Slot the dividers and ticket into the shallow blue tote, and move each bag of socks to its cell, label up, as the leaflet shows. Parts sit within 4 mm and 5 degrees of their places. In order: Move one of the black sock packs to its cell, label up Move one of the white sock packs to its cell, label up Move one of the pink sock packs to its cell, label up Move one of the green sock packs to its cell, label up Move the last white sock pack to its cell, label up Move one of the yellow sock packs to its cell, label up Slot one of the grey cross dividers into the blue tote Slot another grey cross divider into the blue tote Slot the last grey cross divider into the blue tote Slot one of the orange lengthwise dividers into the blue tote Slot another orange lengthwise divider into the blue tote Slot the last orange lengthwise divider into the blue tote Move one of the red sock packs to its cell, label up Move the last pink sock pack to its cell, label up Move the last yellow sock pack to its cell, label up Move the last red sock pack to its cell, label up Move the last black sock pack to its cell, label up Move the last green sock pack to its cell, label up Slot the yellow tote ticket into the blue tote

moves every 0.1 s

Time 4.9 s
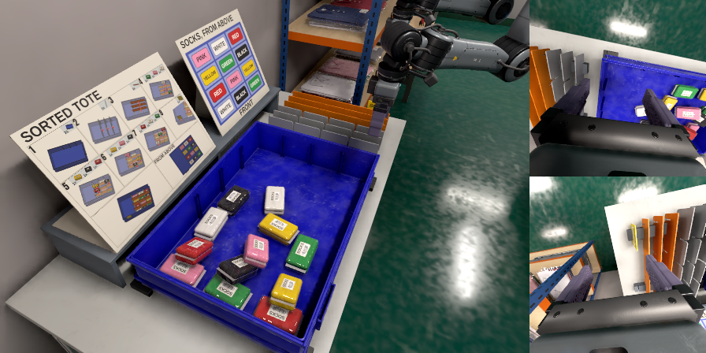C541 R612623545500600500456500410094e697587568 L574626440500600500456500410094e658591466

L500500500500500500480
R506503503
R516507509
R528514516
R539519522
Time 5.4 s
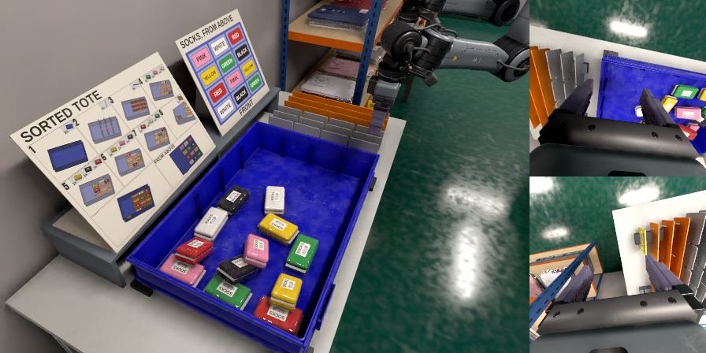C541 R621628550500600500456500410094e705589571 L573626440500600500456500410076e658591466

R546522525
R548523527
R549524528
R549524527
R549524527
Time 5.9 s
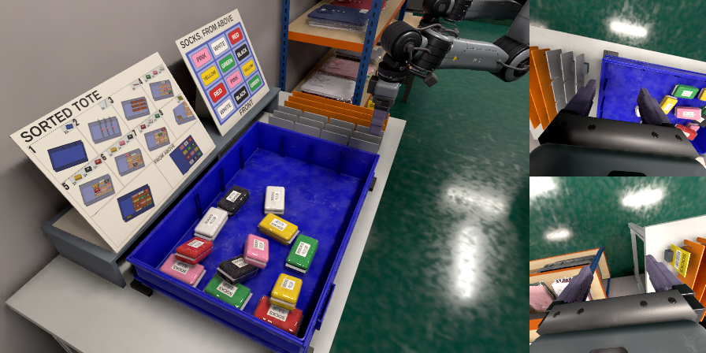C541 R648641565500600500456500410094e734591577 L574626440500600500456500410074e658591466

R549524527
R549524527
R549524528
R548523528
R549524527
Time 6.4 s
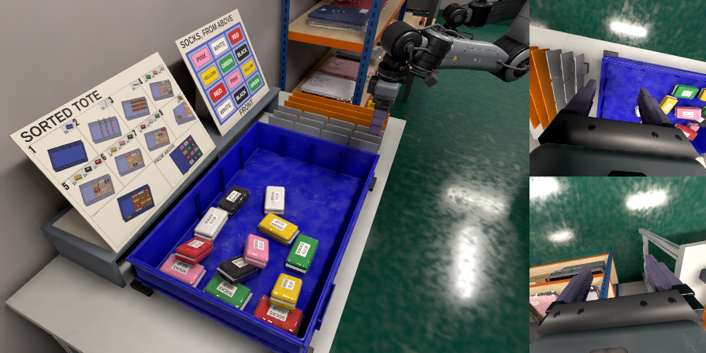C541 R675654581500600500456500410094e761583572 L574626440500600500456500410074e658591466

R548524527
R548523527
R547522527
R546522526e506489474
R539519522
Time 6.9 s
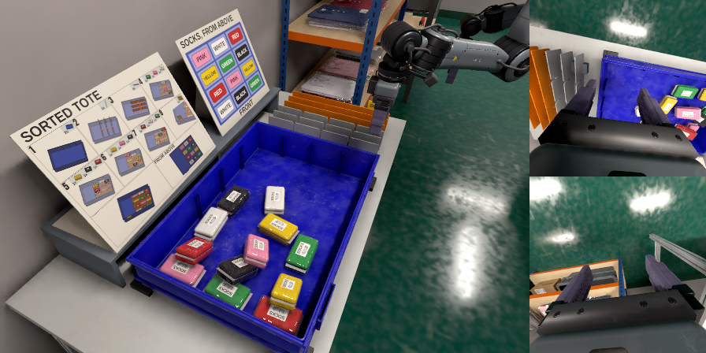C541 R699665594500600500456500410094e770574553 L574626440500600500456500410074e658591466

R529513516
R516507509
R506503504
hold
hold
hold
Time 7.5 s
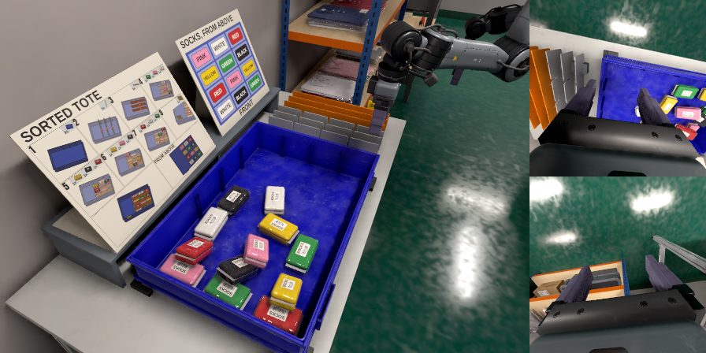C541 R707669598500600500456500410094e771573551 L574626440500600500456500410074e658591466

L499500500
L496498501499501501500
L490496502498501503500
L484493504498502505500
L478490506497503506500
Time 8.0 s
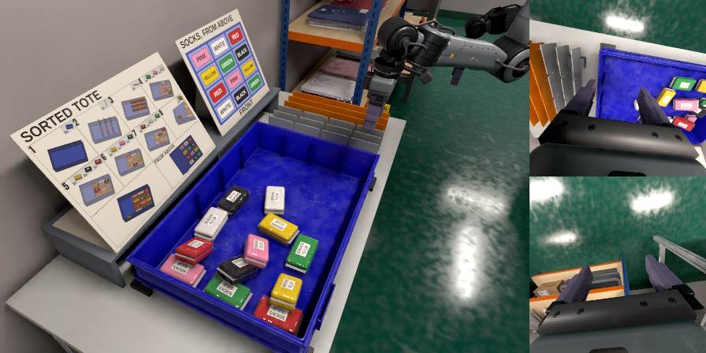C541 R707669598500600500456500410094e771573551 L569624441496600498454496411074e656591465

L472487508496504508500
L467485510495505510500
L464482514495506511500
L462479518494507512500
L461478521493508512500
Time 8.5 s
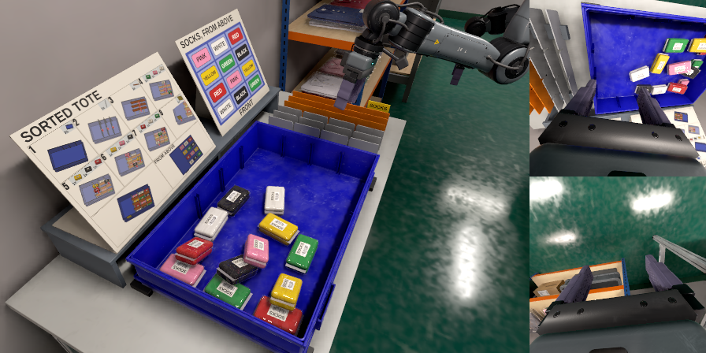C541 R707669598500600500456500410094e771573551 L551615448477597489447478418074e650589459

L463479523493509512500
L466481524492510511500
L472486525491511510500
L478492523490511507500
L486500519488511504500
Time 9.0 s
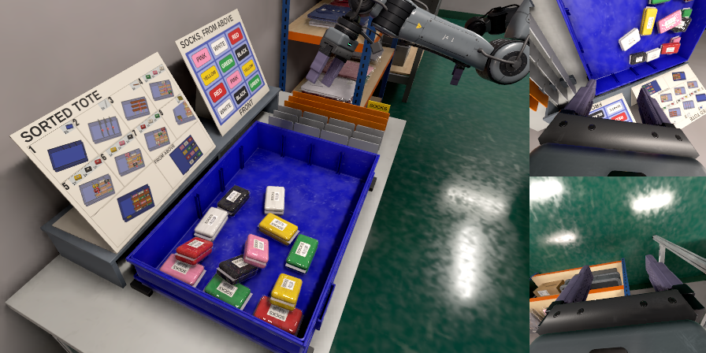C541 R707669598500600500456500410094e771573551 L533606462456587479438453437074e640584446

L494508512486510502500
L502517503484509500500e484480466
L506522494482509499500e483477465
L506522488482510499500e484475467
L505521488484512498500e484474471
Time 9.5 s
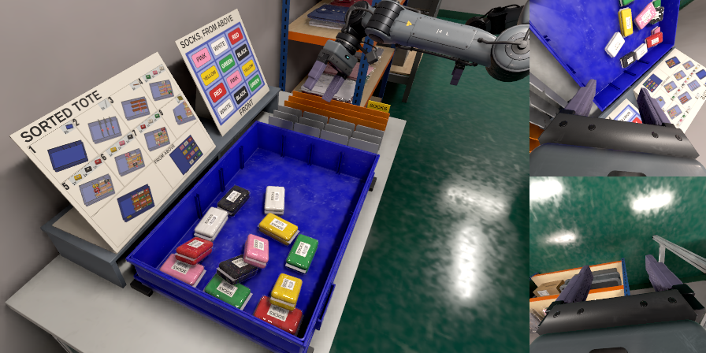C541 R707669598500600500456500410094e771573551 L535616460450577460429437468074e631573427

L500517492487514499500e482472476
L494511500491517499500e480471480
L490507510494521499500e478470485
L487503519498523498500e477469488
L487500523500524497500e478469491
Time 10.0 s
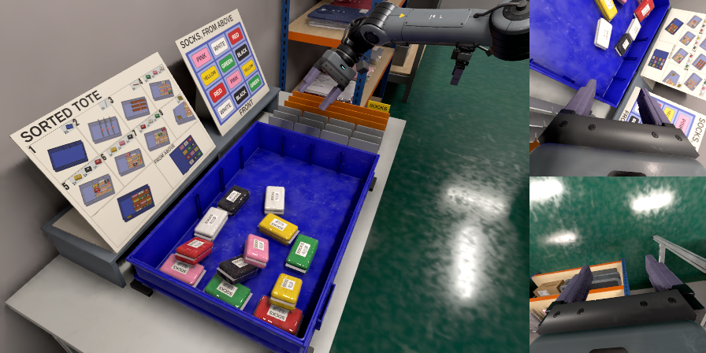C541 R707669598500600500456500410094e771573551 L531621463439573469423436501074e619556417

L489498522500525495500e481469491
L494500516500524494500e484468491
L499503508500522492500e486467490
L504506499500520491500e490469490
L508508490499517489500e493471490
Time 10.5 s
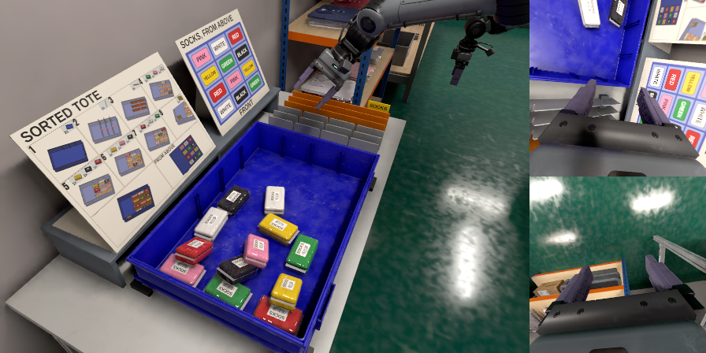C541 R707669598500600500456500410094e771573551 L529622470440580495424446535074e611539412

L512510483499513488500e494473492
L513510478498511487500e495476494
L515510474498509486500e497479495
L517509471498506486500e498483496
L517508469498504487500e499483495
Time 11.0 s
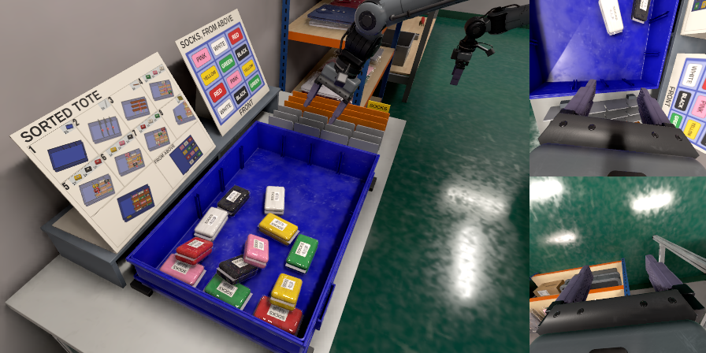C541 R707669598500600500456500410094e771573551 L537628455464593502421468552074e608526408

L517506468498503487500e499484496
L517503469498501488500e500488497
L518502471499500488500e500488497
R500500500 L518501472499499489500e500488497
L516499474499499490500e501491497
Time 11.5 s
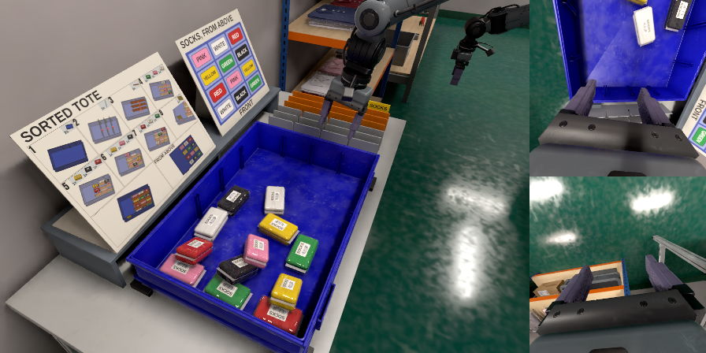C541 R707669598500600500456500410094e771573551 L546630440483599500417486554074e609518406

L515499478500499491500e502493497
L514499481501498493500e501494497
L512498483500498494500
L510498487500498494500
L508499490500499495500
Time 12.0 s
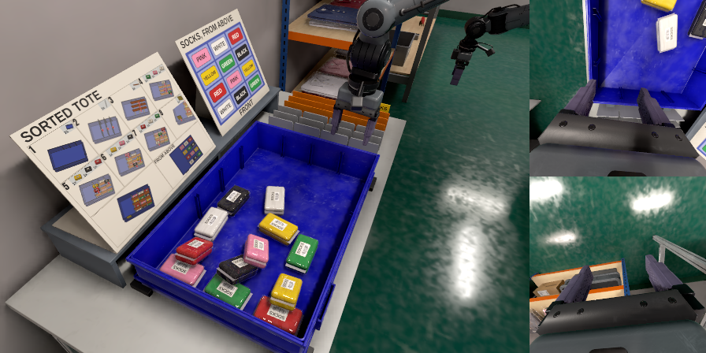C541 R707669598500600500456500410094e771573551 L554629429498600500414498551074e610516404

L506499493500499497500
L504499495e500496499
hold
hold
hold
hold
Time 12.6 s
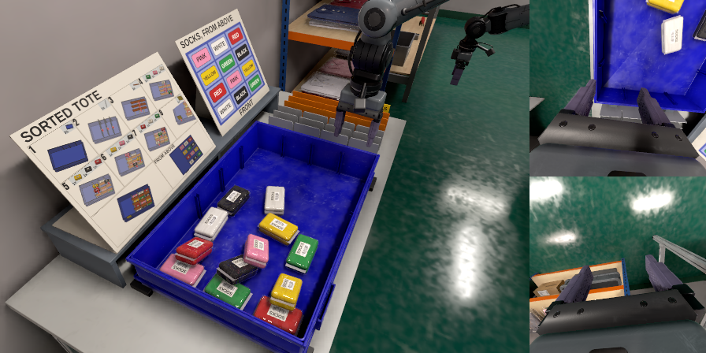C541 R707669598500600500456500410094e771573551 L555628428500600500414500550074e610514404

B503502500
B511506500
B521512500
B531518500
B539523500
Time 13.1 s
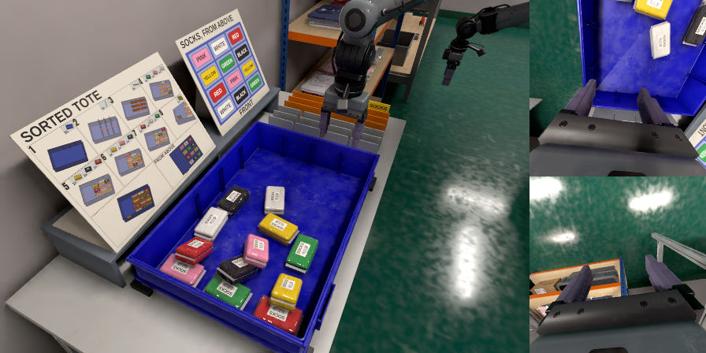C541 R695669598500600500456500410094e761573550 L543628427500600500414500550074e600514403

B545527499
B550530499
B554531500
B556532500
B556532500
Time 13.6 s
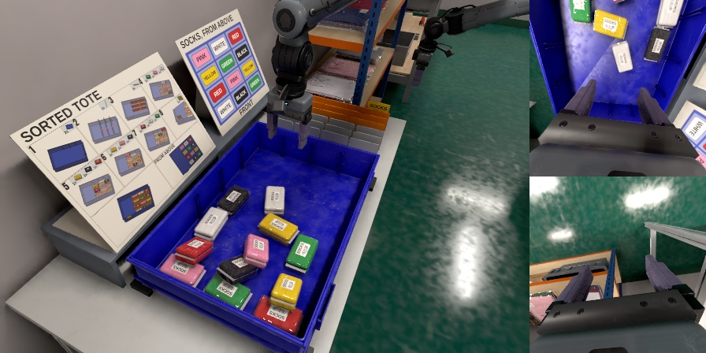C541 R661669595500600500455500410094e729573548 L509628425500600500414500550074e568514401

B554531499
B550529499
B544526500
B537522500
B530518500
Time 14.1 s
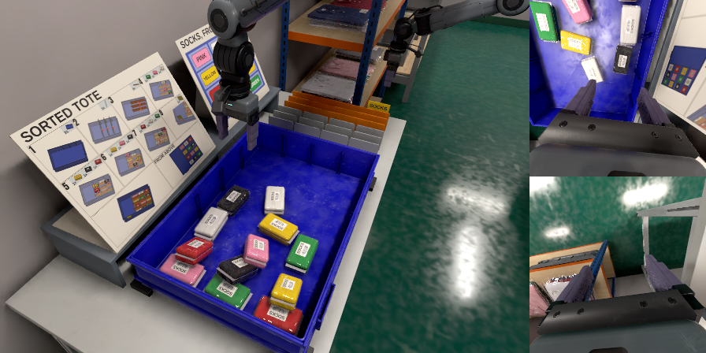C541 R632669593500600500455500411094e698573546 L480628423500600500414500551074e537515400

B521512500
B511506500
hold
hold
hold
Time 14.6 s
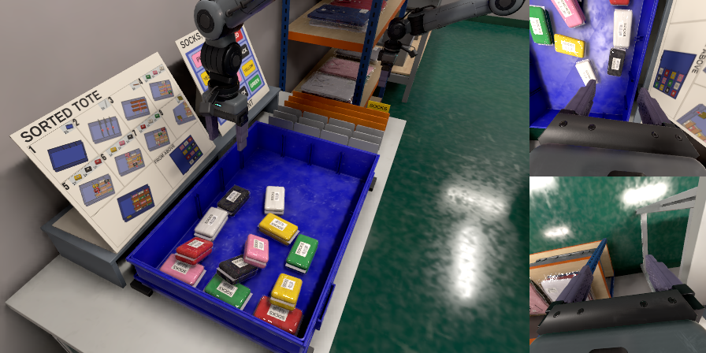C541 R628669593500600500455500411094e692573546 L476628423500600500414500551074e530515399

hold
hold
hold
hold
R500504500e500504500 L500504500e500504500
R500510500e500510500 L500510500e500510500
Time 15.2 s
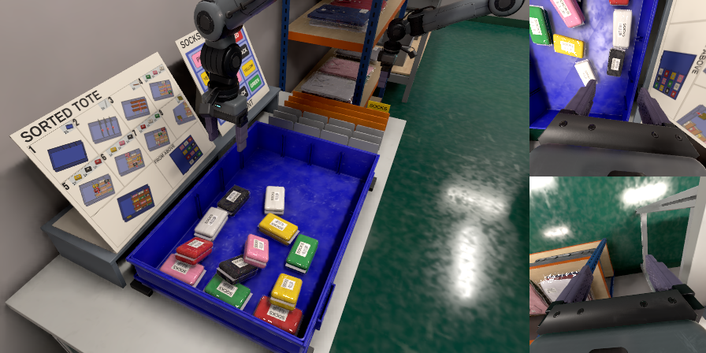C541 R628670593500600500455500411094e692573545 L476629423500600500414500551074e530515399

R500516500e500517500 L500516500e500517500
R500522500e500521501 L500522500e500521501
R500526500e500522503 L500527500e498523502
R500524500e500521502 L500524500e499522501
R500521500e500520501 L500521501e500521500
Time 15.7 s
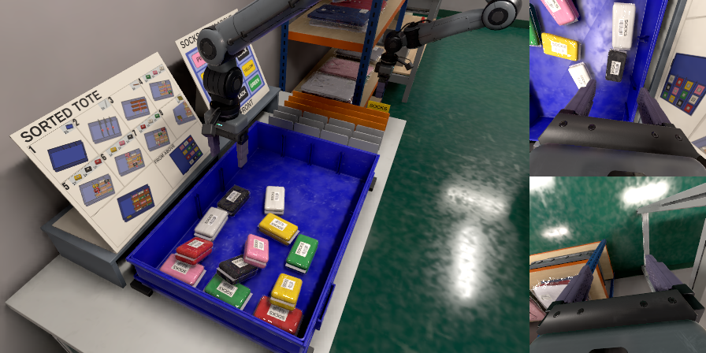C541 R628682593500600500455500411094e692584546 L476641423500600500414500551074e530526400

R500519500e500520499 L500519500e500519500
R500520500e500520500 L500520500e500520500
R500520500e500520500 L500520500e500520500
R500519500e500520500 L500519500e500520500
R500519500e500520500 L500519500e500520500
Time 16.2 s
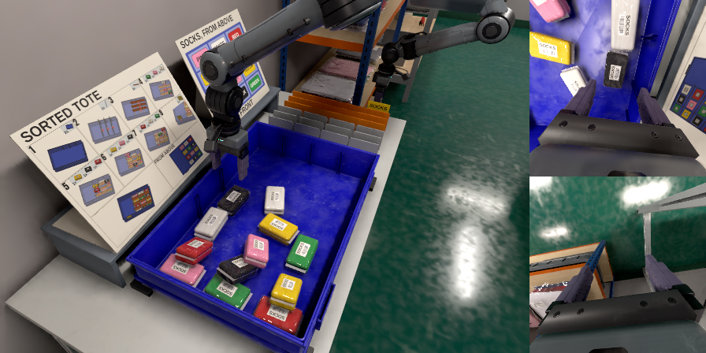C541 R628694593500600500455500411094e692595546 L475653423500600500414500551074e530537400

R500520500e500520500 L500520500e500520500
R500520500e500520500 L500520500e500520500
R500518500e500520498 L500517500e501519499
R500512500e500518496 L500512500e502517497
R500506500e500510497 L500506500
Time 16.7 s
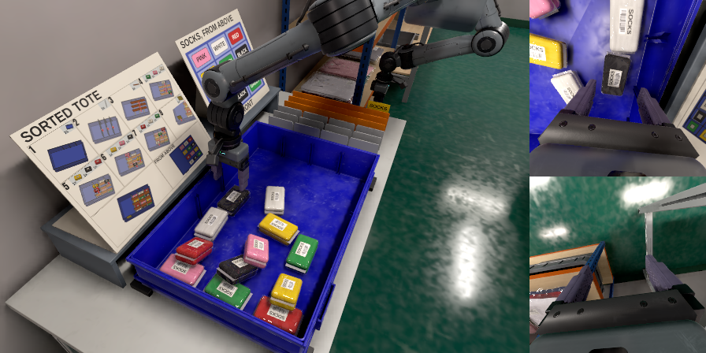C541 R628703593500600500455500411094e692606546 L476662423500600500414500551074e530548399

hold
hold
hold
hold
L502511498
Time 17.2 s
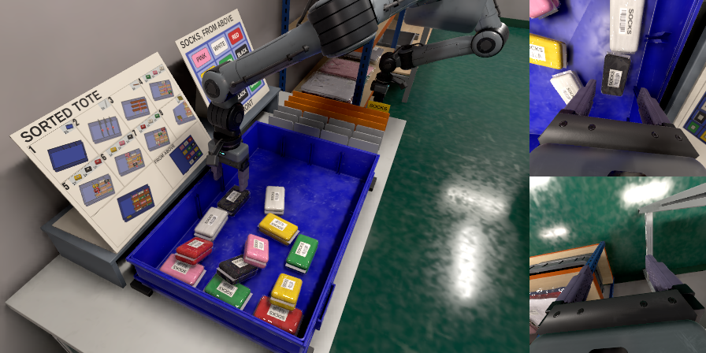C541 R628703593500600500455500411094e692607545 L476663423499600500414500551074e530548399

R500500500 L504522497
L504528498
L502528499
L501524499
L501518500
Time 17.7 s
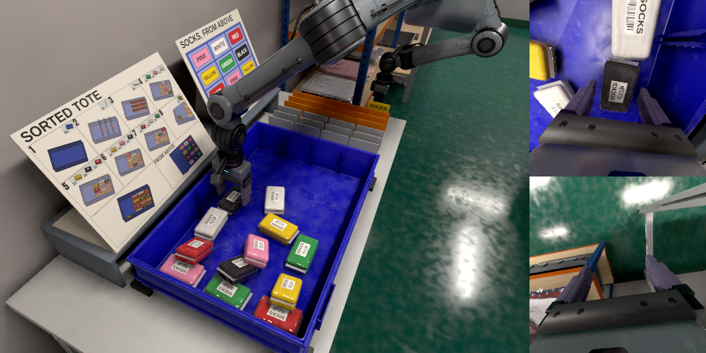C541 R628703593500600500455500411094e692607545 L477676422500600500414500551074e527554403

L501510500
hold
hold
L500500499500500500460
L500500500500500499460
L500500500500500499460
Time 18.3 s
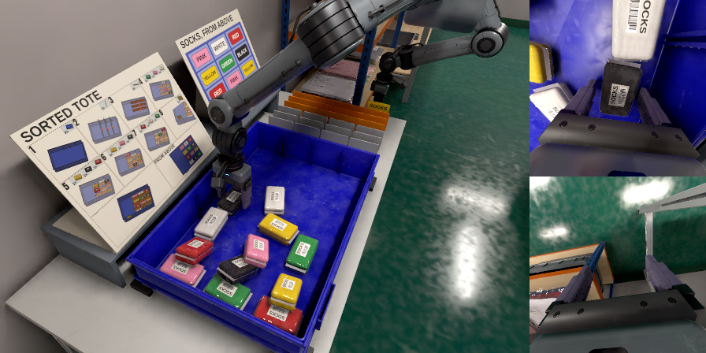C541 R628703593500600500455500411094e692607545 L477678422500600500414500551074e527555404

hold
L500500500500500500460
L500500500500500500490
L500500500500500500490
L500500500500500500490
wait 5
L501488502
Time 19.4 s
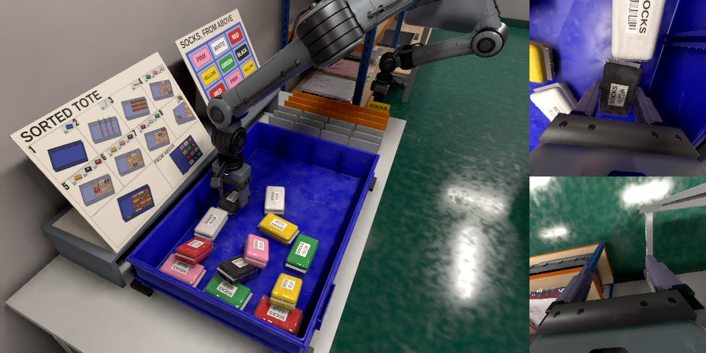C541 R628703593500600500455500411094e692607545 L477678422501600500414501551057e526555405

L505474505
L515465513500499500500
L526465524500498500500
L537476534500498500500
L544489541500498499500
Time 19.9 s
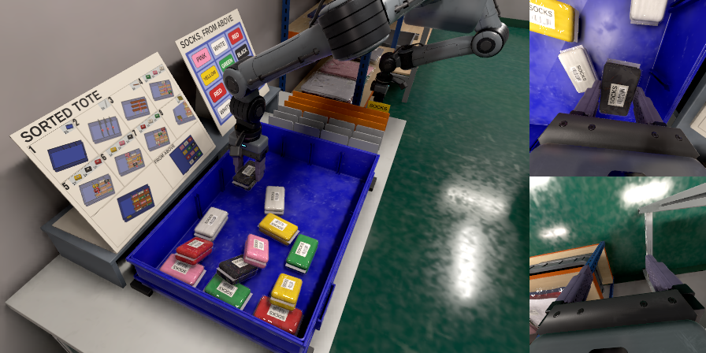C541 R628703593500600500455500411094e692607545 L491662434500600500412500548057e535548395

L547497544500498499500
L547499543500498500500e497500502
L546500542501498500500e492502508
L542501539501498499500
L534503531500498499500
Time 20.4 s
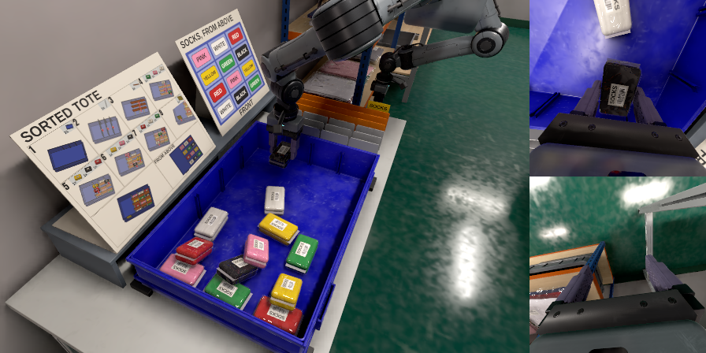C541 R628703593500600500455500411094e692607545 L513662455500600500411500545057e532549398

L523504521
L512503511
hold
hold
hold
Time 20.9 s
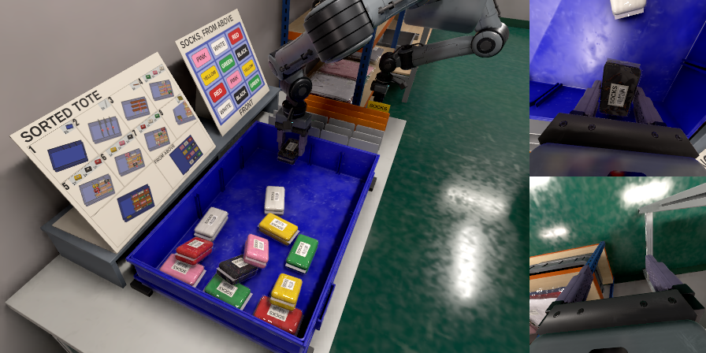C541 R628703593500600500455500411094e692607545 L520663461500600500410500544057e529551401

L499511500
L499522500
L500527499
L499527499
L500522500
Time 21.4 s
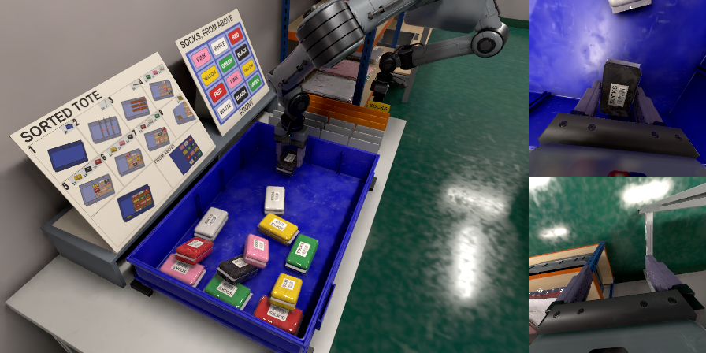C541 R628703593500600500455500411094e692607545 L519675461500600500410501544057e527556404

L500515500501500500510
L500508500501500500505
hold
L500500500
hold
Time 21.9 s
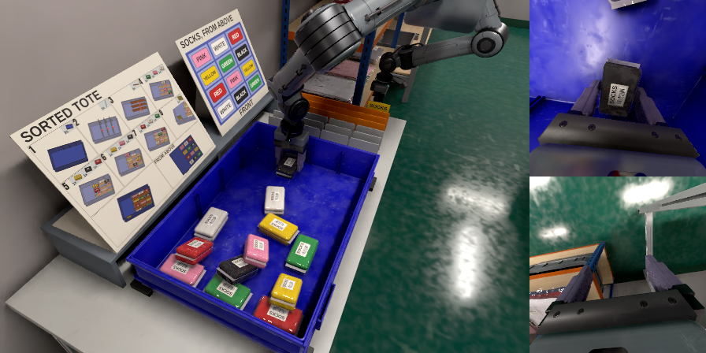C541 R628703593500600500455500411094e692607545 L519678461500600500410500544062e526558405

hold
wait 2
L500488500
L499474499e504486492
L494461493
L487454486
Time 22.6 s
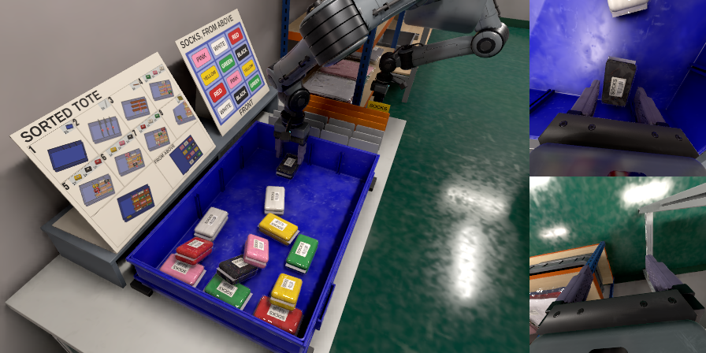C541 R628703593500600500455500411094e692607545 L518668460500600501410500544062e529552401

L478460474499499500500
L468472463499499500507
L462485456500499500500
L460495454500499500500
L460499454500499500500
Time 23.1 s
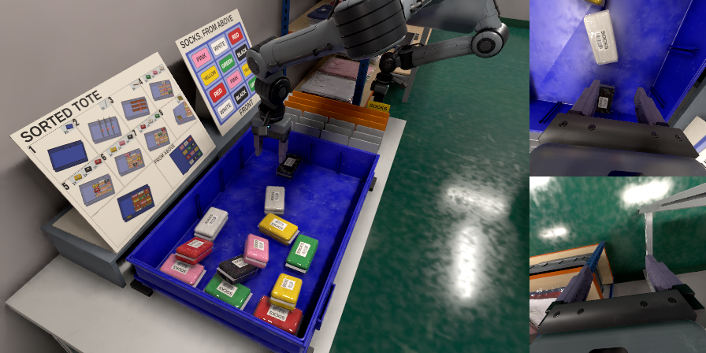C541 R628703593500600500455500411094e692607545 L501655440500600500410500543062e540546391

L460500454500498500500
L459500454
L459500454499499501500
L459500454499499501500
L460501455e484501513
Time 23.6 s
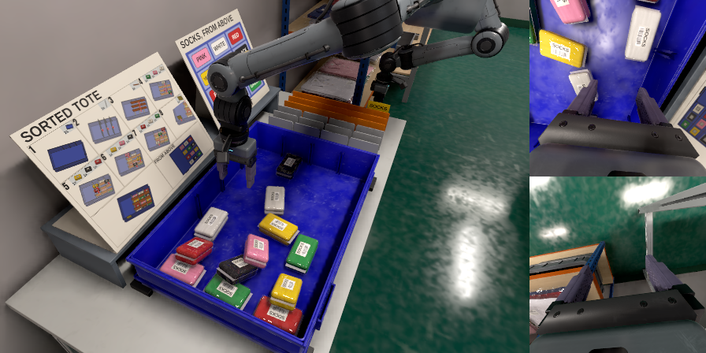C541 R628703593500600500455500411094e692607545 L478655414500600500409500541069e538547393

L462505456499498500500e478503520
L465509461
L477516472
L487518485500500501500
L495513494
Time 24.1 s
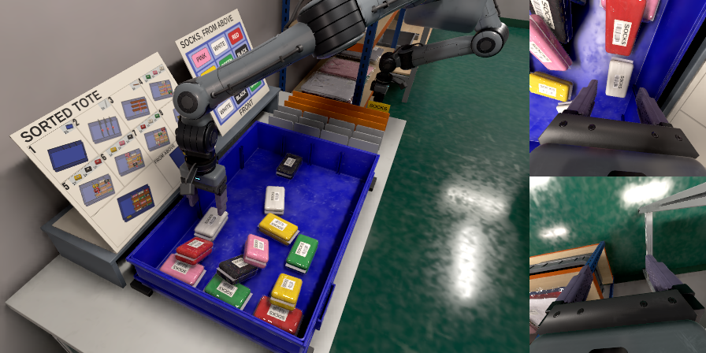C541 R628703593500600500455500411094e692607545 L463661397500600500408500539069e526551404

hold
hold
hold
L500512500
L499523500
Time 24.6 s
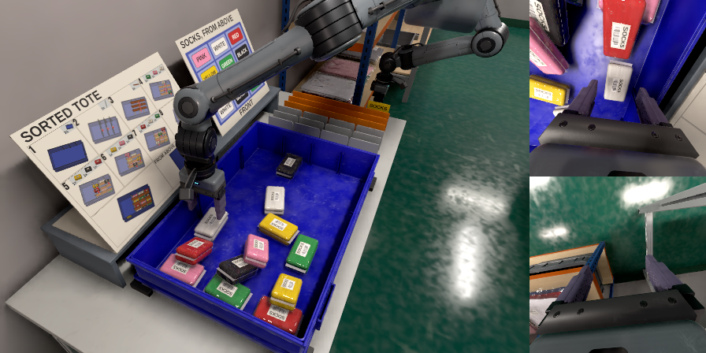C541 R628703593500600500455500411094e692607545 L463662396499600500408499539069e525553405

L500529501
L500528501499500500500
L500524500
L500519500
L500510500
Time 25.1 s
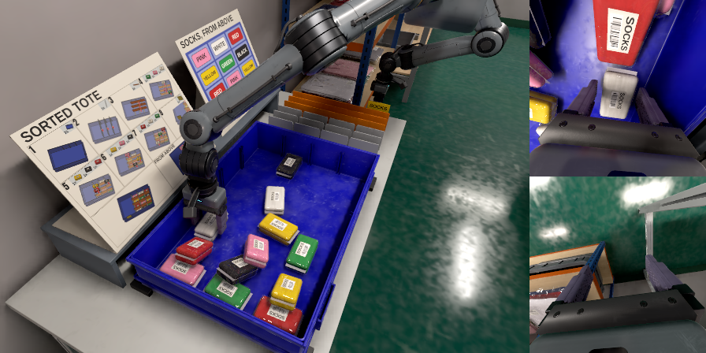C541 R628703593500600500455500411094e692607545 L462677396500600500408500539069e522563413

hold
hold
L500500499500500500460
L500500500500500500460
L500500500500500500460
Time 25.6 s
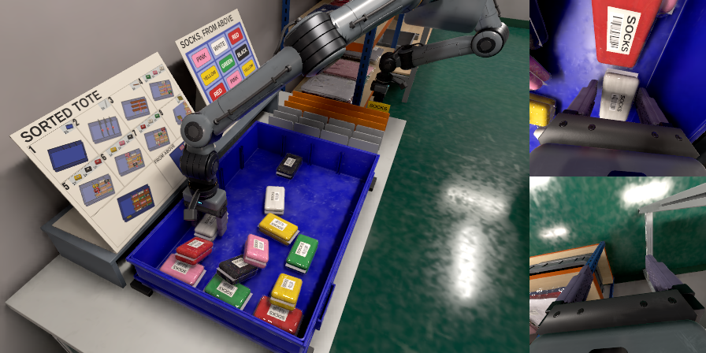C541 R628703593500600500455500411094e692607545 L462678396500600499408500539069e522564413

L500500500
L500500500500500500460
L500500500500500500490
L500500500500500500490
L500500500500500500490
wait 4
L500488500
L500474501
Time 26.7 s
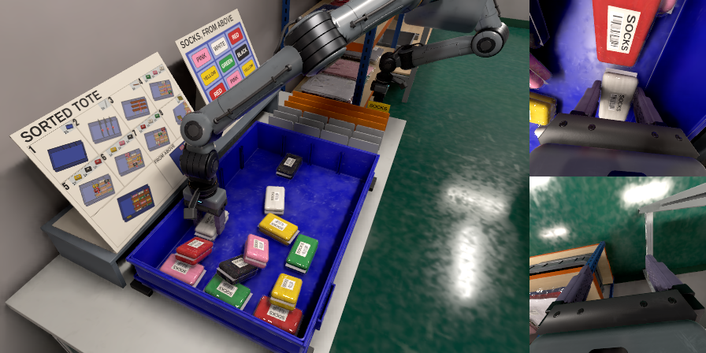C541 R628703593500600500455500411094e692607545 L463678396500600499408500539057e522562412

L501458502
L504449507
L509451521
L516459536501501499500
L521475548501502500500
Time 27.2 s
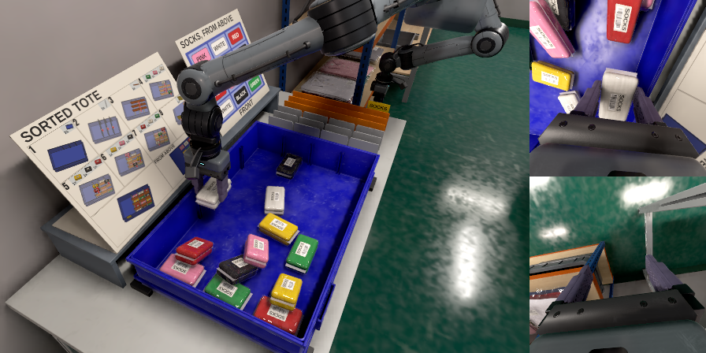C541 R628703593500600500455500411094e692607545 L466652405499600499408499539057e531547398

L524489554500502500500
L525499557500502500500e501496498
L525505556501502500500e494499504
L522516550501502500500e490503509
L519527541501502500500
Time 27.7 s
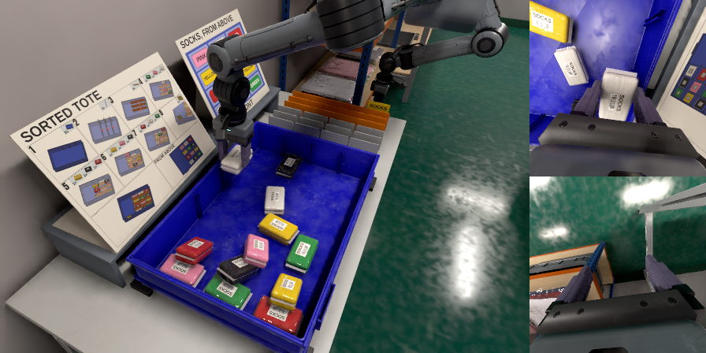C541 R628703593500600500455500411094e692607545 L480653434498600499410499543057e532546397

L511529526
L505525511
L501514502
L500504500
hold
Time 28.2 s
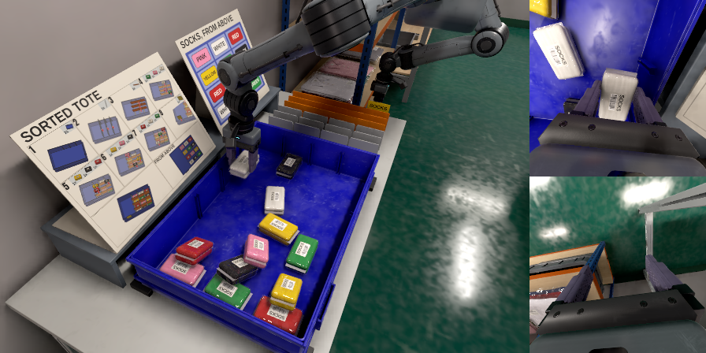C541 R628703593500600500455500411094e692607545 L483663441498600500410498544057e528549402

hold
L500511499
L500522499
L501527500
L500526500
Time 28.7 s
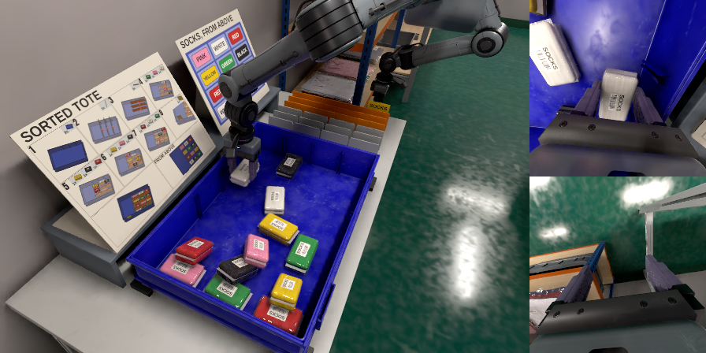C541 R628703593500600500455500411094e692607545 L483671441498600500410499544057e526553404

L499521500500500500500
L499516500500501500510
L500508499499500500505
hold
L501501500500500500500
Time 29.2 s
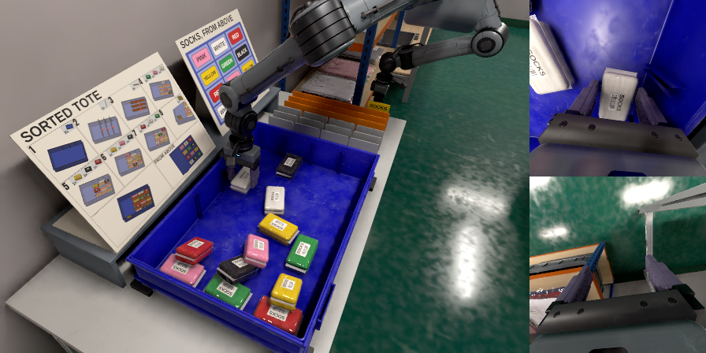C541 R628703593500600500455500411094e692607545 L483678441499600500410499544067e524556408

hold
L500500500
hold
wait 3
L500489499
L501476496500499501500
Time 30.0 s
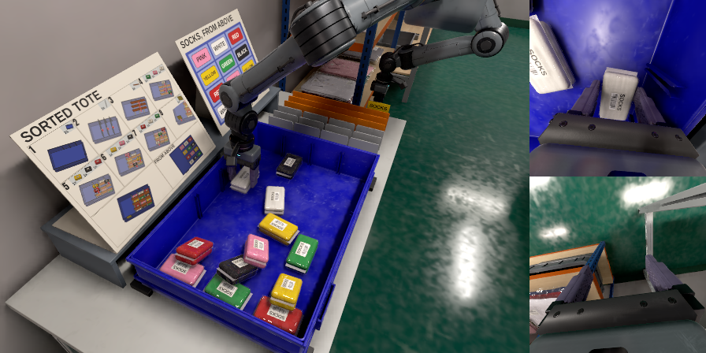C541 R628703593500600500455500411094e692607545 L483678441499600500410499544062e525555407

L503466486499498503500
L507463474497496505512
L511471461495493508500
L514482451494491510500
L516492444493490511500
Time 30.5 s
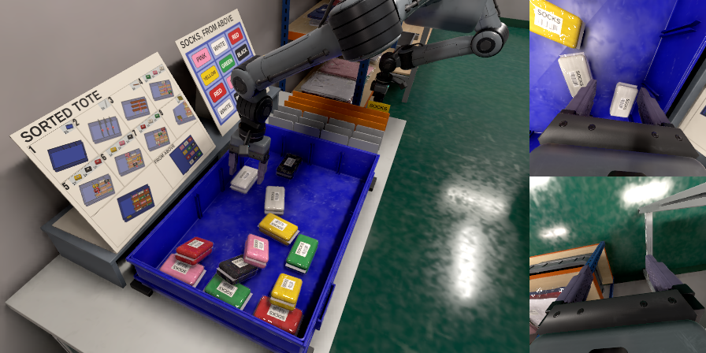C541 R628703593500600500455500411094e692607545 L486661428489599494407492537073e540547391

L516497442493490512500
L516499443492490512500
L516499443491490511500e536492483
L516499445491490510500e533495487
L515499450492491509500
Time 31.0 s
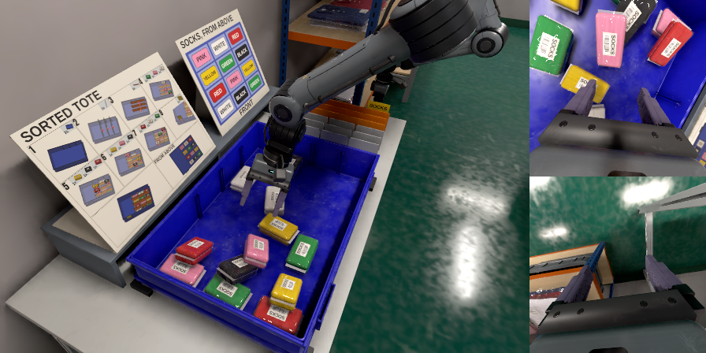C541 R628703593500600500455500411094e692607545 L496659393470591473405474520074e561542380

L512499460494494507500
L508499472495496505500
L504499486
hold
L500500500500499500500
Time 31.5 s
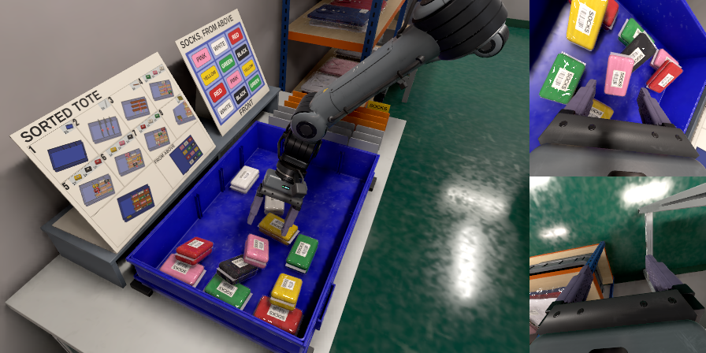C541 R628703593500600500455500411094e692607545 L500659380465587464406468515074e567540378

hold
hold
L496510496500501500500
L492520491
L489524490
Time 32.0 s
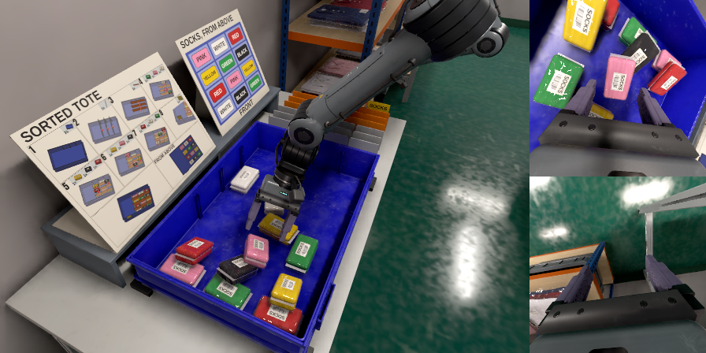C541 R628703593500600500455500411094e692607545 L498663378465587464406468515074e562541379

L489523490
L492520492
L494516494
L497509496
hold
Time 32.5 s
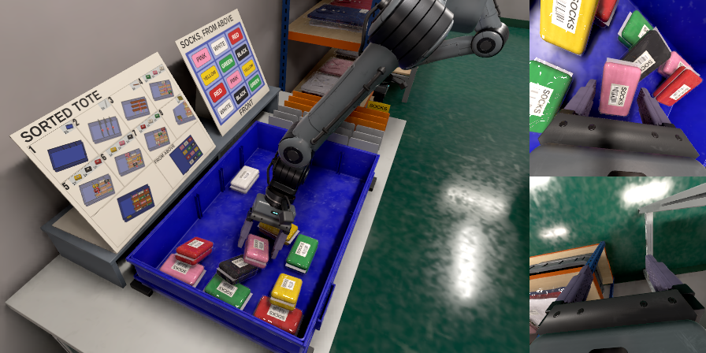C541 R628703593500600500455500411094e692607545 L494673374465587464406468515074e553545383

L500500500
L500500501500500500460
L500500501500500500460
L500500500500500500460
L500500500500500500460
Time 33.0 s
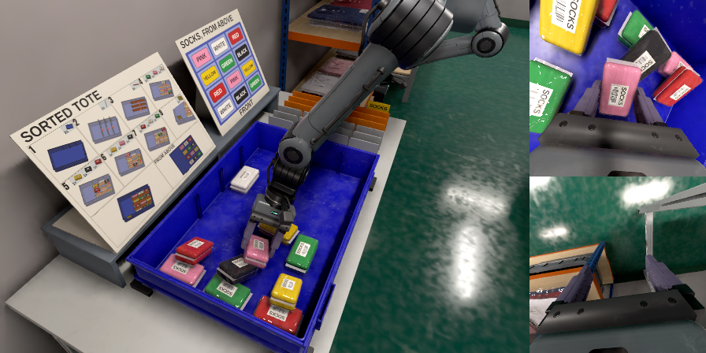C541 R628703593500600500455500411094e692607545 L494673374465587464406468515058e552545383

L500500500500500500460
L500500500500500500490
L500500500500500500490
L500500500500500500490
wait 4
L498487503501501499500
L494475510503503498500
L486473525506506494500
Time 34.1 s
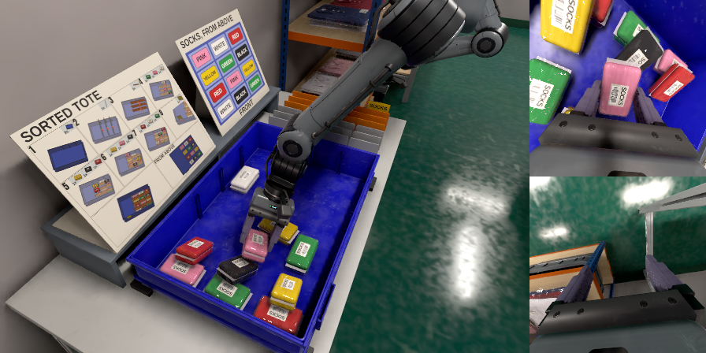C541 R628703593500600500455500411094e692607545 L493668376465588467406469516057e557543381

L477478542509510489500
L470487554511513486500
L469496558512514484500
L470501558511514483500
L472501554510513484500
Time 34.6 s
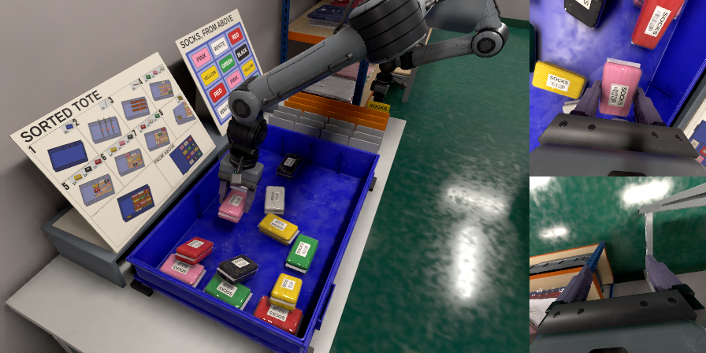C541 R628703593500600500455500411094e692607545 L478662404485599492407489535057e543546389

L478502543507510488500
L486504529504507492500
L493503514502504496500
L498501504
hold
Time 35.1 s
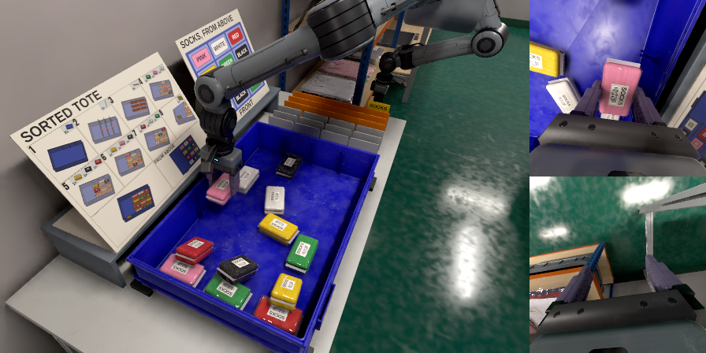C541 R628703593500600500455500411094e692607545 L471663418499600500411499545057e530550400

hold
L500508500501500499500
L500516500
L500521500
L500521500500499500500
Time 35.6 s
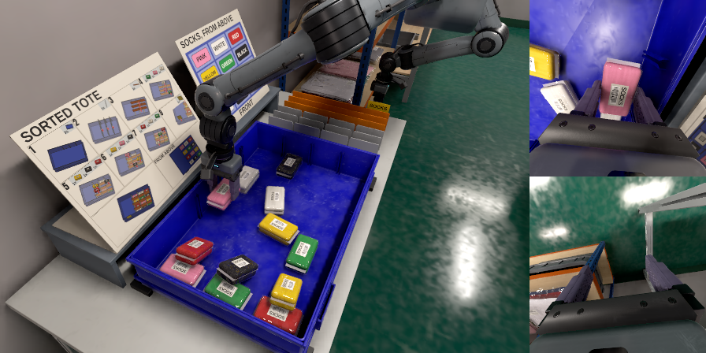C541 R628703593500600500455500411094e692607545 L471669418500600501411499545057e528553402

L500520499
L500518499
L500515500
L501512500500500500510
L500506500500500500505
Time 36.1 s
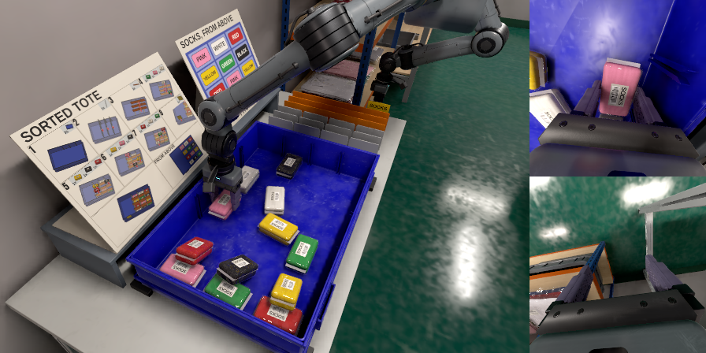C541 R628703593500600500455500411094e692607545 L471678418500600501410499544057e526558406

hold
hold
hold
hold
hold
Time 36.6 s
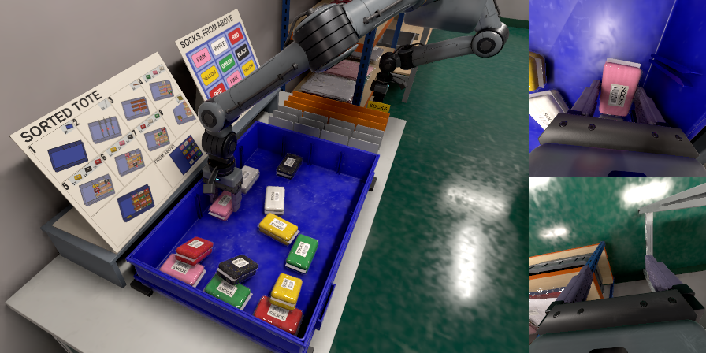C541 R628703593500600500455500411094e692607545 L471679418500600501410499544062e526558407

hold
L500490499
L501480497
L504470491
L508466484500500500512
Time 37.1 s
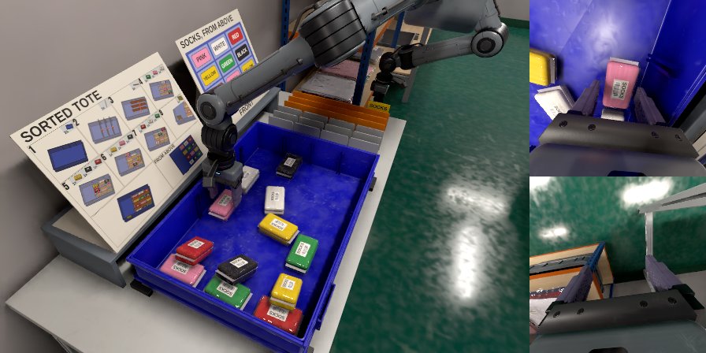C541 R628703593500600500455500411094e692607545 L472671416499600501410499544062e529554402

L513473471
L518483462500499499500
L520492459
L519498461500499500500
L515500469499499500500
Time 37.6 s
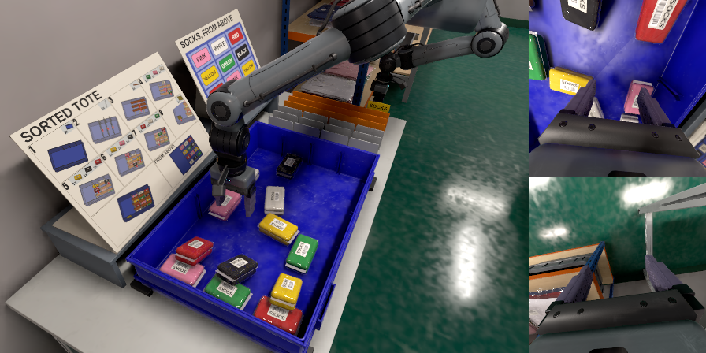C541 R628703593500600500455500411094e692607545 L480662399500600501410499543074e541548391

L510500479
L504500490
L501500497
hold
hold
B496500500
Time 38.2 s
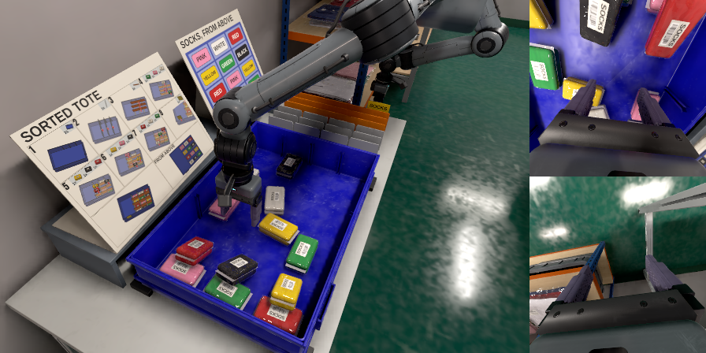C541 R628703593500600500455500411094e692607545 L484662391500600500409500543074e543547389

B485500500
B470500500
B457499501
B448499501
B444500501
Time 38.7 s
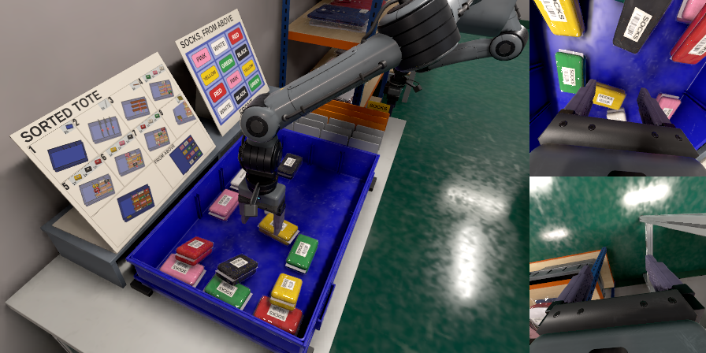C541 R644703585500600500456500410094e708607538 L500662383500600500409500542074e559547381

B445500501
B452500501
B463500500
B477500500
B491500500
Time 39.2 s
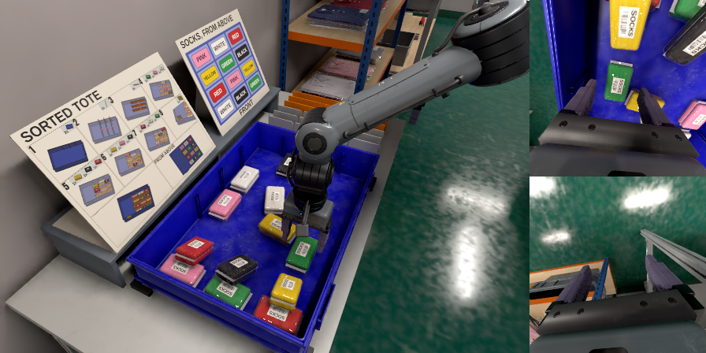C541 R665703575500600500456500410094e729607527 L521662372500600500409500542074e581547370

hold
hold
hold
hold
hold
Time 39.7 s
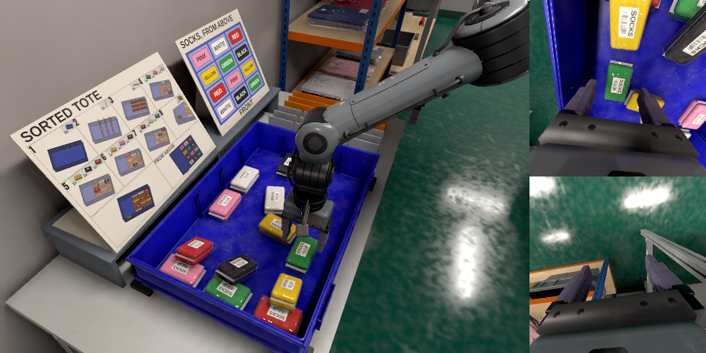C541 R665703575500600500456500410094e729607527 L521662372500600500409500542074e580547370

hold
L499511501
L499523502
L500528502
L500528501
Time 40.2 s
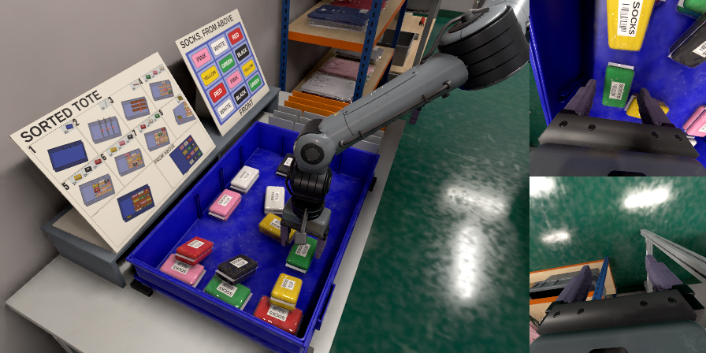C541 R665703575500600500456500410094e729607527 L521669373500600500409500542074e577550373

L500524500
L500518500
L500510500
hold
hold
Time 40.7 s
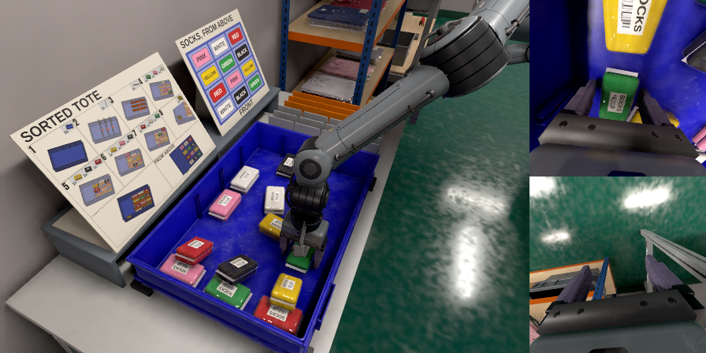C541 R665703575500600500456500410094e729607527 L521678373500600500409500542074e573554377

L500499500500500500460
L500500500500500500460
L500500500500500500460
hold
hold
L500500500500500500460
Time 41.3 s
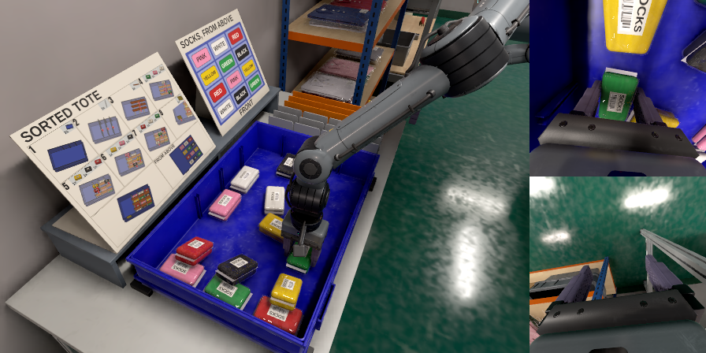C541 R665703575500600500456500410094e729607527 L521678373500600500409500542057e573554377

L500500500500500500490
L500500500500500500490
L500500500500500500490
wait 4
L500488501
L501474502
L506461508
L512456519
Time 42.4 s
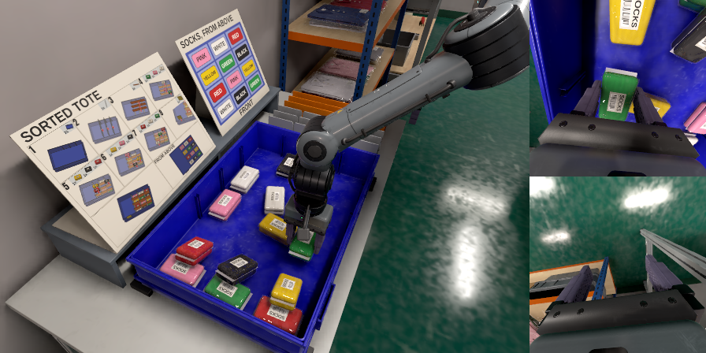C541 R665703575500600500456500410094e729607527 L522668375500600500409500542057e579549372

L521464532500501499500
L528477544
L532489550
L534497552
L534500552500501499500
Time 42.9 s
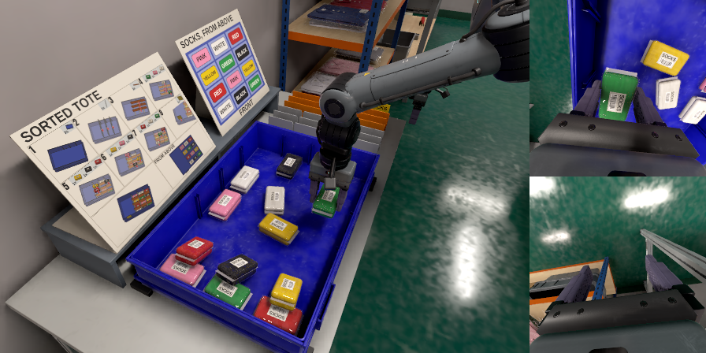C541 R665703575500600500456500410094e729607527 L539656401500600499410500543057e588543366

L533501552
L533501552
L534501551
L532504549500501499500
L529508545e475513517
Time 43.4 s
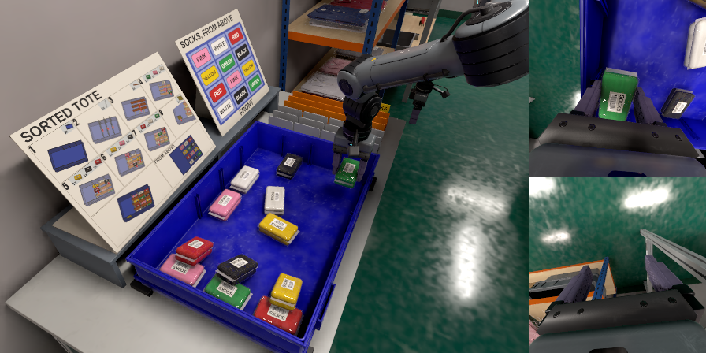C541 R665703575500600500456500410094e729607527 L558658428501600499410501544057e581547370

L520513533e477511517
L511515518
L505510507
L502503502
hold
hold
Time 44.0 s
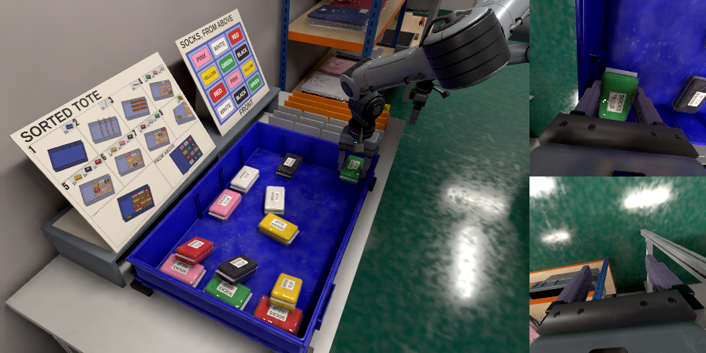C541 R665703575500600500456500410094e729607527 L562663436501600499410502544057e573551376

hold
hold
L499508500
L499516500
L500520500
L500521500
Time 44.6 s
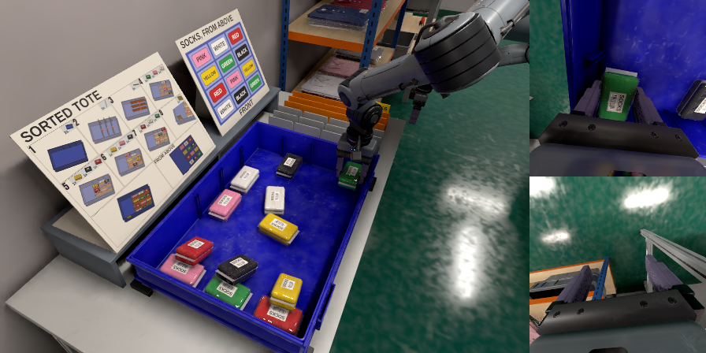C541 R665703575500600500456500410094e729607527 L562670436502600499410502544057e571553378

L500520500501500500500
L500518500
L499514500
L500511500500500500510
L500506500500500500505
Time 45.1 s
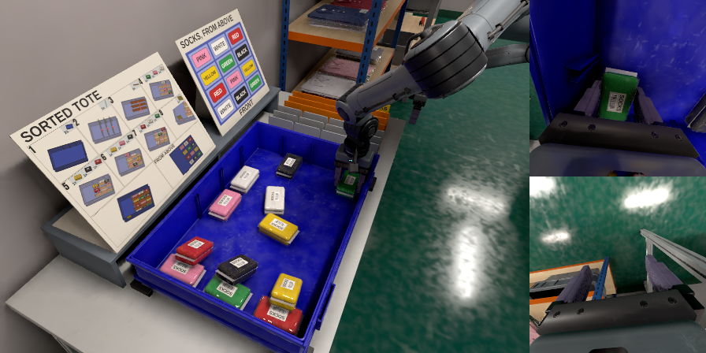C541 R665703575500600500456500410094e729607527 L562678436502600500410502544057e569557381

L500502499
hold
hold
hold
hold
hold
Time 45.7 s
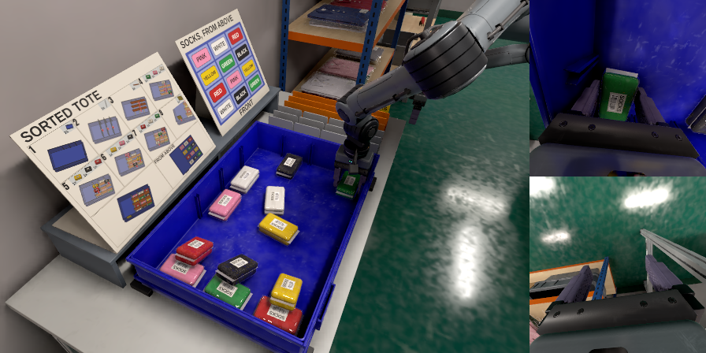C541 R665703575500600500456500410094e729607527 L562678436502600500410502544062e569558381

L498487500
L494474499500499500500
L480467495500496500500
L465466491500493500512
L451475488500490501500
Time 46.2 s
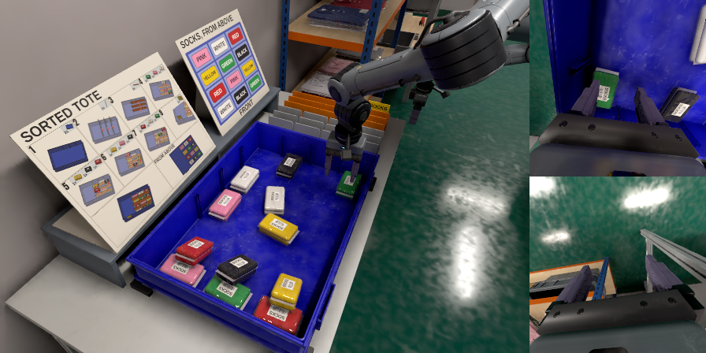C541 R665703575500600500456500410094e729607527 L553665434501600500408501539062e572552377

L442488486499488500500
L439496486499488500500
L439499486500488501500e483500516
L441500485500488501500
L445500486500489501500
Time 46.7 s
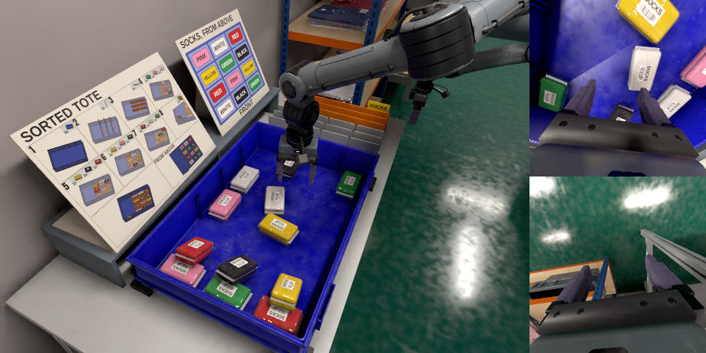C541 R665703575500600500456500410094e729607527 L517662425501600500401501515074e565552384

L457500489500491501500
L470500493500494501500
L485500496
hold
L500501500
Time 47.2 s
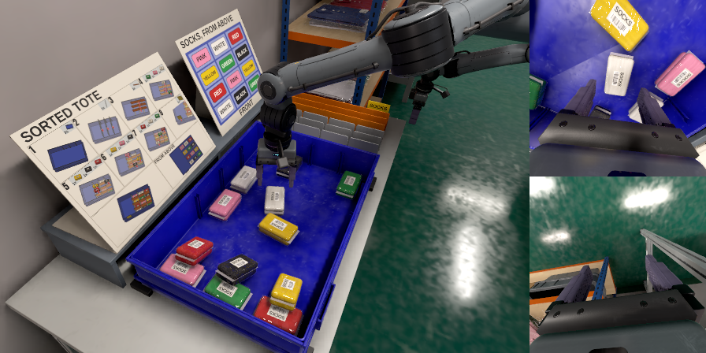C541 R665703575500600500456500410094e729607527 L507662422500600501400500508074e560553390

L500501500
L500502500
L500511499499499500500
L500522499
L501528500
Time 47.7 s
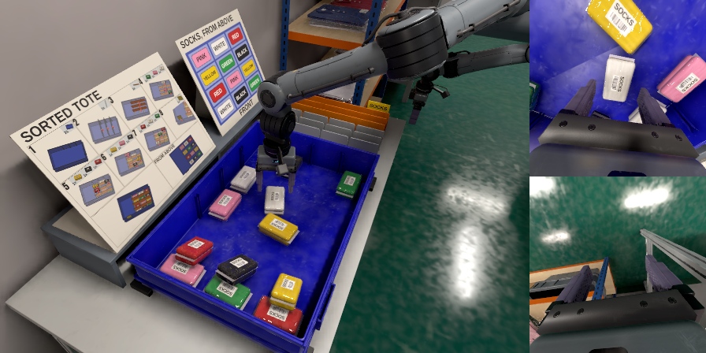C541 R665703575500600500456500410094e729607527 L506669422500600500400500507074e559556392

L500528501
L500524500
L500519500
L500510500
hold
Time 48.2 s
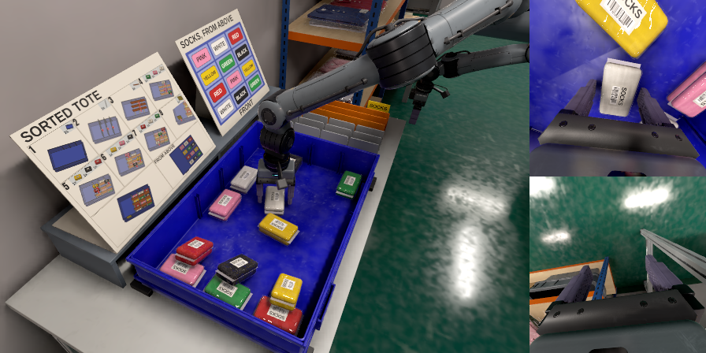C541 R665703575500600500456500410094e729607527 L507679422500600500400500507074e558562396

hold
L500500500500500500460
L500500500500500500460
L500500500500500500460
L500500500500500500460
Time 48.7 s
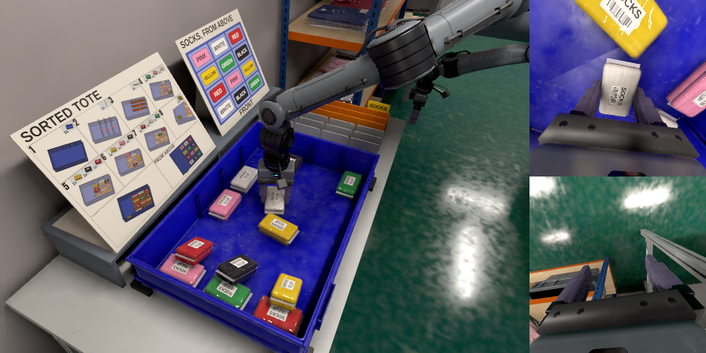C541 R665703575500600500456500410094e729607527 L507678422500600500400500507058e558562396

L500500500500500500490
L500500500500500500490
L500500500500500500490
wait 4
L500487500
L501472499
L505458492500502500500
L513452484500505499500e517472471
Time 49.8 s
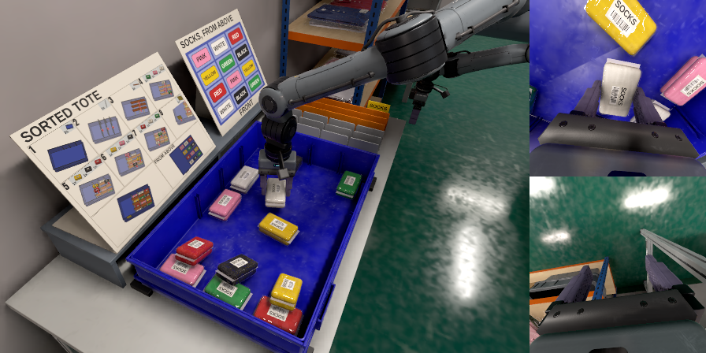C541 R665703575500600500456500410094e729607527 L508667421499600500400500508057e561556390

L524460471500509499500
L534474460500512499500
L541488453500514499500
L541497452500515499500
L539506453500514499500
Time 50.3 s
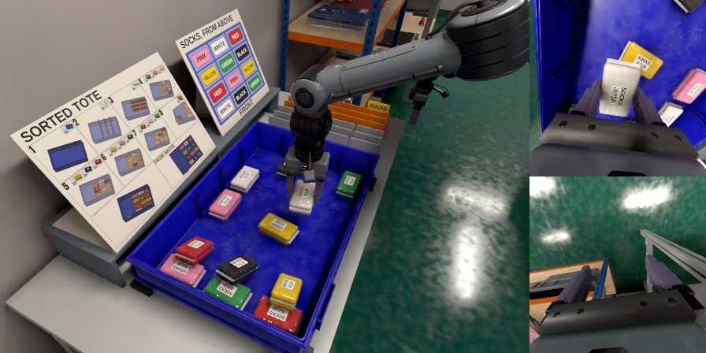C541 R665703575500600500456500410094e729607527 L526655399500600499405501531057e580545371

L535512458500513499500
L524517470500509499500
L513519484500505500500
L505513495
hold
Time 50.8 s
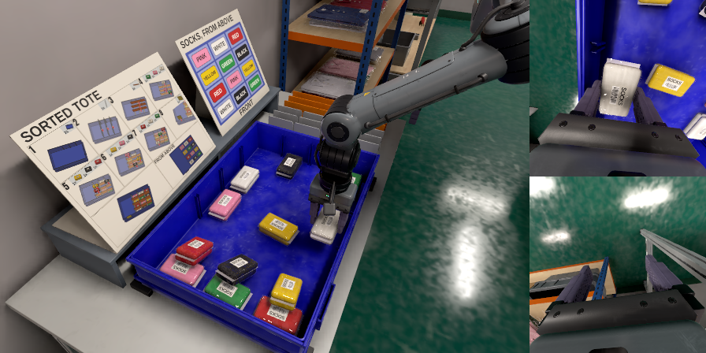C541 R665703575500600500456500410094e729607527 L537662385501600499410502544057e588543366

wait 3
L499500500
hold
L499500500
hold
hold
L500508500
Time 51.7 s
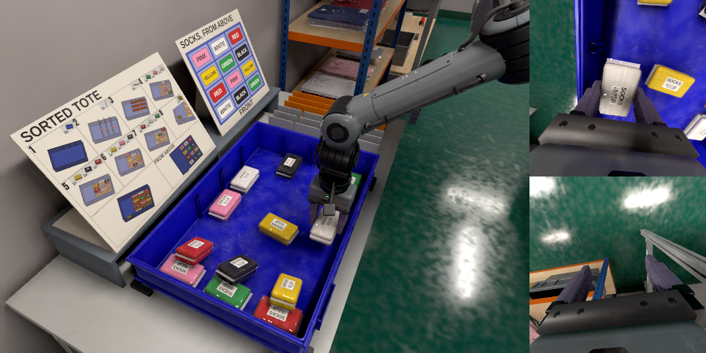C541 R665703575500600500456500410094e729607528 L537663385501600499410501544057e587544366

L500516500
L500520501
L500521500
L501520500
L500518500500500500500
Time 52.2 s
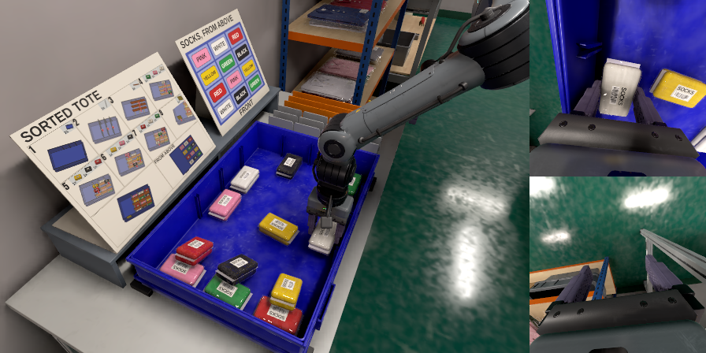C541 R665703575500600500456500410094e729607528 L537673386501600499410502544057e582547369

L500515500
L500511500500500500510
L500506499500500500505
hold
hold
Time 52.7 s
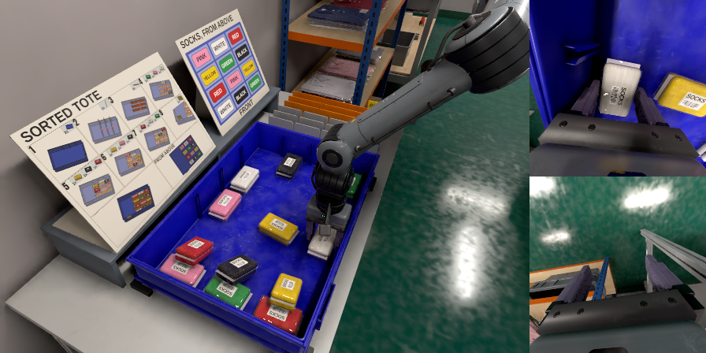C541 R665703575500600500456500410094e729607528 L537678385502600499410502544062e580550371

hold
hold
hold
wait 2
L499487501500499500500
L497473502500496500500
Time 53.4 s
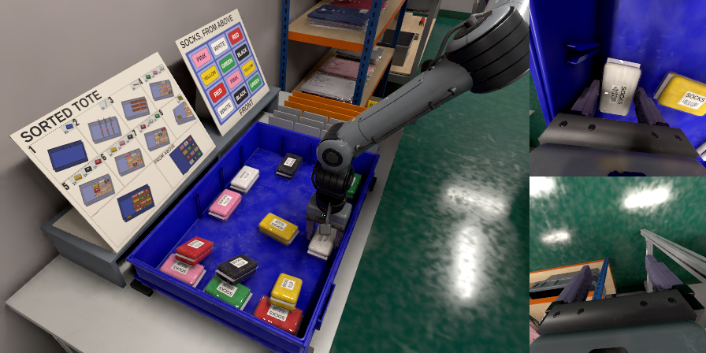C541 R665703575500600500456500410094e729607528 L537676386501600499410502544062e581549371

L491465502500487500500
L485464505500478500512
L481472507500473500500
L480483508500471500500
L479491508500471500500
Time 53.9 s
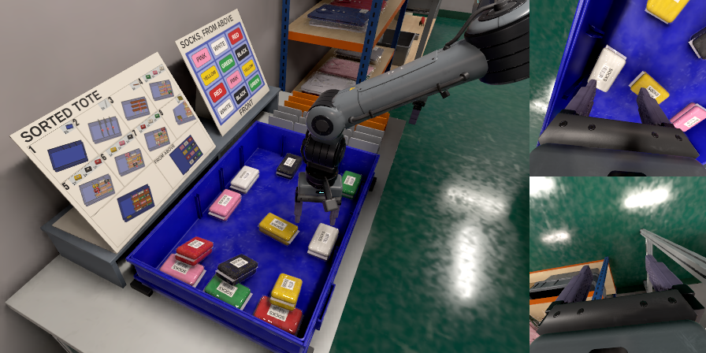C541 R665703575500600500456500410094e729607527 L530661388501600500400501510073e583545369

L480496508500471500500
L480499508500471500500
L480500507499471500500
L480501507499471500500e484503512
L480501507500471501500
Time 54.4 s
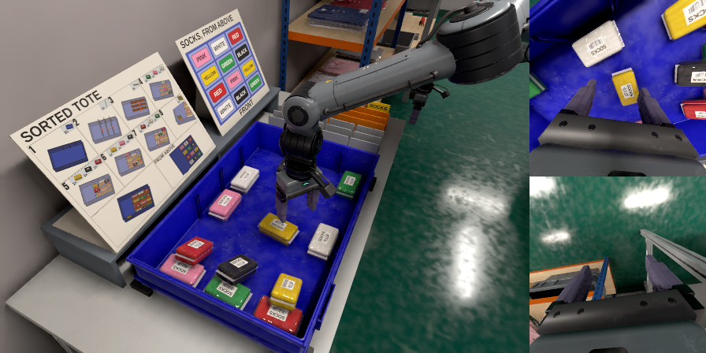C541 R665703575500600500456500410094e729607528 L518660393501600500413501450074e575548375

L479501507500472501500
L482504506499474500500
L486506506500479500500
L490507504500485500500
L495505501
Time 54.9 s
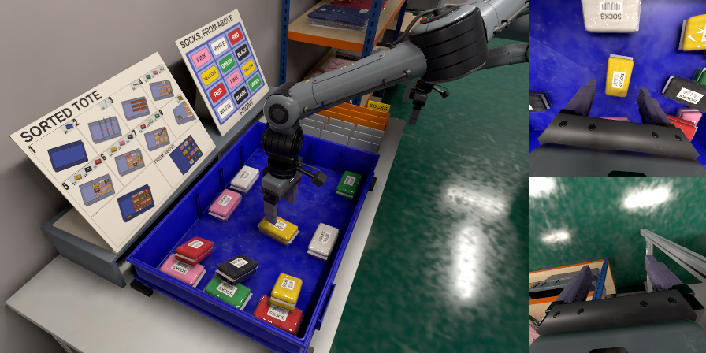C541 R665703575500600500456500410094e729607527 L509662396501600500443500418074e568551381

L499501500500498501500
L500500500
hold
L500502500
L500511500
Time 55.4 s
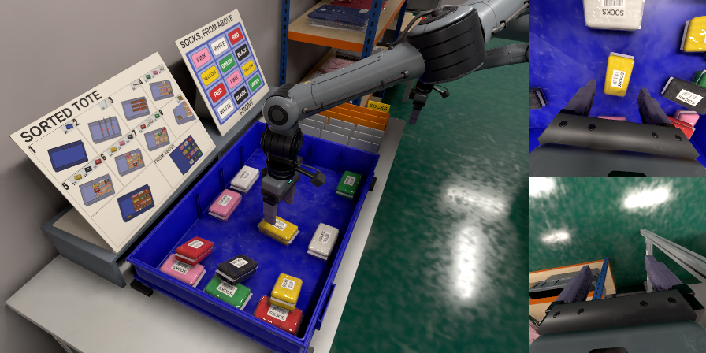C541 R665703575500600500456500410094e729607527 L508662396500600500444500417074e568552381

L501522499
L501527500500501500500
L500527500
L500524500
L500519500
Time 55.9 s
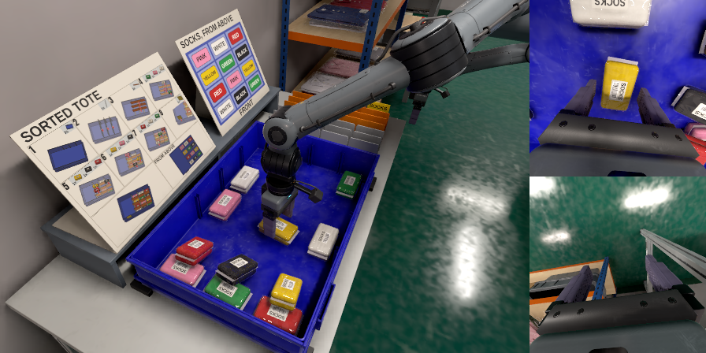C541 R665703575500600500456500410094e729607527 L508676396500600500443500418074e565558386

L500510500
hold
hold
L500500500500500500460
L500500500500500500460
L500500500500500500460
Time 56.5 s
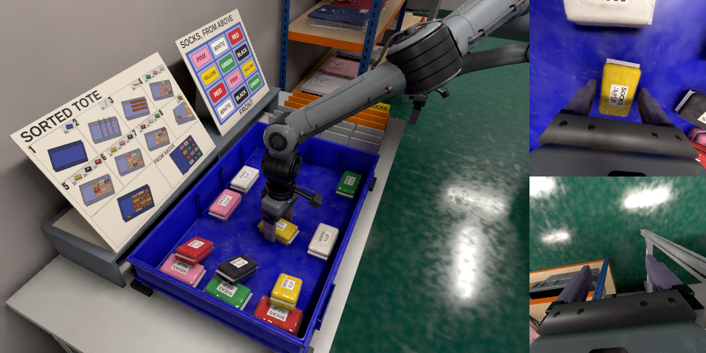C541 R665703575500600500456500410094e729607527 L508678396500600500443500418074e564560387

hold
hold
L500500500500500500460
L500500500500500500490
L500500500500500500490
L500500500500500500490
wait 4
L501487502500501500500
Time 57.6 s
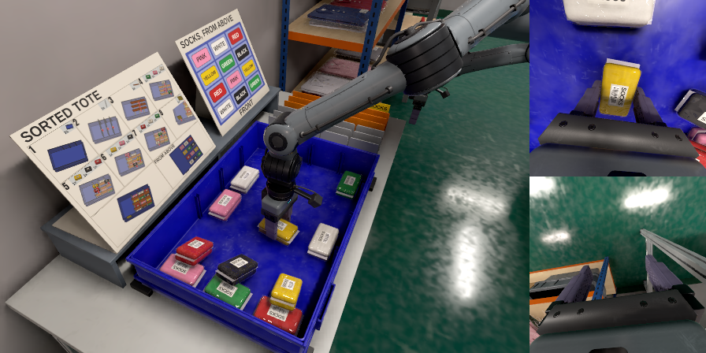C541 R665703575500600500456500410094e729607527 L508678396500600500443500418057e564560387

L503473506500504500500e505483488
L509465515500512500500e509478484
L517466527500521499500e511479485
L522477535500526499500e508487490
L523489538500528499500
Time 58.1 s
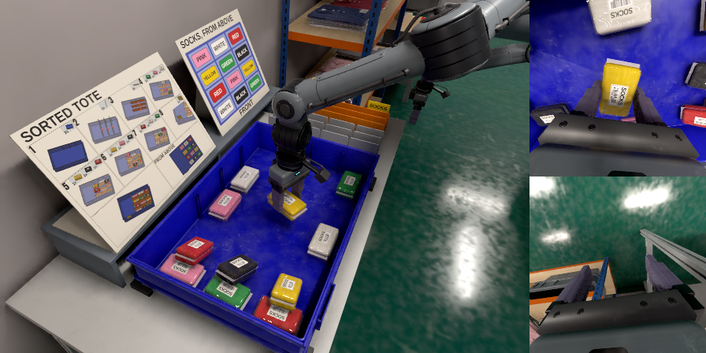C541 R665703575500600500456500410094e729607527 L514663405500600500426500433057e569550380

L524496538500529499500
L524498538500530500500
L524500539501530500500
L524501539501529499500
L524500539500529499500
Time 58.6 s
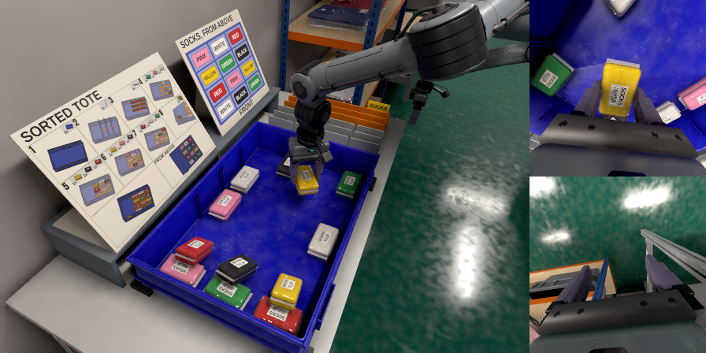C541 R665703575500600500456500410094e729607527 L528662428500600500401500489057e567551381

L524500539500529500500
L523501537500528500500e487501514
L522502535500527500500
L516502528500521500500
L512503519500514499500
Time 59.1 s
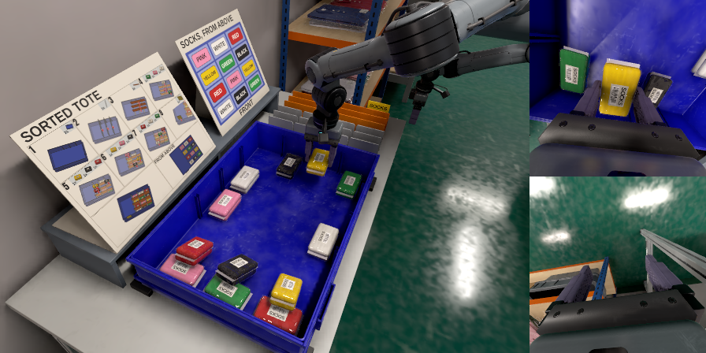C541 R665703575500600500456500410094e729607527 L540662447500600499408500539057e561553389

L506502509501507499500
L502501503501502500500
hold
hold
L499511499
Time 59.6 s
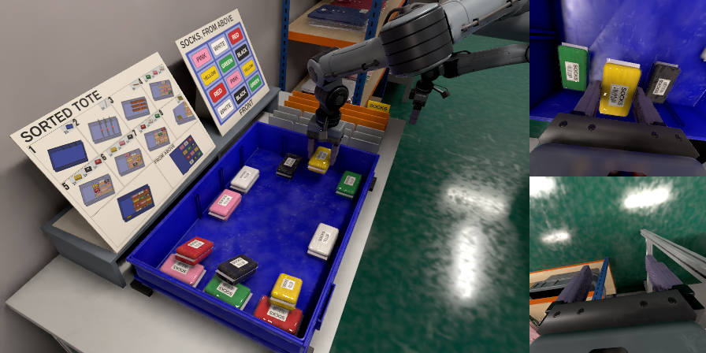C541 R665703575500600500456500410094e729607527 L542663450500600500410500545057e560553391

L499522499
L500527500
L499527500
L499522500
L500515500499500501510
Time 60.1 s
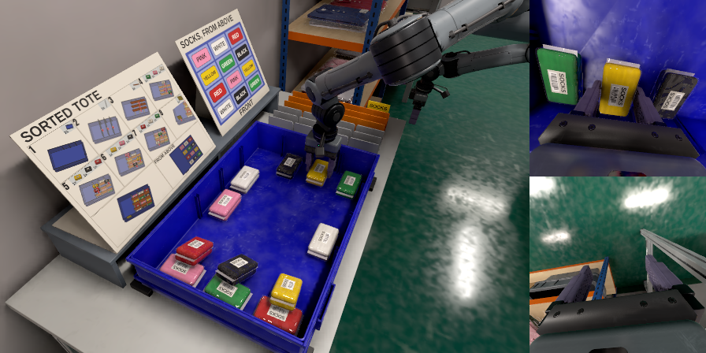C541 R665703575500600500456500410094e729607527 L542675450501600500410501544057e558559395

L500508500499500501505
L500503500500500500500
hold
hold
hold
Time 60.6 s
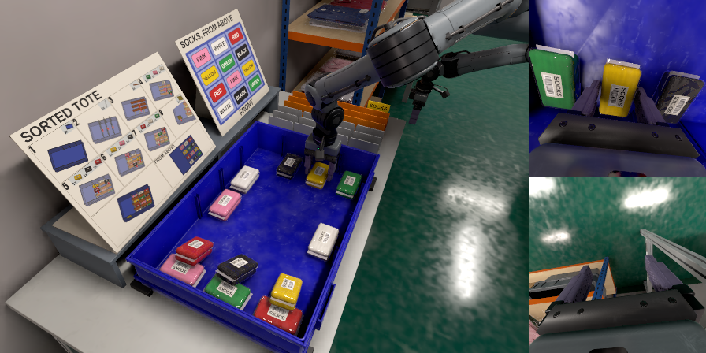C541 R665703575500600500456500410094e729607527 L542679450500600500410500544062e558561396

hold
hold
L500487500
L500473500
L499460502500497500500e503481489
L501452506500493500500e502479491
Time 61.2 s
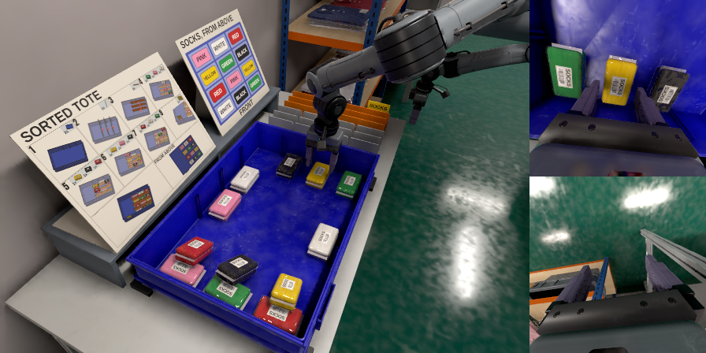C541 R665703575500600500456500410094e729607527 L542668450500600500410500543062e559556392

L502455514500485500500
L503464521500477499462
L503476525500473499500
L503486525500472500500
L503492525500473500500
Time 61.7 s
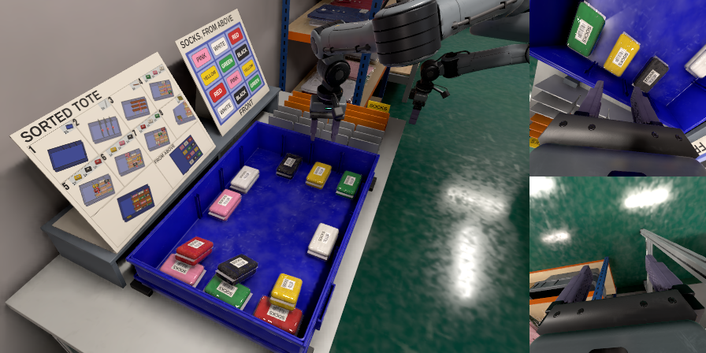C541 R665703575500600500456500410094e729607527 L543651460500600500400500508050e556551395

L504495525500473499500
L503498525500472499500
L503500525500472500500e489503522
L503501525500472500500e489502524
L503502525500472500500
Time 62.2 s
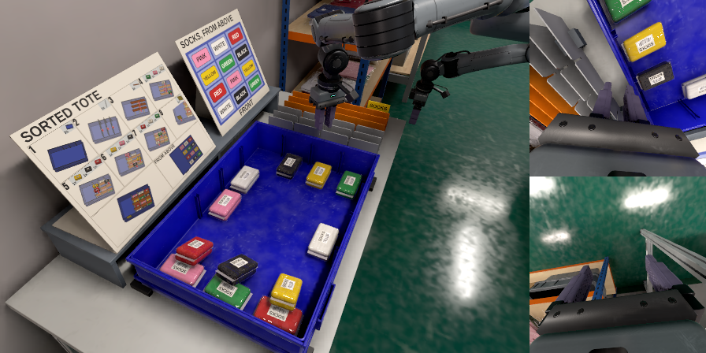C541 R665703575500600500456500410094e729607527 L545649475500600500413500451024e550553407

L503504525500473500500e491504524
L503506524500473500500e491501526
L503510523500473500500e493505525
L503514521500476500500e495509523
L502519516500483500500e498513517
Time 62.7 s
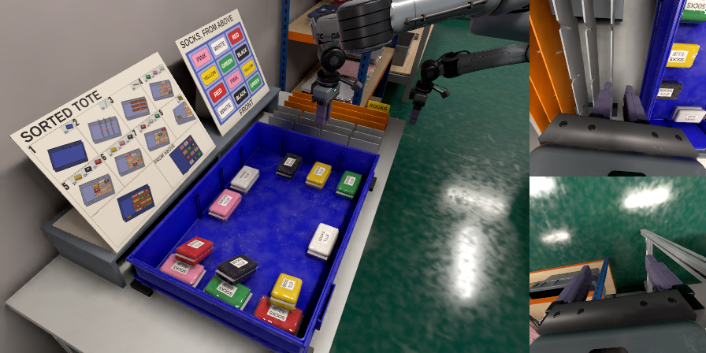C541 R665703575500600500456500410094e729607527 L546654488500600500447500415024e546556421

L501520509500490500500e500513511
L501512504500495500500
L500504501
L499500500
hold
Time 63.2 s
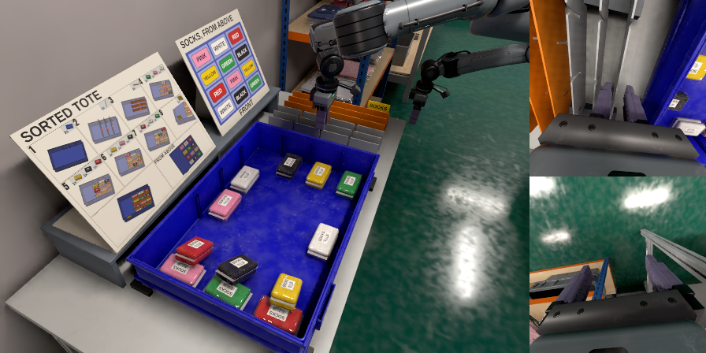C541 R665703575500600500456500410094e729607527 L547659490500600500456500410024e546560424

hold
hold
L500508500
L500516500
L501521500
L501521500501500501500
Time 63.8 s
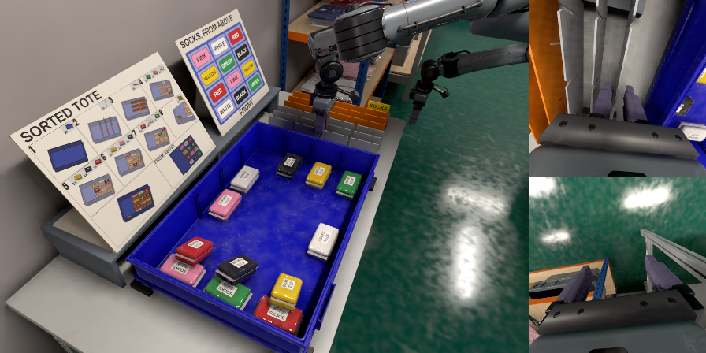C541 R665703575500600500456500410094e729607527 L547665490500600500456500410024e546563425

L500518500
L500515500
L500508500
L500502500
hold
L500500500500500500476
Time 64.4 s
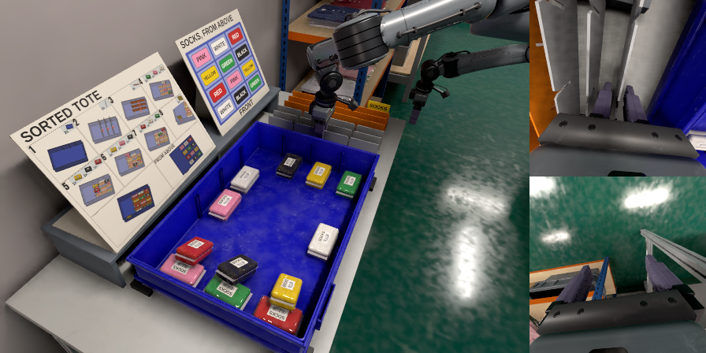C541 R665703575500600500456500410094e729607527 L547672490500600500456500410024e547567426

hold
hold
hold
hold
hold
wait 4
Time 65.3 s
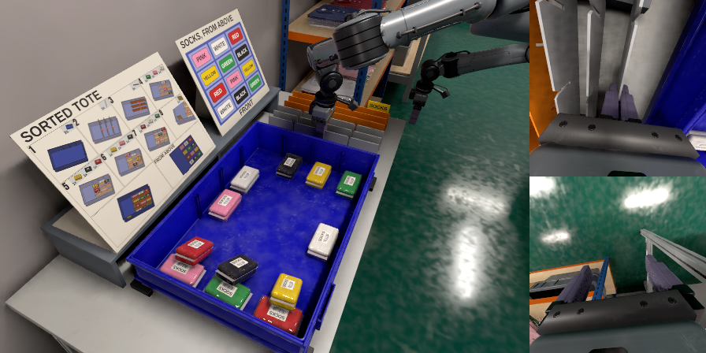C541 R665703575500600500456500410094e729607527 L547672490500600500456500410007e547567426

L500487500
L500472500e496483495
L499456500
L498448497
L492451483
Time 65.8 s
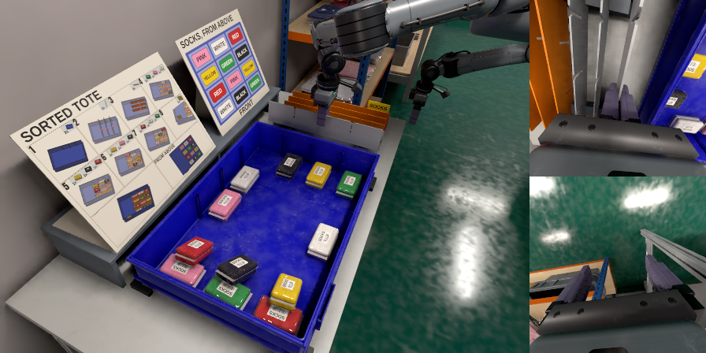C541 R665703575500600500456500410094e729607527 L546654490499600501456500410007e546558422

L485461468499501499500e504467468
L479477454e510470460
L474490447500501500500
L473497443500502500500
L473499442500502500500
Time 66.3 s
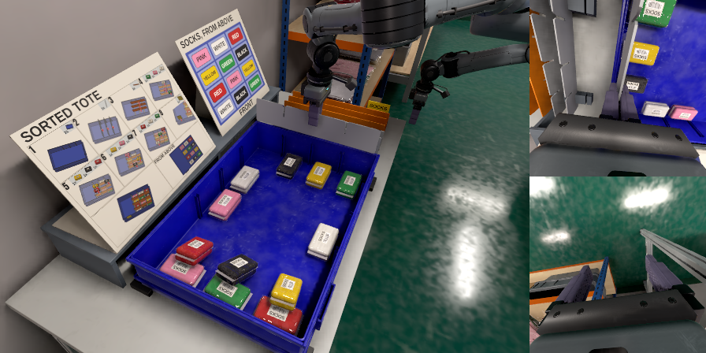C541 R665703575500600500456500410094e729607527 L535643465500600500453500412007e553546400

L472500442
L472500443500502500500
L472500443e520494475
L472500443499501501500e516494481
L472500443499502501500
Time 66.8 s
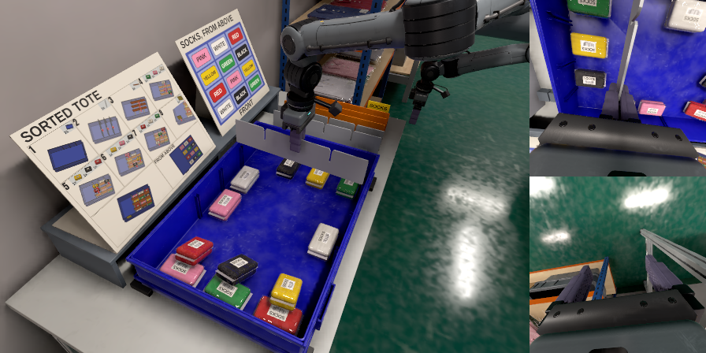C541 R665703575500600500456500410094e729607527 L521643436500600501451501413007e565544384

L473500443
L473499442500501500500
L472499443500502500500
L473500445
L475500449499501501500
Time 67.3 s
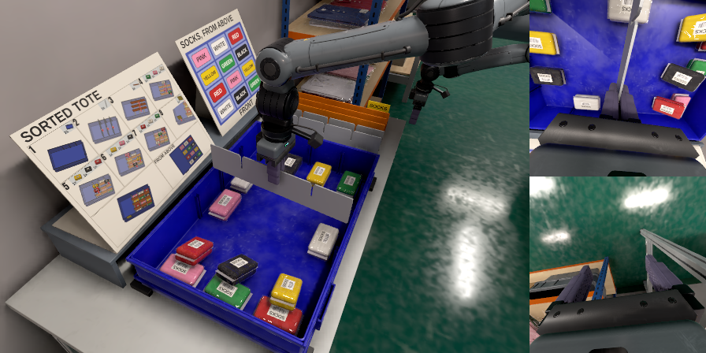C541 R665703575500600500456500410094e729607527 L504643401501600501448501415007e568545380

L480500459499501501500
L486500472
L493500486
L498500496
hold
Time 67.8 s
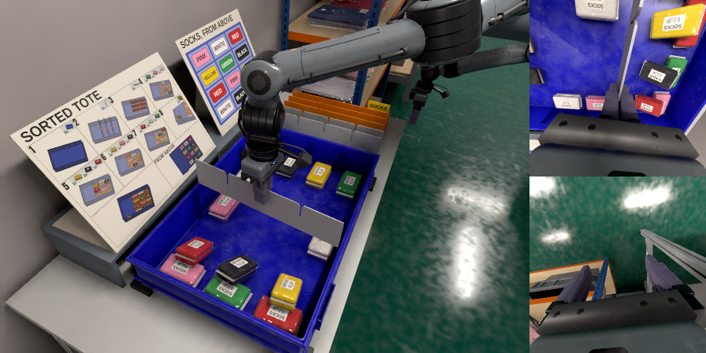C541 R665703575500600500456500410094e729607527 L498643388500600500447500415007e565545383

hold
L500508501
L499515501500499500500e496502505
L500514501500495500500e496502504
L499508500500491500500e498503503
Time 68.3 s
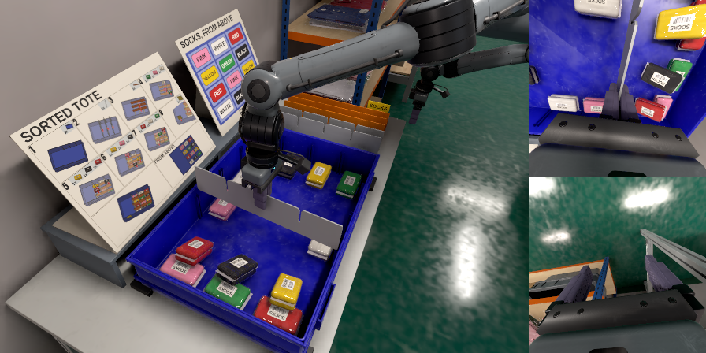C541 R665703575500600500456500410094e729607527 L497648388500600500451500413007e564546384

L500510499500493500500e498503503
L500514500
L500518501
L500521500
L500525500
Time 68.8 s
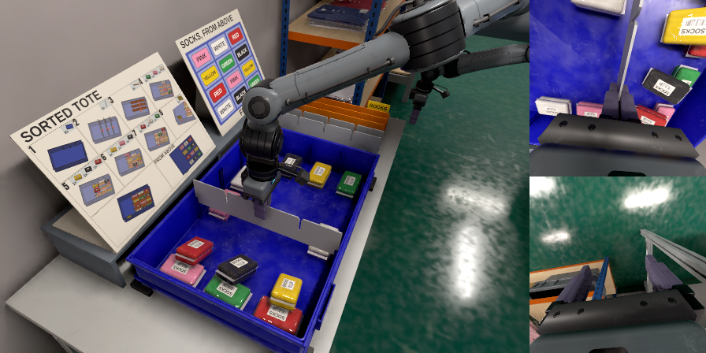C541 R665703575500600500456500410094e729607527 L497658388500600500455500411007e562550387

L500528500
L500528500
L500525500
L500519500
L500514500500500500517
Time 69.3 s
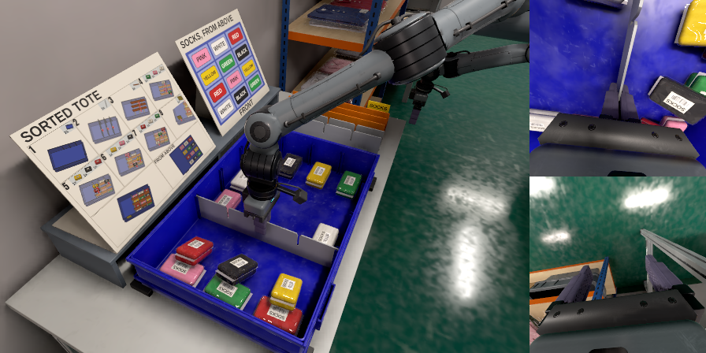C541 R665703575500600500456500410094e729607527 L498671388500600500455500410007e559558393

L500507500
hold
hold
L500501500
hold
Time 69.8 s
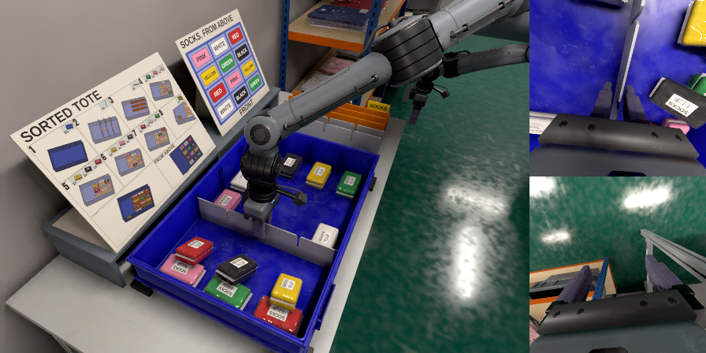C541 R665703575500600500456500410094e729607527 L497672388500600500455500411024e559559394

hold
hold
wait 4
L501487499
L501472500
L502457504
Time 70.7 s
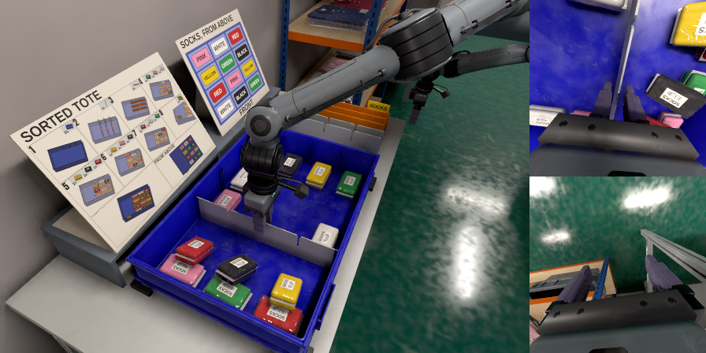C541 R665703575500600500456500410094e729607527 L498666388500600500455500411024e560555391

L505450513
L513455527
L520466542
L525481552e508489491
L527493557
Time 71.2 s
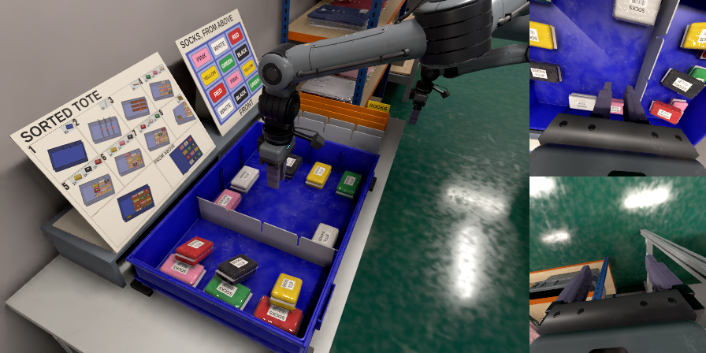C541 R665703575500600500456500410094e729607527 L506646405499600500455500411024e568545380

L528498558
L529500557
L528500557
L528501557
L527500558e481501522
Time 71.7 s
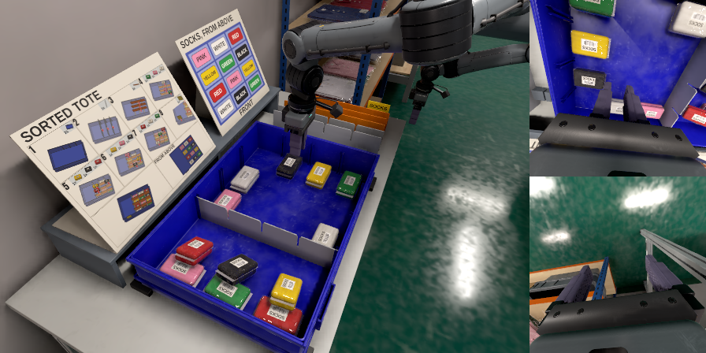C541 R665703575500600500456500410094e729607527 L523645440500600500455500410024e563546385

L528500557e479500526
L527500557
L527501557
L528500557
L528500557e479506543
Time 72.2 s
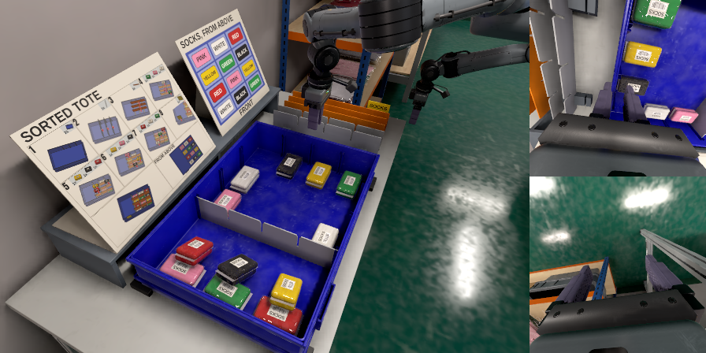C541 R665703575500600500456500410094e729607527 L538645472500600500455500410024e551549403

L528502556e480505550
L526505555
L524516550
L520527541
L513530525
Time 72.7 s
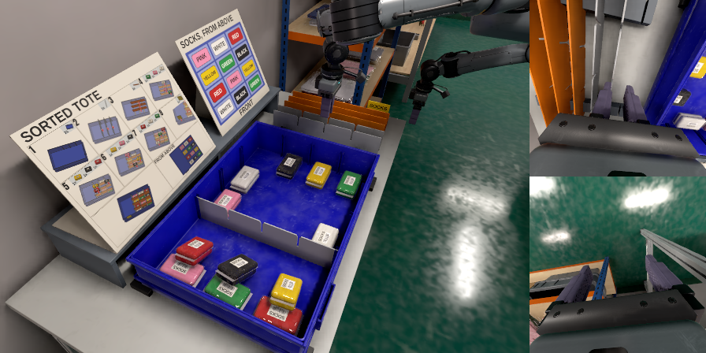C541 R665703575500600500456500410094e729607528 L550652497500600500455500410024e544556430

L505526510
L501516502
hold
hold
hold
L499508500
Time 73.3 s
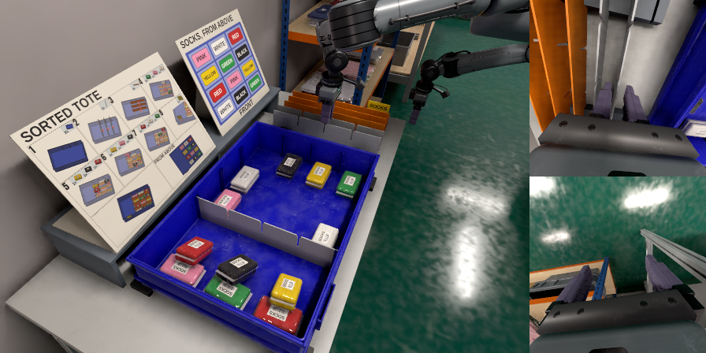C541 R665703575500600500456500410094e729607527 L552660500500600500455500411024e544560433

L499516500e501505504
L500520500
L499520501
L499519500
L500514500
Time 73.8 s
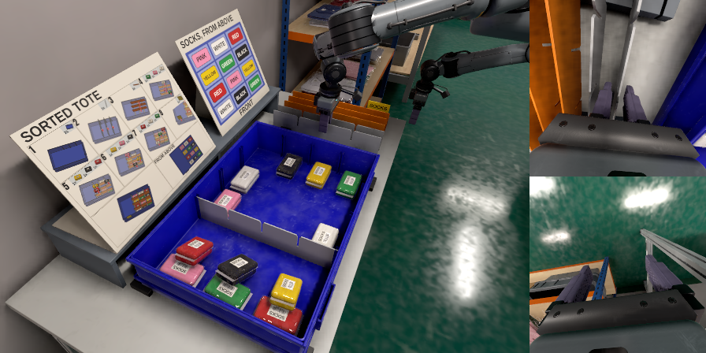C541 R665703575500600500456500410094e729607527 L551670500500600500455500411024e546565436

L500507500
hold
hold
L500500500500500500476
L500500500
hold
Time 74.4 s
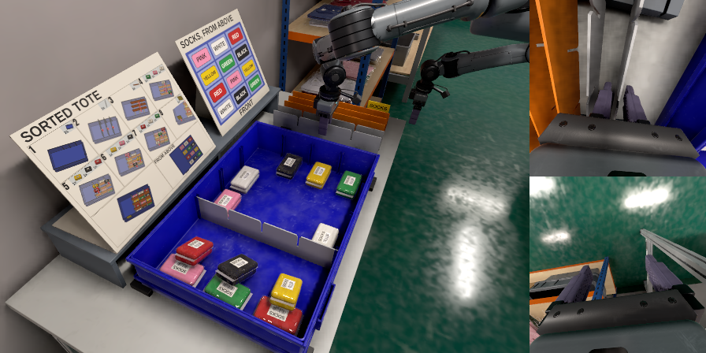C541 R665703575500600500456500410094e729607527 L552672500500600500455500411022e546566436

hold
hold
hold
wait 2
L500488500
L500474500
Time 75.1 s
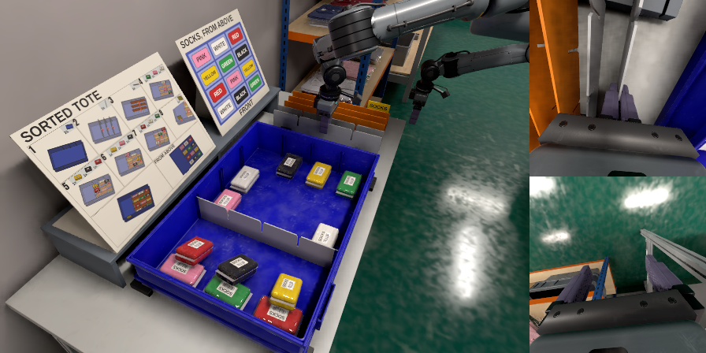C541 R665703575500600500456500410094e729607527 L552670500500600500455500411007e546565435

L499459500e494476494
L498449498
L493451486
L487461473
L481475458499501500500
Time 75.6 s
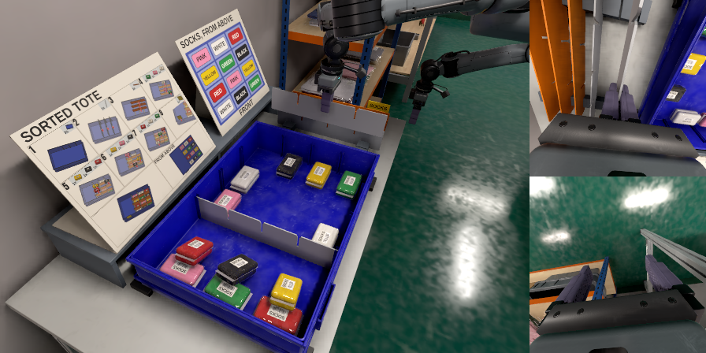C541 R665703575500600500456500410094e729607527 L549648496500600500455500411007e544552425

L476487449500502500500
L474496445500502500500e516489451
L474499444500502500500
L473499445500502500500
L473500445499502500500
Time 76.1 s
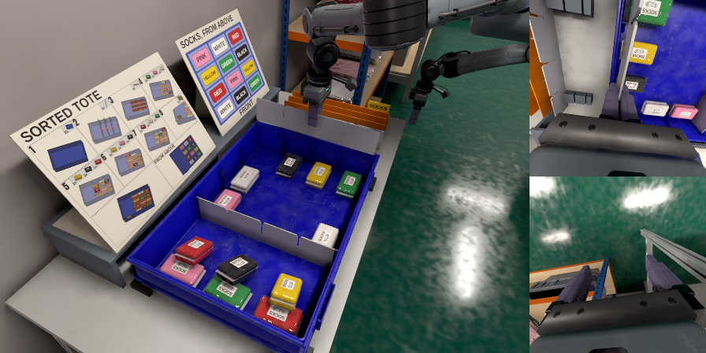C541 R665703575500600500456500410094e729607527 L534642464500600501452500412007e554547399

L474501445499502500500
L474500445500502500500
L474500444500502500500
L473500445e517494480
L474500448500501501500
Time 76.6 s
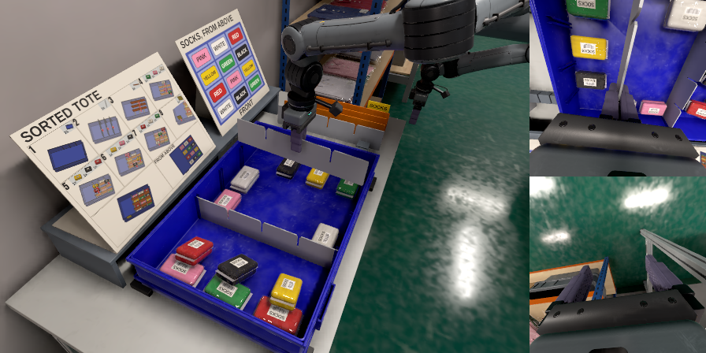C541 R665703575500600500456500410094e729607527 L521643436501600500449500414007e565545384

L476499451500502501500
L481500460
L487500473499501500500
L493500487
hold
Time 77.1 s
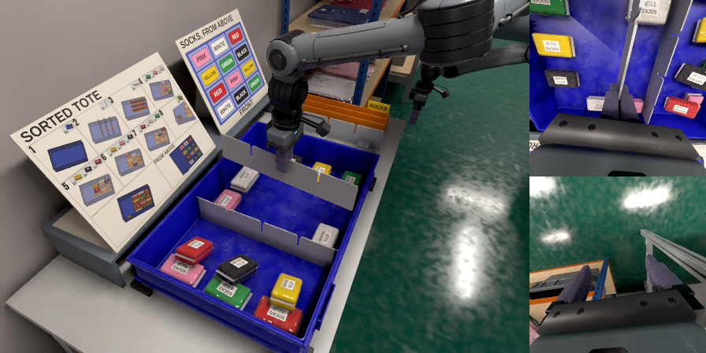C541 R665703575500600500456500410094e729607527 L511643415500600500446500416007e568545380

hold
hold
L501508500500499500500
L501515501501498500500
L500513501501494500500
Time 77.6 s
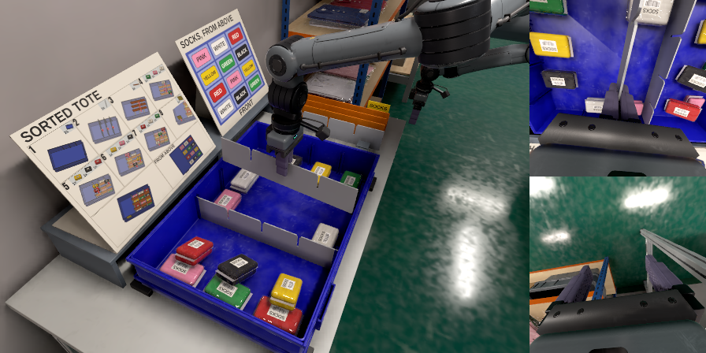C541 R665703575500600500456500410094e729607527 L511646415500600500448500415007e567545381

L500509500500491500500
L499509500500493500500
L500513500
L500518500
L500521500
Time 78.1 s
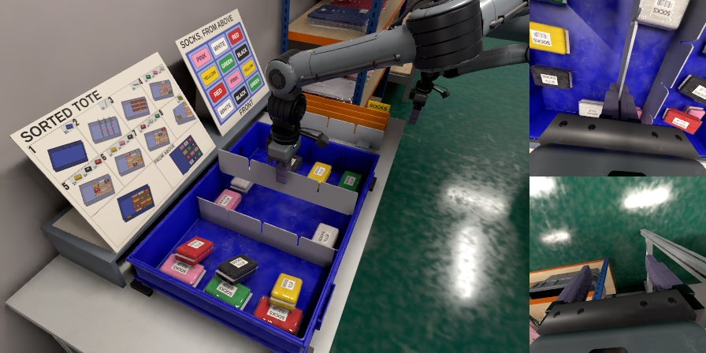C541 R665703575500600500456500410094e729607527 L511653415500600500456501410007e566548383

L500525500
L500528500e493507509
L500528500e491507511
L500525500
L500520500
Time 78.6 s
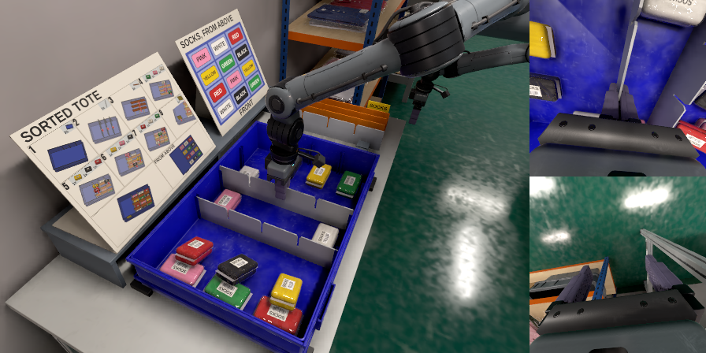C541 R665703575500600500456500410094e729607527 L511668415500600500456501410007e562552388

L500514500500500501517
L500507500
L500502500500500500500
hold
hold
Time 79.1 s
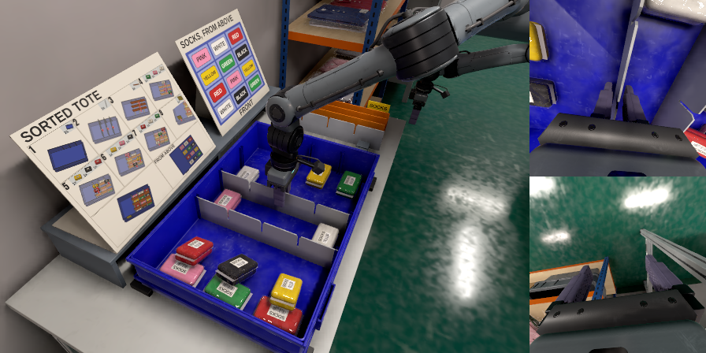C541 R665703575500600500456500410094e729607527 L511672415500600500456500410022e561554389

hold
L500499500
hold
hold
L500487500
L500473501
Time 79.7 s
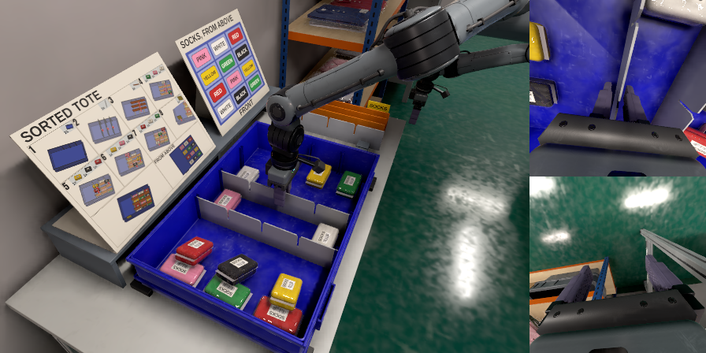C541 R665703575500600500456500410094e729607527 L511670415500600500456500410024e562553388

L502463505
L506461513
L515471530
L523483547
L527493557e488498513
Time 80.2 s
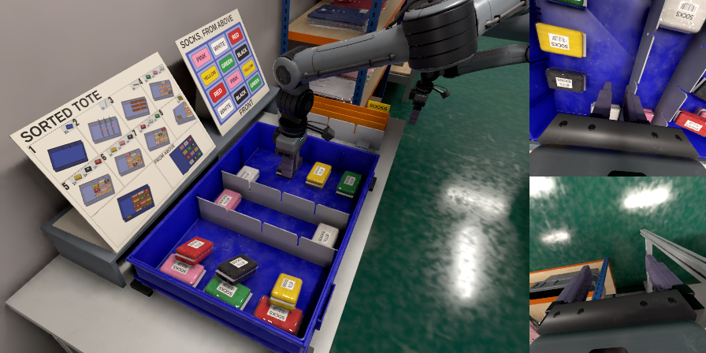C541 R665703574500600500456500410094e729607527 L516654425499600500456500410024e565548384

L527498559
L527500558
L528501557
L529500558
L528500559e478505539
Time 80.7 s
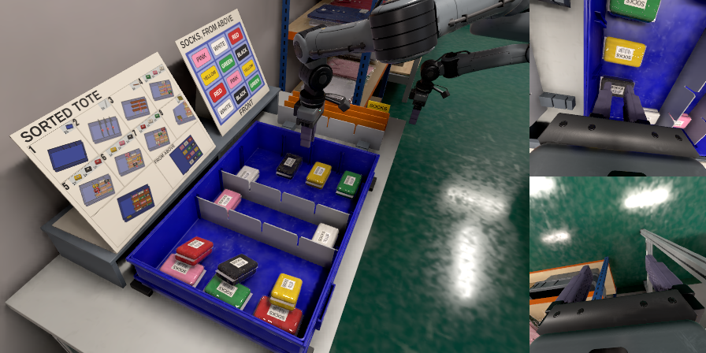C541 R665703575500600500456500410094e729607527 L531653457500600500456500410024e554551398

L527500558
L527500558
L528500558
L528501557e487509554
L527504555e491509555
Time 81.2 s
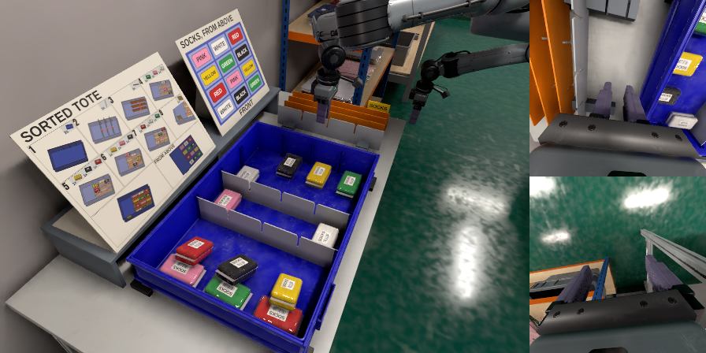C541 R665703575500600500456500410094e729607528 L548653492500600500456500410024e545555425

L524508551e496512553
L518514537e500513539
L510517521
L504512508
hold
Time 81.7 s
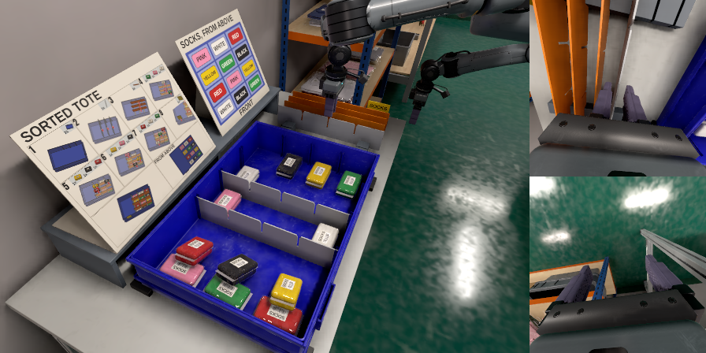C541 R665703575500600500456500410094e729607527 L556659509500600500456500410024e544561443

hold
hold
L500508499
L500516499
L500521499
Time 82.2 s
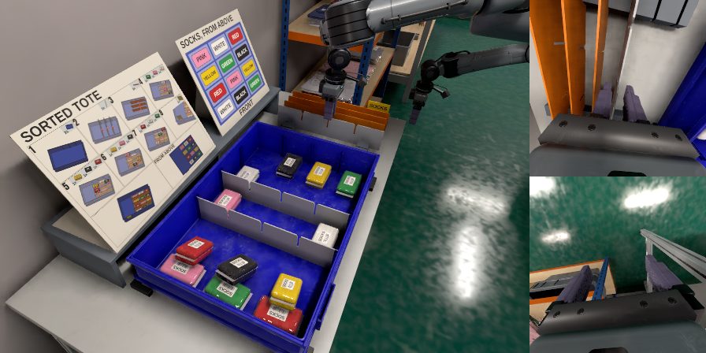C541 R665703575500600500456500410094e729607527 L556663509500600500456500410024e545563443

L500521499500500500500
L500518499
L499514500
L500508500
hold
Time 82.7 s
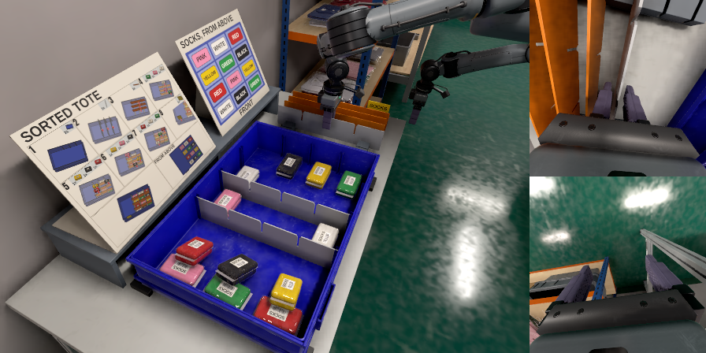C541 R665703575500600500456500410094e729607527 L556672509500600500456500410024e546568445

L500500500
L499500500500500500476
hold
L500500500
hold
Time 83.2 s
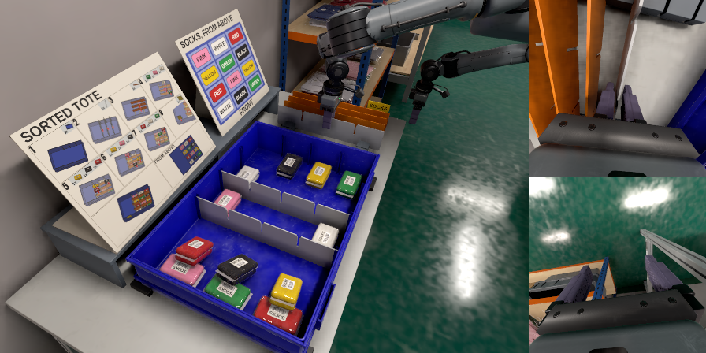C541 R665703575500600500456500410094e729607527 L556672509500600500456500410017e546568444

hold
hold
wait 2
L500488500
L500475500e495484498
L499461499
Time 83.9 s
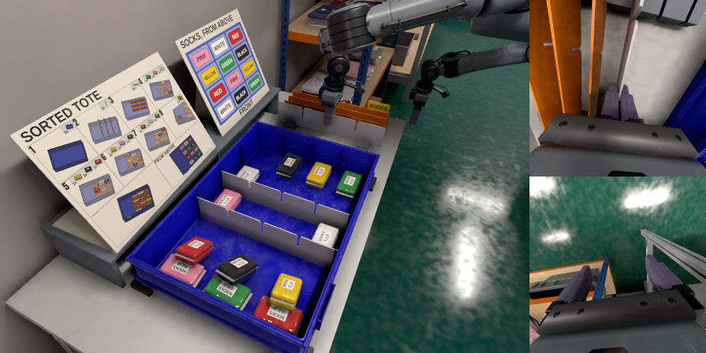C541 R665703575500600500456500410094e729607527 L556666509500600500456500410007e545565444

L498451497
L494447489e492461485
L489451478499501500500e494458477
L482464463499502500500e500470461
Re500500500 L478479453500502499500e504473453
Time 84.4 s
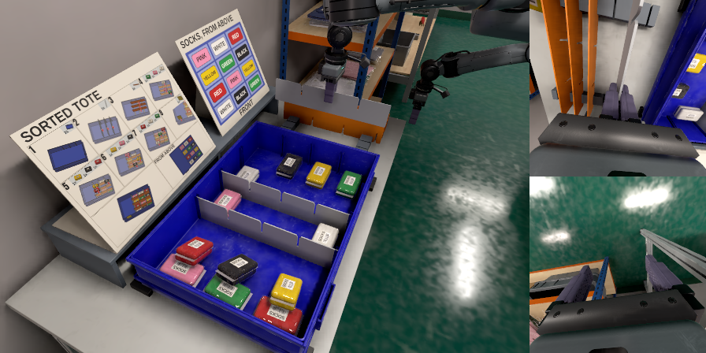C541 R665703575500600500456500410094e729606528 L551641499499600500454500411007e543547431

L476491448500502499500e509479449
L475497447500503500500e513490450
L475499447500503500500e515496452
L475500447500502500500e519496454
L475500447499502500500
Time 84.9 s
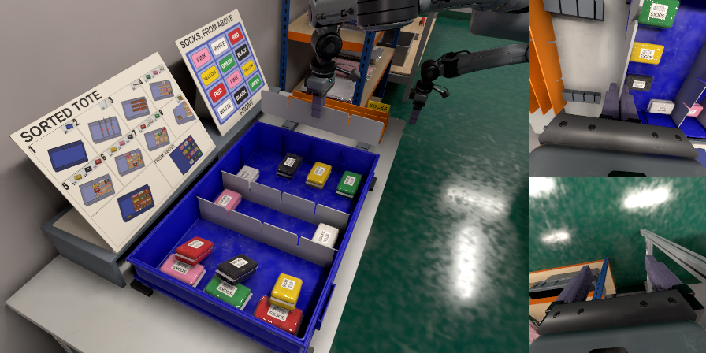C541 R665703575500600500456500410094e729607527 L539639473500600500450501413007e551541404

L475500447499502500500
L476502449500502500500
L478504453500502501500
L484508465
L489510478500501500500
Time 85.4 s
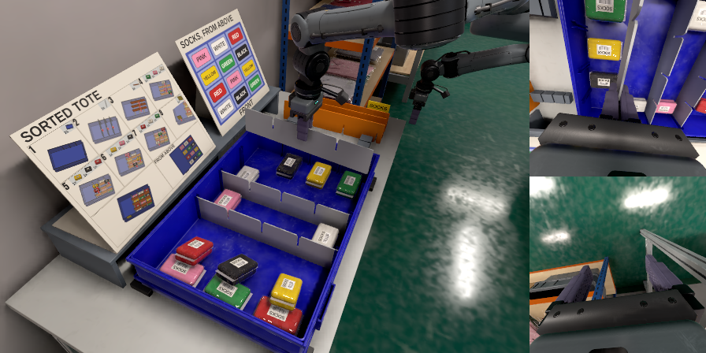C541 R665703574500600500456500410094e729607527 L525641444500600500447500415007e561542388

L494507490
hold
hold
hold
hold
L500508501499499500500
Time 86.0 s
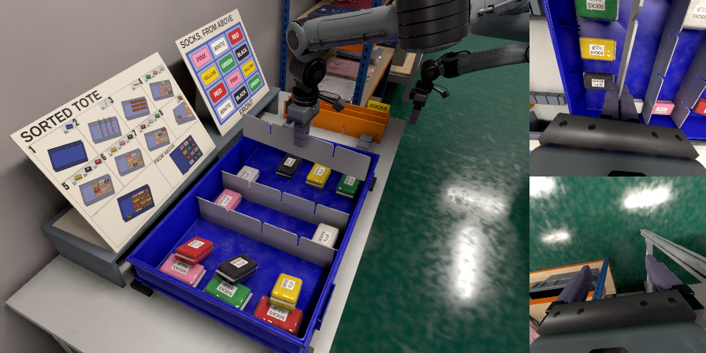C541 R665703575500600500456500410094e729607527 L524643442500600500446500416007e561542387

L501515501499498501500
L501514501500494501500
L500509500500491500500
L499509500500493500500
L499513500
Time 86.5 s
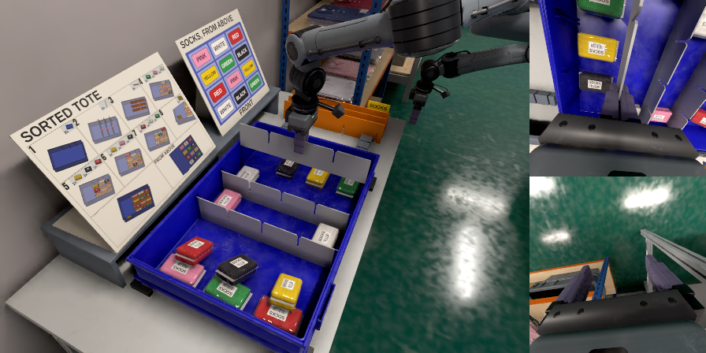C541 R665703575500600500456500410094e729607527 L524649442500600499456499410007e560545389

L500518499
L500521500
L500525500
L500528500
L500528500
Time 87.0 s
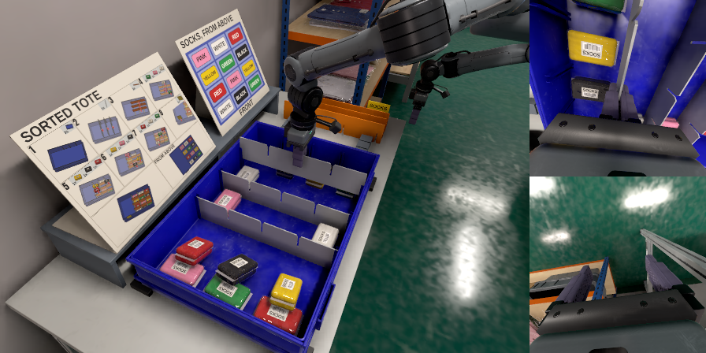C541 R665703575500600500456500410094e729607527 L524662442500600499456499410007e558550393

L500525500e495508509
L500520500e496504507
L500514500500500500517
L500507500
hold
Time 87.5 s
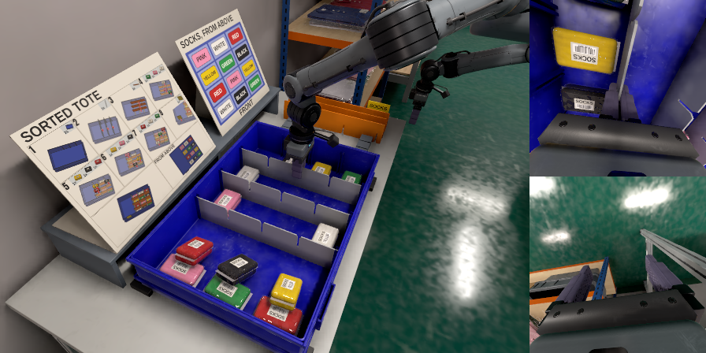C541 R665703575500600500456500410094e729607527 L524672442500600499456499410009e556553396

hold
hold
hold
hold
hold
L500488500
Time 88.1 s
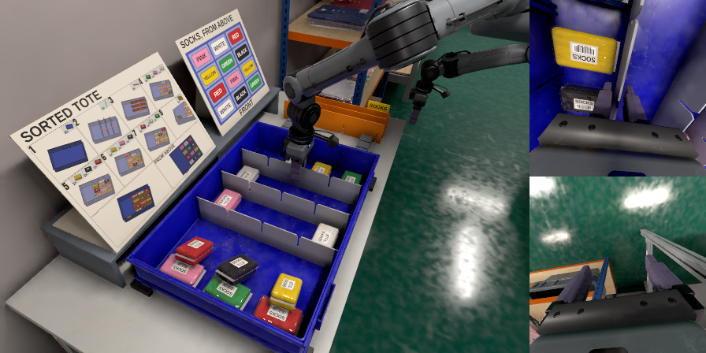C541 R665703575500600500456500410094e729607527 L524672442500600499456499410024e556553397

L501475501
L502467505
L506466513500500500500
L514474530
L521485544e487496519
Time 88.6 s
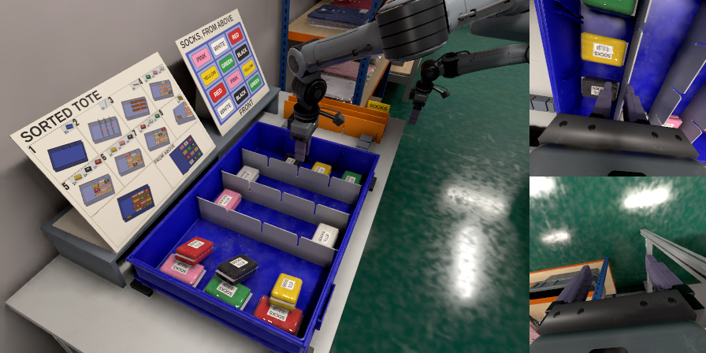C541 R665703574500600500456500410094e729607527 L527656448500600500456499410024e557548394

L525493553e481499531
L526498555
L526500555
L527501554
L526501554e485506548
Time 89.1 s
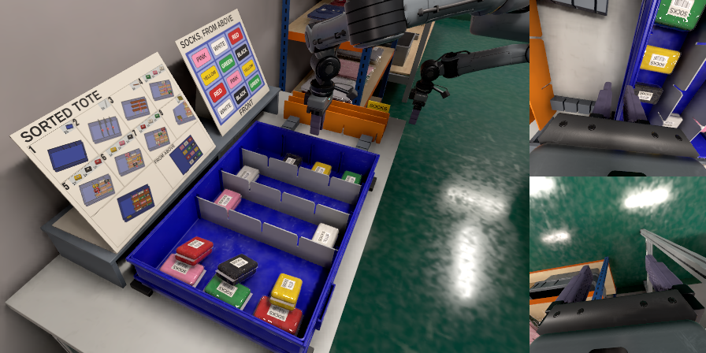C541 R665703575500600500456500410094e729607527 L541655478500600499456499410024e547551414

L526501554
L525500555
L526501554
L525503552e499508553
L522506547e502506549
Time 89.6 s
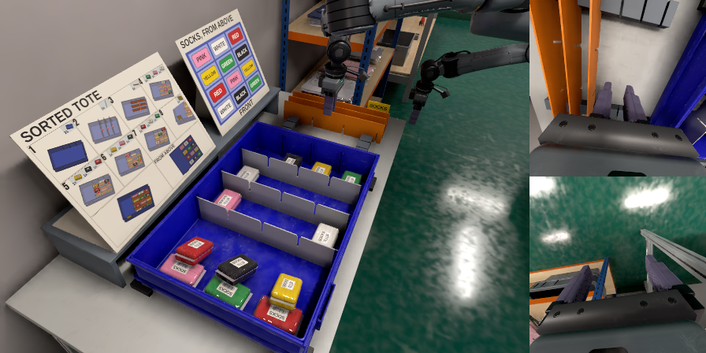C541 R665703575500600500456500410094e729607528 L554655505500600499456499410024e543555443

L516510534
L510513520
L504509509
hold
hold
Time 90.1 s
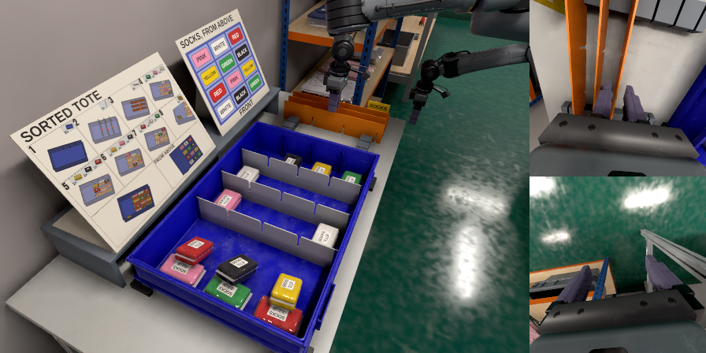C541 R665703575500600500456500410094e729607527 L561660519500600499456499410024e545559455

hold
L500507499
L500515499
L501520500
L501521500501500500500
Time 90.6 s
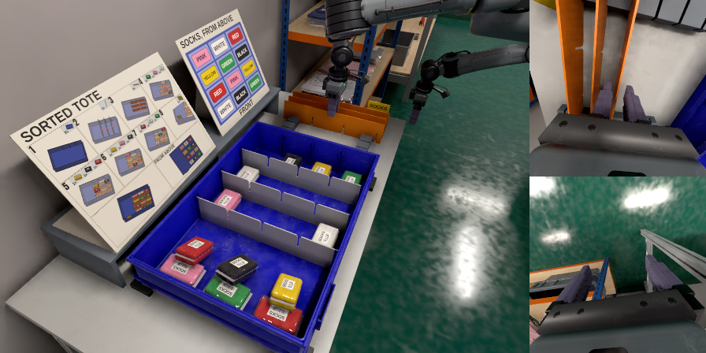C541 R665703575500600500456500410094e729607527 L561664518500600499456499410024e546562456

L500518500
L500514499
L499508500
hold
hold
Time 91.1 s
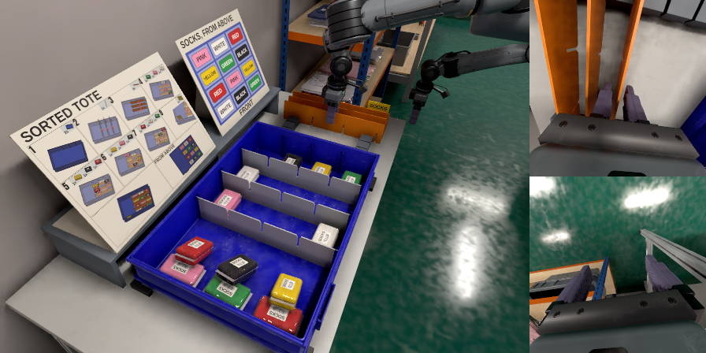C541 R665703575500600500456500410094e729607527 L561672518500600500456500410024e547566456

L500499500500500500476
hold
hold
hold
hold
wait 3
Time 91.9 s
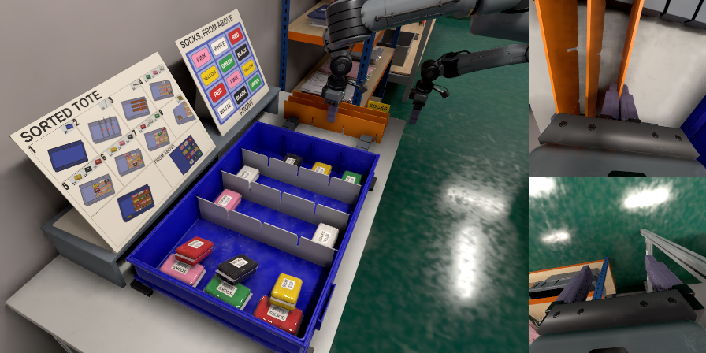C541 R665703575500600500456500410094e729607527 L561672518500600500456500410007e547566456

L500488500
L500474500e495484497
L499460500e493475496
L498451498500501500500e492470492
L492451489500506500500
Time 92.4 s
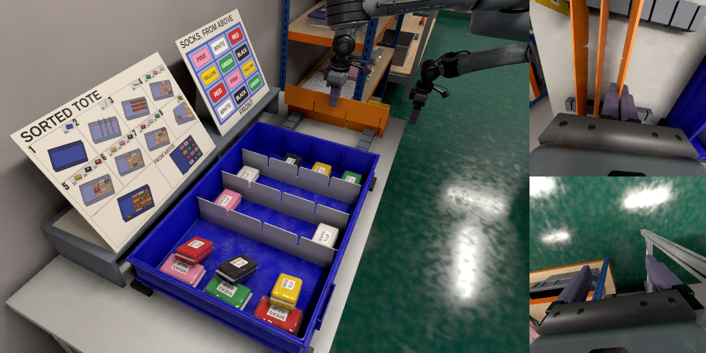C541 R665703575500600500456500410094e729607527 L560653518499600501454501411007e544556453

L482460477499512499500
L472474466499519499500
L465487457500523500500
L462496453500525500500
L462499452500526500500e504488458
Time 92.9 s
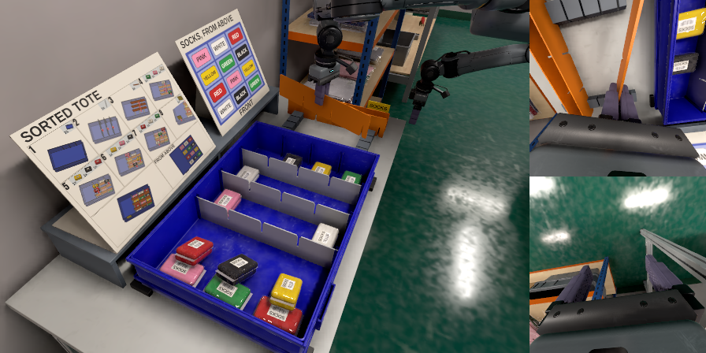C541 R665703575500600500456500410094e729607527 L543643496501600500423501436007e543546431

L462500453500526501500e507487460
L462500453500525501500
L462500453499525500500
L462500453499526500500
L461499453500526500500e509493474
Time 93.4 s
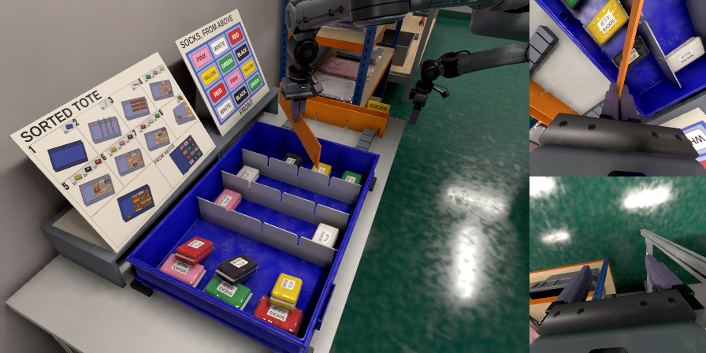C541 R665703575500600500456500410094e729607527 L522643470501600500402501481007e547541412

L462500453500526501500e509492480
L462500453500526501500
L462500454500526500500
L463500455500525500500
L465499458500523501500
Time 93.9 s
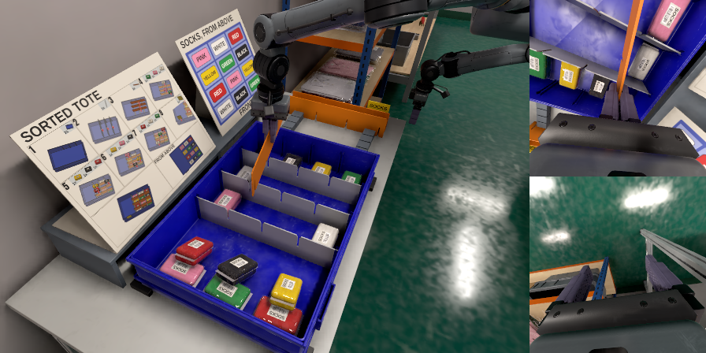C541 R665703575500600500456500410094e729607527 L501643444501600501404501529007e551539403

L473499467500518501500
L482500477499513501500
L491500489499507501500
hold
hold
hold
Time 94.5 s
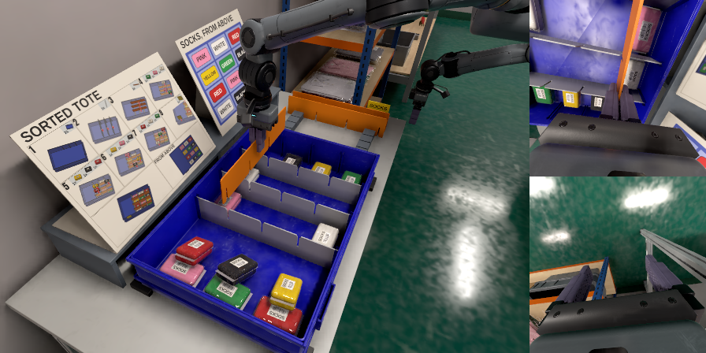C541 R665703575500600500456500410094e729607527 L494643436500600500410500544007e551539403

L499508500500501499500
L499515501
L501516502
L501514502
L501514501
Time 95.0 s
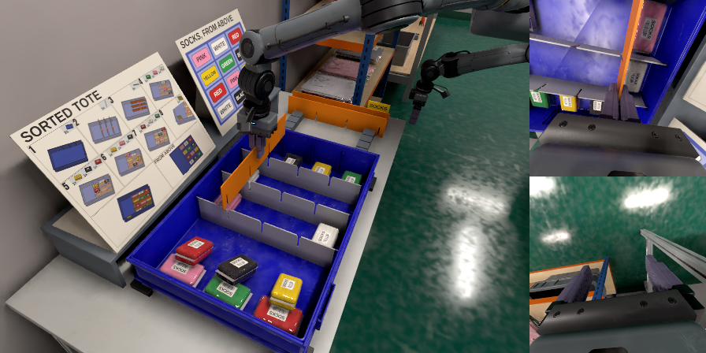C541 R665703575500600500456500410094e729607527 L494649437501600500411501545007e550542406

L500514501
L500517500
L500520500
L501523500
L500525500
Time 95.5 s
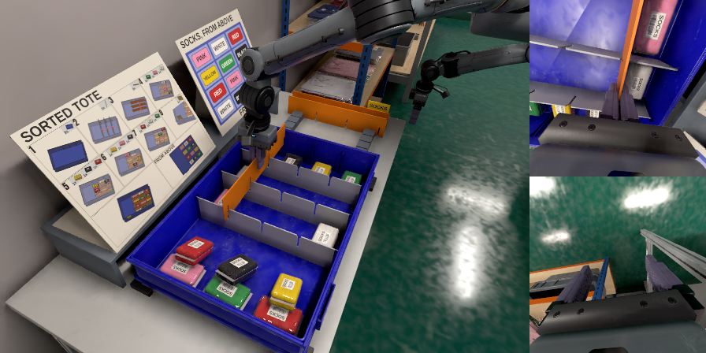C541 R665703575500600500456500410094e729607527 L494660437501600500411501545007e548548409

L500526500
L500524500
L500519500
L500513500500500500517
L500507500
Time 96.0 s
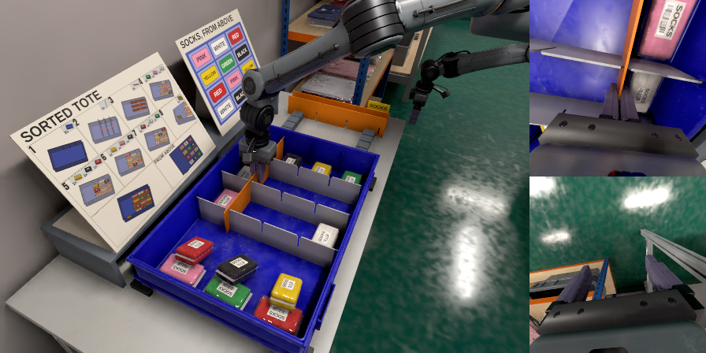C541 R665703575500600500456500410094e729607527 L494672437501600500410501545007e548555414

hold
hold
hold
hold
hold
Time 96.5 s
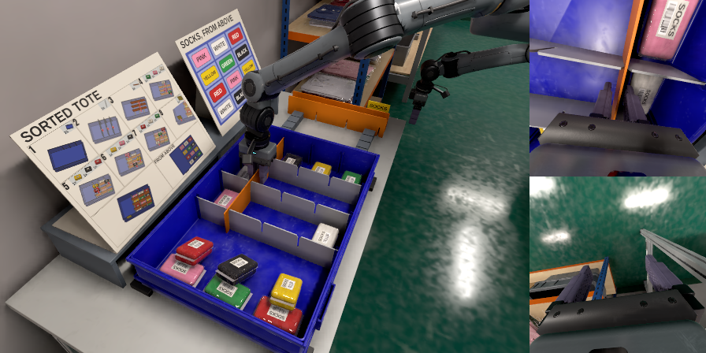C541 R665703575500600500456500410094e729607527 L494672437501600500410501545024e548556414

hold
hold
L501488501
L503475504500498500500e502481489
L509466512500494500500e504475485
L517464522500489500500
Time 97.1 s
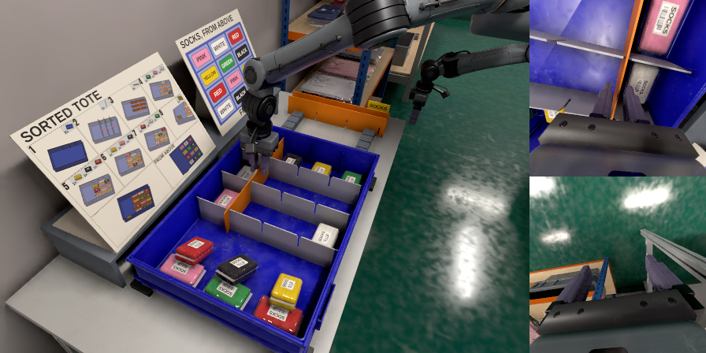C541 R665703575500600500456500410094e729607527 L496663440500600500409500541024e548549410

L527473533500483500500
L533485542500479500500
L537494546500477499500
L537498547500477499500e494503514
L537500547500477499500e493504518
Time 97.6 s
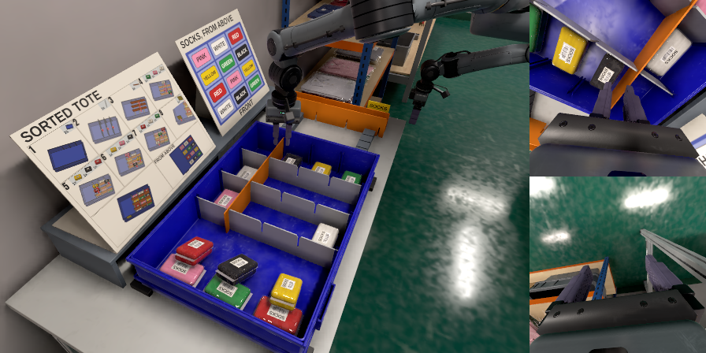C541 R665703575500600500456500410094e729607527 L512654459500600500400500507024e548546409

L537500548500477500500e493506520
L537501547500476500500e493509523
L537500547500476499500e493510527
L536500547500477499500e493510532
L537500546500477500500e494510535
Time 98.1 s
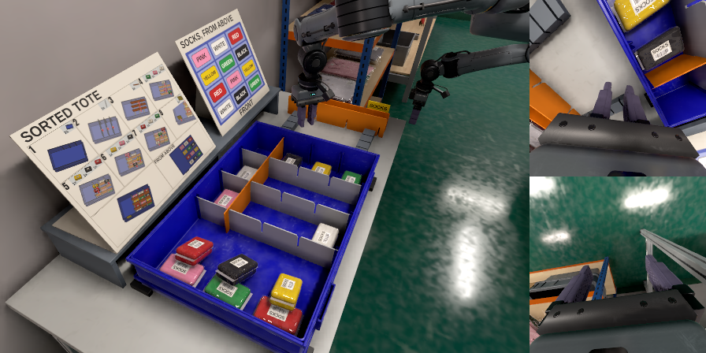C541 R665703575500600500456500410094e729607527 L534654488500600500408500460024e544551424

L537500546500476500500e496512537
L537500547500476500500e498513541
L537500547500477500500e500512544
L536500547500477500500e503513545
L535503544500478499500e506514544
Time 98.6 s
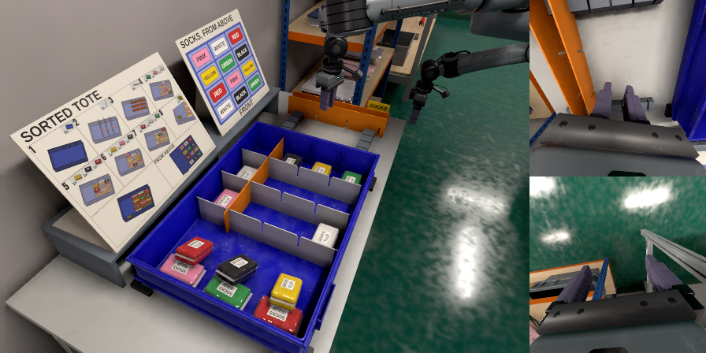C541 R665703575500600500456500410094e729607528 L555654514500600500435500424024e544558447

L532506540500480499500e508512541
L523510529500485500500
L513513518500491500500
L506509507501495500500
hold
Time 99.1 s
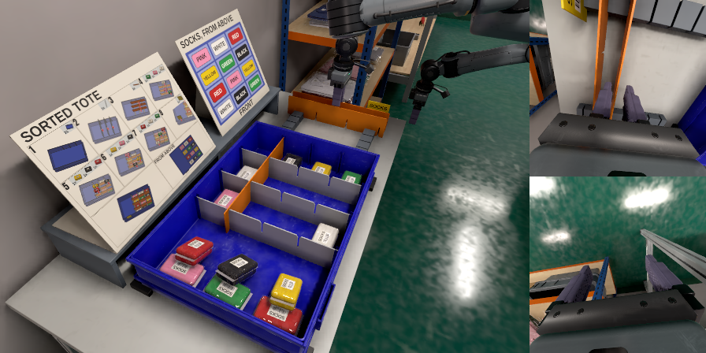C541 R665703575500600500456500410094e729607527 L566659528501600500455500411024e548564462

hold
hold
L499508501
L499517501499501500500
L500522501
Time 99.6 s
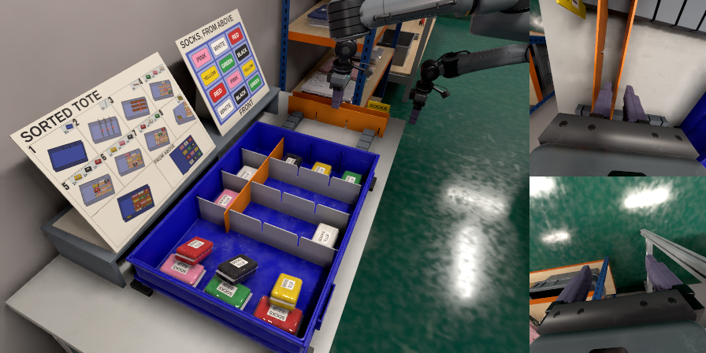C541 R665703575500600500456500410094e729607527 L566663528501600500455500411024e548566462

L500521501
L499519500
L499515499500500501500
L500508500
hold
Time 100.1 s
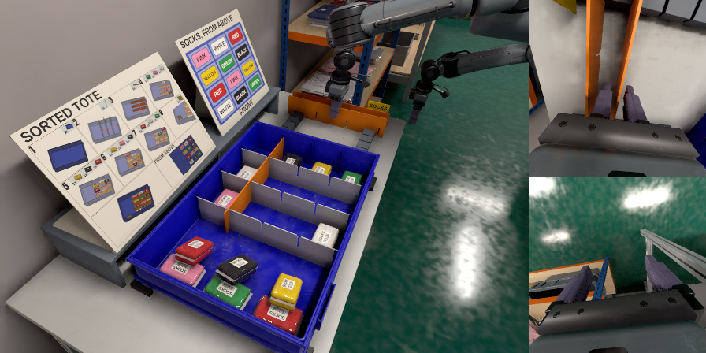C541 R665703575500600500456500410094e729607527 L565672528500600499455499411024e551571464

hold
L500500500500500500476
hold
hold
hold
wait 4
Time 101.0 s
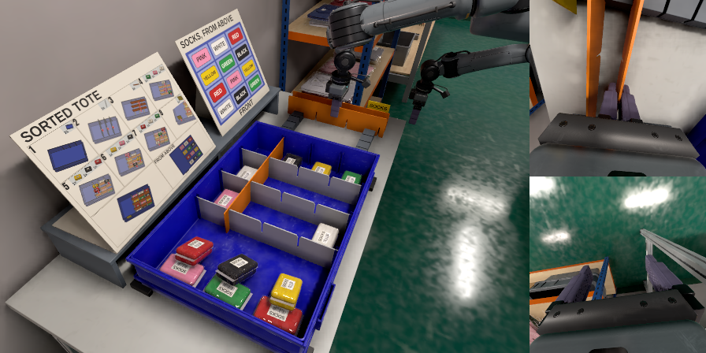C541 R665703575500600500456500410094e729607527 L566672528500600499455499411007e551571464

hold
hold
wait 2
L500487500
L500471500
L499456500e490474496
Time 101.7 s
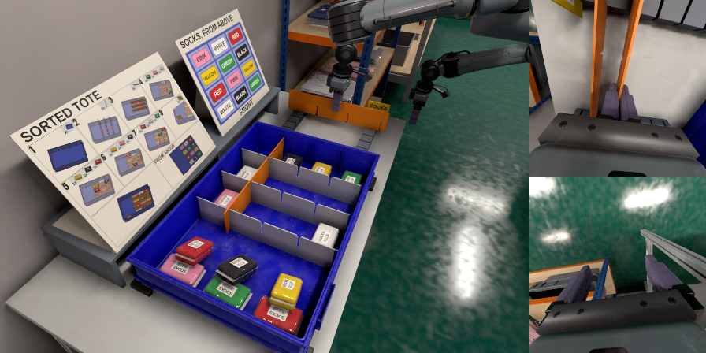C541 R665703575500600500456500410094e729607527 L566666528500600500455500411007e549568463

L497448497500502500500e487459495
L491451484500507500500e486455484
L484461468499514500500e487456471
L478477453499520499500e490466457
Re500500500 L474489446500523499500e494478445
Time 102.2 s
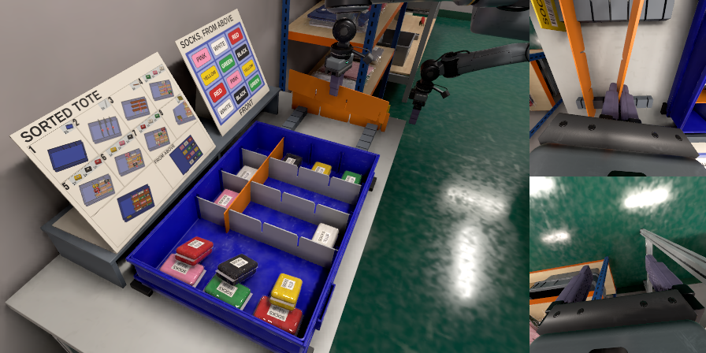C541 R665703575500600500456500410094e729606528 L559643515500600500438500421007e543547450

L473497443500524500500e498486442
L473500442500525500500e503490442
L472499443500526500500
L471499443499525500500
L472500442499525500500
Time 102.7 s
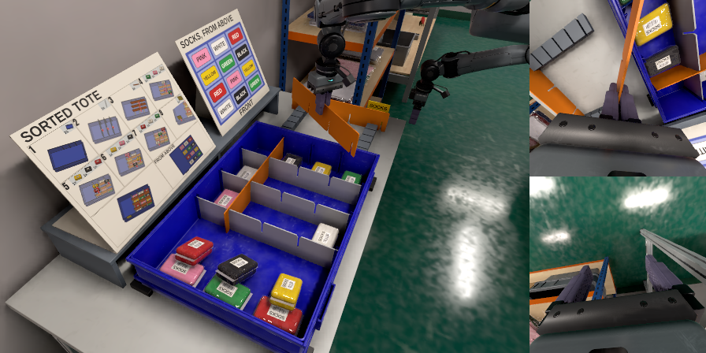C541 R665703575500600500456500410094e729608527 L542642480500600500407500463007e545541418

L472500443500525500500
L472500442500525500500
L472500442499526500500
L472500443499526500500
L472500443500525500500e521497469
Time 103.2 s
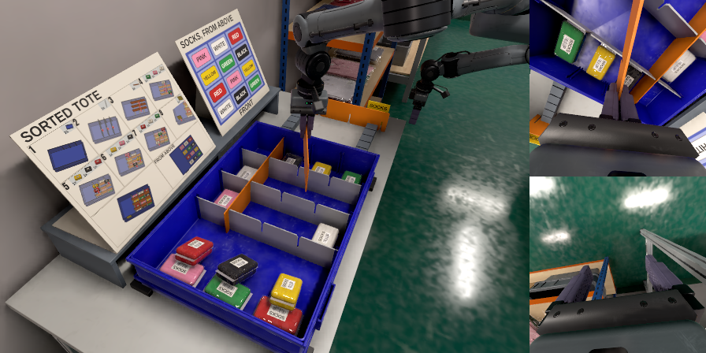C541 R665703575500600500456500410094e729608527 L527643448501600500401501511007e557540393

L473499444500525501500e520495475
L474499448500523501500
L480500459500518500500
L486500472499513500500
L493500486499507501500
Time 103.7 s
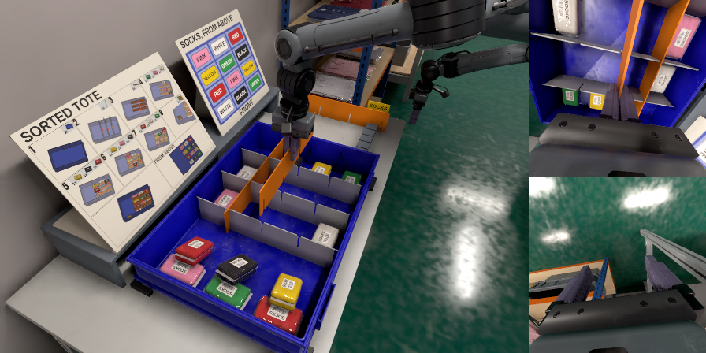C541 R665703575500600500456500410094e729607527 L516643427500600500410501543007e565540384

L498500496
hold
hold
hold
hold
L500508500
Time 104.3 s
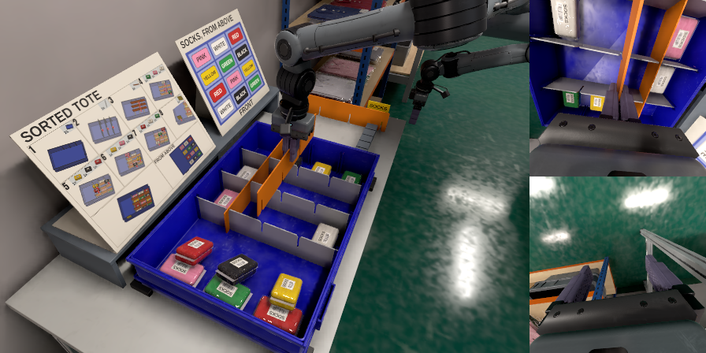C541 R665703575500600500456500410094e729607527 L515643426500600499410500545007e565540383

L500515500501500499500
L501516501
L501514502
L501514501
L500514500e498507503
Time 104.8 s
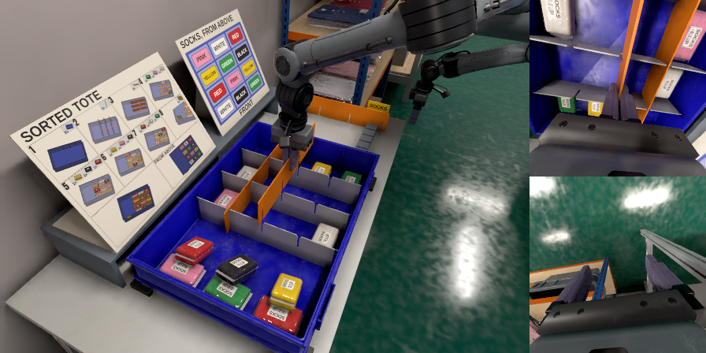C541 R665703575500600500456500410094e729607527 L516652426501600500410501545007e563542385

L500517500e498510503
L500520500e495508506
L500523500
L500525500
L501526500
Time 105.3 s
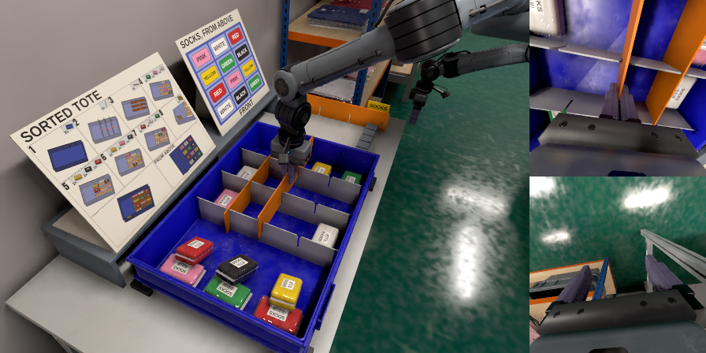C541 R665703575500600500456500410094e729607527 L516663426501600500410501545007e560547389

L501524500
L500519500
L500513501500500501517
L500507501
hold
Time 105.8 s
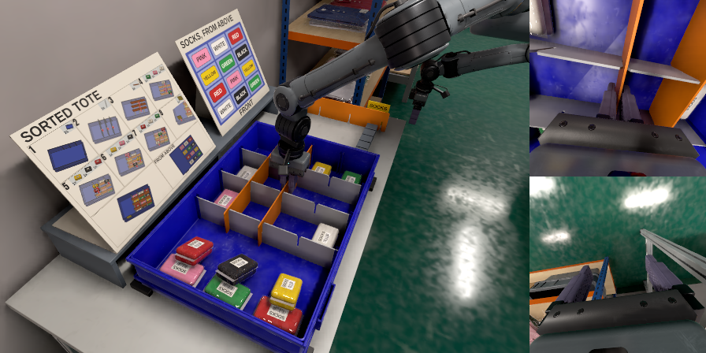C541 R665703575500600500456500410094e729607527 L516672426500600500410500545019e558551392

hold
hold
hold
L500487501
L502474505500498500500
L507465516500493500500
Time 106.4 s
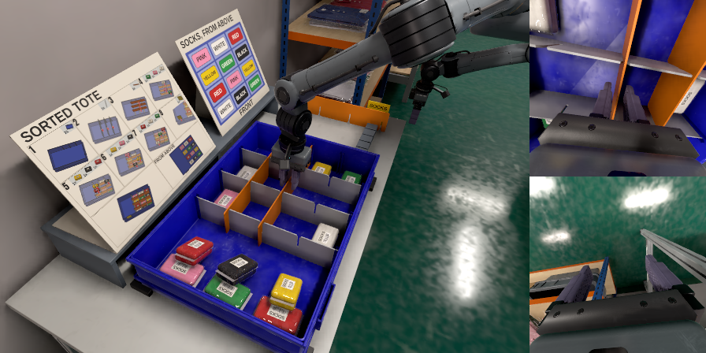C541 R665703575500600500456500410094e729607527 L516666427500600500410500543024e560549390

L514463530500488499500
L521473543500483499500e495491505
L525486552500479500500e487497517
L527495556500477500500e483504525
L528499558500477499500e480505532
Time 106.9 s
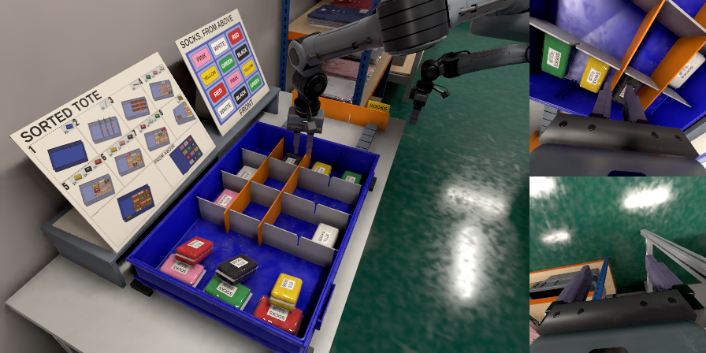C541 R665703575500600500456500410094e729607527 L528654451499600500401499511024e556546395

L529501557500477499500e480506535
L528500557500477500500
L527500556500477500500
L527500557500477499500
L527500557500477499500e487511550
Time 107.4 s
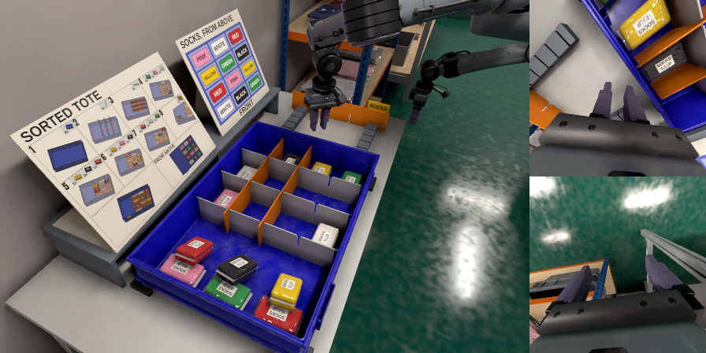C541 R665703575500600500456500410094e729607528 L542654479500600500404500472024e546551417

L528500557500477500500e490510553
L527500556500477500500e494510553
L528500556500476500500e498511553
L527499556500476500500e503513555
L527500556500477500500e507512556
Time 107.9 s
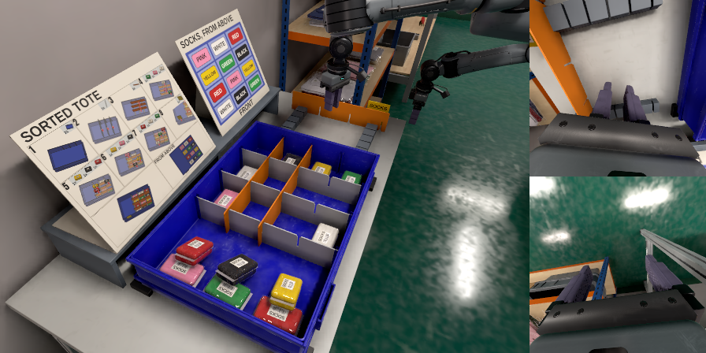C541 R665703575500600500456500410094e729607528 L558654514500600500429500430024e544558448

L527503555500478500500e511511554
L525506550501480500500
L518510537501485500500
L510513522500491500500
L504509510500496500500
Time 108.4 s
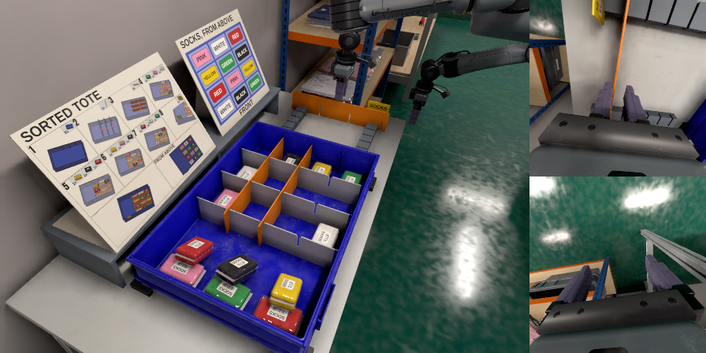C541 R665703575500600500456500410094e729607527 L570658537501600500454500411024e551565471

hold
L500500499
hold
L500501500
L500508500
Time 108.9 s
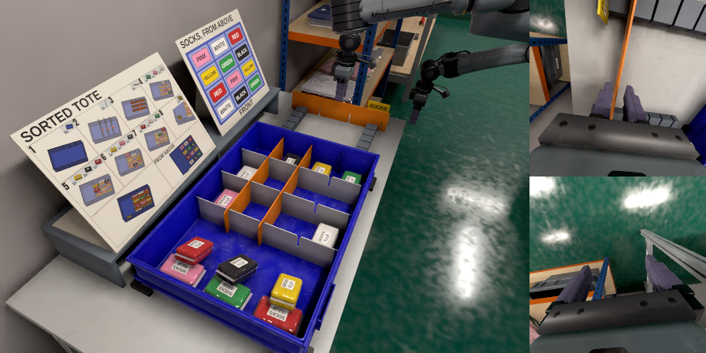C541 R665703575500600500456500410094e729607527 L570659537500600500455500411024e551565472

L500516499500499500500
L501521499
L500522500500500501500
L500519500
L500514500
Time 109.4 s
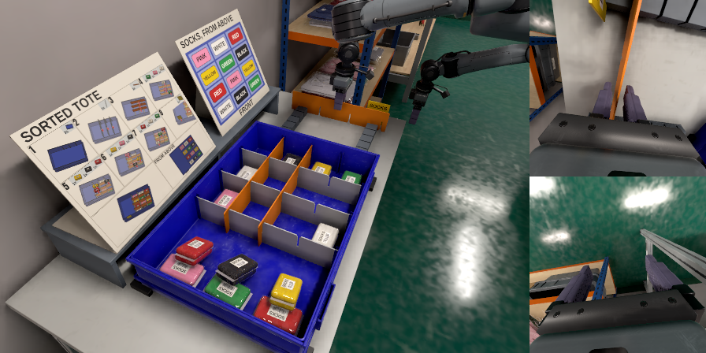C541 R665703575500600500456500410094e729607527 L570670537500600500456500410024e554571472

L500508499
L500503500
hold
L499500500500500500476
hold
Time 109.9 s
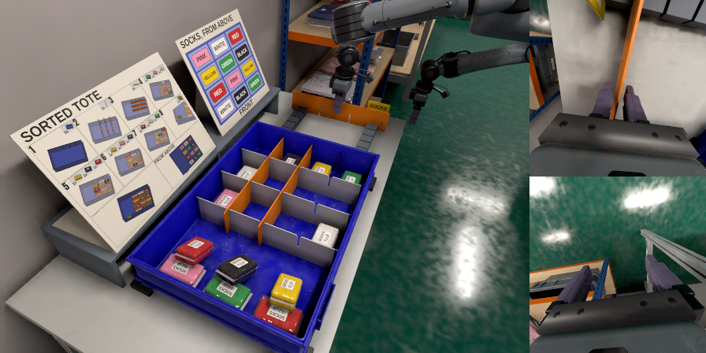C541 R665703575500600500456500410094e729607527 L570672537500600500456500410024e554572473

hold
hold
hold
hold
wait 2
L500487500e496490500
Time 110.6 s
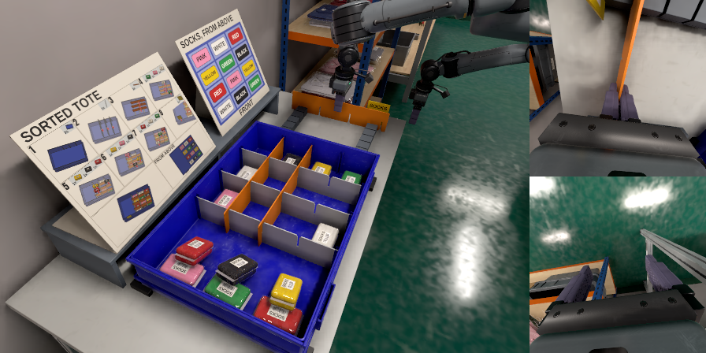C541 R665703575500600500456500410094e729607527 L570671537500600500456500410007e554572472

L500472500
L499456500
L499448497500501500500e488466496
L496451484500506500500e484457486
L491461467499512499500e483456474
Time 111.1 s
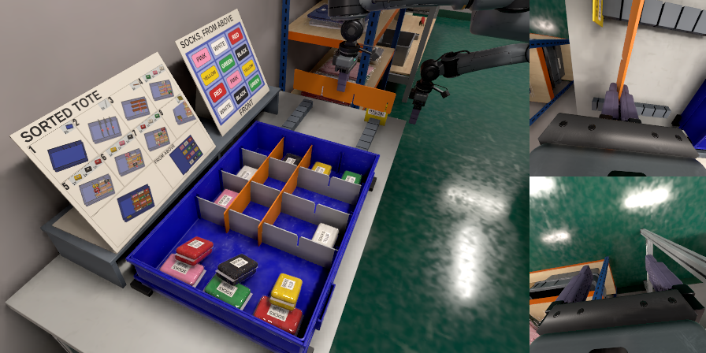C541 R665703575500600500456500410094e729607527 L569649534499600501452500412007e548556469

L488477450499518499500e484467458
L485490441499521500500e487479446
L485497438500522500500e492488441
L485499438500523499500e497491438
L484500439500522499500e502490436
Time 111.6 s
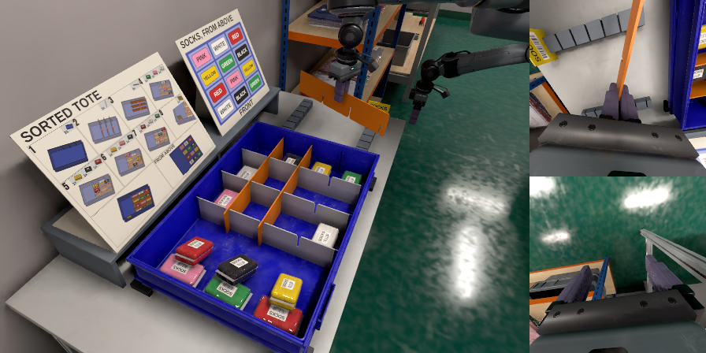C541 R665703575500600500456500410094e729607527 L561643503500600501422500438007e542545439

L484500439499522500500
L484499439499523500500
L484500438500522500500
L484500438500522500500
L485500438500523500500
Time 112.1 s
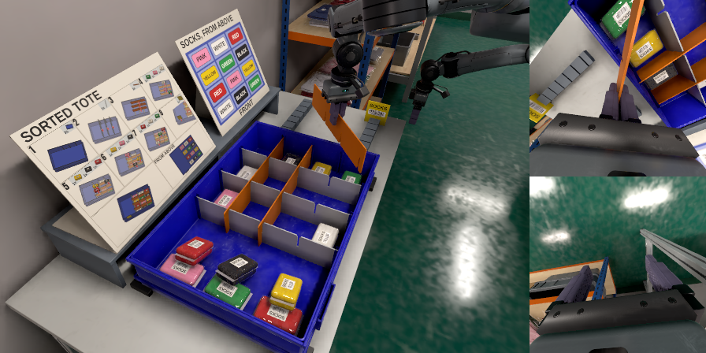C541 R665703575500600500456500410094e729607527 L552643466500600501402500480007e551542403

L484500439500523500500
L484501439499523501500
L484500439499522501500
L484500439500522500500
L484500441500522500500
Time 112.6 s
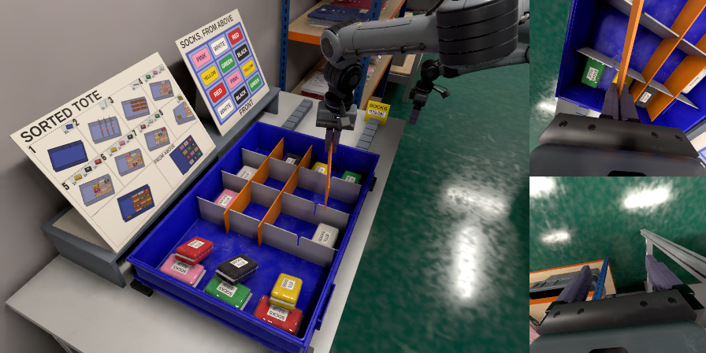C541 R665703575500600500456500410094e729607527 L543643432501600501403500523007e573543375

L486500445499521500500
L489500457499517501500
L492500470500511501500
L496500484500506500500
hold
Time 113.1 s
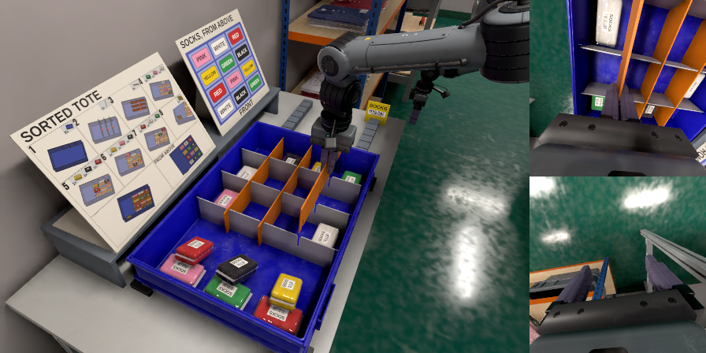C541 R665703575500600500456500410094e729607527 L538643414500600500410500544007e586544367

hold
hold
L498507500
L497515501
L499516502
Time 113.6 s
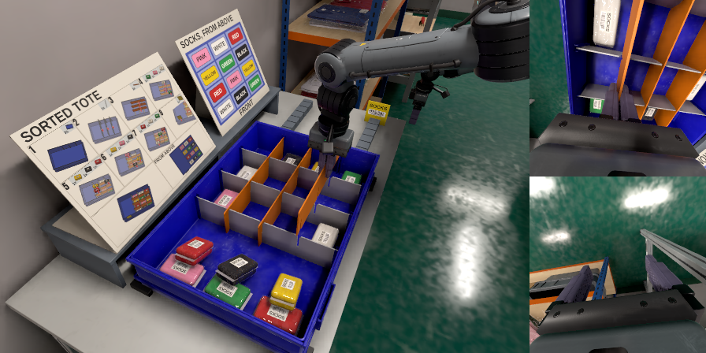C541 R665703575500600500456500410094e729607527 L538647415500600500410500544007e584544368

L501514502
L501513501
L500514501
L500517501
L500520500
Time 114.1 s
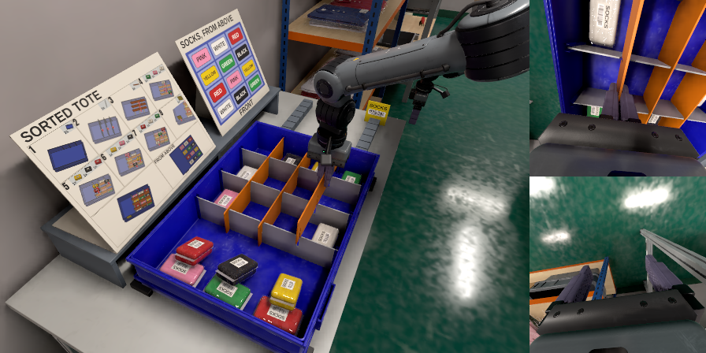C541 R665703575500600500456500410094e729607527 L538656415500600500410500544007e580545370

L500523500
L500525500
L500525499
L500523500
L500519500
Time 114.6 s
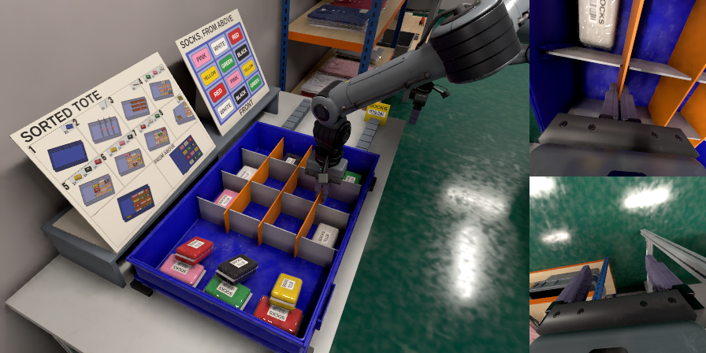C541 R665703575500600500456500410094e729607527 L538669415500600500410500544007e574548375

L500514500500500501517
hold
L500501500
hold
hold
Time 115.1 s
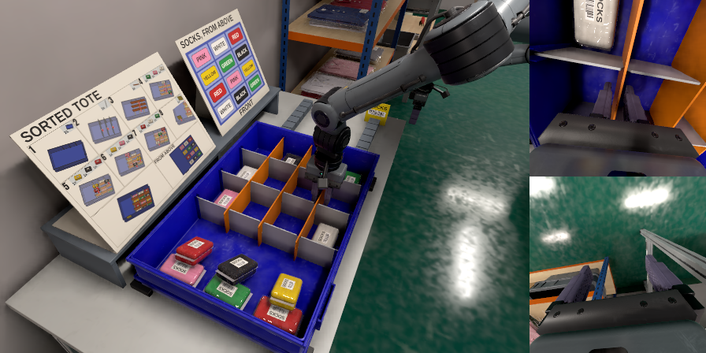C541 R665703575500600500456500410094e729607527 L538672415500600500410500544024e573549376

hold
L499489499499500500500
L498477496
L492467486497499501500
L486464474493499503540
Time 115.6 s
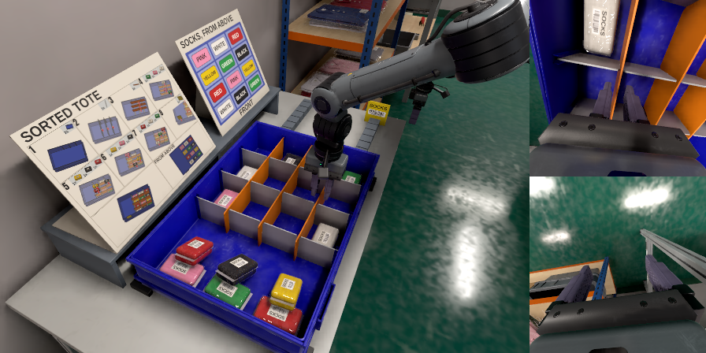C541 R665703575500600500456500410094e729607527 L535661411498600496410500544024e577547373

L478472462490499505540
L472483452487498506540
L470492447486497506540
L470497446485498506540
L469499446485498506538
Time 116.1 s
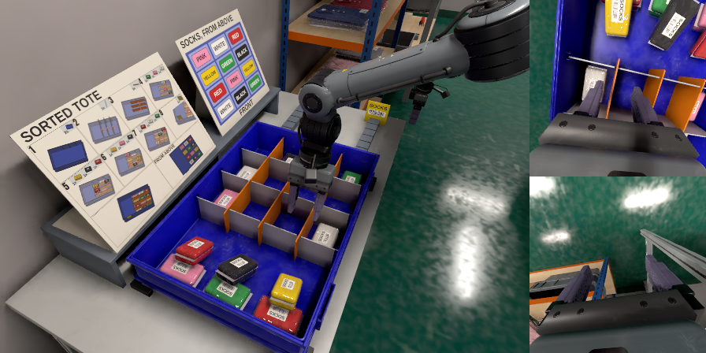C541 R665703575500600500456500410094e729607527 L520654384488595472408500540058e580546371

L470500447485498506500
L471503449486498506500e487502509
L474506454487498506500e485502511
L481511467491499505500
L489514481494500503500
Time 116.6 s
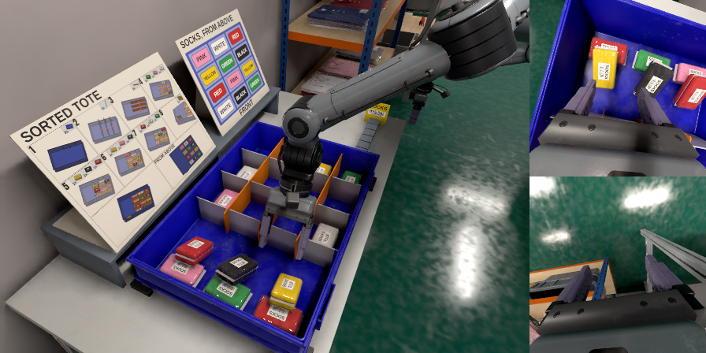C541 R665703575500600500456500410094e729607527 L507657362481586453407500537074e573547376

L496510492
L498504499
hold
hold
B501500500
L500500500 B508500500
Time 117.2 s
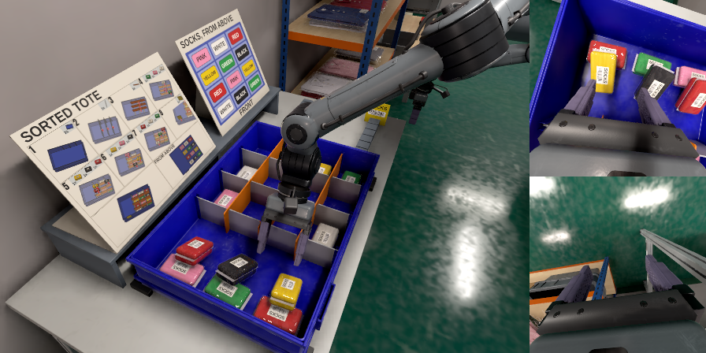C541 R665703575500600500456500410094e729607527 L506659359480585451407500537074e571548377

B520500500
B534500500
B546500500
B554500501
B559501501
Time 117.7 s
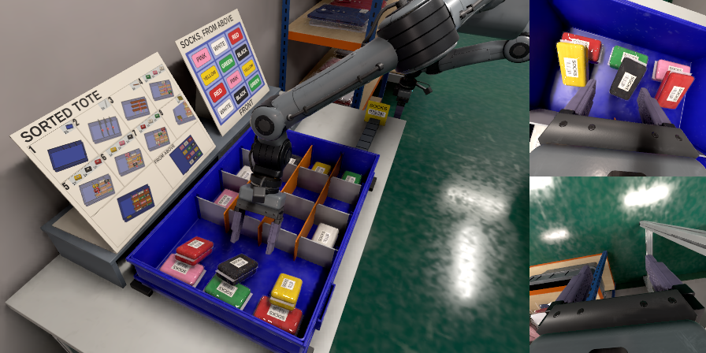C541 R647703584500600500456500410094e711607536 L489659368480585451407500537074e554548386

B559501500
B556500500
B549500500
B539500501
B527500501
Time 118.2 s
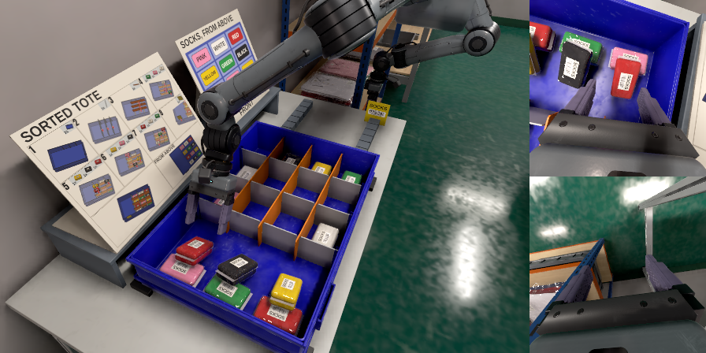C541 R622703596500600500456500410094e685607549 L464659380480585451407500537074e528548398

hold
hold
hold
hold
hold
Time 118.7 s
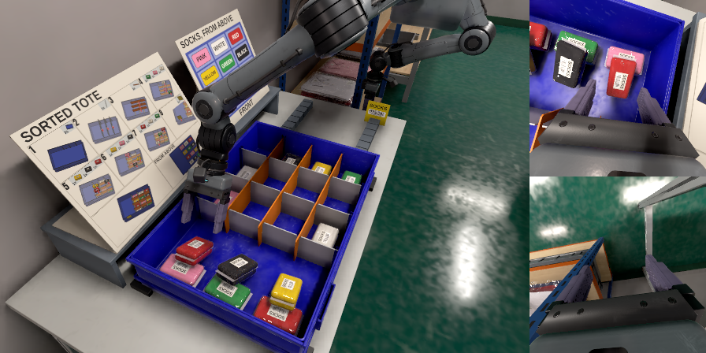C541 R619703597500600500456500410094e683607550 L461659381480585451407500537074e526548399

hold
hold
hold
hold
L497509495501501501500
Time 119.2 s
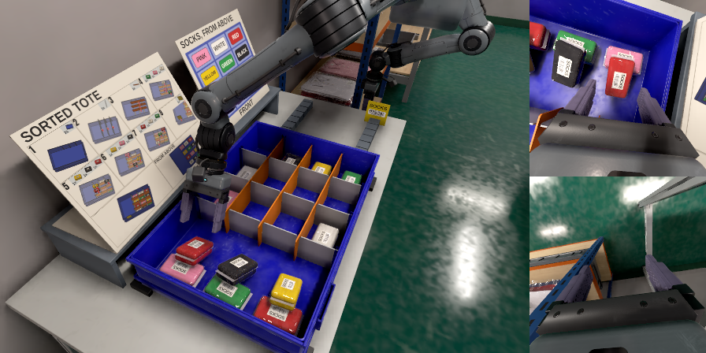C541 R618703597500600500456500410094e682607550 L460659381480585451407500537074e526548399

L494519490502502501500
L494524488
L494523488501501501500
L495520490
L496516491
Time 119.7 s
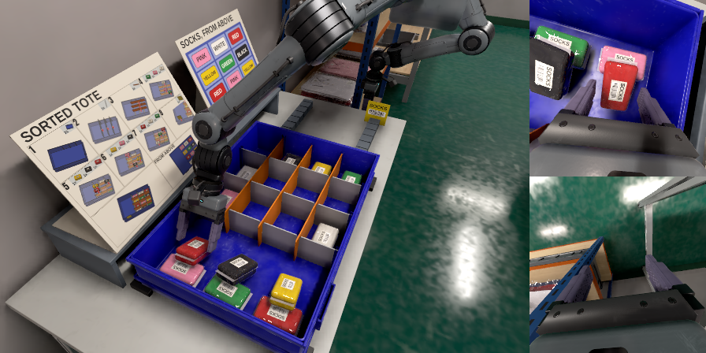C541 R618703597500600500456500410094e682607550 L457671376478586453408498539074e521554404

L498509495
hold
hold
L499499500500500500460
L499500500500500500460
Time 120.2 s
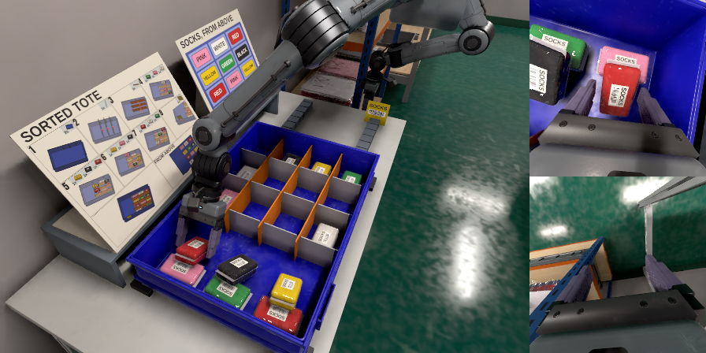C541 R618703597500600500456500410094e682607550 L457673374478586453408497539074e520556406

L500500500500500500460
hold
L500500500500500500460
L500500500500500500490
L500500500500500500490
L500500500500500500490
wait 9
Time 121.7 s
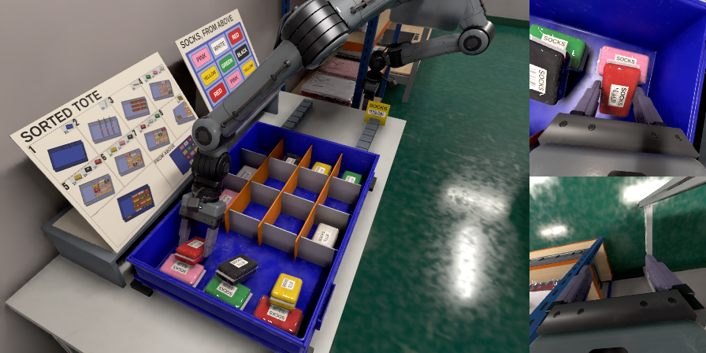C541 R618703597500600500456500410094e682607550 L457673374478586453408497539057e520556406

L501487500
L501473501
L503459506501500499500
L506452515502500499500
L513458531505500498500
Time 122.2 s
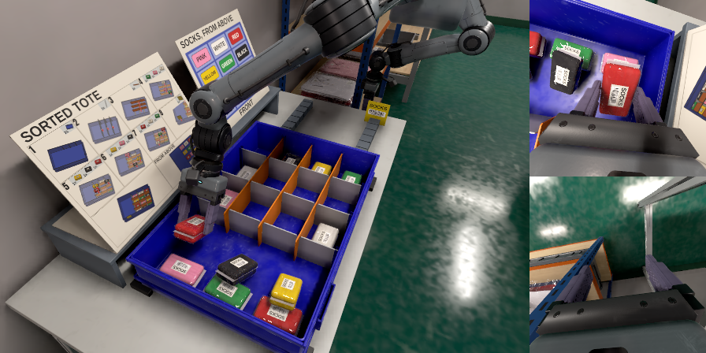C541 R618703597500600500456500410094e682607550 L459654379478587456408497539057e529548397

L520471546507501496500
L523486555508501496500
L524496559509501496500
L525501561509501495500
L526502561509501495500
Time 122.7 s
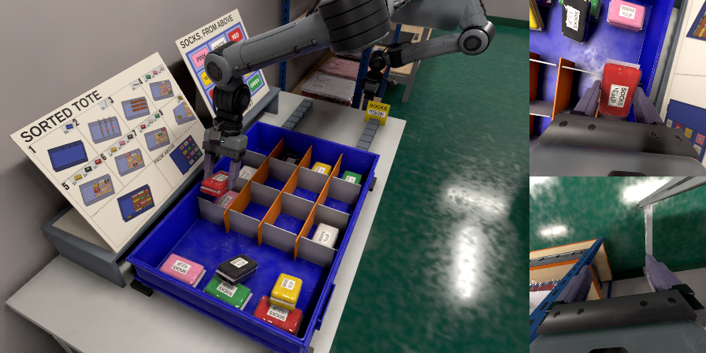C541 R618703597500600500456500410094e682607550 L472648410484594470409497541057e534545393

L526502561509501495500
L526502561509501495500
L527502562509501495500
L527502562509502495500
L526502561509502495500e482501514
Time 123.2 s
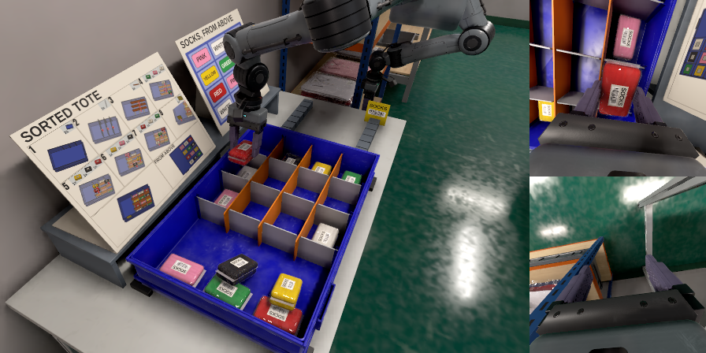C541 R618703597500600500456500410094e682607550 L486649444491599486410498543057e528546398

L526502561510501495500e480500518
L525505558509501495500
L523510553508501495500
L517515538506501497500
L509517521503500498500
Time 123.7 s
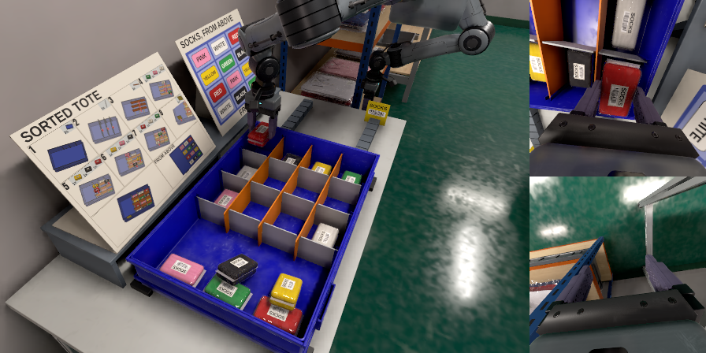C541 R618703598500600500456500410094e682607550 L497654470498600500410498545057e517548408

L504512508502500499500
hold
hold
hold
L499508500
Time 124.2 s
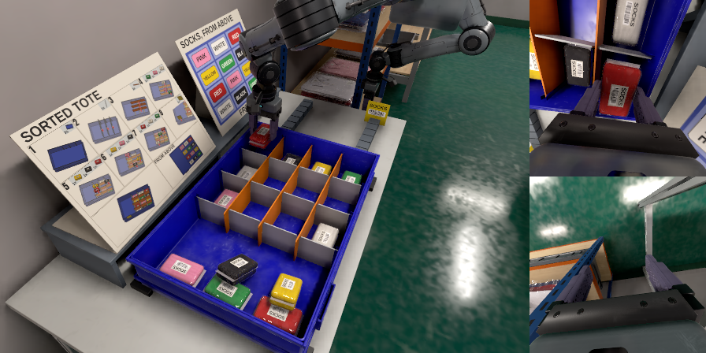C541 R618703597500600500456500410094e682607550 L498657471498600501410498544057e516550409

L499517500
L500522500
L499523500
L499523500500500500500
L500523500
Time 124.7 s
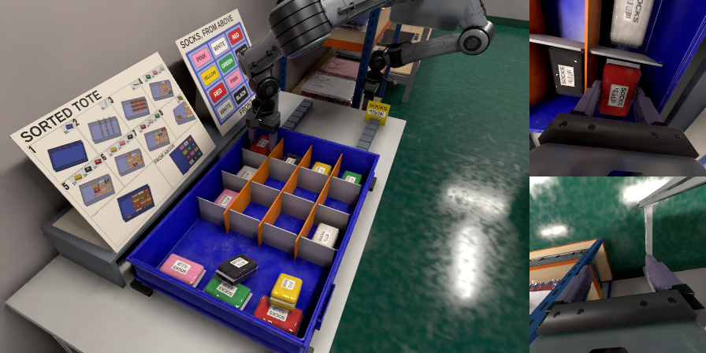C541 R618703597500600500456500410094e682607550 L498669471499600501410499545057e514555413

L500522500
L500520500
L500516499
L500512500500500500510e496503507
L500506500500500500505
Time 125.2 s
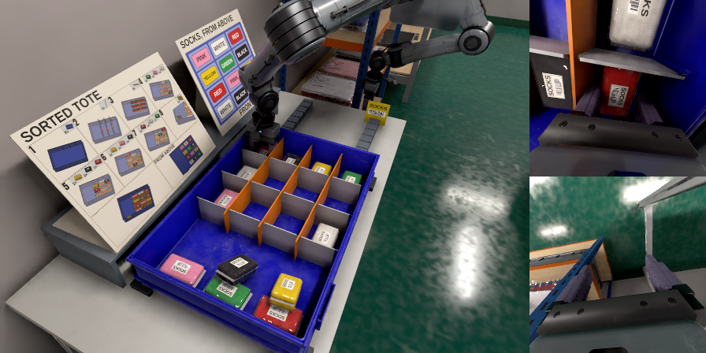C541 R618703597500600500456500410094e682607550 L498678471499600501410499545057e512559417

hold
hold
hold
hold
hold
hold
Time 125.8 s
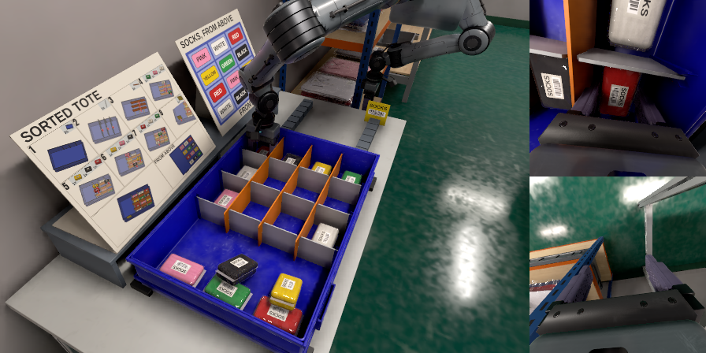C541 R618703597500600500456500410094e682607550 L498678471499600501410499545062e512559417

L500488500
L500473500
L499457500
L499446500
L498441495500498500500
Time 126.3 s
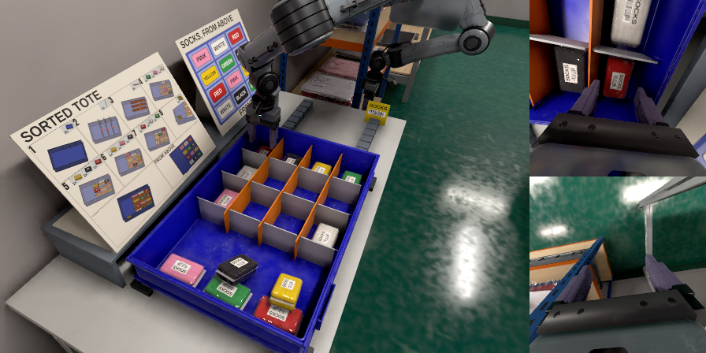C541 R618703597500600500456500410094e682607550 L497661471499600501410498545062e515552410

L495442488500495500500
L489451474500489500500
L482463460500482500512
L478479449500478500500
L476492443500476500500
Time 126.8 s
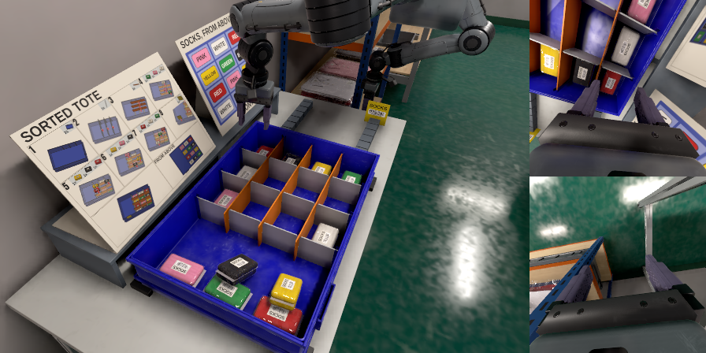C541 R618703597500600500456500410094e682607550 L490637454497600501402497521062e529544396

L475499442501475500500
L475500442501475501500
L475500442500475501500
L476500442500475501500
L475499442500475502500
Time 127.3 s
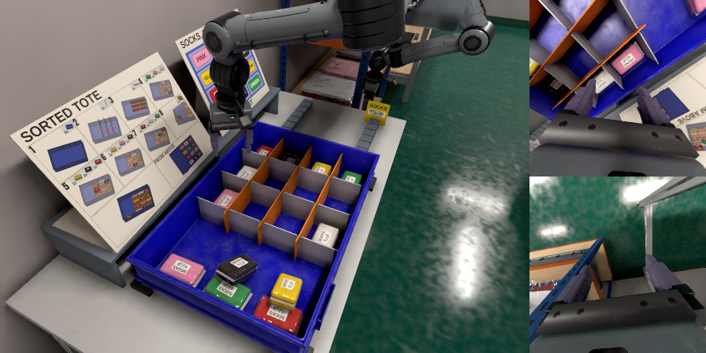C541 R618703597500600500456500410094e682607550 L478637425496600501403497477074e540543389

L475500442499475502500
L475500442499475501500
L475500443499475501500
L475500443499475502500
L476500443499476502500
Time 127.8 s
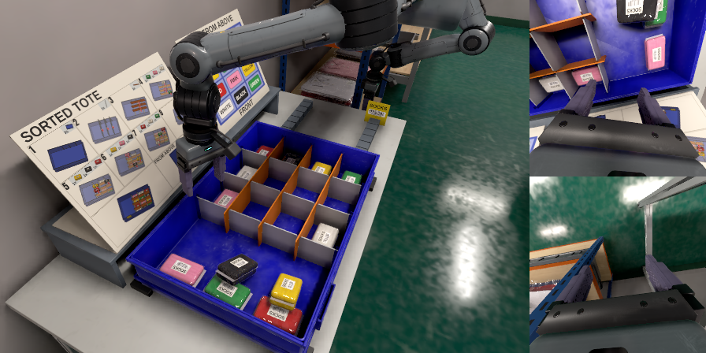C541 R618703597500600500456500410094e682607550 L464637393494600498425495434074e536543392

L478500448499478501500e473503518
L479500454499480501500e467502525
L481499461499483501500e464505531
L486500468499487501500e466513534
L491500481499492501500
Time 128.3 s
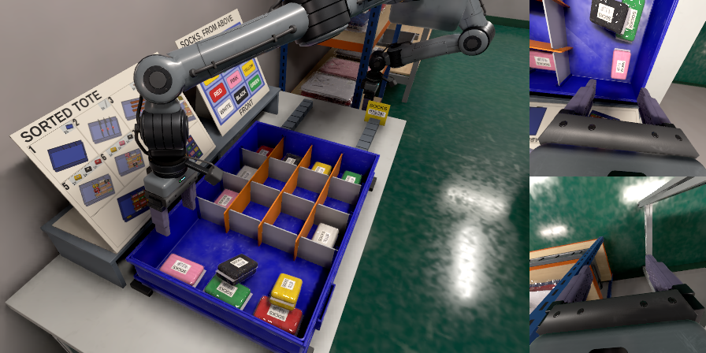C541 R618703597500600500456500410094e682607550 L453637366494600496457493410074e518547407

L495500493
hold
hold
hold
R500502500 L500502500
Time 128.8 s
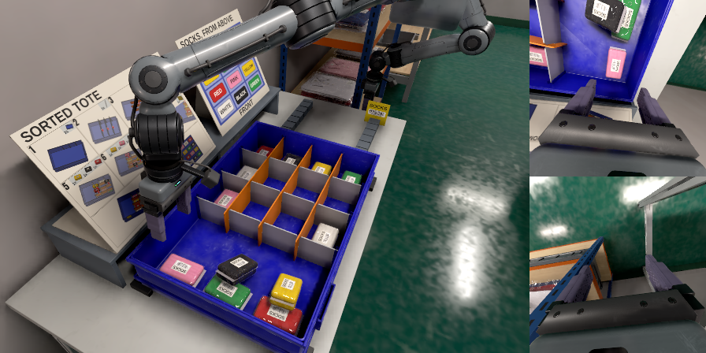C541 R618703597500600500456500410094e682607550 L451637364493600495459493409074e515549410

R500508500e500508500 L500508500e501507498
R500516500e500517499 L500516501e501516498
R501522500e500522500 L500522500e500522500
R500526500e500522503 L500526500e499525502
R500525500e500521503 L500525500e499524501
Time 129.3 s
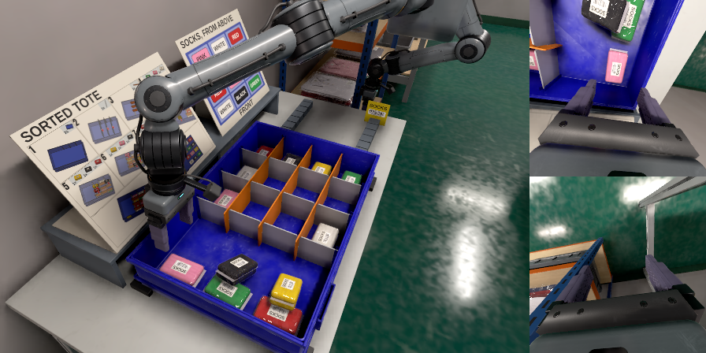C541 R618713597500600500456500410094e682616551 L451646364493600495459493409074e515558411

R500520501e500520500 L500521500e500521500
R500519500e500520499 L500519500e500520500
R500521499e500520500 L500520500e500520500
R500520500e500520500 L500520500e500520500
R500518501e500520499 L500519500e500519499
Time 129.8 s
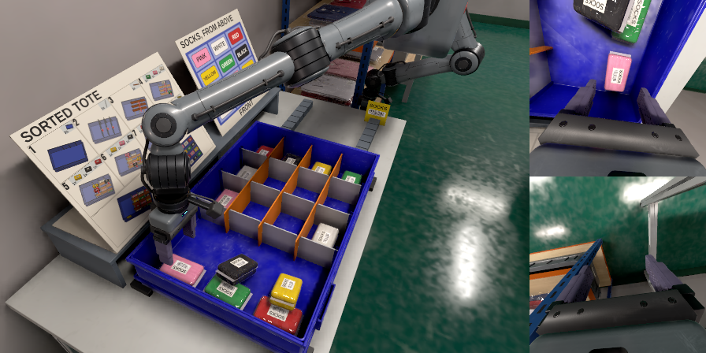C541 R618725597500600500456500410094e682627551 L451658364493600495459492409074e515570411

R500514500e500519497 L499514500e501516498
R500507499e500512497 L499507500e501509498
Le500502499
hold
hold
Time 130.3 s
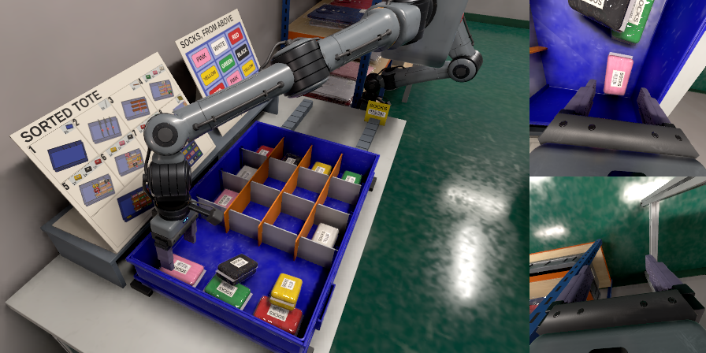C541 R618728597500600500456500410094e683632550 L451662364493600495459492409074e515574410

hold
L502511498
L503522497
L503528498
L501528498
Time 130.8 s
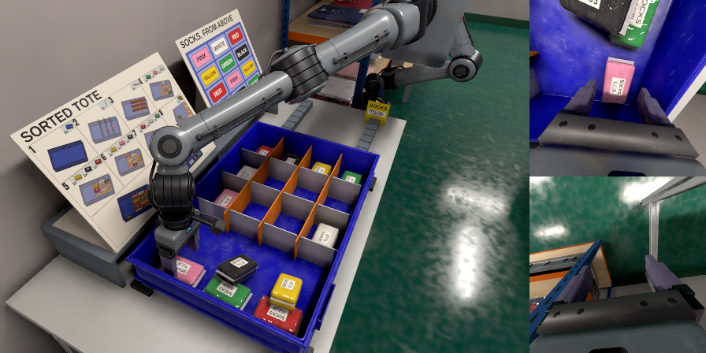C541 R618728597500600500456500410094e683632550 L452670363494600495459493409074e515579412

L499524498
L498519499
L499511499
hold
hold
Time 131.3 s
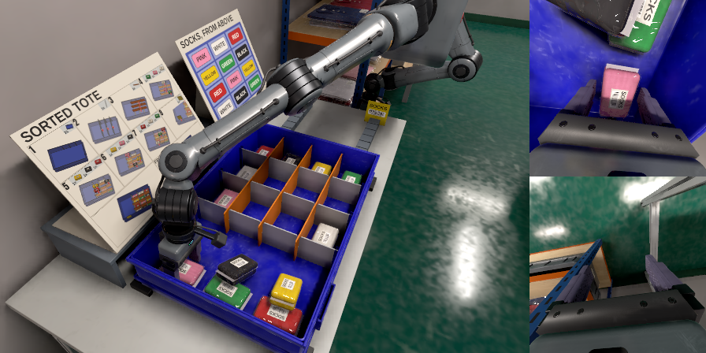C541 R618728597500600500456500410094e683632550 L452678362493600495459493409074e514587416

L499499500500500500460
L500500500500500500460
L500500500500500500460
L500500500
L500500500500500500460
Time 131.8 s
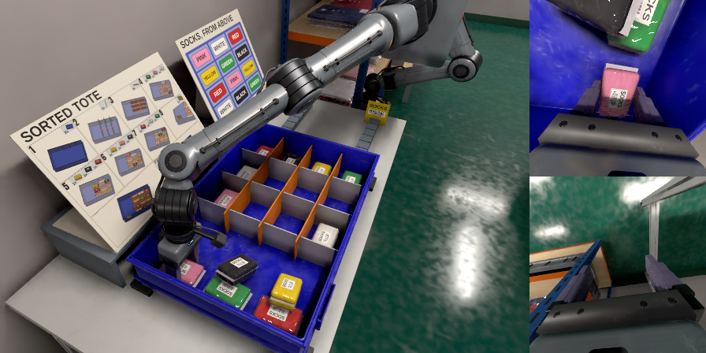C541 R618728597500600500456500410094e682632550 L452678362493600495459492409058e514587416

L500500500500500500490
L500500500500500500490
L500500500500500500490
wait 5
R500498500 L500499500
R500493500e499493500 L500493500e500493501
R500485500e499484500 L500485500e500485501
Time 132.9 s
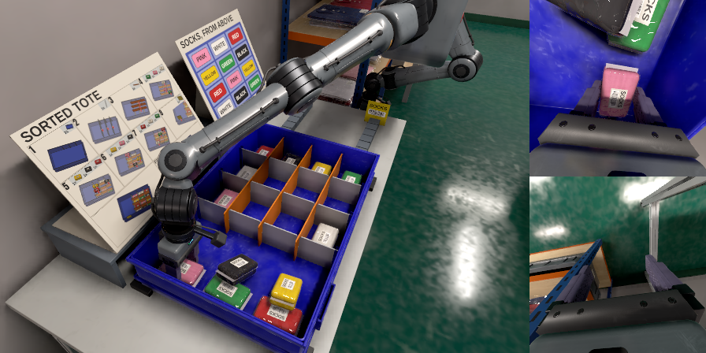C541 R618727597500600500456500410094e682631550 L452677362493600495459492409058e514586416

R499479500e500479500 L499478500e500478500
R500474500e500478498 L500474501e500475498
R500475500e500479497 L500475500e500476499
R500480500e500480499 L500479500e500479500
R500481500e500480501 L500480500e500480500
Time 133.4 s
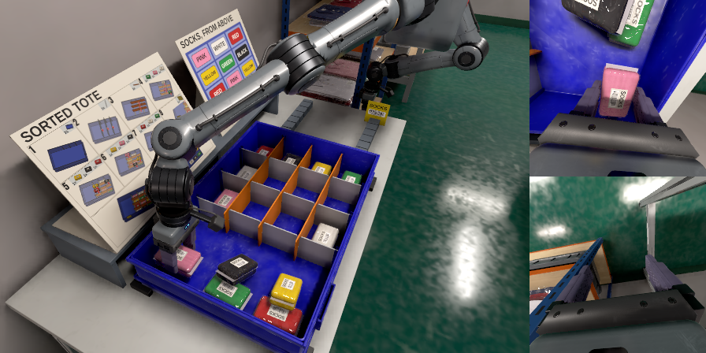C541 R618715597500600500456500410094e682619549 L452665362493600495459492409058e514573415

R500479500e500479500 L500479500e500479500
R500480500e500479500 L500479500e500479500
R500482500e500480502 L500481499e500481500
R500485500e501481504 L501486499e500484501
R500492500e500488503 L500493500e500491501
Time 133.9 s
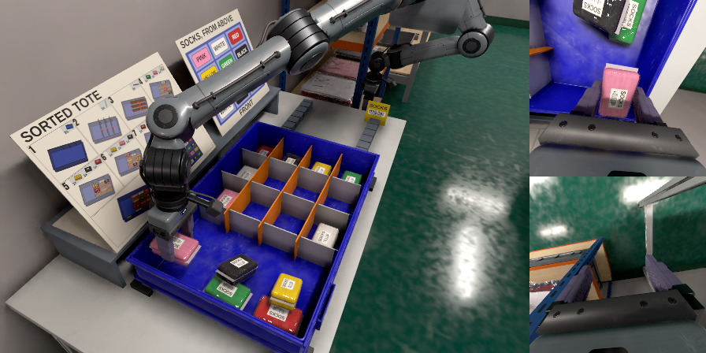C541 R618704597500600500456500410094e682608550 L452653362494600495459492409058e514563416

Le500498501
R500500500
L500499500
hold
hold
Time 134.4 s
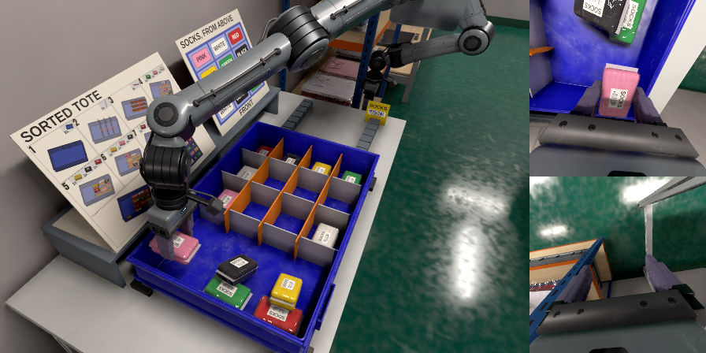C541 R618703597500600500456500410094e682607550 L452653362493600495459492409058e514562416

L507501504500503500500e508485484
L516501511500509500500e522471463
L523498517501514499500e535467455
L528497523501518499500e540473457
L532500528501520499500
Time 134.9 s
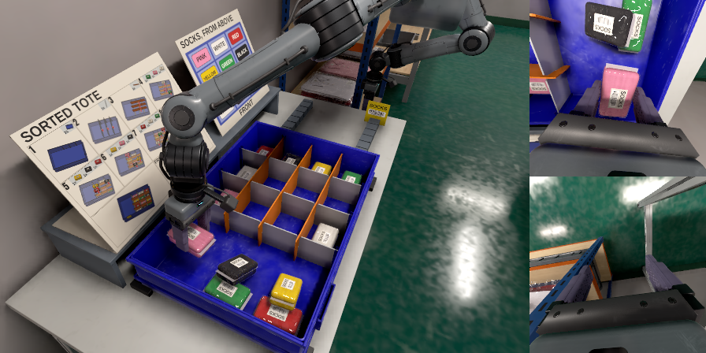C541 R618703597500600500456500410094e682607550 L460653368493600496446493416058e528549398

L537499531502523499500
L542500535502526499500
L545500536502527499500
L546501537502528498500
L545501537501528498500e530491487
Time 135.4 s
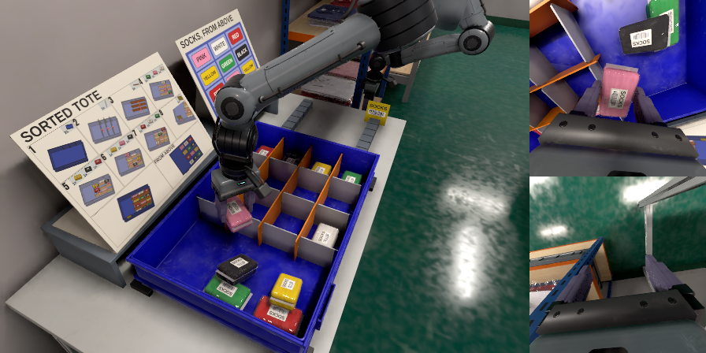C541 R618703597500600500456500410094e682607550 L484653388494600501411495455058e549540385

L545501536501527498500
L546501535501527498500
L546501535501527498500
L544501535501527498500
L544501534500527498500e514494497
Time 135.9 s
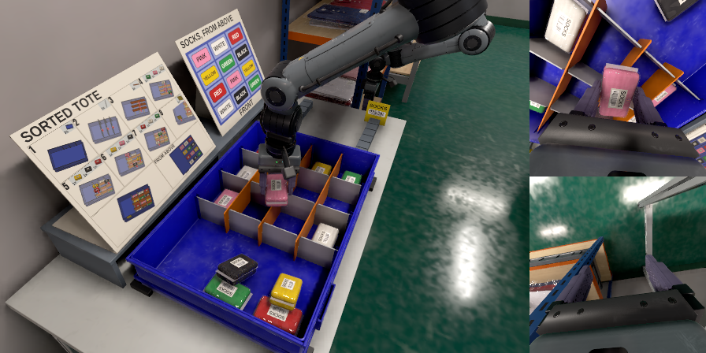C541 R618703597500600500456500410094e682607550 L509653407498600503400498506058e561535381

L542502533500526498500
L539503530500523498500
L530506522500517499500
L519507514501512499500
L509505507
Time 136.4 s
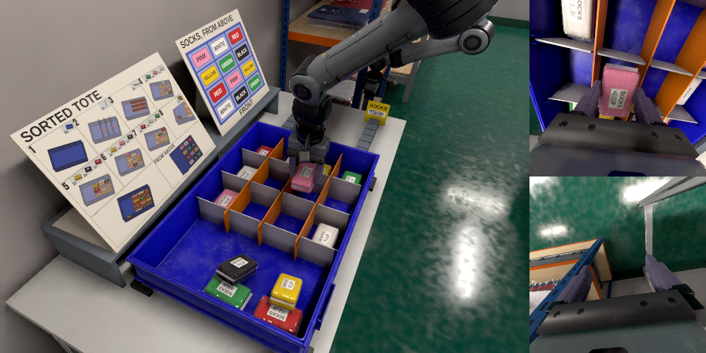C541 R618703597500600500456500410094e682607550 L527656421502600503410500543058e563533381

L502502502500501500500
L500500500
hold
L500502500
L499512499
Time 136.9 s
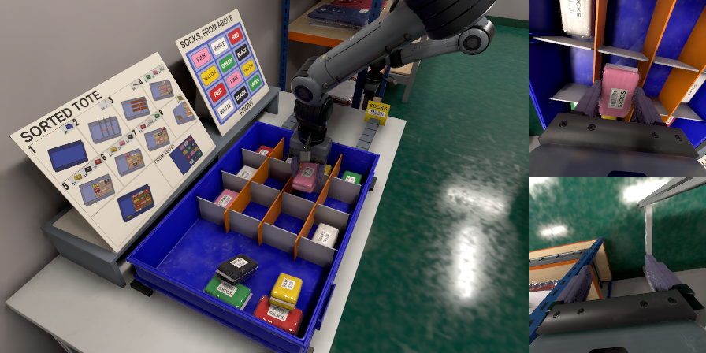C541 R618703597500600500456500410094e682607550 L528656422502600503410500544058e562534381

L499522499
L499527500
L499528500
L500527499
L501526499
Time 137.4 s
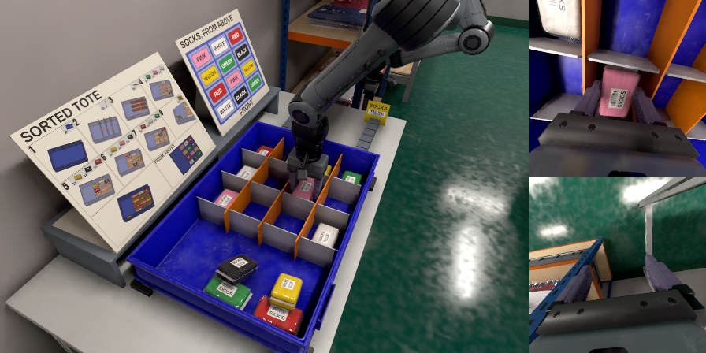C541 R618703597500600500456500410094e682607550 L527671421502600503410500544058e552539384

L500521500
L500515500500501500510
L500508500500500500504
hold
L500501500500500500500
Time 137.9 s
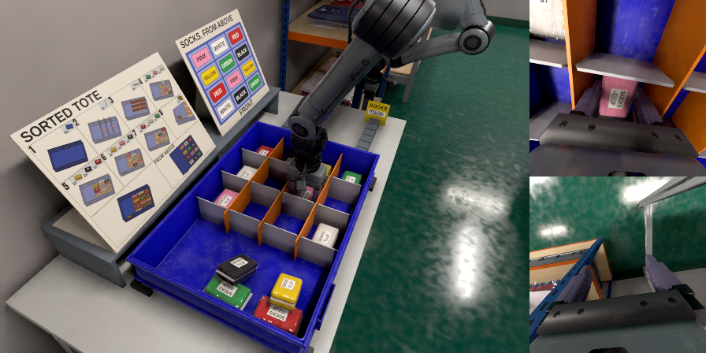C541 R618703597500600500456500410094e682607550 L527678421502600503410500544060e546543386

hold
L500500500
hold
hold
L500488500
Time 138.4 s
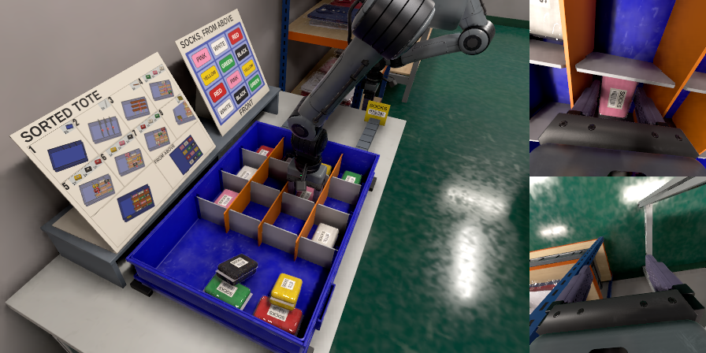C541 R618703597500600500456500410094e682607550 L527677421502600503410500544062e546543386

L500475500e522488491
L500462498e531484489
L499455495499500500500e537482489
L495458479496499502500
L492468462492498505512
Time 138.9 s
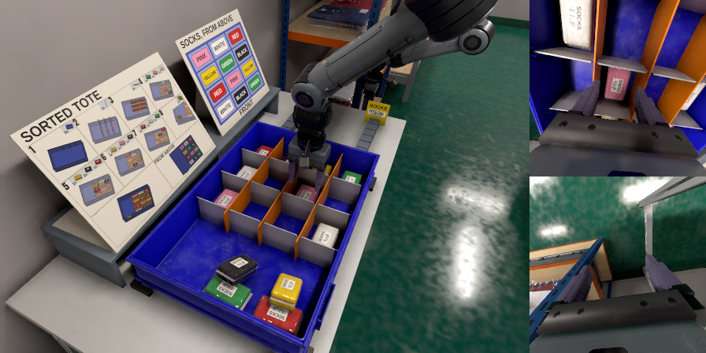C541 R618703597500600500456500410094e682607550 L526656415499600499410499543062e563534381

L490481449489497506500
L489491441487496507500
L487497439486496507500e514495499
L487499438486496507500
L488499438486496507500
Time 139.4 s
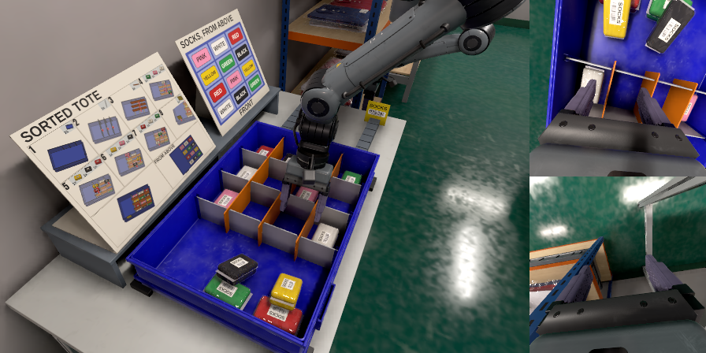C541 R618703597500600500456500410094e682607550 L519653382487596474407498537074e573529380

L489500438486496507500
L489504442487496507500e496503500
L490509448488497506500e492508500
L493514464491498504500e487511500
L496517481495499502500
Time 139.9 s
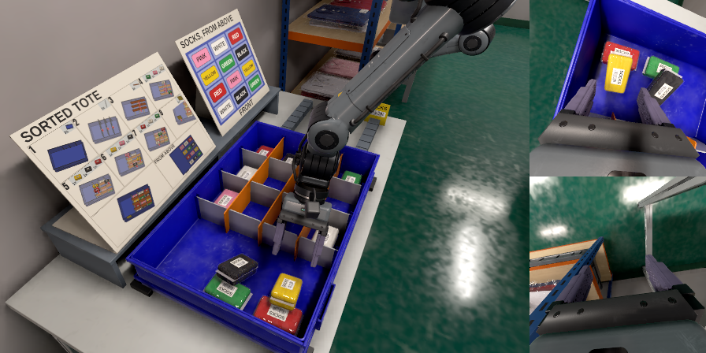C541 R618703597500600500456500410094e682607550 L515656357480587455406496533074e569531380

L498511493
hold
L500501500
L500501500
L499502500
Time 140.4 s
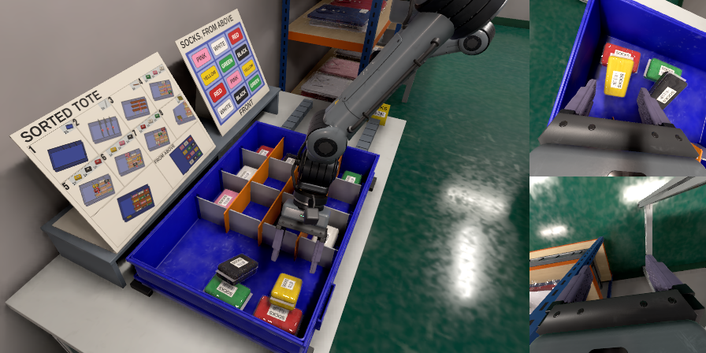C541 R618703597500600500456500410094e682607550 L514659355480586454406495533074e566533380

L498510495
L496519490
L495523488500501500500
L494523488e471513507
L495520489e472511508
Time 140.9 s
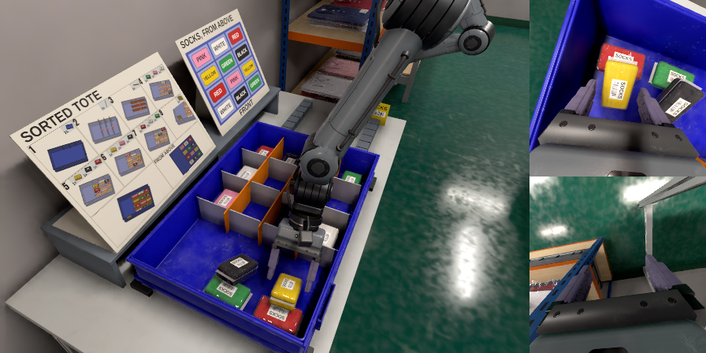C541 R618703597500600500456500410094e682607550 L512670349480586454406496533074e556538383

L496516492e479511507
L498509496e488507503
L500503499
hold
L501499500500500500460
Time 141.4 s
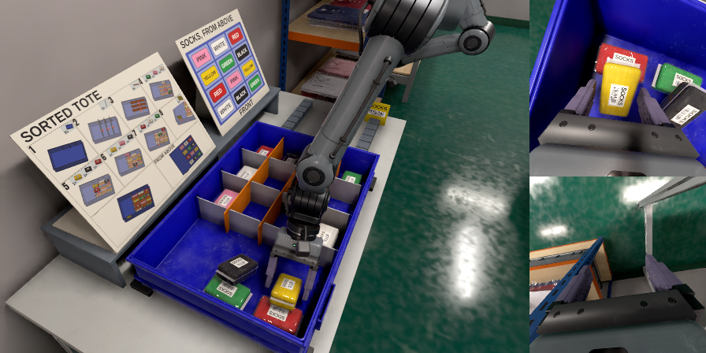C541 R618703597500600500456500410094e682607550 L511673348480586454406496533074e550541385

L500500500500500500460
L500500500500500500460
hold
L500500500500500500460
L500500500500500500460
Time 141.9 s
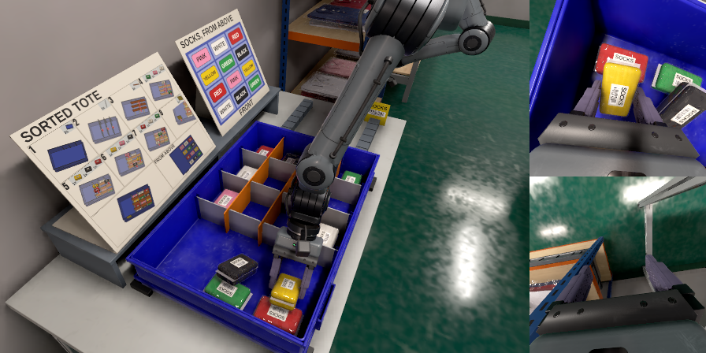C541 R618703597500600500456500410094e682607550 L511673348480587454406495533057e550541385

L500500500500500500490
L500500500500500500490
L500500500500500500490
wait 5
L500488500
L499476502
L497464509502501499500
L493459520505501498500
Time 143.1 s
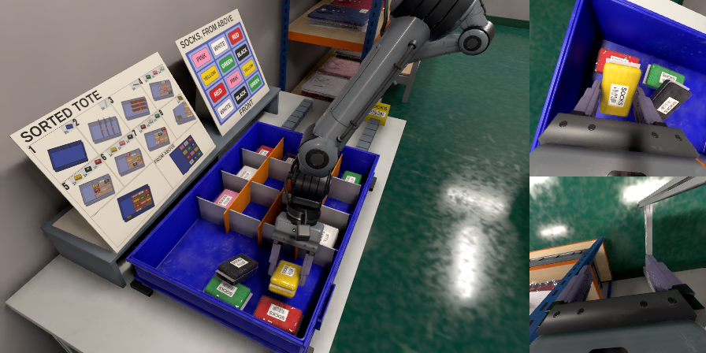C541 R618703597500600500456500410094e682607550 L510664350480587455406496534057e558534382

L488465535508502496500
L484477548511503494500
L482489556513504494500
L481497559514504493500
L481501560514503492500
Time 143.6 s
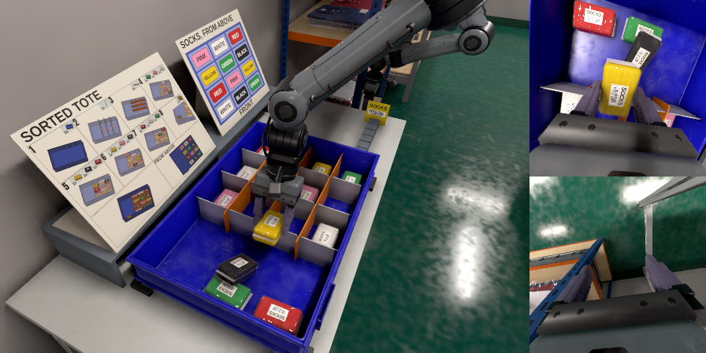C541 R618703597500600500456500410094e682607550 L501652378488597478408498539057e561530382

L481502560514503492500
L483503557513504493500
L485505552511503494500
L488508540509502495500
L492509526506502496500
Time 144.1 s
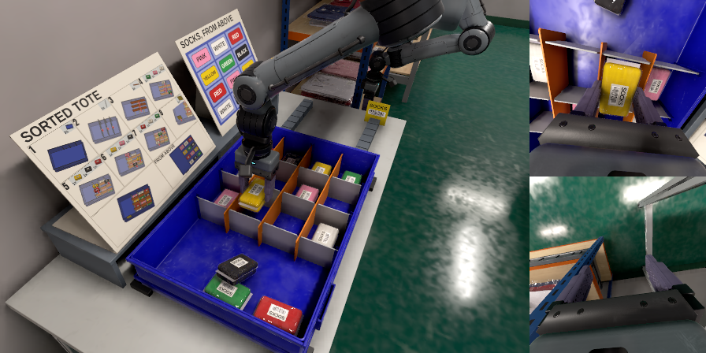C541 R618703597500600500456500410094e682607550 L494655404499600497410500543057e548538385

L496505512
L499502503
hold
hold
L500508500501500500500
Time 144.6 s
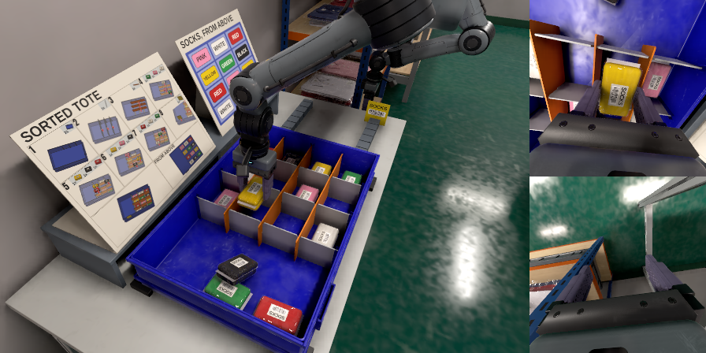C541 R618703597500600500456500410094e682607550 L493657407500600500410500544057e546540386

L500517500
L500522500
L500523499
L500523499
L500523500
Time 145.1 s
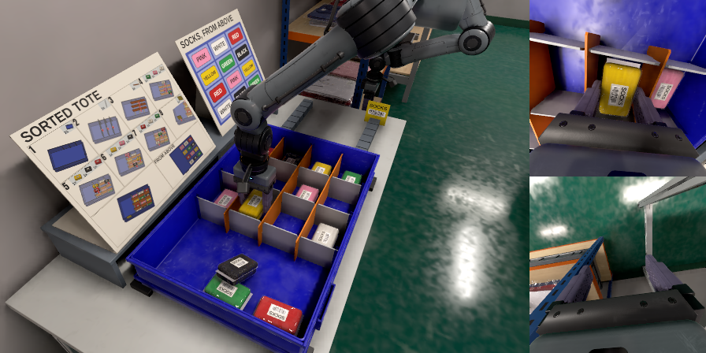C541 R618703597500600500456500410094e682607550 L493669407500600500410500544057e541544389

L500522500
L500520500
L501516500
L500512500500500500510
L499507500500500500505
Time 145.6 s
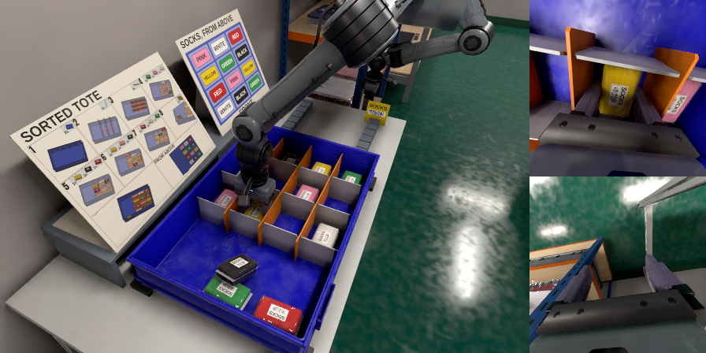C541 R618703597500600500456500410094e682607550 L493678407500600500410500544057e536549392

hold
hold
hold
hold
hold
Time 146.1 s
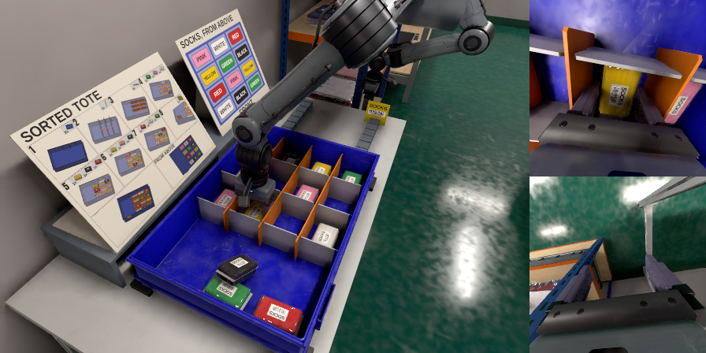C541 R618703597500600500456500410094e682607550 L493679407500600500410500544062e536550392

hold
L500486500
L500471500
L500457498
L501450495501498500500e526478485
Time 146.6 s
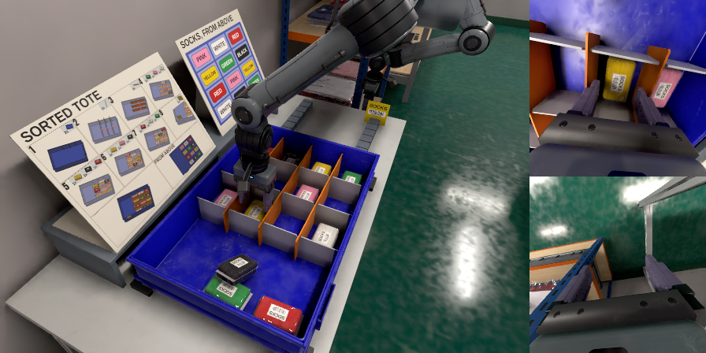C541 R618703597500600500456500410094e682607550 L493664407500600500410500544062e541544389

L504458482501489500500e528482486
L506472468500479501512e528486488
L508485460501473501500
L509494457501470501500
L509498456500470501500
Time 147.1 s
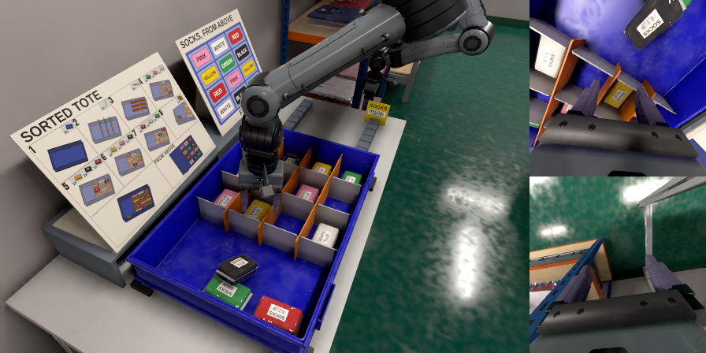C541 R618703597500600500456500410094e682607550 L497653387497600501400497500067e555536383

L508499455500471501500
L508500455500471501500
L509500455499470502500
L509500455499470502500
L509500455499470501500
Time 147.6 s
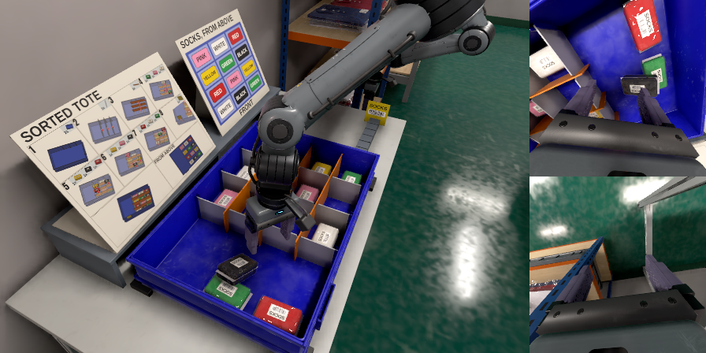C541 R618703597500600500456500410094e682607550 L501653362495600498416495446074e559535382

L508501456499471501500e501506499
L508503456499471501500e499510499
L509508457499472501500
L508513460498474501500
L506519471498481501500
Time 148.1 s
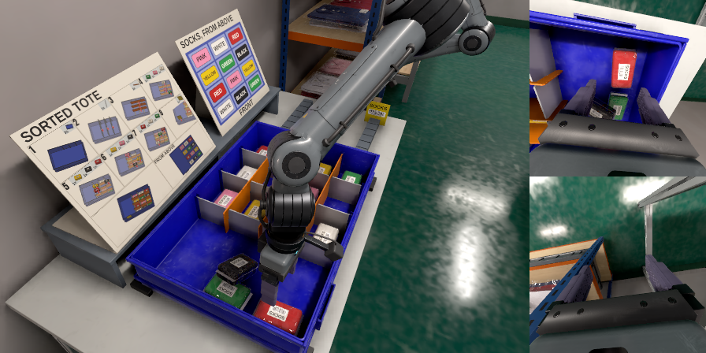C541 R618703597500600500456500410094e682607550 L506656341496600494451493413074e556540383

L503521484499489501500
L502514493500495500500
hold
hold
hold
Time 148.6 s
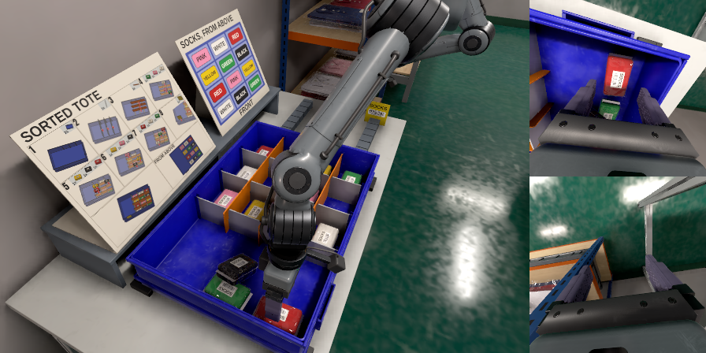C541 R618703597500600500456500410094e682607550 L507662336496600493461492408074e551544384

L499512500
L498523499499501500500
L498527500
L499526499
L500523498e482521513
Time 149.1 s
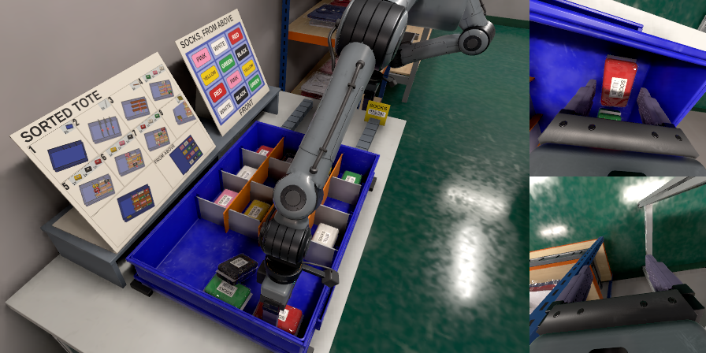C541 R618703597500600500456500410094e682607550 L506674336496600493460492409074e540550390

L501519499e491521508
L501512499
hold
hold
L500500499500500500460
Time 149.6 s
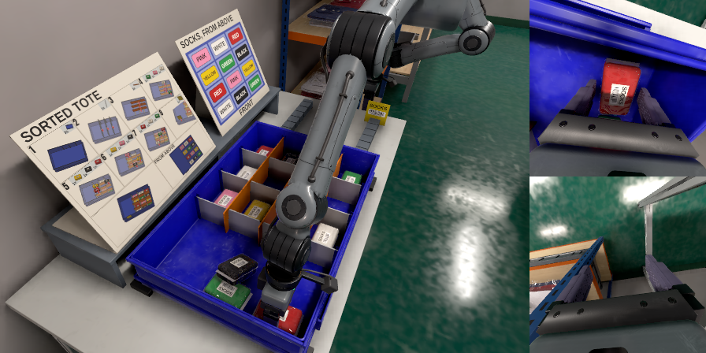C541 R618703597500600500456500410094e682607550 L506678336496600493460491409074e538556392

L500500500500500500460
L500500501500500500460
L500500500500500500460
L500500500500500500460
L500500500500500500490
L500500500500500500490
L500500500500500500490
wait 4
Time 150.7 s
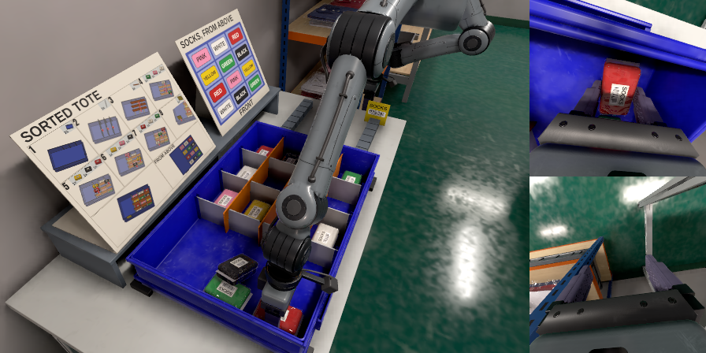C541 R618703597500600500456500410094e682607550 L506678336496600493460491409058e538556392

L500487500
L501472502500502500500
L502461510500508500500e531459480
Re500499501 L504457522501516499500e536458483
L504463531501524498500
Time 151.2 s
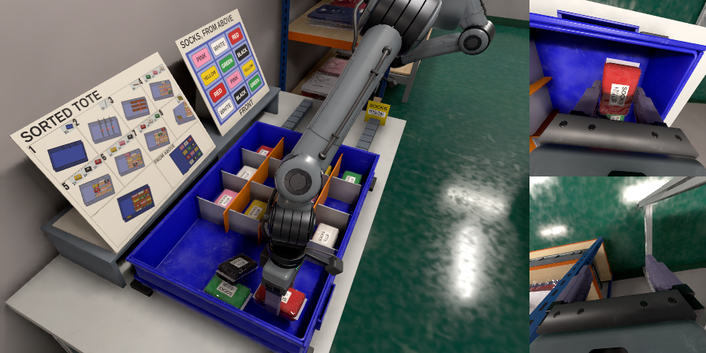C541 R618703597500600500456500410094e682607550 L507663340495600493449491414058e550539385

L504476537502528498500
L504489539502530499500
L506496539501530499500
L506499540501530498500
L506500539501530498500
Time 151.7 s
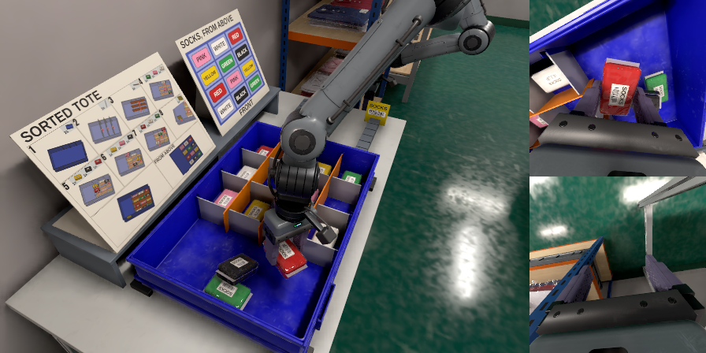C541 R618703597500600500456500410094e682607550 L509656359495600497414494449058e558528383

L505500539501529498500
L506500538501529498500
L506500538501530498500
L506500538500530498500
L506500537500528499500
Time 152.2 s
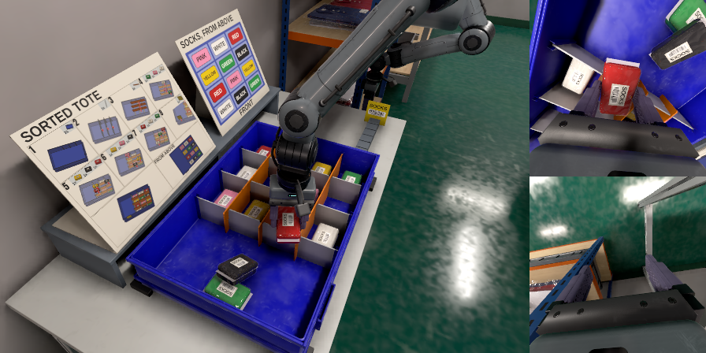C541 R618703597500600500456500410094e682607550 L513656383498600500401498510058e557525384

L506501535500527499500
L504500528500522499500
L503500520500515499500
L501500510500508499500
L501500503
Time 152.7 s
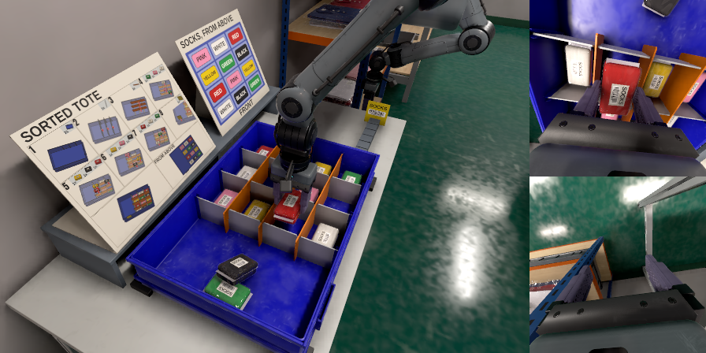C541 R618703597500600500456500410094e682607550 L515656396500600500411500545058e555524384

hold
hold
L499509500
L499518500
L500522500
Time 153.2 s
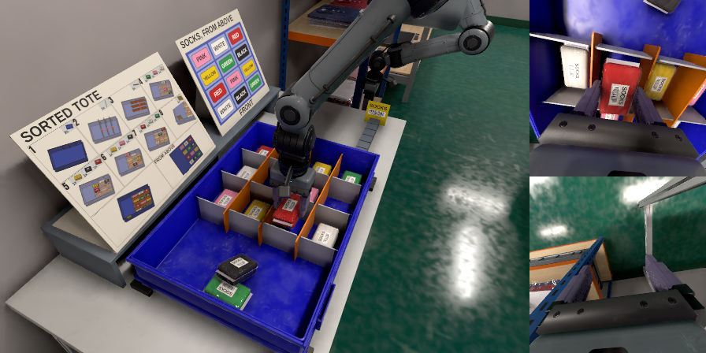C541 R618703597500600500456500410094e682607550 L515662396501600501410500545058e553527385

L500522499
L499522500
L499523500
L500522500
L500519500
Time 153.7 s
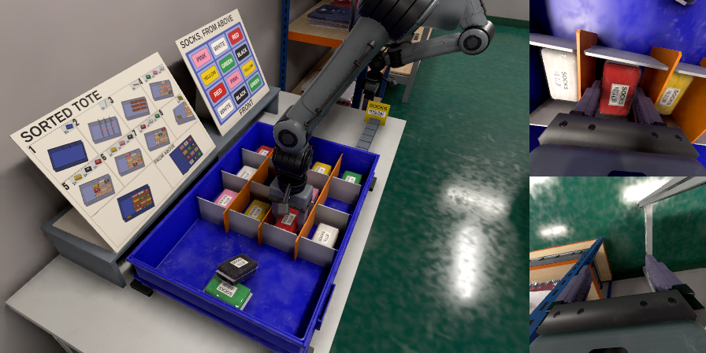C541 R618703597500600500456500410094e682607550 L515673396501600501410500545058e547536386

L500516500
L500512500500500500510
L500507500500500500504
hold
hold
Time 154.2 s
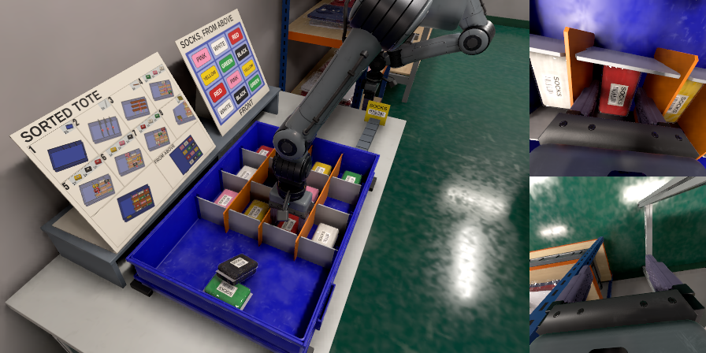C541 R618703597500600500456500410094e682607550 L515678396500600501410500544067e545540387

hold
hold
hold
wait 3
L500488500
L500475500
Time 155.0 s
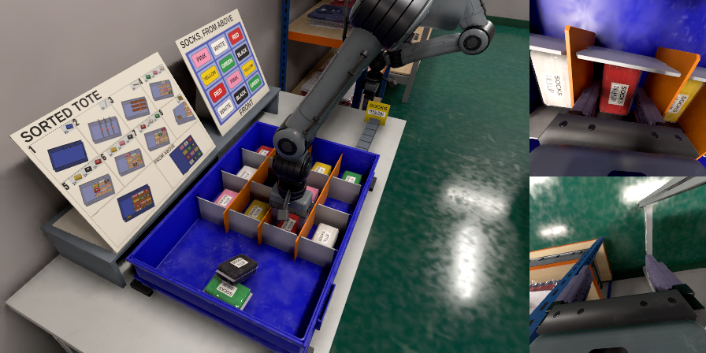C541 R618703597500600500456500410094e682607550 L515677396501600501410500545062e545538387

L498462498e521474493
L496454496499501501500
L487457486494502503500
L476466474487504504512
L464479464482507507500
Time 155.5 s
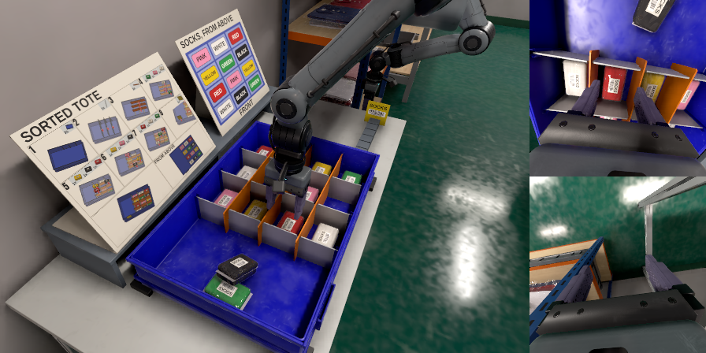C541 R618703597500600500456500410094e682607550 L509655390496599491412501547062e555526384

L458491458479508509500
L458502457479507510500
L461508461481507510500
L473514474487505507500
L486517486492502504500
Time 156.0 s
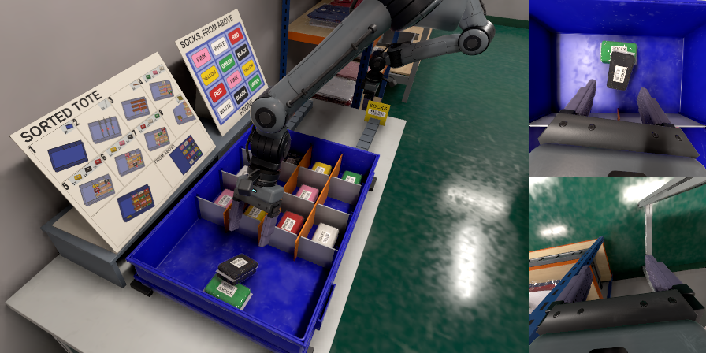C541 R618703597500600500456500410094e682607550 L490655370478590461418505557074e548533386

L495512494496501502500
hold
hold
hold
L497511496
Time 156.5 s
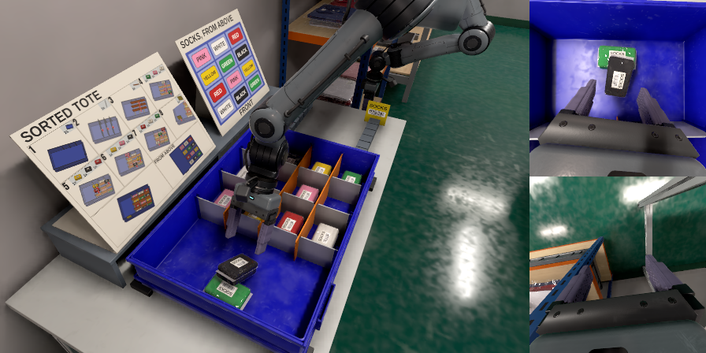C541 R618703597500600500456500410094e682607550 L487659368476587457419506558074e546536386

L494521492
L493525490501500501500
L493524489
L494521489
L495516493
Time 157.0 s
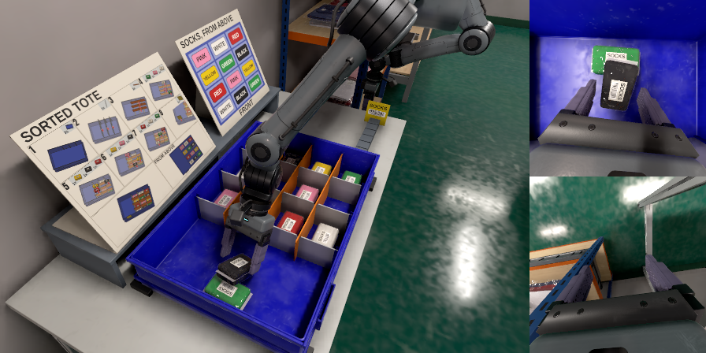C541 R618703597500600500456500410094e682607550 L484671363475587458418505558074e541546389

L498508496
hold
L500500500
L500500500500500500460
L500500500500500500460
L500500500500500500460
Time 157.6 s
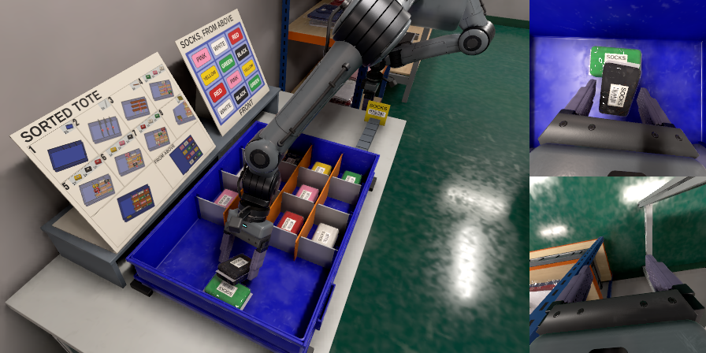C541 R618703597500600500456500410094e682607550 L483673362475587458418504558074e540547390

hold
hold
L500500500500500500460
L500500500500500500490
L500500500500500500490
L500500500500500500490
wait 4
L500489500
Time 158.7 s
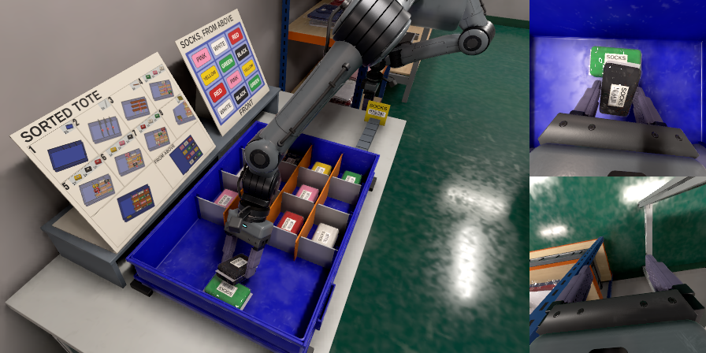C541 R618703597500600500456500410094e682607550 L483673361475587458418504558057e540547390

L501475501
L504461502
L510454507502499498500
L523458517505498497500e527464491
L535468526507497496500
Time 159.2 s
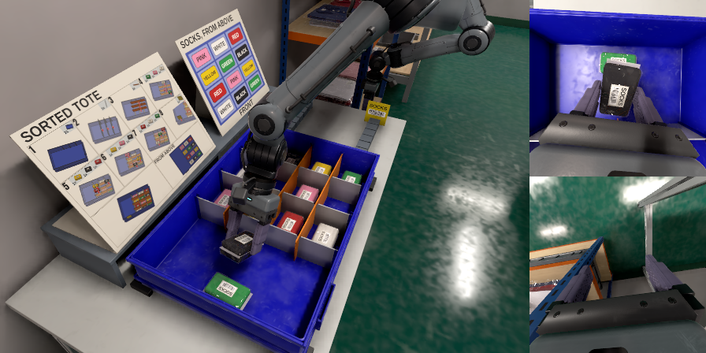C541 R618703597500600500456500410094e682607550 L487655364477588460418504557057e549531385

L544483533508497495500
L548494536509497494500
L550499538510496494500
L551501538510496494500
L550502538510496494500e516487499
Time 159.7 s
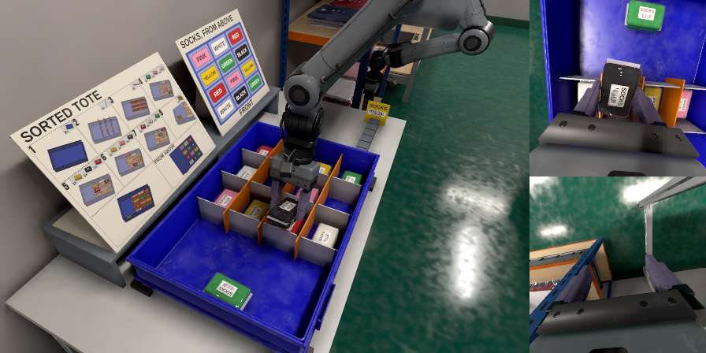C541 R618703597500600500456500410094e682607550 L512649383487595473415503553057e560519385

L550502538511496495500
L550501538511496495500
L550502537510496495500
L547506535510497495500
L542510532509497496500e503503499
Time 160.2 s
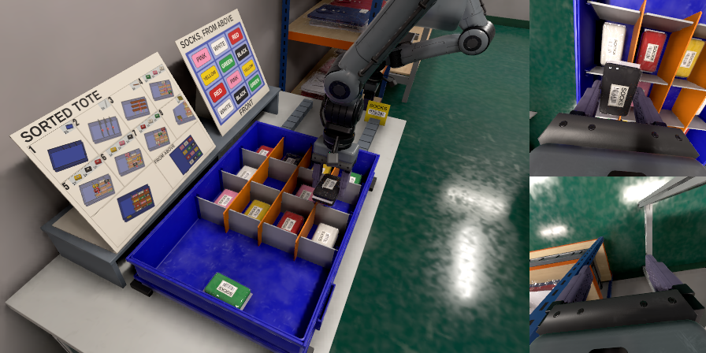C541 R618703597500600500456500410094e682607550 L541650405498600493412502547057e566513385

L529515523506498497500e498510497
L516517513504499499500
L506510505
hold
L500500499
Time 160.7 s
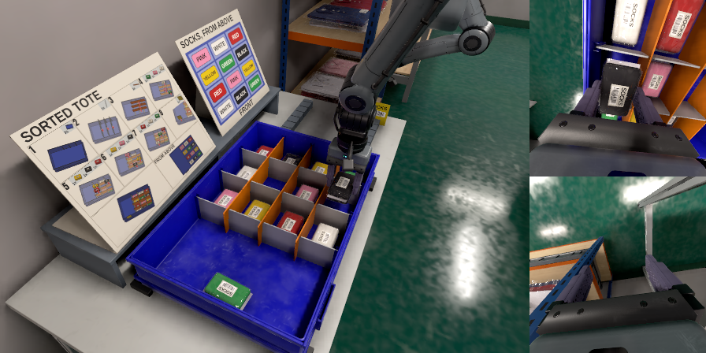C541 R618703597500600500456500410094e682607550 L550656412501600500411501545057e564517384

hold
L500502500
L500509500500500499500
L500517500
L500521500
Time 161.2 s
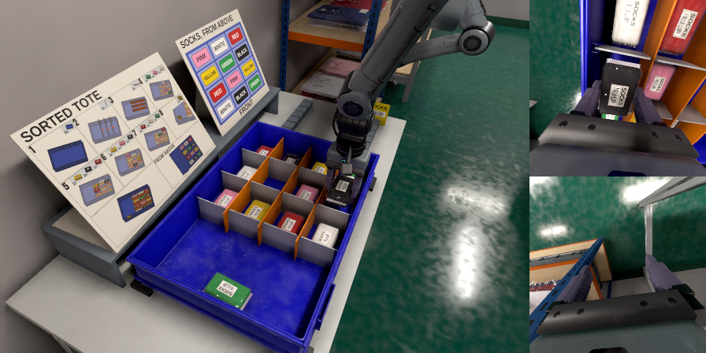C541 R618703597500600500456500410094e682607550 L550660412502600500411502545057e561521384

L500523500501500499500
L500524500
L500523500
L501522499
L500520499
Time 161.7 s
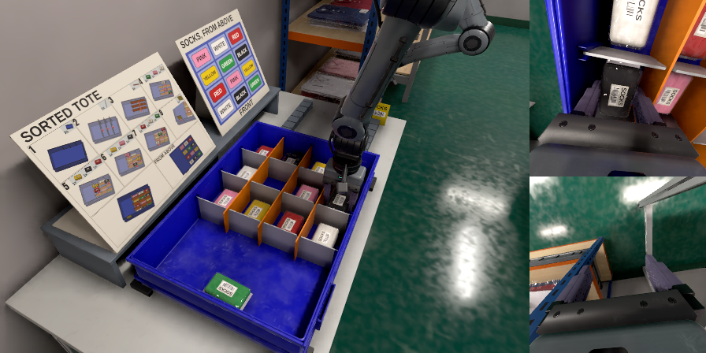C541 R618703597500600500456500410094e682607550 L550672412503600501411502545057e553532384

L500516500
L500512501500500500510
L500507500500499500505
hold
hold
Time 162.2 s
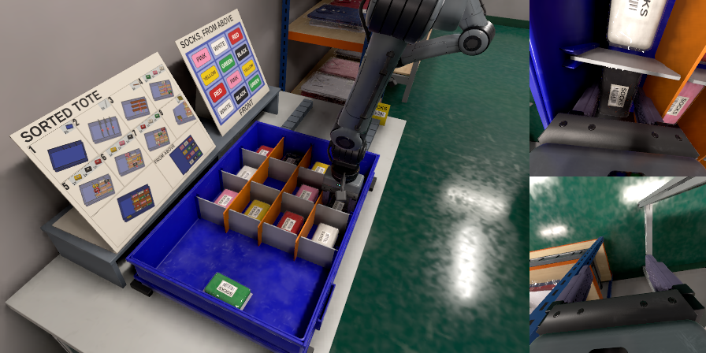C541 R618703597500600500456500410094e682607550 L550679412502600501410502544066e549537385

hold
hold
hold
L500500500
hold
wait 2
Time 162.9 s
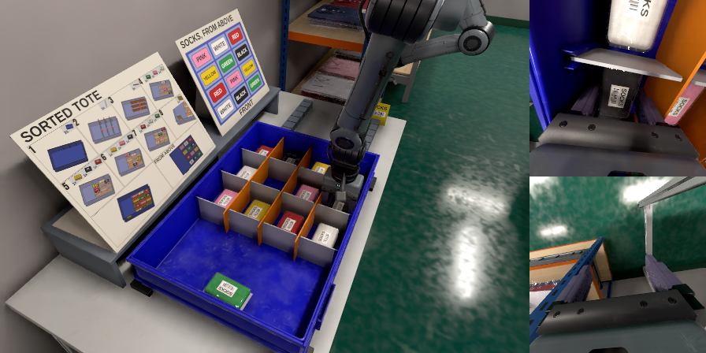C541 R618703597500600500456500410094e682607550 L550679412503600501410502544062e549538385

L500487500
L500472500
L500458499e529464495
L498452498500499500500
L486458489500492501500
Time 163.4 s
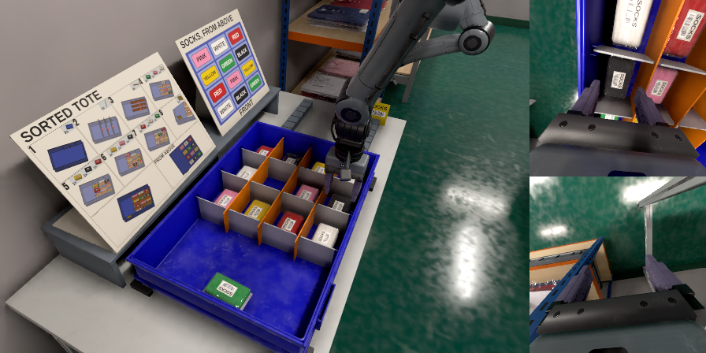C541 R618703597500600500456500410094e682607550 L550662411502600500410502543062e560523383

L473469478501484501512
L461482468501477501500
L455492461500473502500
L452498459500471502500e499510497
L451499459500471502500
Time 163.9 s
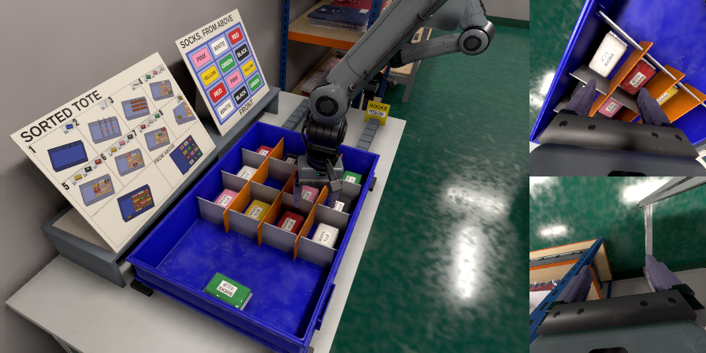C541 R618703597500600500456500410094e682607550 L529653394499600501400499501074e566518383

L452500460500471502500
L452500459499471502500
L452500459499471502500
L452500459499471502500
L453500458498471502500
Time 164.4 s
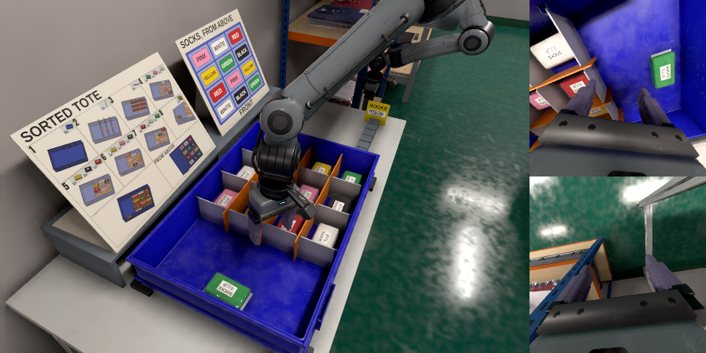C541 R618703597500600500456500410094e682607550 L500653369495600499418495443074e556529383

L453501459498472502500
L457507462498474502500
L461513465498476501500
L472518475498483501500
L484521487498491501500
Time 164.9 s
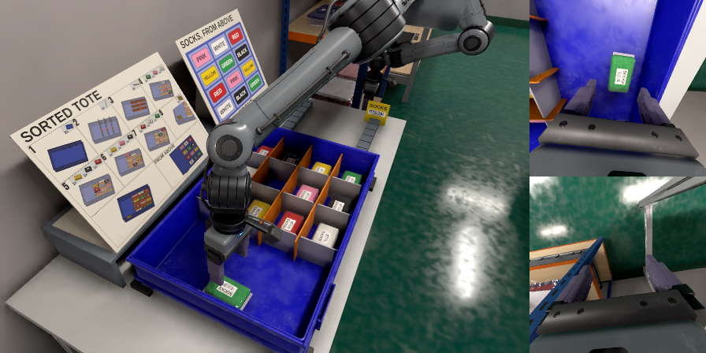C541 R618703597500600500456500410094e682607550 L480658352494600495448493415074e538547391

L495516493499496500500
L499507497499499500500
hold
hold
L500512500
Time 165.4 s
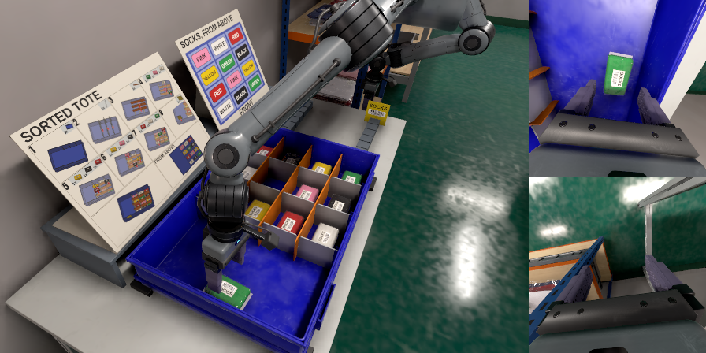C541 R618703597500600500456500410094e682607550 L479662350494600493451491413074e535551393

L500523499
L500529499
L499528498
L499524498
L499518499
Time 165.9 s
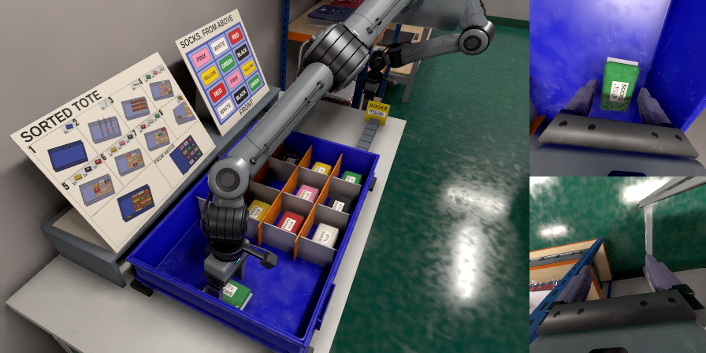C541 R618703597500600500456500410094e682607550 L478677350495600493451492413074e530565400

L499510499
Le499502502
hold
L500500500500500500460
L500501500500500500460
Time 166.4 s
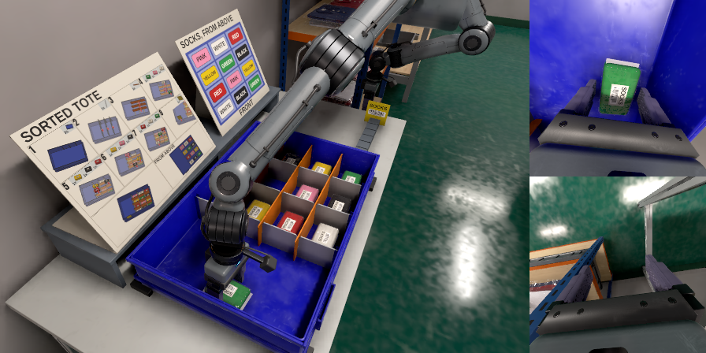C541 R618703597500600500456500410094e682607550 L478678349494600493451491413074e529568402

L500500500500500500460
hold
L500500500500500500460
L500500500500500500460
L500500501500500500490
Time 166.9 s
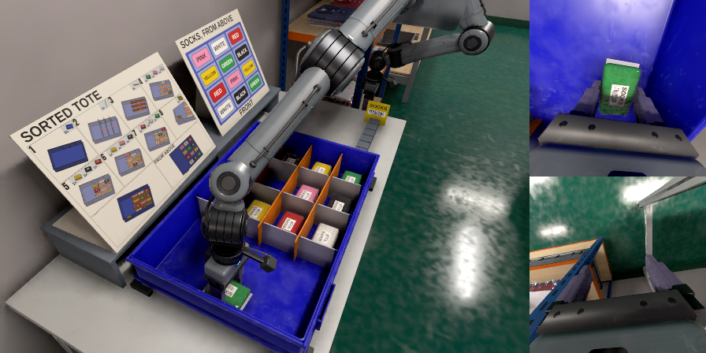C541 R618703597500600500456500410094e682607550 L478678349494600493451491413058e529568402

L500500500500500500490
L500500500500500500490
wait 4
L500487500
L501473502500502500500
L504459509501506500500
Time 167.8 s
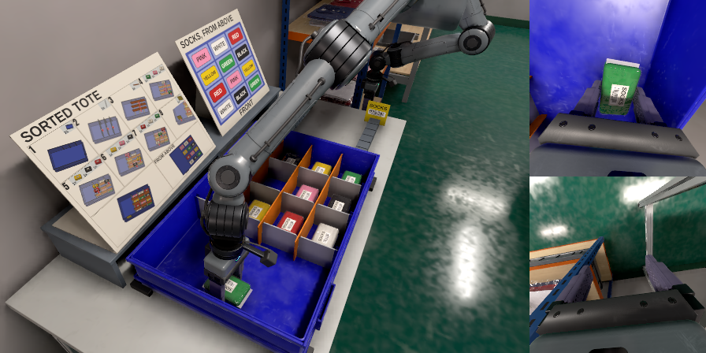C541 R618703598500600500456500410094e682607550 L478675350494600493451491414058e531560398

L507454523501511499500
L513463538501519499500
L517477551502526499500
L519490557502529498500
L518497558502529498500
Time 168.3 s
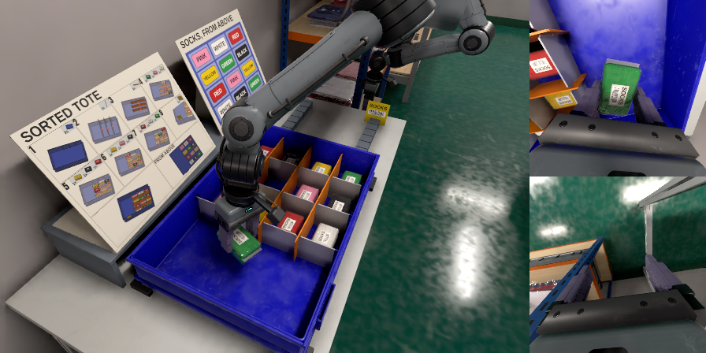C541 R618703597500600500456500410094e682607550 L486656371493600497421493439058e546538386

L519501558502529498500
L519501557501529498500
L519501556501529498500
L519500556501529498500
L519500556500529498500
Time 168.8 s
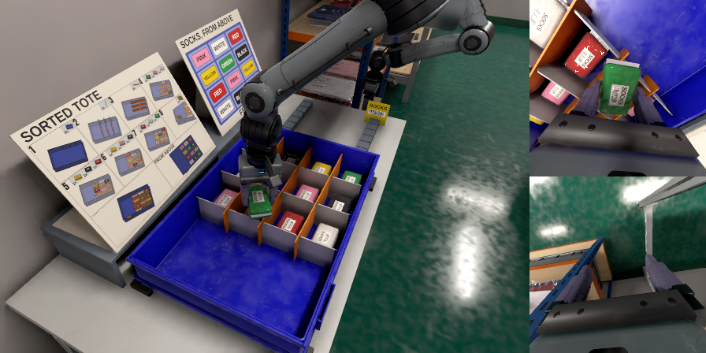C541 R618703597500600500456500410094e682607550 L496656403496600501401496490058e549534385

L519500556500528498500
L518501554500528498500
L517501549500526498500
L513500539500520498500
L509500528500514499500
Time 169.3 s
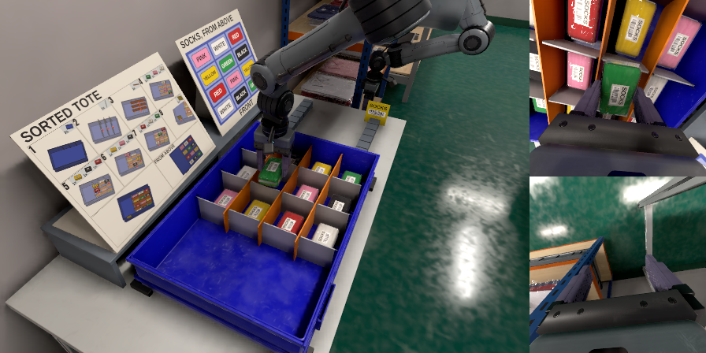C541 R618703597500600500456500410094e682607550 L505656430500600501408500539058e544539387

L505500514500508500500
L502500504
hold
hold
L499508500501499499500
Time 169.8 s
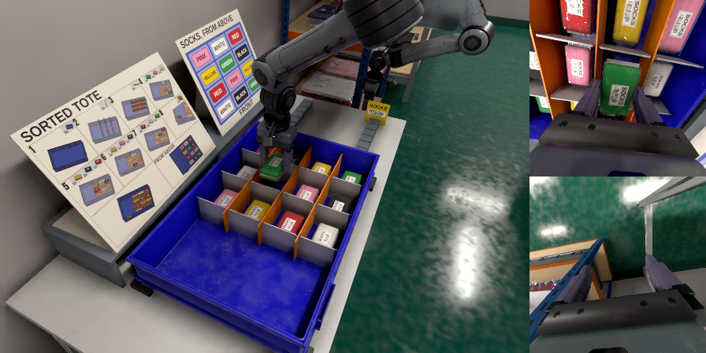C541 R618703597500600500456500410094e682607550 L507656434500600501411500545058e542540388

L499517500
L499522500
L499523500
L499523499
L500523499
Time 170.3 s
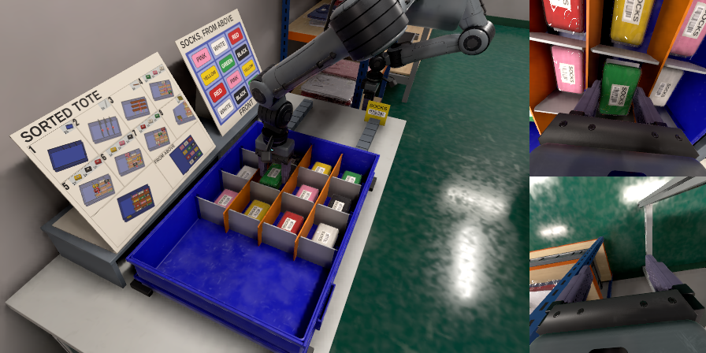C541 R618703597500600500456500410094e682607550 L506668434501600502410501544058e538546390

L500521500
L500519501
L500516500
L500512500500500500510
L500506500500500500504
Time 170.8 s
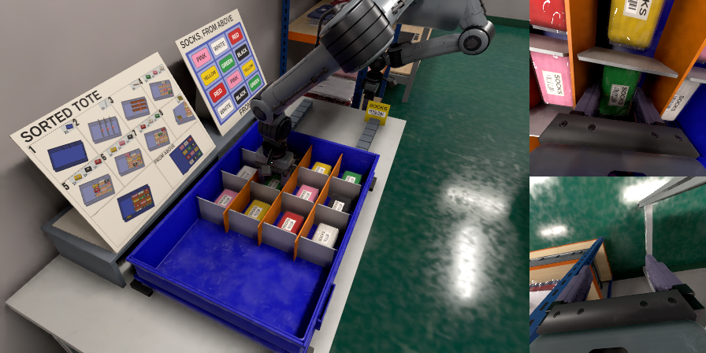C541 R618703597500600500456500410094e682607550 L506678434501600502410500544058e535552393

L500502499
hold
hold
hold
hold
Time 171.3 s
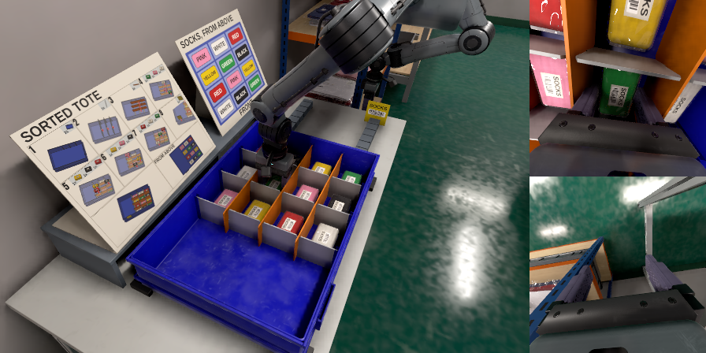C541 R618703597500600500456500410094e682607550 L506678434501600502410500544062e535552393

hold
L500487501
L500473501
L499460499
L499453503500498500500
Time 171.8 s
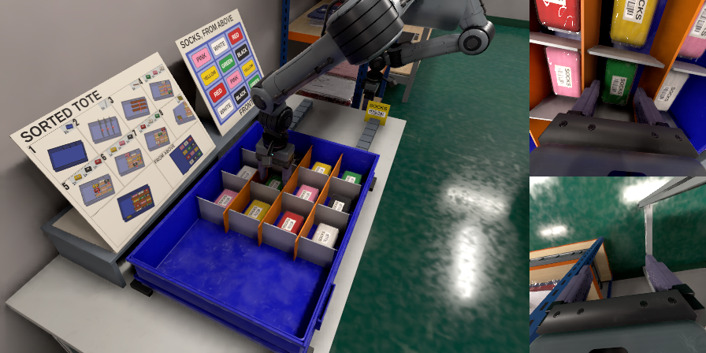C541 R618703597500600500456500410094e682607550 L506670434501600502410500544062e538546390

L500459517500489500500
L500472532500481500464
L500485542500475499500
L500493547500472499500
L500497548499472500500
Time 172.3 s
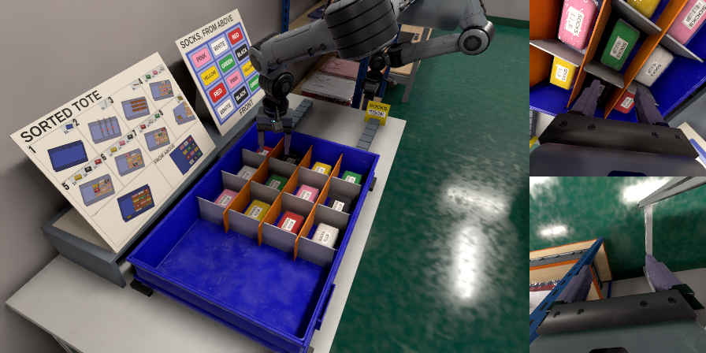C541 R618703597500600500456500410094e682607550 L506654451500600502400500509062e535548393

L500500547499472500500e472525523
L500501547500471500500
L499500547500471500500
L500500547499472499500
L500500547499472499500e470517540
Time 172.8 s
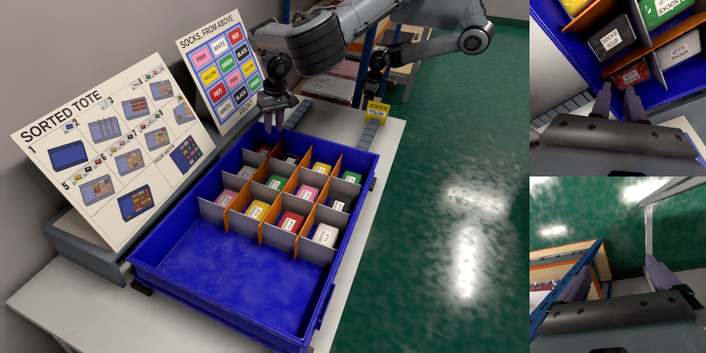C541 R618703597500600500456500410094e682607550 L506654477500600501410500456026e520562409

L500500548500471500500e469506543
L500500547500471500500e470500545
L501500545500472500500e473496546
L500500542500474500500e476490545
L500500533500480499500e482489538
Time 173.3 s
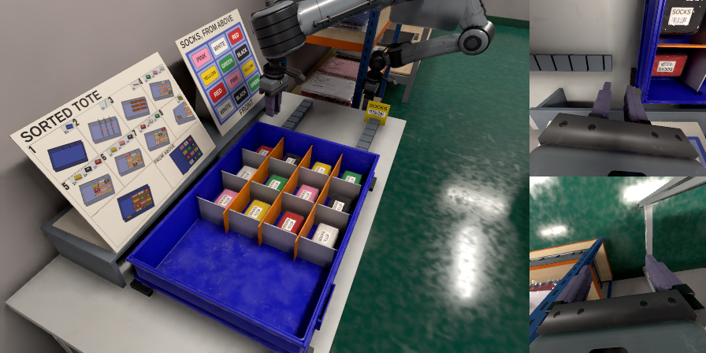C541 R618703597500600500456500410094e683607550 L506654500500600500441500420026e504562433

L500499522500486499500e489492525
L500499511500493500500e495496513
L500500503500498500500
hold
hold
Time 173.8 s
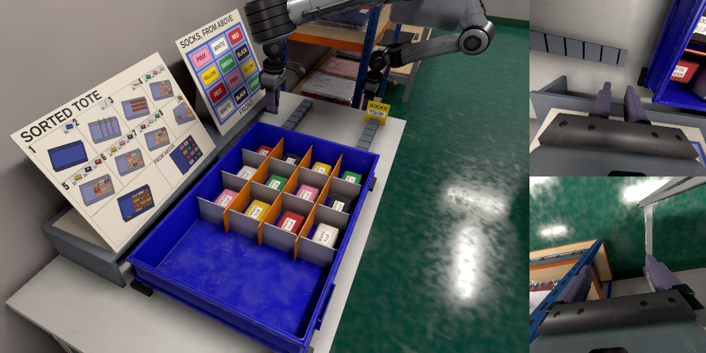C541 R618703597500600500456500410094e682607550 L506653509500600500456500410026e501559440

hold
B496497500
B489491500
B481485500
B474479500
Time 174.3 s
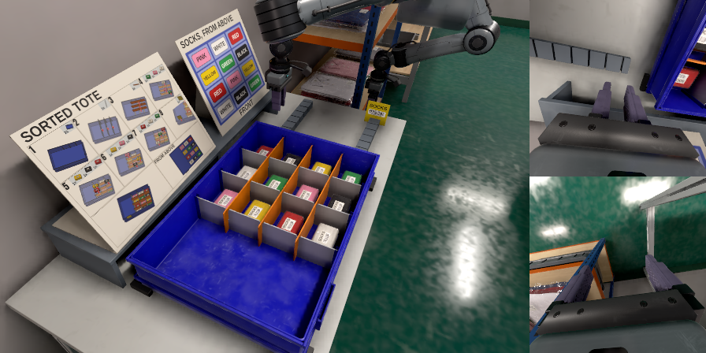C541 R625703599500600500456500410094e688607552 L513653510500600500456500410026e507560441

B468474500
B462470500
B457466500
B453462499
B451460499
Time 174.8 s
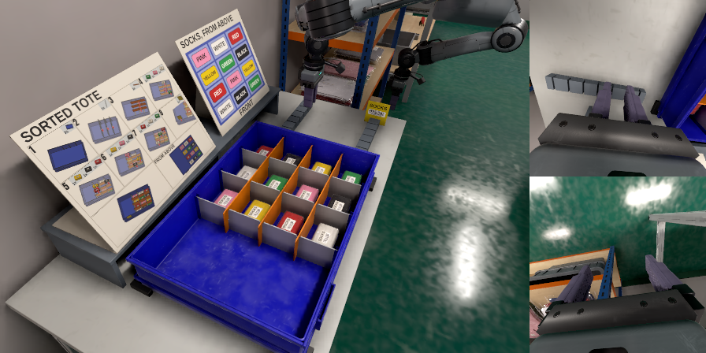C541 R655703605500600500456500410094e715607558 L542653517500600500456500410026e534560448

B449458500
B448458500
B448459500
B450460500
B453462500
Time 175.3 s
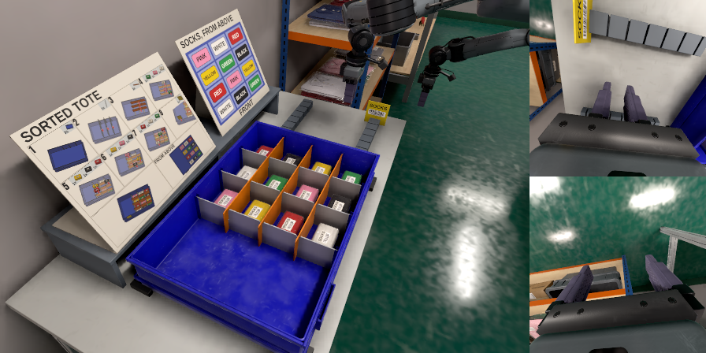C541 R690703613500600500456500410094e751607566 L578654525500600500456500410026e569560456

B456464500
B460468500
B466473499
B473478499
B480483500
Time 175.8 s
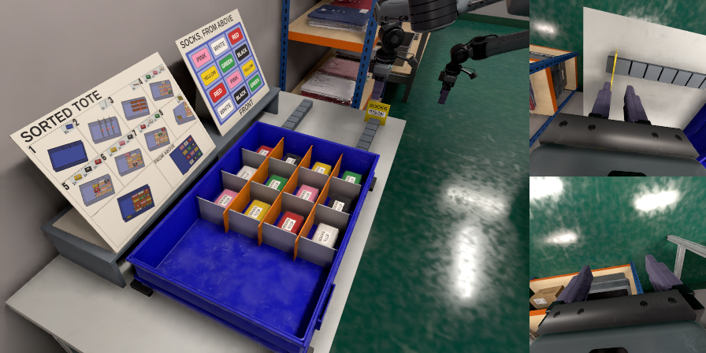C541 R715703619500600500456500410094e777607571 L602654531500600500455500410026e595560462

B486489500
hold
hold
hold
hold
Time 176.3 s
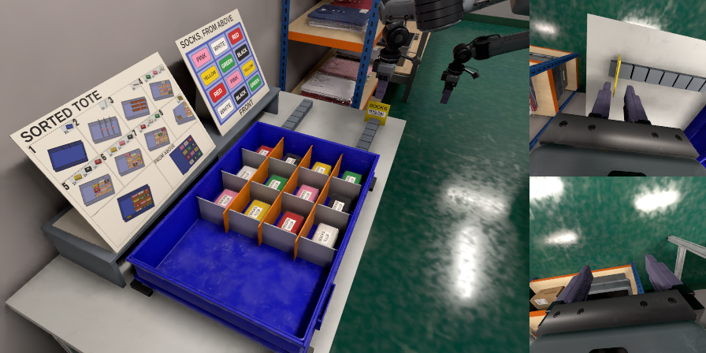C541 R717703619500600500456500410094e781607572 L604653531500600500455500410026e599560463

hold
hold
hold
L501508500
L503516500
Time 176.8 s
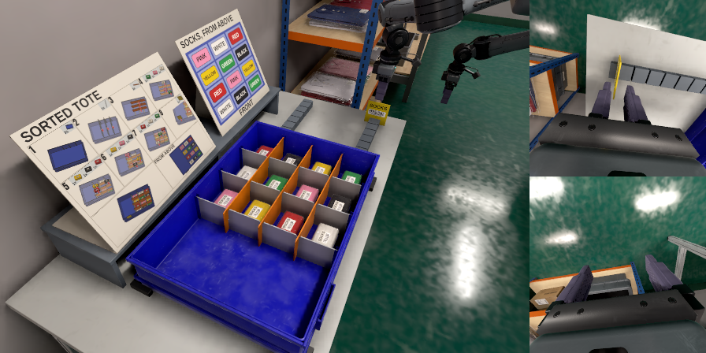C541 R717703619500600500456500410094e781607572 L605655531500600500455500410026e600560463

L503520500
L502521500
L501519500
L500515500
L500508500
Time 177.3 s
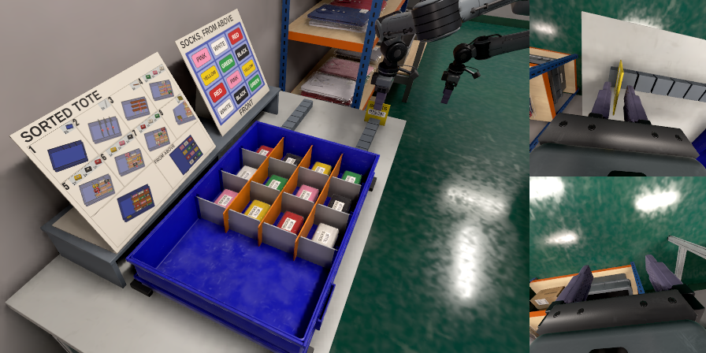C541 R717703619500600500456500410094e781607572 L606665531500600500455500410026e601566464

hold
hold
L500500500500499500474
hold
L500500500500500500500
hold
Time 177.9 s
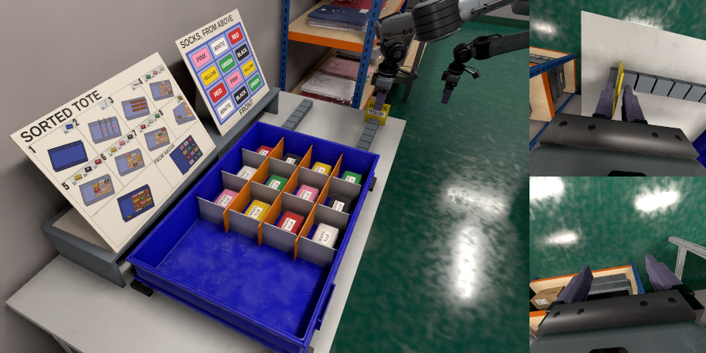C541 R717703620500600500456500410094e781607572 L606666531500600500456500410019e601566464

hold
hold
hold
hold
L500486500
L500471500
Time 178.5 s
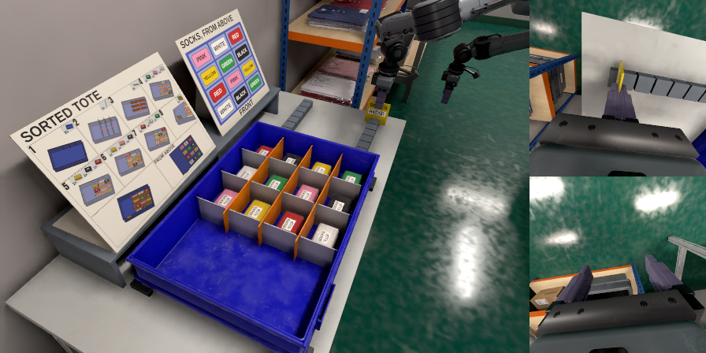C541 R717703620500600500456500410094e781607572 L606663531500600500456500410002e601565464

L499456499e494472496
L498445496500501500500e492455496
L497443485500505500500e496443486
Re500501499 L496449470500509500500e506446471
L495464453500513500500e519463452
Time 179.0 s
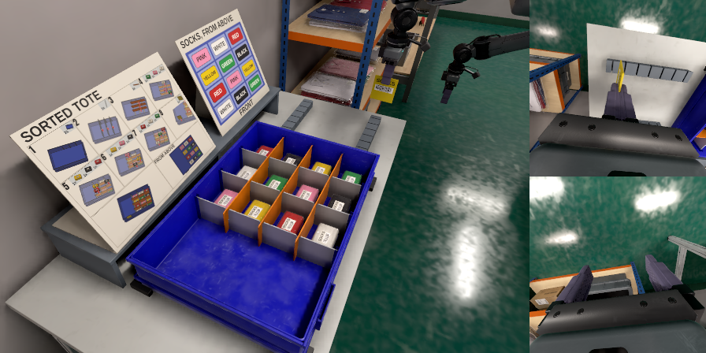C541 R717703620500600500456500410094e781607572 L605636524499600501449500414002e600542456

Re500498502 L493481442500517500500
L492494438500518501500
L493499436500518501500
L492499436501519501500
L492500436501519501500
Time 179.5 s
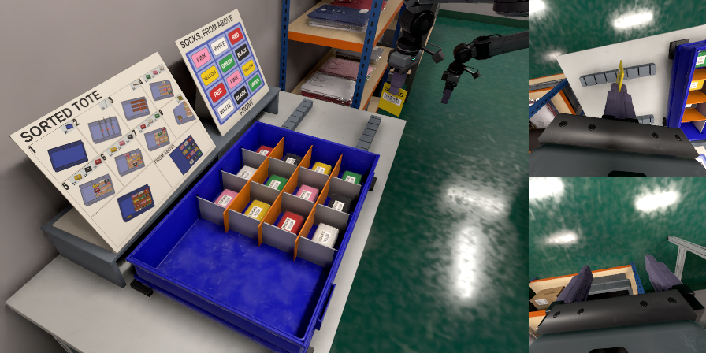C541 R717703619500600500456500410094e781607572 L601631494499600502426501433002e623540423

L492500436501519501500
L492501437501519501500
L492501437501519501500
L492500437501519501500
Re501500500 L492500436501519501500e534492488
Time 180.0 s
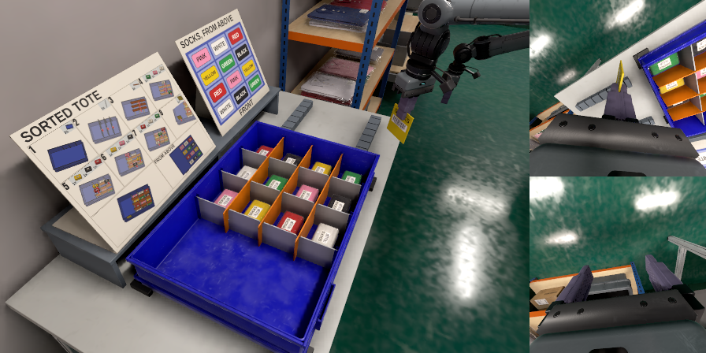C541 R717703619500600500456500410094e781607572 L596631455499600506406501467002e651544406

Re501500500 L492500436501520501500e525481492
L492500436501520501500e517482496
L492499437501519501500
L492500437501519501500
L492500436501519500500e494491502
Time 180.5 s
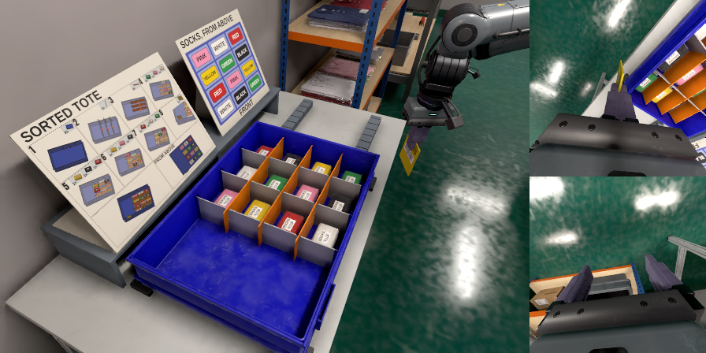C541 R717703619500600500456500410094e781607572 L592631423500600509400500499002e660537404

L492500436500519500500
L492500438500519500500
L493502441501518500500
L494504444501517500500
L495508457500514500500
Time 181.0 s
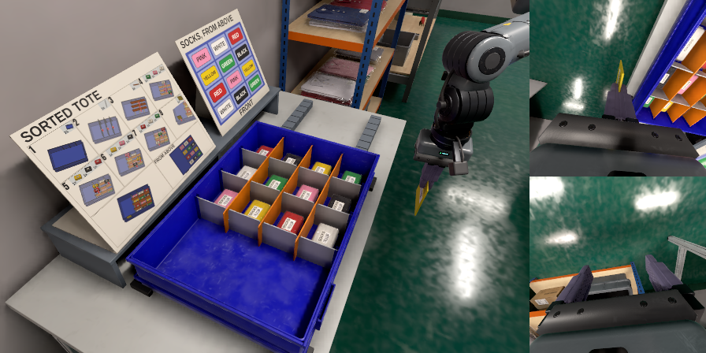C541 R717703619500600500456500410094e781607572 L588632386504599511407500536002e648537407

L496511472500509500500
L498509486499505500500
hold
hold
L500500500
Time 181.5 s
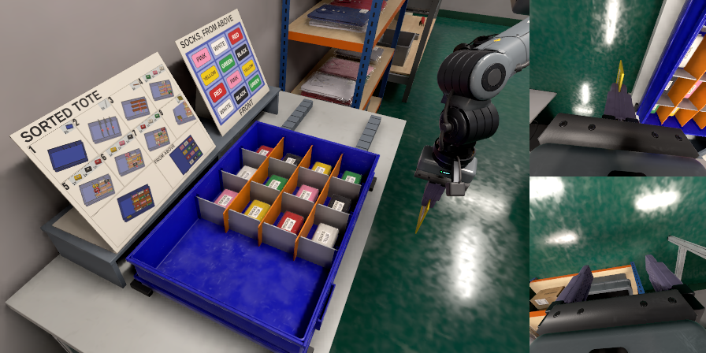C541 R717703619500600500456500410094e781607572 L587635378505599510411500545002e641541410

hold
B503505500
B507514500
B512525500
B517535500
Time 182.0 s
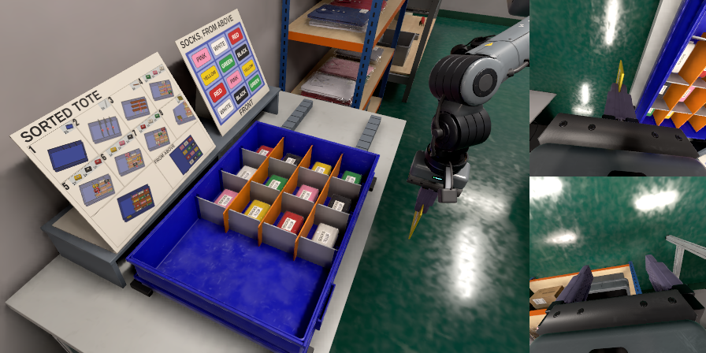C541 R713703616500600500456500410094e776607568 L582635374505599510410500545002e636541406

B522543499
B525550499
B527554499
B528556500
B528557500
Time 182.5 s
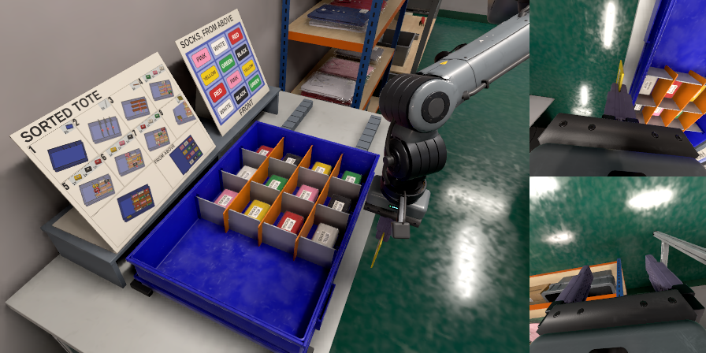C541 R688703597500600500455500410094e751607550 L557635356505599510411500545002e611541388

B527555499
B525551499
B522545500
B519538500
B515529500
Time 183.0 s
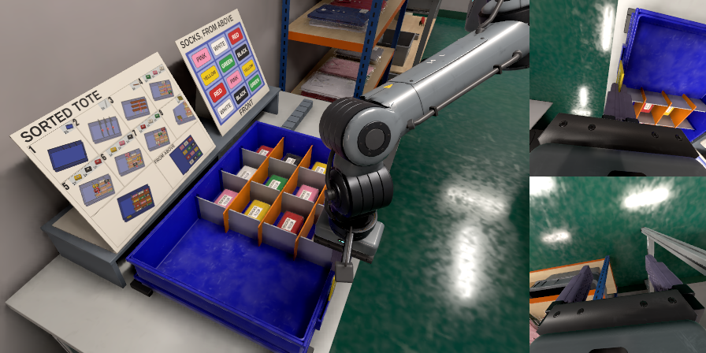C541 R662703577500600500455500411094e728607531 L531634336505599510411500545002e586541370

B509515500
B504504500
hold
hold
hold
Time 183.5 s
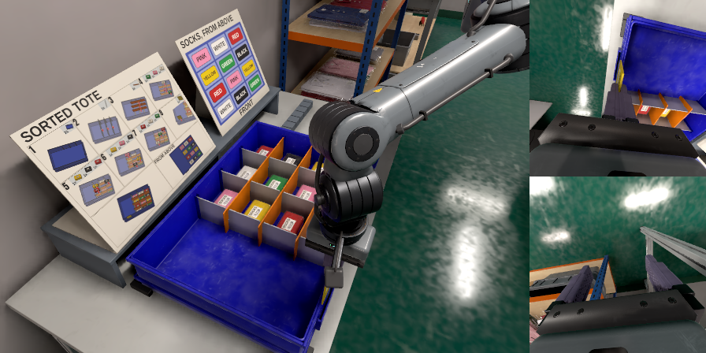C541 R660703577500600500455500411094e724607529 L529635335505599510411500545002e583541368

hold
hold
hold
hold
L502506500
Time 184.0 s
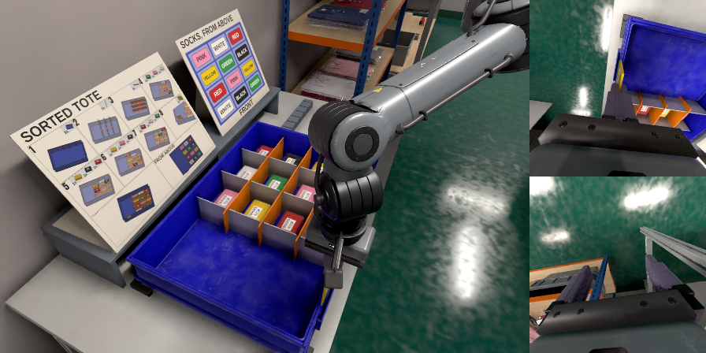C541 R660703576500600500455500411094e724607529 L529635335505599510411500545002e583541368

L505512500
L503517500
L500519500
L498517501
L499514501
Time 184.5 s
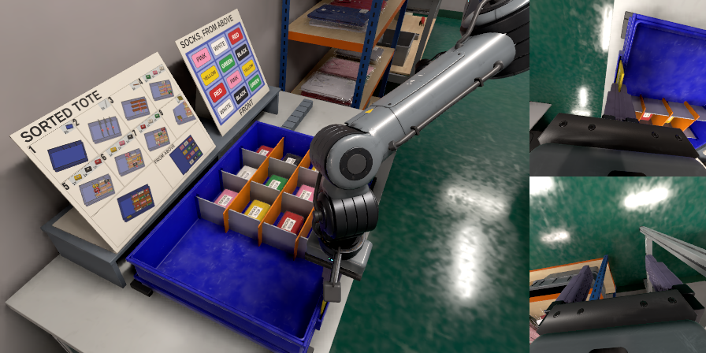C541 R660703576500600500455500411094e724607529 L529644336505599511411500545002e581543368

L500511500
L499508500
L498506499
L498504497499500500500
L499503498497500501500
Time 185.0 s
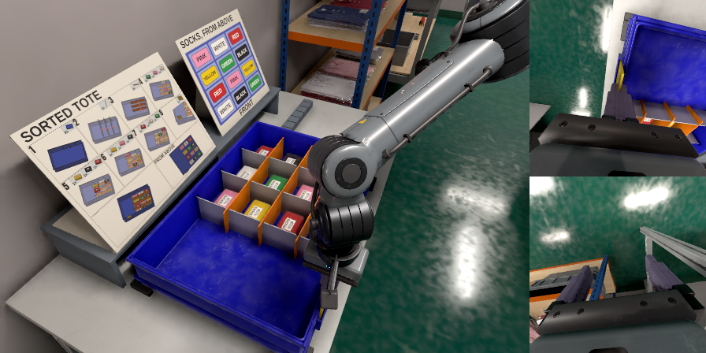C541 R660703576500600500455500411094e724607529 L529648335505599509411501545002e579545370

L501503501495500503500
L502503503494500504500
L501503503495500503500
L501505502496500502500
L501507502
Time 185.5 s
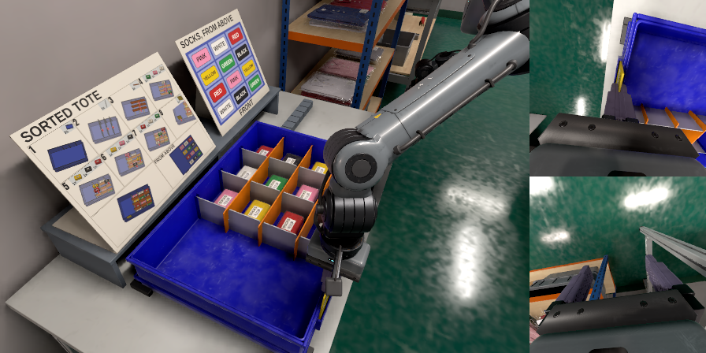C541 R660703576500600500455500411094e724607529 L530651336500600500411500545002e585540366

L501509501499500500500
L500510501
L500510501499500499500
L501509501499500499524
L501506500
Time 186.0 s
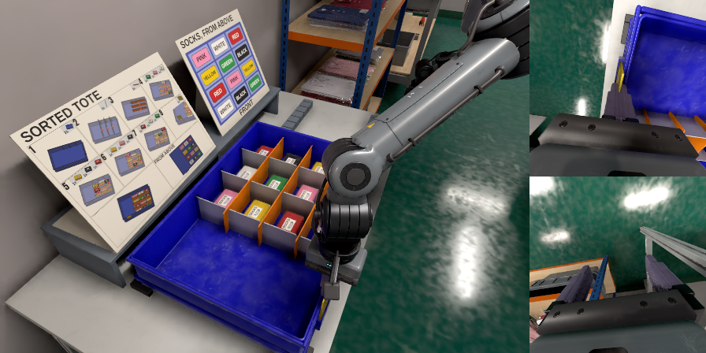C541 R660703576500600500455500411094e724607529 L530656337501600499411502545002e583542367

hold
hold
L500501500
hold
hold
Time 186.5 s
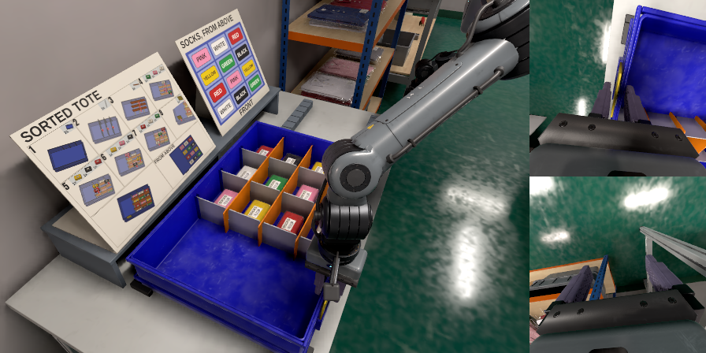C541 R660703576500600500455500411094e724607529 L530656337501600499411502545026e583542367

hold
L500487500
L500473500
L502458499
L506449501
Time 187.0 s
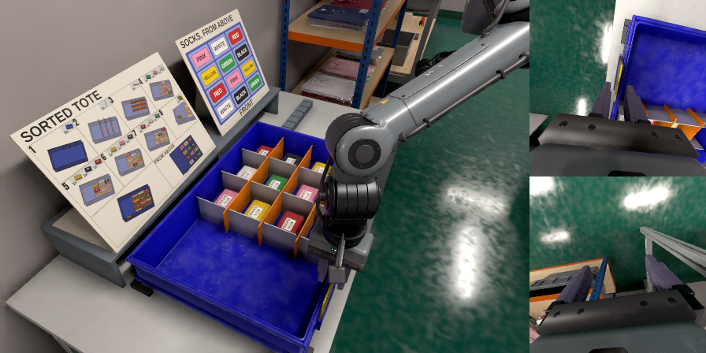C541 R660703576500600500455500411094e724607529 L531642337501600498411502545026e588537365

L518449502e532478490
L531456504500500499540e540478490
L544473506500500499540e548480491
L550490507501500499540
L544499507501500500540
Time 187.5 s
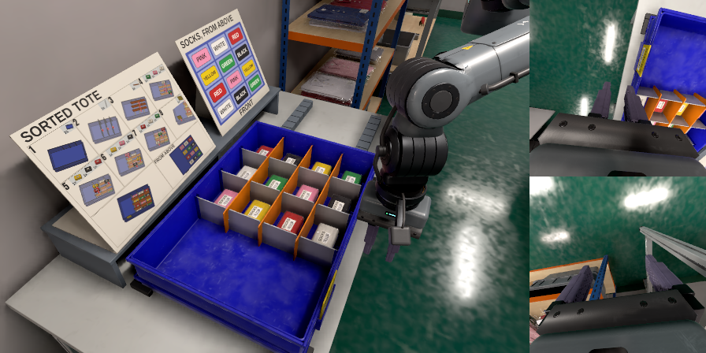C541 R660703576500600500455500411094e724607529 L551626339502600498411503545034e611526360

L531500505501500500540
L515500502501500500529
L505500501
hold
hold
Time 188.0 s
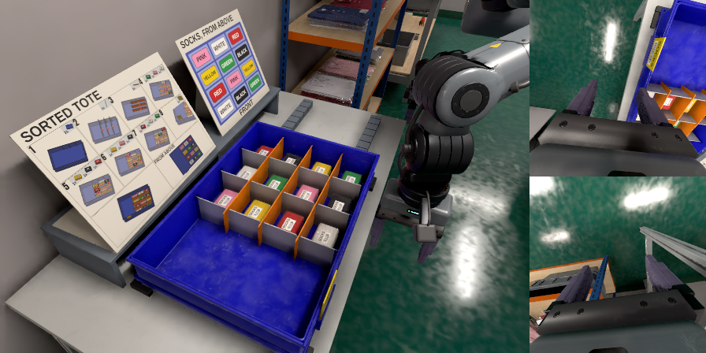C541 R660703576500600500455500411094e724607529 L557626340502600499411502545070e619523360

hold
hold
hold
hold
hold
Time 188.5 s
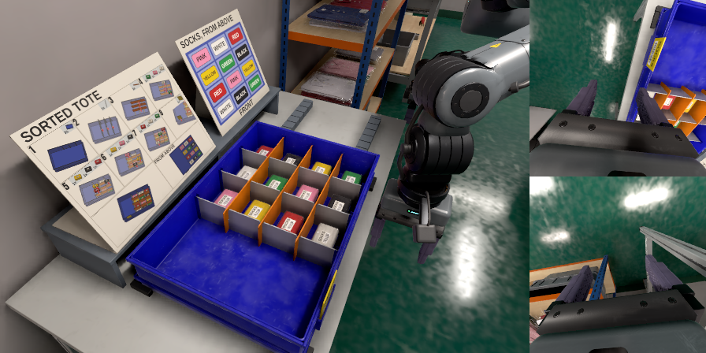C541 R660703576500600500455500411094e724607529 L557626340502600499411502545070e619523360

done
